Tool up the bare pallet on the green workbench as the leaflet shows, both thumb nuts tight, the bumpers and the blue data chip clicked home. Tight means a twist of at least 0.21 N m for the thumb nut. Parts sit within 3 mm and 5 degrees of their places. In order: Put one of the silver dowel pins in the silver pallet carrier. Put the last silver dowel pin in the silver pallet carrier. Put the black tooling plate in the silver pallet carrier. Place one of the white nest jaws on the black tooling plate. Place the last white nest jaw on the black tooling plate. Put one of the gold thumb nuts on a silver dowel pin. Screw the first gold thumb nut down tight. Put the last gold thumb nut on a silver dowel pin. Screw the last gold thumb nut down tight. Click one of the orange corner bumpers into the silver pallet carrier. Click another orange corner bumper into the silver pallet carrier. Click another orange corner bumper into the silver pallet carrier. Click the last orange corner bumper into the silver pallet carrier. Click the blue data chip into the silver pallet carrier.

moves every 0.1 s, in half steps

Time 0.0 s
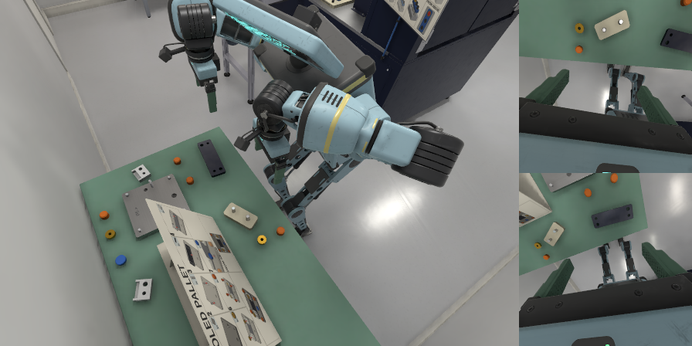C555 R467641413500600500459500591110e456617483 L512656365500600500459500591110e582603334

R500500500500500500495
R499510501e498498507
R493524504500502500484e496496517
R485546508500506500500e488506522
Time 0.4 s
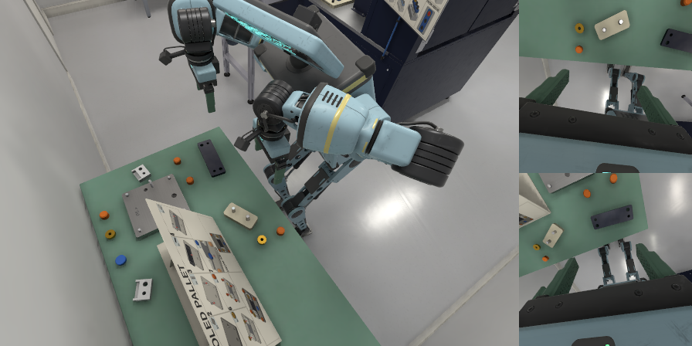C555 R466644414500600500460500592093e456617484 L512656365500600500459500591110e582603334

R478568509500508500485e483512529
R470588511500510500500e479518533
R465602512500512500483e472536531
R463610512500512500500e469548525
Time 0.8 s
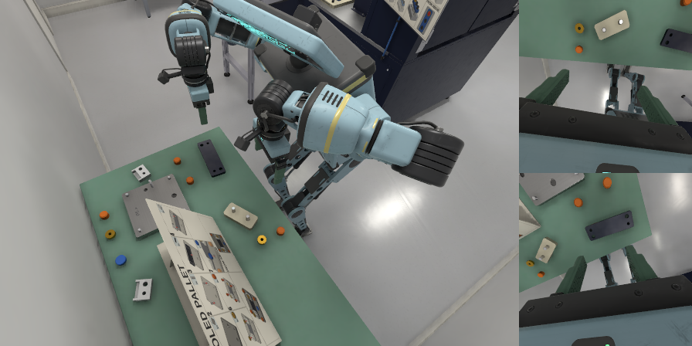C555 R460664416500600500468500595062e451622490 L512656366500600500459500591110e582602334

R460616512500512500483
R458614511500514500500
R457614512500514500487
R463606512500512500500
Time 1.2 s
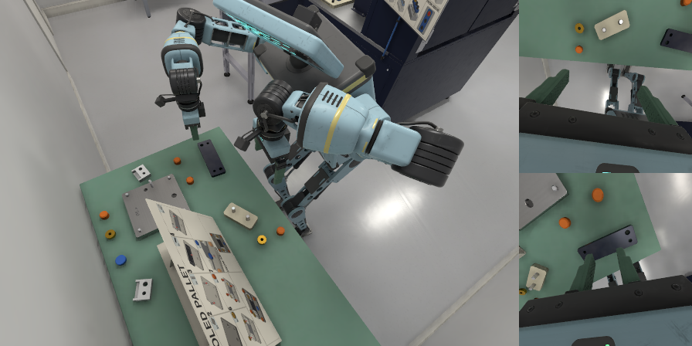C555 R451689419500600501477499597036e445634495 L512656365500600500459500591110e582603334

R468588513500510500497e487540515
R475564509500508500500
R483544508
R490524504499502501500
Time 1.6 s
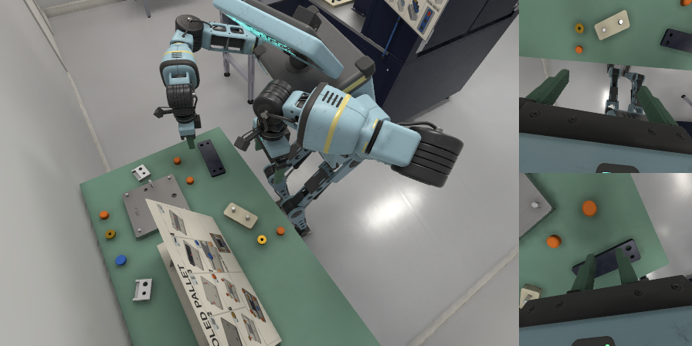C555 R446702420500600500482500598032e442642497 L512656365500600500459500591110e582603334

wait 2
R500500500
hold
B500500501
B500503510
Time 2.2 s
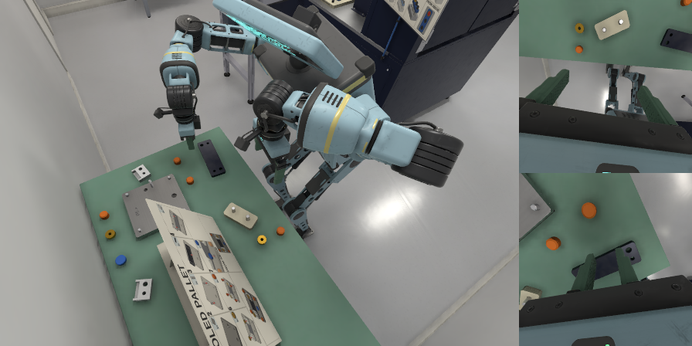C555 R446702420500600500482500598032e442642497 L512656365500600500459500591110e582603334

B499509525
B497515541
B496520554
B496523564
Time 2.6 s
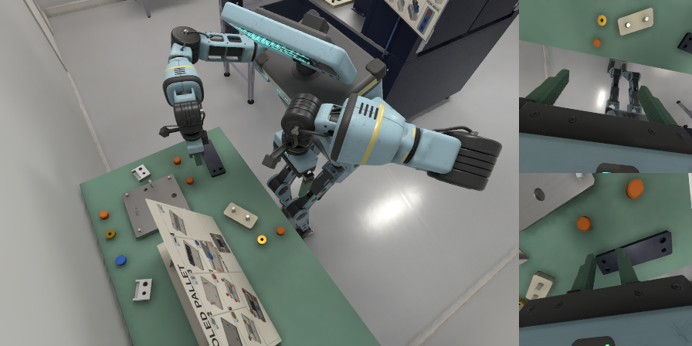C555 R456702399500600500469500595032e442642479 L529656354500600500447500585110e599603332

B495524569
B495524569
B496522564
B496519556
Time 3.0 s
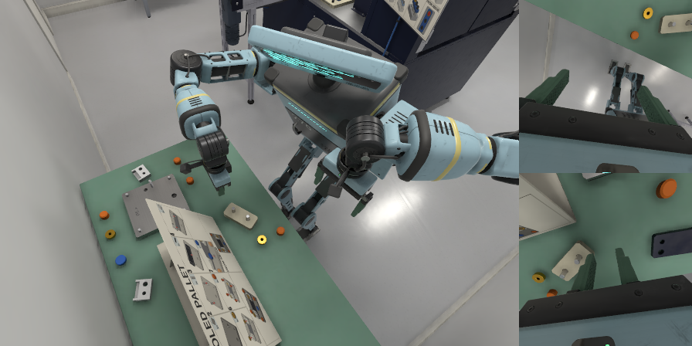C555 R477702370500600500451500587032e447642445 L557656340500600500431500573110e631603333

B497515545
B498510530
B499505513
hold
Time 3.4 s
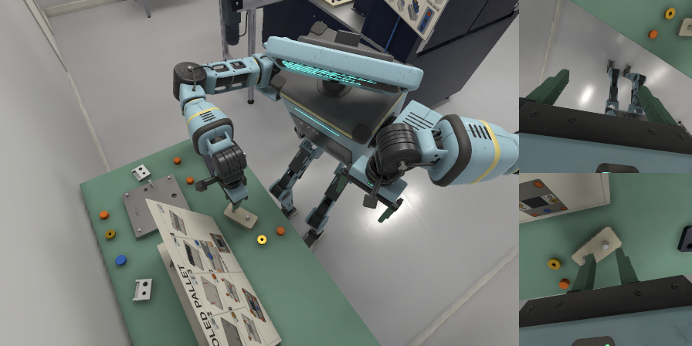C555 R486702361499600500444500583032e452642430 L569656337500600500426500567110e646603336

hold
hold
hold
hold
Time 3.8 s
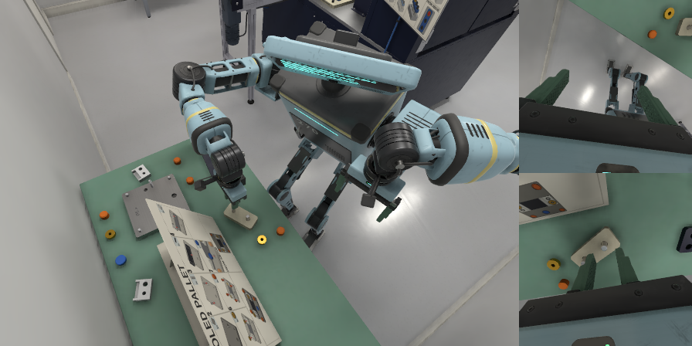C555 R486702361500600500444500583032e452642431 L568656337500600500426500567110e645603336

E494500
E473499
E440497
E406496
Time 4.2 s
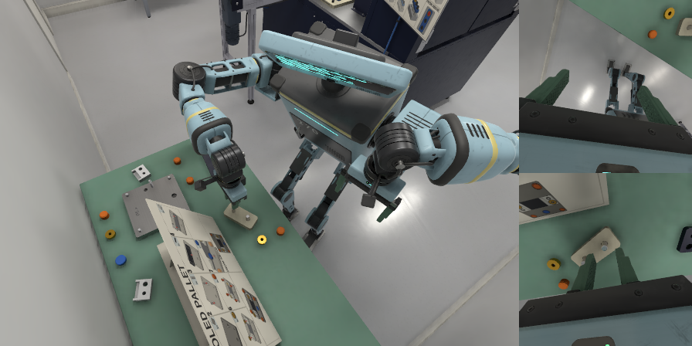C555 R486702361500600500444500583032e452642431 L568656337500600500426500567110e645603336

E380495
E368494
E372494
E392495
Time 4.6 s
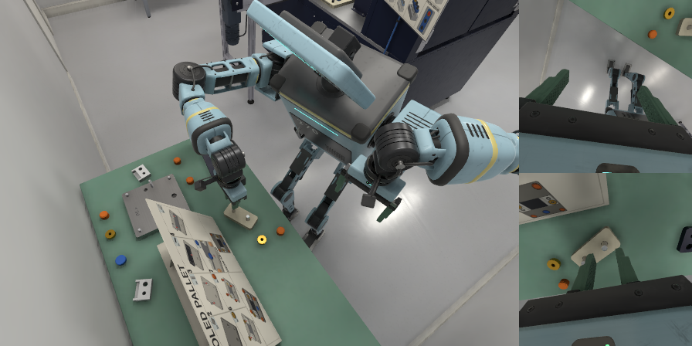C555 R486702361500600500444500583032e452642431 L568656337500600500426500567110e645603336

E425497
hold
hold
hold
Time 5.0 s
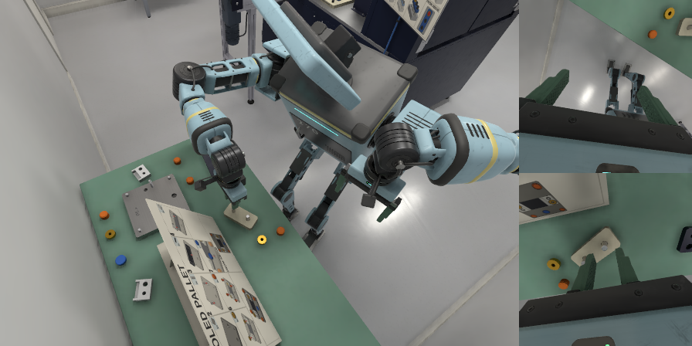C555 R486702361500600500444500583032e452642431 L568656337500600500426500567110e645603336

hold
hold
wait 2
R502516501
R504534500
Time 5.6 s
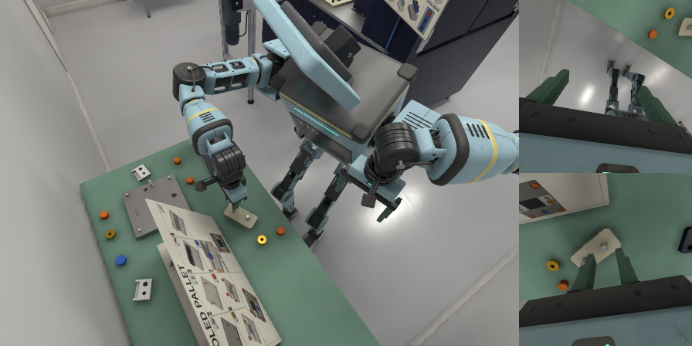C555 R486704361500600500444500583032e452643430 L568656337500600500426500567110e645603336

R505546498
R503550497
R503544499
R500530500500500500468
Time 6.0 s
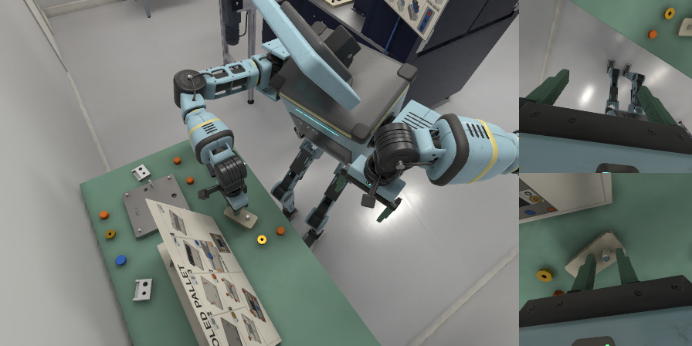C555 R487714361500600500444500583031e452648429 L568656337500600500426500567110e645603336

R500518500
R500508500
hold
hold
R500486500
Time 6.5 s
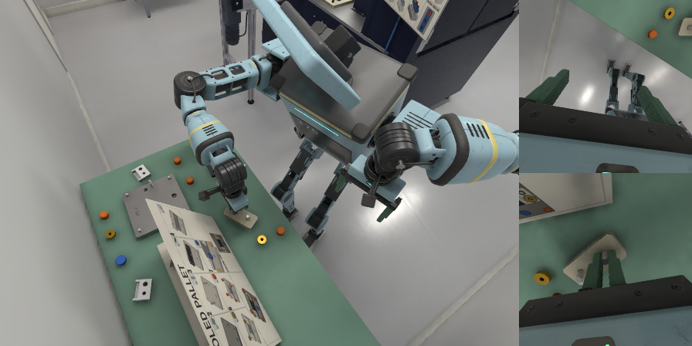C555 R487715361500600500444500583011e452649429 L568656337500600500426500567110e645603336

R498468499
R496438500
R488422504
R451436511e489468528
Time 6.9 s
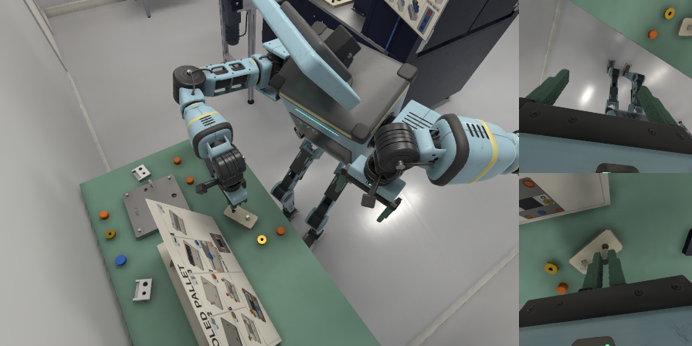C555 R485704361500600500444500583011e451644430 L568656337500600500426500567110e645603336

R412462518500502500500e479480545
R386484523
R377494526500504500500
R374498529
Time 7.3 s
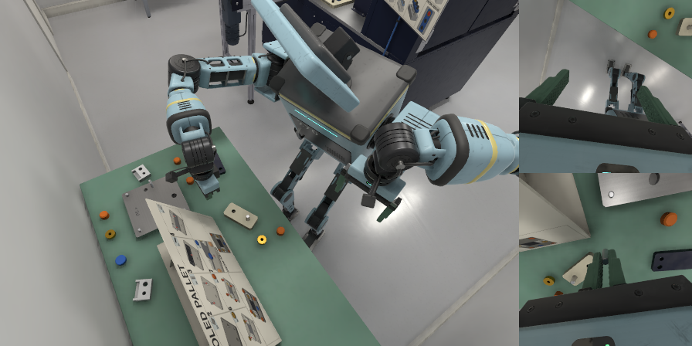C555 R463698366500600500446501584011e446643441 L568656337500600500426500567110e645604336

R375500532
R375500530500502500500e485504539
R381500528500504500500
R386500525501504503500
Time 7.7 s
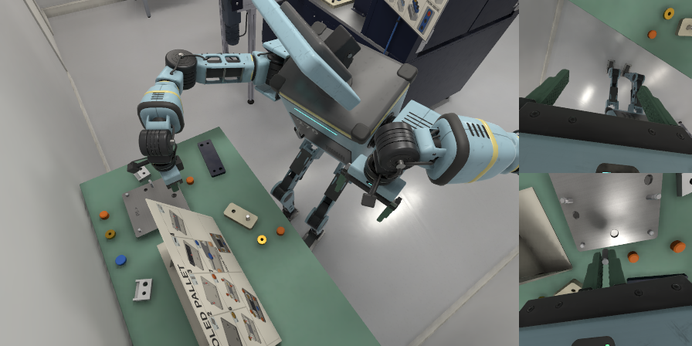C555 R436698372501600499447501585011e442644449 L568656337500600500426500567110e645603336

R389504527
R395504524499502502500
R407514520
R436532512
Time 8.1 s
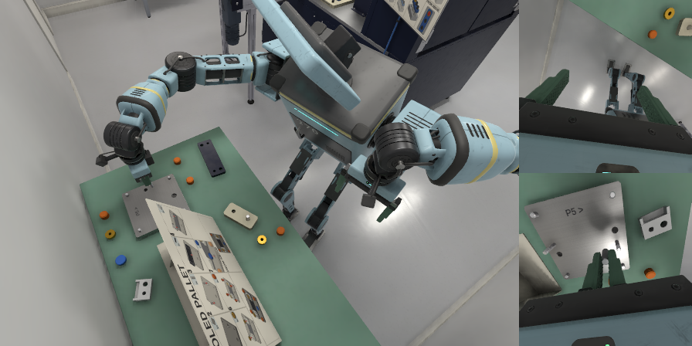C555 R414700378500600500449501586011e442647450 L568656337500600500426500567110e645603336

R464548506
R487548501
R497538501500502500500
R502522501
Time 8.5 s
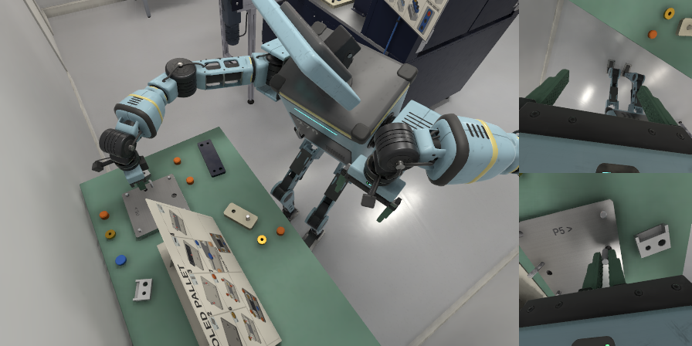C555 R409709378500600500449500586011e442652449 L568656337500600500426500567110e645603336

hold
R500500500
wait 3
R499500502
R499504504
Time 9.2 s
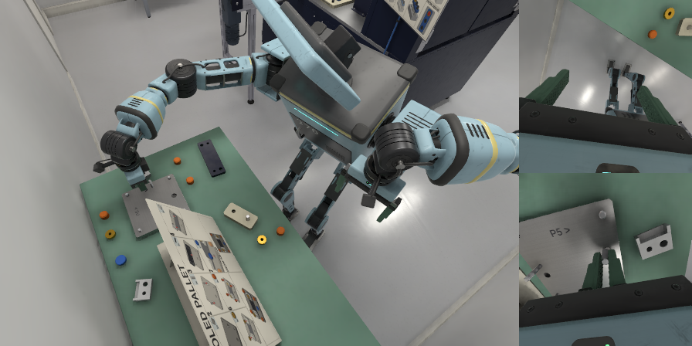C555 R409710379500600500449500586011e441653449 L568656337500600500426500567110e645603336

R500506506
R500510506
R499510502
R498512499
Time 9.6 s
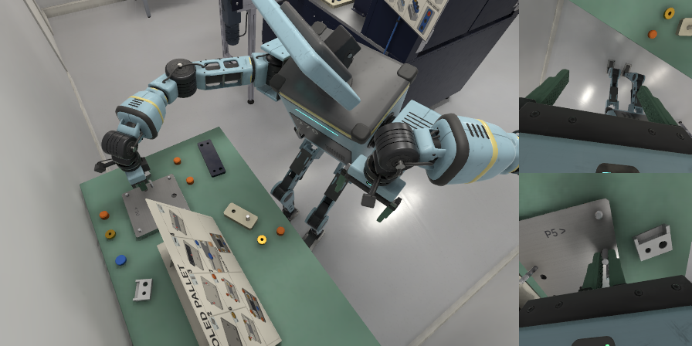C555 R409712380500600500450500586011e441653450 L568656337500600500426500567110e645603336

R500512500
R500516500
R498516499
R500506500
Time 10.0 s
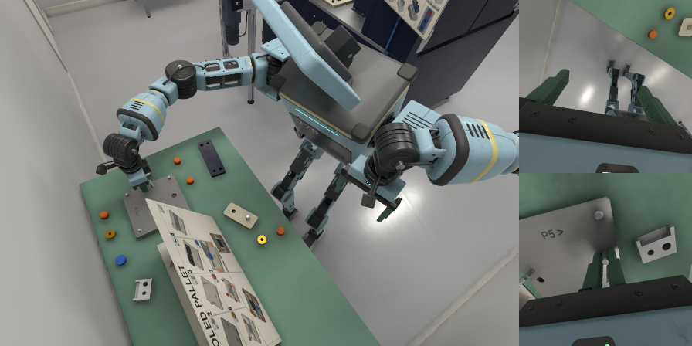C555 R409714380501600500449500586011e441655450 L568656337500600500426500567110e645603336

hold
hold
R498502499500500500514
hold
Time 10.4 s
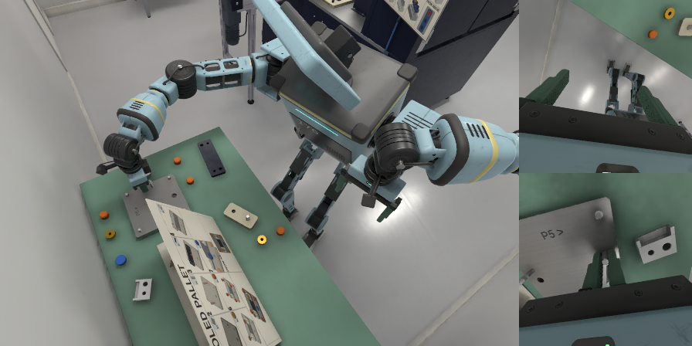C555 R409714380500600500450500586014e441655450 L568656337500600500426500567110e645603336

hold
hold
hold
R502488501
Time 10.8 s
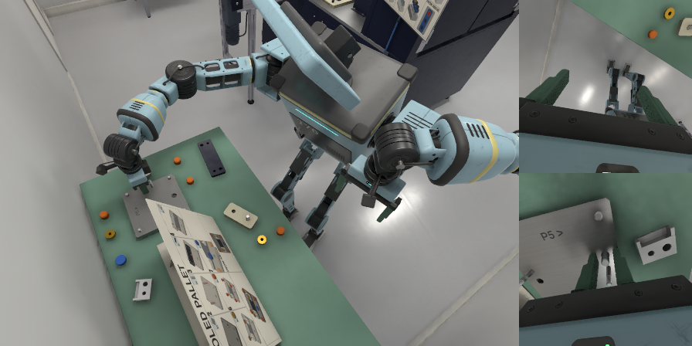C555 R409715380500600500449500586025e441655450 L568656337500600500426500567110e645603336

R502472501
R510450495
R527436491502498501505
R560446482e504462501
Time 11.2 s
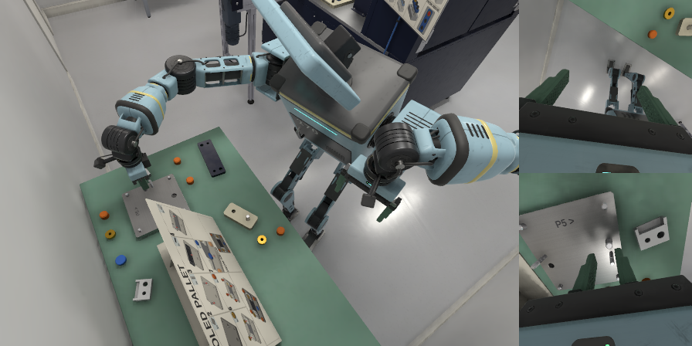C555 R413703378500600500449500586030e441650450 L568656337500600500426500567110e645603336

R595474476500498500500
R614492470
R618498465501498498500
R619500464501496498500
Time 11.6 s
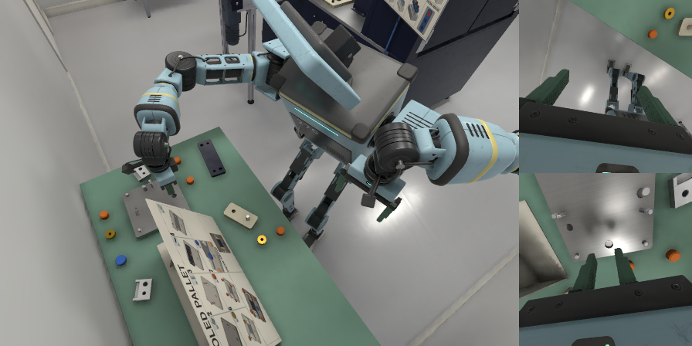C555 R438701372500600500448500585030e442646449 L568656337500600500426500567110e645603336

R616502465
R615502467500498500500e515492461
R618502465500496500500e523488457
R620502466e526488448
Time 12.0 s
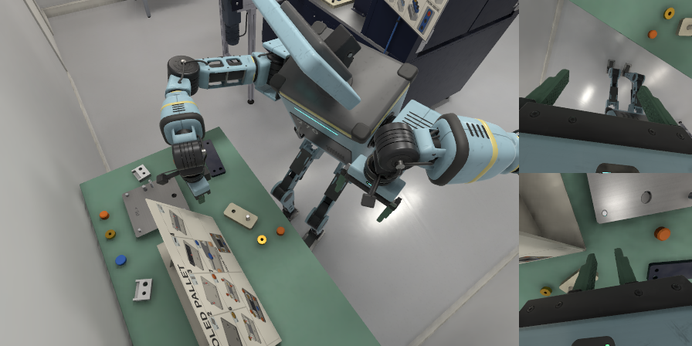C555 R463702364499600500445499584030e446644441 L568656337500600500426500567110e645603336

R622504467501498498505e530494443
R622500465499498497500e537494437
R620498464498496499500e542496435
R609502466500496500497e545496438
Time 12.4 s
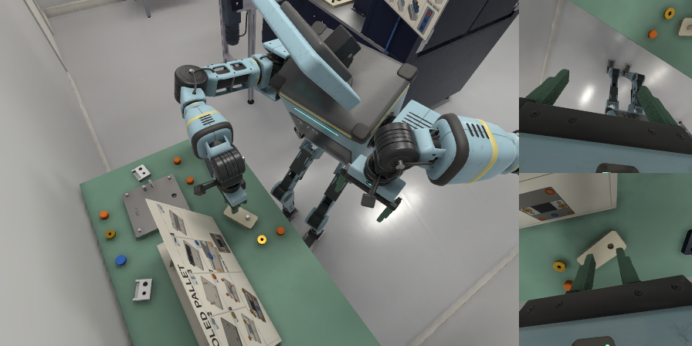C555 R489702357499600500444500583035e453643428 L568656337500600500426500567110e645603336

R593512473e543502443
R560524484e525510467
R527528491e510512485
R505524498
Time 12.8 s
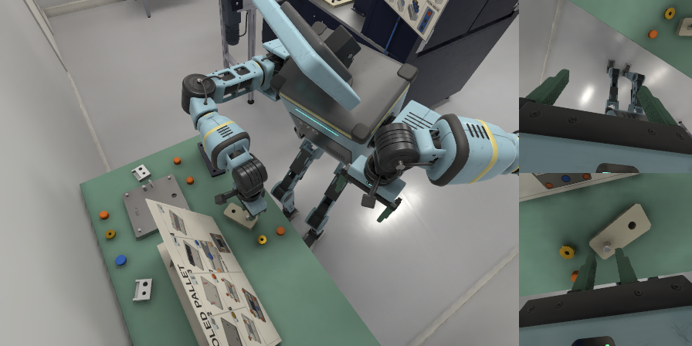C555 R500707354500600500444499583032e460644419 L568656337500600500426500567110e645603336

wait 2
R500500500
hold
R497508501
R495518502
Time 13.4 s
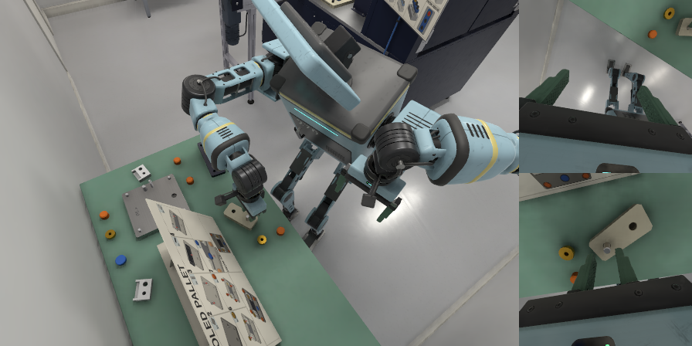C555 R499708354500600500443500583032e460645419 L568656337500600500426500567110e645603336

R493528502
R493534502
R496530500
R500520500498498499468
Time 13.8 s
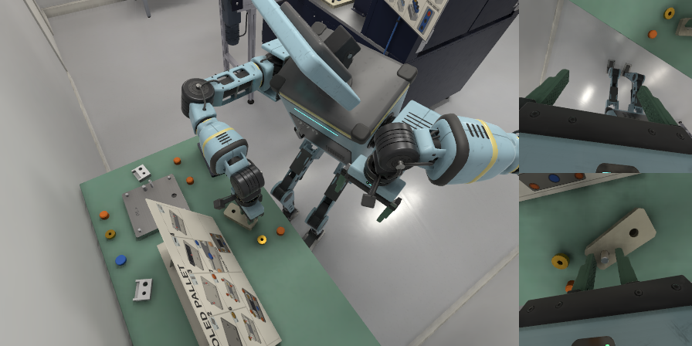C555 R498714354500600500443499583032e459649419 L568656337500600500426500567110e645603336

R501512498
R498506499500500500500
hold
hold
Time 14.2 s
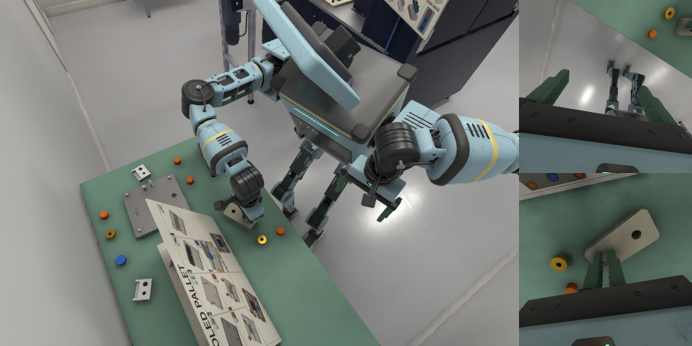C555 R498716354500600500443500582011e459650419 L568656337500600500426500567110e645603336

R500486500
R500464500
R497430507
R490414520
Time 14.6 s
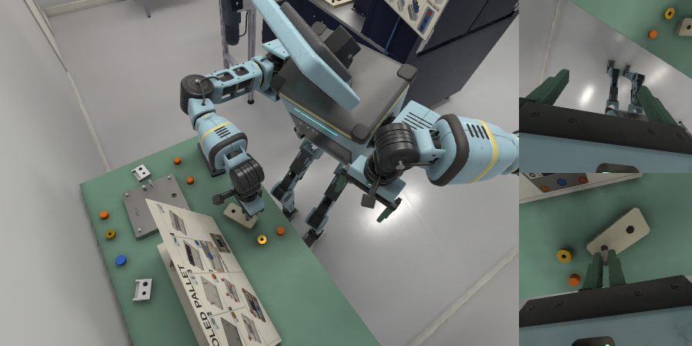C555 R498705355500600500443500582011e458646420 L568656337500600500426500567110e645603336

R465434549e470458551
R437468577502498501500
R423490591501496498500
R421500596501496498500
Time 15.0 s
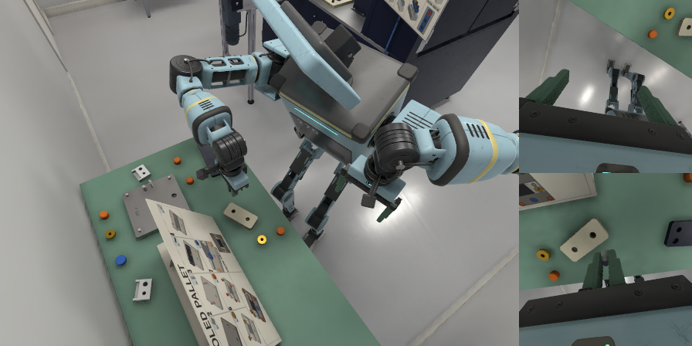C555 R484699371500600499441501581011e449640436 L568656337500600500426500567110e645603336

R420500594502496501500
R412498584502496501500e465504604
R398498554502496501500
R390500514502496501500
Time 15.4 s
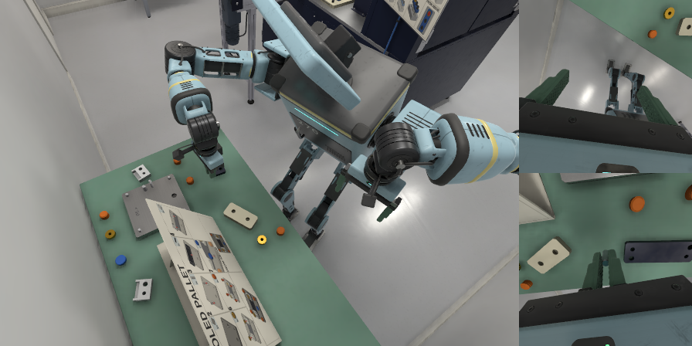C555 R464698386500600500439500579011e441642458 L568656338500600500426500567110e645603336

R394502464502496501500
R405504428500496500500
R415502408499496502500e520502424
R421500404499496502500
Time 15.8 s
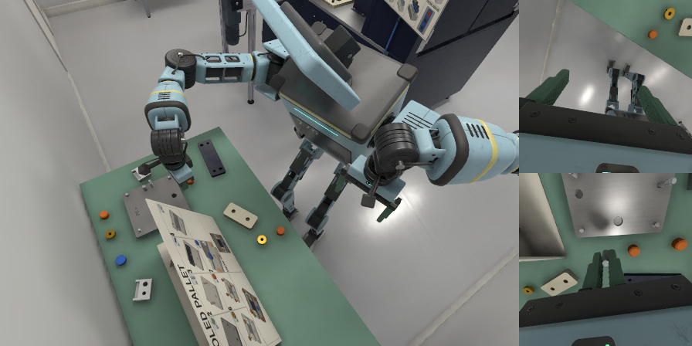C555 R444699371501600500437500577011e442645450 L568656337500600500426500567110e645603336

R430502409
R439512419499498502500
R457532439
R476550463
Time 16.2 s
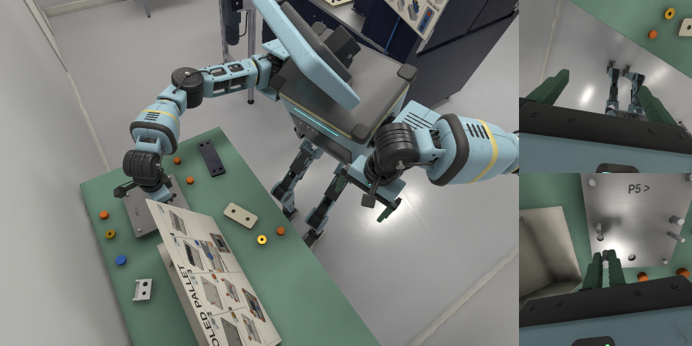C555 R433703356501600501436500577011e450648432 L568656337500600500426500567110e645603336

R488552481
R495538490497498501500
R500520496
R501506498500500500500
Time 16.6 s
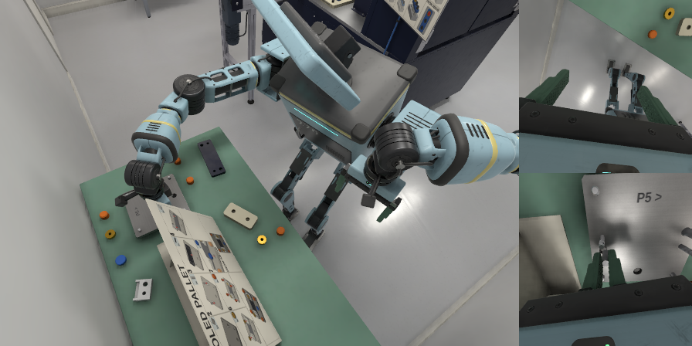C555 R431710354500600500435500576011e451653429 L568656337500600500426500567110e645603336

R503502499
hold
hold
R501504498
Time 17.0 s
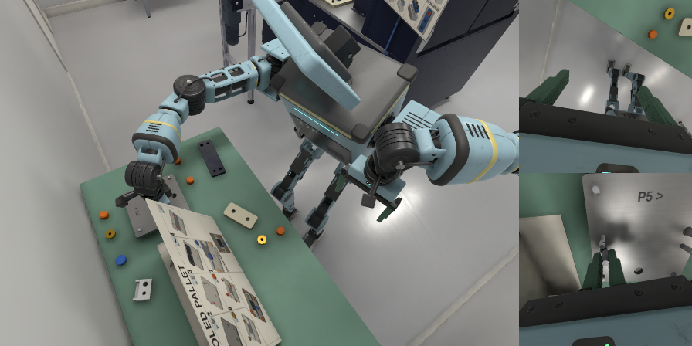C555 R432710354500600500435500576011e451653429 L568656337500600500426500567110e645603336

R502506494
R502508494
R501510496
R501512498
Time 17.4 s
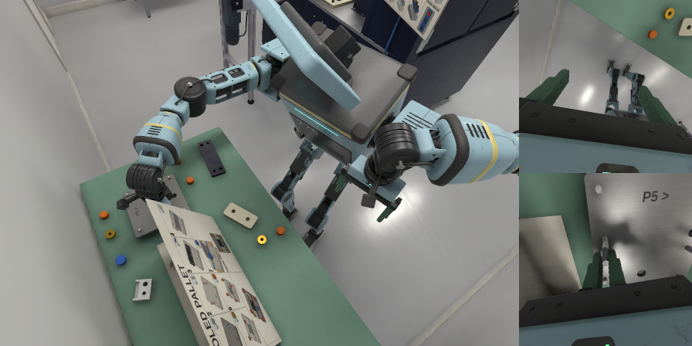C555 R432712353500600500435500576011e452654428 L568656337500600500426500567110e645603336

R501512498
R501510498
R501512498
R501508498
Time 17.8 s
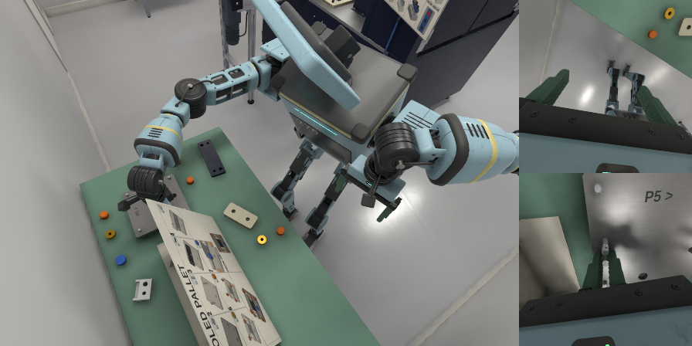C555 R432714353500600500435500576011e452655428 L568656337500600500426500567110e645603336

hold
hold
R501500498500500500515
hold
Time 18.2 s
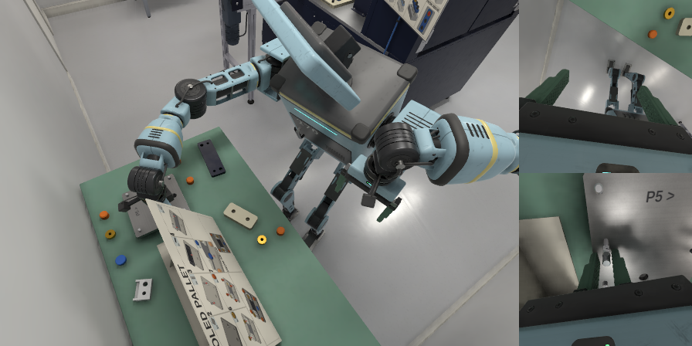C555 R432715353500600500435500576026e452655427 L568656337500600500426500567110e645603336

hold
hold
hold
R500484500
R500466500
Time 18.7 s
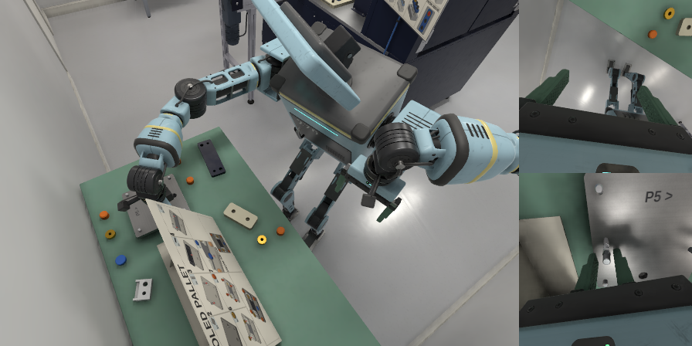C555 R432712353500600500435500576026e452655427 L568656337500600500426500567110e645603336

R507444511500510500505
R515434527500522500510
R523450553500540500500
R529480575500558500507e459474585
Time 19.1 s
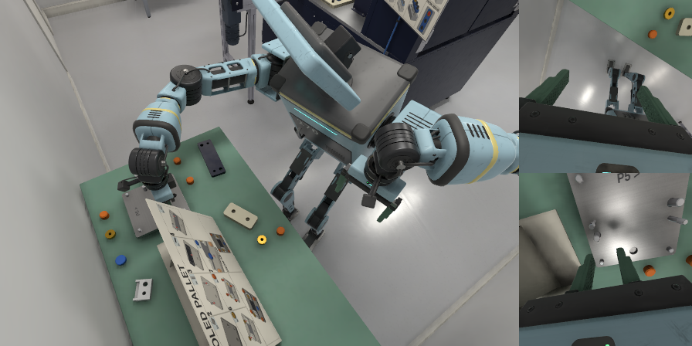C555 R436702361500600500453500589042e448648435 L568656337500600500426500567110e645603336

R534496586500568500500e461480592
R540498586501570498507e471484587
R541500584501568498500
R538504585501570498507
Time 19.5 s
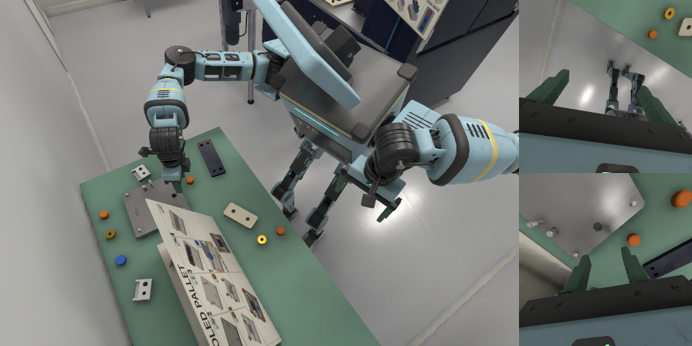C555 R444701379500600500503500600056e441644454 L568656337500600500426500567110e645603336

R538502587500570500500
R537500589500570500508
R538502591501570498500
R538504591501570498507e499500583
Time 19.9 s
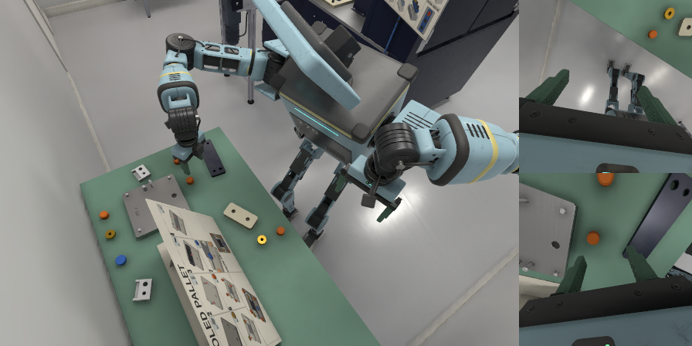C555 R452701398499600499552501585071e439644472 L568656337500600500426500567110e645603336

R538504587501570498500e503498576
R537502583501568498504e507500573
R534510573501560498500
R530522561501550498500
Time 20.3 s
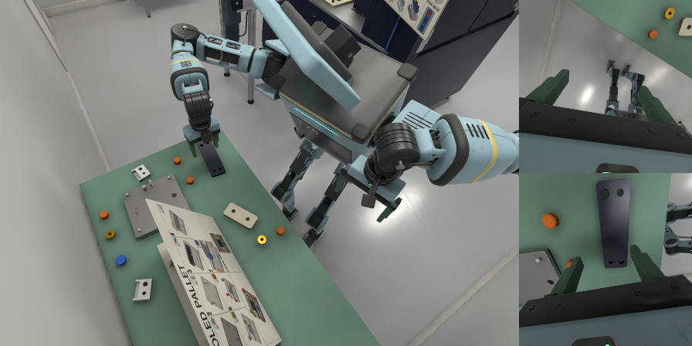C555 R460703415499600499585501552076e440645489 L568656337500600500426500567110e645603336

R518532537501530498500
R507538515503514499500
R501528503
R500512500500500500500
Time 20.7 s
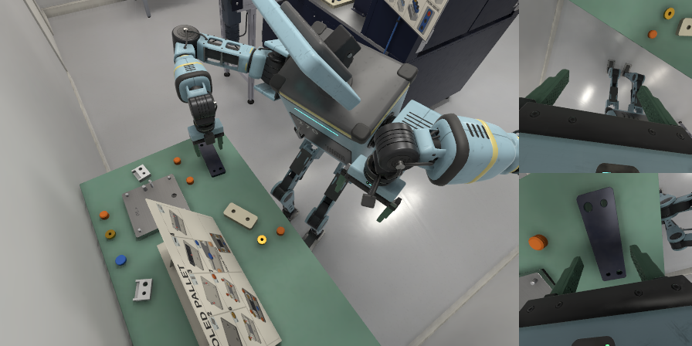C555 R461709418500600500590500543076e440648492 L568656337500600500426500567110e645603336

hold
hold
R500512500
R502528501
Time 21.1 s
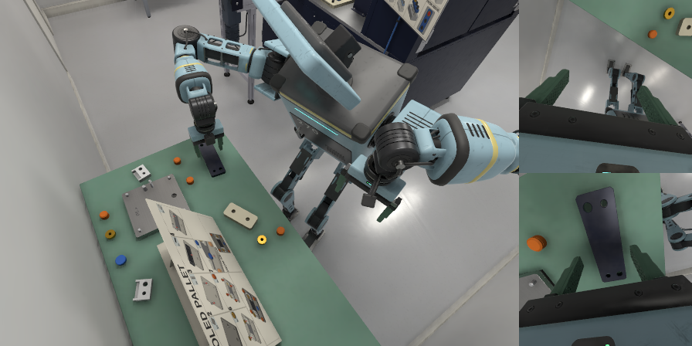C555 R461711419500600500590500544076e440649492 L568656337500600500426500567110e645603336

R503540503500502500500
R502544505
R500536504
R501526503500500500460e499502497
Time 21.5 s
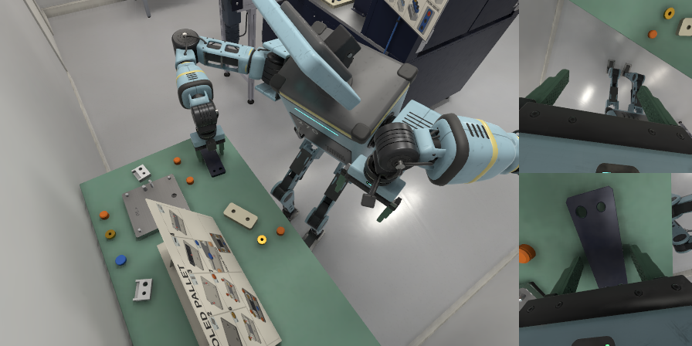C555 R462719420500600500590500543076e439652492 L568656337500600500426500567110e645603336

R500516500500500500460
R498506499500500500460
R500502500500500500460
R500502500500500500490
R500502500500500500490
R500502500500500500490
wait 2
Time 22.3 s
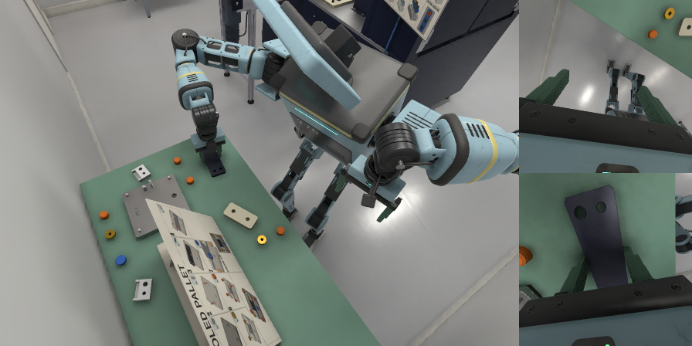C555 R462721419500600500590500543056e439652492 L568656337500600500426500567110e645603336

R499484502
R499462502
R497434497
R492416488
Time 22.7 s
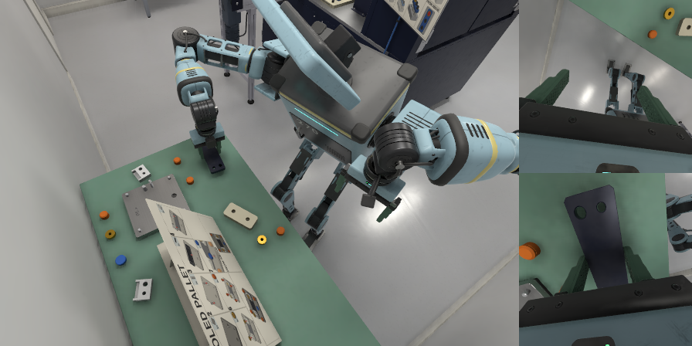C555 R462713420500600500590500543056e440650493 L568656337500600500426500567110e645603336

R467426462500498500500
R443450431500496500500e495470447
R428476407e492478418
R424492394500496500500e494486408
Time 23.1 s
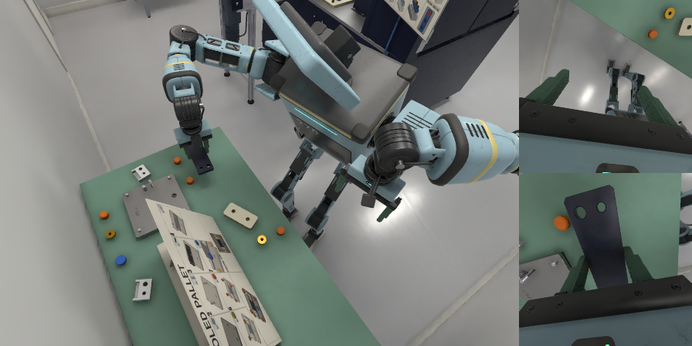C555 R451702406500600500590499544056e439644482 L568656337500600500426500567110e645603336

R428500396499496502500e498496403
R429500400499496502500e504500405
R427498404499496502500e511498404
R424496403497496501500
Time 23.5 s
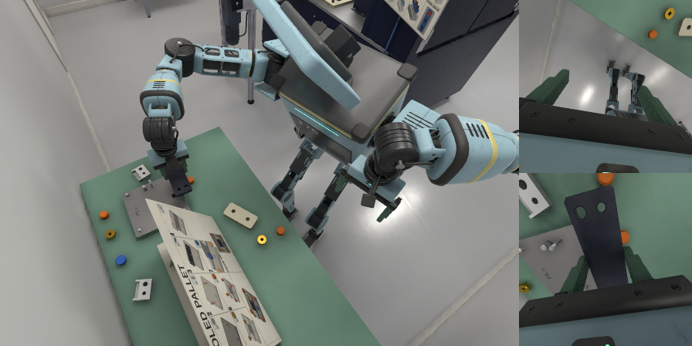C555 R435702385501600501588499547056e440643461 L568656337500600500426500567110e645603336

R431496410497496501500
R442498420
R459502444499498502500
R474506467
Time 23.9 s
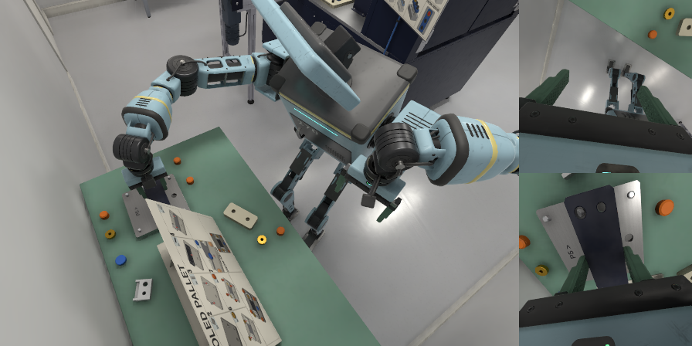C555 R423702368501600500587499549056e445646442 L568656337500600500426500567110e645603336

R486506486
R495502496
hold
hold
hold
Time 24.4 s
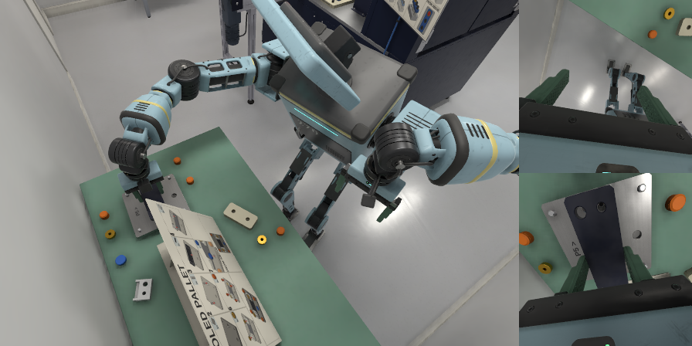C555 R421703366500600500587500549056e446647439 L568656337500600500426500567110e645603336

R499502502
R497506503500498500500
R496510505
R497510503
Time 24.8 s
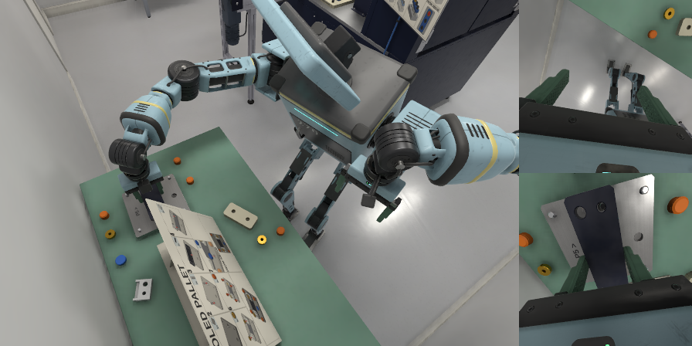C555 R421705367500600500587500550056e446648440 L568656337500600500426500567110e645603336

R499508502
R499508502
R499510502
R499510502
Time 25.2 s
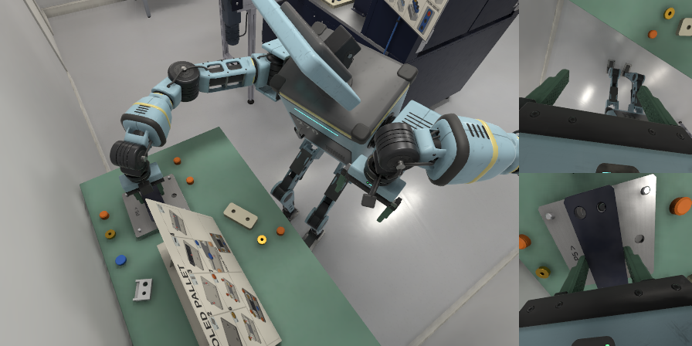C555 R421707367500600500587500550056e445649440 L568656337500600500426500567110e645603336

R499514502
R499510502
R499510502
R499510502
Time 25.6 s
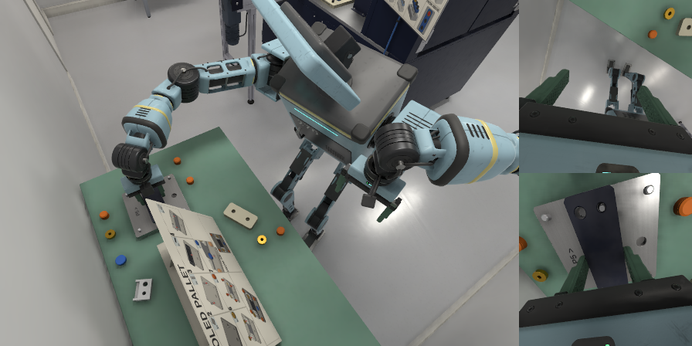C555 R421709367500600500587500550056e445650440 L568656337500600500426500567110e645603336

R499510502
R499510502
R497514501
R497514501
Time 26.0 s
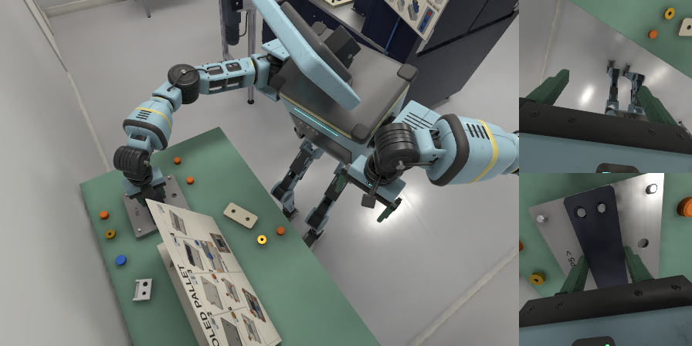C555 R421712367501600500587500550056e445651440 L568656337500600500426500567110e645603336

R499510504
R499510504
R499512502
R497512501
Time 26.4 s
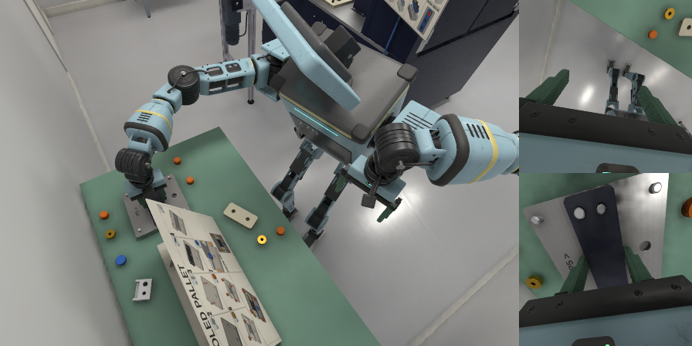C555 R421715367500600500587500550056e445653440 L568656337500600500426500567110e645603336

R497508501
hold
R499500502
hold
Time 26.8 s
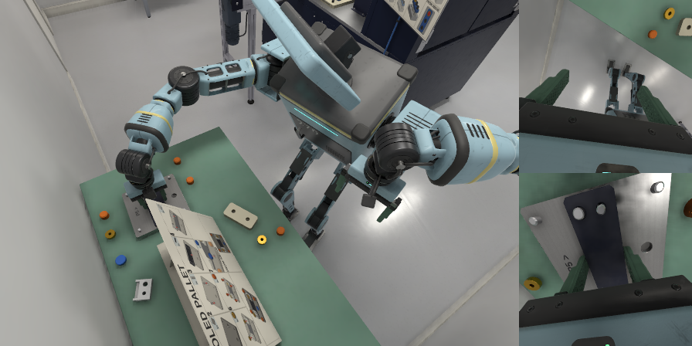C555 R421715367500600500587500550056e445653440 L568656337500600500426500567110e645603336

hold
R499502502502500501516
hold
hold
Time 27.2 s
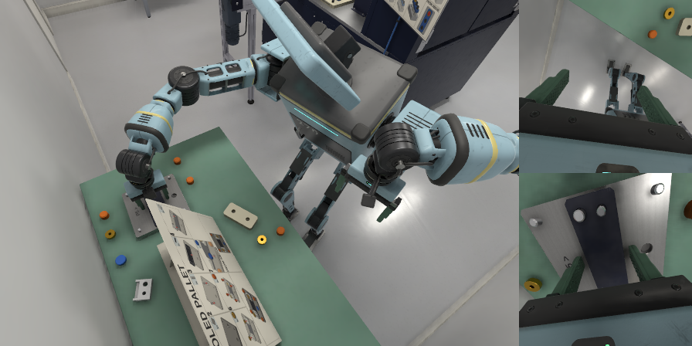C555 R421716367500600500587500550072e445653440 L568656337500600500426500567110e645603336

hold
R500496500
R500480500
R499460502
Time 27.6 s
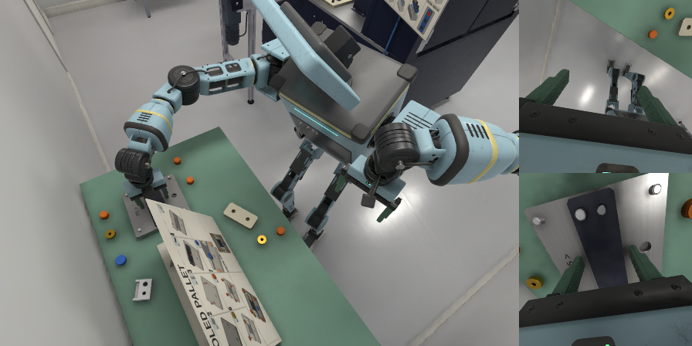C555 R421713367500600500587500550072e445652440 L568656337500600500426500567110e645603336

R496436505500498500500
R488416510500496500504
R469400527500494500500
R457398541500492500500
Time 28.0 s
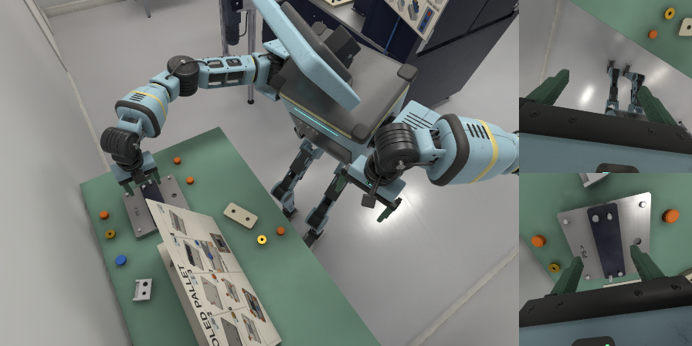C555 R416694371500600500585500553076e445645442 L568656337500600500426500567110e645603336

R453396551500490500500e502450524
R461394553500488500500e503448525
R472392558500488500500
R483394562500490500500
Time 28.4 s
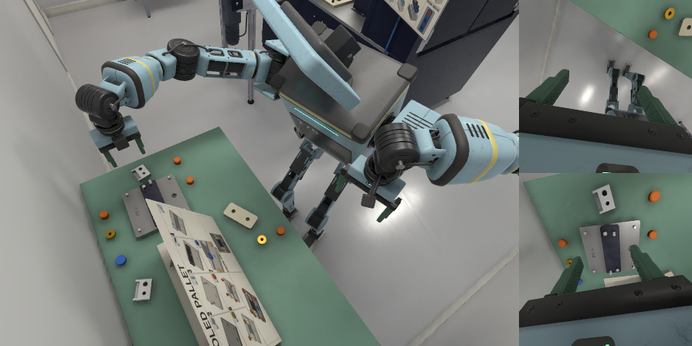C555 R408671383500600499580500560076e445635448 L568656337500600500426500567110e645603336

R494394566500490500500
R504398568502488501500
R514410559502490501500
R518426548502492501500
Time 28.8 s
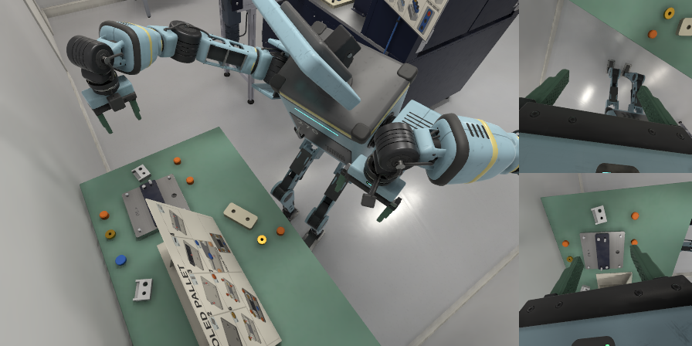C555 R410650397499600500575501566076e446626458 L568656337500600500426500567110e645603336

R513450535
R507472522501496498500
R503488510
hold
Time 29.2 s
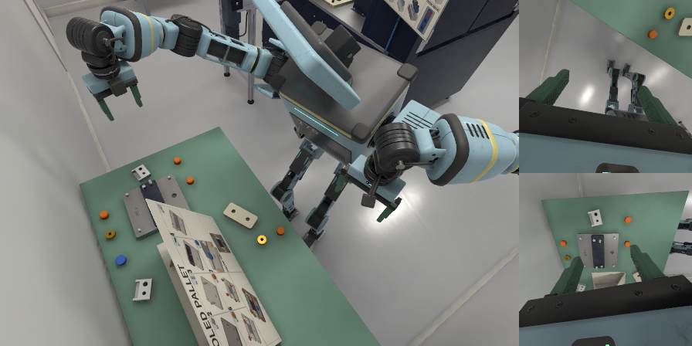C555 R411645401500600500574500568076e447623461 L568656337500600500426500567110e645603336

hold
hold
B501499503
B503497510
B505495521
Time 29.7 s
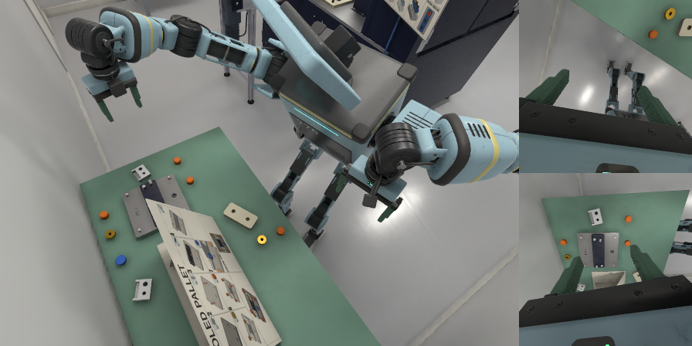C555 R411645399500600500573500568076e446623459 L569656337500600500425500566110e646603337

B508493533
B511490543
B513488552
B515487559
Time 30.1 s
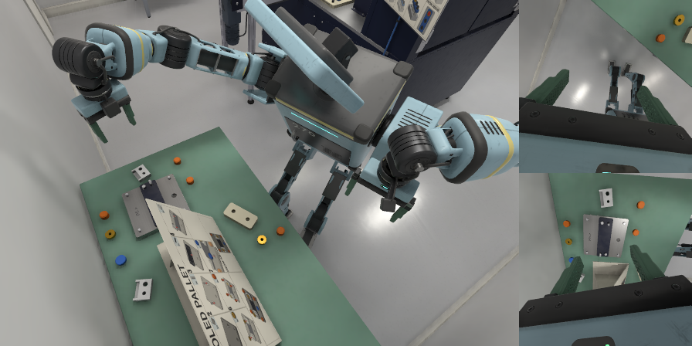C555 R412645378500600500564500577076e439623442 L576656336500600500418500557110e653603345

B517485566
B518484572
B519484576
B520483579
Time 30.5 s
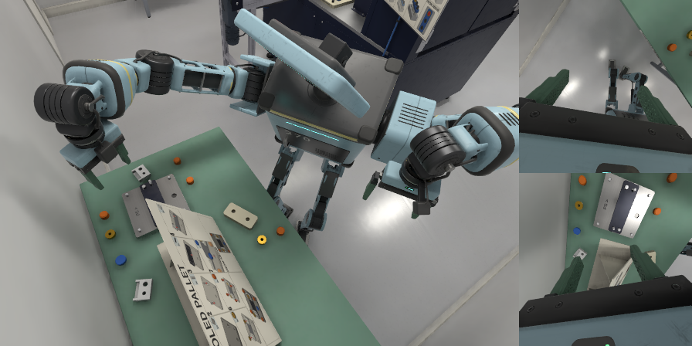C555 R420645343500600500547500589076e433623412 L589656336500600500408500538110e662603362

B521482581
B521483580
B520484577
B519484574
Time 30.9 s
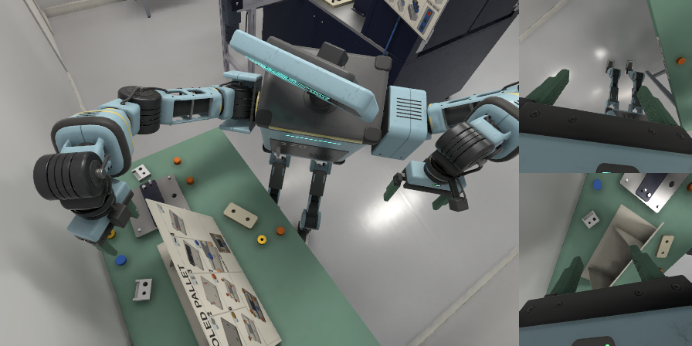C555 R437645306500600500524500597076e434623376 L603656340500600500401500515110e668603382

B517485568
B516486562
B514488554
B511490546
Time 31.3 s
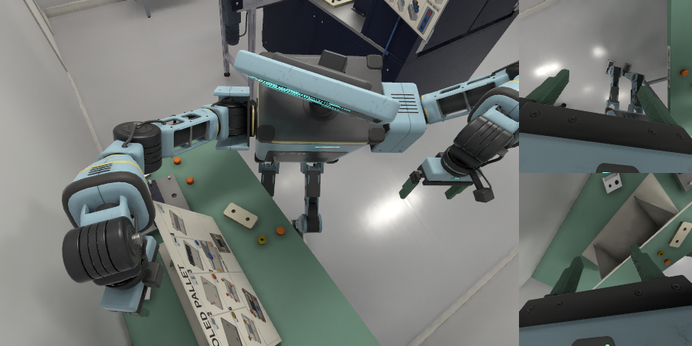C555 R457645280500600500505500600076e440623348 L613656345500600500400500496110e669603398

B508492536
B506494526
B504496515
hold
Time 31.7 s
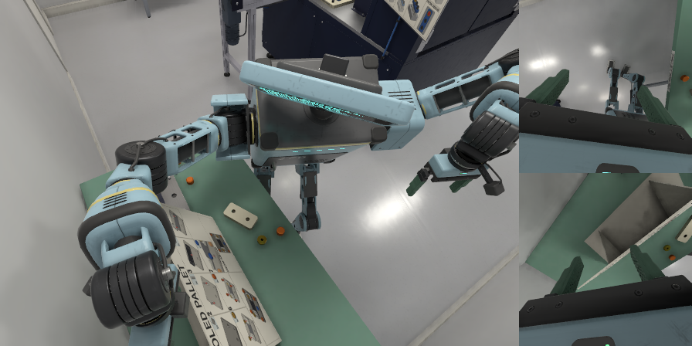C555 R467645270500600500497500600076e445623336 L618656348500600500401500488110e669603405

hold
hold
hold
hold
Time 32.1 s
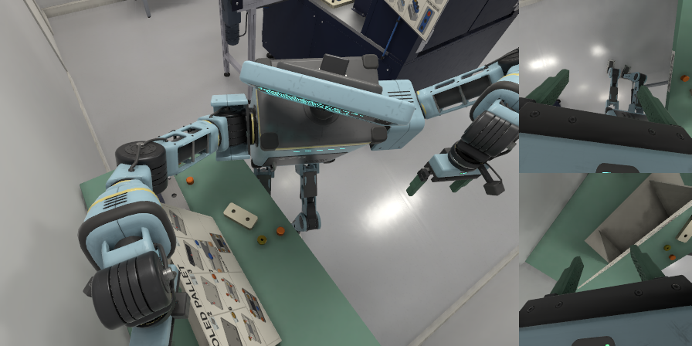C555 R467645271500600500497500600076e445623337 L618656348500600500401500488110e669603405

R487514500
R474530505
R452550509500498500500
R436566511
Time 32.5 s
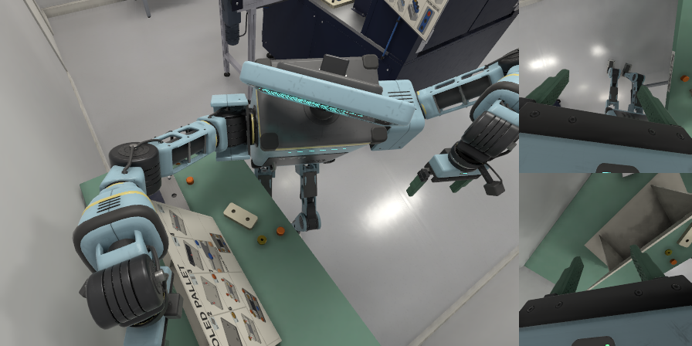C555 R462651271500600500496500600076e439626338 L618656348500600500401500488110e669603405

R422582514500498500500
R414592521500496500500
R417594530500496500500
R425596538500496500500
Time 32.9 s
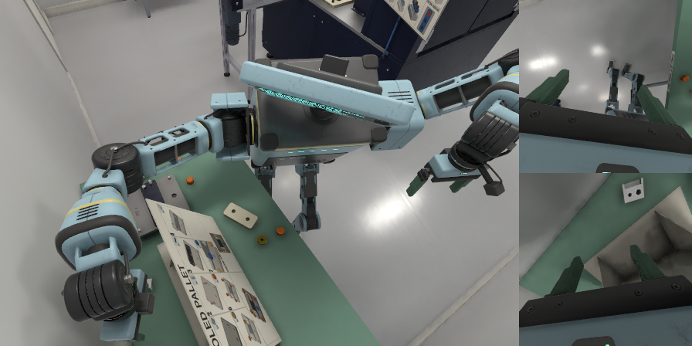C555 R444670276500600500494500600076e423637347 L618656348500600500401500488110e669603405

R434594547
R441596560502498499500e441544566
R450596567502496499500
R462594569
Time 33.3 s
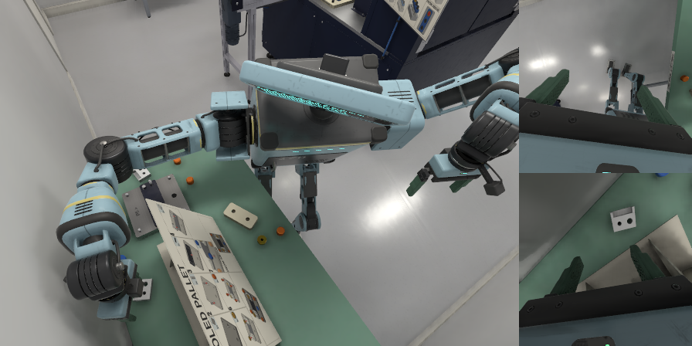C555 R432691288500600500492500600076e411648361 L618656348500600500401500488110e669603405

R470586558500498500500
R479574542
R489554523
R495538510
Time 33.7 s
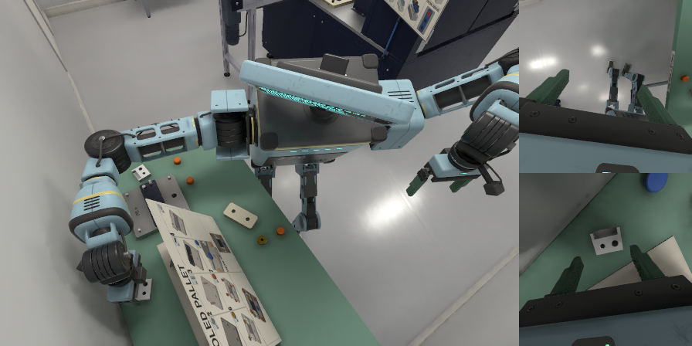C555 R427707297500600500491500600076e405654371 L618656348500600500401500488110e669603405

R497520503
hold
hold
R502512499
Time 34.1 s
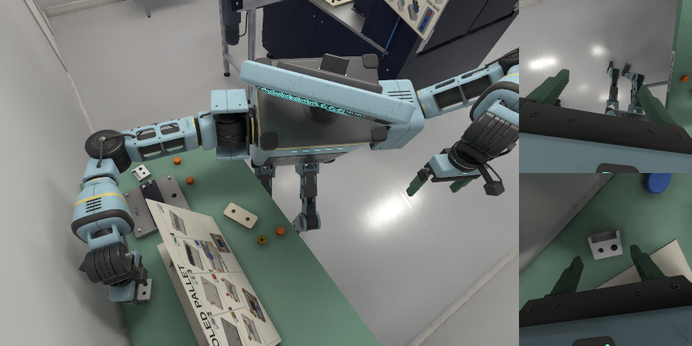C555 R426709298500600500491500600076e405655372 L618656348500600500401500488110e669603405

R503526501500498500500
R501538504
R501540504
R501536504
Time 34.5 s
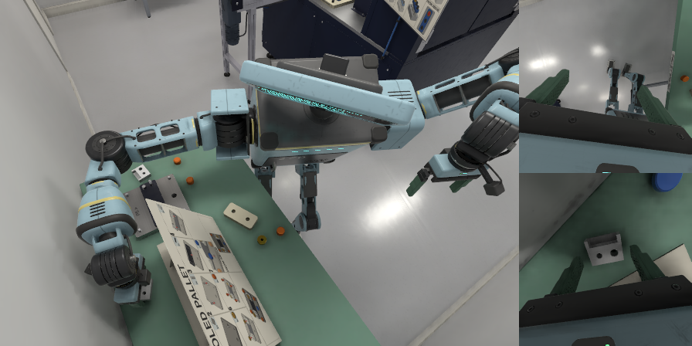C555 R427716298500600500490500599076e405656372 L618656348500600500401500488110e669603405

R503528501500500500460
R500516500500500500460
R500506500500500500460
R500502500498500501460
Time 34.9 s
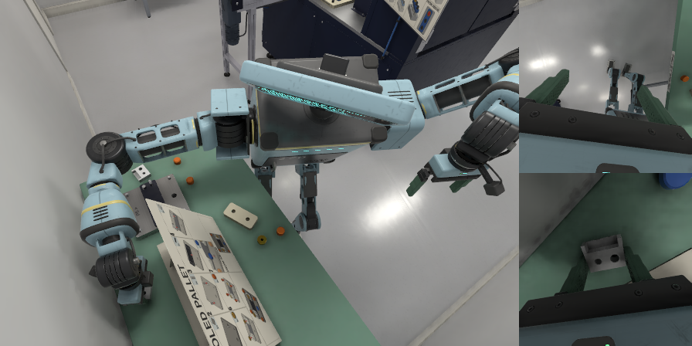C555 R427720298500600500490500599056e405657372 L618656348500600500401500488110e669603405

R500502500500500500490
R500502500500500500490
R500502500500500500490
hold
hold
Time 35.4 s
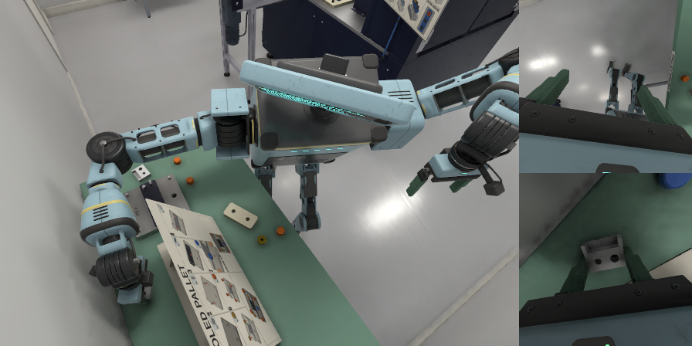C555 R427720299500600500490500599055e405657372 L618656348500600500401500488110e669603405

R499484498
R501462497
R503436497500506500500
R507420495500516500500
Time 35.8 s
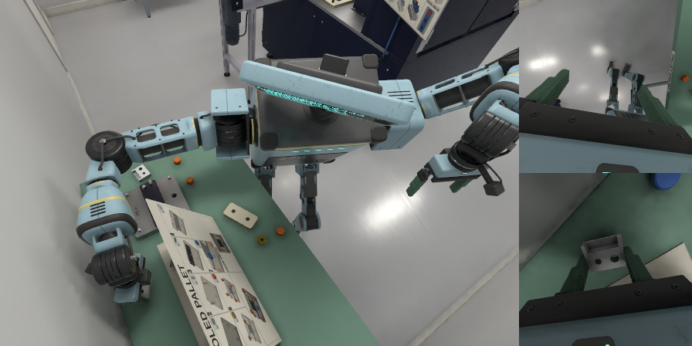C555 R427713298500600500492500600055e405656372 L618656348500600500401500488110e669603405

R511414490500538500500e506476487 Le500502500
R514418486500556500500e510472481
R514418486500564500500
R517418489500566500500
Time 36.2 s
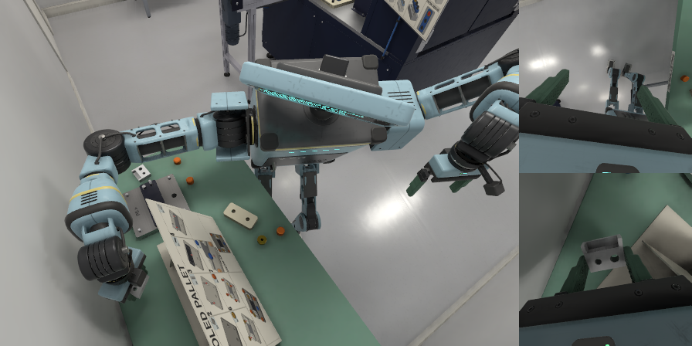C555 R430694296500600500528500596055e407651368 L618656348500600500401500488110e669603405

R517422487500566500500
R515422484500566500500
R516422486500566500500
R522420490500566500500
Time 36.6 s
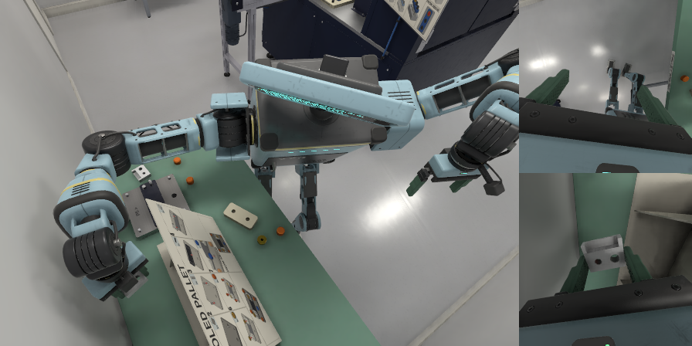C555 R433678293500600500570500572055e410645363 L618656348500600500401500488110e669603405

R531418497500566500500e521460477
R542418504500566500500e523454481
R551418507500564500500
R558420507500562500500
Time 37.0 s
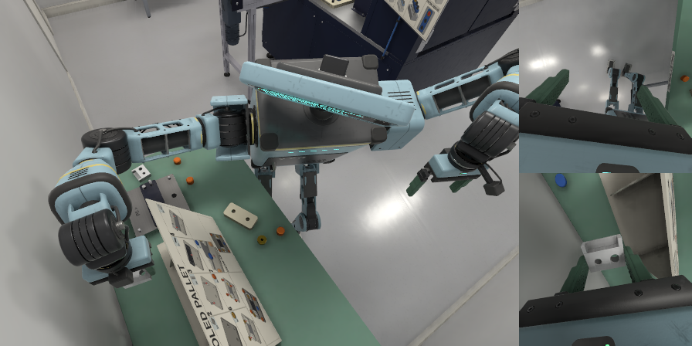C555 R442660293500600499595500531055e415637358 L618656348500600500401500488110e669603405

R553428506502554499500e530452483
R543442506502542499500e527450492
R529458504500530500500e520460497
R518474504500518500500e513476500
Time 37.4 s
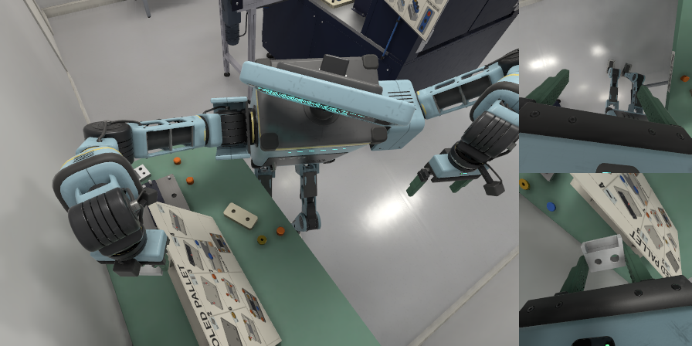C555 R451647294500600500600500498055e421627356 L618656348500600500401500488110e669603405

R507486502500508500500
hold
R500500500
hold
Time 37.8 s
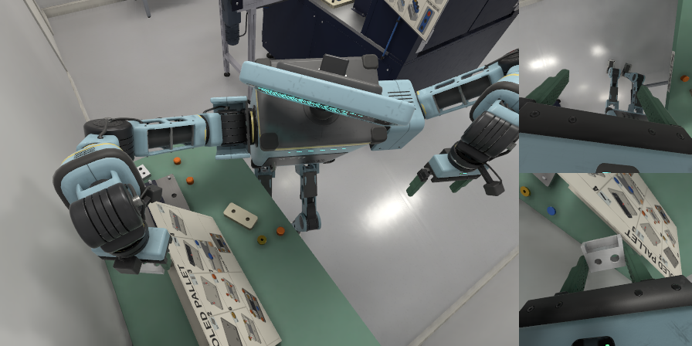C555 R452645295500600500600500495055e421625356 L618656348500600500401500488110e669603405

hold
hold
B500501497
B501502490
B502504480
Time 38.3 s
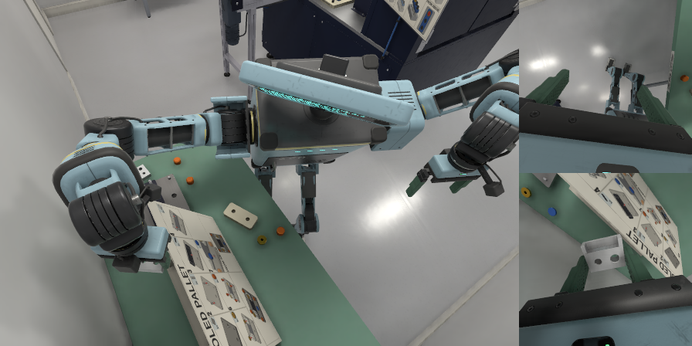C555 R451645296500600500600500494055e421625357 L617656347500600500401500489110e669603404

B503506469
B504508458
B505510448
B506512441
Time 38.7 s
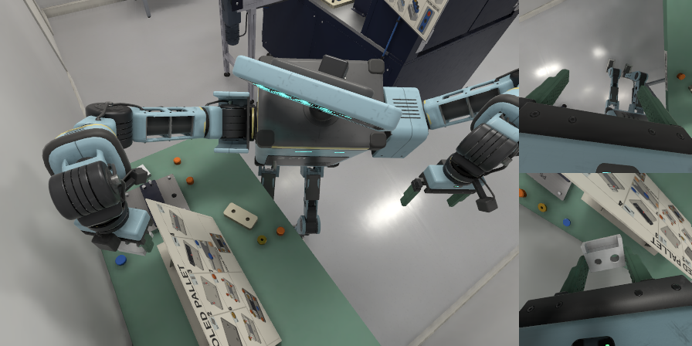C555 R440645306500600500598500482055e417625371 L611656337500600500400500501110e669603388

B507513435
B507514428
B508515423
B508516421
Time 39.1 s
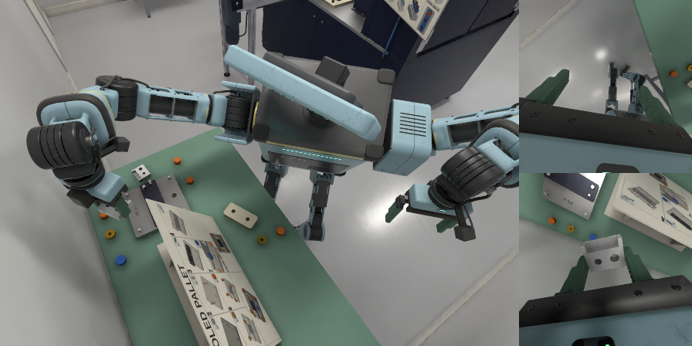C555 R423645328500600500592500462055e414625396 L597656322500600500402500522110e664603360

B508516420
B508515421
B509515421
B508514426
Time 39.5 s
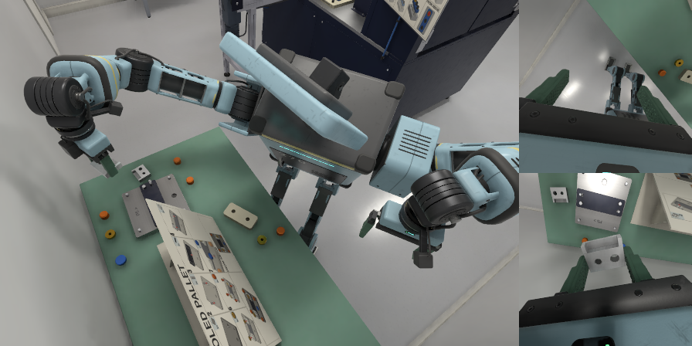C555 R410645356500600500581500441055e418625424 L578656310500600500410500544110e652603330

B507514430
B506512438
B506511444
B505509453
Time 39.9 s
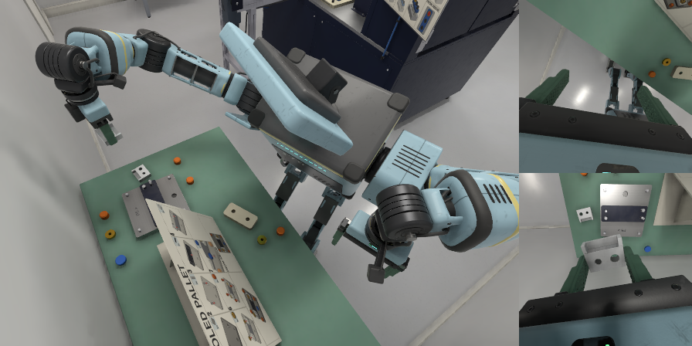C555 R405645381500600500568500426055e426625446 L560656303500600500421500561110e637603308

B503507463
B502505474
B501503484
hold
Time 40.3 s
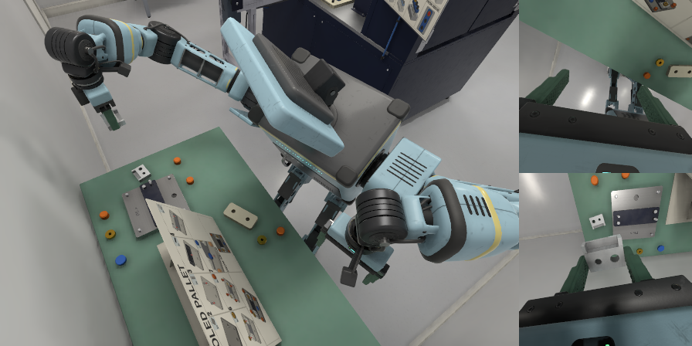C555 R404645392500600500561500421055e430625455 L552656301500600500426500567110e629603300

hold
hold
hold
R502510490500508500500
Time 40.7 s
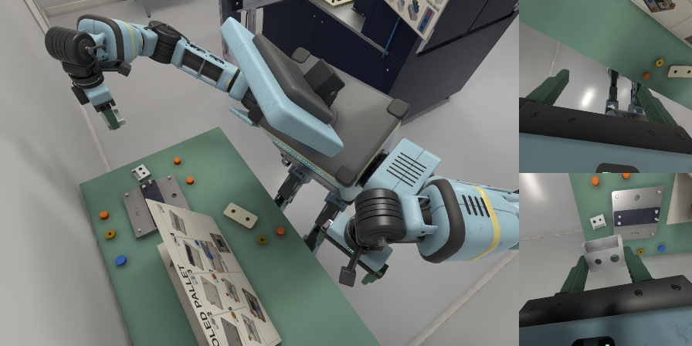C555 R404645392500600500561500421055e430625455 L552656301500600500426500567110e629603300

R504522478500518500500
R504536461500530500500
R505546446500540500500
R504562431500552500500
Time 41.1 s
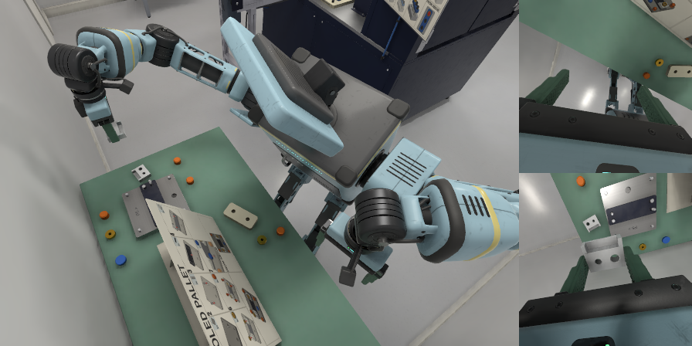C555 R405652384500600500543500410055e429626451 L552656301500600500426500567110e629603300

R504574420500562500500
R506580417500566500500
R507582419497568501500e493508444
R507580441497570501500e495510462
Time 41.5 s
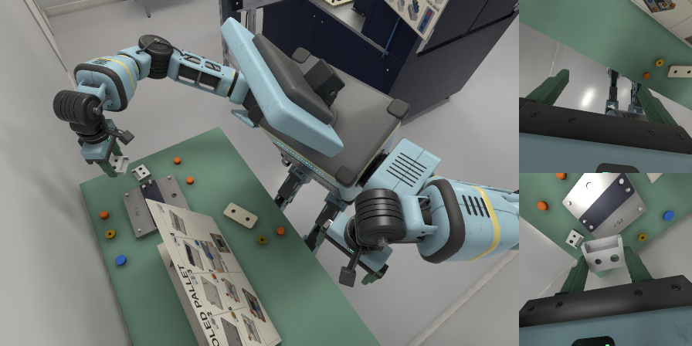C555 R406669367500600501496501400055e427628440 L552656301500600500426500567110e629603300

R507578469498568499500e494516483
R507576503500568500500e493522514
R509574533500568500500e493524542
R512574558500568500500e495526564
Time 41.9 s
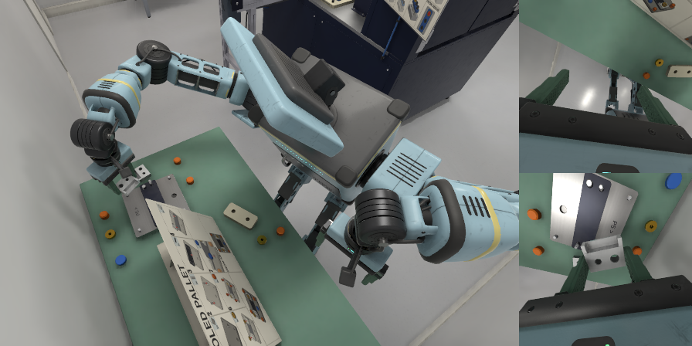C555 R408686366500600500448500415055e426632441 L552656301500600500426500567110e629603300

R514574571500564500500
R517564568500556500500
R517550558500546500500e500542562
R511534540500532500500
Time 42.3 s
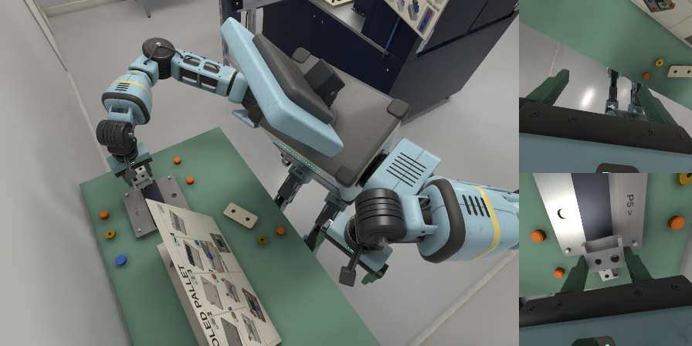C555 R411700380499600500418499443055e425640456 L552656301500600500426500567110e629603300

R506524524501518498500
R503512510
R501504503500502500500
hold
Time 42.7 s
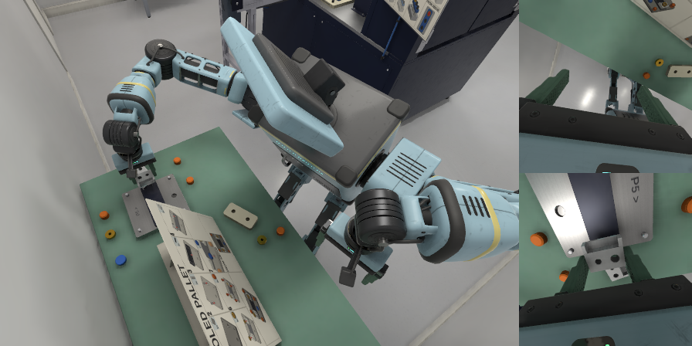C555 R412703383500600500413500451055e426643459 L552656301500600500426500567110e629603300

hold
R501500492
R504500484500498500500
R502500488
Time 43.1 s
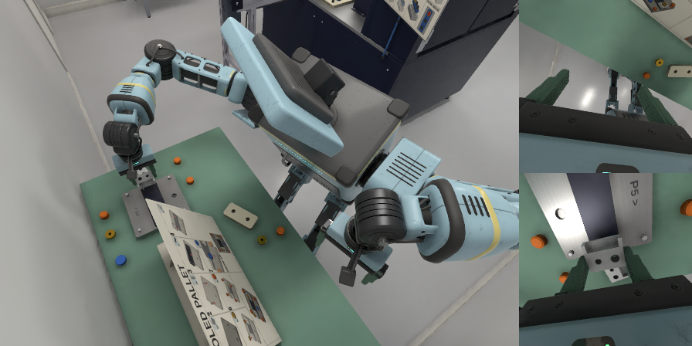C555 R412703382500600500413500450055e425642458 L552656301500600500426500567110e629603300

hold
R500500500
hold
hold
R500504500
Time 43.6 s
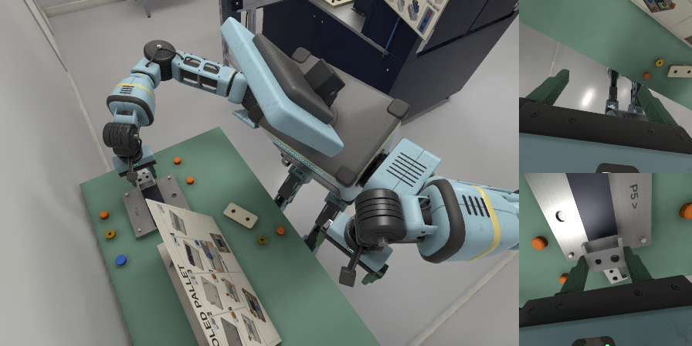C555 R412703381500600500413500450055e425642457 L552656301500600500426500567110e629603300

R502508501
R502512501
R502512501
R500512500
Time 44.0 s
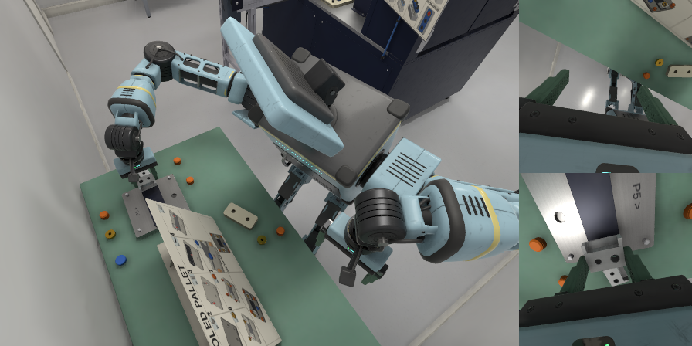C555 R413706381500600500413500450055e425643457 L552656301500600500426500567110e629603300

R501510498
R500512500
R500512500
R500512500
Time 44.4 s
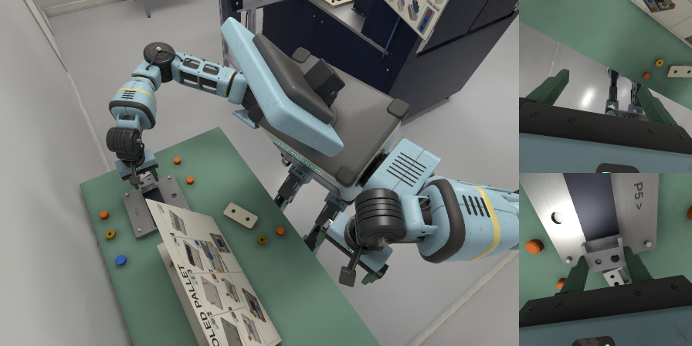C555 R413708381500600500413500450055e425644457 L552656301500600500426500567110e629603300

R498510499
R498510499
R498510499
R501510498
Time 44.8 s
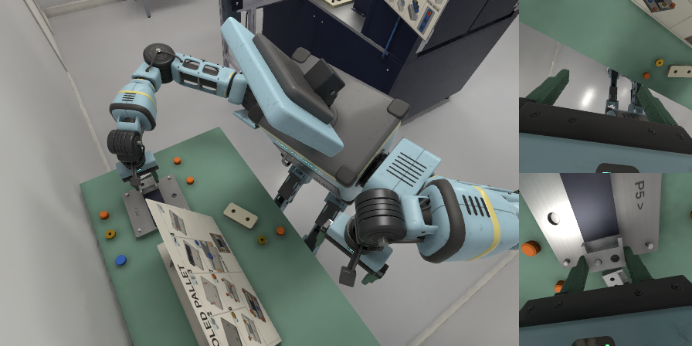C555 R412711381500600500413500450055e425645457 L552656301500600500426500567110e629603300

R501510498
R501510498
hold
hold
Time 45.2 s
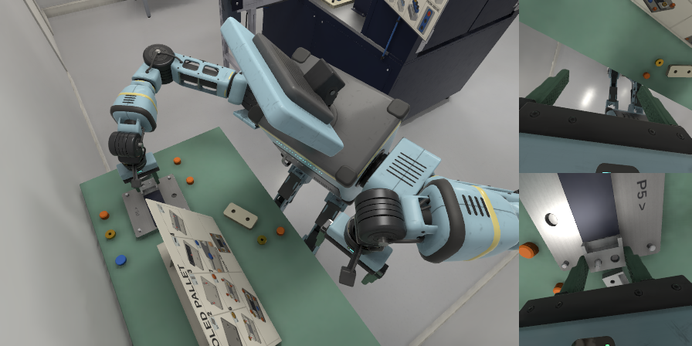C555 R413712381500600500413500450055e424645456 L552656301500600500426500567110e629603300

hold
R501500498500500500517
hold
R500500500
hold
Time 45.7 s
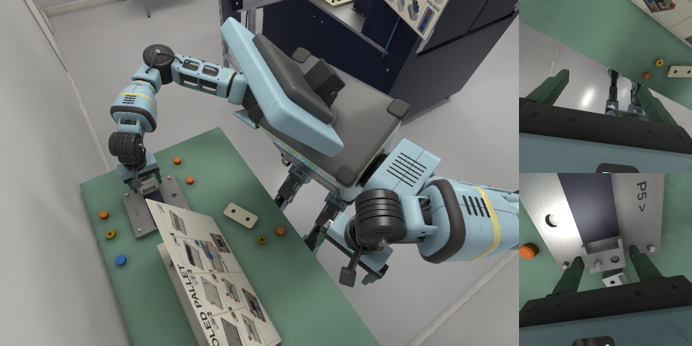C555 R413712381500600500413500450072e424645456 L552656301500600500426500567110e629603300

hold
R500486500
R500470500
R499456504500488500500
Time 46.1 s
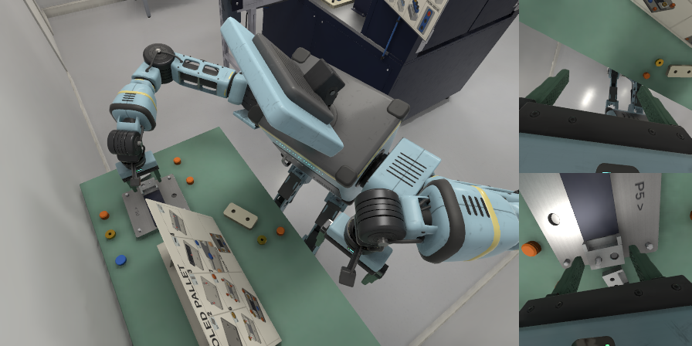C555 R413709381500600500413500450072e425644457 L552656301500600500426500567110e629603300

R494450511500472500500
R487464517500454500500
R486488520500442500504e504500517
R488500521500436500500e504502517
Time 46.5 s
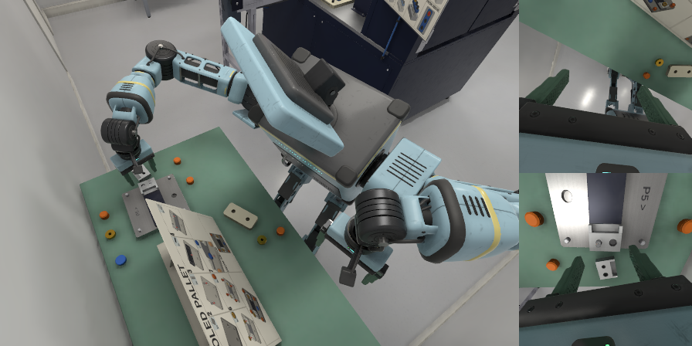C555 R411702384500600500433500426074e426644460 L552656301500600500426500567110e629603300

R488500521500434500500e504502517
R487498523500436500500
R486498520500436500500
R486500520500434500500
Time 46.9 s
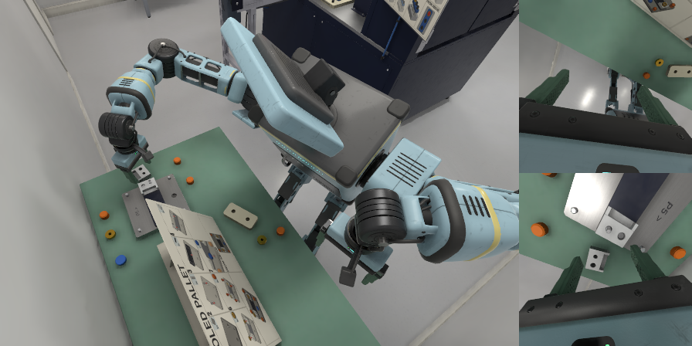C555 R408702389500600500475500403076e427645464 L552656301500600500426500567110e629603300

R486500520500434500500
R485500522500436500503
R485500522500436500500
R487500523500436500496
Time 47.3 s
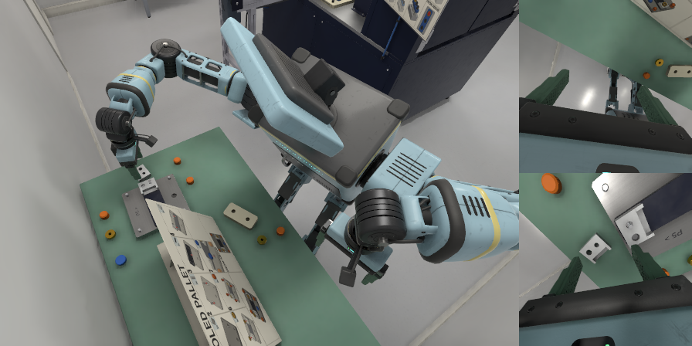C555 R405702393500600500524500403079e427647467 L552656301500600500426500567110e629603300

R488500521500436500500e505504515
R489512519499440502500e505504515
R491524518499450502500e505508515
R495534513502466501500
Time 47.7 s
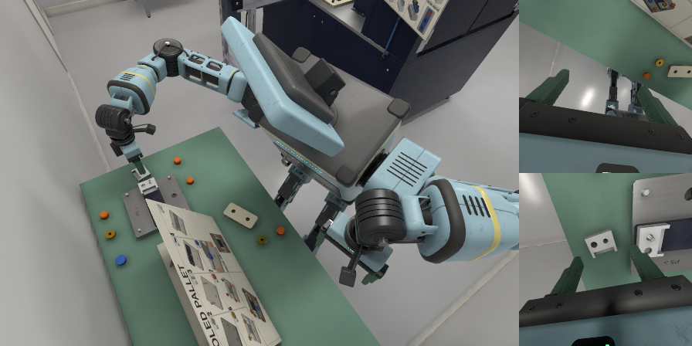C555 R402704398500600500563500422075e429649471 L552656301500600500426500567110e629603300

R496532505500486500500
R498522499500496500500
hold
R500500500
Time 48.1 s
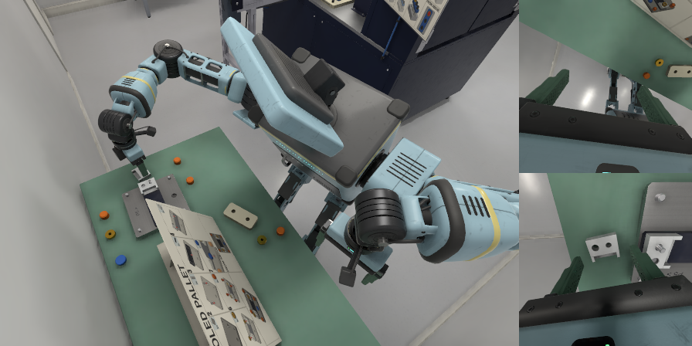C555 R402709398500600500568500427075e428650471 L552656301500600500426500567110e629603300

hold
hold
R499512502
R500526504
R500536506
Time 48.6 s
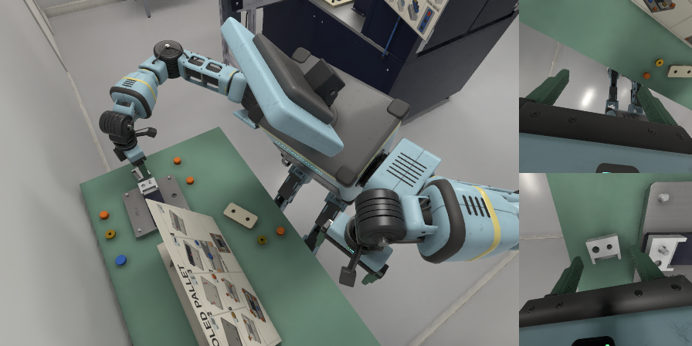C555 R402712399500600500568500426075e428651471 L552656301500600500426500567110e629603300

R500540506500502500500
R499538504
R502530501500500500460
R502518501500500500460
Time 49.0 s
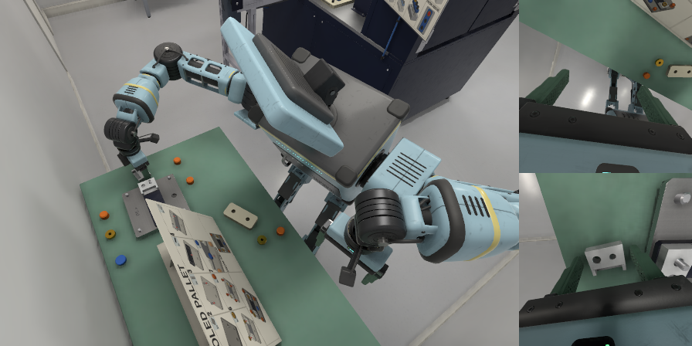C555 R402719400500600500567500426072e428653471 L552656301500600500426500567110e629603300

R502508501500500500460
R500502500500500500460
R500502500500500500490
R500502500500500500490
R500502500500500500490
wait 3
R500484500
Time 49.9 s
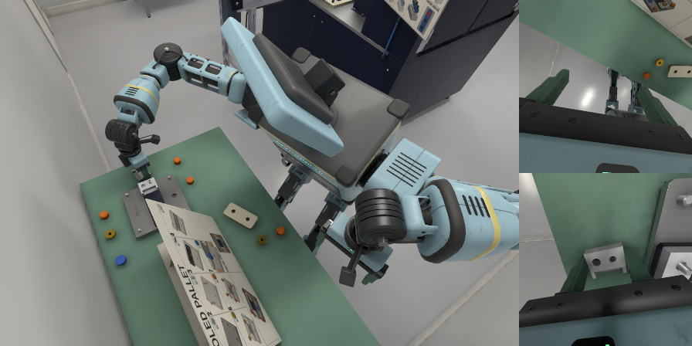C555 R402720400500600500567500426055e428653471 L552656301500600500426500567110e629603300

R500462500
R500428496500502500500
R504412489500508500500e501470492
R516430470500530500500
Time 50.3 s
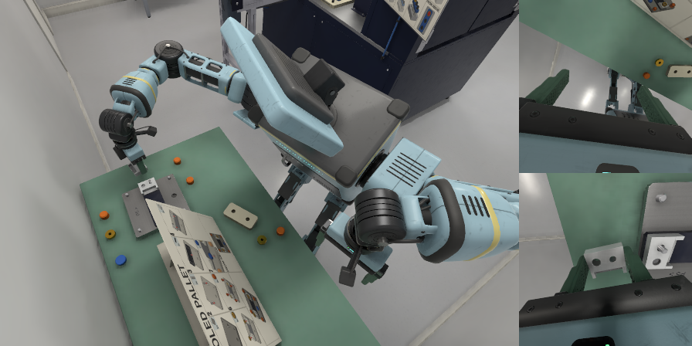C555 R402707399500600500565500424055e429649471 L552656301500600500426500567110e629603300

R531462452500554500500
R538486439500564500500
R537498437500566500500
R537502437500568500500
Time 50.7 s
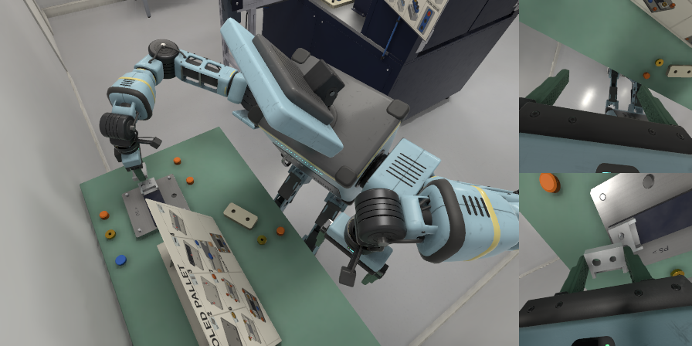C555 R409702387500600500527500404055e426645462 L552656301500600500426500567110e629603300

R537500437500568500500
R536500439498568499500e492478446
R537500441498570499500
R538498439500570500500
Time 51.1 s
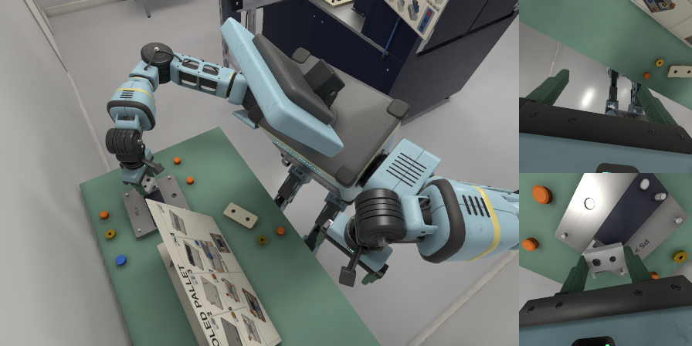C555 R417702374500600500476500403055e424641450 L552656301500600500426500567110e629603300

R537498437500568500500
R539498436498568499500
R540500440498566499500e504480437
R536500445500562500500
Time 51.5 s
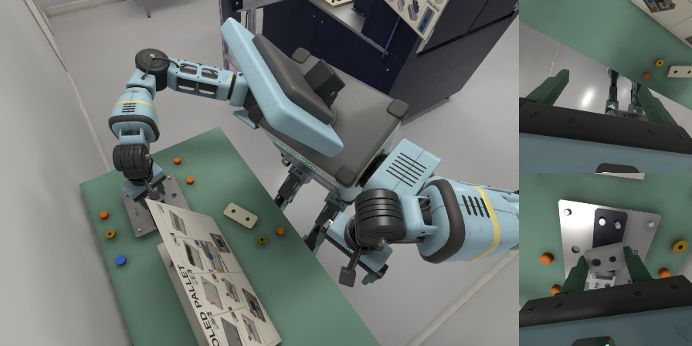C555 R426702360500600500432500427055e424637437 L552656301500600500426500567110e629603300

R526498452500552500500
R517502466500536500500
R510506478498522499500
R504506489498510499500
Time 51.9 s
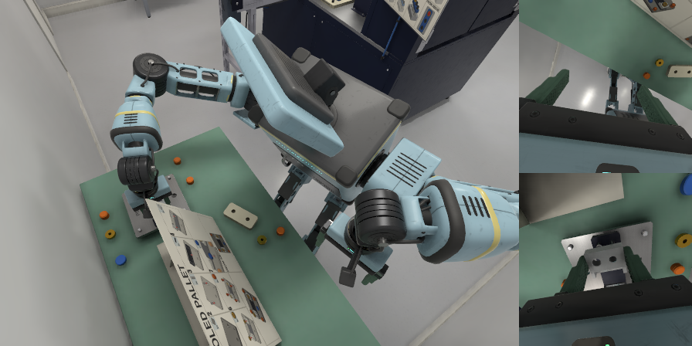C555 R430703352500600500414500449055e425635429 L552656301500600500426500567110e629603300

hold
R500500500500500500500
hold
hold
R497504501
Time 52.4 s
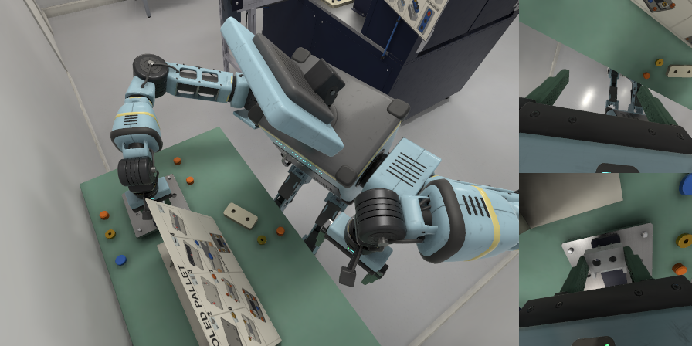C555 R430703352500600500413500450055e425636428 L552656301500600500426500567110e629603300

R496510500
R496512500
R496512499
R498512499
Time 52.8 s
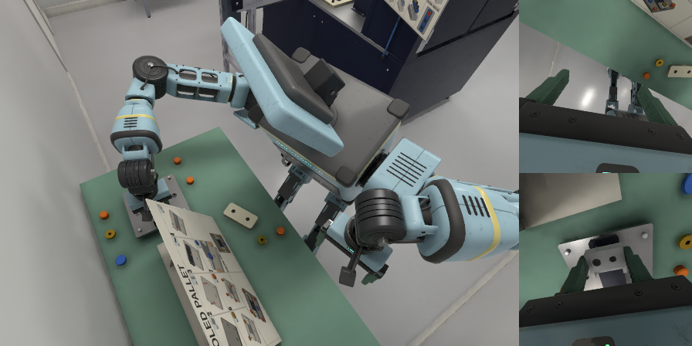C555 R429705352500600500413500450055e425637428 L552656301500600500426500567110e629603300

R500512500
R497514501
R498512499
R497512501
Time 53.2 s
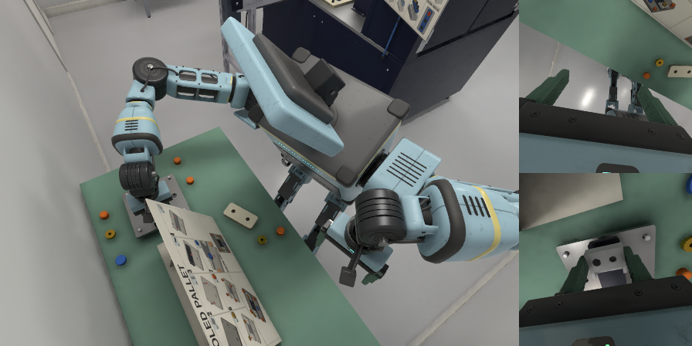C555 R429708352500600500413500450055e425638428 L552656301500600500426500567110e629603300

R497512501
R497512501
R497512501
R497514501
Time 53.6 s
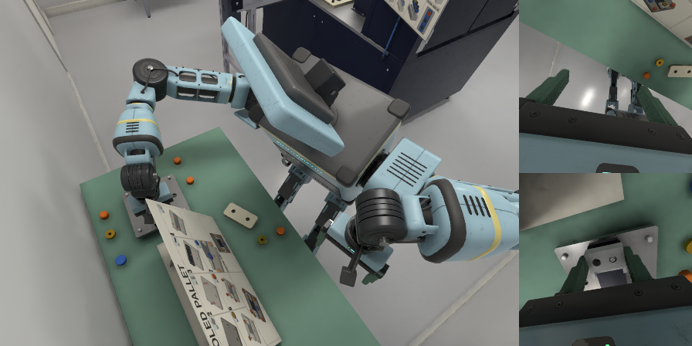C555 R429710352500600500413500450055e425639428 L552656301500600500426500567110e629603300

R496516500
R496512500
R496508500
hold
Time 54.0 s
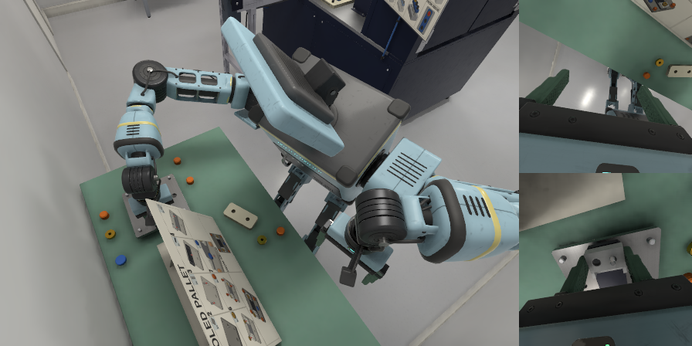C555 R429712352500600500413500450055e424640427 L552656301500600500426500567110e629603300

hold
R500500500500500500500
hold
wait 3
R498500499500500500517
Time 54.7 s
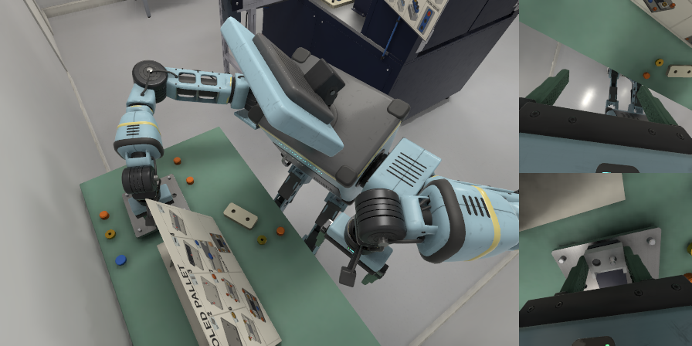C555 R429712352501600500413500450055e424640427 L552656301500600500426500567110e629603300

hold
hold
hold
R500492500
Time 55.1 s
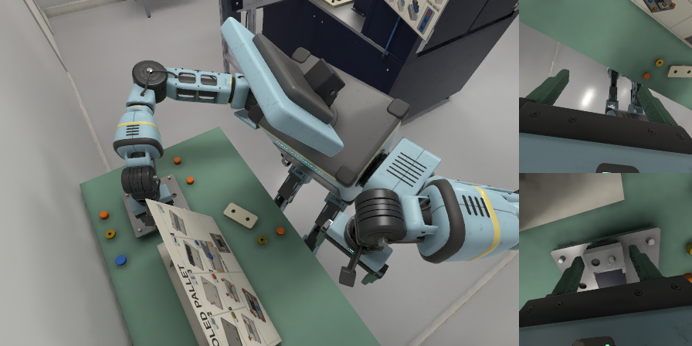C555 R429712352501600500413500450072e424640427 L552656301500600500426500567110e629603300

R499476502502502501500
R483460500
R453452495
R418458491500500500497
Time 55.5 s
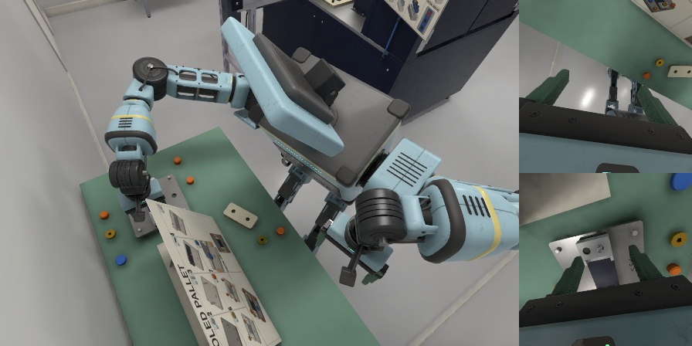C555 R422704351500600500413500451072e425638428 L552656301500600500426500567110e629603300

R390480491500500500507
R379496497500494500490
R386500508499484502496
R433496526499470502500
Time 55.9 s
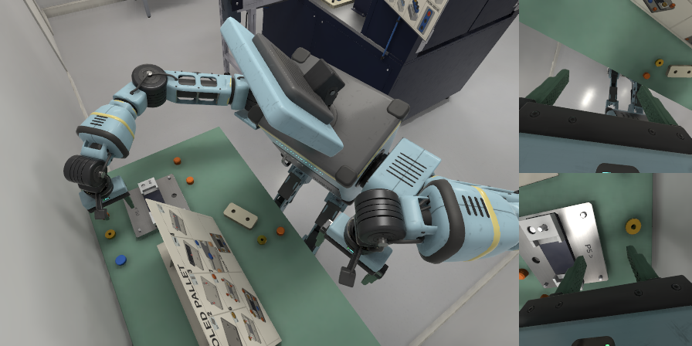C555 R398702352501600500417501444065e425641424 L552656301500600500426500567110e629603300

R510494548499456502500
R572496565499448502496e495486588
R604498571499446502500
R615500569500446500495
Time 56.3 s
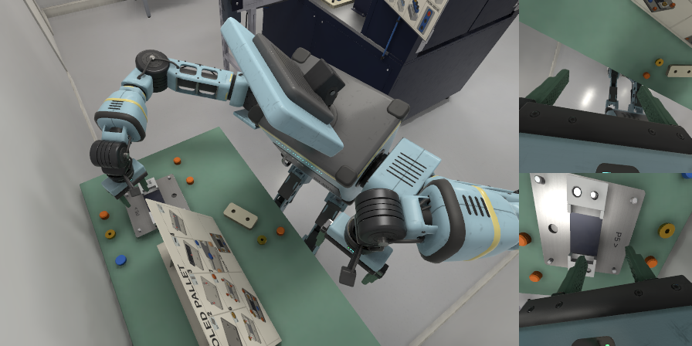C555 R414701365500600500444500417060e424639439 L552656301500600500426500567110e629603300

R617500569500446500500
R620502566501444498500e507502567
R625502549501440498500e506496534
R628504522503436499496
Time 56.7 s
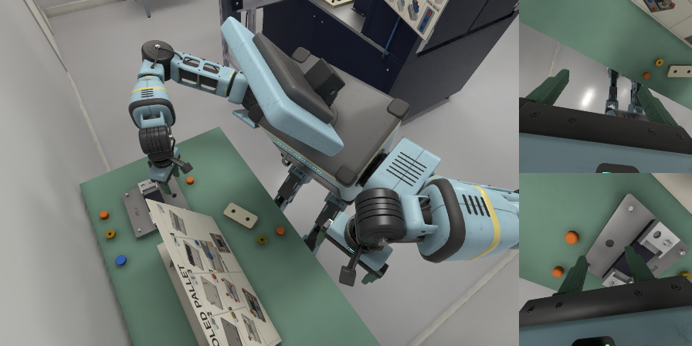C555 R440701377499600500484499401056e425640453 L552656301500600500426500567110e629603300

R626502488503432499500
R622502458501430498500
R615504438501432498500e506470382
R612504429501432498497e516472367
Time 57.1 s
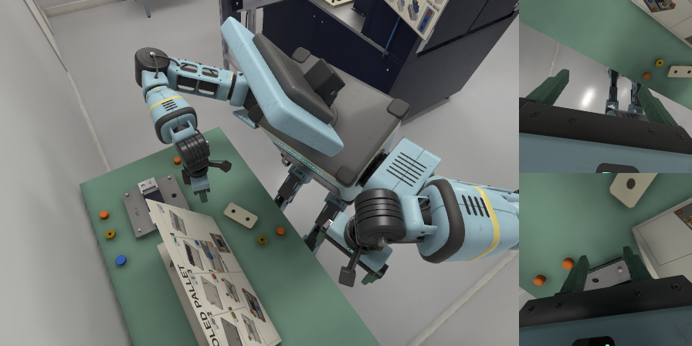C555 R465702368499600501534501406053e425635436 L552656301500600500426500567110e629603300

R612502424501432498500e526480362
R612502422499432497500e536490364
R616500424498432499500e548492366
R616498424498434499496e559498371
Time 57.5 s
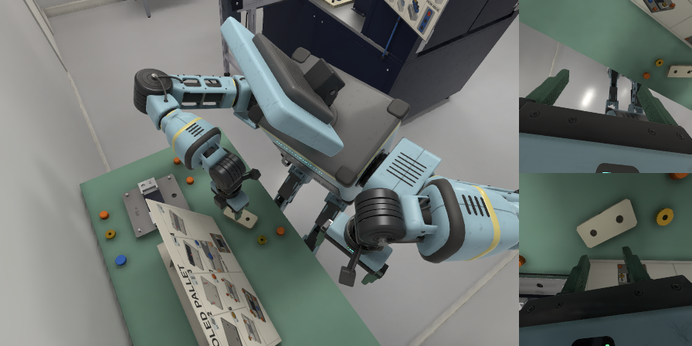C555 R489702352499600500576501434049e432632407 L552656301500600500426500567110e629603300

R610500424501436498500e566504382
R600506426501440498500
R583516439498452499500
R559528458498466499500
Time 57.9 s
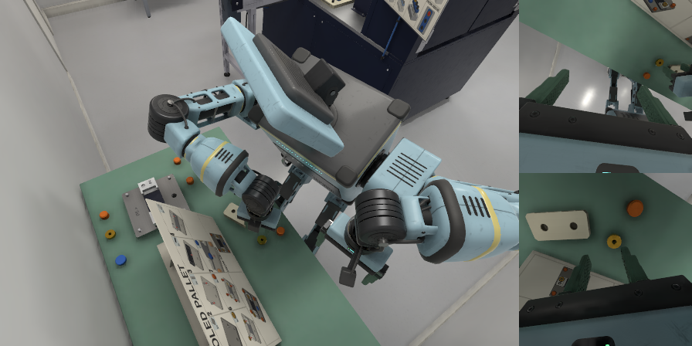C555 R508704338499600501595501469049e446634384 L552656301500600500426500567110e629603300

R529536479498482499500
R510534491
hold
hold
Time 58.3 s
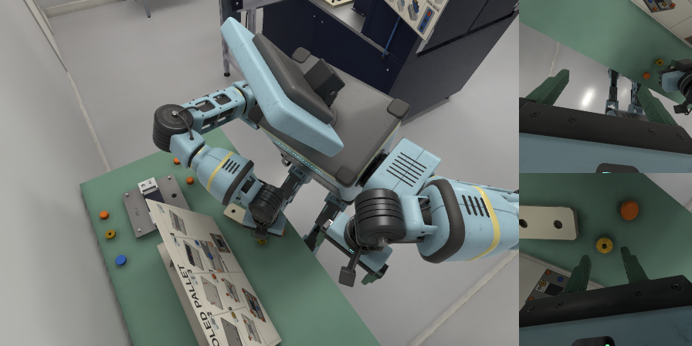C555 R510709336500600500596500474049e449638380 L552656301500600500426500567110e629603300

R500500500
hold
R499506502
R499516502
R500528504
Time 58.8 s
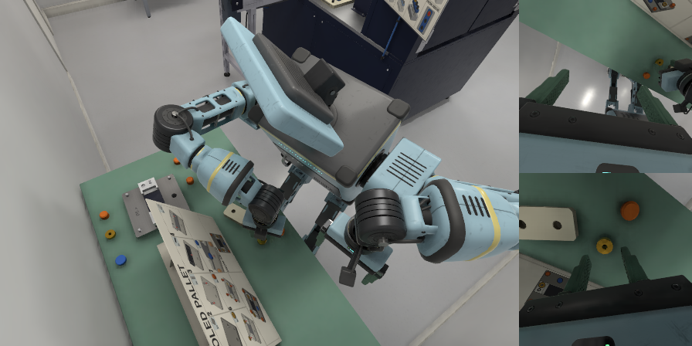C555 R510711336500600500596500473049e449639380 L552656301500600500426500567110e629603300

R502540505
R500542504
R500532504
R501520503501500498460
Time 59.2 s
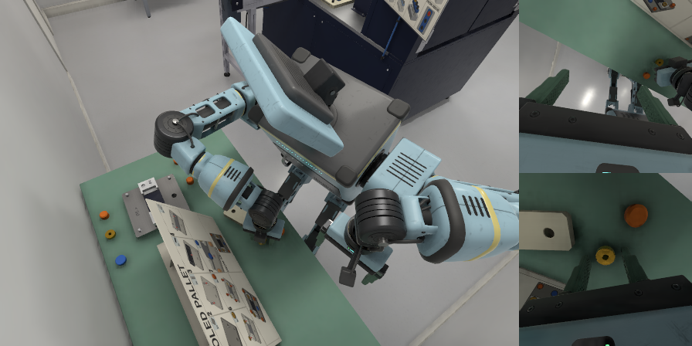C555 R511719337500600500596500473049e449643378 L552656301500600500426500567110e629603300

R500510500500500500460
R498504499500500500460
R500500500500500500471
hold
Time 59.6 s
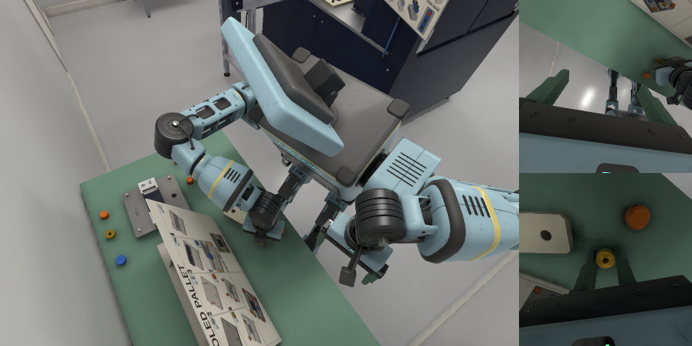C555 R511720337500600500596500473028e449644378 L552656301500600500426500567110e629603300

hold
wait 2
R497484501
R497462501e499474508
R495432502e496456518
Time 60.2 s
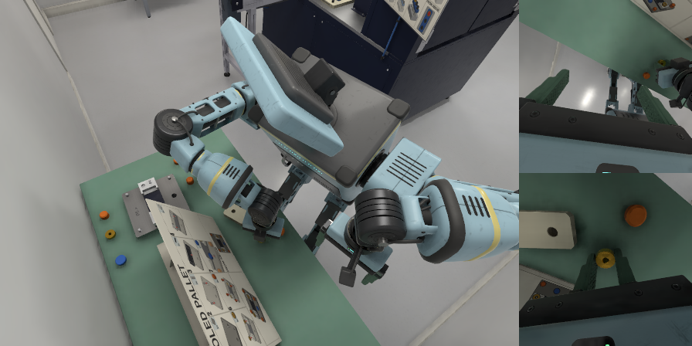C555 R510715337500600500596500474028e449642379 L552656301500600500426500567110e629603300

R486414508500498500500
R455430528500494500500
R422460550500492500500
R397482564500492500500
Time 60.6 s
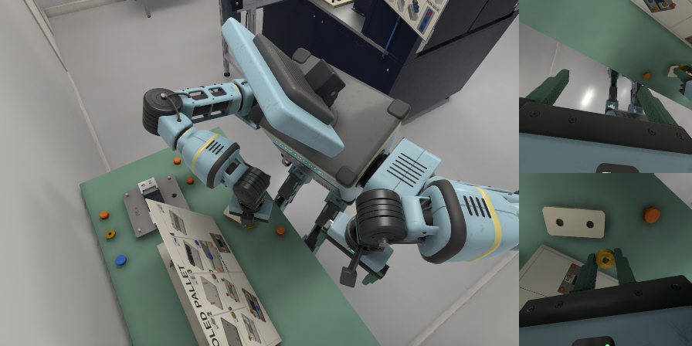C555 R498702345500600499597500478028e441634390 L552656301500600500426500567110e629603300

R391494568502490501500e431504611
R394500573502490501500e438510620
R399500575502490501500e450514622
R392500577502490501500e455520637
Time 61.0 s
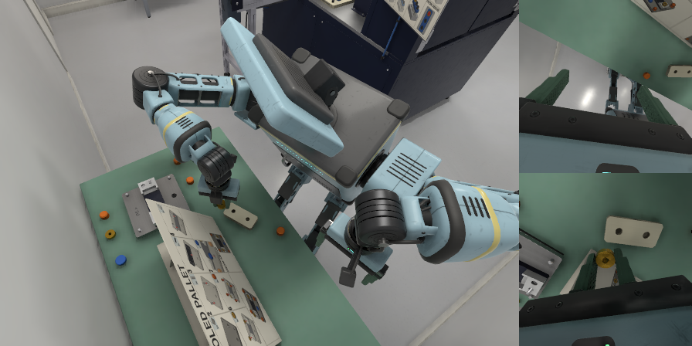C555 R475702361500600500599500485028e428637416 L552656301500600500426500567110e629603300

R388496576500490500500e469524640
R386498575500490500500e484528635
R386500566502490501500e495526622
R379500544502490501500e502526592
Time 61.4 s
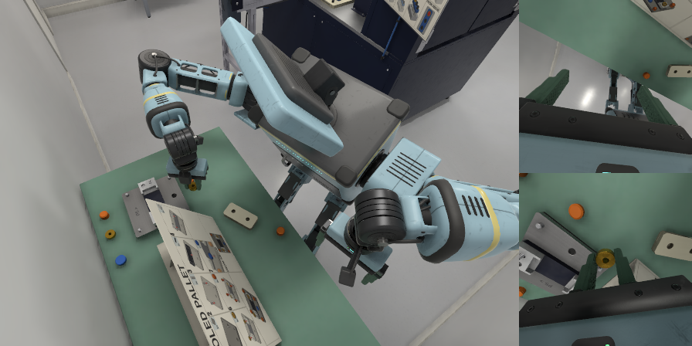C555 R451701375501600500600499493028e423642445 L552656301500600500426500567110e629603300

R371500518501490503500e504518559
R369502490501488503500e501508515
R370502464501488503500
R381500442499490502500
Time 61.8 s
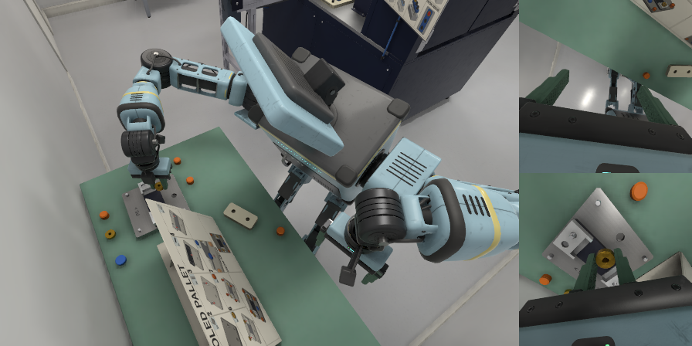C555 R423702372500600500600500501028e423645451 L552656301500600500426500567110e629603300

R387500430499490502500
R393500428499490502500
R399500428499488502500e501498411
R430500425499484502500e507496408
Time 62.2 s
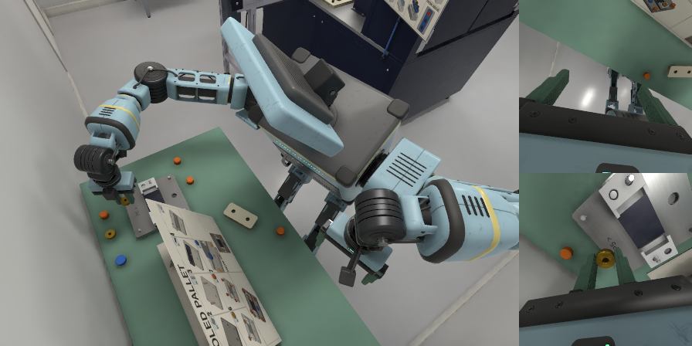C555 R401702358501600501600499509028e423646434 L552656301500600500426500567110e629603300

R475498424499482502500
R547496449499484502500
R603496481499486502500
R616496499497490501500
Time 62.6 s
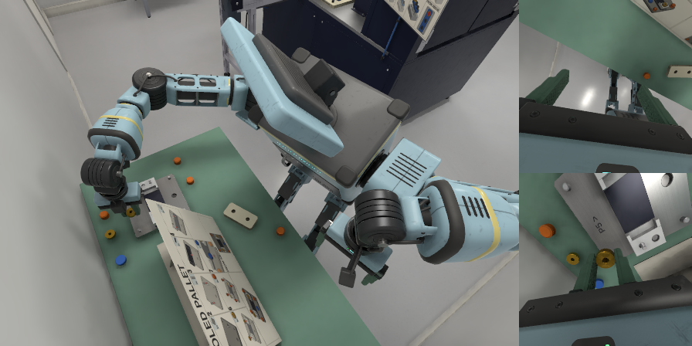C555 R413701350499600500598501521028e424645426 L552656301500600500426500567110e629603300

R598498500498492499500
R568506500
R545510500501498498500
R521508501
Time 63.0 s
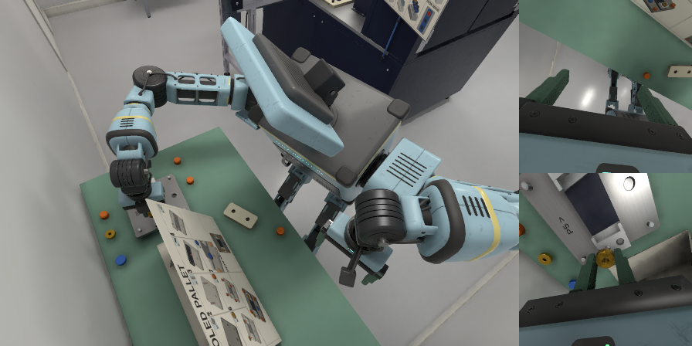C555 R427702350500600500597500524028e423645428 L552656301500600500426500567110e629603300

R506502500
hold
R501500498
hold
hold
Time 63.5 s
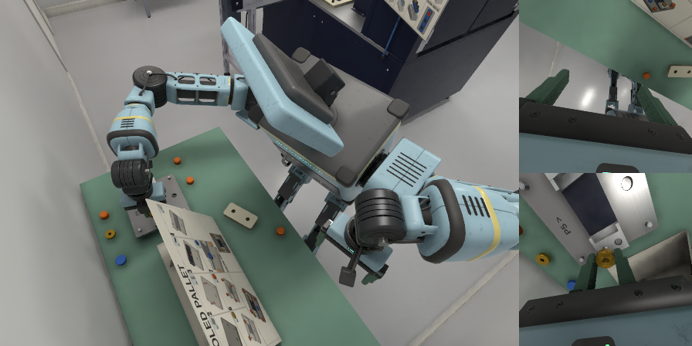C555 R427703350500600500597500524028e423645427 L552656301500600500426500567110e629603300

R500502500
R502506501
R504510501
R501512503e500500500
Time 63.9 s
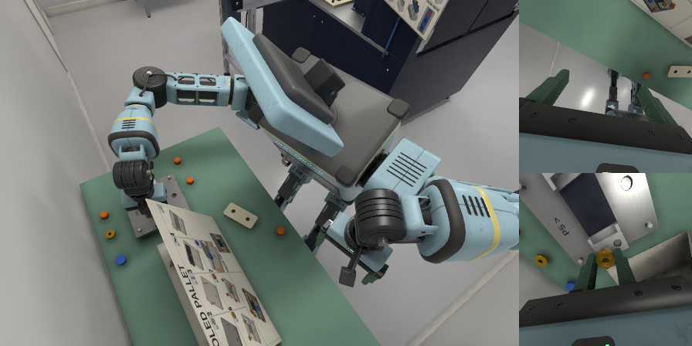C555 R427704350500600500597500524028e423645427 L552656301500600500426500567110e629603300

R499512504e500498500
R499510504
R499510502
R500510500
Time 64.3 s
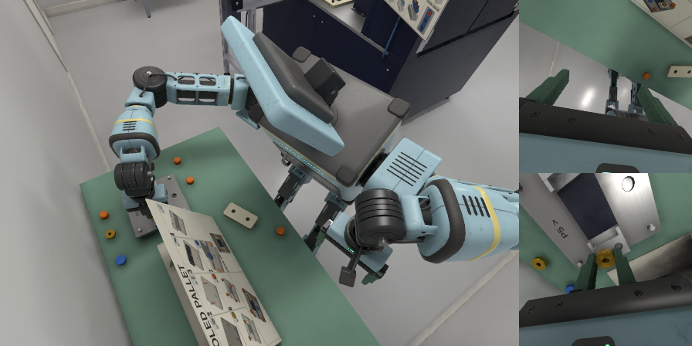C555 R427707351500600500597500524028e423646428 L552656301500600500426500567110e629602300

hold
hold
hold
R500500500500546500500
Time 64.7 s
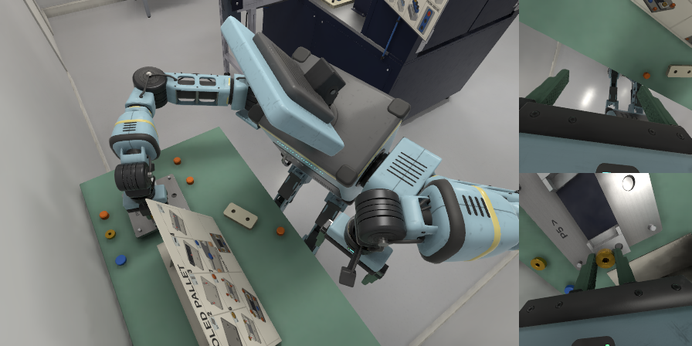C555 R427707351500600500598500520028e423646428 L552656301500600500426500567110e629602300

R500500500500594500500
R500500500500614500500e503490499
R502500501500614500500
R502502501500616500500
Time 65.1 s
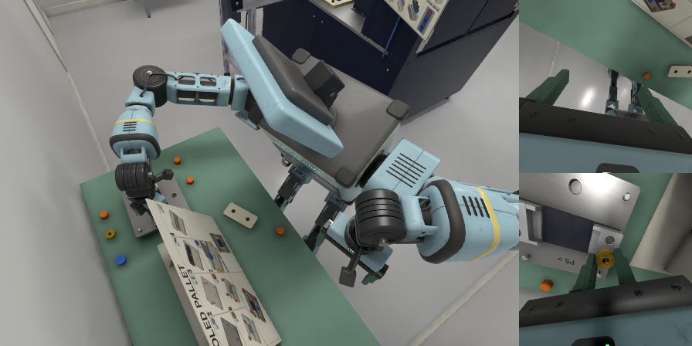C555 R427707351500600500581500441028e423645428 L552656301500600500426500567110e629603300

R502502501500618500500
R500502500500620500500e503486499
R500502500500620500500
R500502500500620500500
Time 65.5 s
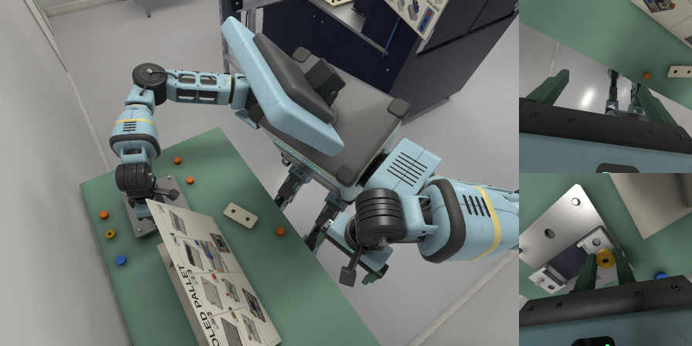C555 R427707351500600500505500400028e424642427 L552656301500600500426500567110e629602300

R502502501500622500500
R502502501500620500500e502492501
R500502500500618500500
R500502500500580500500
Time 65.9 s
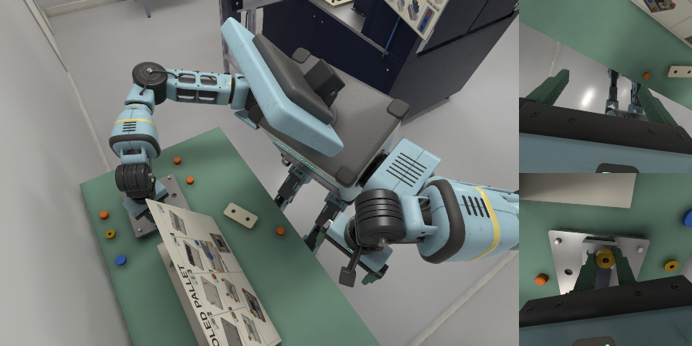C555 R427707351500600500428500430028e424641427 L552656301500600500426500567110e629603300

R502502501500534500500
hold
hold
R500500500500500500500
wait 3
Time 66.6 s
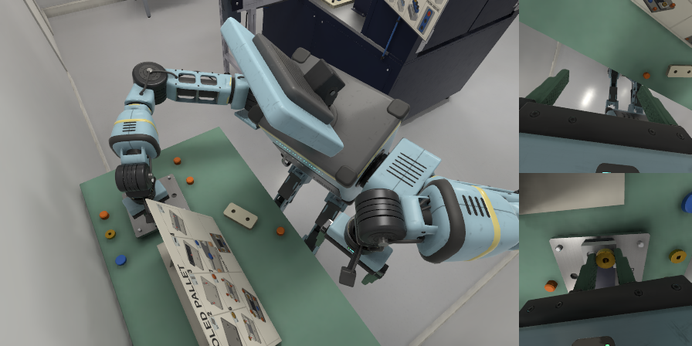C555 R427707351500600500423500436028e424641427 L552656301500600500426500567110e629603300

R500500500500498500514
R502500501500494500510
R502502501500482500500
R499502502500444500500
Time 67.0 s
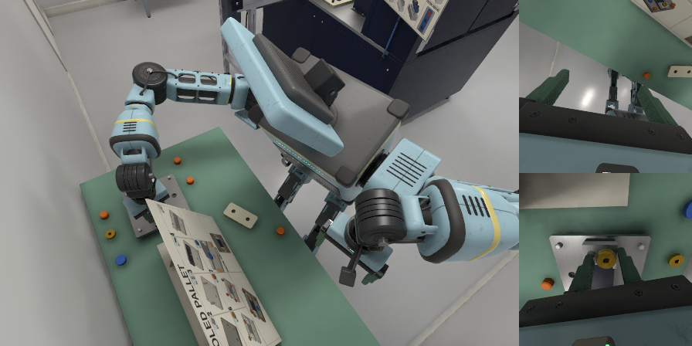C555 R427707351500600500431500428038e424641427 L552656301500600500426500567110e629603300

R499500502500404500500
R500500500500384500500
R501500498500380500500e499504502
R500500500500378500500
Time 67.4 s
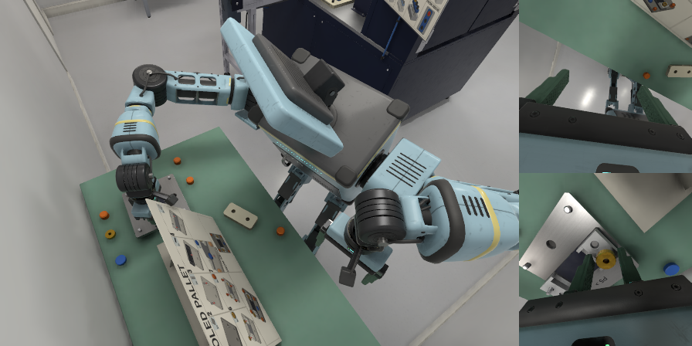C555 R427707351500600500509500400038e424643427 L552656301500600500426500567110e629603300

R500498500500380500500
R499500502500380500500
R498502499500380500500e499502502
R500502500500380500500
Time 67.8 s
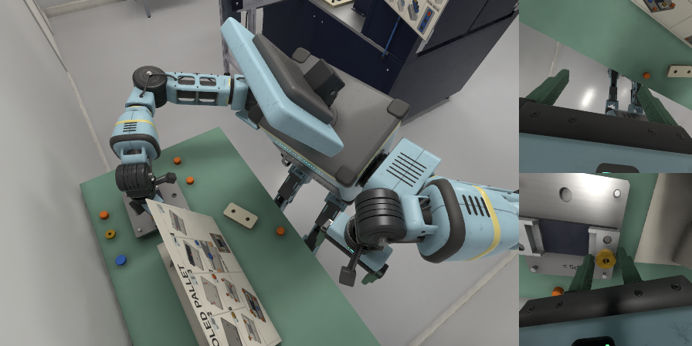C555 R427707351500600500583500445038e423645428 L552656301500600500426500567110e629603300

R503500499500380500500
R500502500500380500500
R498500499500388500462
R499500502500424500500e498502499
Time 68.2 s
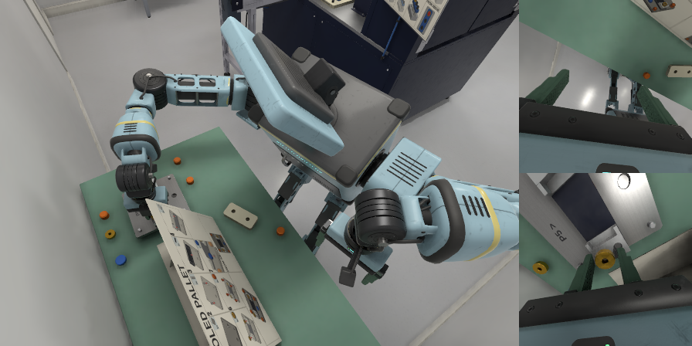C555 R427708351500600500597500524030e423647428 L552656301500600500426500567110e629603300

R500500500500474500500
R502500501500538500500
R500500500500590500500
R500500500500614500500e503490499 Le500502500
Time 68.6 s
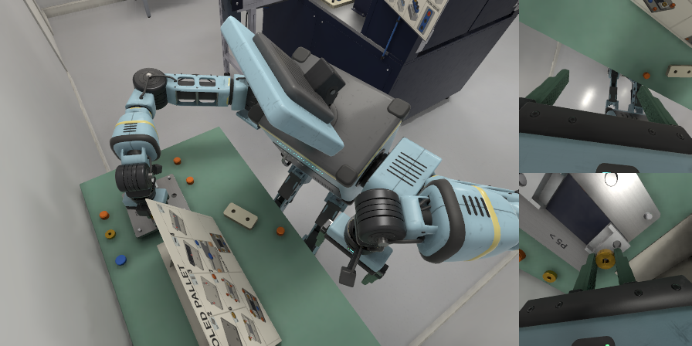C555 R427708351500600500599500488028e423647428 L552656301500600500426500567110e629602300

R500498500500620500500
R500498500500618500500
R500498500500618500500e502490501
R500498500500618500500
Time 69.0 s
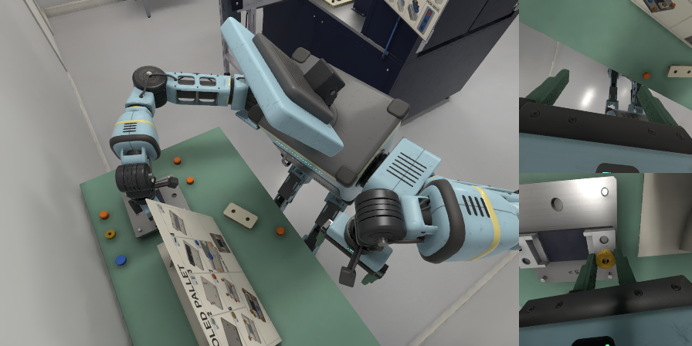C555 R427708351500600500554500416028e423645427 L552656301500600500426500567110e629603300

R498498499500618500500
R498498499500618500500e503488499
R498498499500618500500
R498498499500618500500
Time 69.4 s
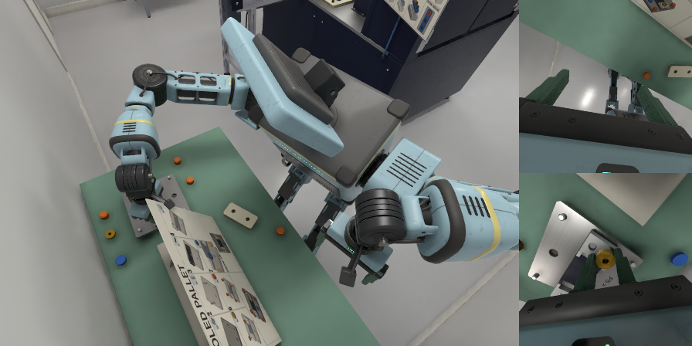C555 R427708351500600500470500405028e424643427 L552656301500600500426500567110e629603300

R500498500500618500500
R500498500500620500500e503486497
R500498500500610500500
R500498500500568500500
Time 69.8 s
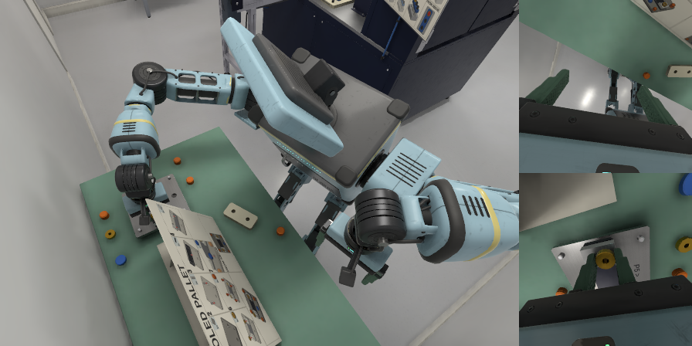C555 R427708351500600500410500456028e424641427 L552656301500600500426500567110e629603300

R500498500500524500500
R500498500500504500500
hold
R499498502500500500515
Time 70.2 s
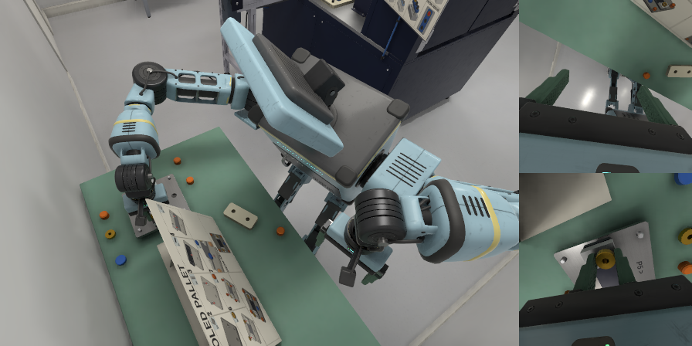C555 R427708351500600500408500461029e424641427 L552656301500600500426500567110e629603300

R499498502500496500510
R501498503500482500500
R502500501500444500500
R501502498500404500500
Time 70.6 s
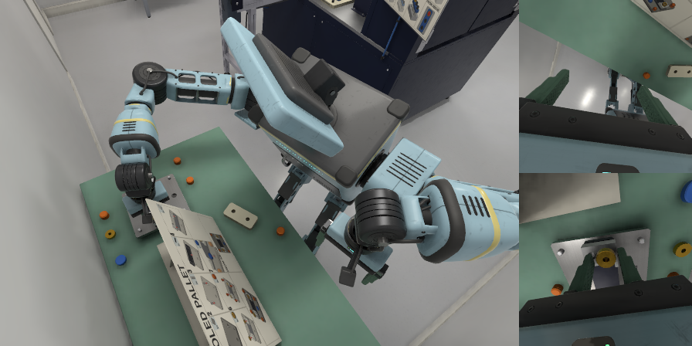C555 R427707351500600500423500436038e424641427 L552656301500600500426500567110e629603300

R500502500500384500500e499506497
R500500500500378500500
R500500500500378500500
R500502500500380500500
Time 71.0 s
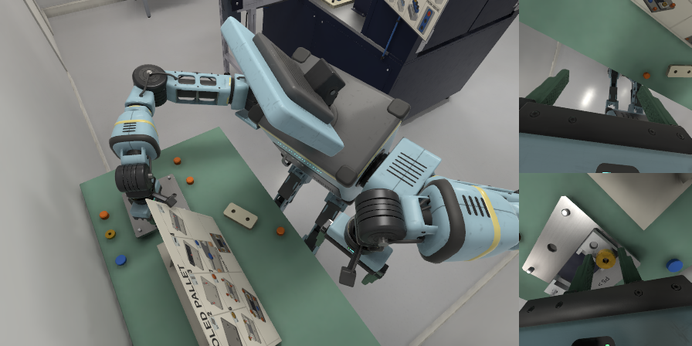C555 R427708351500600500502500400038e424643427 L552656301500600500426500567110e629603300

R499500502500380500500e499504502
R499498502500380500500
R500498500500380500500
R501500498500380500500
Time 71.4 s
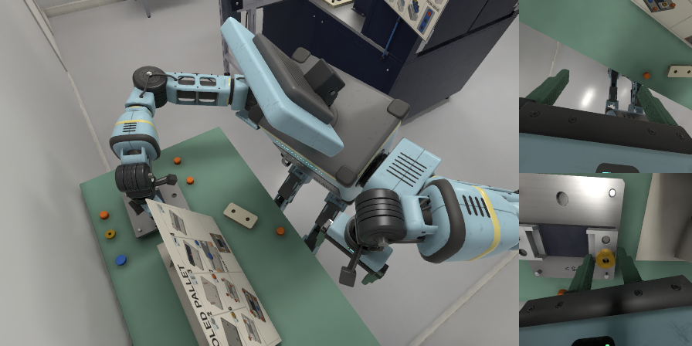C555 R427707351500600500579500439038e423645427 L552656301500600500426500567110e629603300

R500500500500380500500e499504502
R500500500498380499500
R500500500498382499500
R500502500500390500462
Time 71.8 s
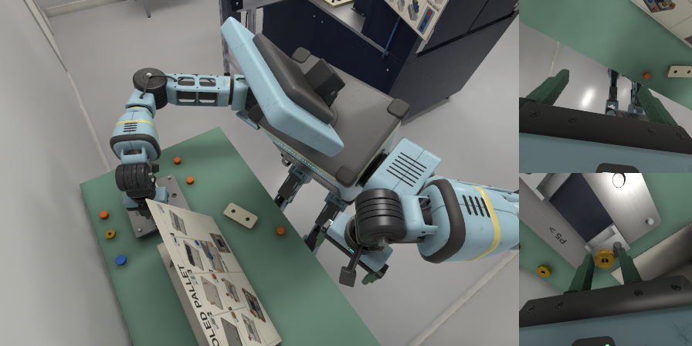C555 R427707351500600500598500521038e423647428 L552656301500600500426500567110e629603300

R500502500500422500500e499502497
hold
R502500501500534500500
R502500501500588500500
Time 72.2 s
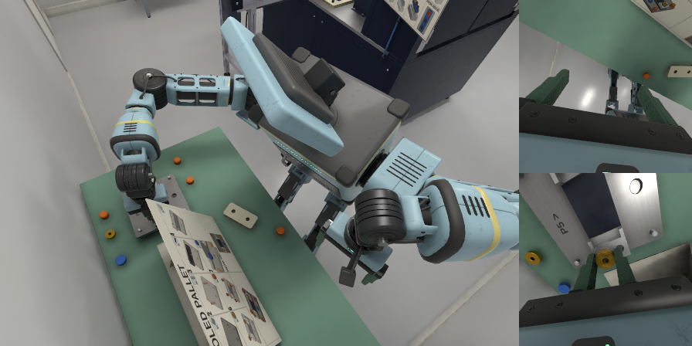C555 R427708351500600500597500525028e423647428 L552656301500600500426500567110e629603300

R502502501500616500500e501492498
R502502501500622500500
R502502501500620500500
R502502501500616500500e503492499 Le500504500
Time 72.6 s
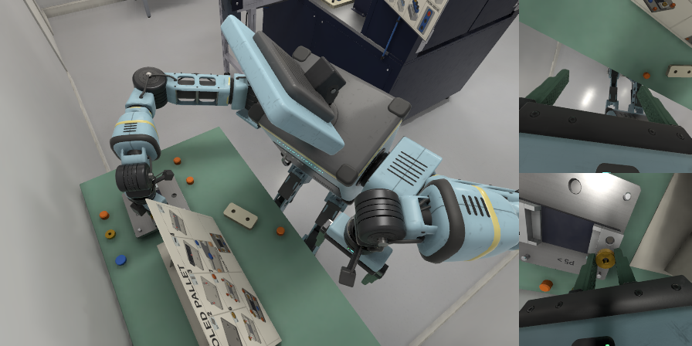C555 R427708351500600500581500442028e423646428 L552656301500600500426500567110e629602300

R502502501500616500500
R502500501500620500500
R500500500500620500500e503488499
R500500500500618500500
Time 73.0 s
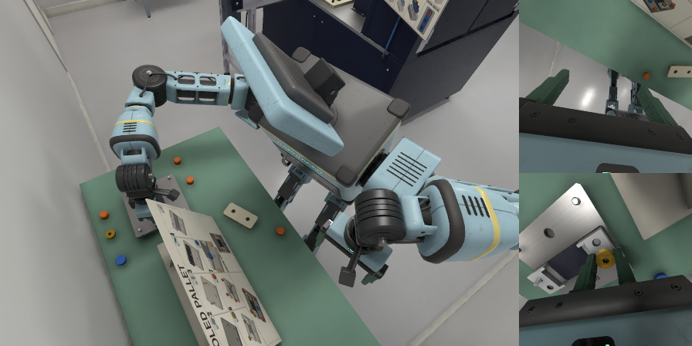C555 R427708351500600500506500400028e424644427 L552656301500600500426500567110e629602300

R499500502500622500500
R499500502500620500500
R501500503500620500500e503488499
R501500503500618500500
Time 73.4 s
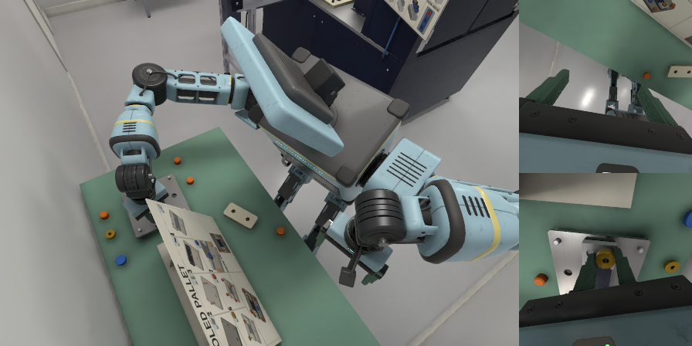C555 R427708351500600500427500432028e424642427 L552656301500600500426500567110e629603300

R501500503500580500500
R501500503500534500500
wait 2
R500500500500500500500
hold
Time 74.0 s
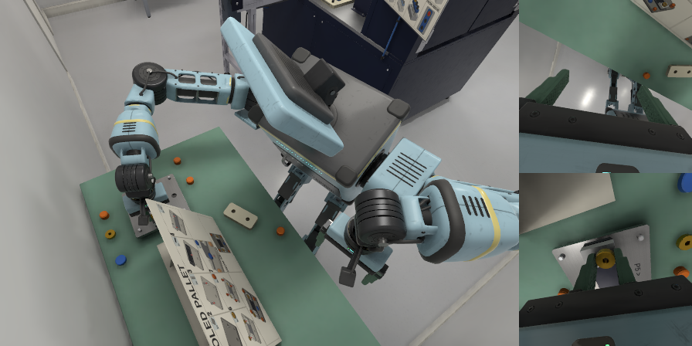C555 R427708351500600500411500453028e424641427 L552656301500600500426500567110e629603300

hold
hold
R500500500500498500514
R501500503500494500510
R502500501500482500500
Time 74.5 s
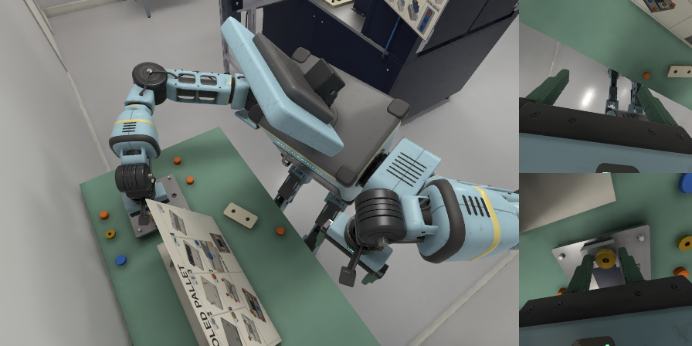C555 R427708351500600500412500452040e424641427 L552656301500600500426500567110e629603300

R502498501500444500500
R500498500500406500500
R500500500500386500500
R500502500500382500500e499506504
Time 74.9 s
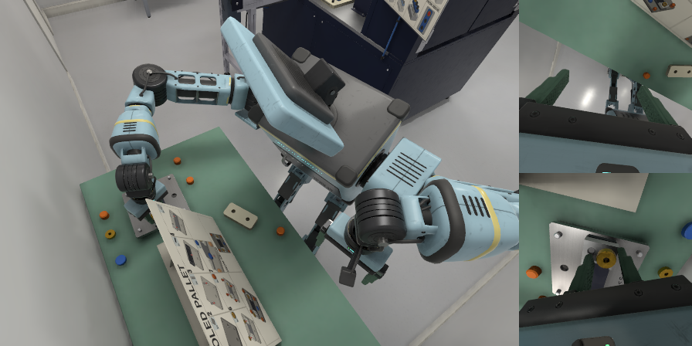C555 R427708351500600500455500411038e424643427 L552656301500600500426500567110e629603300

R499502502500384500500
R500500500500382500500
R500500500500384500500e499506504
R500500500500382500500
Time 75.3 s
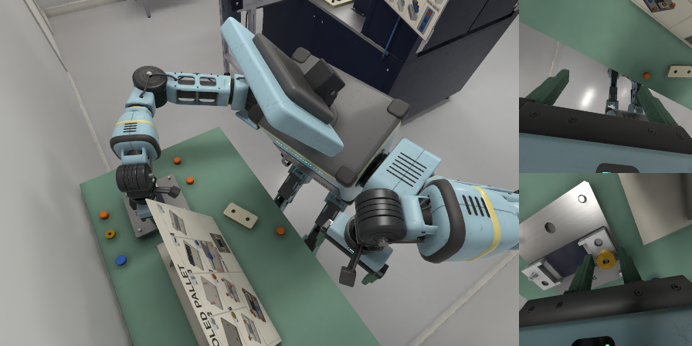C555 R427708351500600500539500408038e423645427 L552656301500600500426500567110e629603300

R500498500500382500500
R500500500500384500500e499504502
R500500500500382500500
R500500500500382500500
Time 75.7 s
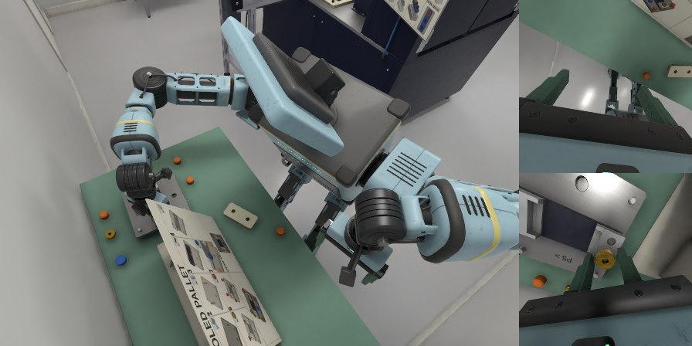C555 R427707351500600500596500470038e423646428 L552656301500600500426500567110e629603300

R500502500500382500500
R500500500500388500462e498504499
R502500501500426500500
R502500501500474500500
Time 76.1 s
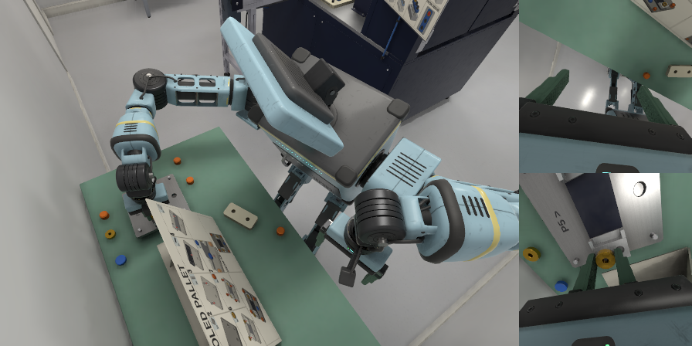C555 R427708351499600500590501543028e423647428 L552656301500600500426500567110e629603300

R504500501501538498500
R504500501501592498500e499494497
R502500501500618500500
R502500501500622500500
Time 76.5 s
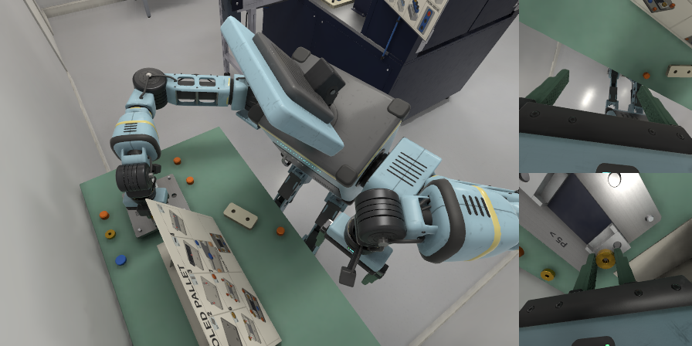C555 R427708351499600500600501492028e423647428 L552656301500600500426500567110e629602300

R502500501500620500500e502490501 Le500502500
R502500501500616500500
R502500501500616500500
R501500503500620500500e502490501
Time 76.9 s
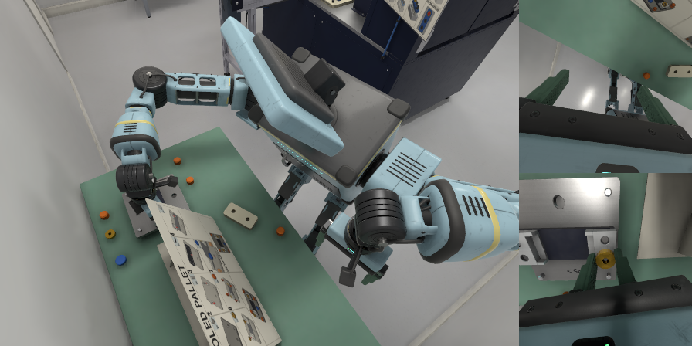C555 R427708351500600500558500419028e423645427 L552656301500600500426500567110e629603300

R499500502500622500500
R499498502500620500500
R499500502500620500500
R499500502500622500500e502490501
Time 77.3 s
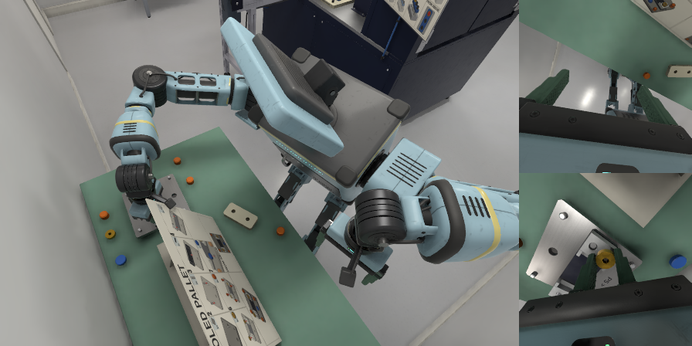C555 R427708351500600500473500404028e424644427 L552656301500600500426500567110e629603300

R499500502500622500500
R500498504500614500500
R500498504500574500500
R500498504500528500500
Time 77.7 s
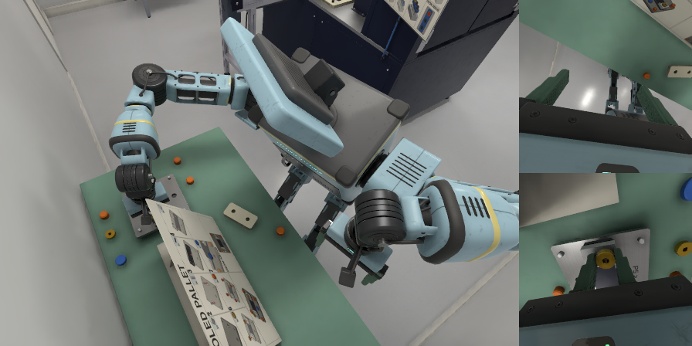C555 R427708350500600500414500449028e424642427 L552656301500600500426500567110e629603300

hold
hold
R500500500500500500500
hold
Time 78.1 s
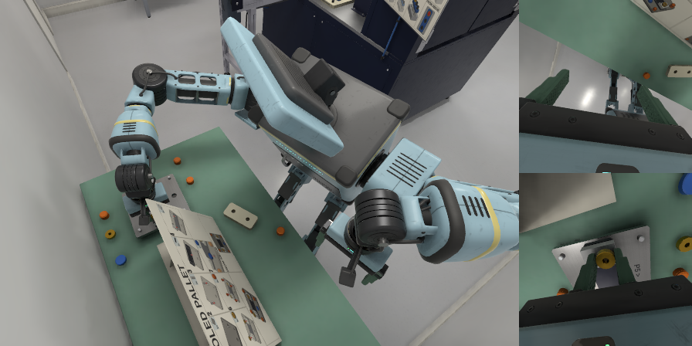C555 R427708350500600500412500452028e424642427 L552656301500600500426500567110e629603300

hold
hold
R501500503500494500515
R502500505500482500510
R501500503500444500500
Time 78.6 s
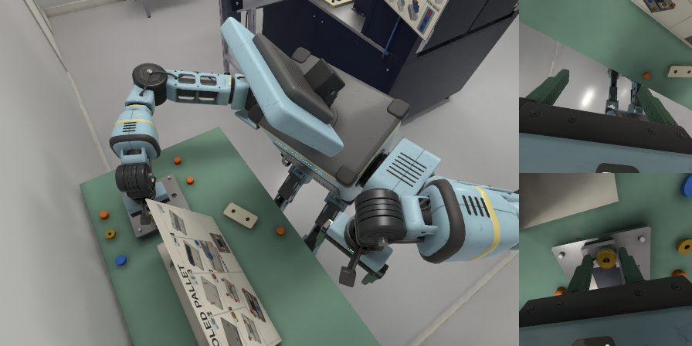C555 R428708351500600500415500447038e424643427 L552656301500600500426500567110e629603300

R500500500500406500500
R500502500500388500500
R500500500499384502500e500500500
R500500500499384502500
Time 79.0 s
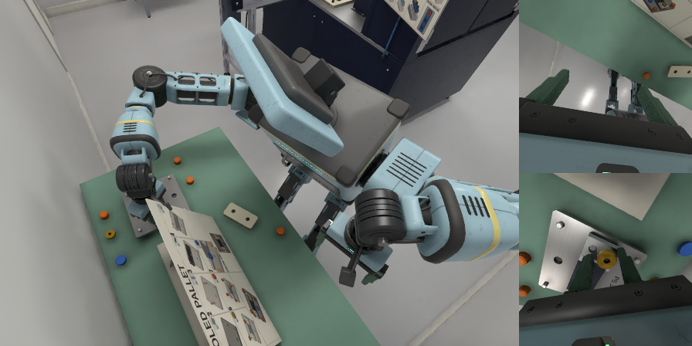C555 R428708351500600500475500403038e423644428 L552656301500600500426500567110e629603300

R500500500500382500500
R500502500500384500500
R498500499500384500500
R500500500500382500500e500504500
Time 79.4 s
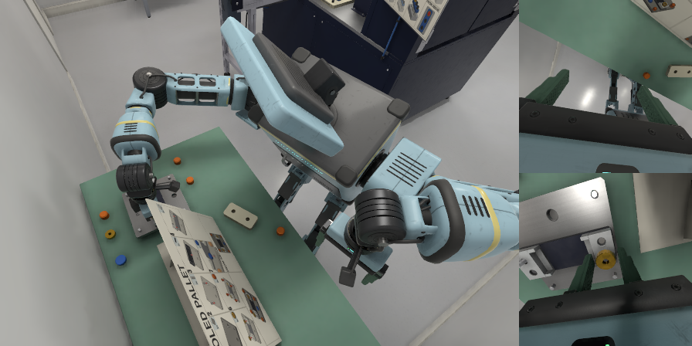C555 R427708351500600500558500419038e423646428 L552656301500600500426500567110e629603300

R500500500500384500500
R500498500500384500500
R500500500500384500500e498504499
R500500500500382500500
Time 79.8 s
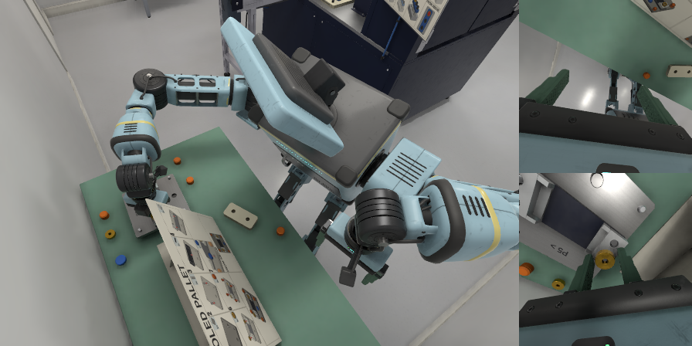C555 R427708351500600500600500492038e423647428 L552656301500600500426500567110e629603300

R500500500500390500462
R500500500500428500500
hold
R504500501500536500500e500494500
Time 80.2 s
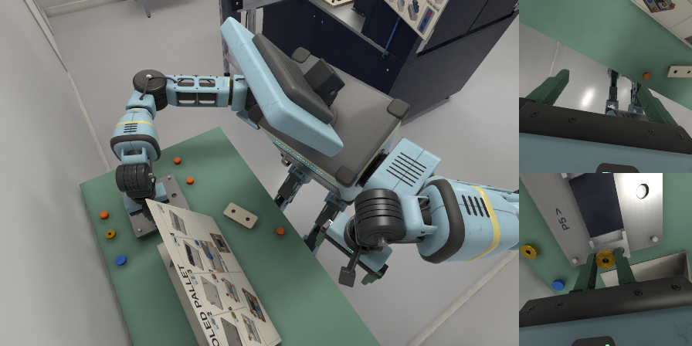C555 R427708351500600500590500544028e423648428 L552656301500600500426500567110e629603300

R504502501501588498500
R504502501501614498500
R502502501500620500500e499492497
R502502501500624500500
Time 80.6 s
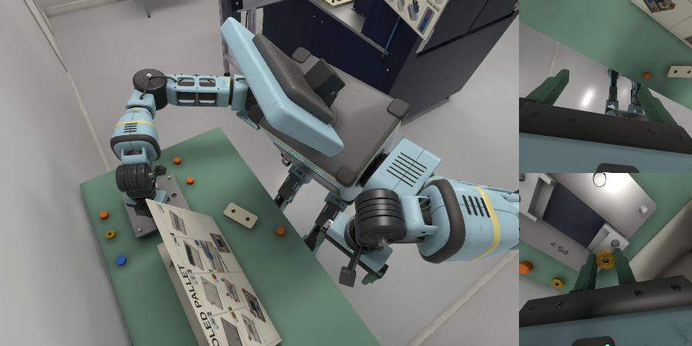C555 R427708351500600500596500473028e423647428 L552656301500600500426500567110e629603300

R502502501500624500500
R500502500500622500500e501492498 Le500502500
R501502498500620500500
R500502500500618500500
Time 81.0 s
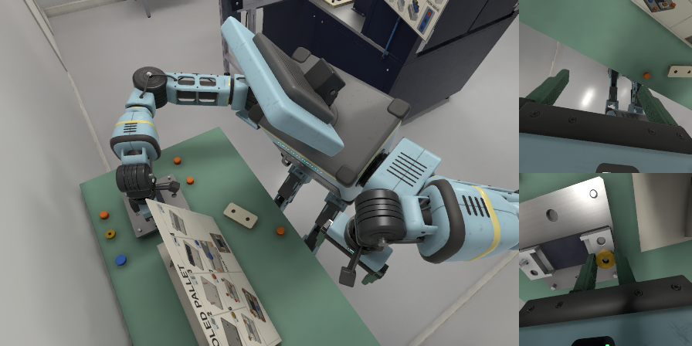C555 R427708351500600500538500407028e423646427 L552656301500600500426500567110e629603300

R500502500500616500500e503488499
R500502500500616500500
R499502502500618500500
R499502502500622500500
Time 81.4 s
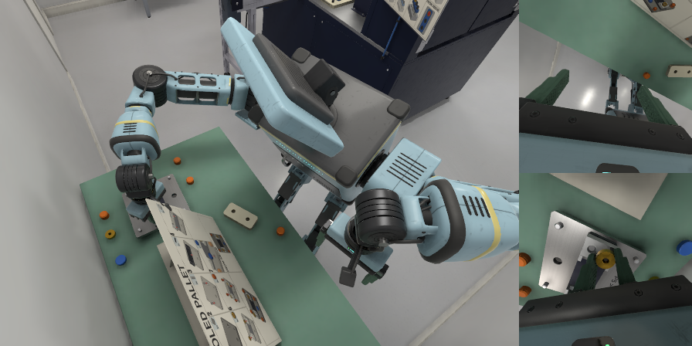C555 R427708351500600500454500411028e424644427 L552656301500600500426500567110e629603300

R499502502500618500500
R499502502500580500500e502490501
R501502503500532500500
hold
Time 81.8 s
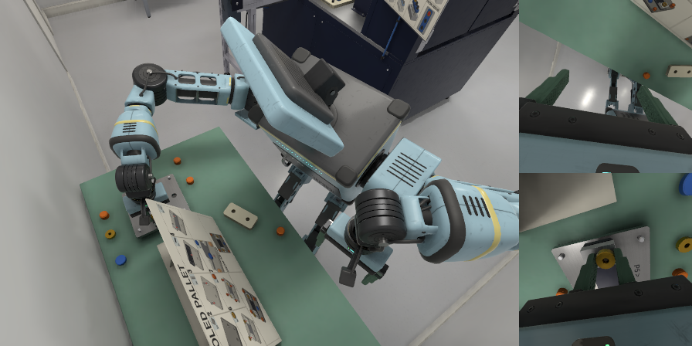C555 R427708350500600500412500452028e424642427 L552656301500600500426500567110e629603300

hold
R500500500500500500500
hold
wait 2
R499500502500498500514
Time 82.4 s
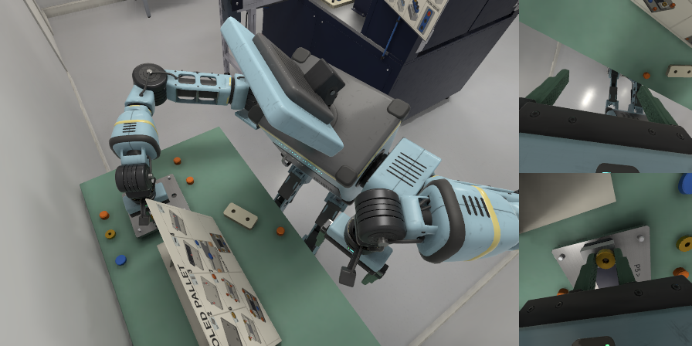C555 R427708350500600500412500452028e424642427 L552656301500600500426500567110e629603300

R501500503500494500510
R501500503500484500500
R502500501500446500500
R500500500500406500500
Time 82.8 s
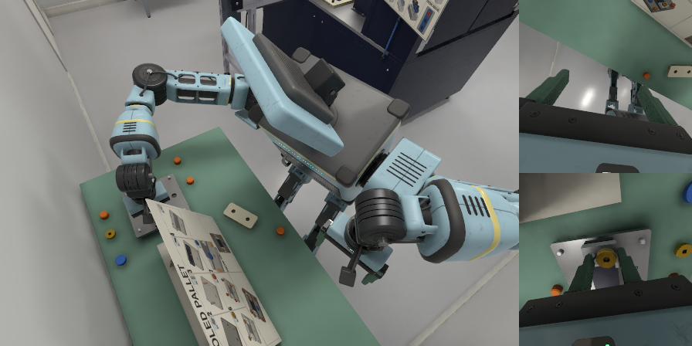C555 R427708351500600500423500437038e424643427 L552656301500600500426500567110e629603300

R500500500500386500500
R498500499500382500500e499504502
R500500500500382500500
R500500500500384500500
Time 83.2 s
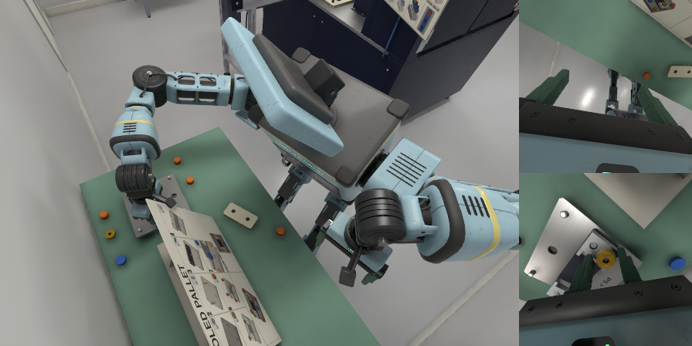C555 R427708351500600500497500400038e423645427 L552656301500600500426500567110e629603300

R500500500500384500500e499504502
R500500500500384500500
R500500500500384500500
R500500500500382500500
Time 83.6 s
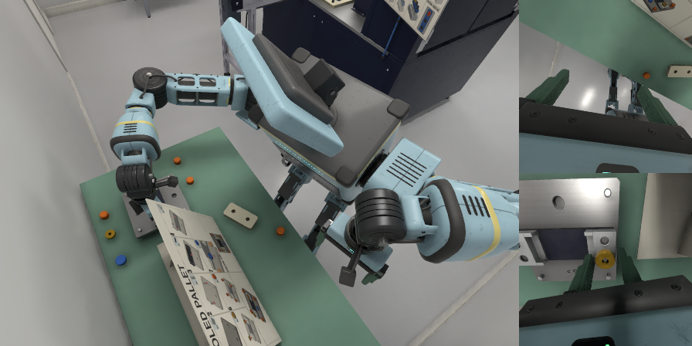C555 R427708351500600501574500433038e423646427 L552656301500600500426500567110e629603300

R500500500500382500500e499504502
R500502500500382500500
R500500500498384499500
R500500500500390500462e499504504
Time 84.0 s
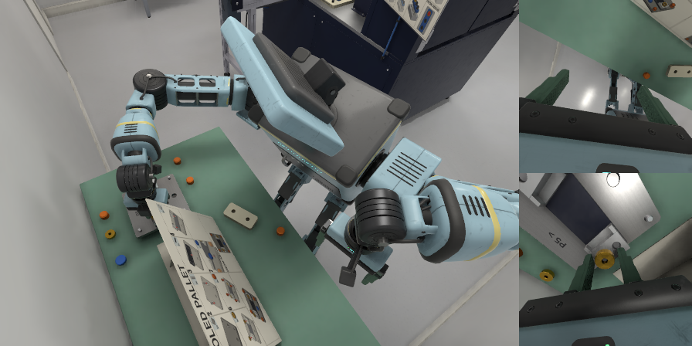C555 R427708351500600500599500514038e423648428 L552656301500600500426500567110e629603300

R500500500500426500500
R500500500500474500500
R502500501501540498500
R501500503501592498500
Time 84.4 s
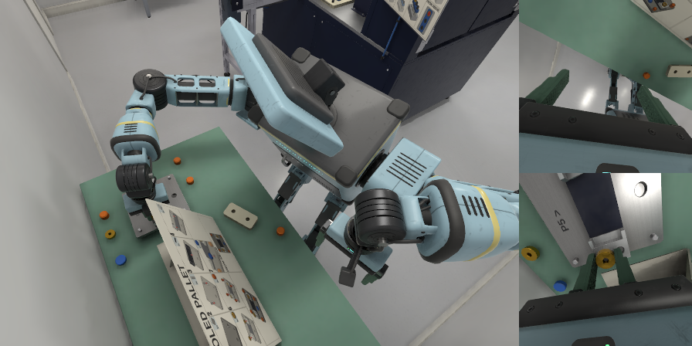C555 R427708351500600500594500533028e423648428 L552656301500600500426500567110e629603300

R502500501500612500500e500494500
R502500501500616500500
R502500501500616500500e500492500
R502500501500616500500
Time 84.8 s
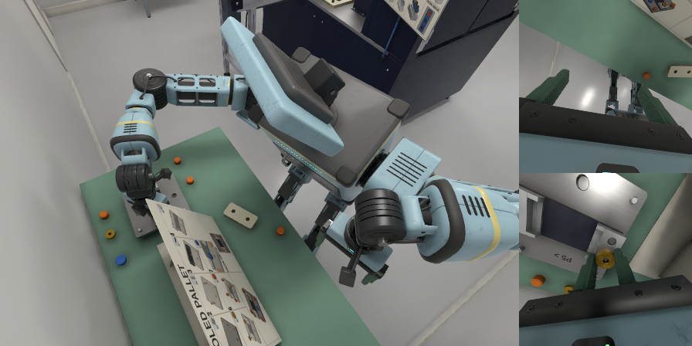C555 R427708351500600500588500452028e423647428 L552656301500600500426500567110e629602300

R502500501500618500500e502488501 Le500500500
R502502501500618500500
R502502501500620500500
R502502501500620500500
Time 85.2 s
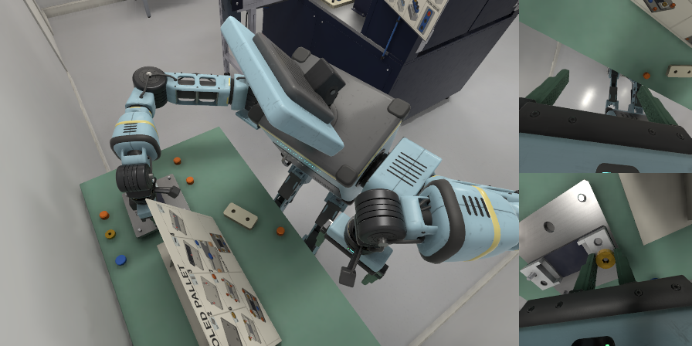C555 R427708351500600500518500402028e423645427 L552656301500600500426500567110e629602300

R502500501500620500500e503488499
R502500501500620500500
R502500501500622500500
R501500503500616500500
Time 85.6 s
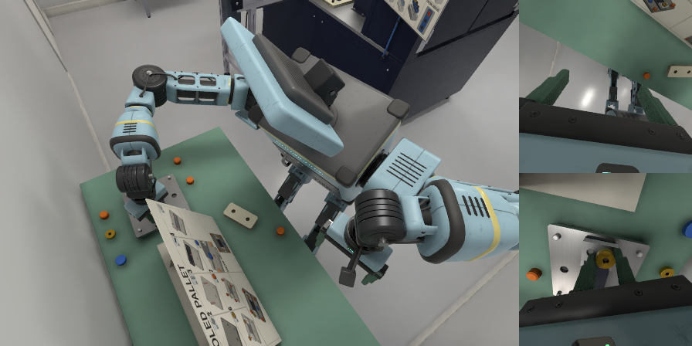C555 R427708351500600500435500424028e424644427 L552656301500600500426500567110e629603300

R501500503500578500500e502490501
R501500503500532500500
hold
hold
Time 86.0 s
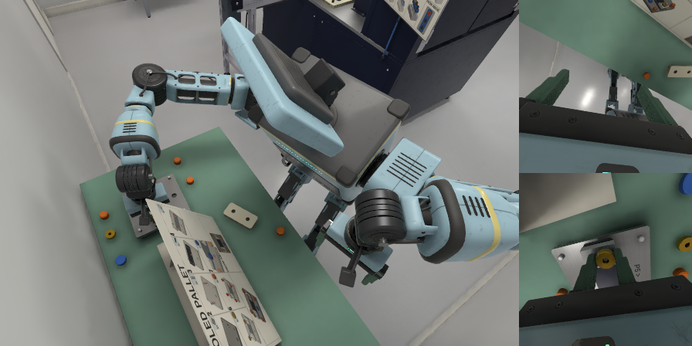C555 R427708351500600500412500452028e424642427 L552656301500600500426500567110e629603300

R500500500500500500500
hold
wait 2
R499500502500498500514
R501500503500494500510
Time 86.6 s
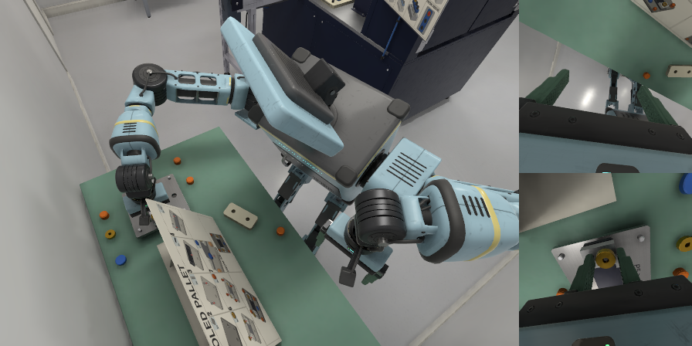C555 R427708351500600500413500451042e424642427 L552656301500600500426500567110e629603300

R501500503500484500500
R500500500500446500500
R500500500500406500500
R500502500500386500500
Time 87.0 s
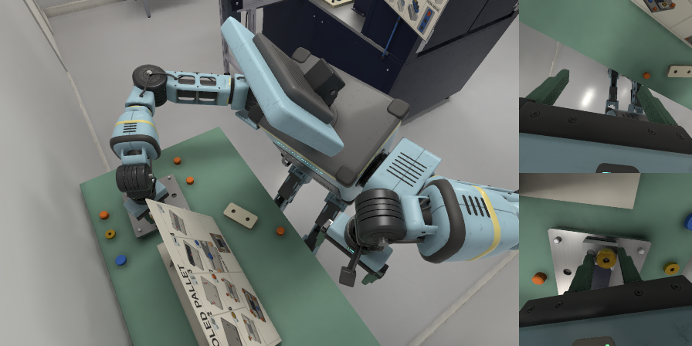C555 R427708351500600500446500416038e424644427 L552656301500600500426500567110e629603300

R498500499500382500500e499504502
R497500501500384500500
R500500500500382500500
R502500501500382500500
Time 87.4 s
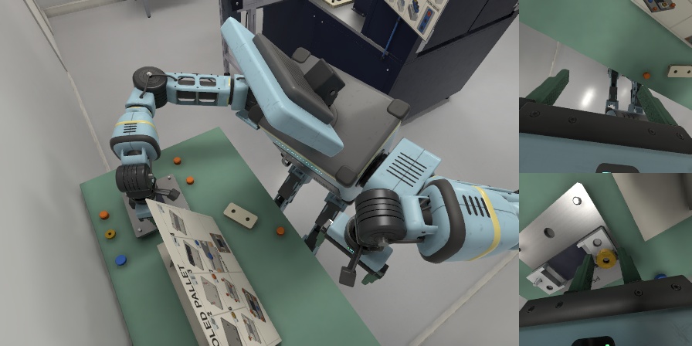C555 R427708351500600500530500405038e423645427 L552656301500600500426500567110e629603300

R500500500500384500500e500502500
R500500500500384500500
R500500500500384500500
R500500500500384500500
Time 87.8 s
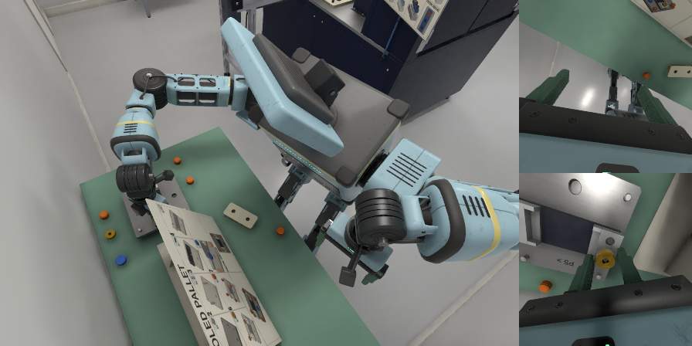C555 R427708351500600500592500461038e423647428 L552656301500600500426500567110e629603300

R500500500500382500500e499502502
R500500500500384500500
R500498500500392500462
R500500500501428498500
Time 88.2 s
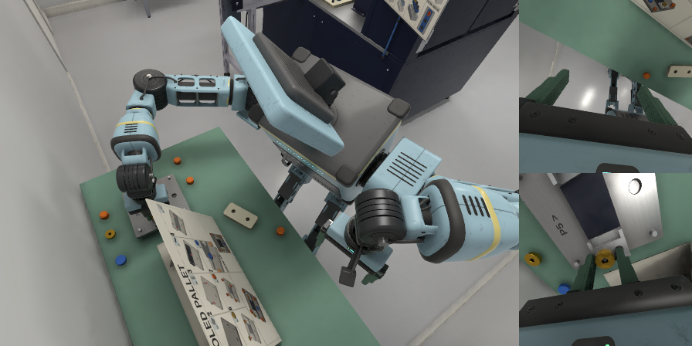C555 R427708351500600500592500540029e423648428 L552656301500600500426500567110e629602300

R500500500500474500500
R503500499500538500500
R503500499500592500500e501490498
R503500499500616500500
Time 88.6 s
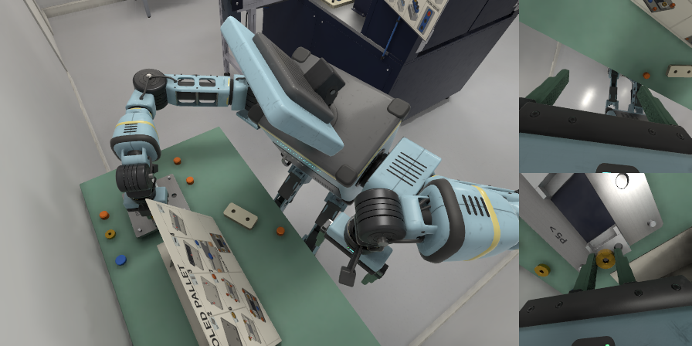C555 R427708351500600500600500503028e423648428 L552656301500600500426500567110e629602300

R503500499500616500500
R503502499500616500500e499494497
R503502499500618500500
R501502498500620500500
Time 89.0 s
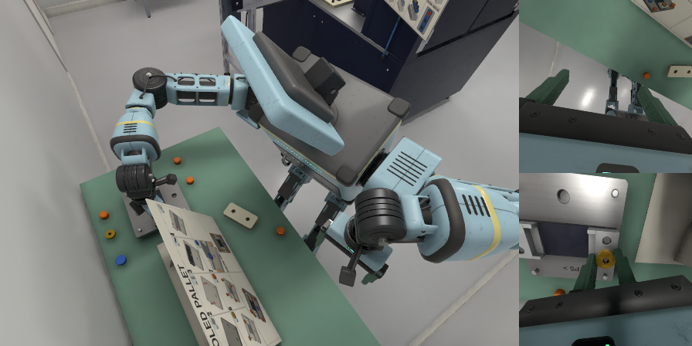C555 R427708351500600500567500426028e423646427 L552656301500600500426500567110e629602300

R500500500500622500500e502490501 Le500502500
R500500500500622500500
R500500500500620500500
R499500502500620500500
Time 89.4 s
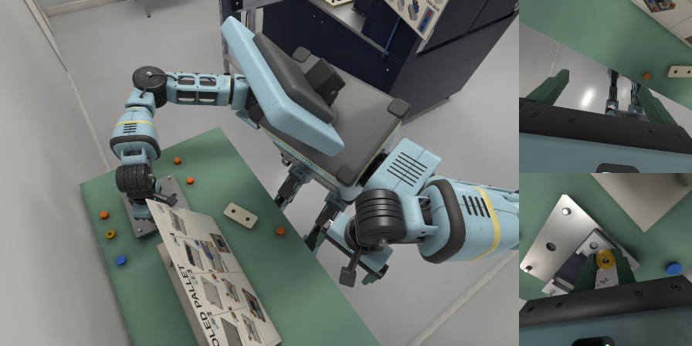C555 R427708351500600500484500401028e423645427 L552656301500600500426500567110e629602300

R499500502500620500500e502490501
R499500502500622500500
R499500502502614501500
R501500503502574501500
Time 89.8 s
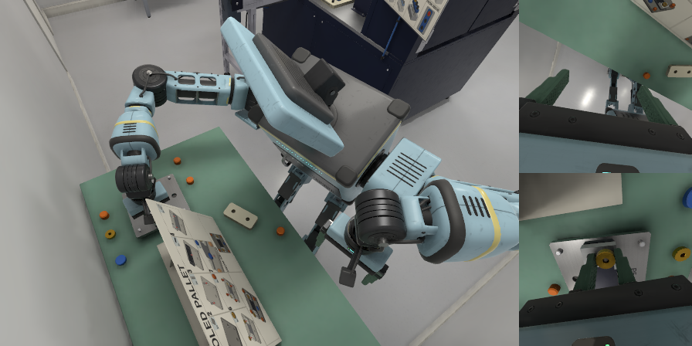C555 R427708350500600500415500447028e424643427 L552656301500600500426500567110e629603300

R501500503500530500500
hold
hold
R500500500500500500500
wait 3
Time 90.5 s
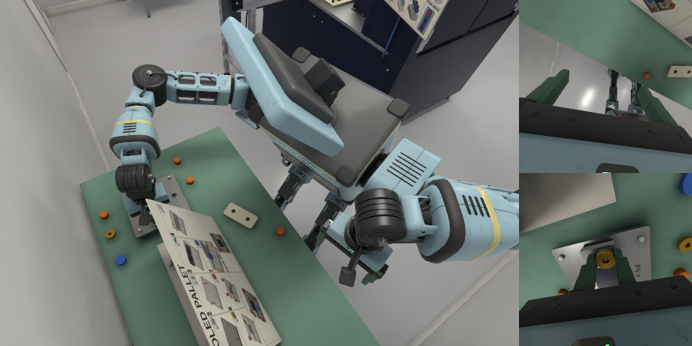C555 R427708350500600500412500452028e424643427 L552656301500600500426500567110e629603300

R501500503500494500514
R501502503500482500510
R501502503500444500500
R499500502500406500500
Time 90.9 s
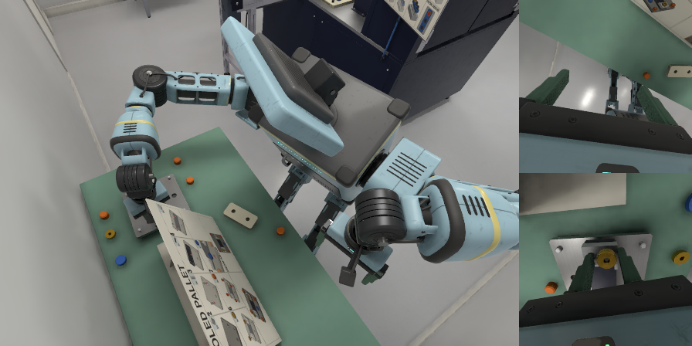C555 R428708351501600500430500429038e423644427 L552656301500600500426500567110e629603300

R499500502500386500500
R499502502499384502500e500500500
R500500500499384502500
R501498498500382500500
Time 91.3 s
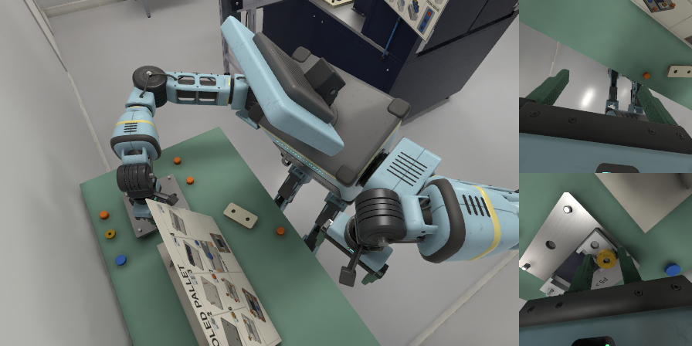C555 R428708351500600500508500400038e423645428 L552656301500600500426500567110e629602300

R500502500500382500500
R500500500500384500500
R499500502500384500500e498504499
R499500502500384500500
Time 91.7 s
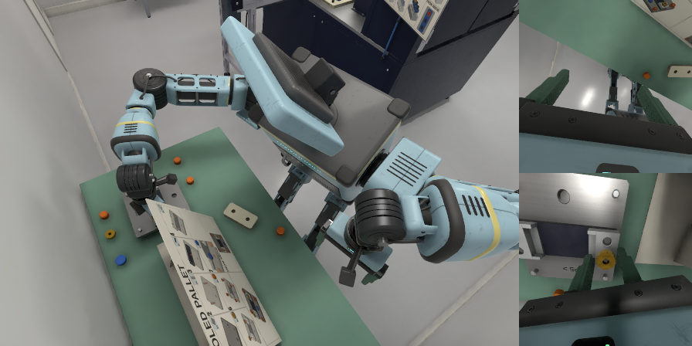C555 R427708351500600500582500442038e423647428 L552656301500600500426500567110e629602300

R500500500500384500500
R501500498500382500500
R501500498500382500500e500498500
R500500500500392500462
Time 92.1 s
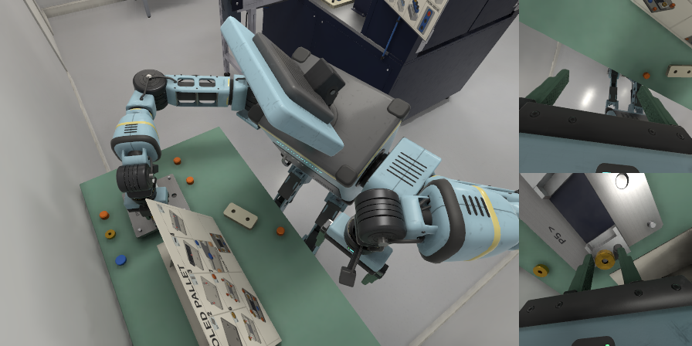C555 R427708351500600500597500524037e423648428 L552656301500600500426500567110e629602300

R501498498500428500500
R501500498500474500500
R503500499500538500500
R502500501500592500500
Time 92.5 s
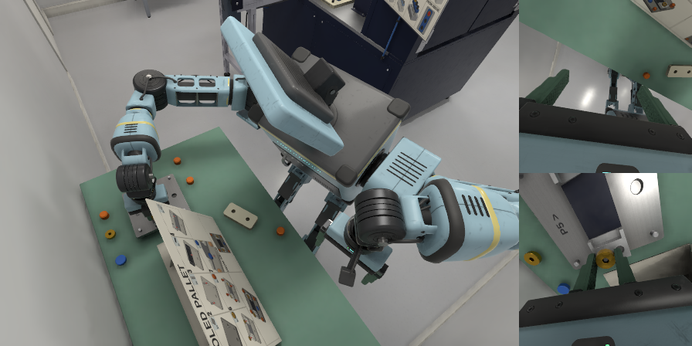C555 R427708351500600500597500525028e423648428 L552656301500600500426500567110e629602300

R502500501500618500500e500494500
R501500498500622500500
R501498498500620500500
R500498500500620500500e500492500
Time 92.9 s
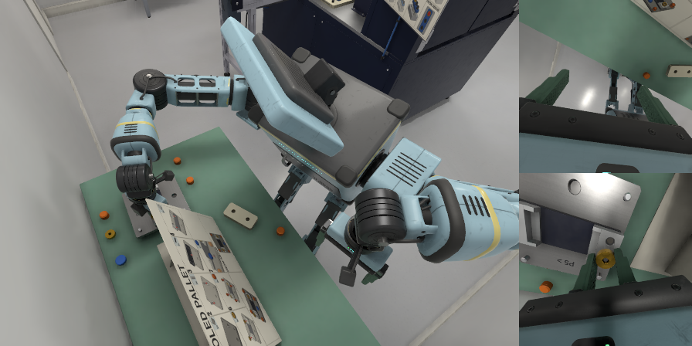C555 R427708351500600500581500441028e423648427 L552656301500600500426500567110e629603300

R500498500500622500500
R500498500500622500500
R500498500500622500500e502490501 Le500502500
R499498502500620500500
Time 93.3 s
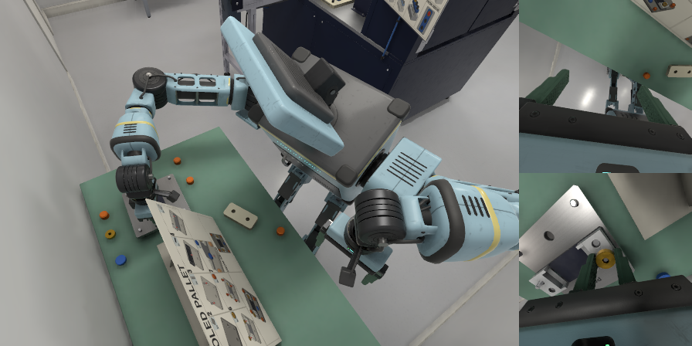C555 R427708351500600500503500400028e423646427 L552656301500600500426500567110e629602300

R499498502499616502500
R499500502499616502500e502490501
R499500502500618500500
R500500504500614500500
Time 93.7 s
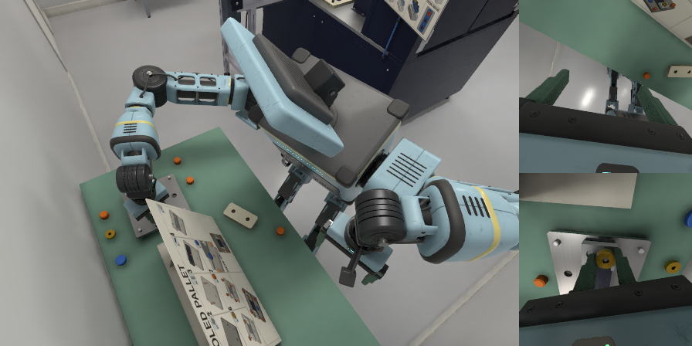C555 R427708351500600500426500432028e423644427 L552656301500600500426500567110e629603300

R500500504500576500500
R500500504500530500500
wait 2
R500500500500500500500
hold
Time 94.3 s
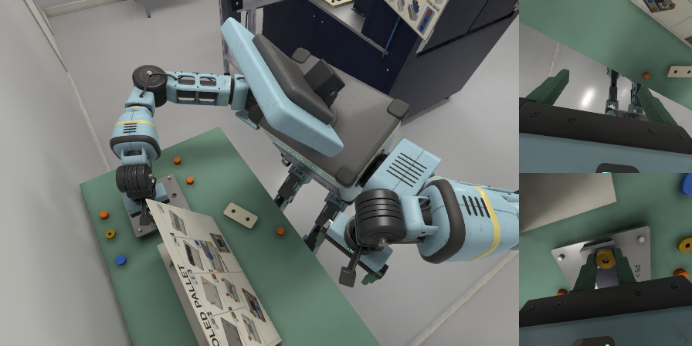C555 R427708350500600500412500452028e424644427 L552656301500600500426500567110e629603300

hold
hold
R499500502500500500515
R499500502500500500510
hold
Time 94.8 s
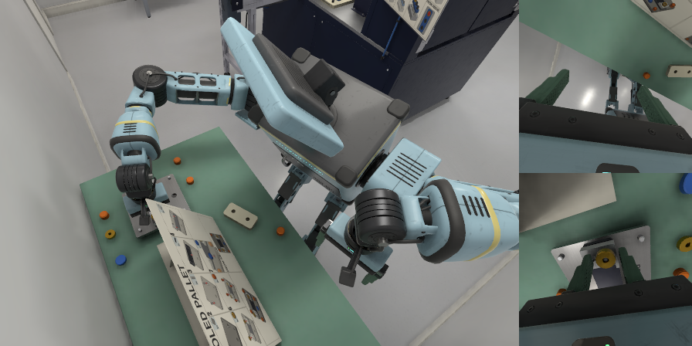C555 R427708351500600500412500452043e423644427 L552656301500600500426500567110e629603300

hold
hold
hold
hold
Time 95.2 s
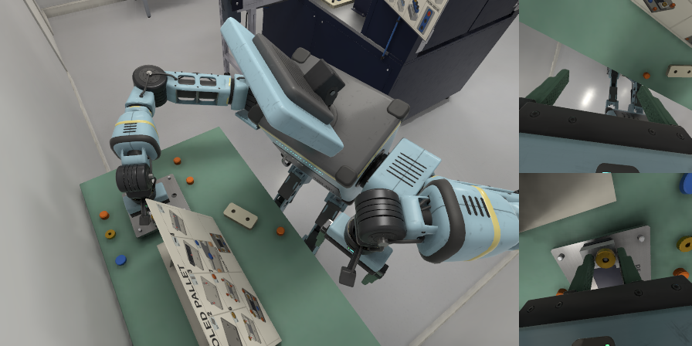C555 R427708351500600500412500452038e423644427 L552656301500600500426500567110e629603300

hold
R500500500500498500500
R500500500500466500500
R501500503500420500500
R501502503502392501500
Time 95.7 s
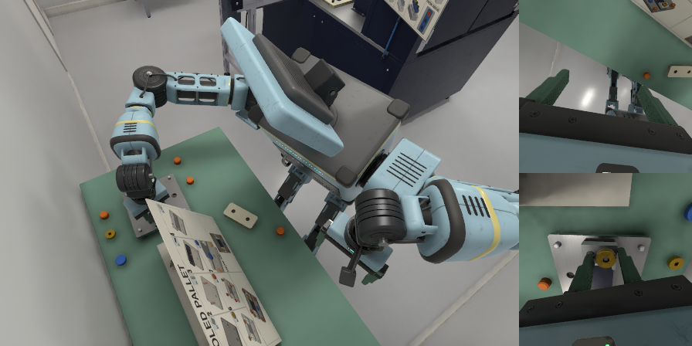C555 R427708351500600500437500422038e423645428 L552656301500600500426500567110e629603300

R500502500502384501500e500502500
R501500498500380500500
R500498500500378500500
R501500503500380500500
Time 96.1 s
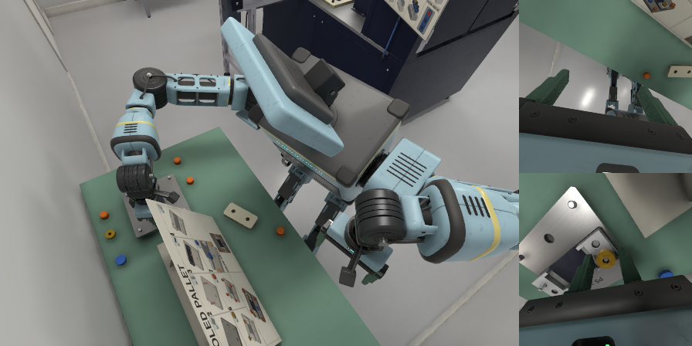C555 R427708351500600500521500402038e423646427 L552656301500600500426500567110e629603300

R499500502500380500500e500506500
R500502500500380500500
R501500498500380500500
R500500500500382500500e499502502
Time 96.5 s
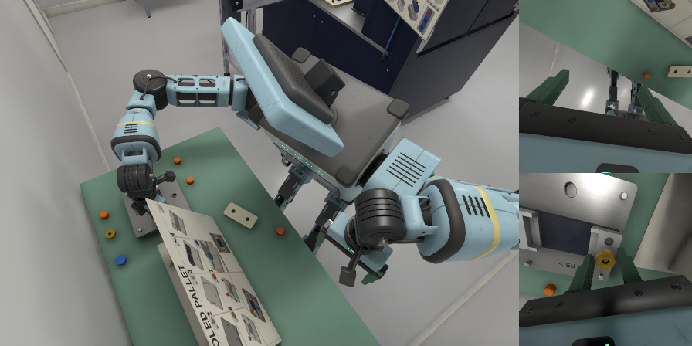C555 R427708351500600500589500455038e423648428 L552656301500600500426500567110e629603300

R500500500500382500500
R500500500500384500500
R500500500501382498500
R500500500500408500462
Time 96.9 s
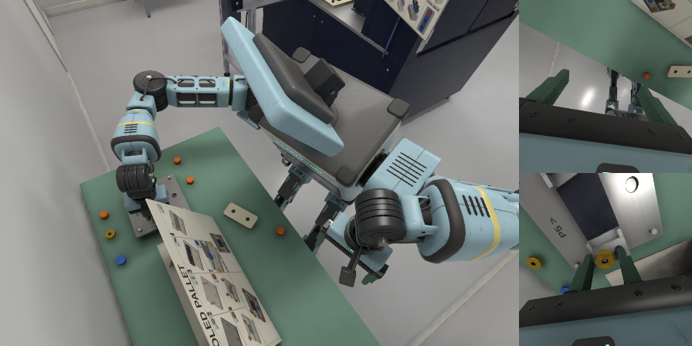C555 R427708351500600500593500537038e423649428 L552656301500600500426500567110e629603300

R500500500500454500500
hold
hold
R502500501500524500500e501492498
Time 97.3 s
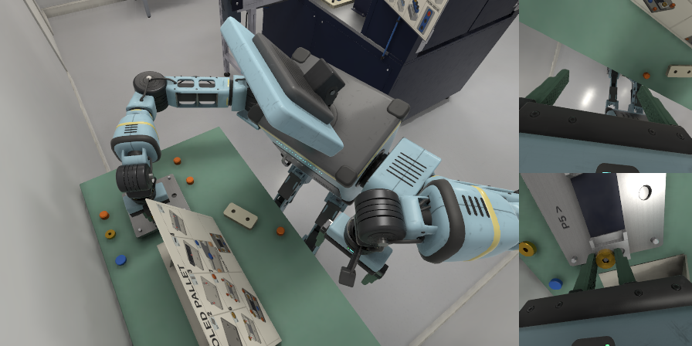C555 R427708351500600500589500546028e423650428 L552656301500600500426500567110e629603300

R502500501500568500500
R503500499500598500500
R503500499500606500500e501492498
R503500499500610500500
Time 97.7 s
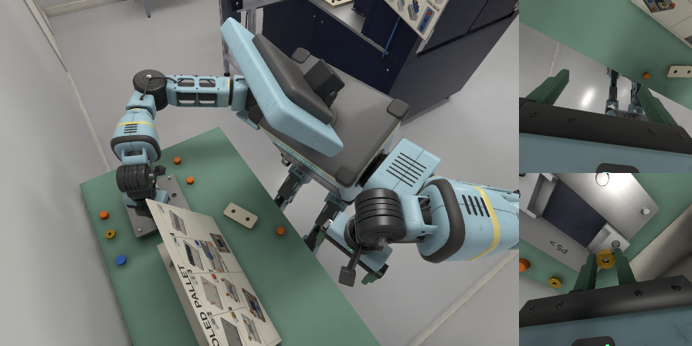C555 R427708351500600500598500478028e423648428 L552656301500600500426500567110e629603300

R501500498500610500500
R501500498500610500500
R500500500500608500500e500494500
R500500500500608500500
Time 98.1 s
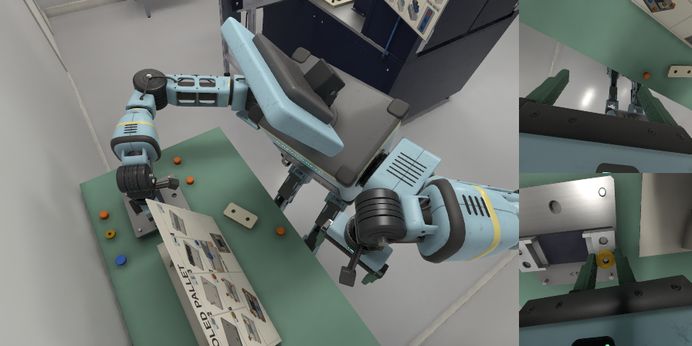C555 R427708351500600500551500414028e423648427 L552656301500600500426500567110e629603300

R500500500500610500500e500492500
R499500502500584500500
R500500500500478500500
hold
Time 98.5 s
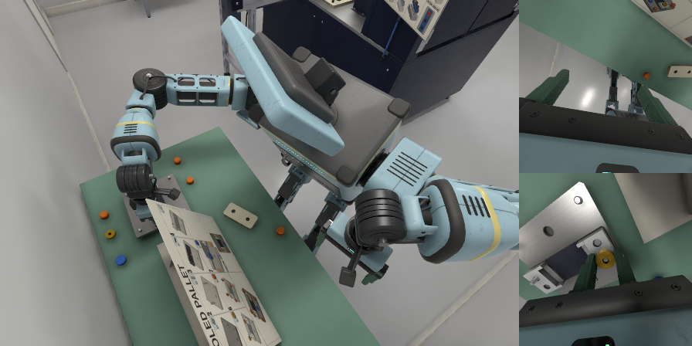C555 R427708351500600500531500405029e423647427 L552656301500600500426500567110e629602300

hold
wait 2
R500500500500502500500
R499498502500504500500
hold
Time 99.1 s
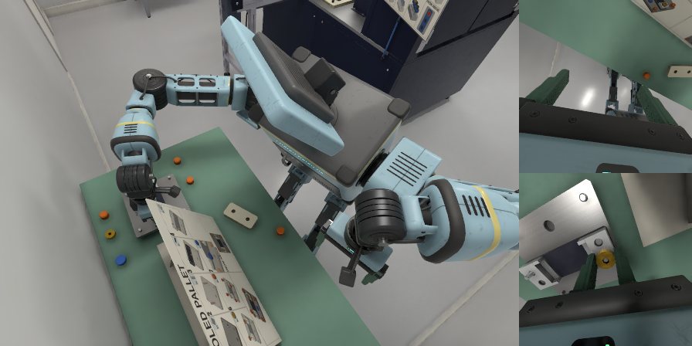C555 R427708351500600500532500405028e423647427 L552656301500600500426500567110e629602300

hold
hold
R498498499500506500500
R498498499500508500500
hold
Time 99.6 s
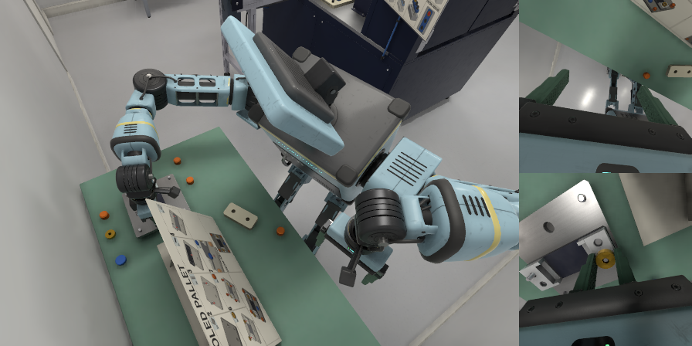C555 R427708351500600500529500404028e423647427 L552656301500600500426500567110e629602300

hold
R499498502500504500500
R499498502500508500500
hold
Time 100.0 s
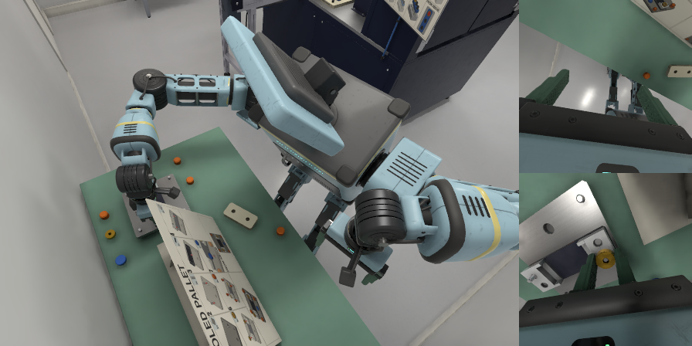C555 R427708351500600500527500404028e423647428 L552656301500600500426500567110e629602300

hold
R500498500500510500500
R500498500500518500500
hold
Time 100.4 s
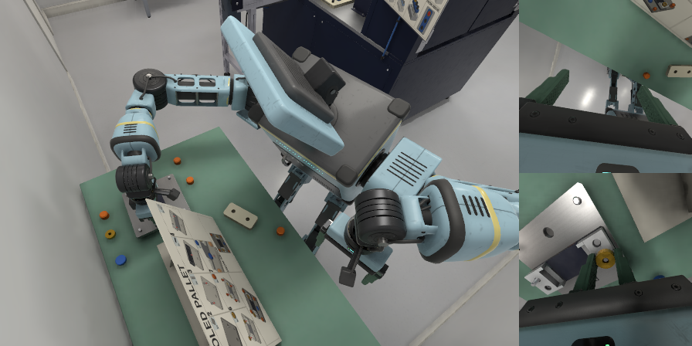C555 R427708351501600500520500402028e423647428 L552656301500600500426500567110e629602300

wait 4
R500496500
hold
hold
R500496500499506502500
R502496501499510502500
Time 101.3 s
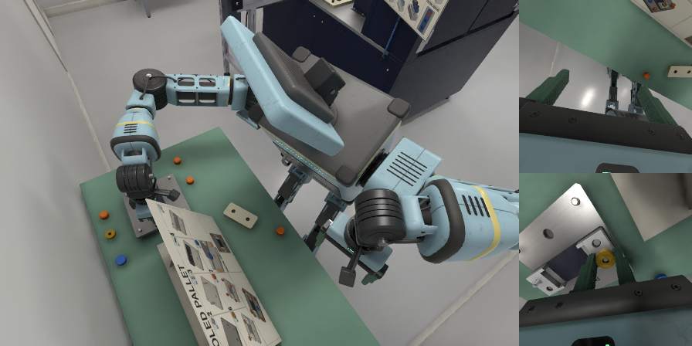C555 R427708351500600500517500401028e423647428 L552656301500600500426500567110e629602300

R502498501500512500500
R502498501501510498500
R500498500500508500500
R500498500500506500500
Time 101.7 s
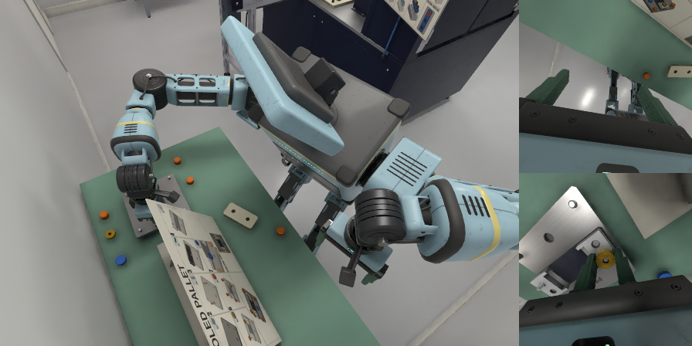C555 R427708351500600500511500401028e423647428 L552656301500600500426500567110e629602300

R500498500500504500500
R500498500500504500500
R500498500500504500500
R500498500500506500500
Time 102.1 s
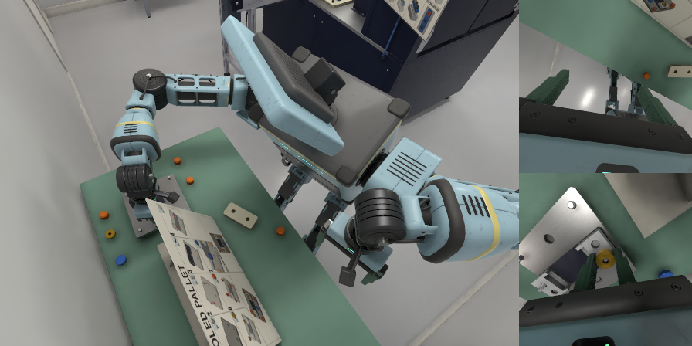C555 R427708351500600500509500400028e423647428 L552656301500600500426500567110e629602300

R499498502500508500500
R499498502500510500500
R499496502500510500500
R499496502502510501500
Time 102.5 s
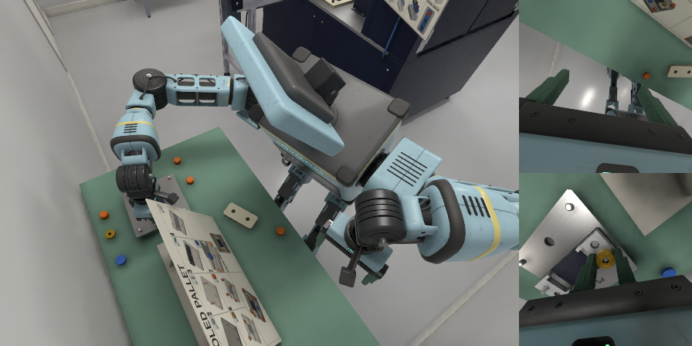C555 R427708351500600500504500400028e423647428 L552656301500600500426500567110e629602300

R499496502502508501500
R499496502500506500500
R499496502500506500500
R499496502500506500500
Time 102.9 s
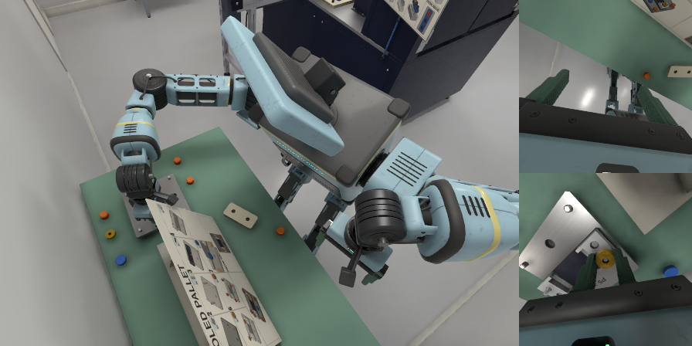C555 R427708351500600500500500400028e423647428 L552656301500600500426500567110e629602300

hold
R499496502500504500500
R499496502500506500500
hold
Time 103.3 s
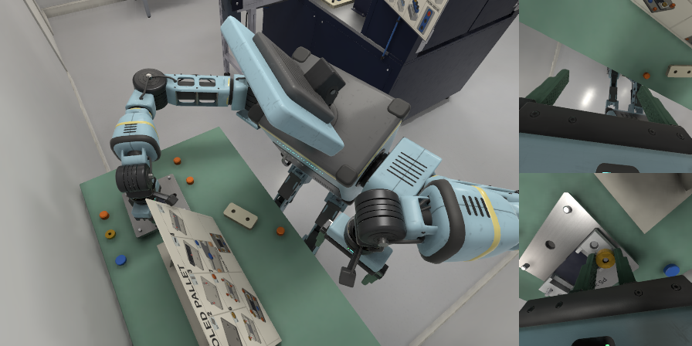C555 R427708351500600500498500400028e423647428 L552656301500600500426500567110e629602300

R500500500500498500500
hold
hold
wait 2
R500500500500500500517
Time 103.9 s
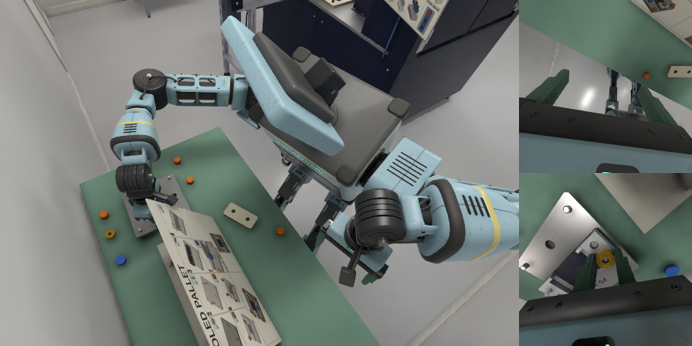C555 R427708351500600500498500400028e423647428 L552656301500600500426500567110e629602300

hold
hold
hold
R498494499
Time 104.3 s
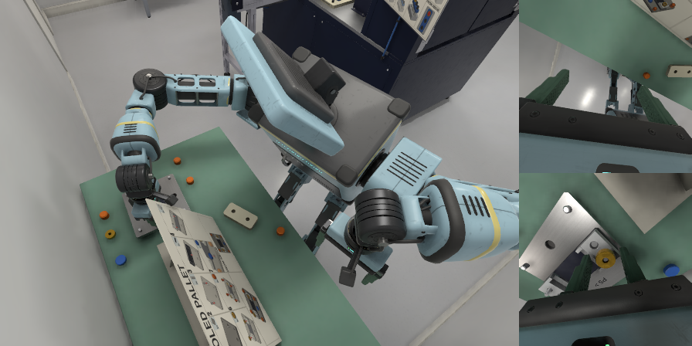C555 R427708351500600500498500400045e423647428 L552656301500600500426500567110e629602300

R494476498
R479466494500494500500
R450474486500484500500
R436488482500470500500
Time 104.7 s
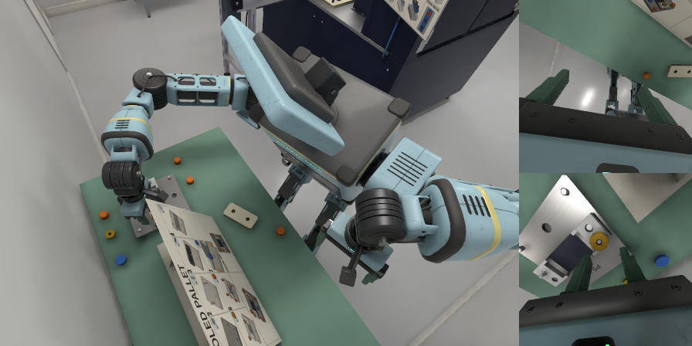C555 R420703349501600500507500400045e423646426 L552656301500600500426500567110e629602300

R447496487500450500500
R469498493500436500500
R481498493499430502500
R486498493499430502504
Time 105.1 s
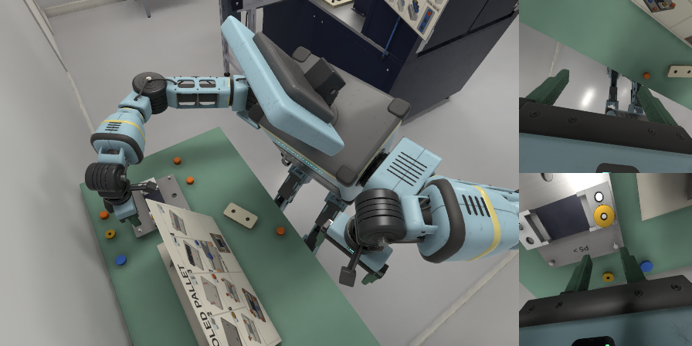C555 R414702347500600500551500414047e424647423 L552656301500600500426500567110e629602300

R484498492500430500500e502496488
R484498492500430500497
R483498494499430502500
R485502494500430500500
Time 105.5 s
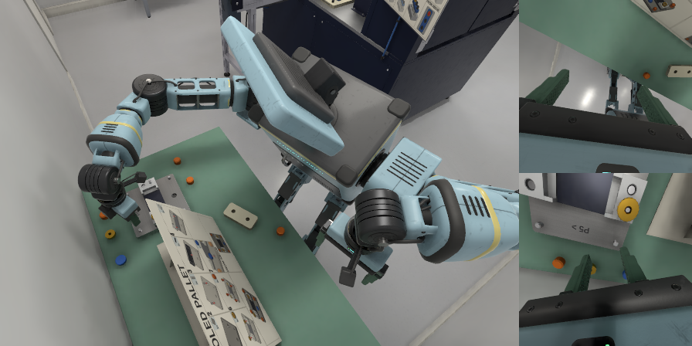C555 R410702345500600500587500451046e424647421 L552656301500600500426500567110e629602300

R485502494500432500500
R486500493500430500500
R483498494500430500500
R483498494500430500500
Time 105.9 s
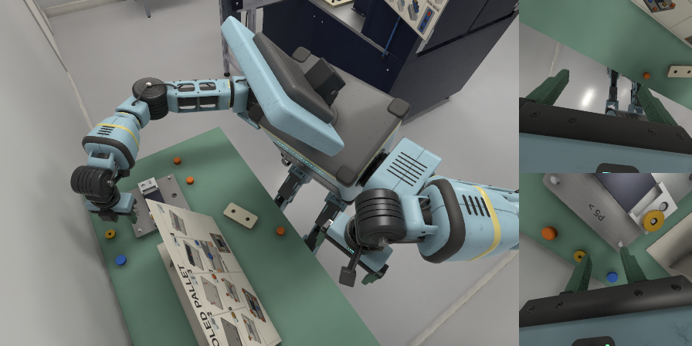C555 R407702344500600501600500501046e424648419 L552656301500600500426500567110e629602300

R484500496500430500500
R485500494499430502500
R485502494499430502500
R485502494500430500500e502500488
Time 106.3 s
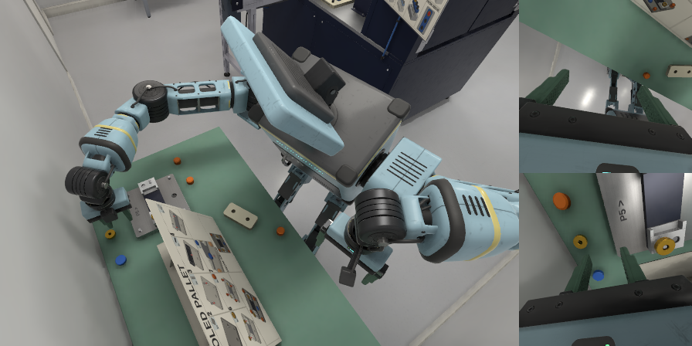C555 R403702343499600500586500551046e425650417 L552656301500600500426500567110e629602300

R485502494501430498500e504498489
R483498494500430500500e504496489
R484498492500430500500
R483500494500428500504
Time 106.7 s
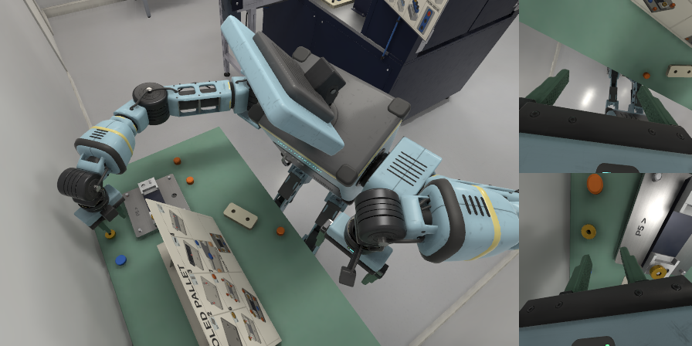C555 R400702341500600500549500587048e426649414 L552656301500600500426500567110e629602300

R484502496500430500500
R484500498500430500500
R482500496500430500500
R483498494500430500500
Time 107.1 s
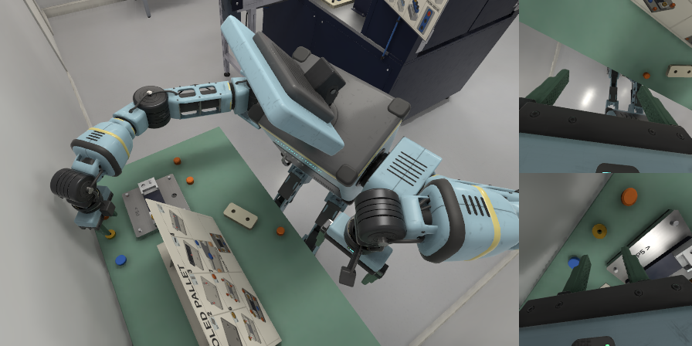C555 R396702340500600500499500600050e426650411 L552656301500600500426500567110e629602300

R483498494500430500500
R484502496500432500503
R484514496500438500500
R488526498500450500494
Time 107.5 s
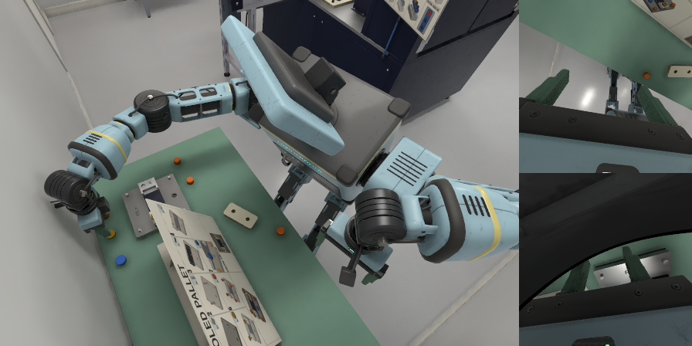C555 R393704339500600500453500588053e427651408 L552656301500600500426500567110e629602300

R493536497500472500500
R499532497499490502500
R501518498
R500506500500500500500
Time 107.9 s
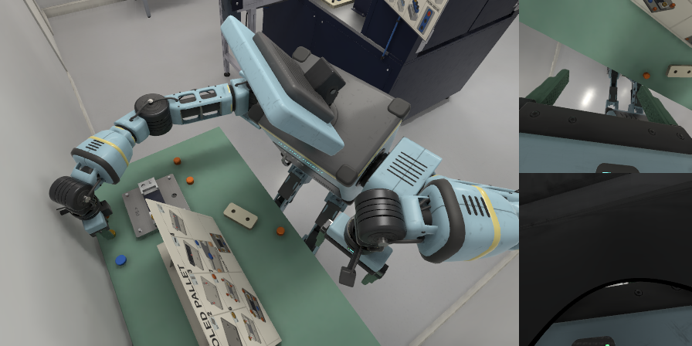C555 R392709339499600500446500584047e427654408 L552656301500600500426500567110e629602300

hold
hold
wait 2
R497512501
R495526502
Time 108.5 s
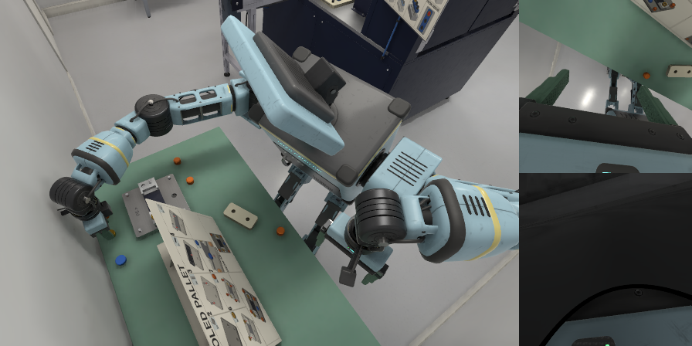C555 R392711339500600500446500584047e428655408 L552656301500600500426500567110e629602300

R494540504
R494544504
R495538502
R497526501500500500460
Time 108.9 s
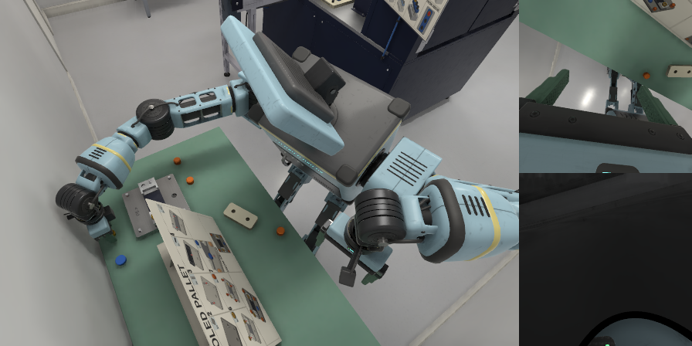C555 R391719340500600500446500584047e427659408 L552656301500600500426500567110e629602300

R500514500500500500460
R502506501500500500460
R502500501500500500471
hold
hold
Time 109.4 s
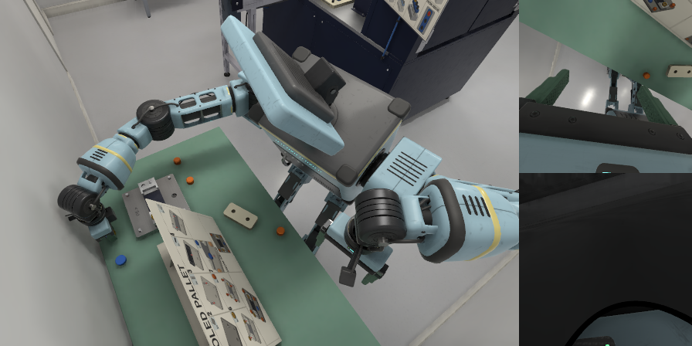C555 R391720340500600500446500584028e427660408 L552656301500600500426500567110e629602300

hold
hold
R499484502
R500462504
R502430505
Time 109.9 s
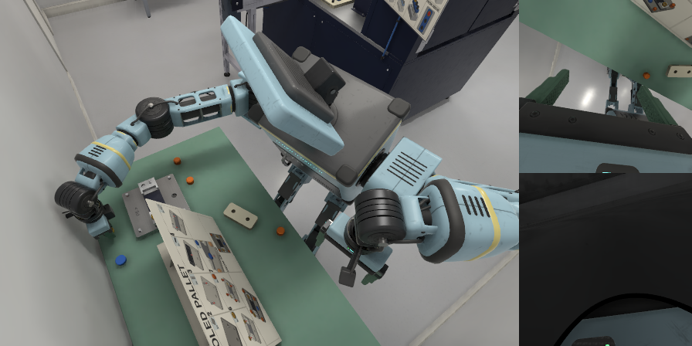C555 R391715340500600500446500584028e427658408 L552656301500600500426500567110e629602300

R508414512
R523428536500498500500
R536458565500494500500e477470590
R545480585500486500500e477484607
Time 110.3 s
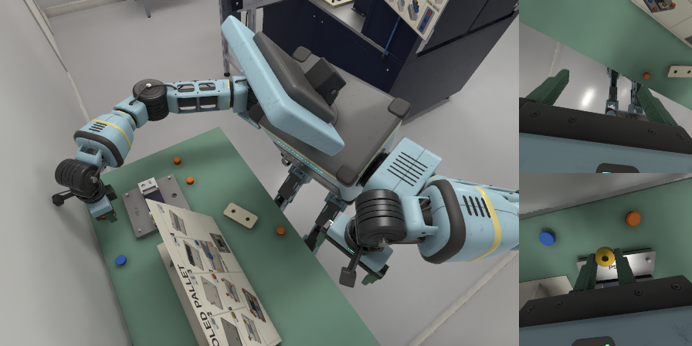C555 R397702350499600500443499582028e424651420 L552656301500600500426500567110e629602300

R555492598501472498500e484500618
R559500603501460498500e492506619
R556500602501454498500e501502616
R552500596501452498500
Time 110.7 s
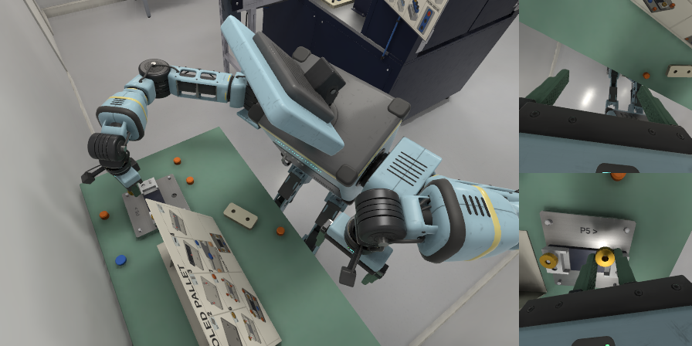C555 R409701372499600500422499562028e422650445 L552656301500600500426500567110e629602300

R544502583501458498500
R533504559501468498500
R522510538501478498500
R511510521501488498500
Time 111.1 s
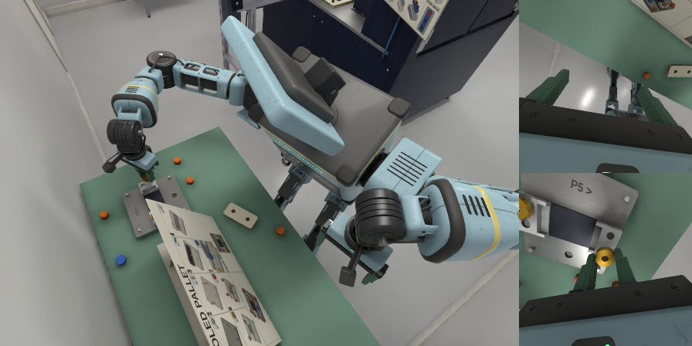C555 R415702383500600499410500544028e424652459 L552656301500600500426500567110e629602300

hold
R501502503
hold
R500500500
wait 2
R498500499
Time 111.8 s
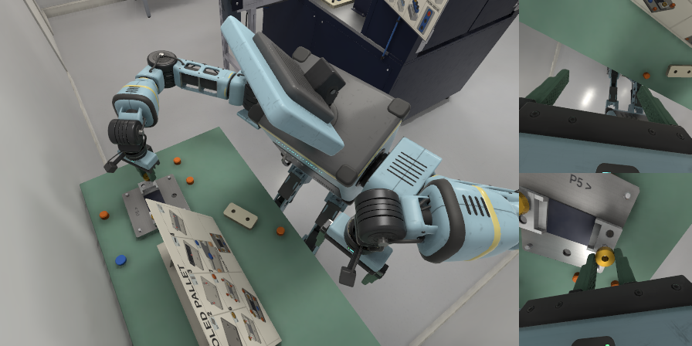C555 R415703384500600500410500544028e425653460 L552656301500600500426500567110e629602300

hold
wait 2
R501502498
R501508498
R501512498
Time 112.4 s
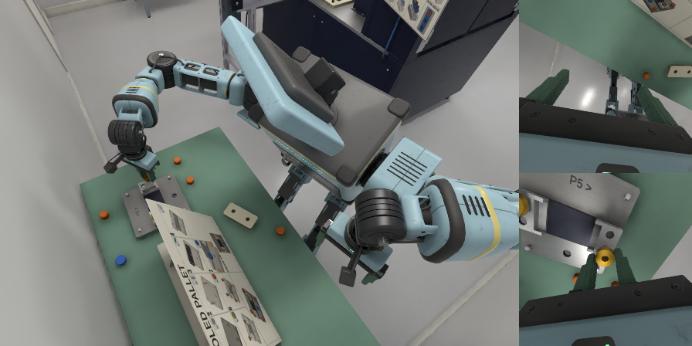C555 R415703383500600500410500544028e424653460 L552656301500600500426500567110e629602300

R501514498
R501514498
R501514498
R501514498
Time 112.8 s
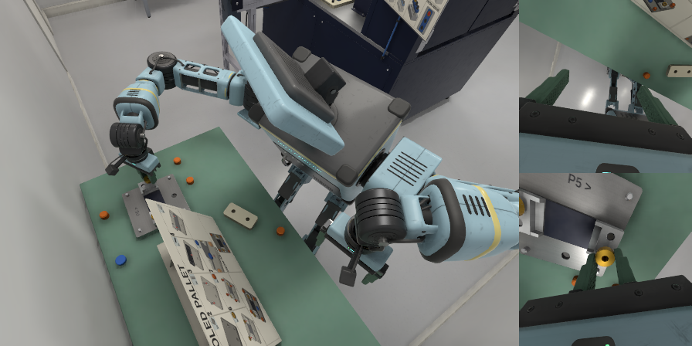C555 R415706383500600500410500544028e424654460 L552656301500600500426500567110e629602300

R501512498
R501504498
hold
hold
R501504498500546500500
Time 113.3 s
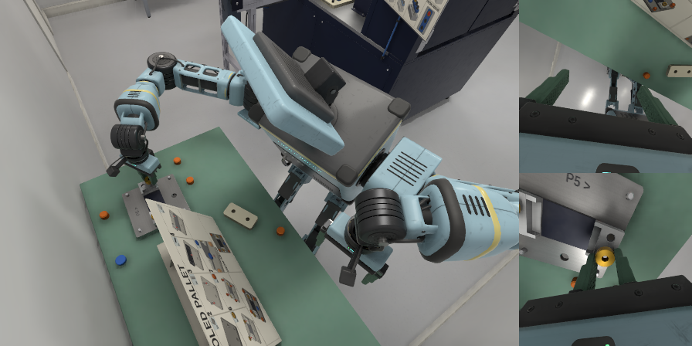C555 R415707383500600500410500544028e424654460 L552656301500600500426500567110e629602300

R501504496500594500500e499496497
R501504496500612500500
R501504496500614500500
R501504496500616500500
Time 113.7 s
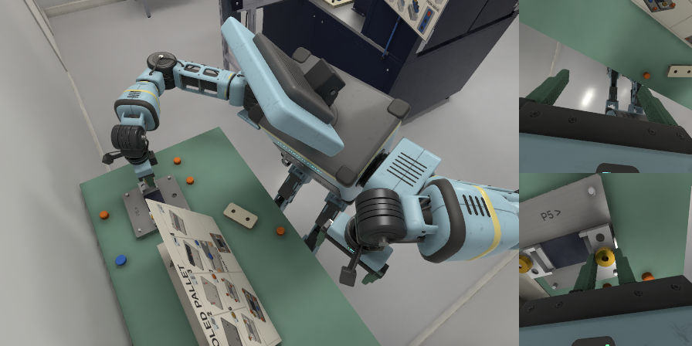C555 R416707383500600500464500593028e424654460 L552656301500600500426500567110e629603300

R500504494500616500500e498496493
R500504496500616500500
R500504496500620500500
R500504496500622500500
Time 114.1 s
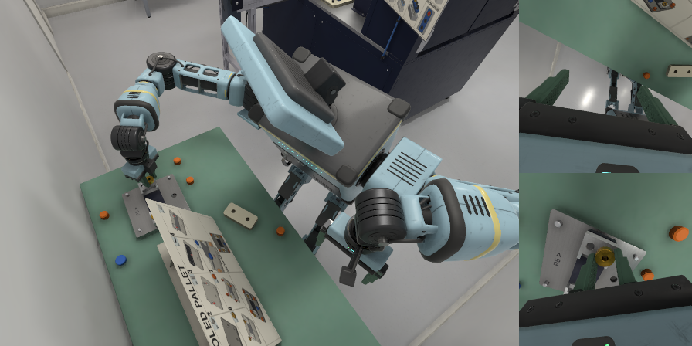C555 R416707383500600500548500588028e424654459 L552656301500600500426500567110e629602300

R498504495498622499500e500496500
R498504495498622499500
R497502497500622500500
R497504497500622500500
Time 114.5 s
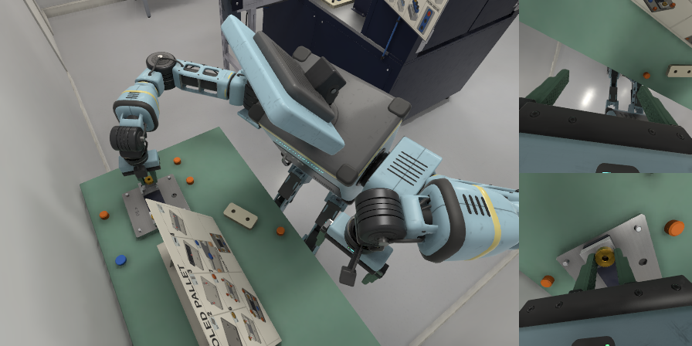C555 R415707382500600500599500517028e424653459 L552656301500600500426500567110e629602300

R497504497500620500500e499496497
R499504497500620500500
R499504497499620502500
R499504497500620500500
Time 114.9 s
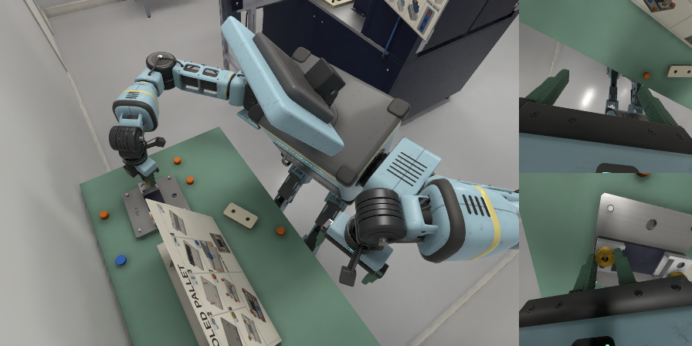C555 R415707382500600500575500434028e424653459 L552656301500600500426500567110e629602300

R498504499500622500500e500496500
R498504499500624500500
R500504500500622500500
R500504500499620502500
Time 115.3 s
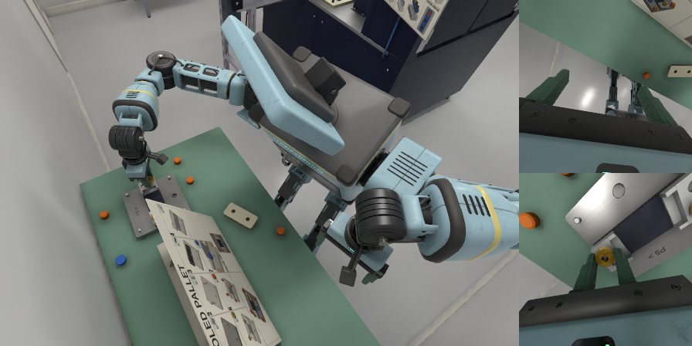C555 R414707383500600500496500400028e424653459 L552656301500600500426500567110e629602300

R500504500500618500500e500496504
R502504501500614500500
R503504499500616500500
R503504499498590499500
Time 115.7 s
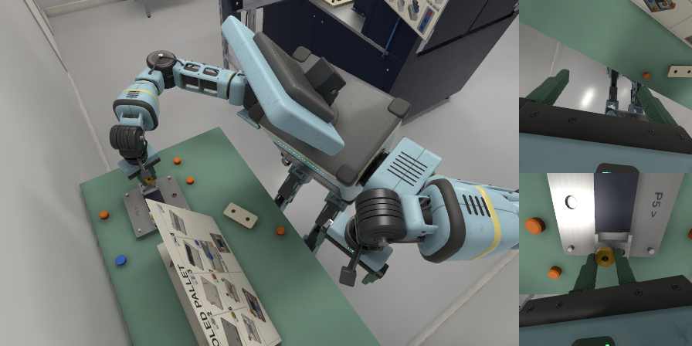C555 R415707383500600500422500438028e424653460 L552656301500600500426500567110e629602300

R501504498498546499500
hold
R501504498500502500500
hold
R500500500
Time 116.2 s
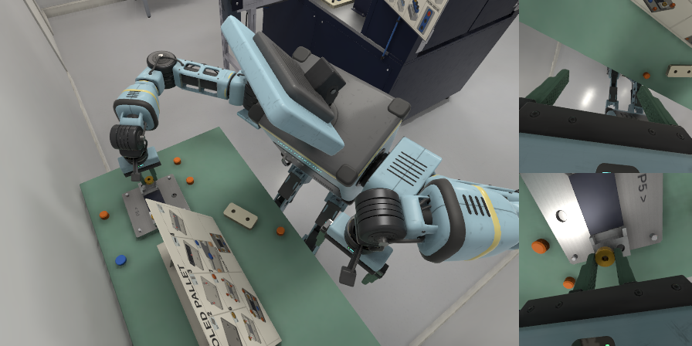C555 R415707383500600500411500455028e424653460 L552656301500600500426500567110e629602300

hold
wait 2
R499502497500496500514
R500504496500482500510
R500504494500444500500
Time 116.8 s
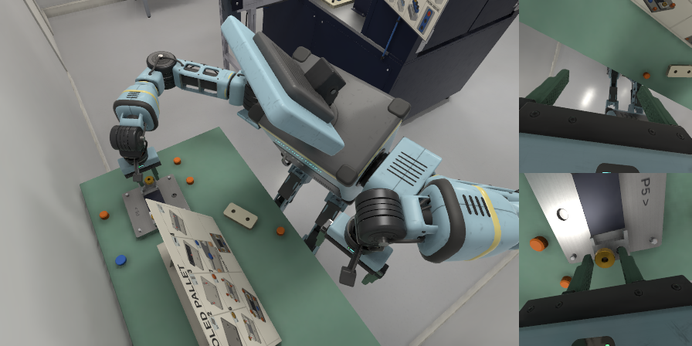C555 R415708383500600500416500445038e424653460 L552656301500600500426500567110e629602300

R502502494500404500500
R503500499500386500500
R502500501500384500500e500496500
R500500500500386500500
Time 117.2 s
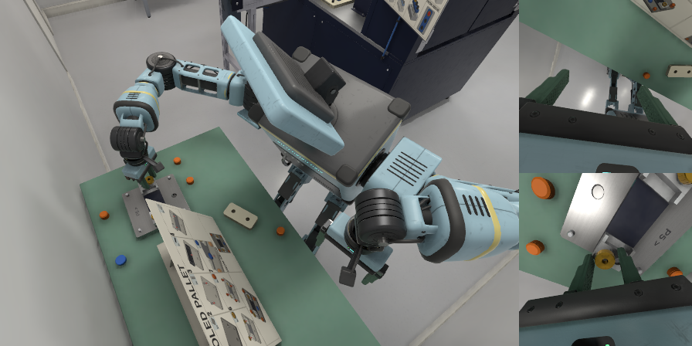C555 R415708383500600500483500401038e424654459 L552656301500600500426500567110e629602300

R500500500500384500500
R500502500500384500500
R499500502500388500500e500498500
R500498500500386500500
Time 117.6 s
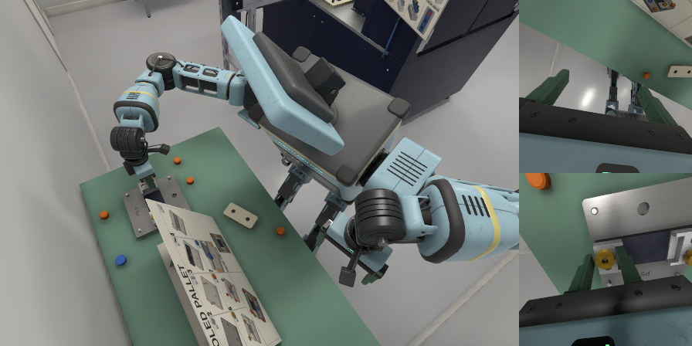C555 R415708383500600500563500423038e424654459 L552656301500600500426500567110e629602300

R500498500500386500500
R500500500500386500500
R500500500498386499500e500498500
R500500500500386500500
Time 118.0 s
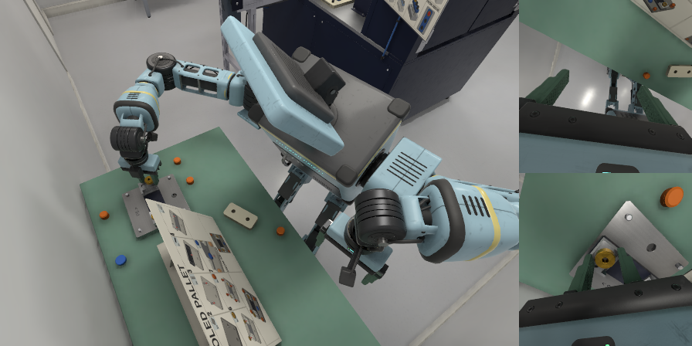C555 R415708383500600500600500497038e424654459 L552656301500600500426500567110e629602300

R501498498500386500500
R501500498500386500500
R500500500500384500500e500498500
R499500502500384500500
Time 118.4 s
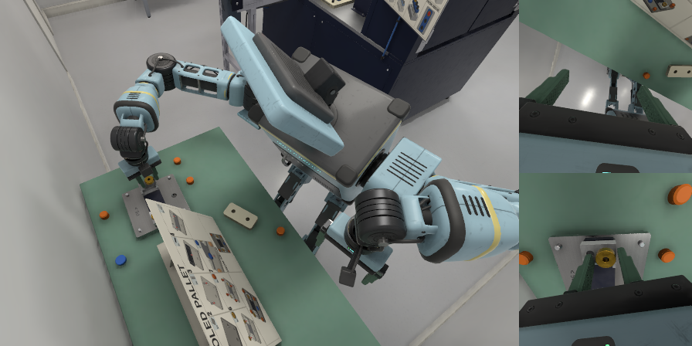C555 R415708382500600500568500573038e424654459 L552656301500600500426500567110e629602300

R499500502500386500500
R499502502500386500500
R500500500500386500500e500496500
R500500500500384500500
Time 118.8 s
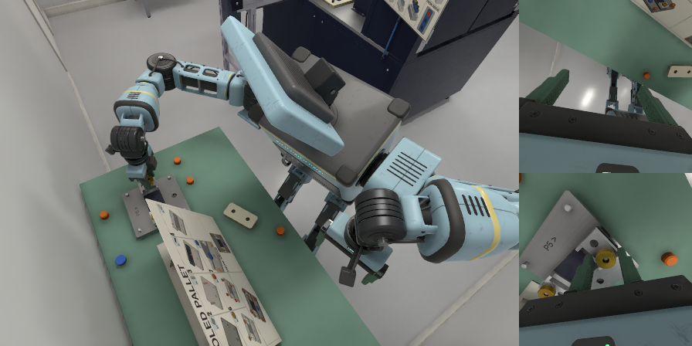C555 R415708383500600500490500600038e424655459 L552656301500600500426500567110e629602300

R499500497500386500500
R498500499500386500500
R500500500500384500500e500498500
R499500502502388501462
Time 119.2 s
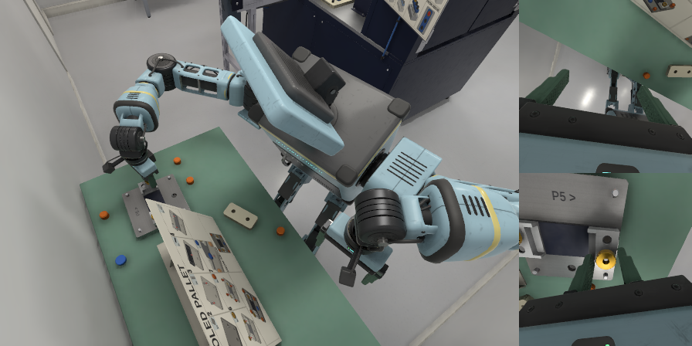C555 R415708383500600500419500559038e424655459 L552656301500600500426500567110e629602300

R500500500502424501500
R500502500500468500500
R498502499500532500500
R498502499500586500500
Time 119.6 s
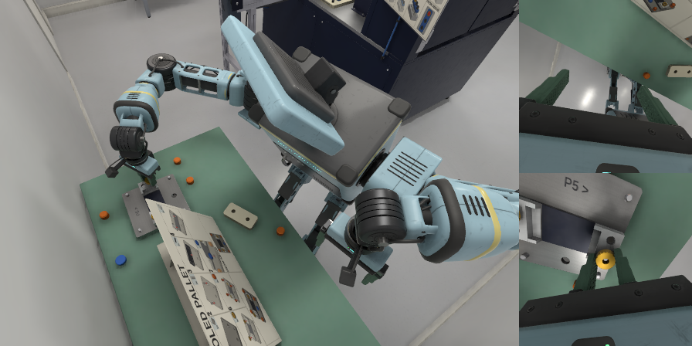C555 R415708383500600500416500555028e424655459 L552656301500600500426500567110e629602300

R501502498500612500500e500496500
R501502498500620500500
R501502498500620500500
R501502498500618500500
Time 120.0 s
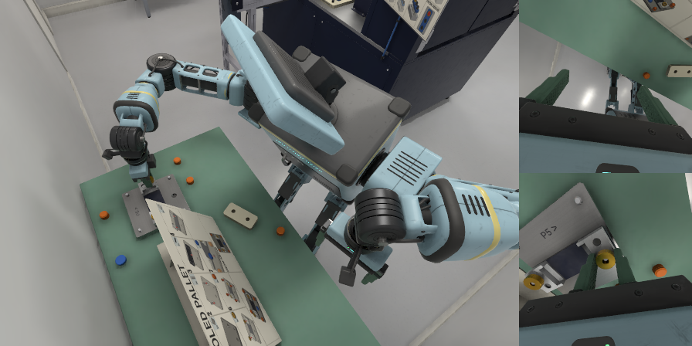C555 R415708383500600500488500599028e424655459 L552656301500600500426500567110e629602300

R501502496500618500500e499496497
R501502496500618500500
R501502496500616500500
R501502496500618500500
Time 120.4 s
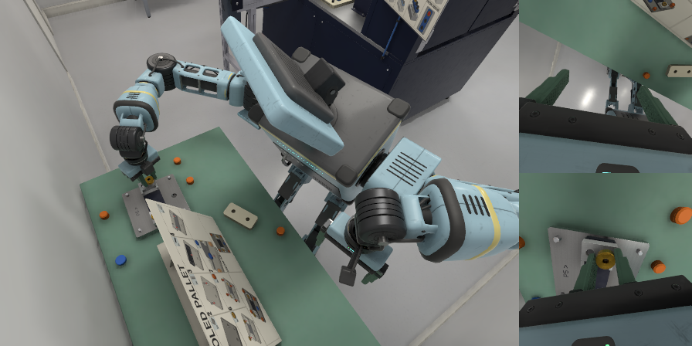C555 R415708383500600500568500573028e424655459 L552656301500600500426500567110e629603300

R501502496499618502500e500494500
R501502496499618502500
R502502494498618499500
R500502494497618501500
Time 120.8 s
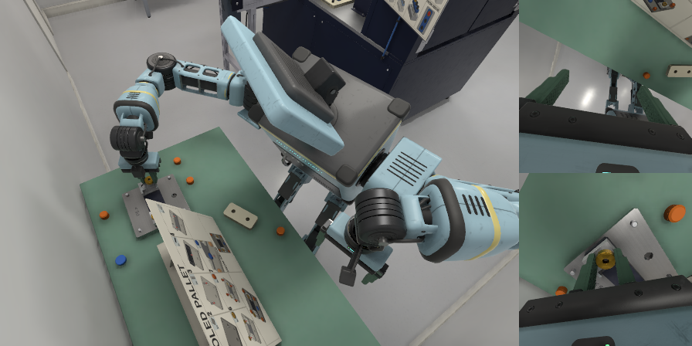C555 R415708383500600501600500493028e424654459 L552656301500600500426500567110e629602300

R500502494497618501500e500496500
R500502496497618501500
R500502496499618502500
R500502496500618500500
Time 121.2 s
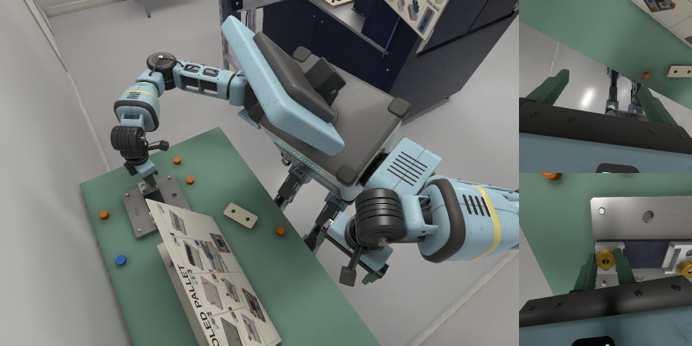C555 R415708383500600500559500420028e424654459 L552656301500600500426500567110e629602300

R500502496500618500500e499496497
R498502495499618502500
R497502497499618502500
R497502497499618502500
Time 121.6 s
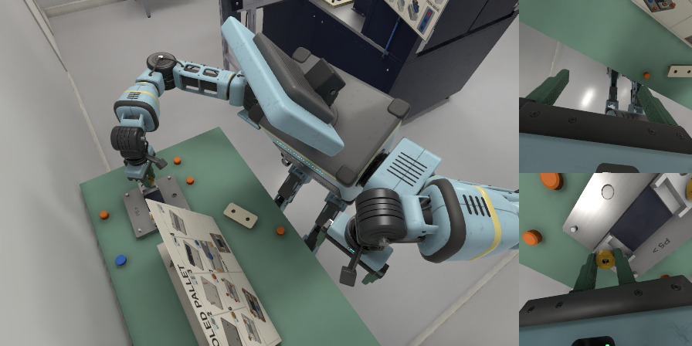C555 R415708383500600500477500403028e424654459 L552656301500600500426500567110e629603300

R497502497500620500500e500496500
R497502497500620500500
R498502499499620502500
R498502499499614502500
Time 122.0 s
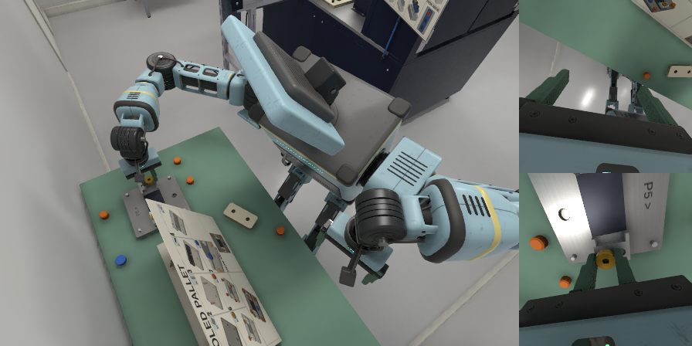C555 R415708383500600500410500456028e424654459 L552656301500600500426500567110e629602300

R498502499500574500500e500496500
R498502499500528500500
hold
hold
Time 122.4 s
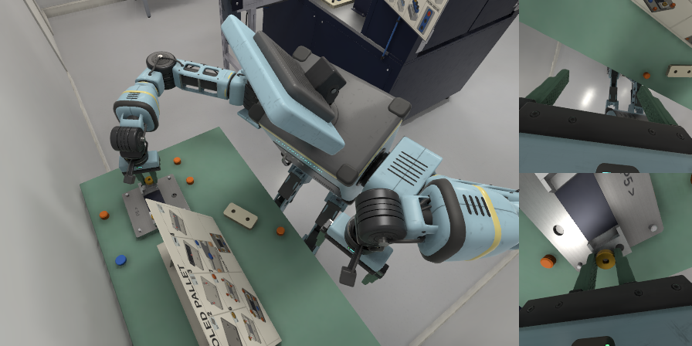C555 R415708383500600500403500477028e424653459 L552656301500600500426500567110e629602300

R500502500500494500515
R499502502500482500510
R499502502500444500500
R499500502500406500500
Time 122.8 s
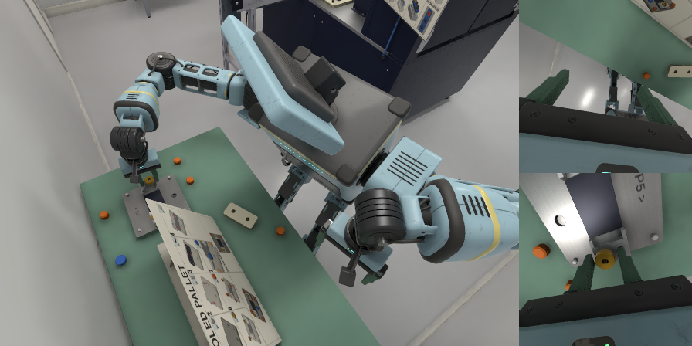C555 R415708383500600500413500451038e424654459 L552656301500600500426500567110e629602300

R502500501500386500500
R500500500500382500500e500496504
R500500500500382500500
R499500497500384500500
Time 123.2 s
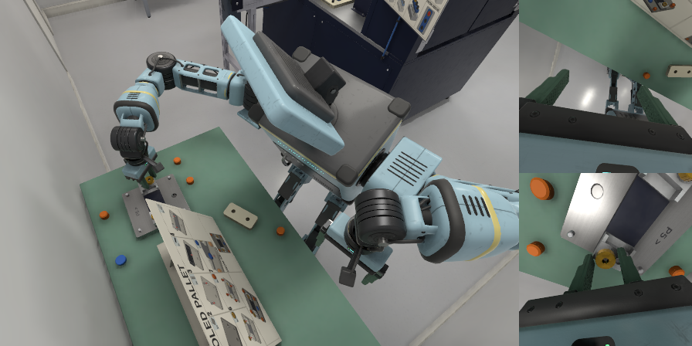C555 R415708383500600500482500402038e424654459 L552656301500600500426500567110e629602300

R499500497500382500500
R498500499500382500500e500498500
R500498500500384500500
R502500501500382500500
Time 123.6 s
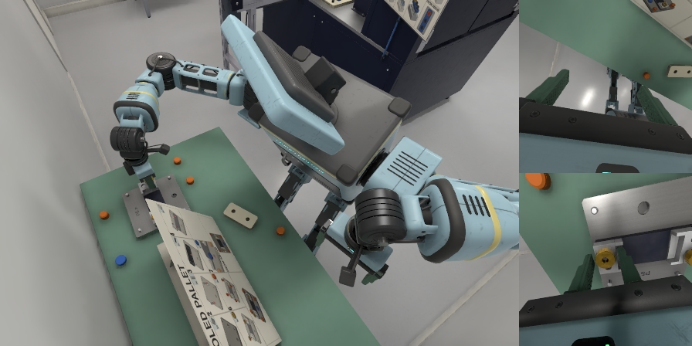C555 R415708383500600500563500423038e424654459 L552656301500600500426500567110e629602300

R502502501500382500500
R500500500500382500500e500498504
R498500499500382500500
R500500500500382500500
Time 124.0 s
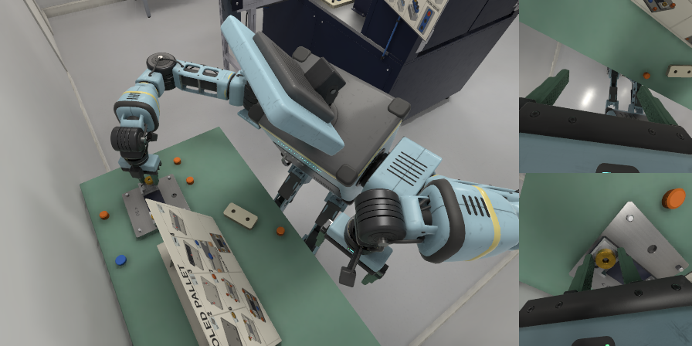C555 R415708383500600500600500500038e424654459 L552656301500600500426500567110e629602300

R500500500500382500500
R500500500500384500500e500496500
R500500500501384498500
R500500500500384500500
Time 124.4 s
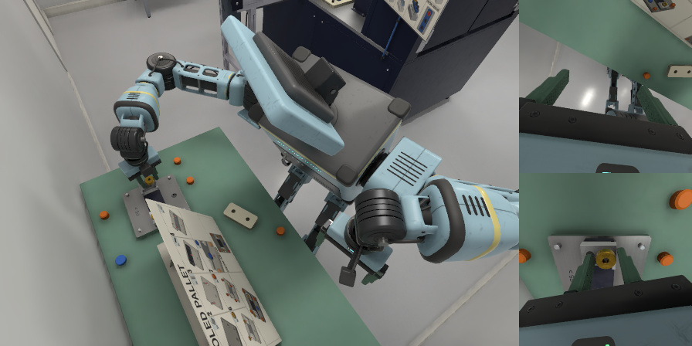C555 R415708383500600500565500576038e424654459 L552656301500600500426500567110e629602300

R500500500500382500500
R502500501500380500500e500498500
R502500501500382500500
R500500500500382500500
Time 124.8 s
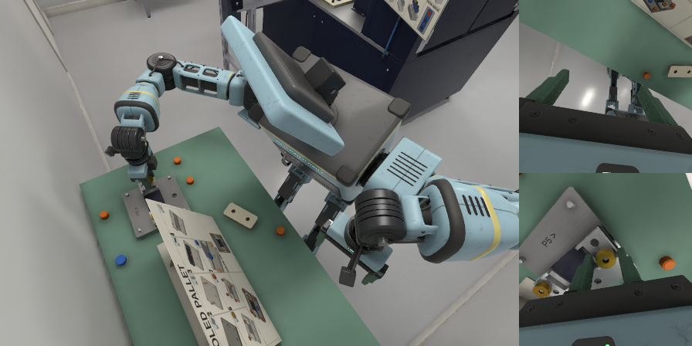C555 R415708383500600500483500599038e424655460 L552656301500600500426500567110e629602300

R500502500500382500500
R498500499500382500500e500496500
R498498499502384501500
R501498498500390500462
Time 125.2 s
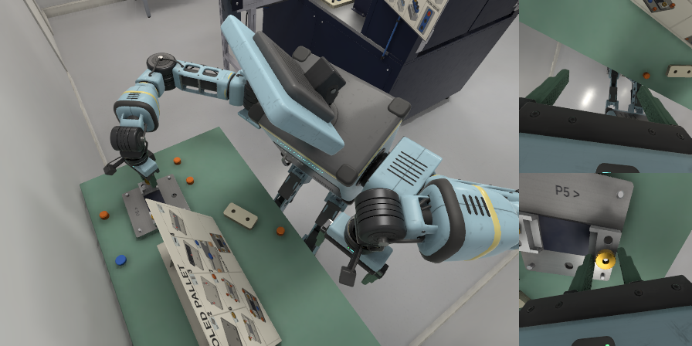C555 R415708383500600500414500551038e424654459 L552656301500600500426500567110e629602300

R502502501500424500500
R500500500500476500500
R500500500500540500500
R500500500500592500500e500496500
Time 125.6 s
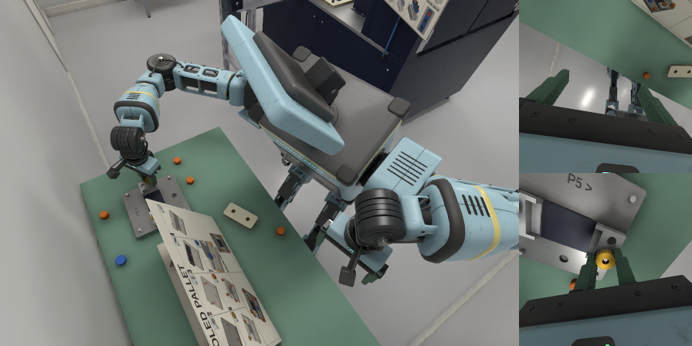C555 R415708383500600500414500550028e424655459 L552656301500600500426500567110e629602300

R500500500500616500500
R500498500500620500500
R500498500500618500500
R501498498500618500500e500494500
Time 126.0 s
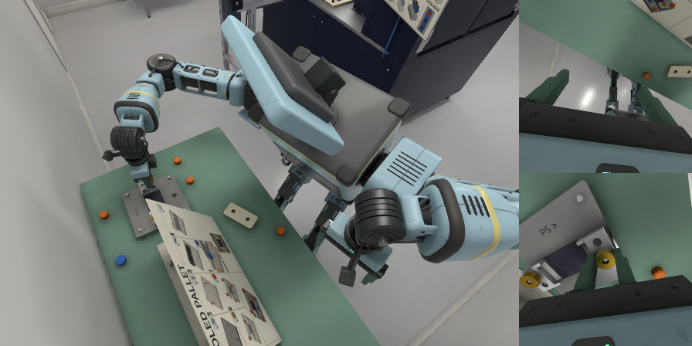C555 R415708383500600500484500599028e424655459 L552656301500600500426500567110e629602300

R499498497500618500500
R499498497500620500500
R499500497500618500500
R499500497500618500500e499496497
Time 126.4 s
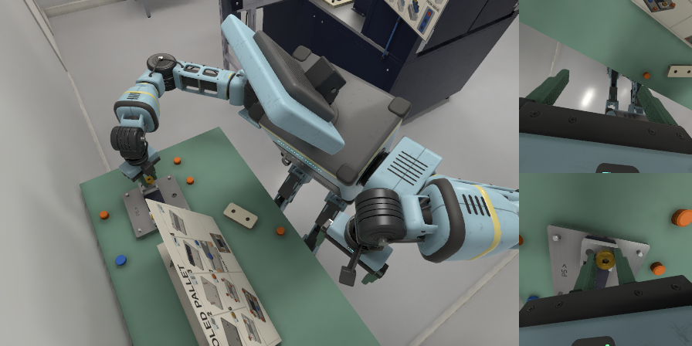C555 R415708383500600500566500575028e424655459 L552656301500600500426500567110e629602300

R499500497500620500500
R500498496500620500500
R500500496500618500500
R499500497500618500500e500494500
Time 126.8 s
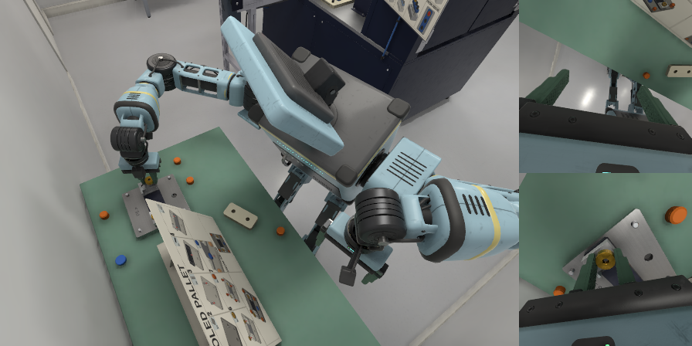C555 R415708383500600500600500496028e424655459 L552656301500600500426500567110e629602300

R499500497499620502500
R499500497499620502500
R499500497499620502500
R499500497499620502500e500496500
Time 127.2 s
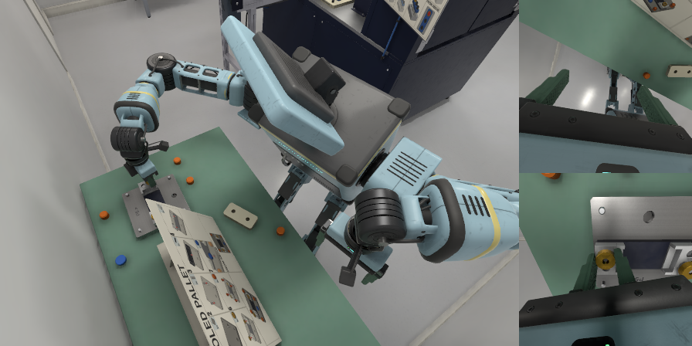C555 R415708383500600500560500420028e424655459 L552656301500600500426500567110e629602300

R499500497499618502500
R499500497500620500500
R499500497500618500500
R499500497500620500500e499494497
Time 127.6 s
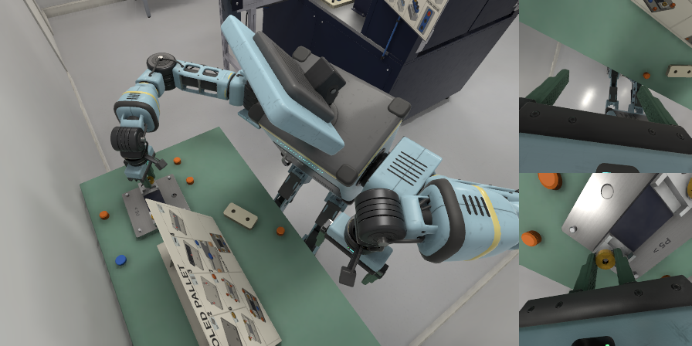C555 R415708383500600500476500403028e424654459 L552656301500600500426500567110e629602300

R499500497500620500500
R499500497500618500500
R499500497500620500500
R499500497500610500500e500496500
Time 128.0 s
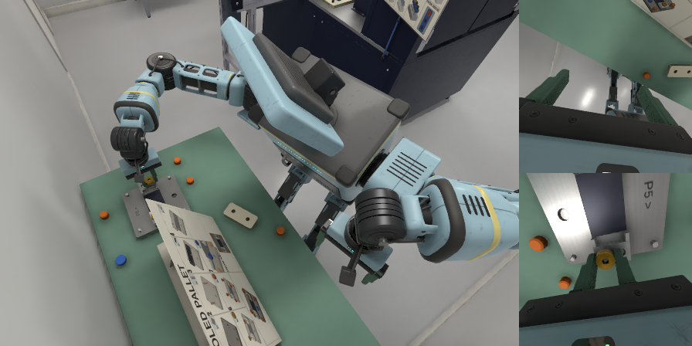C555 R415708383500600500410500456028e424654459 L552656301500600500426500567110e629603300

R499500497500570500500
R498500499500526500500
hold
hold
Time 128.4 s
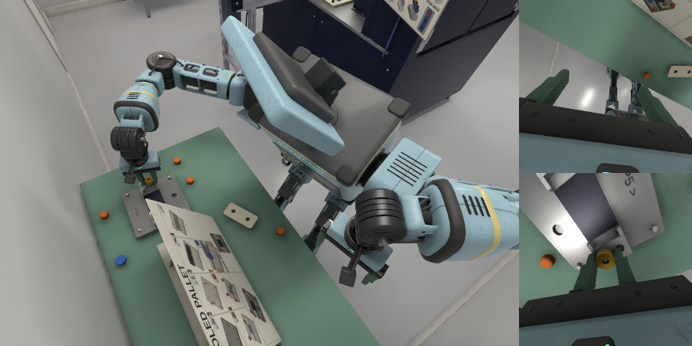C555 R415708383500600500403500476028e424653459 L552656301500600500426500567110e629602300

R498498499500496500515
R498498499500484500510
R500500500500442500500
R502502501500402500500
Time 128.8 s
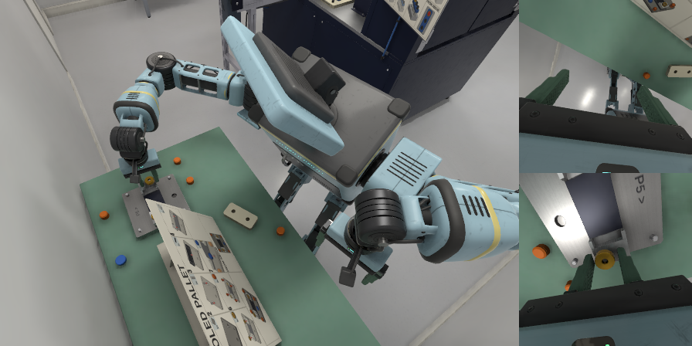C555 R415708383500600500414500450038e424654459 L552656301500600500426500567110e629602300

R502500501500384500500e500496500
R502500501500380500500
R500500500499380502500
R500500500499384502500
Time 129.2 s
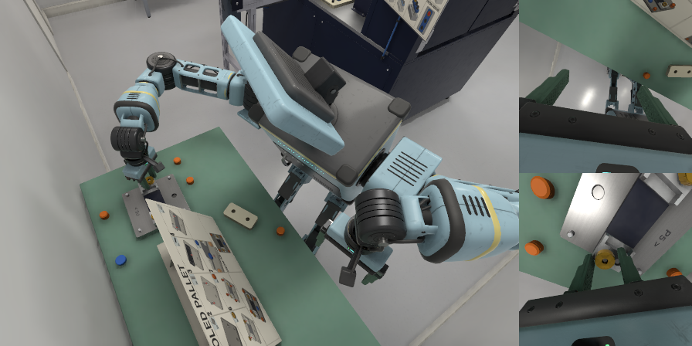C555 R415708383500600500484500401038e424654459 L552656301500600500426500567110e629602300

R500500500500386500500
R500500500502386501500e499496497
R500502500500384500500
R500500500500384500500
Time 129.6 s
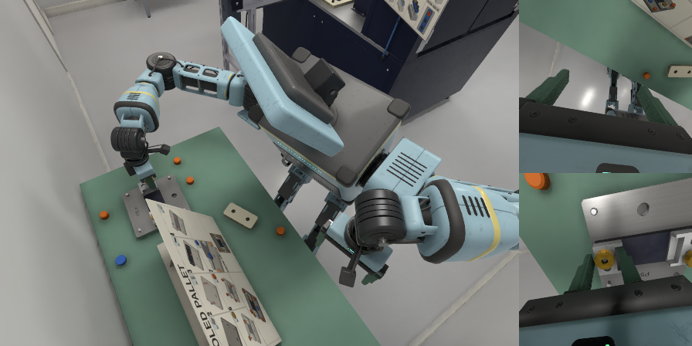C555 R415708383500600500564500423038e424654459 L552656301500600500426500567110e629603300

R499498502500386500500
R500500500500386500500e500498500
R500500500500384500500
R500500500500382500500
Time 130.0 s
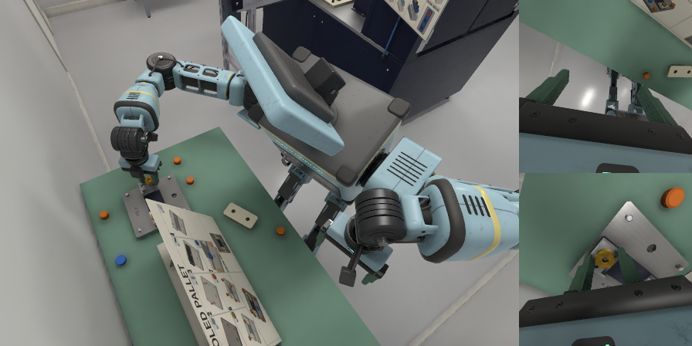C555 R415708383500600500600500497038e424654459 L552656301500600500426500567110e629602300

R500502500500382500500
R500500500500382500500e500496500
R500500500500386500500
R500498500500386500500
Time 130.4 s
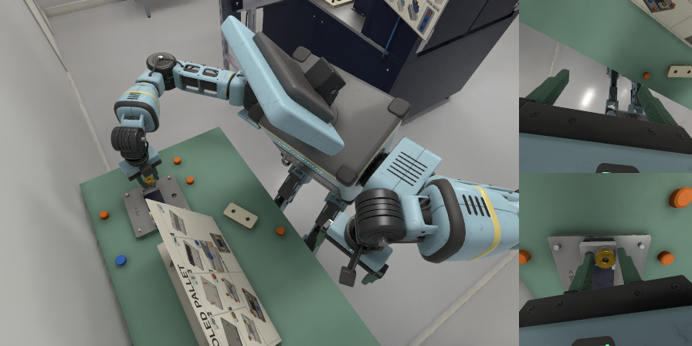C555 R415708383500600500567500575038e424654459 L552656301500600500426500567110e629602300

R500500500500386500500
R500500500500386500500e500498500
R499500502500384500500
R500498500500382500500
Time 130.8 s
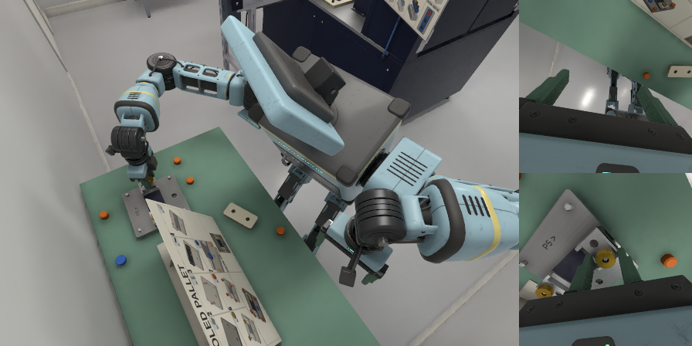C555 R415708383500600500487500599038e424655460 L552656301500600500426500567110e629602300

R500500500500382500500
R500502500500384500500e500498500
R500502500502398501462
R500500500502436501500
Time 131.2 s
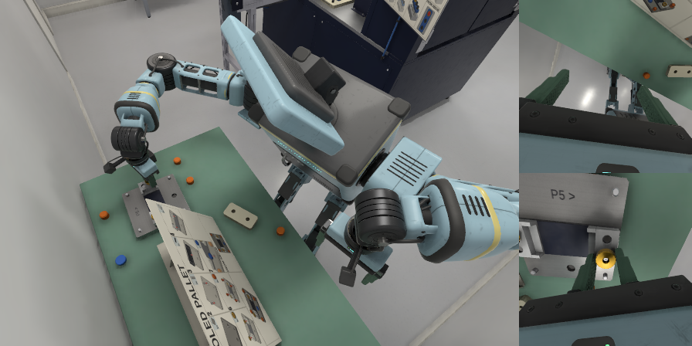C555 R415708383499600500421499562029e424655460 L552656301500600500426500567110e629602300

R500500500500486500500
R501500498500550500500
R501500498500598500500
R500502500498618499500e500496500
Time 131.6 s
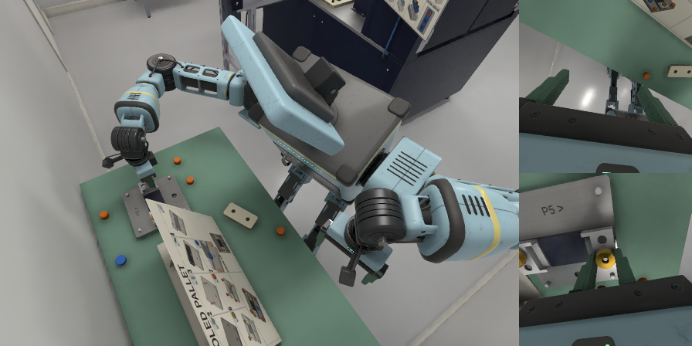C555 R415708383500600500455500589028e424655459 L552656301500600500426500567110e629602300

R500502500498622499500
R500502500500618500500
R500500500500614500500
R500500500500614500500e500496500
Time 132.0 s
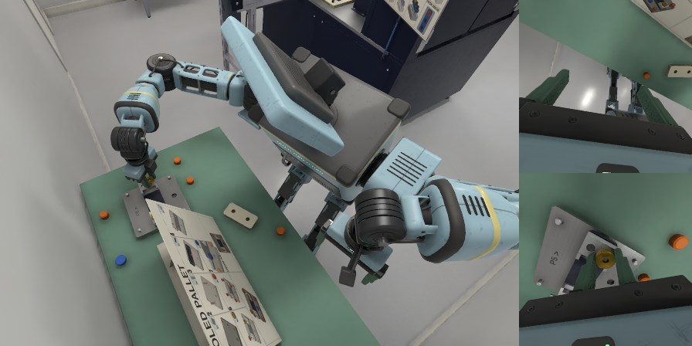C555 R415708383500600500539500592028e424655459 L552656301500600500426500567110e629602300

R500500500500614500500
R501500498500614500500
R501500498500614500500
R501500498500614500500e500494500
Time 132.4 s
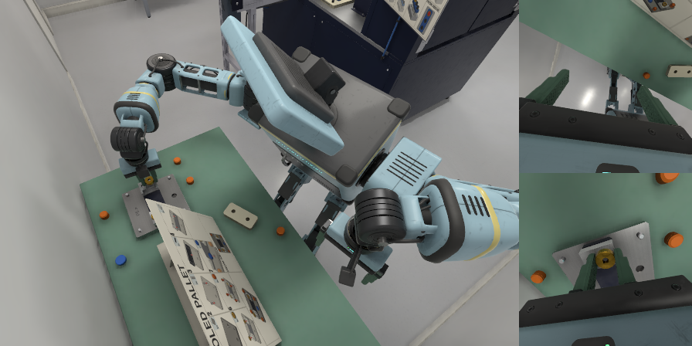C555 R415708383500600500595500531028e424655459 L552656301500600500426500567110e629602300

R501500498499616502500
R500500500499616502500
R500500500500620500500
R500500500500620500500e500496500
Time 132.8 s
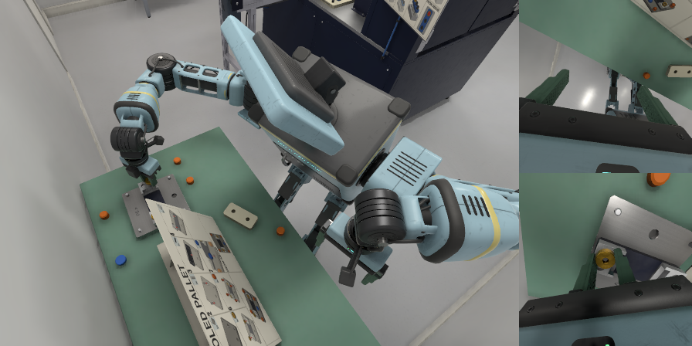C555 R415708383500600500585500447028e424655459 L552656301500600500426500567110e629602300

R500500500500618500500
R501502498500620500500
R501502498500616500500
R501502498500616500500e500496500
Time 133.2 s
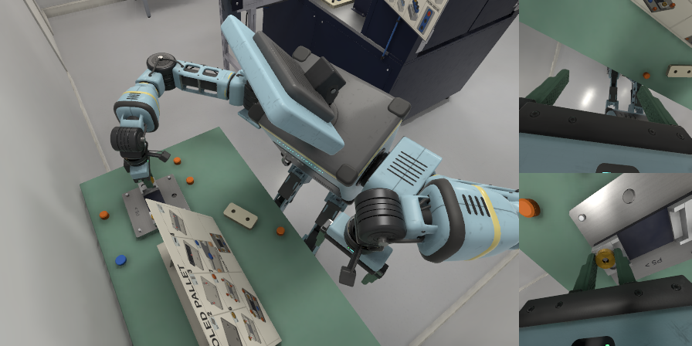C555 R415709383500600500514500401028e424654459 L552656301500600500426500567110e629602300

R501502498500614500500
R501500498500614500500
R501500498500614500500
R501500498500614500500e499496497
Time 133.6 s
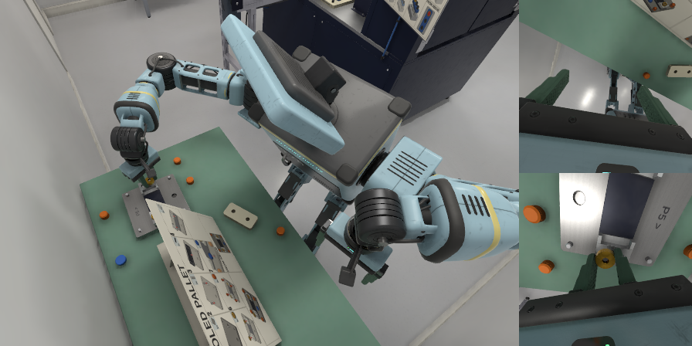C555 R415709383500600500434500424028e424654459 L552656301500600500426500567110e629602300

R501500498500614500500
R501500498500592500500
R501500498500548500500
R501500498500514500500
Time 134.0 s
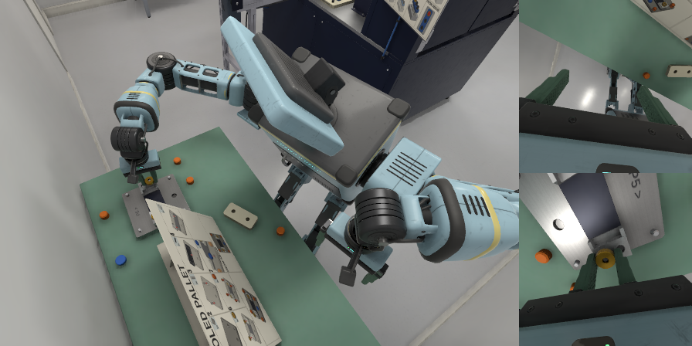C555 R415709383500600500405500468028e424654459 L552656301500600500426500567110e629602300

hold
hold
R501500498500494500514
R501500498500482500510
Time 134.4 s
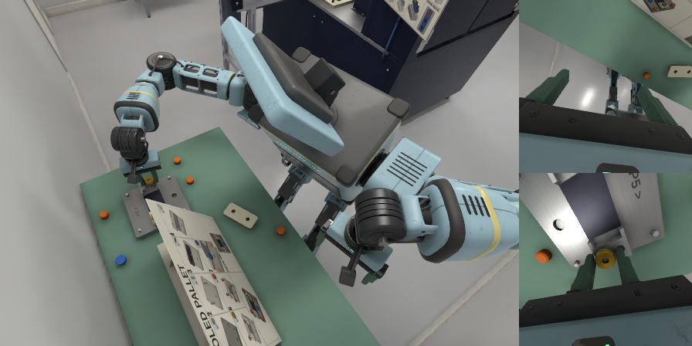C555 R415709383500600500406500465040e424654459 L552656301500600500426500567110e629602300

R501500498500442500500
R500502500500404500500e500496500
R500502500500386500500
R500500500500384500500
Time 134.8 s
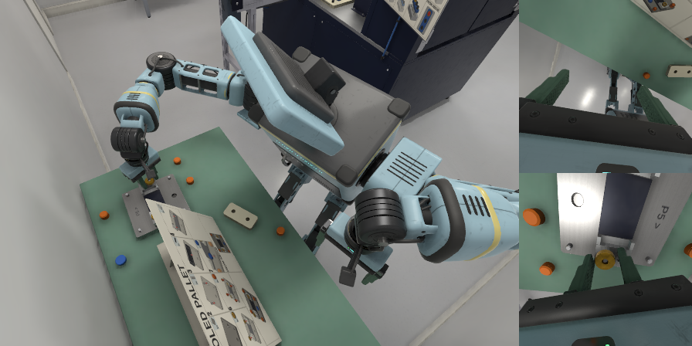C555 R415709383500600500450500414038e424654459 L552656301500600500426500567110e629602300

R500500500500384500500
R499500502500384500500
R499500502500388500500e500496500
R500500500500386500500
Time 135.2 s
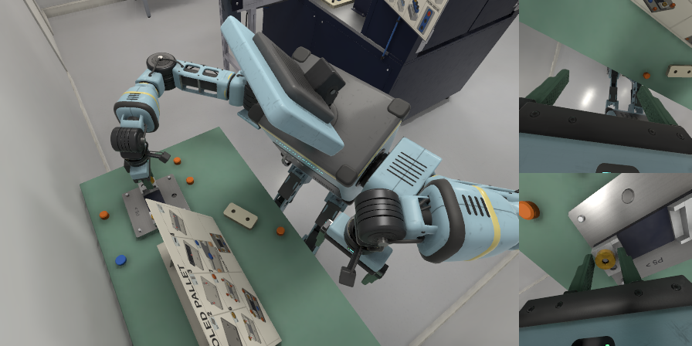C555 R415709383500600500532500405038e424654459 L552656301500600500426500567110e629602300

R500500500499386502500
R500502500500386500500
R500500500500384500500e500498500
R500500500500380500500
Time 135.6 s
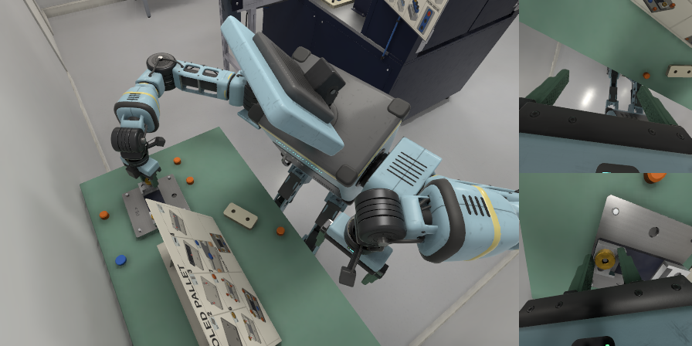C555 R415709383500600500593500462038e424654459 L552656301500600500426500567110e629602300

R500498500500380500500
R500498500500384500500
R498498499500384500500e500496500
R500502500500386500500
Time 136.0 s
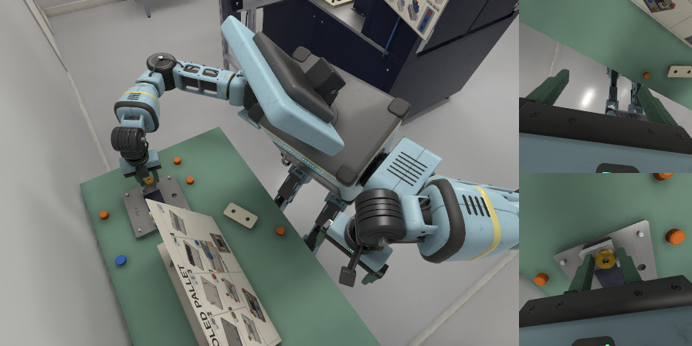C555 R415709383500600500588500547038e424655459 L552656301500600500426500567110e629602300

R501500498500386500500
R501502498500384500500
R500502500500380500500e500498500
R500500500500382500500
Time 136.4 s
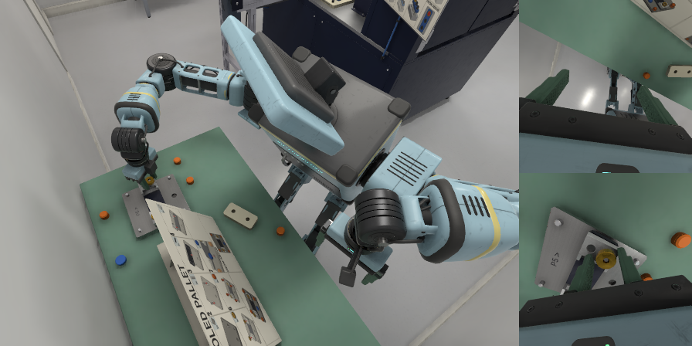C555 R415709382500600500521500598038e424655459 L552656301500600500426500567110e629602300

R500498500500386500500
R500500500502386501500
R499500502502386501500e500496500
R500500500500384500500
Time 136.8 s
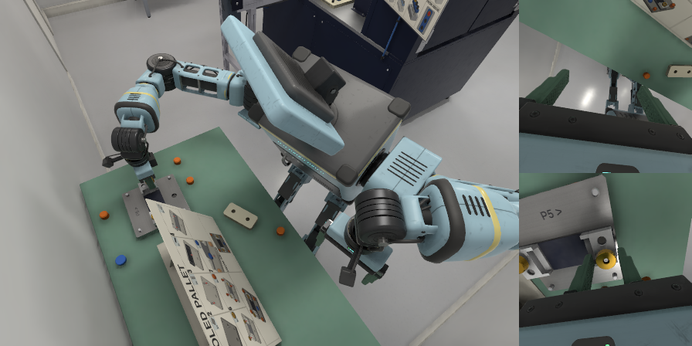C555 R415709383499600500440500580038e424655459 L552656301500600500426500567110e629602300

R502500501500394500462
R502502501500434500500
R501500498500486500500
R501500498501550498500
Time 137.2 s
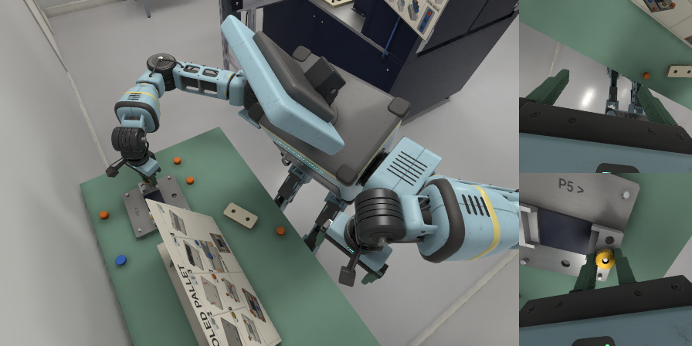C555 R415709383500600500417500556028e424655459 L552656301500600500426500567110e629602300

R501500498500596500500e500496500
R501500498500616500500
R501500498498618499500
R501498498498618499500
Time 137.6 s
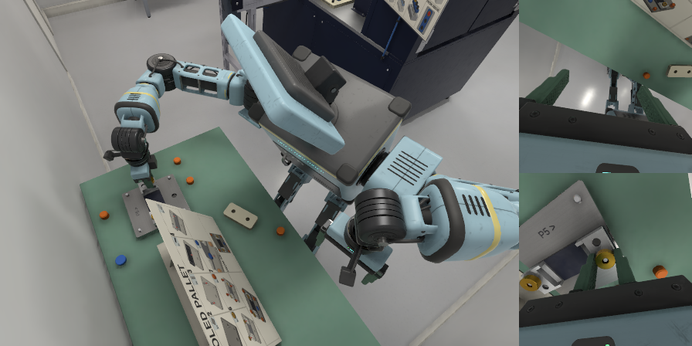C555 R415709383500600500487500599028e424655459 L552656301500600500426500567110e629602300

R501498498500616500500e499494497
R501498498500616500500
R501498498498618499500
R501498498500616500500
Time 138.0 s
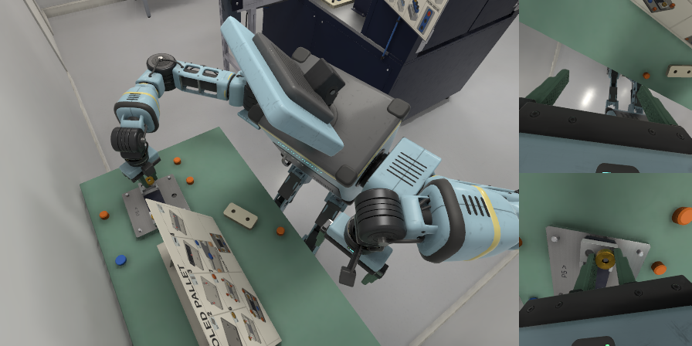C555 R415709383500600500568500574028e424655459 L552656301500600500426500567110e629602300

R501498498500618500500e500494500
R501498498499618502500
R501498498499618502500
R501498498500616500500
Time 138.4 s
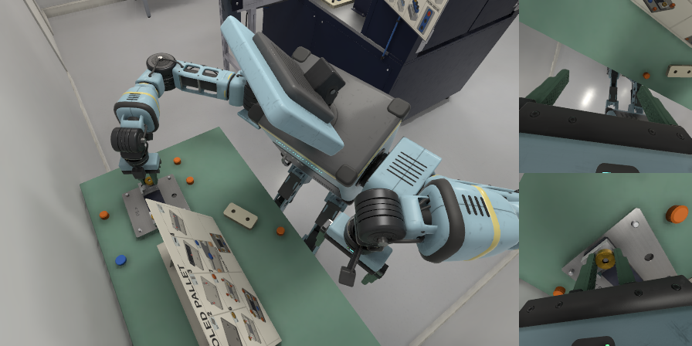C555 R415709383500600500600500496028e424655459 L552656301500600500426500567110e629602300

R503498499500618500500e500496500
R503496499499616502500
R503496499499618502500
R503496499500616500500
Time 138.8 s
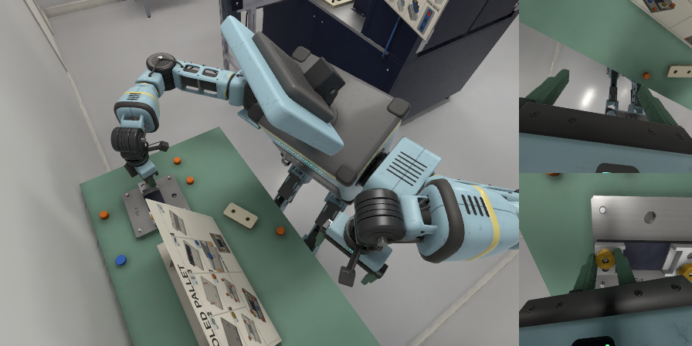C555 R415709383500600500561500421028e424654459 L552656301500600500426500567110e629602300

R503496499500618500500e500494500
R503496499500618500500
R503496499500604500500
R501496498500562500500
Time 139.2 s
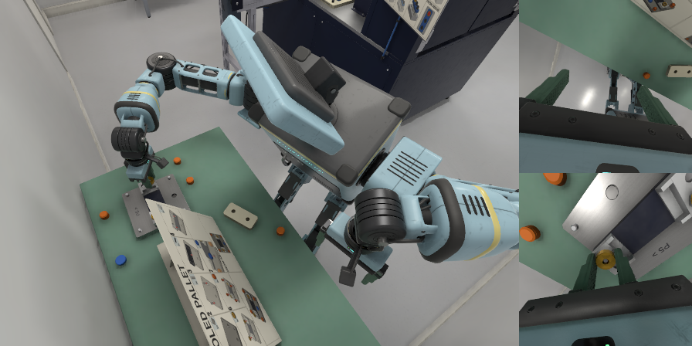C555 R415709383500600500489500401029e424654459 L552656301500600500426500567110e629602300

R500498500500522500500
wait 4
R500496500
hold
hold
R500496500500516500500
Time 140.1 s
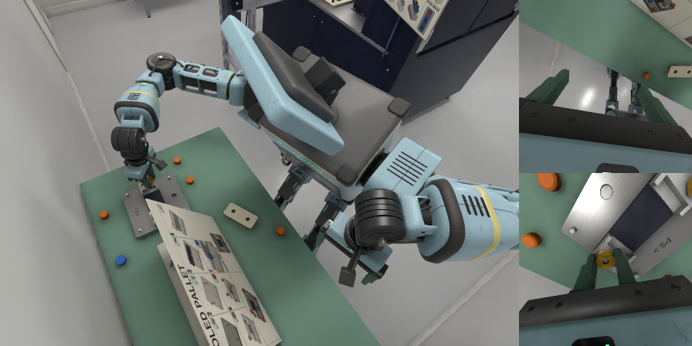C555 R415709383500600500485500401028e424654459 L552656301500600500426500567110e629602300

R500496500500530500500
R499496502500524500500
hold
hold
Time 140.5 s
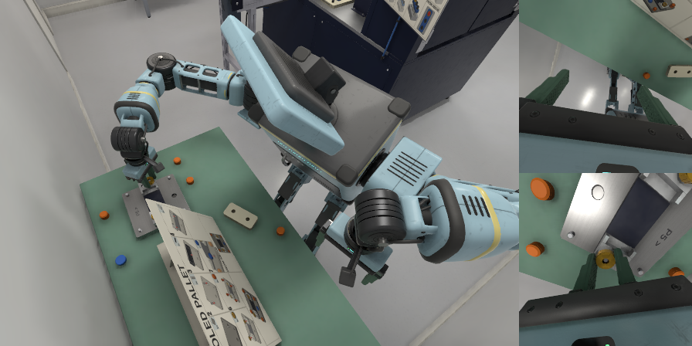C555 R415709383500600500472500404028e424654460 L552656301500600500426500567110e629602300

R500498500500510500500
R497498501500518500500
R499498502500514500500
hold
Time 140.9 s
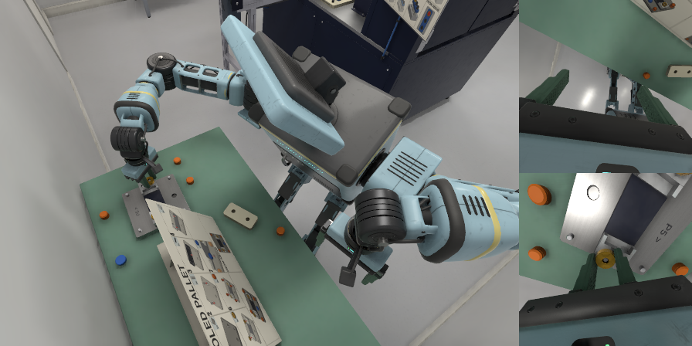C555 R415709383500600499465500406028e424654460 L552656301500600500426500567110e629602300

R500498500
hold
R500498500502504501500
R500498500502512501500
R500498500500520500500
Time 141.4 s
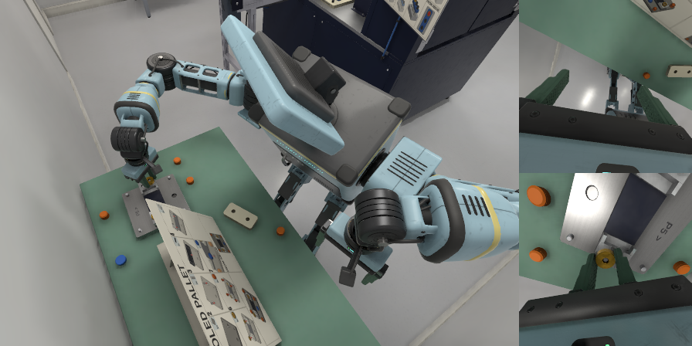C555 R415709383500600500462500408028e424654459 L552656301500600500426500567110e629602300

R500498500500516500500
hold
hold
R500498500500502500517
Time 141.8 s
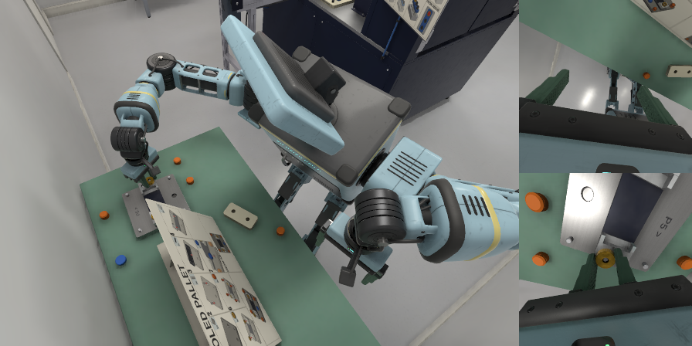C555 R415708383500600500456500410028e424655459 L552656301500600500426500567110e629602300

hold
hold
hold
R500498500
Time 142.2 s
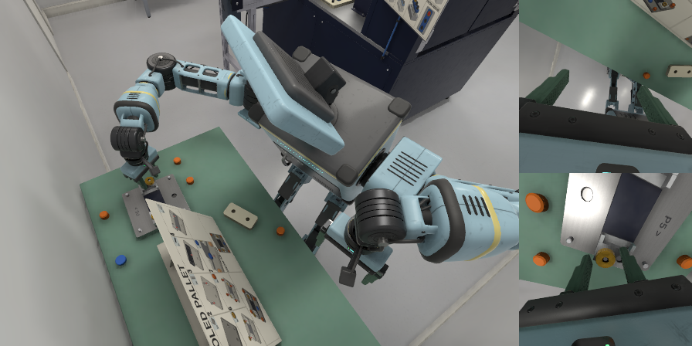C555 R415708383500600500455500411045e424654459 L552656301500600500426500567110e629602300

R501486503e500488500
R502474507500496500500
R512468524500486500500
R524472543500478500500
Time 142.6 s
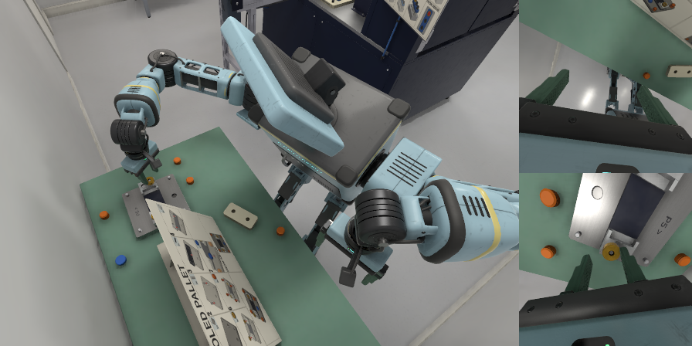C555 R417703386500600500461500408045e425652462 L552656301500600500426500567110e629602300

R537484567500466500500
R546494583500458500500
R547498590500454500500
R545502585501456498500
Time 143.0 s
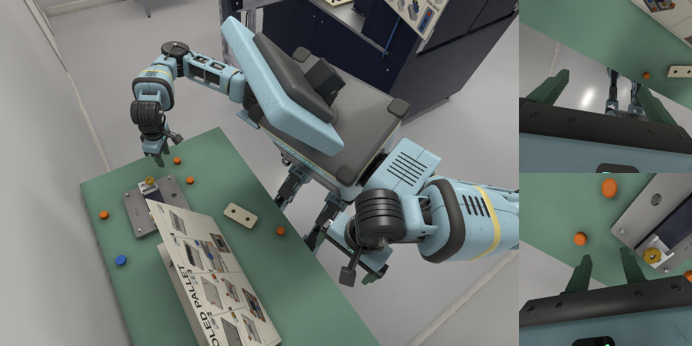C555 R426701404499600500491499400045e432655478 L552656301500600500426500567110e629602300

R537518567501466498500
R527532547501476498500
R514536525502486501500
R505530510
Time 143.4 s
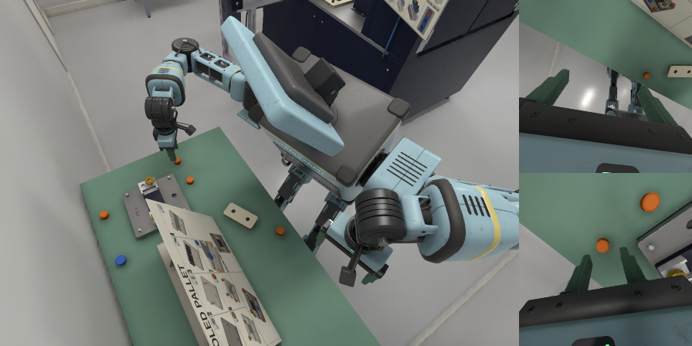C555 R431708413499600500507500400045e438658489 L552656301500600500426500567110e629602300

R502518501
hold
hold
hold
R499514504
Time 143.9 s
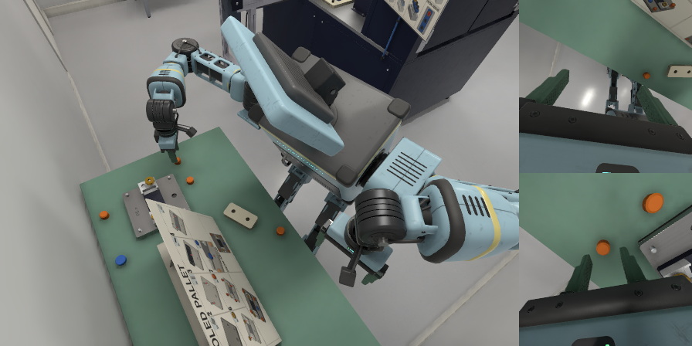C555 R431709412499600500507500400045e438658489 L552656301500600500426500567110e629602300

R498528506
R499538504
R499540502498500499500
R497536501
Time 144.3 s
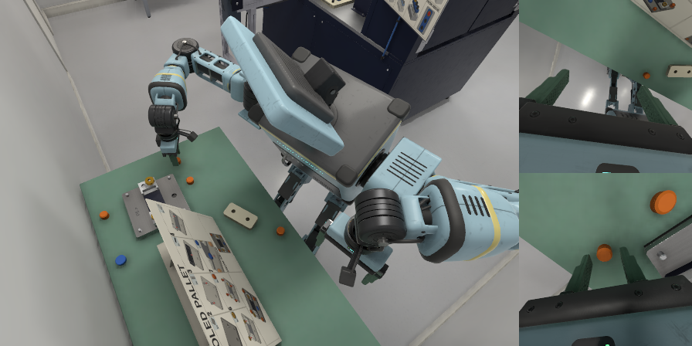C555 R431716413500600500507500400045e439659490 L552656301500600500426500567110e629602300

R497526501500500500460
R498514499500500500460
R500504500500500500464
hold
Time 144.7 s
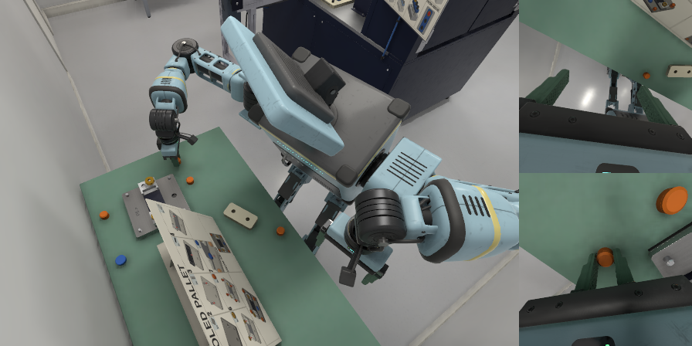C555 R430720413500600500507500400025e439659490 L552656301500600500426500567110e629602300

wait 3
R500502500
hold
hold
R503484499
R503458499
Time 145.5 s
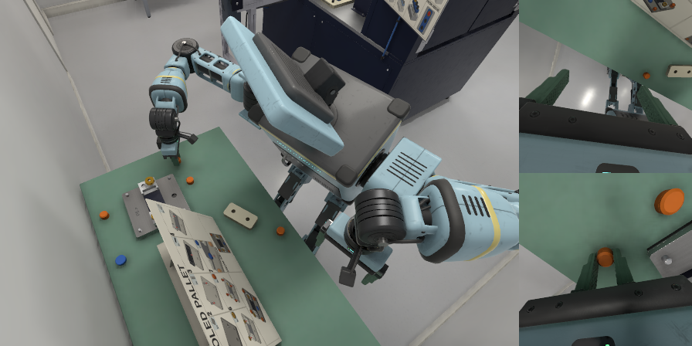C555 R431717413500600500507500400025e439659490 L552656301500600500426500567110e629602300

R500426496500498500500
R499410487500490500500
R494432464501468498500
R492464441503446499500e459480440
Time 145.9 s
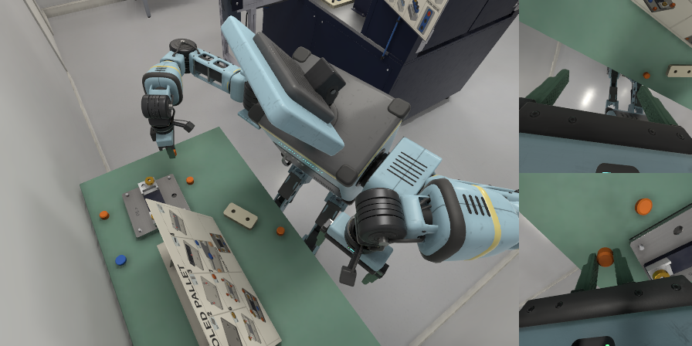C555 R430702408500600500523500403025e436657486 L552656301500600500426500567110e629602300

R491488428502434501500e458478431 Le500494500
R491498428499434502500e461484432
R495516440498442499500e472494443
R496530454498454499500
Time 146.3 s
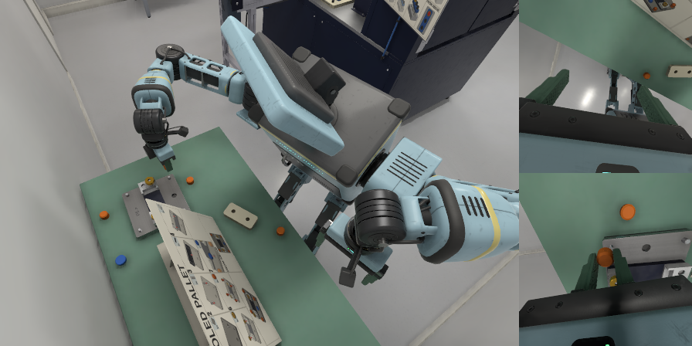C555 R429703394500600500564500423025e429654472 L552656301500600500426500567110e629602300

R495540473498474499500
R497538490500490500500
R498522499
hold
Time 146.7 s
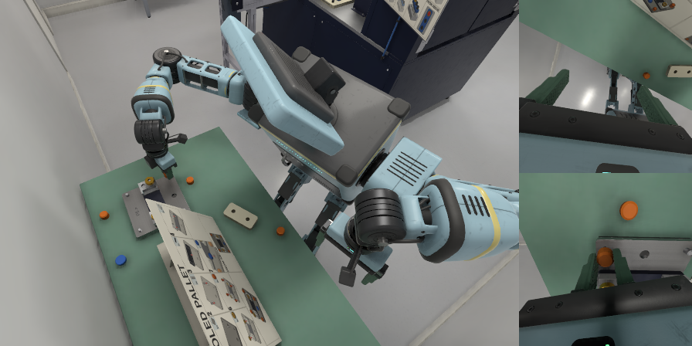C555 R428710392500600500570500428025e427655469 L552656301500600500426500567110e629602300

hold
R500500500
R500502500
R500506500
R501510498
R501512498
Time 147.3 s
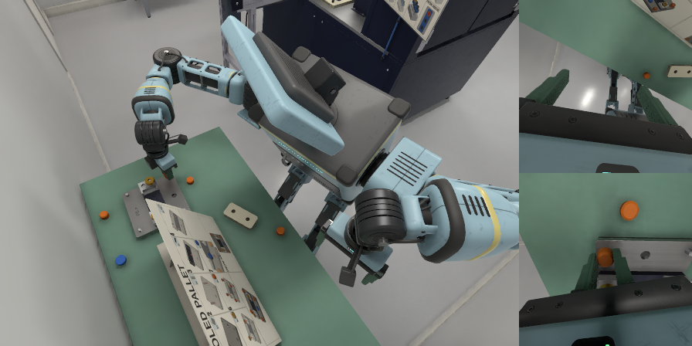C555 R428711392500600500570500428025e427655469 L552656301500600500426500567110e629602300

R500512500
R500512500
R500512500
R500514500
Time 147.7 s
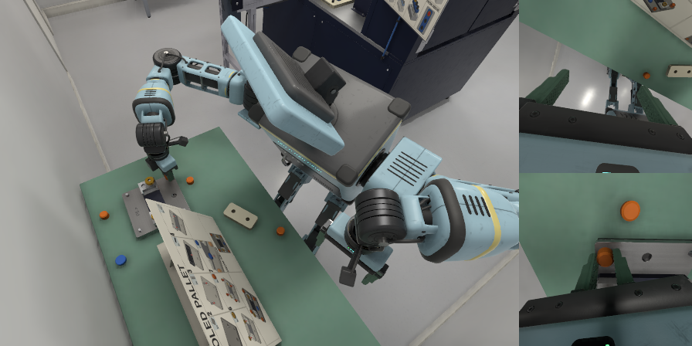C555 R428713392500600500569500428025e427656468 L552656301500600500426500567110e629602300

R500518500
R500522500
R500510500
hold
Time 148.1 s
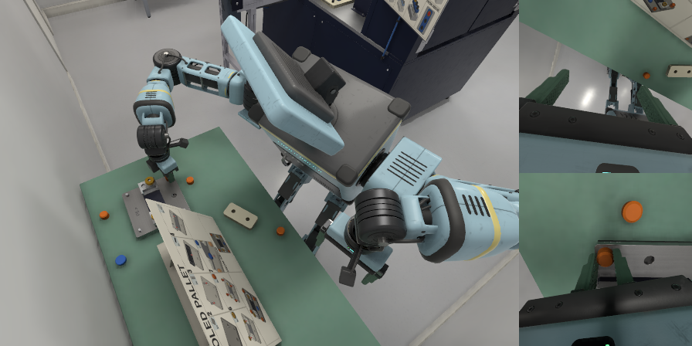C555 R428715392500600500569500428025e427657469 L552656301500600500426500567110e629602300

hold
R500506500
R500502500
R500496500
hold
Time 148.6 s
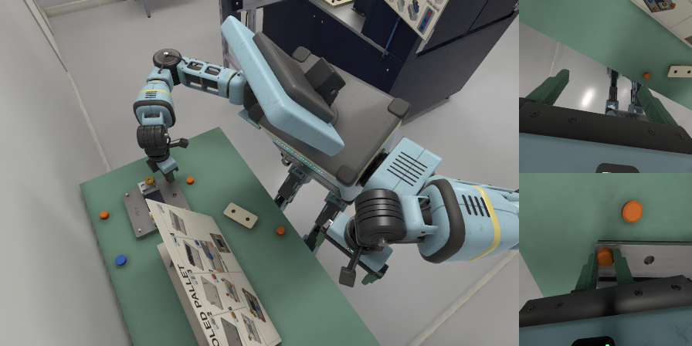C555 R428715392500600500569500428025e427657469 L552656301500600500426500567110e629602300

hold
hold
R500496500500500500517
hold
hold
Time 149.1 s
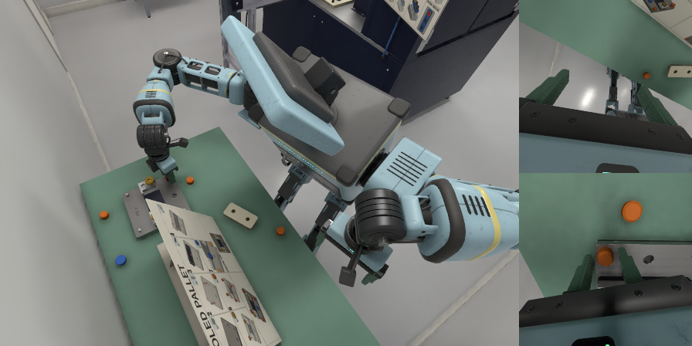C555 R428715392500600500569500428042e427657469 L552656301500600500426500567110e629602300

hold
R500492500
R500480500
R504462500
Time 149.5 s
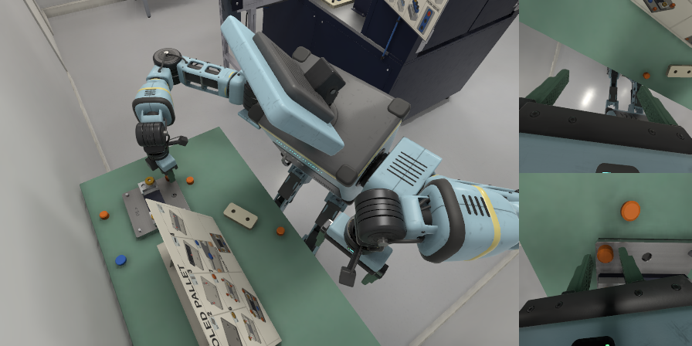C555 R428712392500600500569500428042e427656469 L552656301500600500426500567110e629602300

R513444500
R535446498500500500503
R567466497e495484490
R578494497e495488485
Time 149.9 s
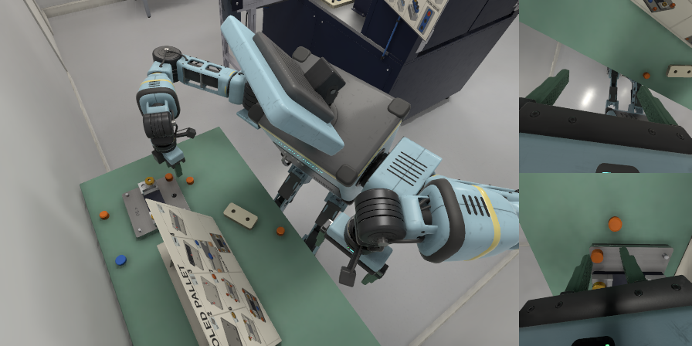C555 R438702391500600500570500428045e427653468 L552656301500600500426500567110e629602300

R566520499
R540534500
R517534500
R504524500500500500504
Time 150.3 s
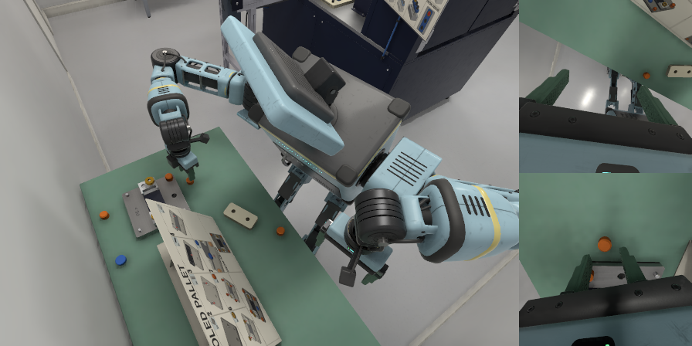C555 R445709391500600500569500428045e426654466 L552656301500600500426500567110e629602300

hold
hold
R498500499500500500497
hold
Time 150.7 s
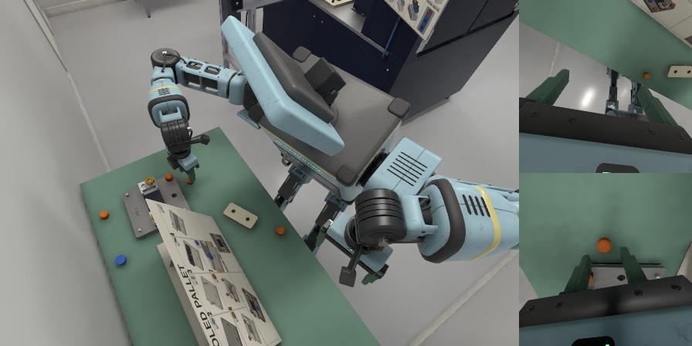C555 R445709391500600500569500428046e426654466 L552656301500600500426500567110e629602300

hold
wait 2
R501512503
R501524503
R503536503
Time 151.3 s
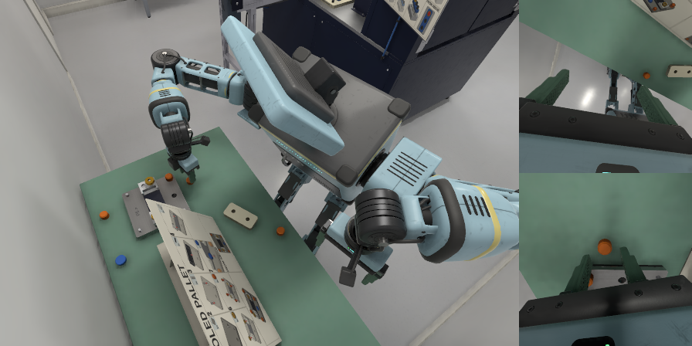C555 R445712391500600500569500428046e426655466 L552656301500600500426500567110e629602300

R505540504
R503536503
R501526503500500500460
R502514501500500500460
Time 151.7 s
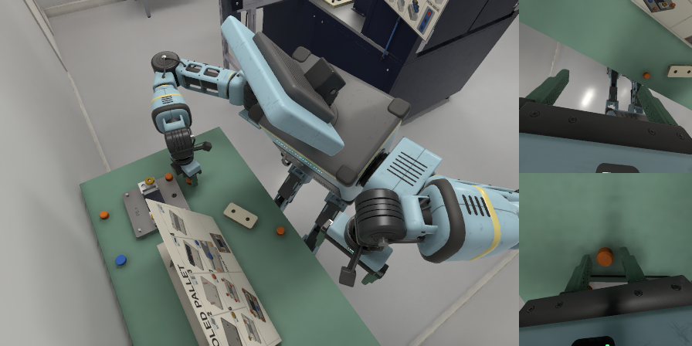C555 R446719392500600500569500428042e426658466 L552656301500600500426500567110e629602300

R500506500500500500460
R501502498500498500472
hold
hold
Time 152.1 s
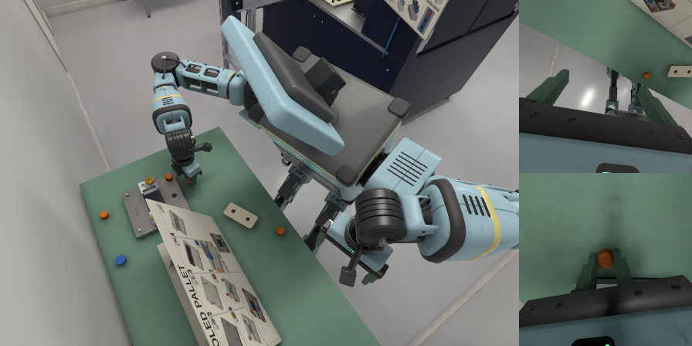C555 R446720392500600500570500428025e426658466 L552656301500600500426500567110e629602300

hold
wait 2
R500484500
R500462500
R498432499e500472504
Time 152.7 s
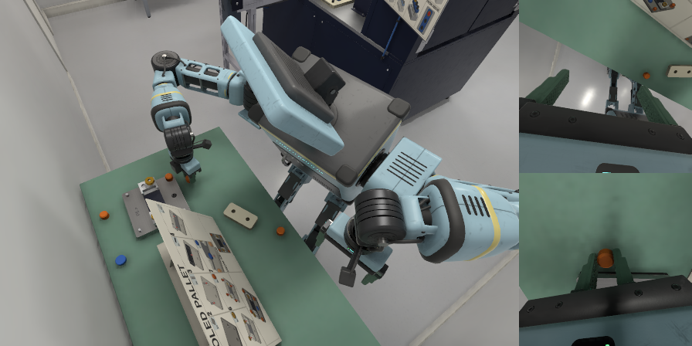C555 R446714392500600500570500428025e426657466 L552656301500600500426500567110e629602300

R493416491500494500500
R477432466500472500500
R461460438501448498500
R449482419500436500500
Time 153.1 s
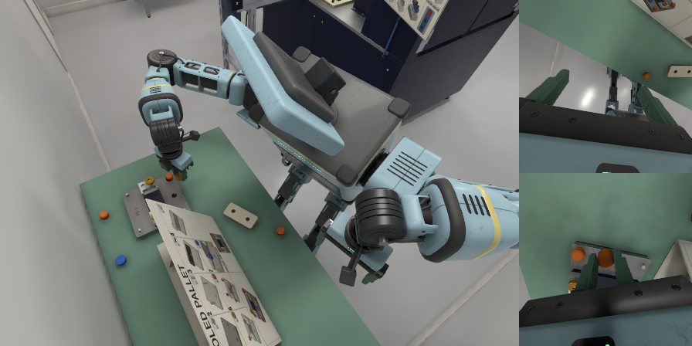C555 R440702383501600500586500449025e425652460 L552656301500600500426500567110e629602300

R448496416500434500500
R444500415499432502500e489490421
R441502414497432501500
R441502414497432501500
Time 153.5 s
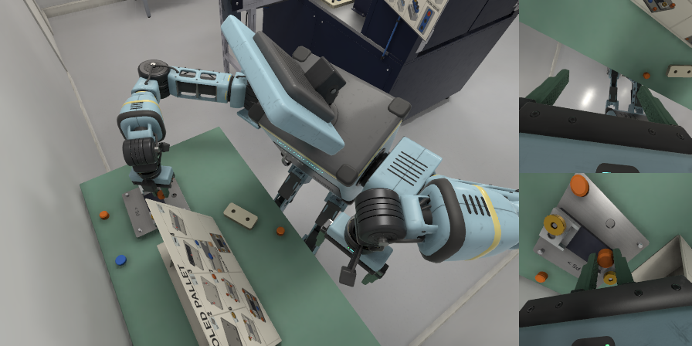C555 R428701364501600500600499497025e422650443 L552656301500600500426500567110e629602300

R444506415499432502500
R446504416499434502500
R449508419499436502500
R458520435497448501500
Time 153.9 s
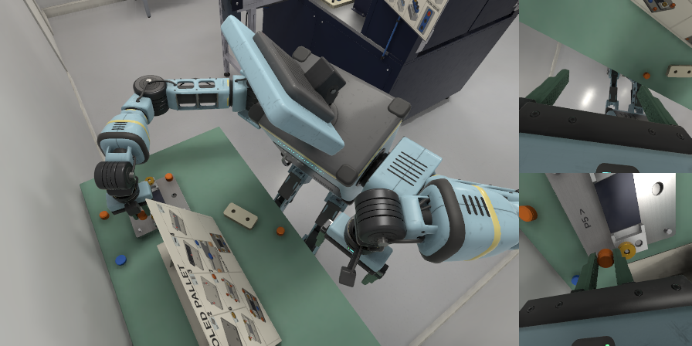C555 R417703347501600501590499544025e423651425 L552656301500600500426500567110e629602300

R469532452497460501500
R482538474499478502500
R493532489499492502500
R499520497
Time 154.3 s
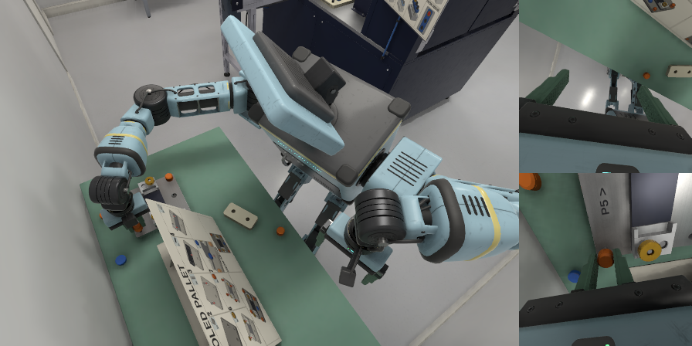C555 R414710342500600500583500556025e424655419 L552656301500600500426500567110e629602300

hold
R499502502500500500500
hold
hold
R499504502
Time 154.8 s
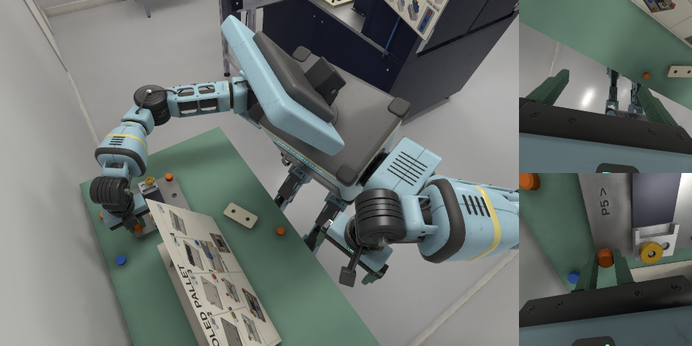C555 R414710342500600500583500556025e424655419 L552656301500600500426500567110e629602300

R499508502
R499512502
R499512502
R500512500
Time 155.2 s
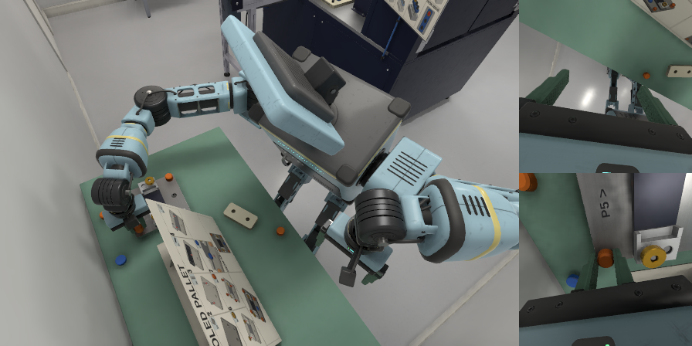C555 R414712342500600500583500556025e424656419 L552656301500600500426500567110e629602300

R500512500
R500516500
R499514502
R499510502
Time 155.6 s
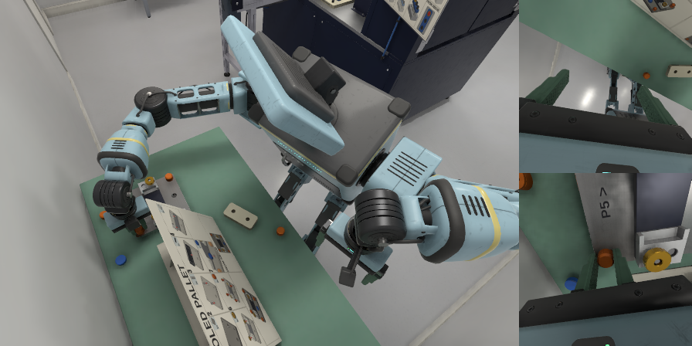C555 R414715342500600499583500556025e424657419 L552656301500600500426500567110e629602300

R499508502
hold
hold
R499502502e500492500
R499498504
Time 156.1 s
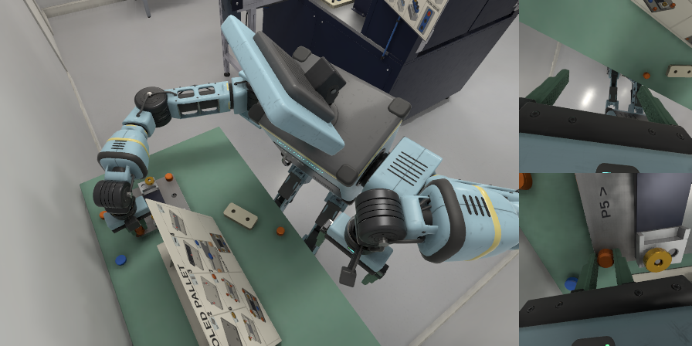C555 R414715342500600500583500556025e424657419 L552656301500600500426500567110e629602300

hold
hold
hold
R499496504
R499494504
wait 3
R500500500500500500500
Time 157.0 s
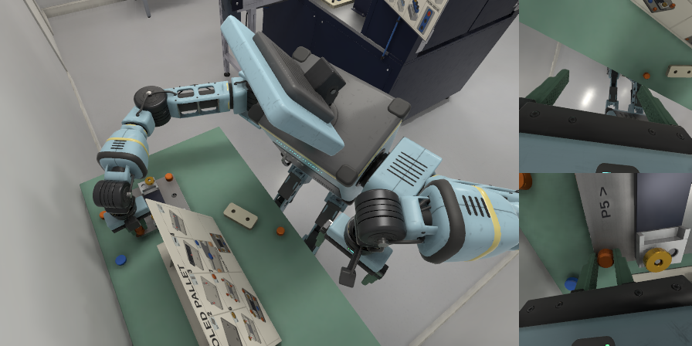C555 R414715342500600499583500556025e424656419 L552656301500600500426500567110e629602300

hold
hold
hold
R500500500
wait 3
R500500500500500500517
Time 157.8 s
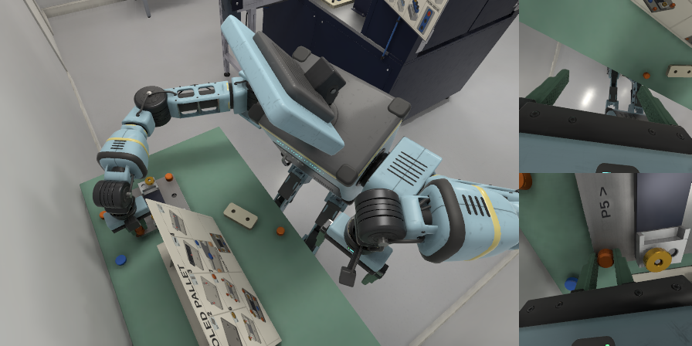C555 R414715342500600500583500556025e424656419 L552656301500600500426500567110e629602300

hold
hold
hold
R500496500
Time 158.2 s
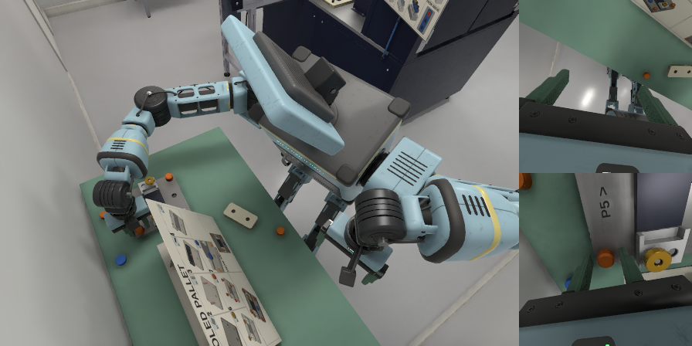C555 R414715342500600500583500556042e424656419 L552656301500600500426500567110e629602300

R499478502
R497456503502496501500
R489440507502486501500
R482438508502472501500
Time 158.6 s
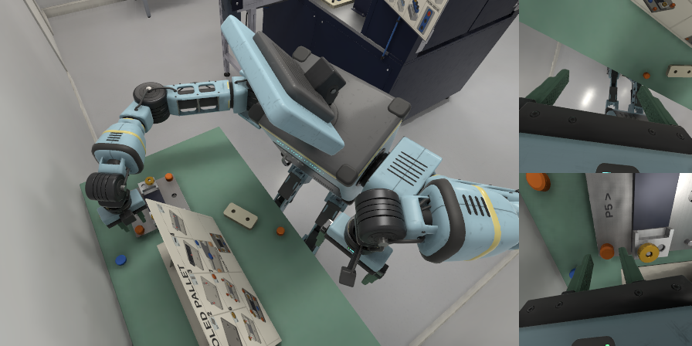C555 R412705343500600500579500562042e424653419 L552656301500600500426500567110e629602300

R472462513503452503500
R465488515503438503500
R462502516503434503500
R463502514502434505505
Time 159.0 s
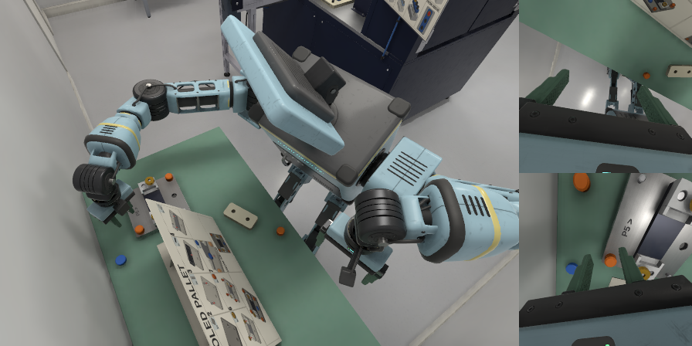C555 R405702346497600502544500590042e424651420 L552656301500600500426500567110e629602300

R463502514502434505500
R461500513502434505500
R460500515500432504497
R460500515500432506500
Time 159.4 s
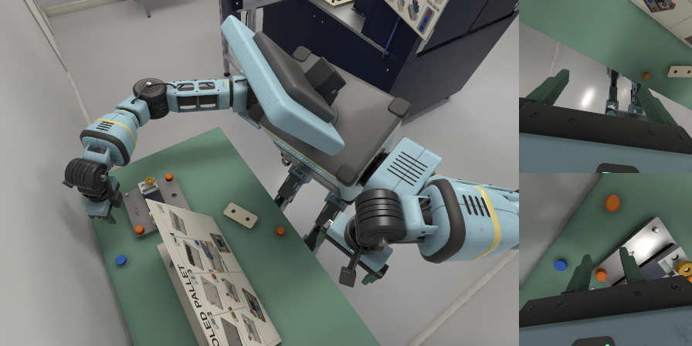C555 R397702349493600500495500600044e423652422 L552656301500600500426500567110e629602300

R453500517500434506500e497496514
R446502518499440504500e498494512
R441508521499460502500e499502508
R443518521499480502500
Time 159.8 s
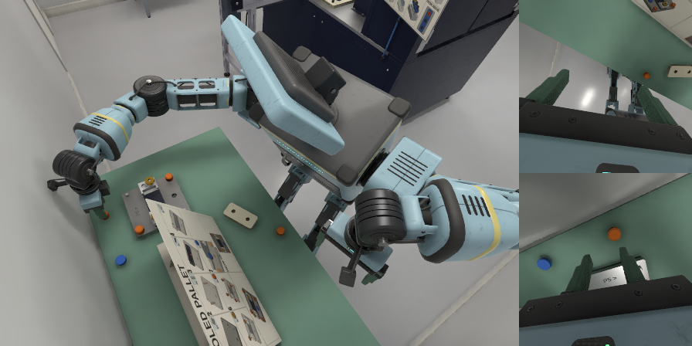C555 R385703353491600496460500592044e423652425 L552656301500600500426500567110e629602300

R462528516499492502505
R484532509
R495520502500500500497
hold
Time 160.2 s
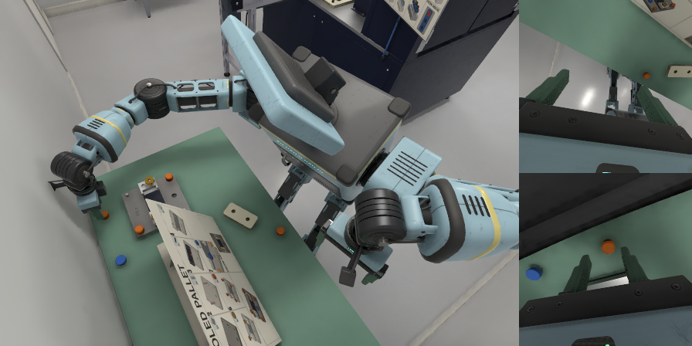C555 R381708355491600496458500591046e423654425 L552656301500600500426500567110e629602300

hold
hold
hold
R497516503
R494532504
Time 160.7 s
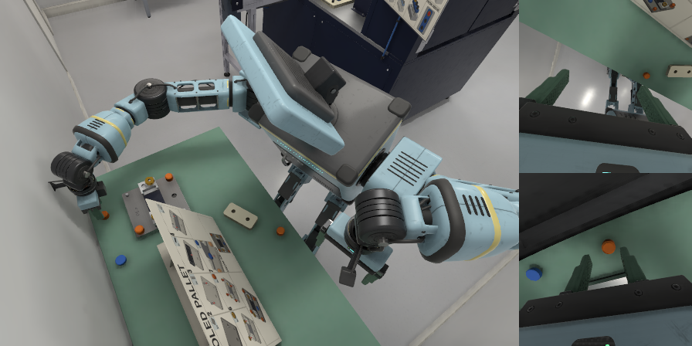C555 R381709355491599496458500591046e423655425 L552656301500600500426500567110e629602300

R493544506
R494544504
R497538503
R500524500499500502460
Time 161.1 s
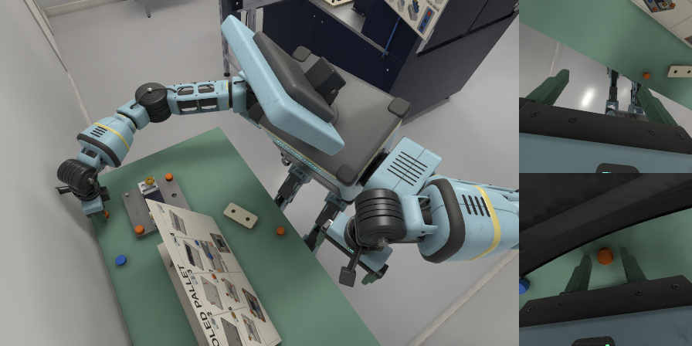C555 R380718356491600496458500591046e423659425 L552656301500600500426500567110e629602300

R500512500499500502460
R500506500500500500460
R500502500500500500471
hold
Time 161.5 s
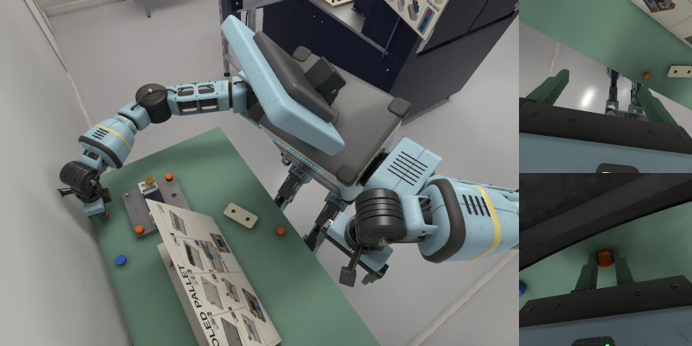C555 R380720356490599496458500591025e423660426 L552656301500600500426500567110e629602300

hold
hold
hold
R499482502
R497460501
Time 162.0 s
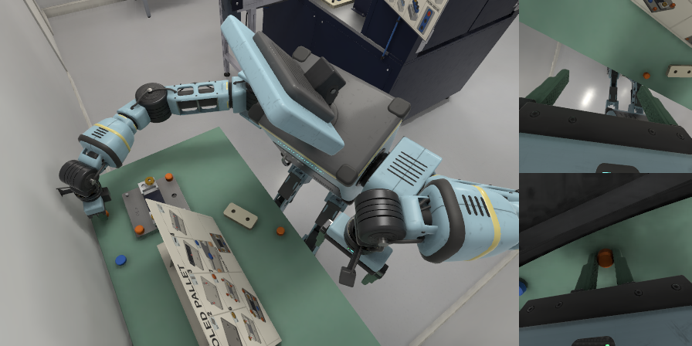C555 R380717356490599496458500591025e423659426 L552656301500600500426500567110e629602300

R502426505
R513410516
R538430542
R561466566
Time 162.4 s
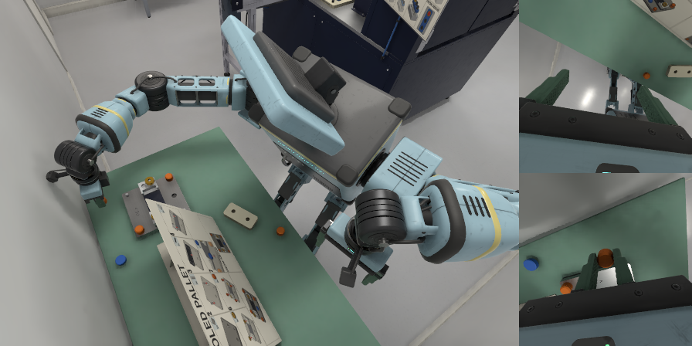C555 R385702362490599496458500591025e422653432 L552656301500600500426500567110e629602300

R563502573
R552524562e504506576
R532538540e503508544
R517540517
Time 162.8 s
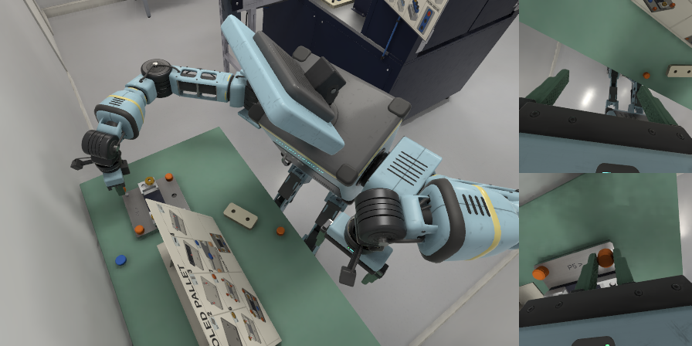C555 R395707373490599496458500591025e422653449 L552656301500600500426500567110e629602300

R507528505
R502512501
hold
hold
hold
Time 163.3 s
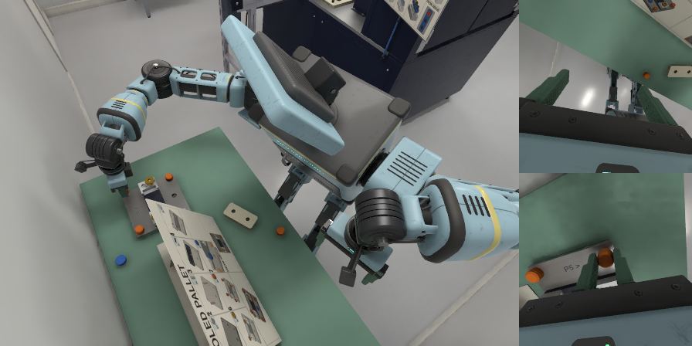C555 R395710373490599496458500591025e422655450 L552656301500600500426500567110e629602300

R500504500
R502508501
R504512501
R504514501
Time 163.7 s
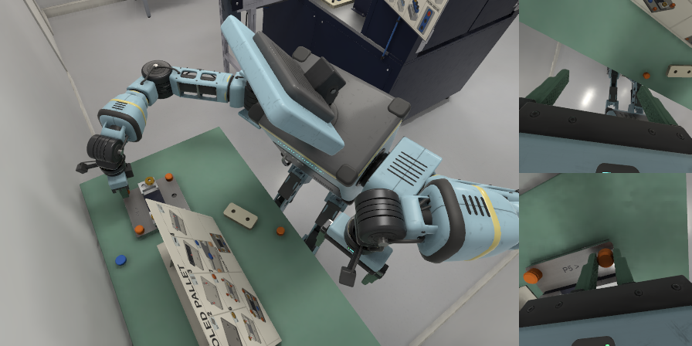C555 R395711373490599496458500591025e422655450 L552656301500600500426500567110e629602300

R502512501
R500512500
R500514500
R501518503
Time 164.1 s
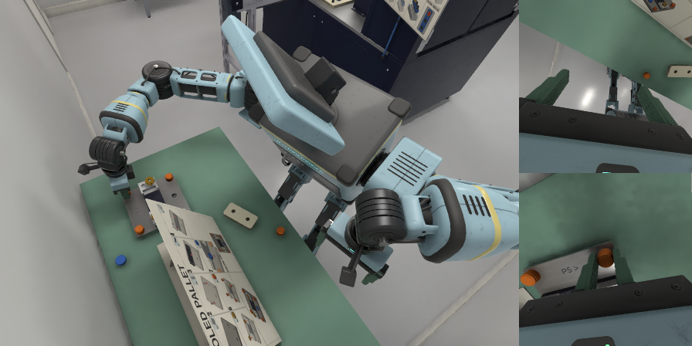C555 R396713373490599495458500591025e422656450 L552656301500600500426500567110e629602300

R501516503
R503510503
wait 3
R503502503
R501498503
hold
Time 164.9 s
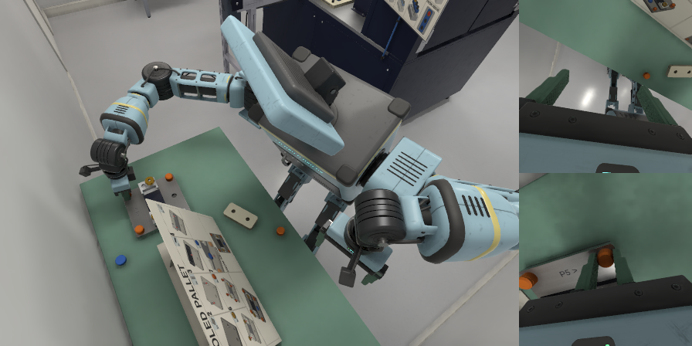C555 R396715373490599495458500591025e422657450 L552656301500600500426500567110e629602300

hold
hold
R500500500500500500500
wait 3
R500500500500500500517
hold
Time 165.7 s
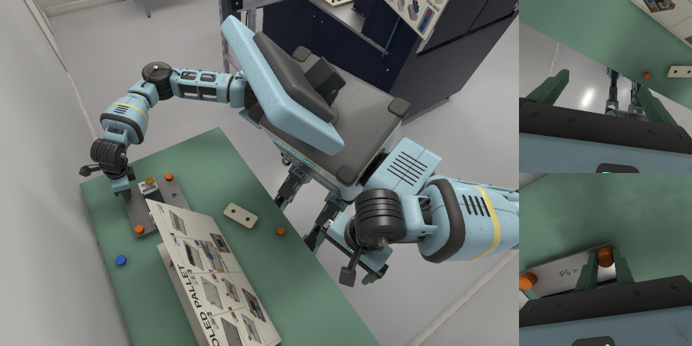C555 R396715373490599495458500591032e422657450 L552656301500600500426500567110e629602300

hold
hold
R502492501
R502476501503502499500
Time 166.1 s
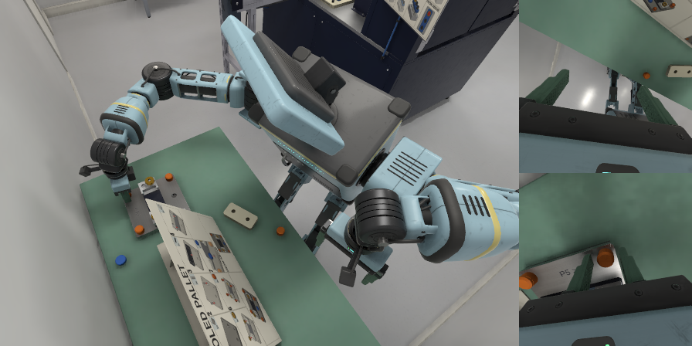C555 R396714373490599495458500591042e422657450 L552656301500600500426500567110e629602300

R508458501
R525440501
R551440500
R589462497501500498500
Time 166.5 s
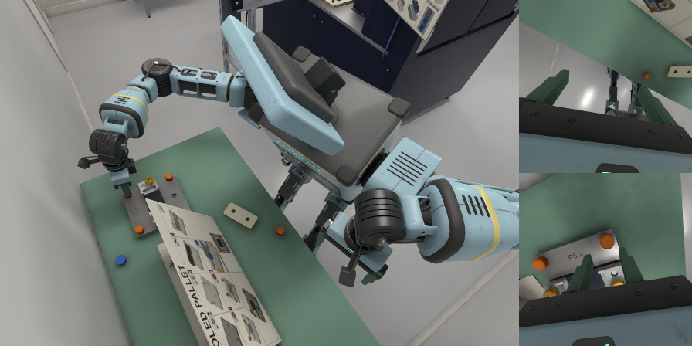C555 R401703373490599496459500591042e423653451 L552656301500600500426500567110e629602300

R615488494501500496500
R623496491501500496500e500490496
R625498491501500496504
R627500492501500496500
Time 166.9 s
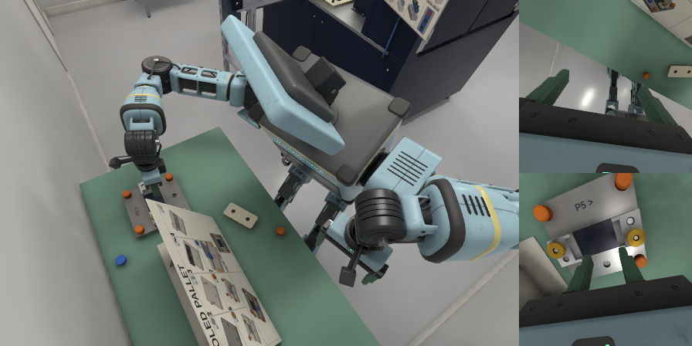C555 R427701372492600497459500591043e423651450 L552656301500600500426500567110e629602300

R629502493501500496500
R625504491501500496500
R623506486502500494500e499488435
R621508479e500488421
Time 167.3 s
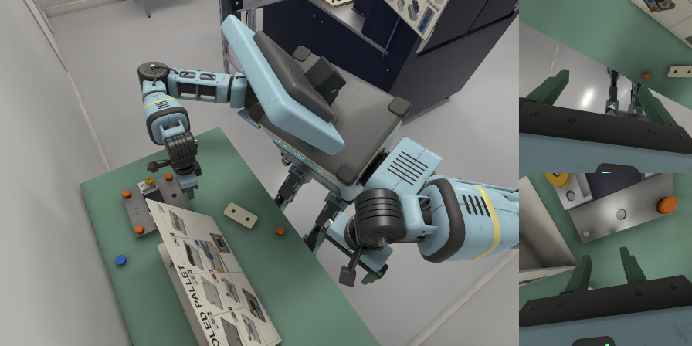C555 R454702370494600498459499591046e422650440 L552656301500600500426500567110e629601300

R621504473501500496500e507488402
R621500468501500496503e516488389
R624492459501498496500e527482376
R622496454501498496496e540486372
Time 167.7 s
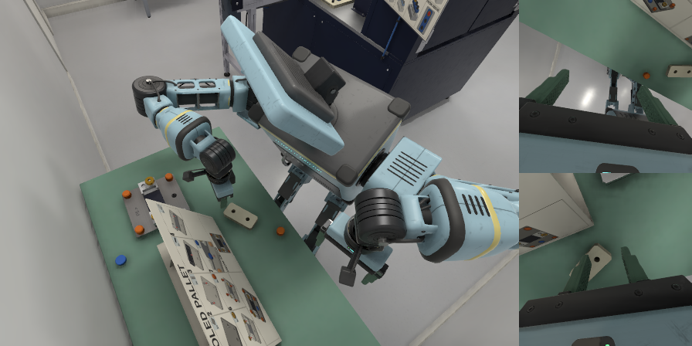C555 R480702363496600499459499591049e425647416 L552656301500600500426500567110e629602300

R619498451500500496500e551490376
R619502451500500496500e562492380
R616504454501500496500e573496386
R616502452501500496500e580498393
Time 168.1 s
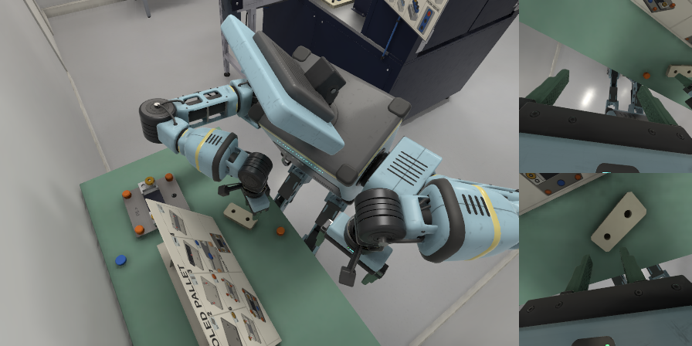C555 R505702353498600500459499591045e439645390 L552656301500600500426500567110e629602300

R608506457e575500413
R590516465500500496504e568508432
R562528476e549516454
R533534487499500497497e526518476
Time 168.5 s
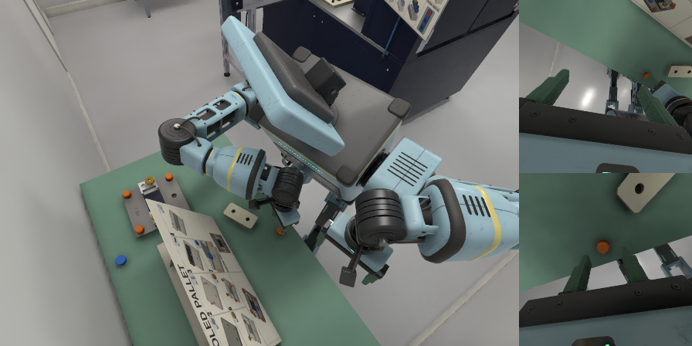C555 R525705345500600501459499591049e453646374 L552656301500600500426500567110e629602300

R513526494
R503516499
R500504500500500500500
hold
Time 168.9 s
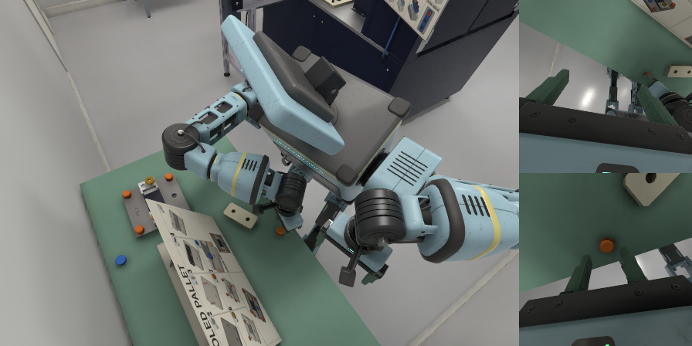C555 R526709345500600500459500591046e455648373 L552656301500600500426500567110e629602300

hold
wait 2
R498514499
R497530501
R497540503
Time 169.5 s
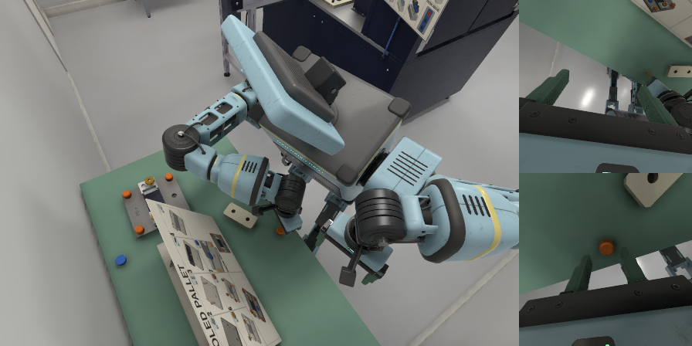C555 R526712345500600500459500591046e455650373 L552656301500600500426500567110e629602300

R499544504
R500538500
R501526498500500500460
R501514498500500500460
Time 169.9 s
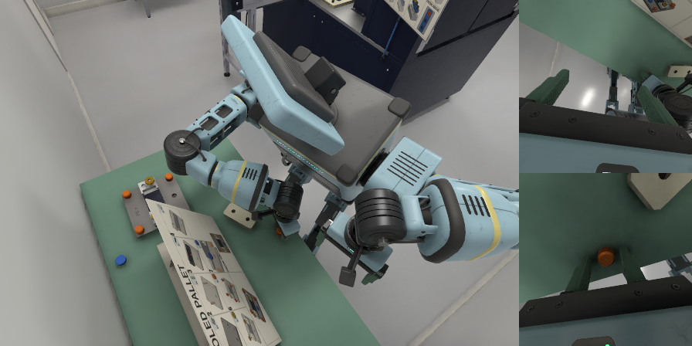C555 R526720345500600500459500591038e455654372 L552656301500600500426500567110e629602300

R500508500500500500462
hold
hold
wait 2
R501486498
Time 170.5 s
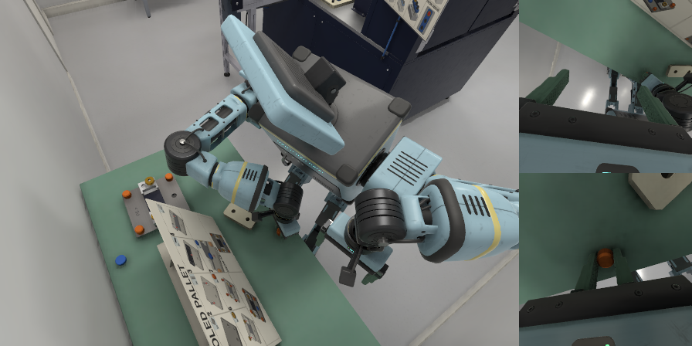C555 R526720345500600500459500591025e455655372 L552656301500600500426500567110e629602300

R501464498
R496432500
R485414507500504500500
R455432534500514500500
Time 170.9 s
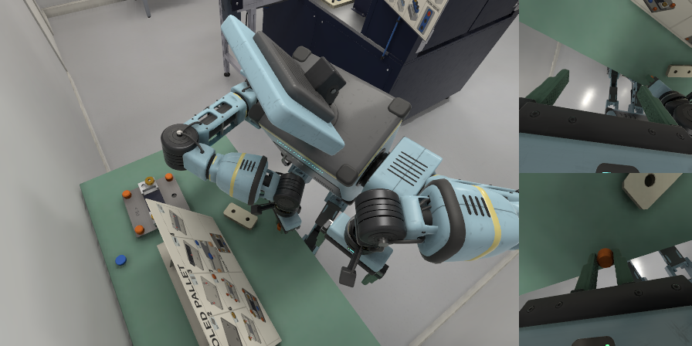C555 R525708345500600500460500592025e453648374 L552656301500600500426500567110e629602300

R426464566500526500500
R408488585500532500500e416486594
R404498586502534501500e417492608
R397500581502538501500e421498624
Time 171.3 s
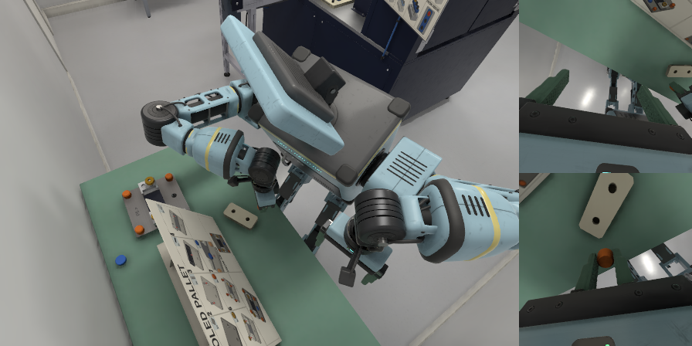C555 R507703361500600499480501598025e436644393 L552656301500600500426500567110e629602300

R389498567502538501500e429504638
R381496545502538501500e443510641
R373494521502540501500e458512634
R372494493502538501500e477512602
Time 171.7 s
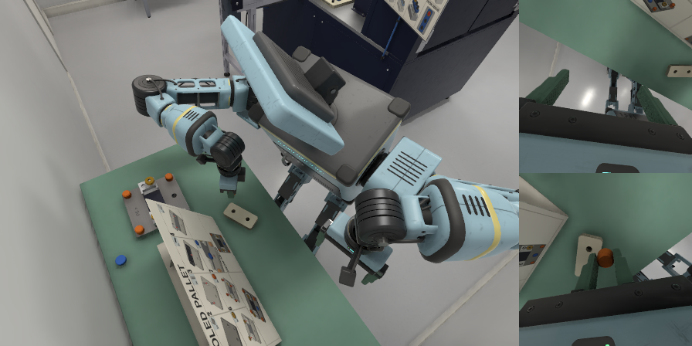C555 R482702371501600500509500600025e424646422 L552656301500600500426500567110e629602300

R373496474502536501500e487510574
R380500461499536502500e494510545
R390502457499532502500e497510518
R410518462499526502500e499512504 Le500502500
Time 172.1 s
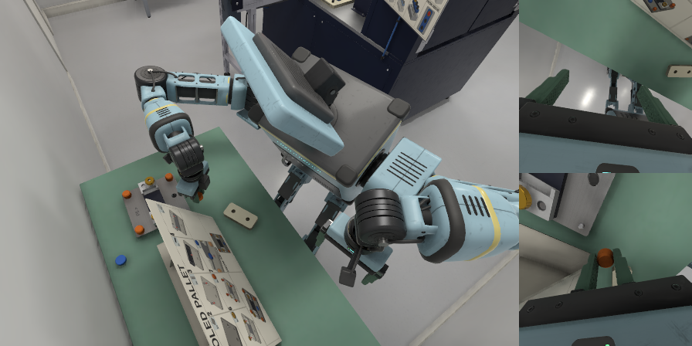C555 R457701364501600500534499594025e422649433 L552656301500600500426500567110e629603300

R432534470499520502500
R459540483499512502500
R483538494
R496524499
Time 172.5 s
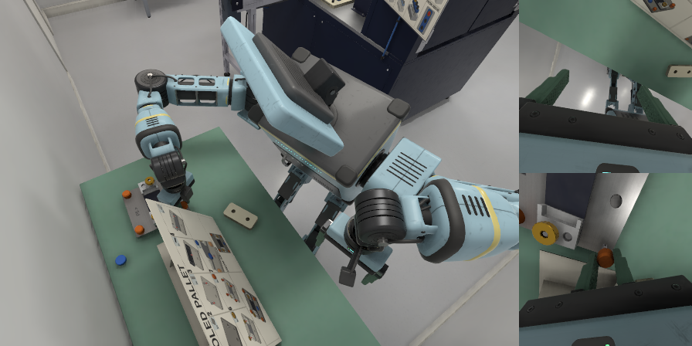C555 R447709360500600500543500590025e422652433 L552656301500600500426500567110e629602300

hold
R501500498
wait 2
R500500500
R500502500
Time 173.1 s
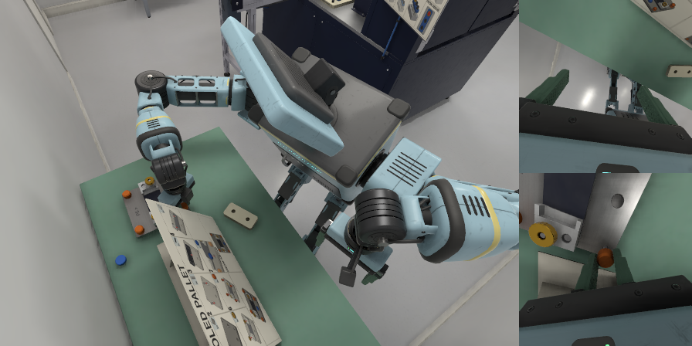C555 R447710360500600500543500590025e422653433 L552656301500600500426500567110e629602300

R498508499
R497512501
R497512501
R500512500
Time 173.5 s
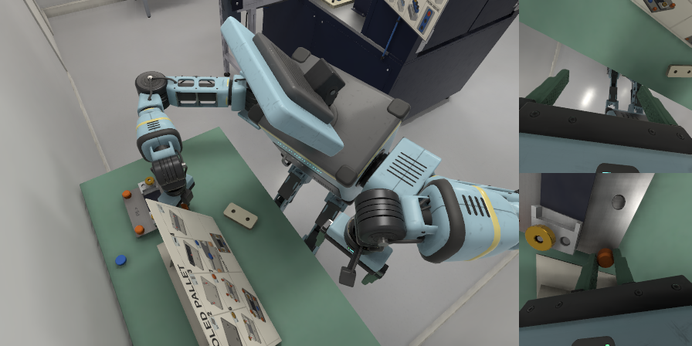C555 R446712360500600500543500590025e422654433 L552656301500600500426500567110e629602300

R501512498
R501512498
R500514500
R500518500
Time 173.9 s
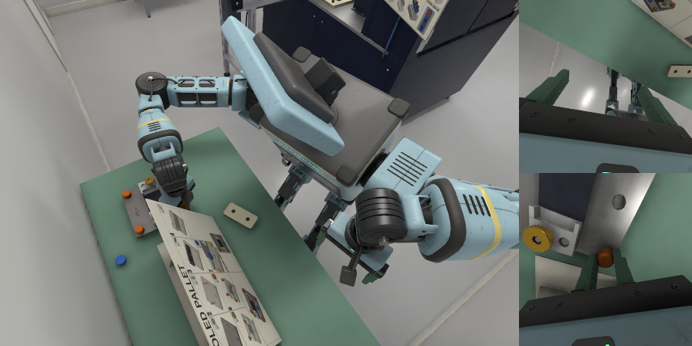C555 R446713360500600500543500590025e422654433 L552656301500600500426500567110e629602300

R500522500
hold
R498500499
hold
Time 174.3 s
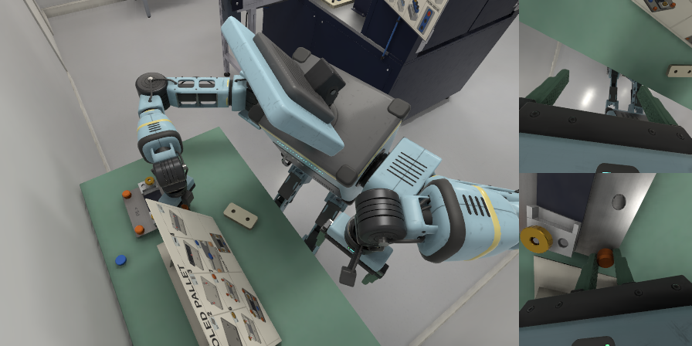C555 R446713360500600501543499590025e422655433 L552656301500600500426500567110e629603300

hold
hold
hold
hold
R499494497
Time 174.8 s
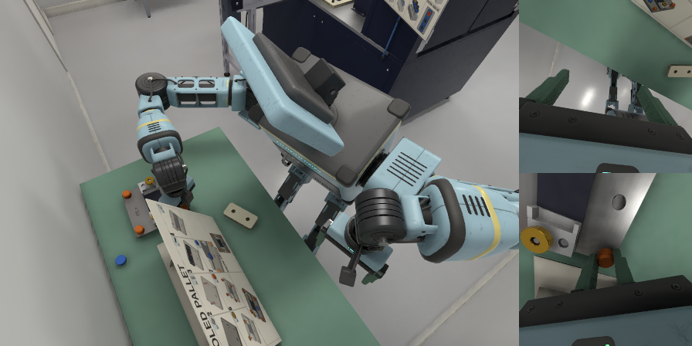C555 R446713360500600500543500590025e422655433 L552656301500600500426500567110e629602300

R501490498
R499486497
R500488500
hold
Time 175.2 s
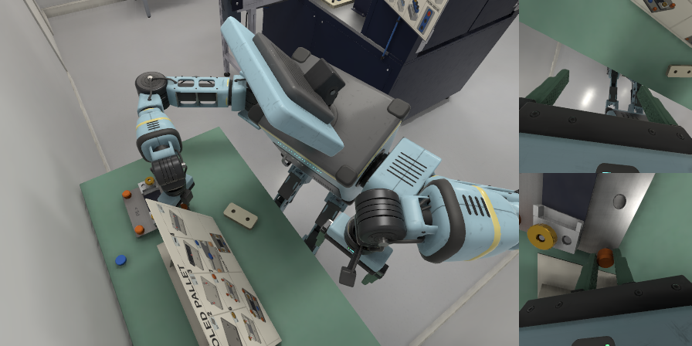C555 R446711360500600500543500590025e422654433 L552656301500600500426500567110e629602300

hold
hold
R499502502
R501506503
R501508503
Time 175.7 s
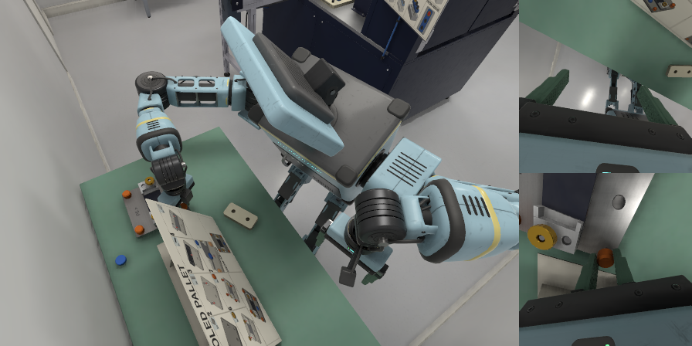C555 R446711360500600500543500590025e422654433 L552656301500600500426500567110e629602300

R501510503
R501512503
R501514503
R499512502
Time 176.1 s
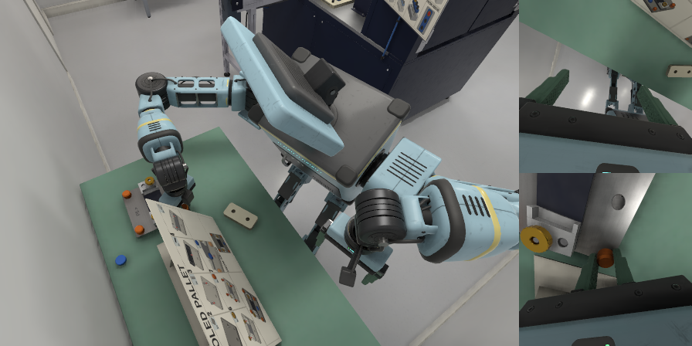C555 R447713360500600500543500590025e422655433 L552656301500600500426500567110e629602300

R501514503
R501512503
hold
hold
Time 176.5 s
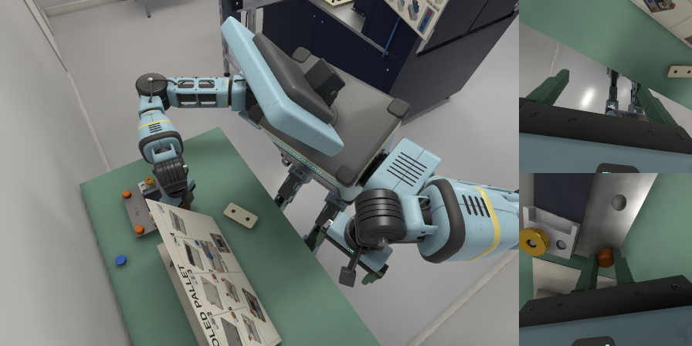C555 R446715360500600500543501590025e422656433 L552656301500600500426500567110e629602300

R501506503
hold
hold
R501508503
R501510503
hold
R501510503
hold
hold
hold
R501510503
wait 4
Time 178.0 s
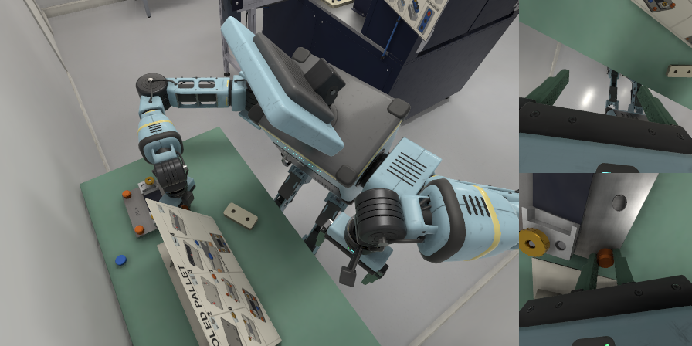C555 R446715360500600499543501590025e422656434 L552656301500600500426500567110e629602300

R502512501
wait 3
R502502501
R502496501500500500514
R502494501500500500511
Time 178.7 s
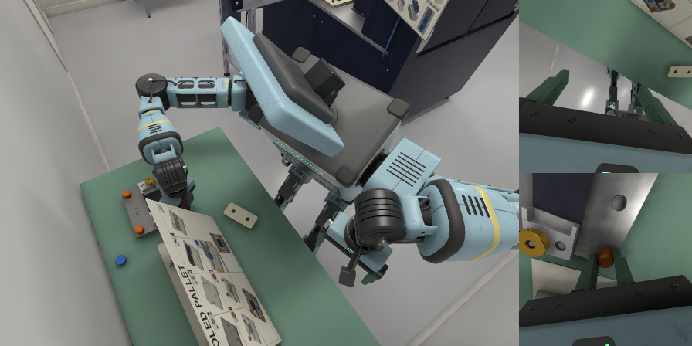C555 R446715360500600500543500590025e422656433 L552656301500600500426500567110e629603300

hold
hold
hold
hold
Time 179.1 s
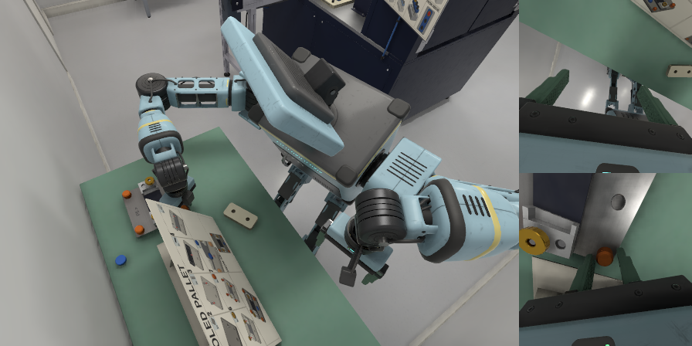C555 R447714360500600500543500590036e422656433 L552656301500600500426500567110e629602300

R498504499
R496506500500500500464
hold
hold
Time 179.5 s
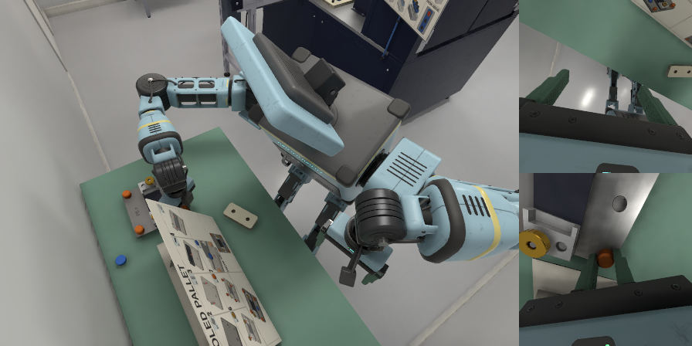C555 R446715360500600500543500590025e422656434 L552656301500600500426500567110e629602300

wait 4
R499502502
R499504502
R499506502502500501500
hold
hold
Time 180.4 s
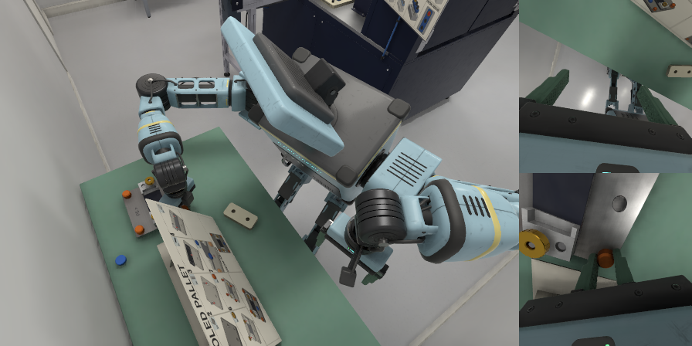C555 R446715360500600500543500590025e422656433 L552656301500600500426500567110e629602300

hold
hold
R499502502
R499500502
R499498502
hold
hold
R499496502
R500494500
hold
hold
hold
R500500500
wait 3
R500500500500500500517
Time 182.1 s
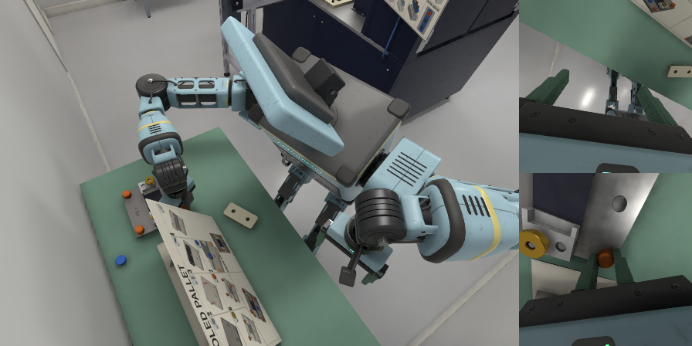C555 R446715360500600500543500590025e422656433 L552656301500600500426500567110e629602300

hold
hold
hold
R500492500
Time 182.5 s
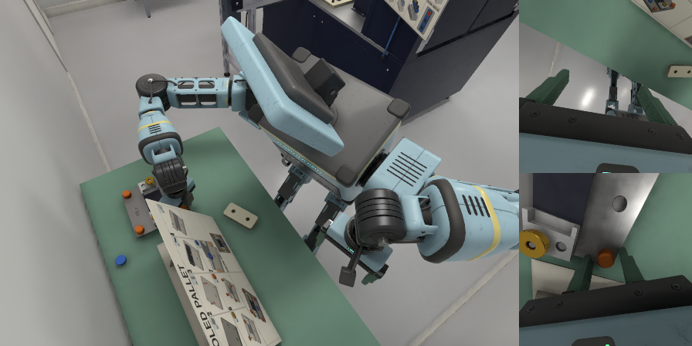C555 R446715360500600500543500590042e422656433 L552656301500600500426500567110e629602300

R499474502
R496454500500498500500
R487438500500492500500
R465442497501482503505
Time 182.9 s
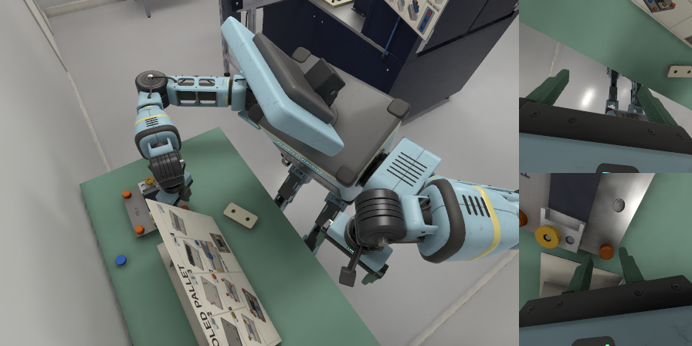C555 R445706360500600500541500591042e422653434 L552656301500600500426500567110e629602300

R426468493502466505500
R395492489502452505503
R381502487502444505500e500500500
R381500481502440507500e501496492
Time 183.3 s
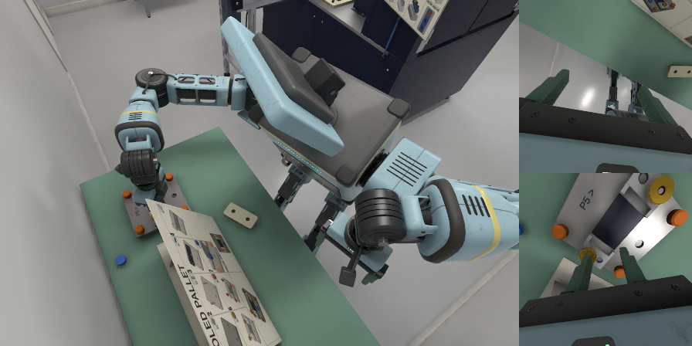C555 R425702358496600501510499599045e422652435 L552656301500600500426500567110e629602300

R394498464499438508500
R418500439499440508503
R455502404497450507500
R481500380497462507500
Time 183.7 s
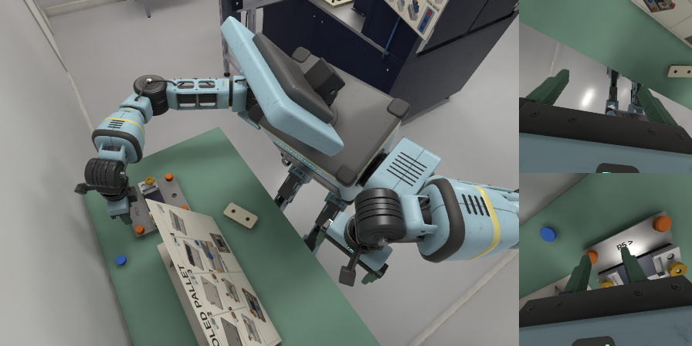C555 R407702346492600497468500595048e423652423 L552656301500600500426500567110e629602300

R492496373499478504500
R493500382499490504500
R493516405
R494528436499500502505
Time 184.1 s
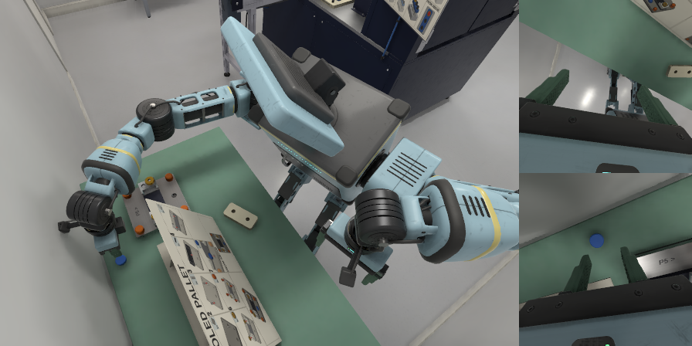C555 R405703322491600496458499591048e432652398 L552656301500600500426500567110e629602300

R496534464
R499530487499500502497
R499518497
hold
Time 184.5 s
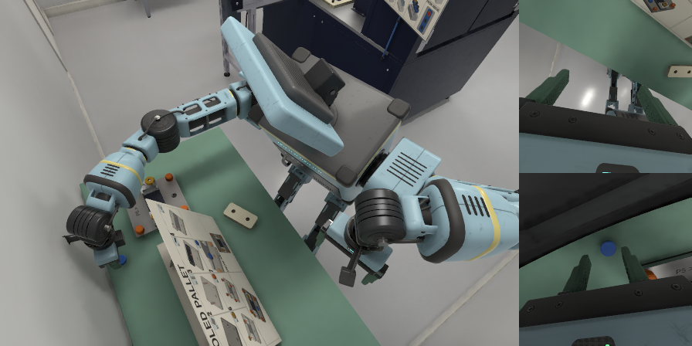C555 R405709318490599496458499591050e435655393 L552656301500600500426500567110e629602300

hold
hold
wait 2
R499512502
R500524506
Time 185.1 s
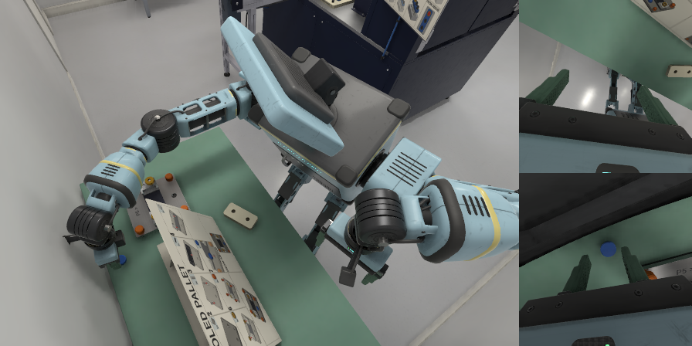C555 R405709318490599496458499591050e435656393 L552656301500600500426500567110e629602300

R500538506
R498542506498500499500
R499534504
R497524501500500500460
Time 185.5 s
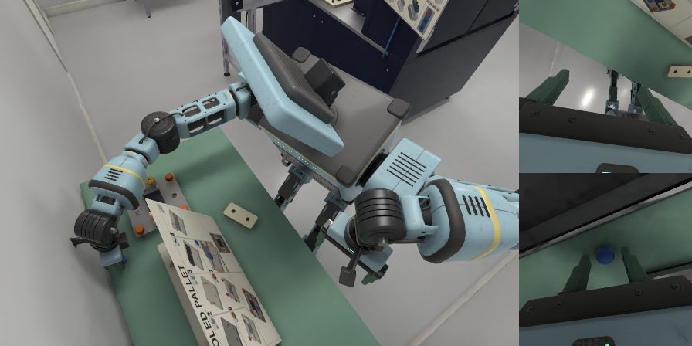C555 R404717319490599496459500591050e434660395 L552656301500600500426500567110e629602300

R500514500500500500460
R500506500500500500460
R498500499500500500466
R500500500
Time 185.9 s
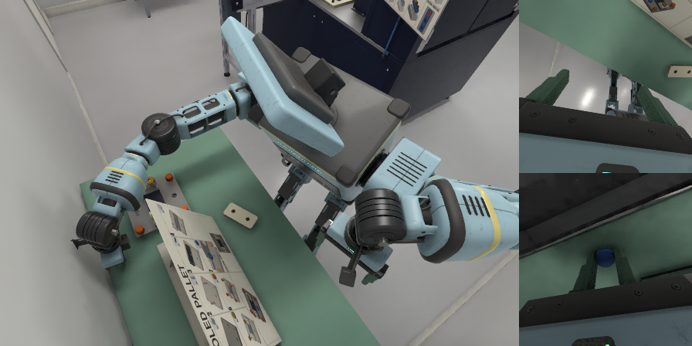C555 R404719319490599496459500591028e434661394 L552656301500600500426500567110e629602300

hold
hold
hold
hold
R498482499
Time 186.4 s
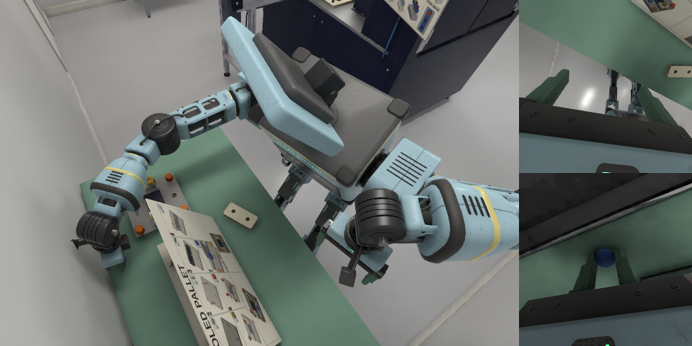C555 R404719319490599496458500591028e434661394 L552656301500600500426500567110e629602300

R497458501
R499426504
R500410517
R491430559500498500500
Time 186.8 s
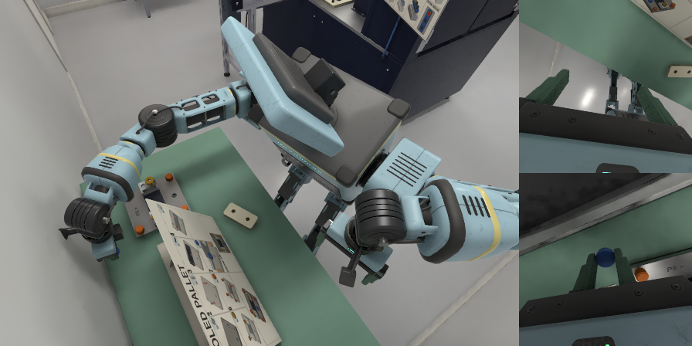C555 R404703322490599495458500591028e433654396 L552656301500600500426500567110e629602300

R483466603500496500500e450476611
R480492627501496498500
R489500631501494498500
R519504627501494498500
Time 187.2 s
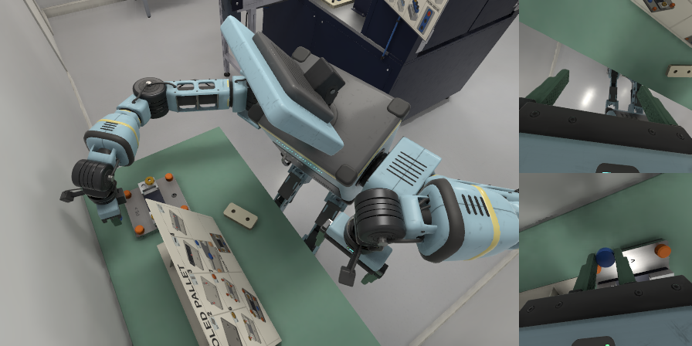C555 R401701348490599495455500589028e423651422 L552656301500600500426500567110e629602300

R551504620501494498500
R584502600503494499500
R608500581
R615502562501496498500e505498560
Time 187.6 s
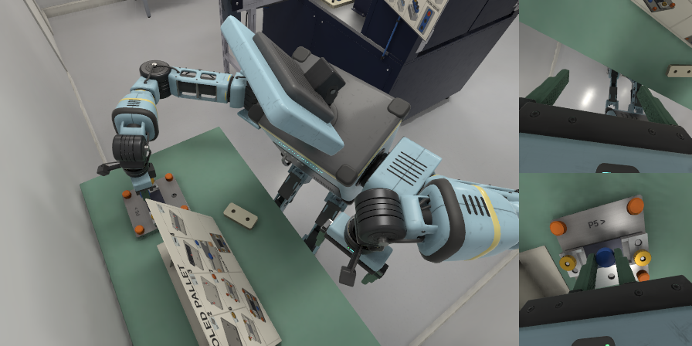C555 R420701368490599495452500588028e422652446 L552656301500600500426500567110e629602300

R608510553501496498500e506498547
R578530536
R549550523501498498500
R524554511
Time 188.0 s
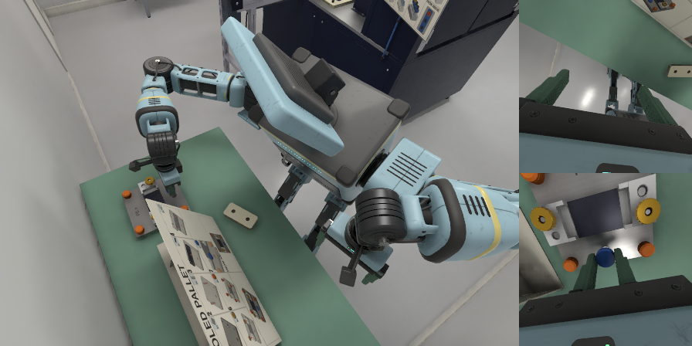C555 R434708375490599495450500586028e423654453 L552656301500600500426500567110e629603300

R507542503
R500522500
R500508500
hold
hold
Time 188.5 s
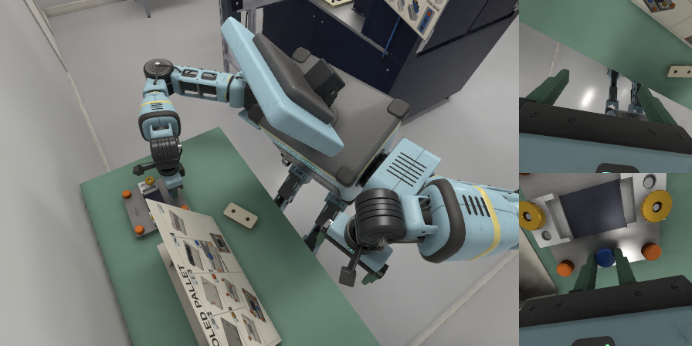C555 R435712375491599494450500586028e423656453 L552656301500600500426500567110e629603300

R500504500
R501508498
R501510498
R501510498
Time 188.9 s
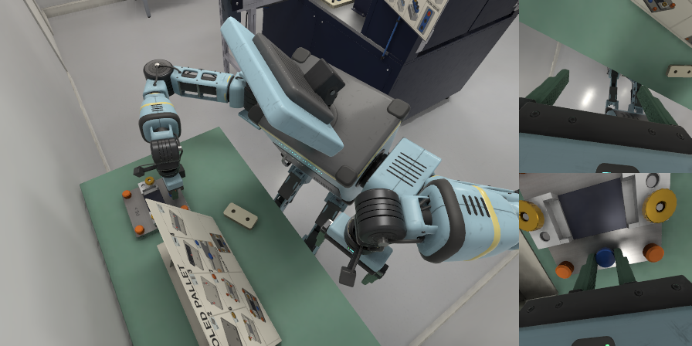C555 R435714375491599494450500586028e423657453 L552656301500600500426500567110e629603300

R501512498
R500512500
R500514500
R500516500
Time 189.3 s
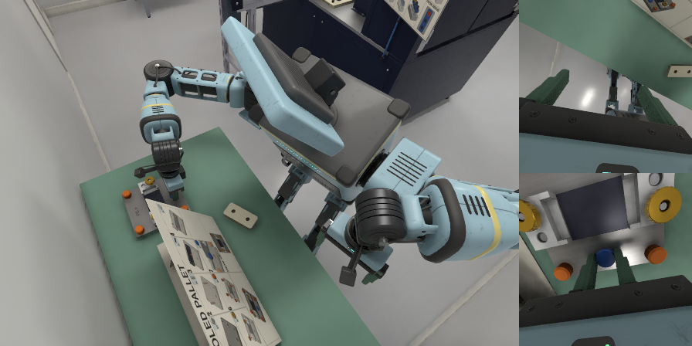C555 R435715375490599494450500586028e423657453 L552656301500600500426500567110e629603300

R502516501
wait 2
R502504501
R502500501
R502498501
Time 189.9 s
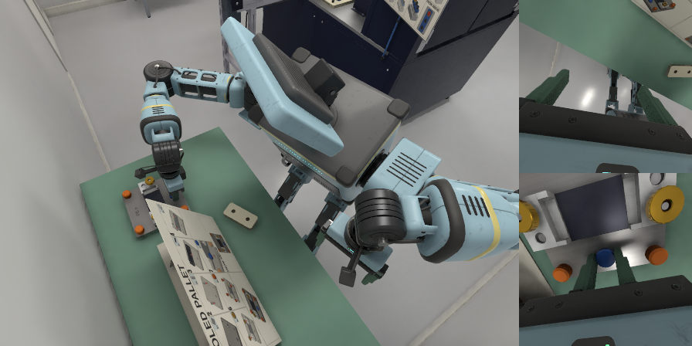C555 R435716375490599494450500586028e423658453 L552656301500600500426500567110e629603300

R502498501501500498500
hold
hold
R502498501500500500515
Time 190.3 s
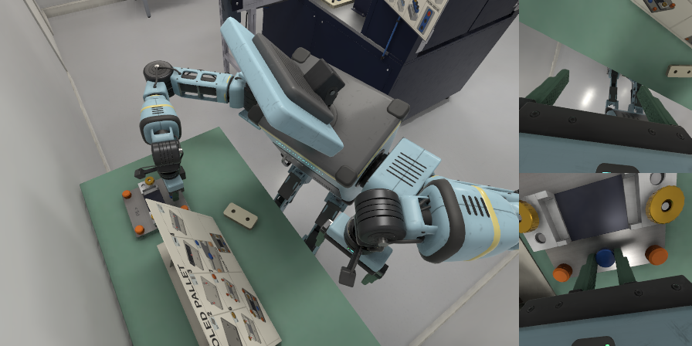C555 R435716375491599495450500586028e423658453 L552656301500600500426500567110e629603300

hold
hold
hold
R498490499
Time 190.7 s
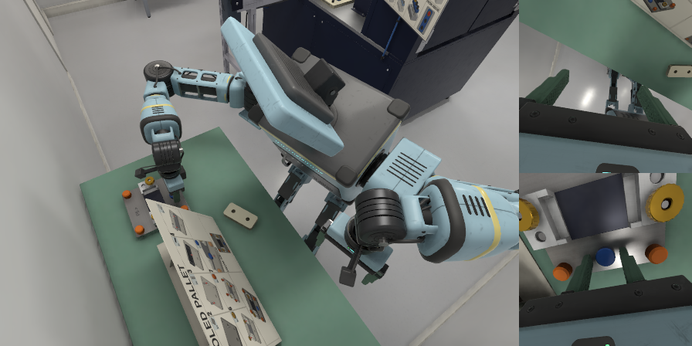C555 R435716375491599495450500586043e423658453 L552656301500600500426500567110e629603300

R498474499
R498452506
R496428518500500500505e505470521
R491420541501500498510
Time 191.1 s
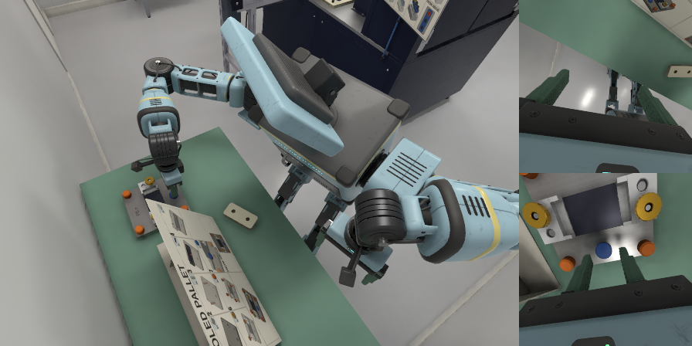C555 R434706376491599494450500587045e423654455 L552656301500600500426500567110e629602300

R485424574
R482434594500500500508
R479434601
R481440597502500501506
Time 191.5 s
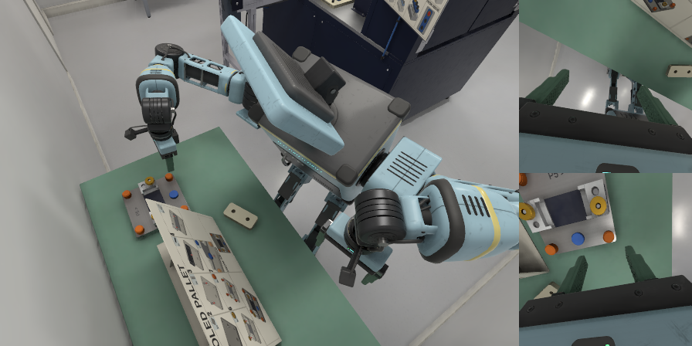C555 R431690395491599494450501587061e429652473 L552656301500600500426500567110e629602300

R486450589
R488464572503500499503
R488476549
R491486529
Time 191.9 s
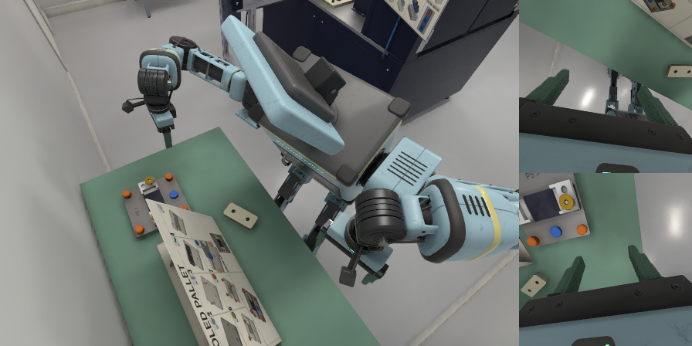C555 R428682410491599495450500586070e436653485 L552656301500600500426500567110e629602300

hold
hold
hold
hold
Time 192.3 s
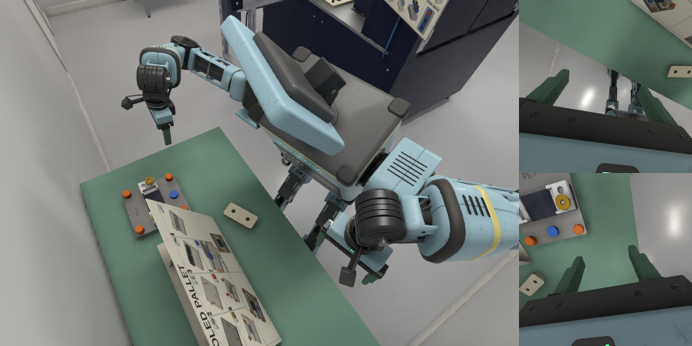C555 R428681411491599495450500586070e437654486 L552656301500600500426500567110e629602300

hold
hold
hold
hold
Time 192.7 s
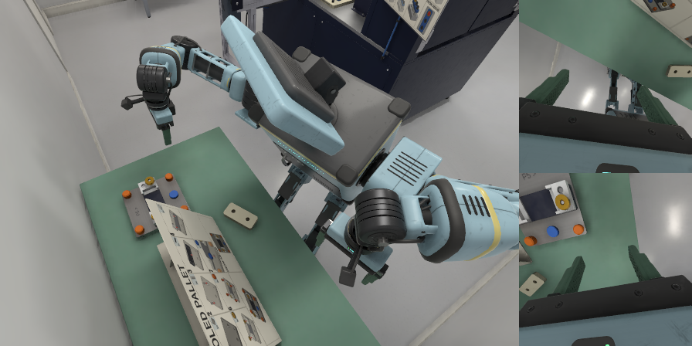C555 R428681411491599495450500586070e437654486 L552656301500600500426500567110e629602300

hold
hold
hold
hold
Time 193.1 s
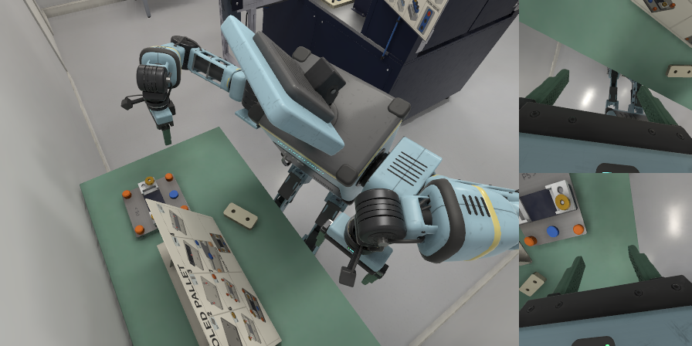C555 R428681411491599495450500586070e437654486 L552656301500600500426500567110e629602300

done
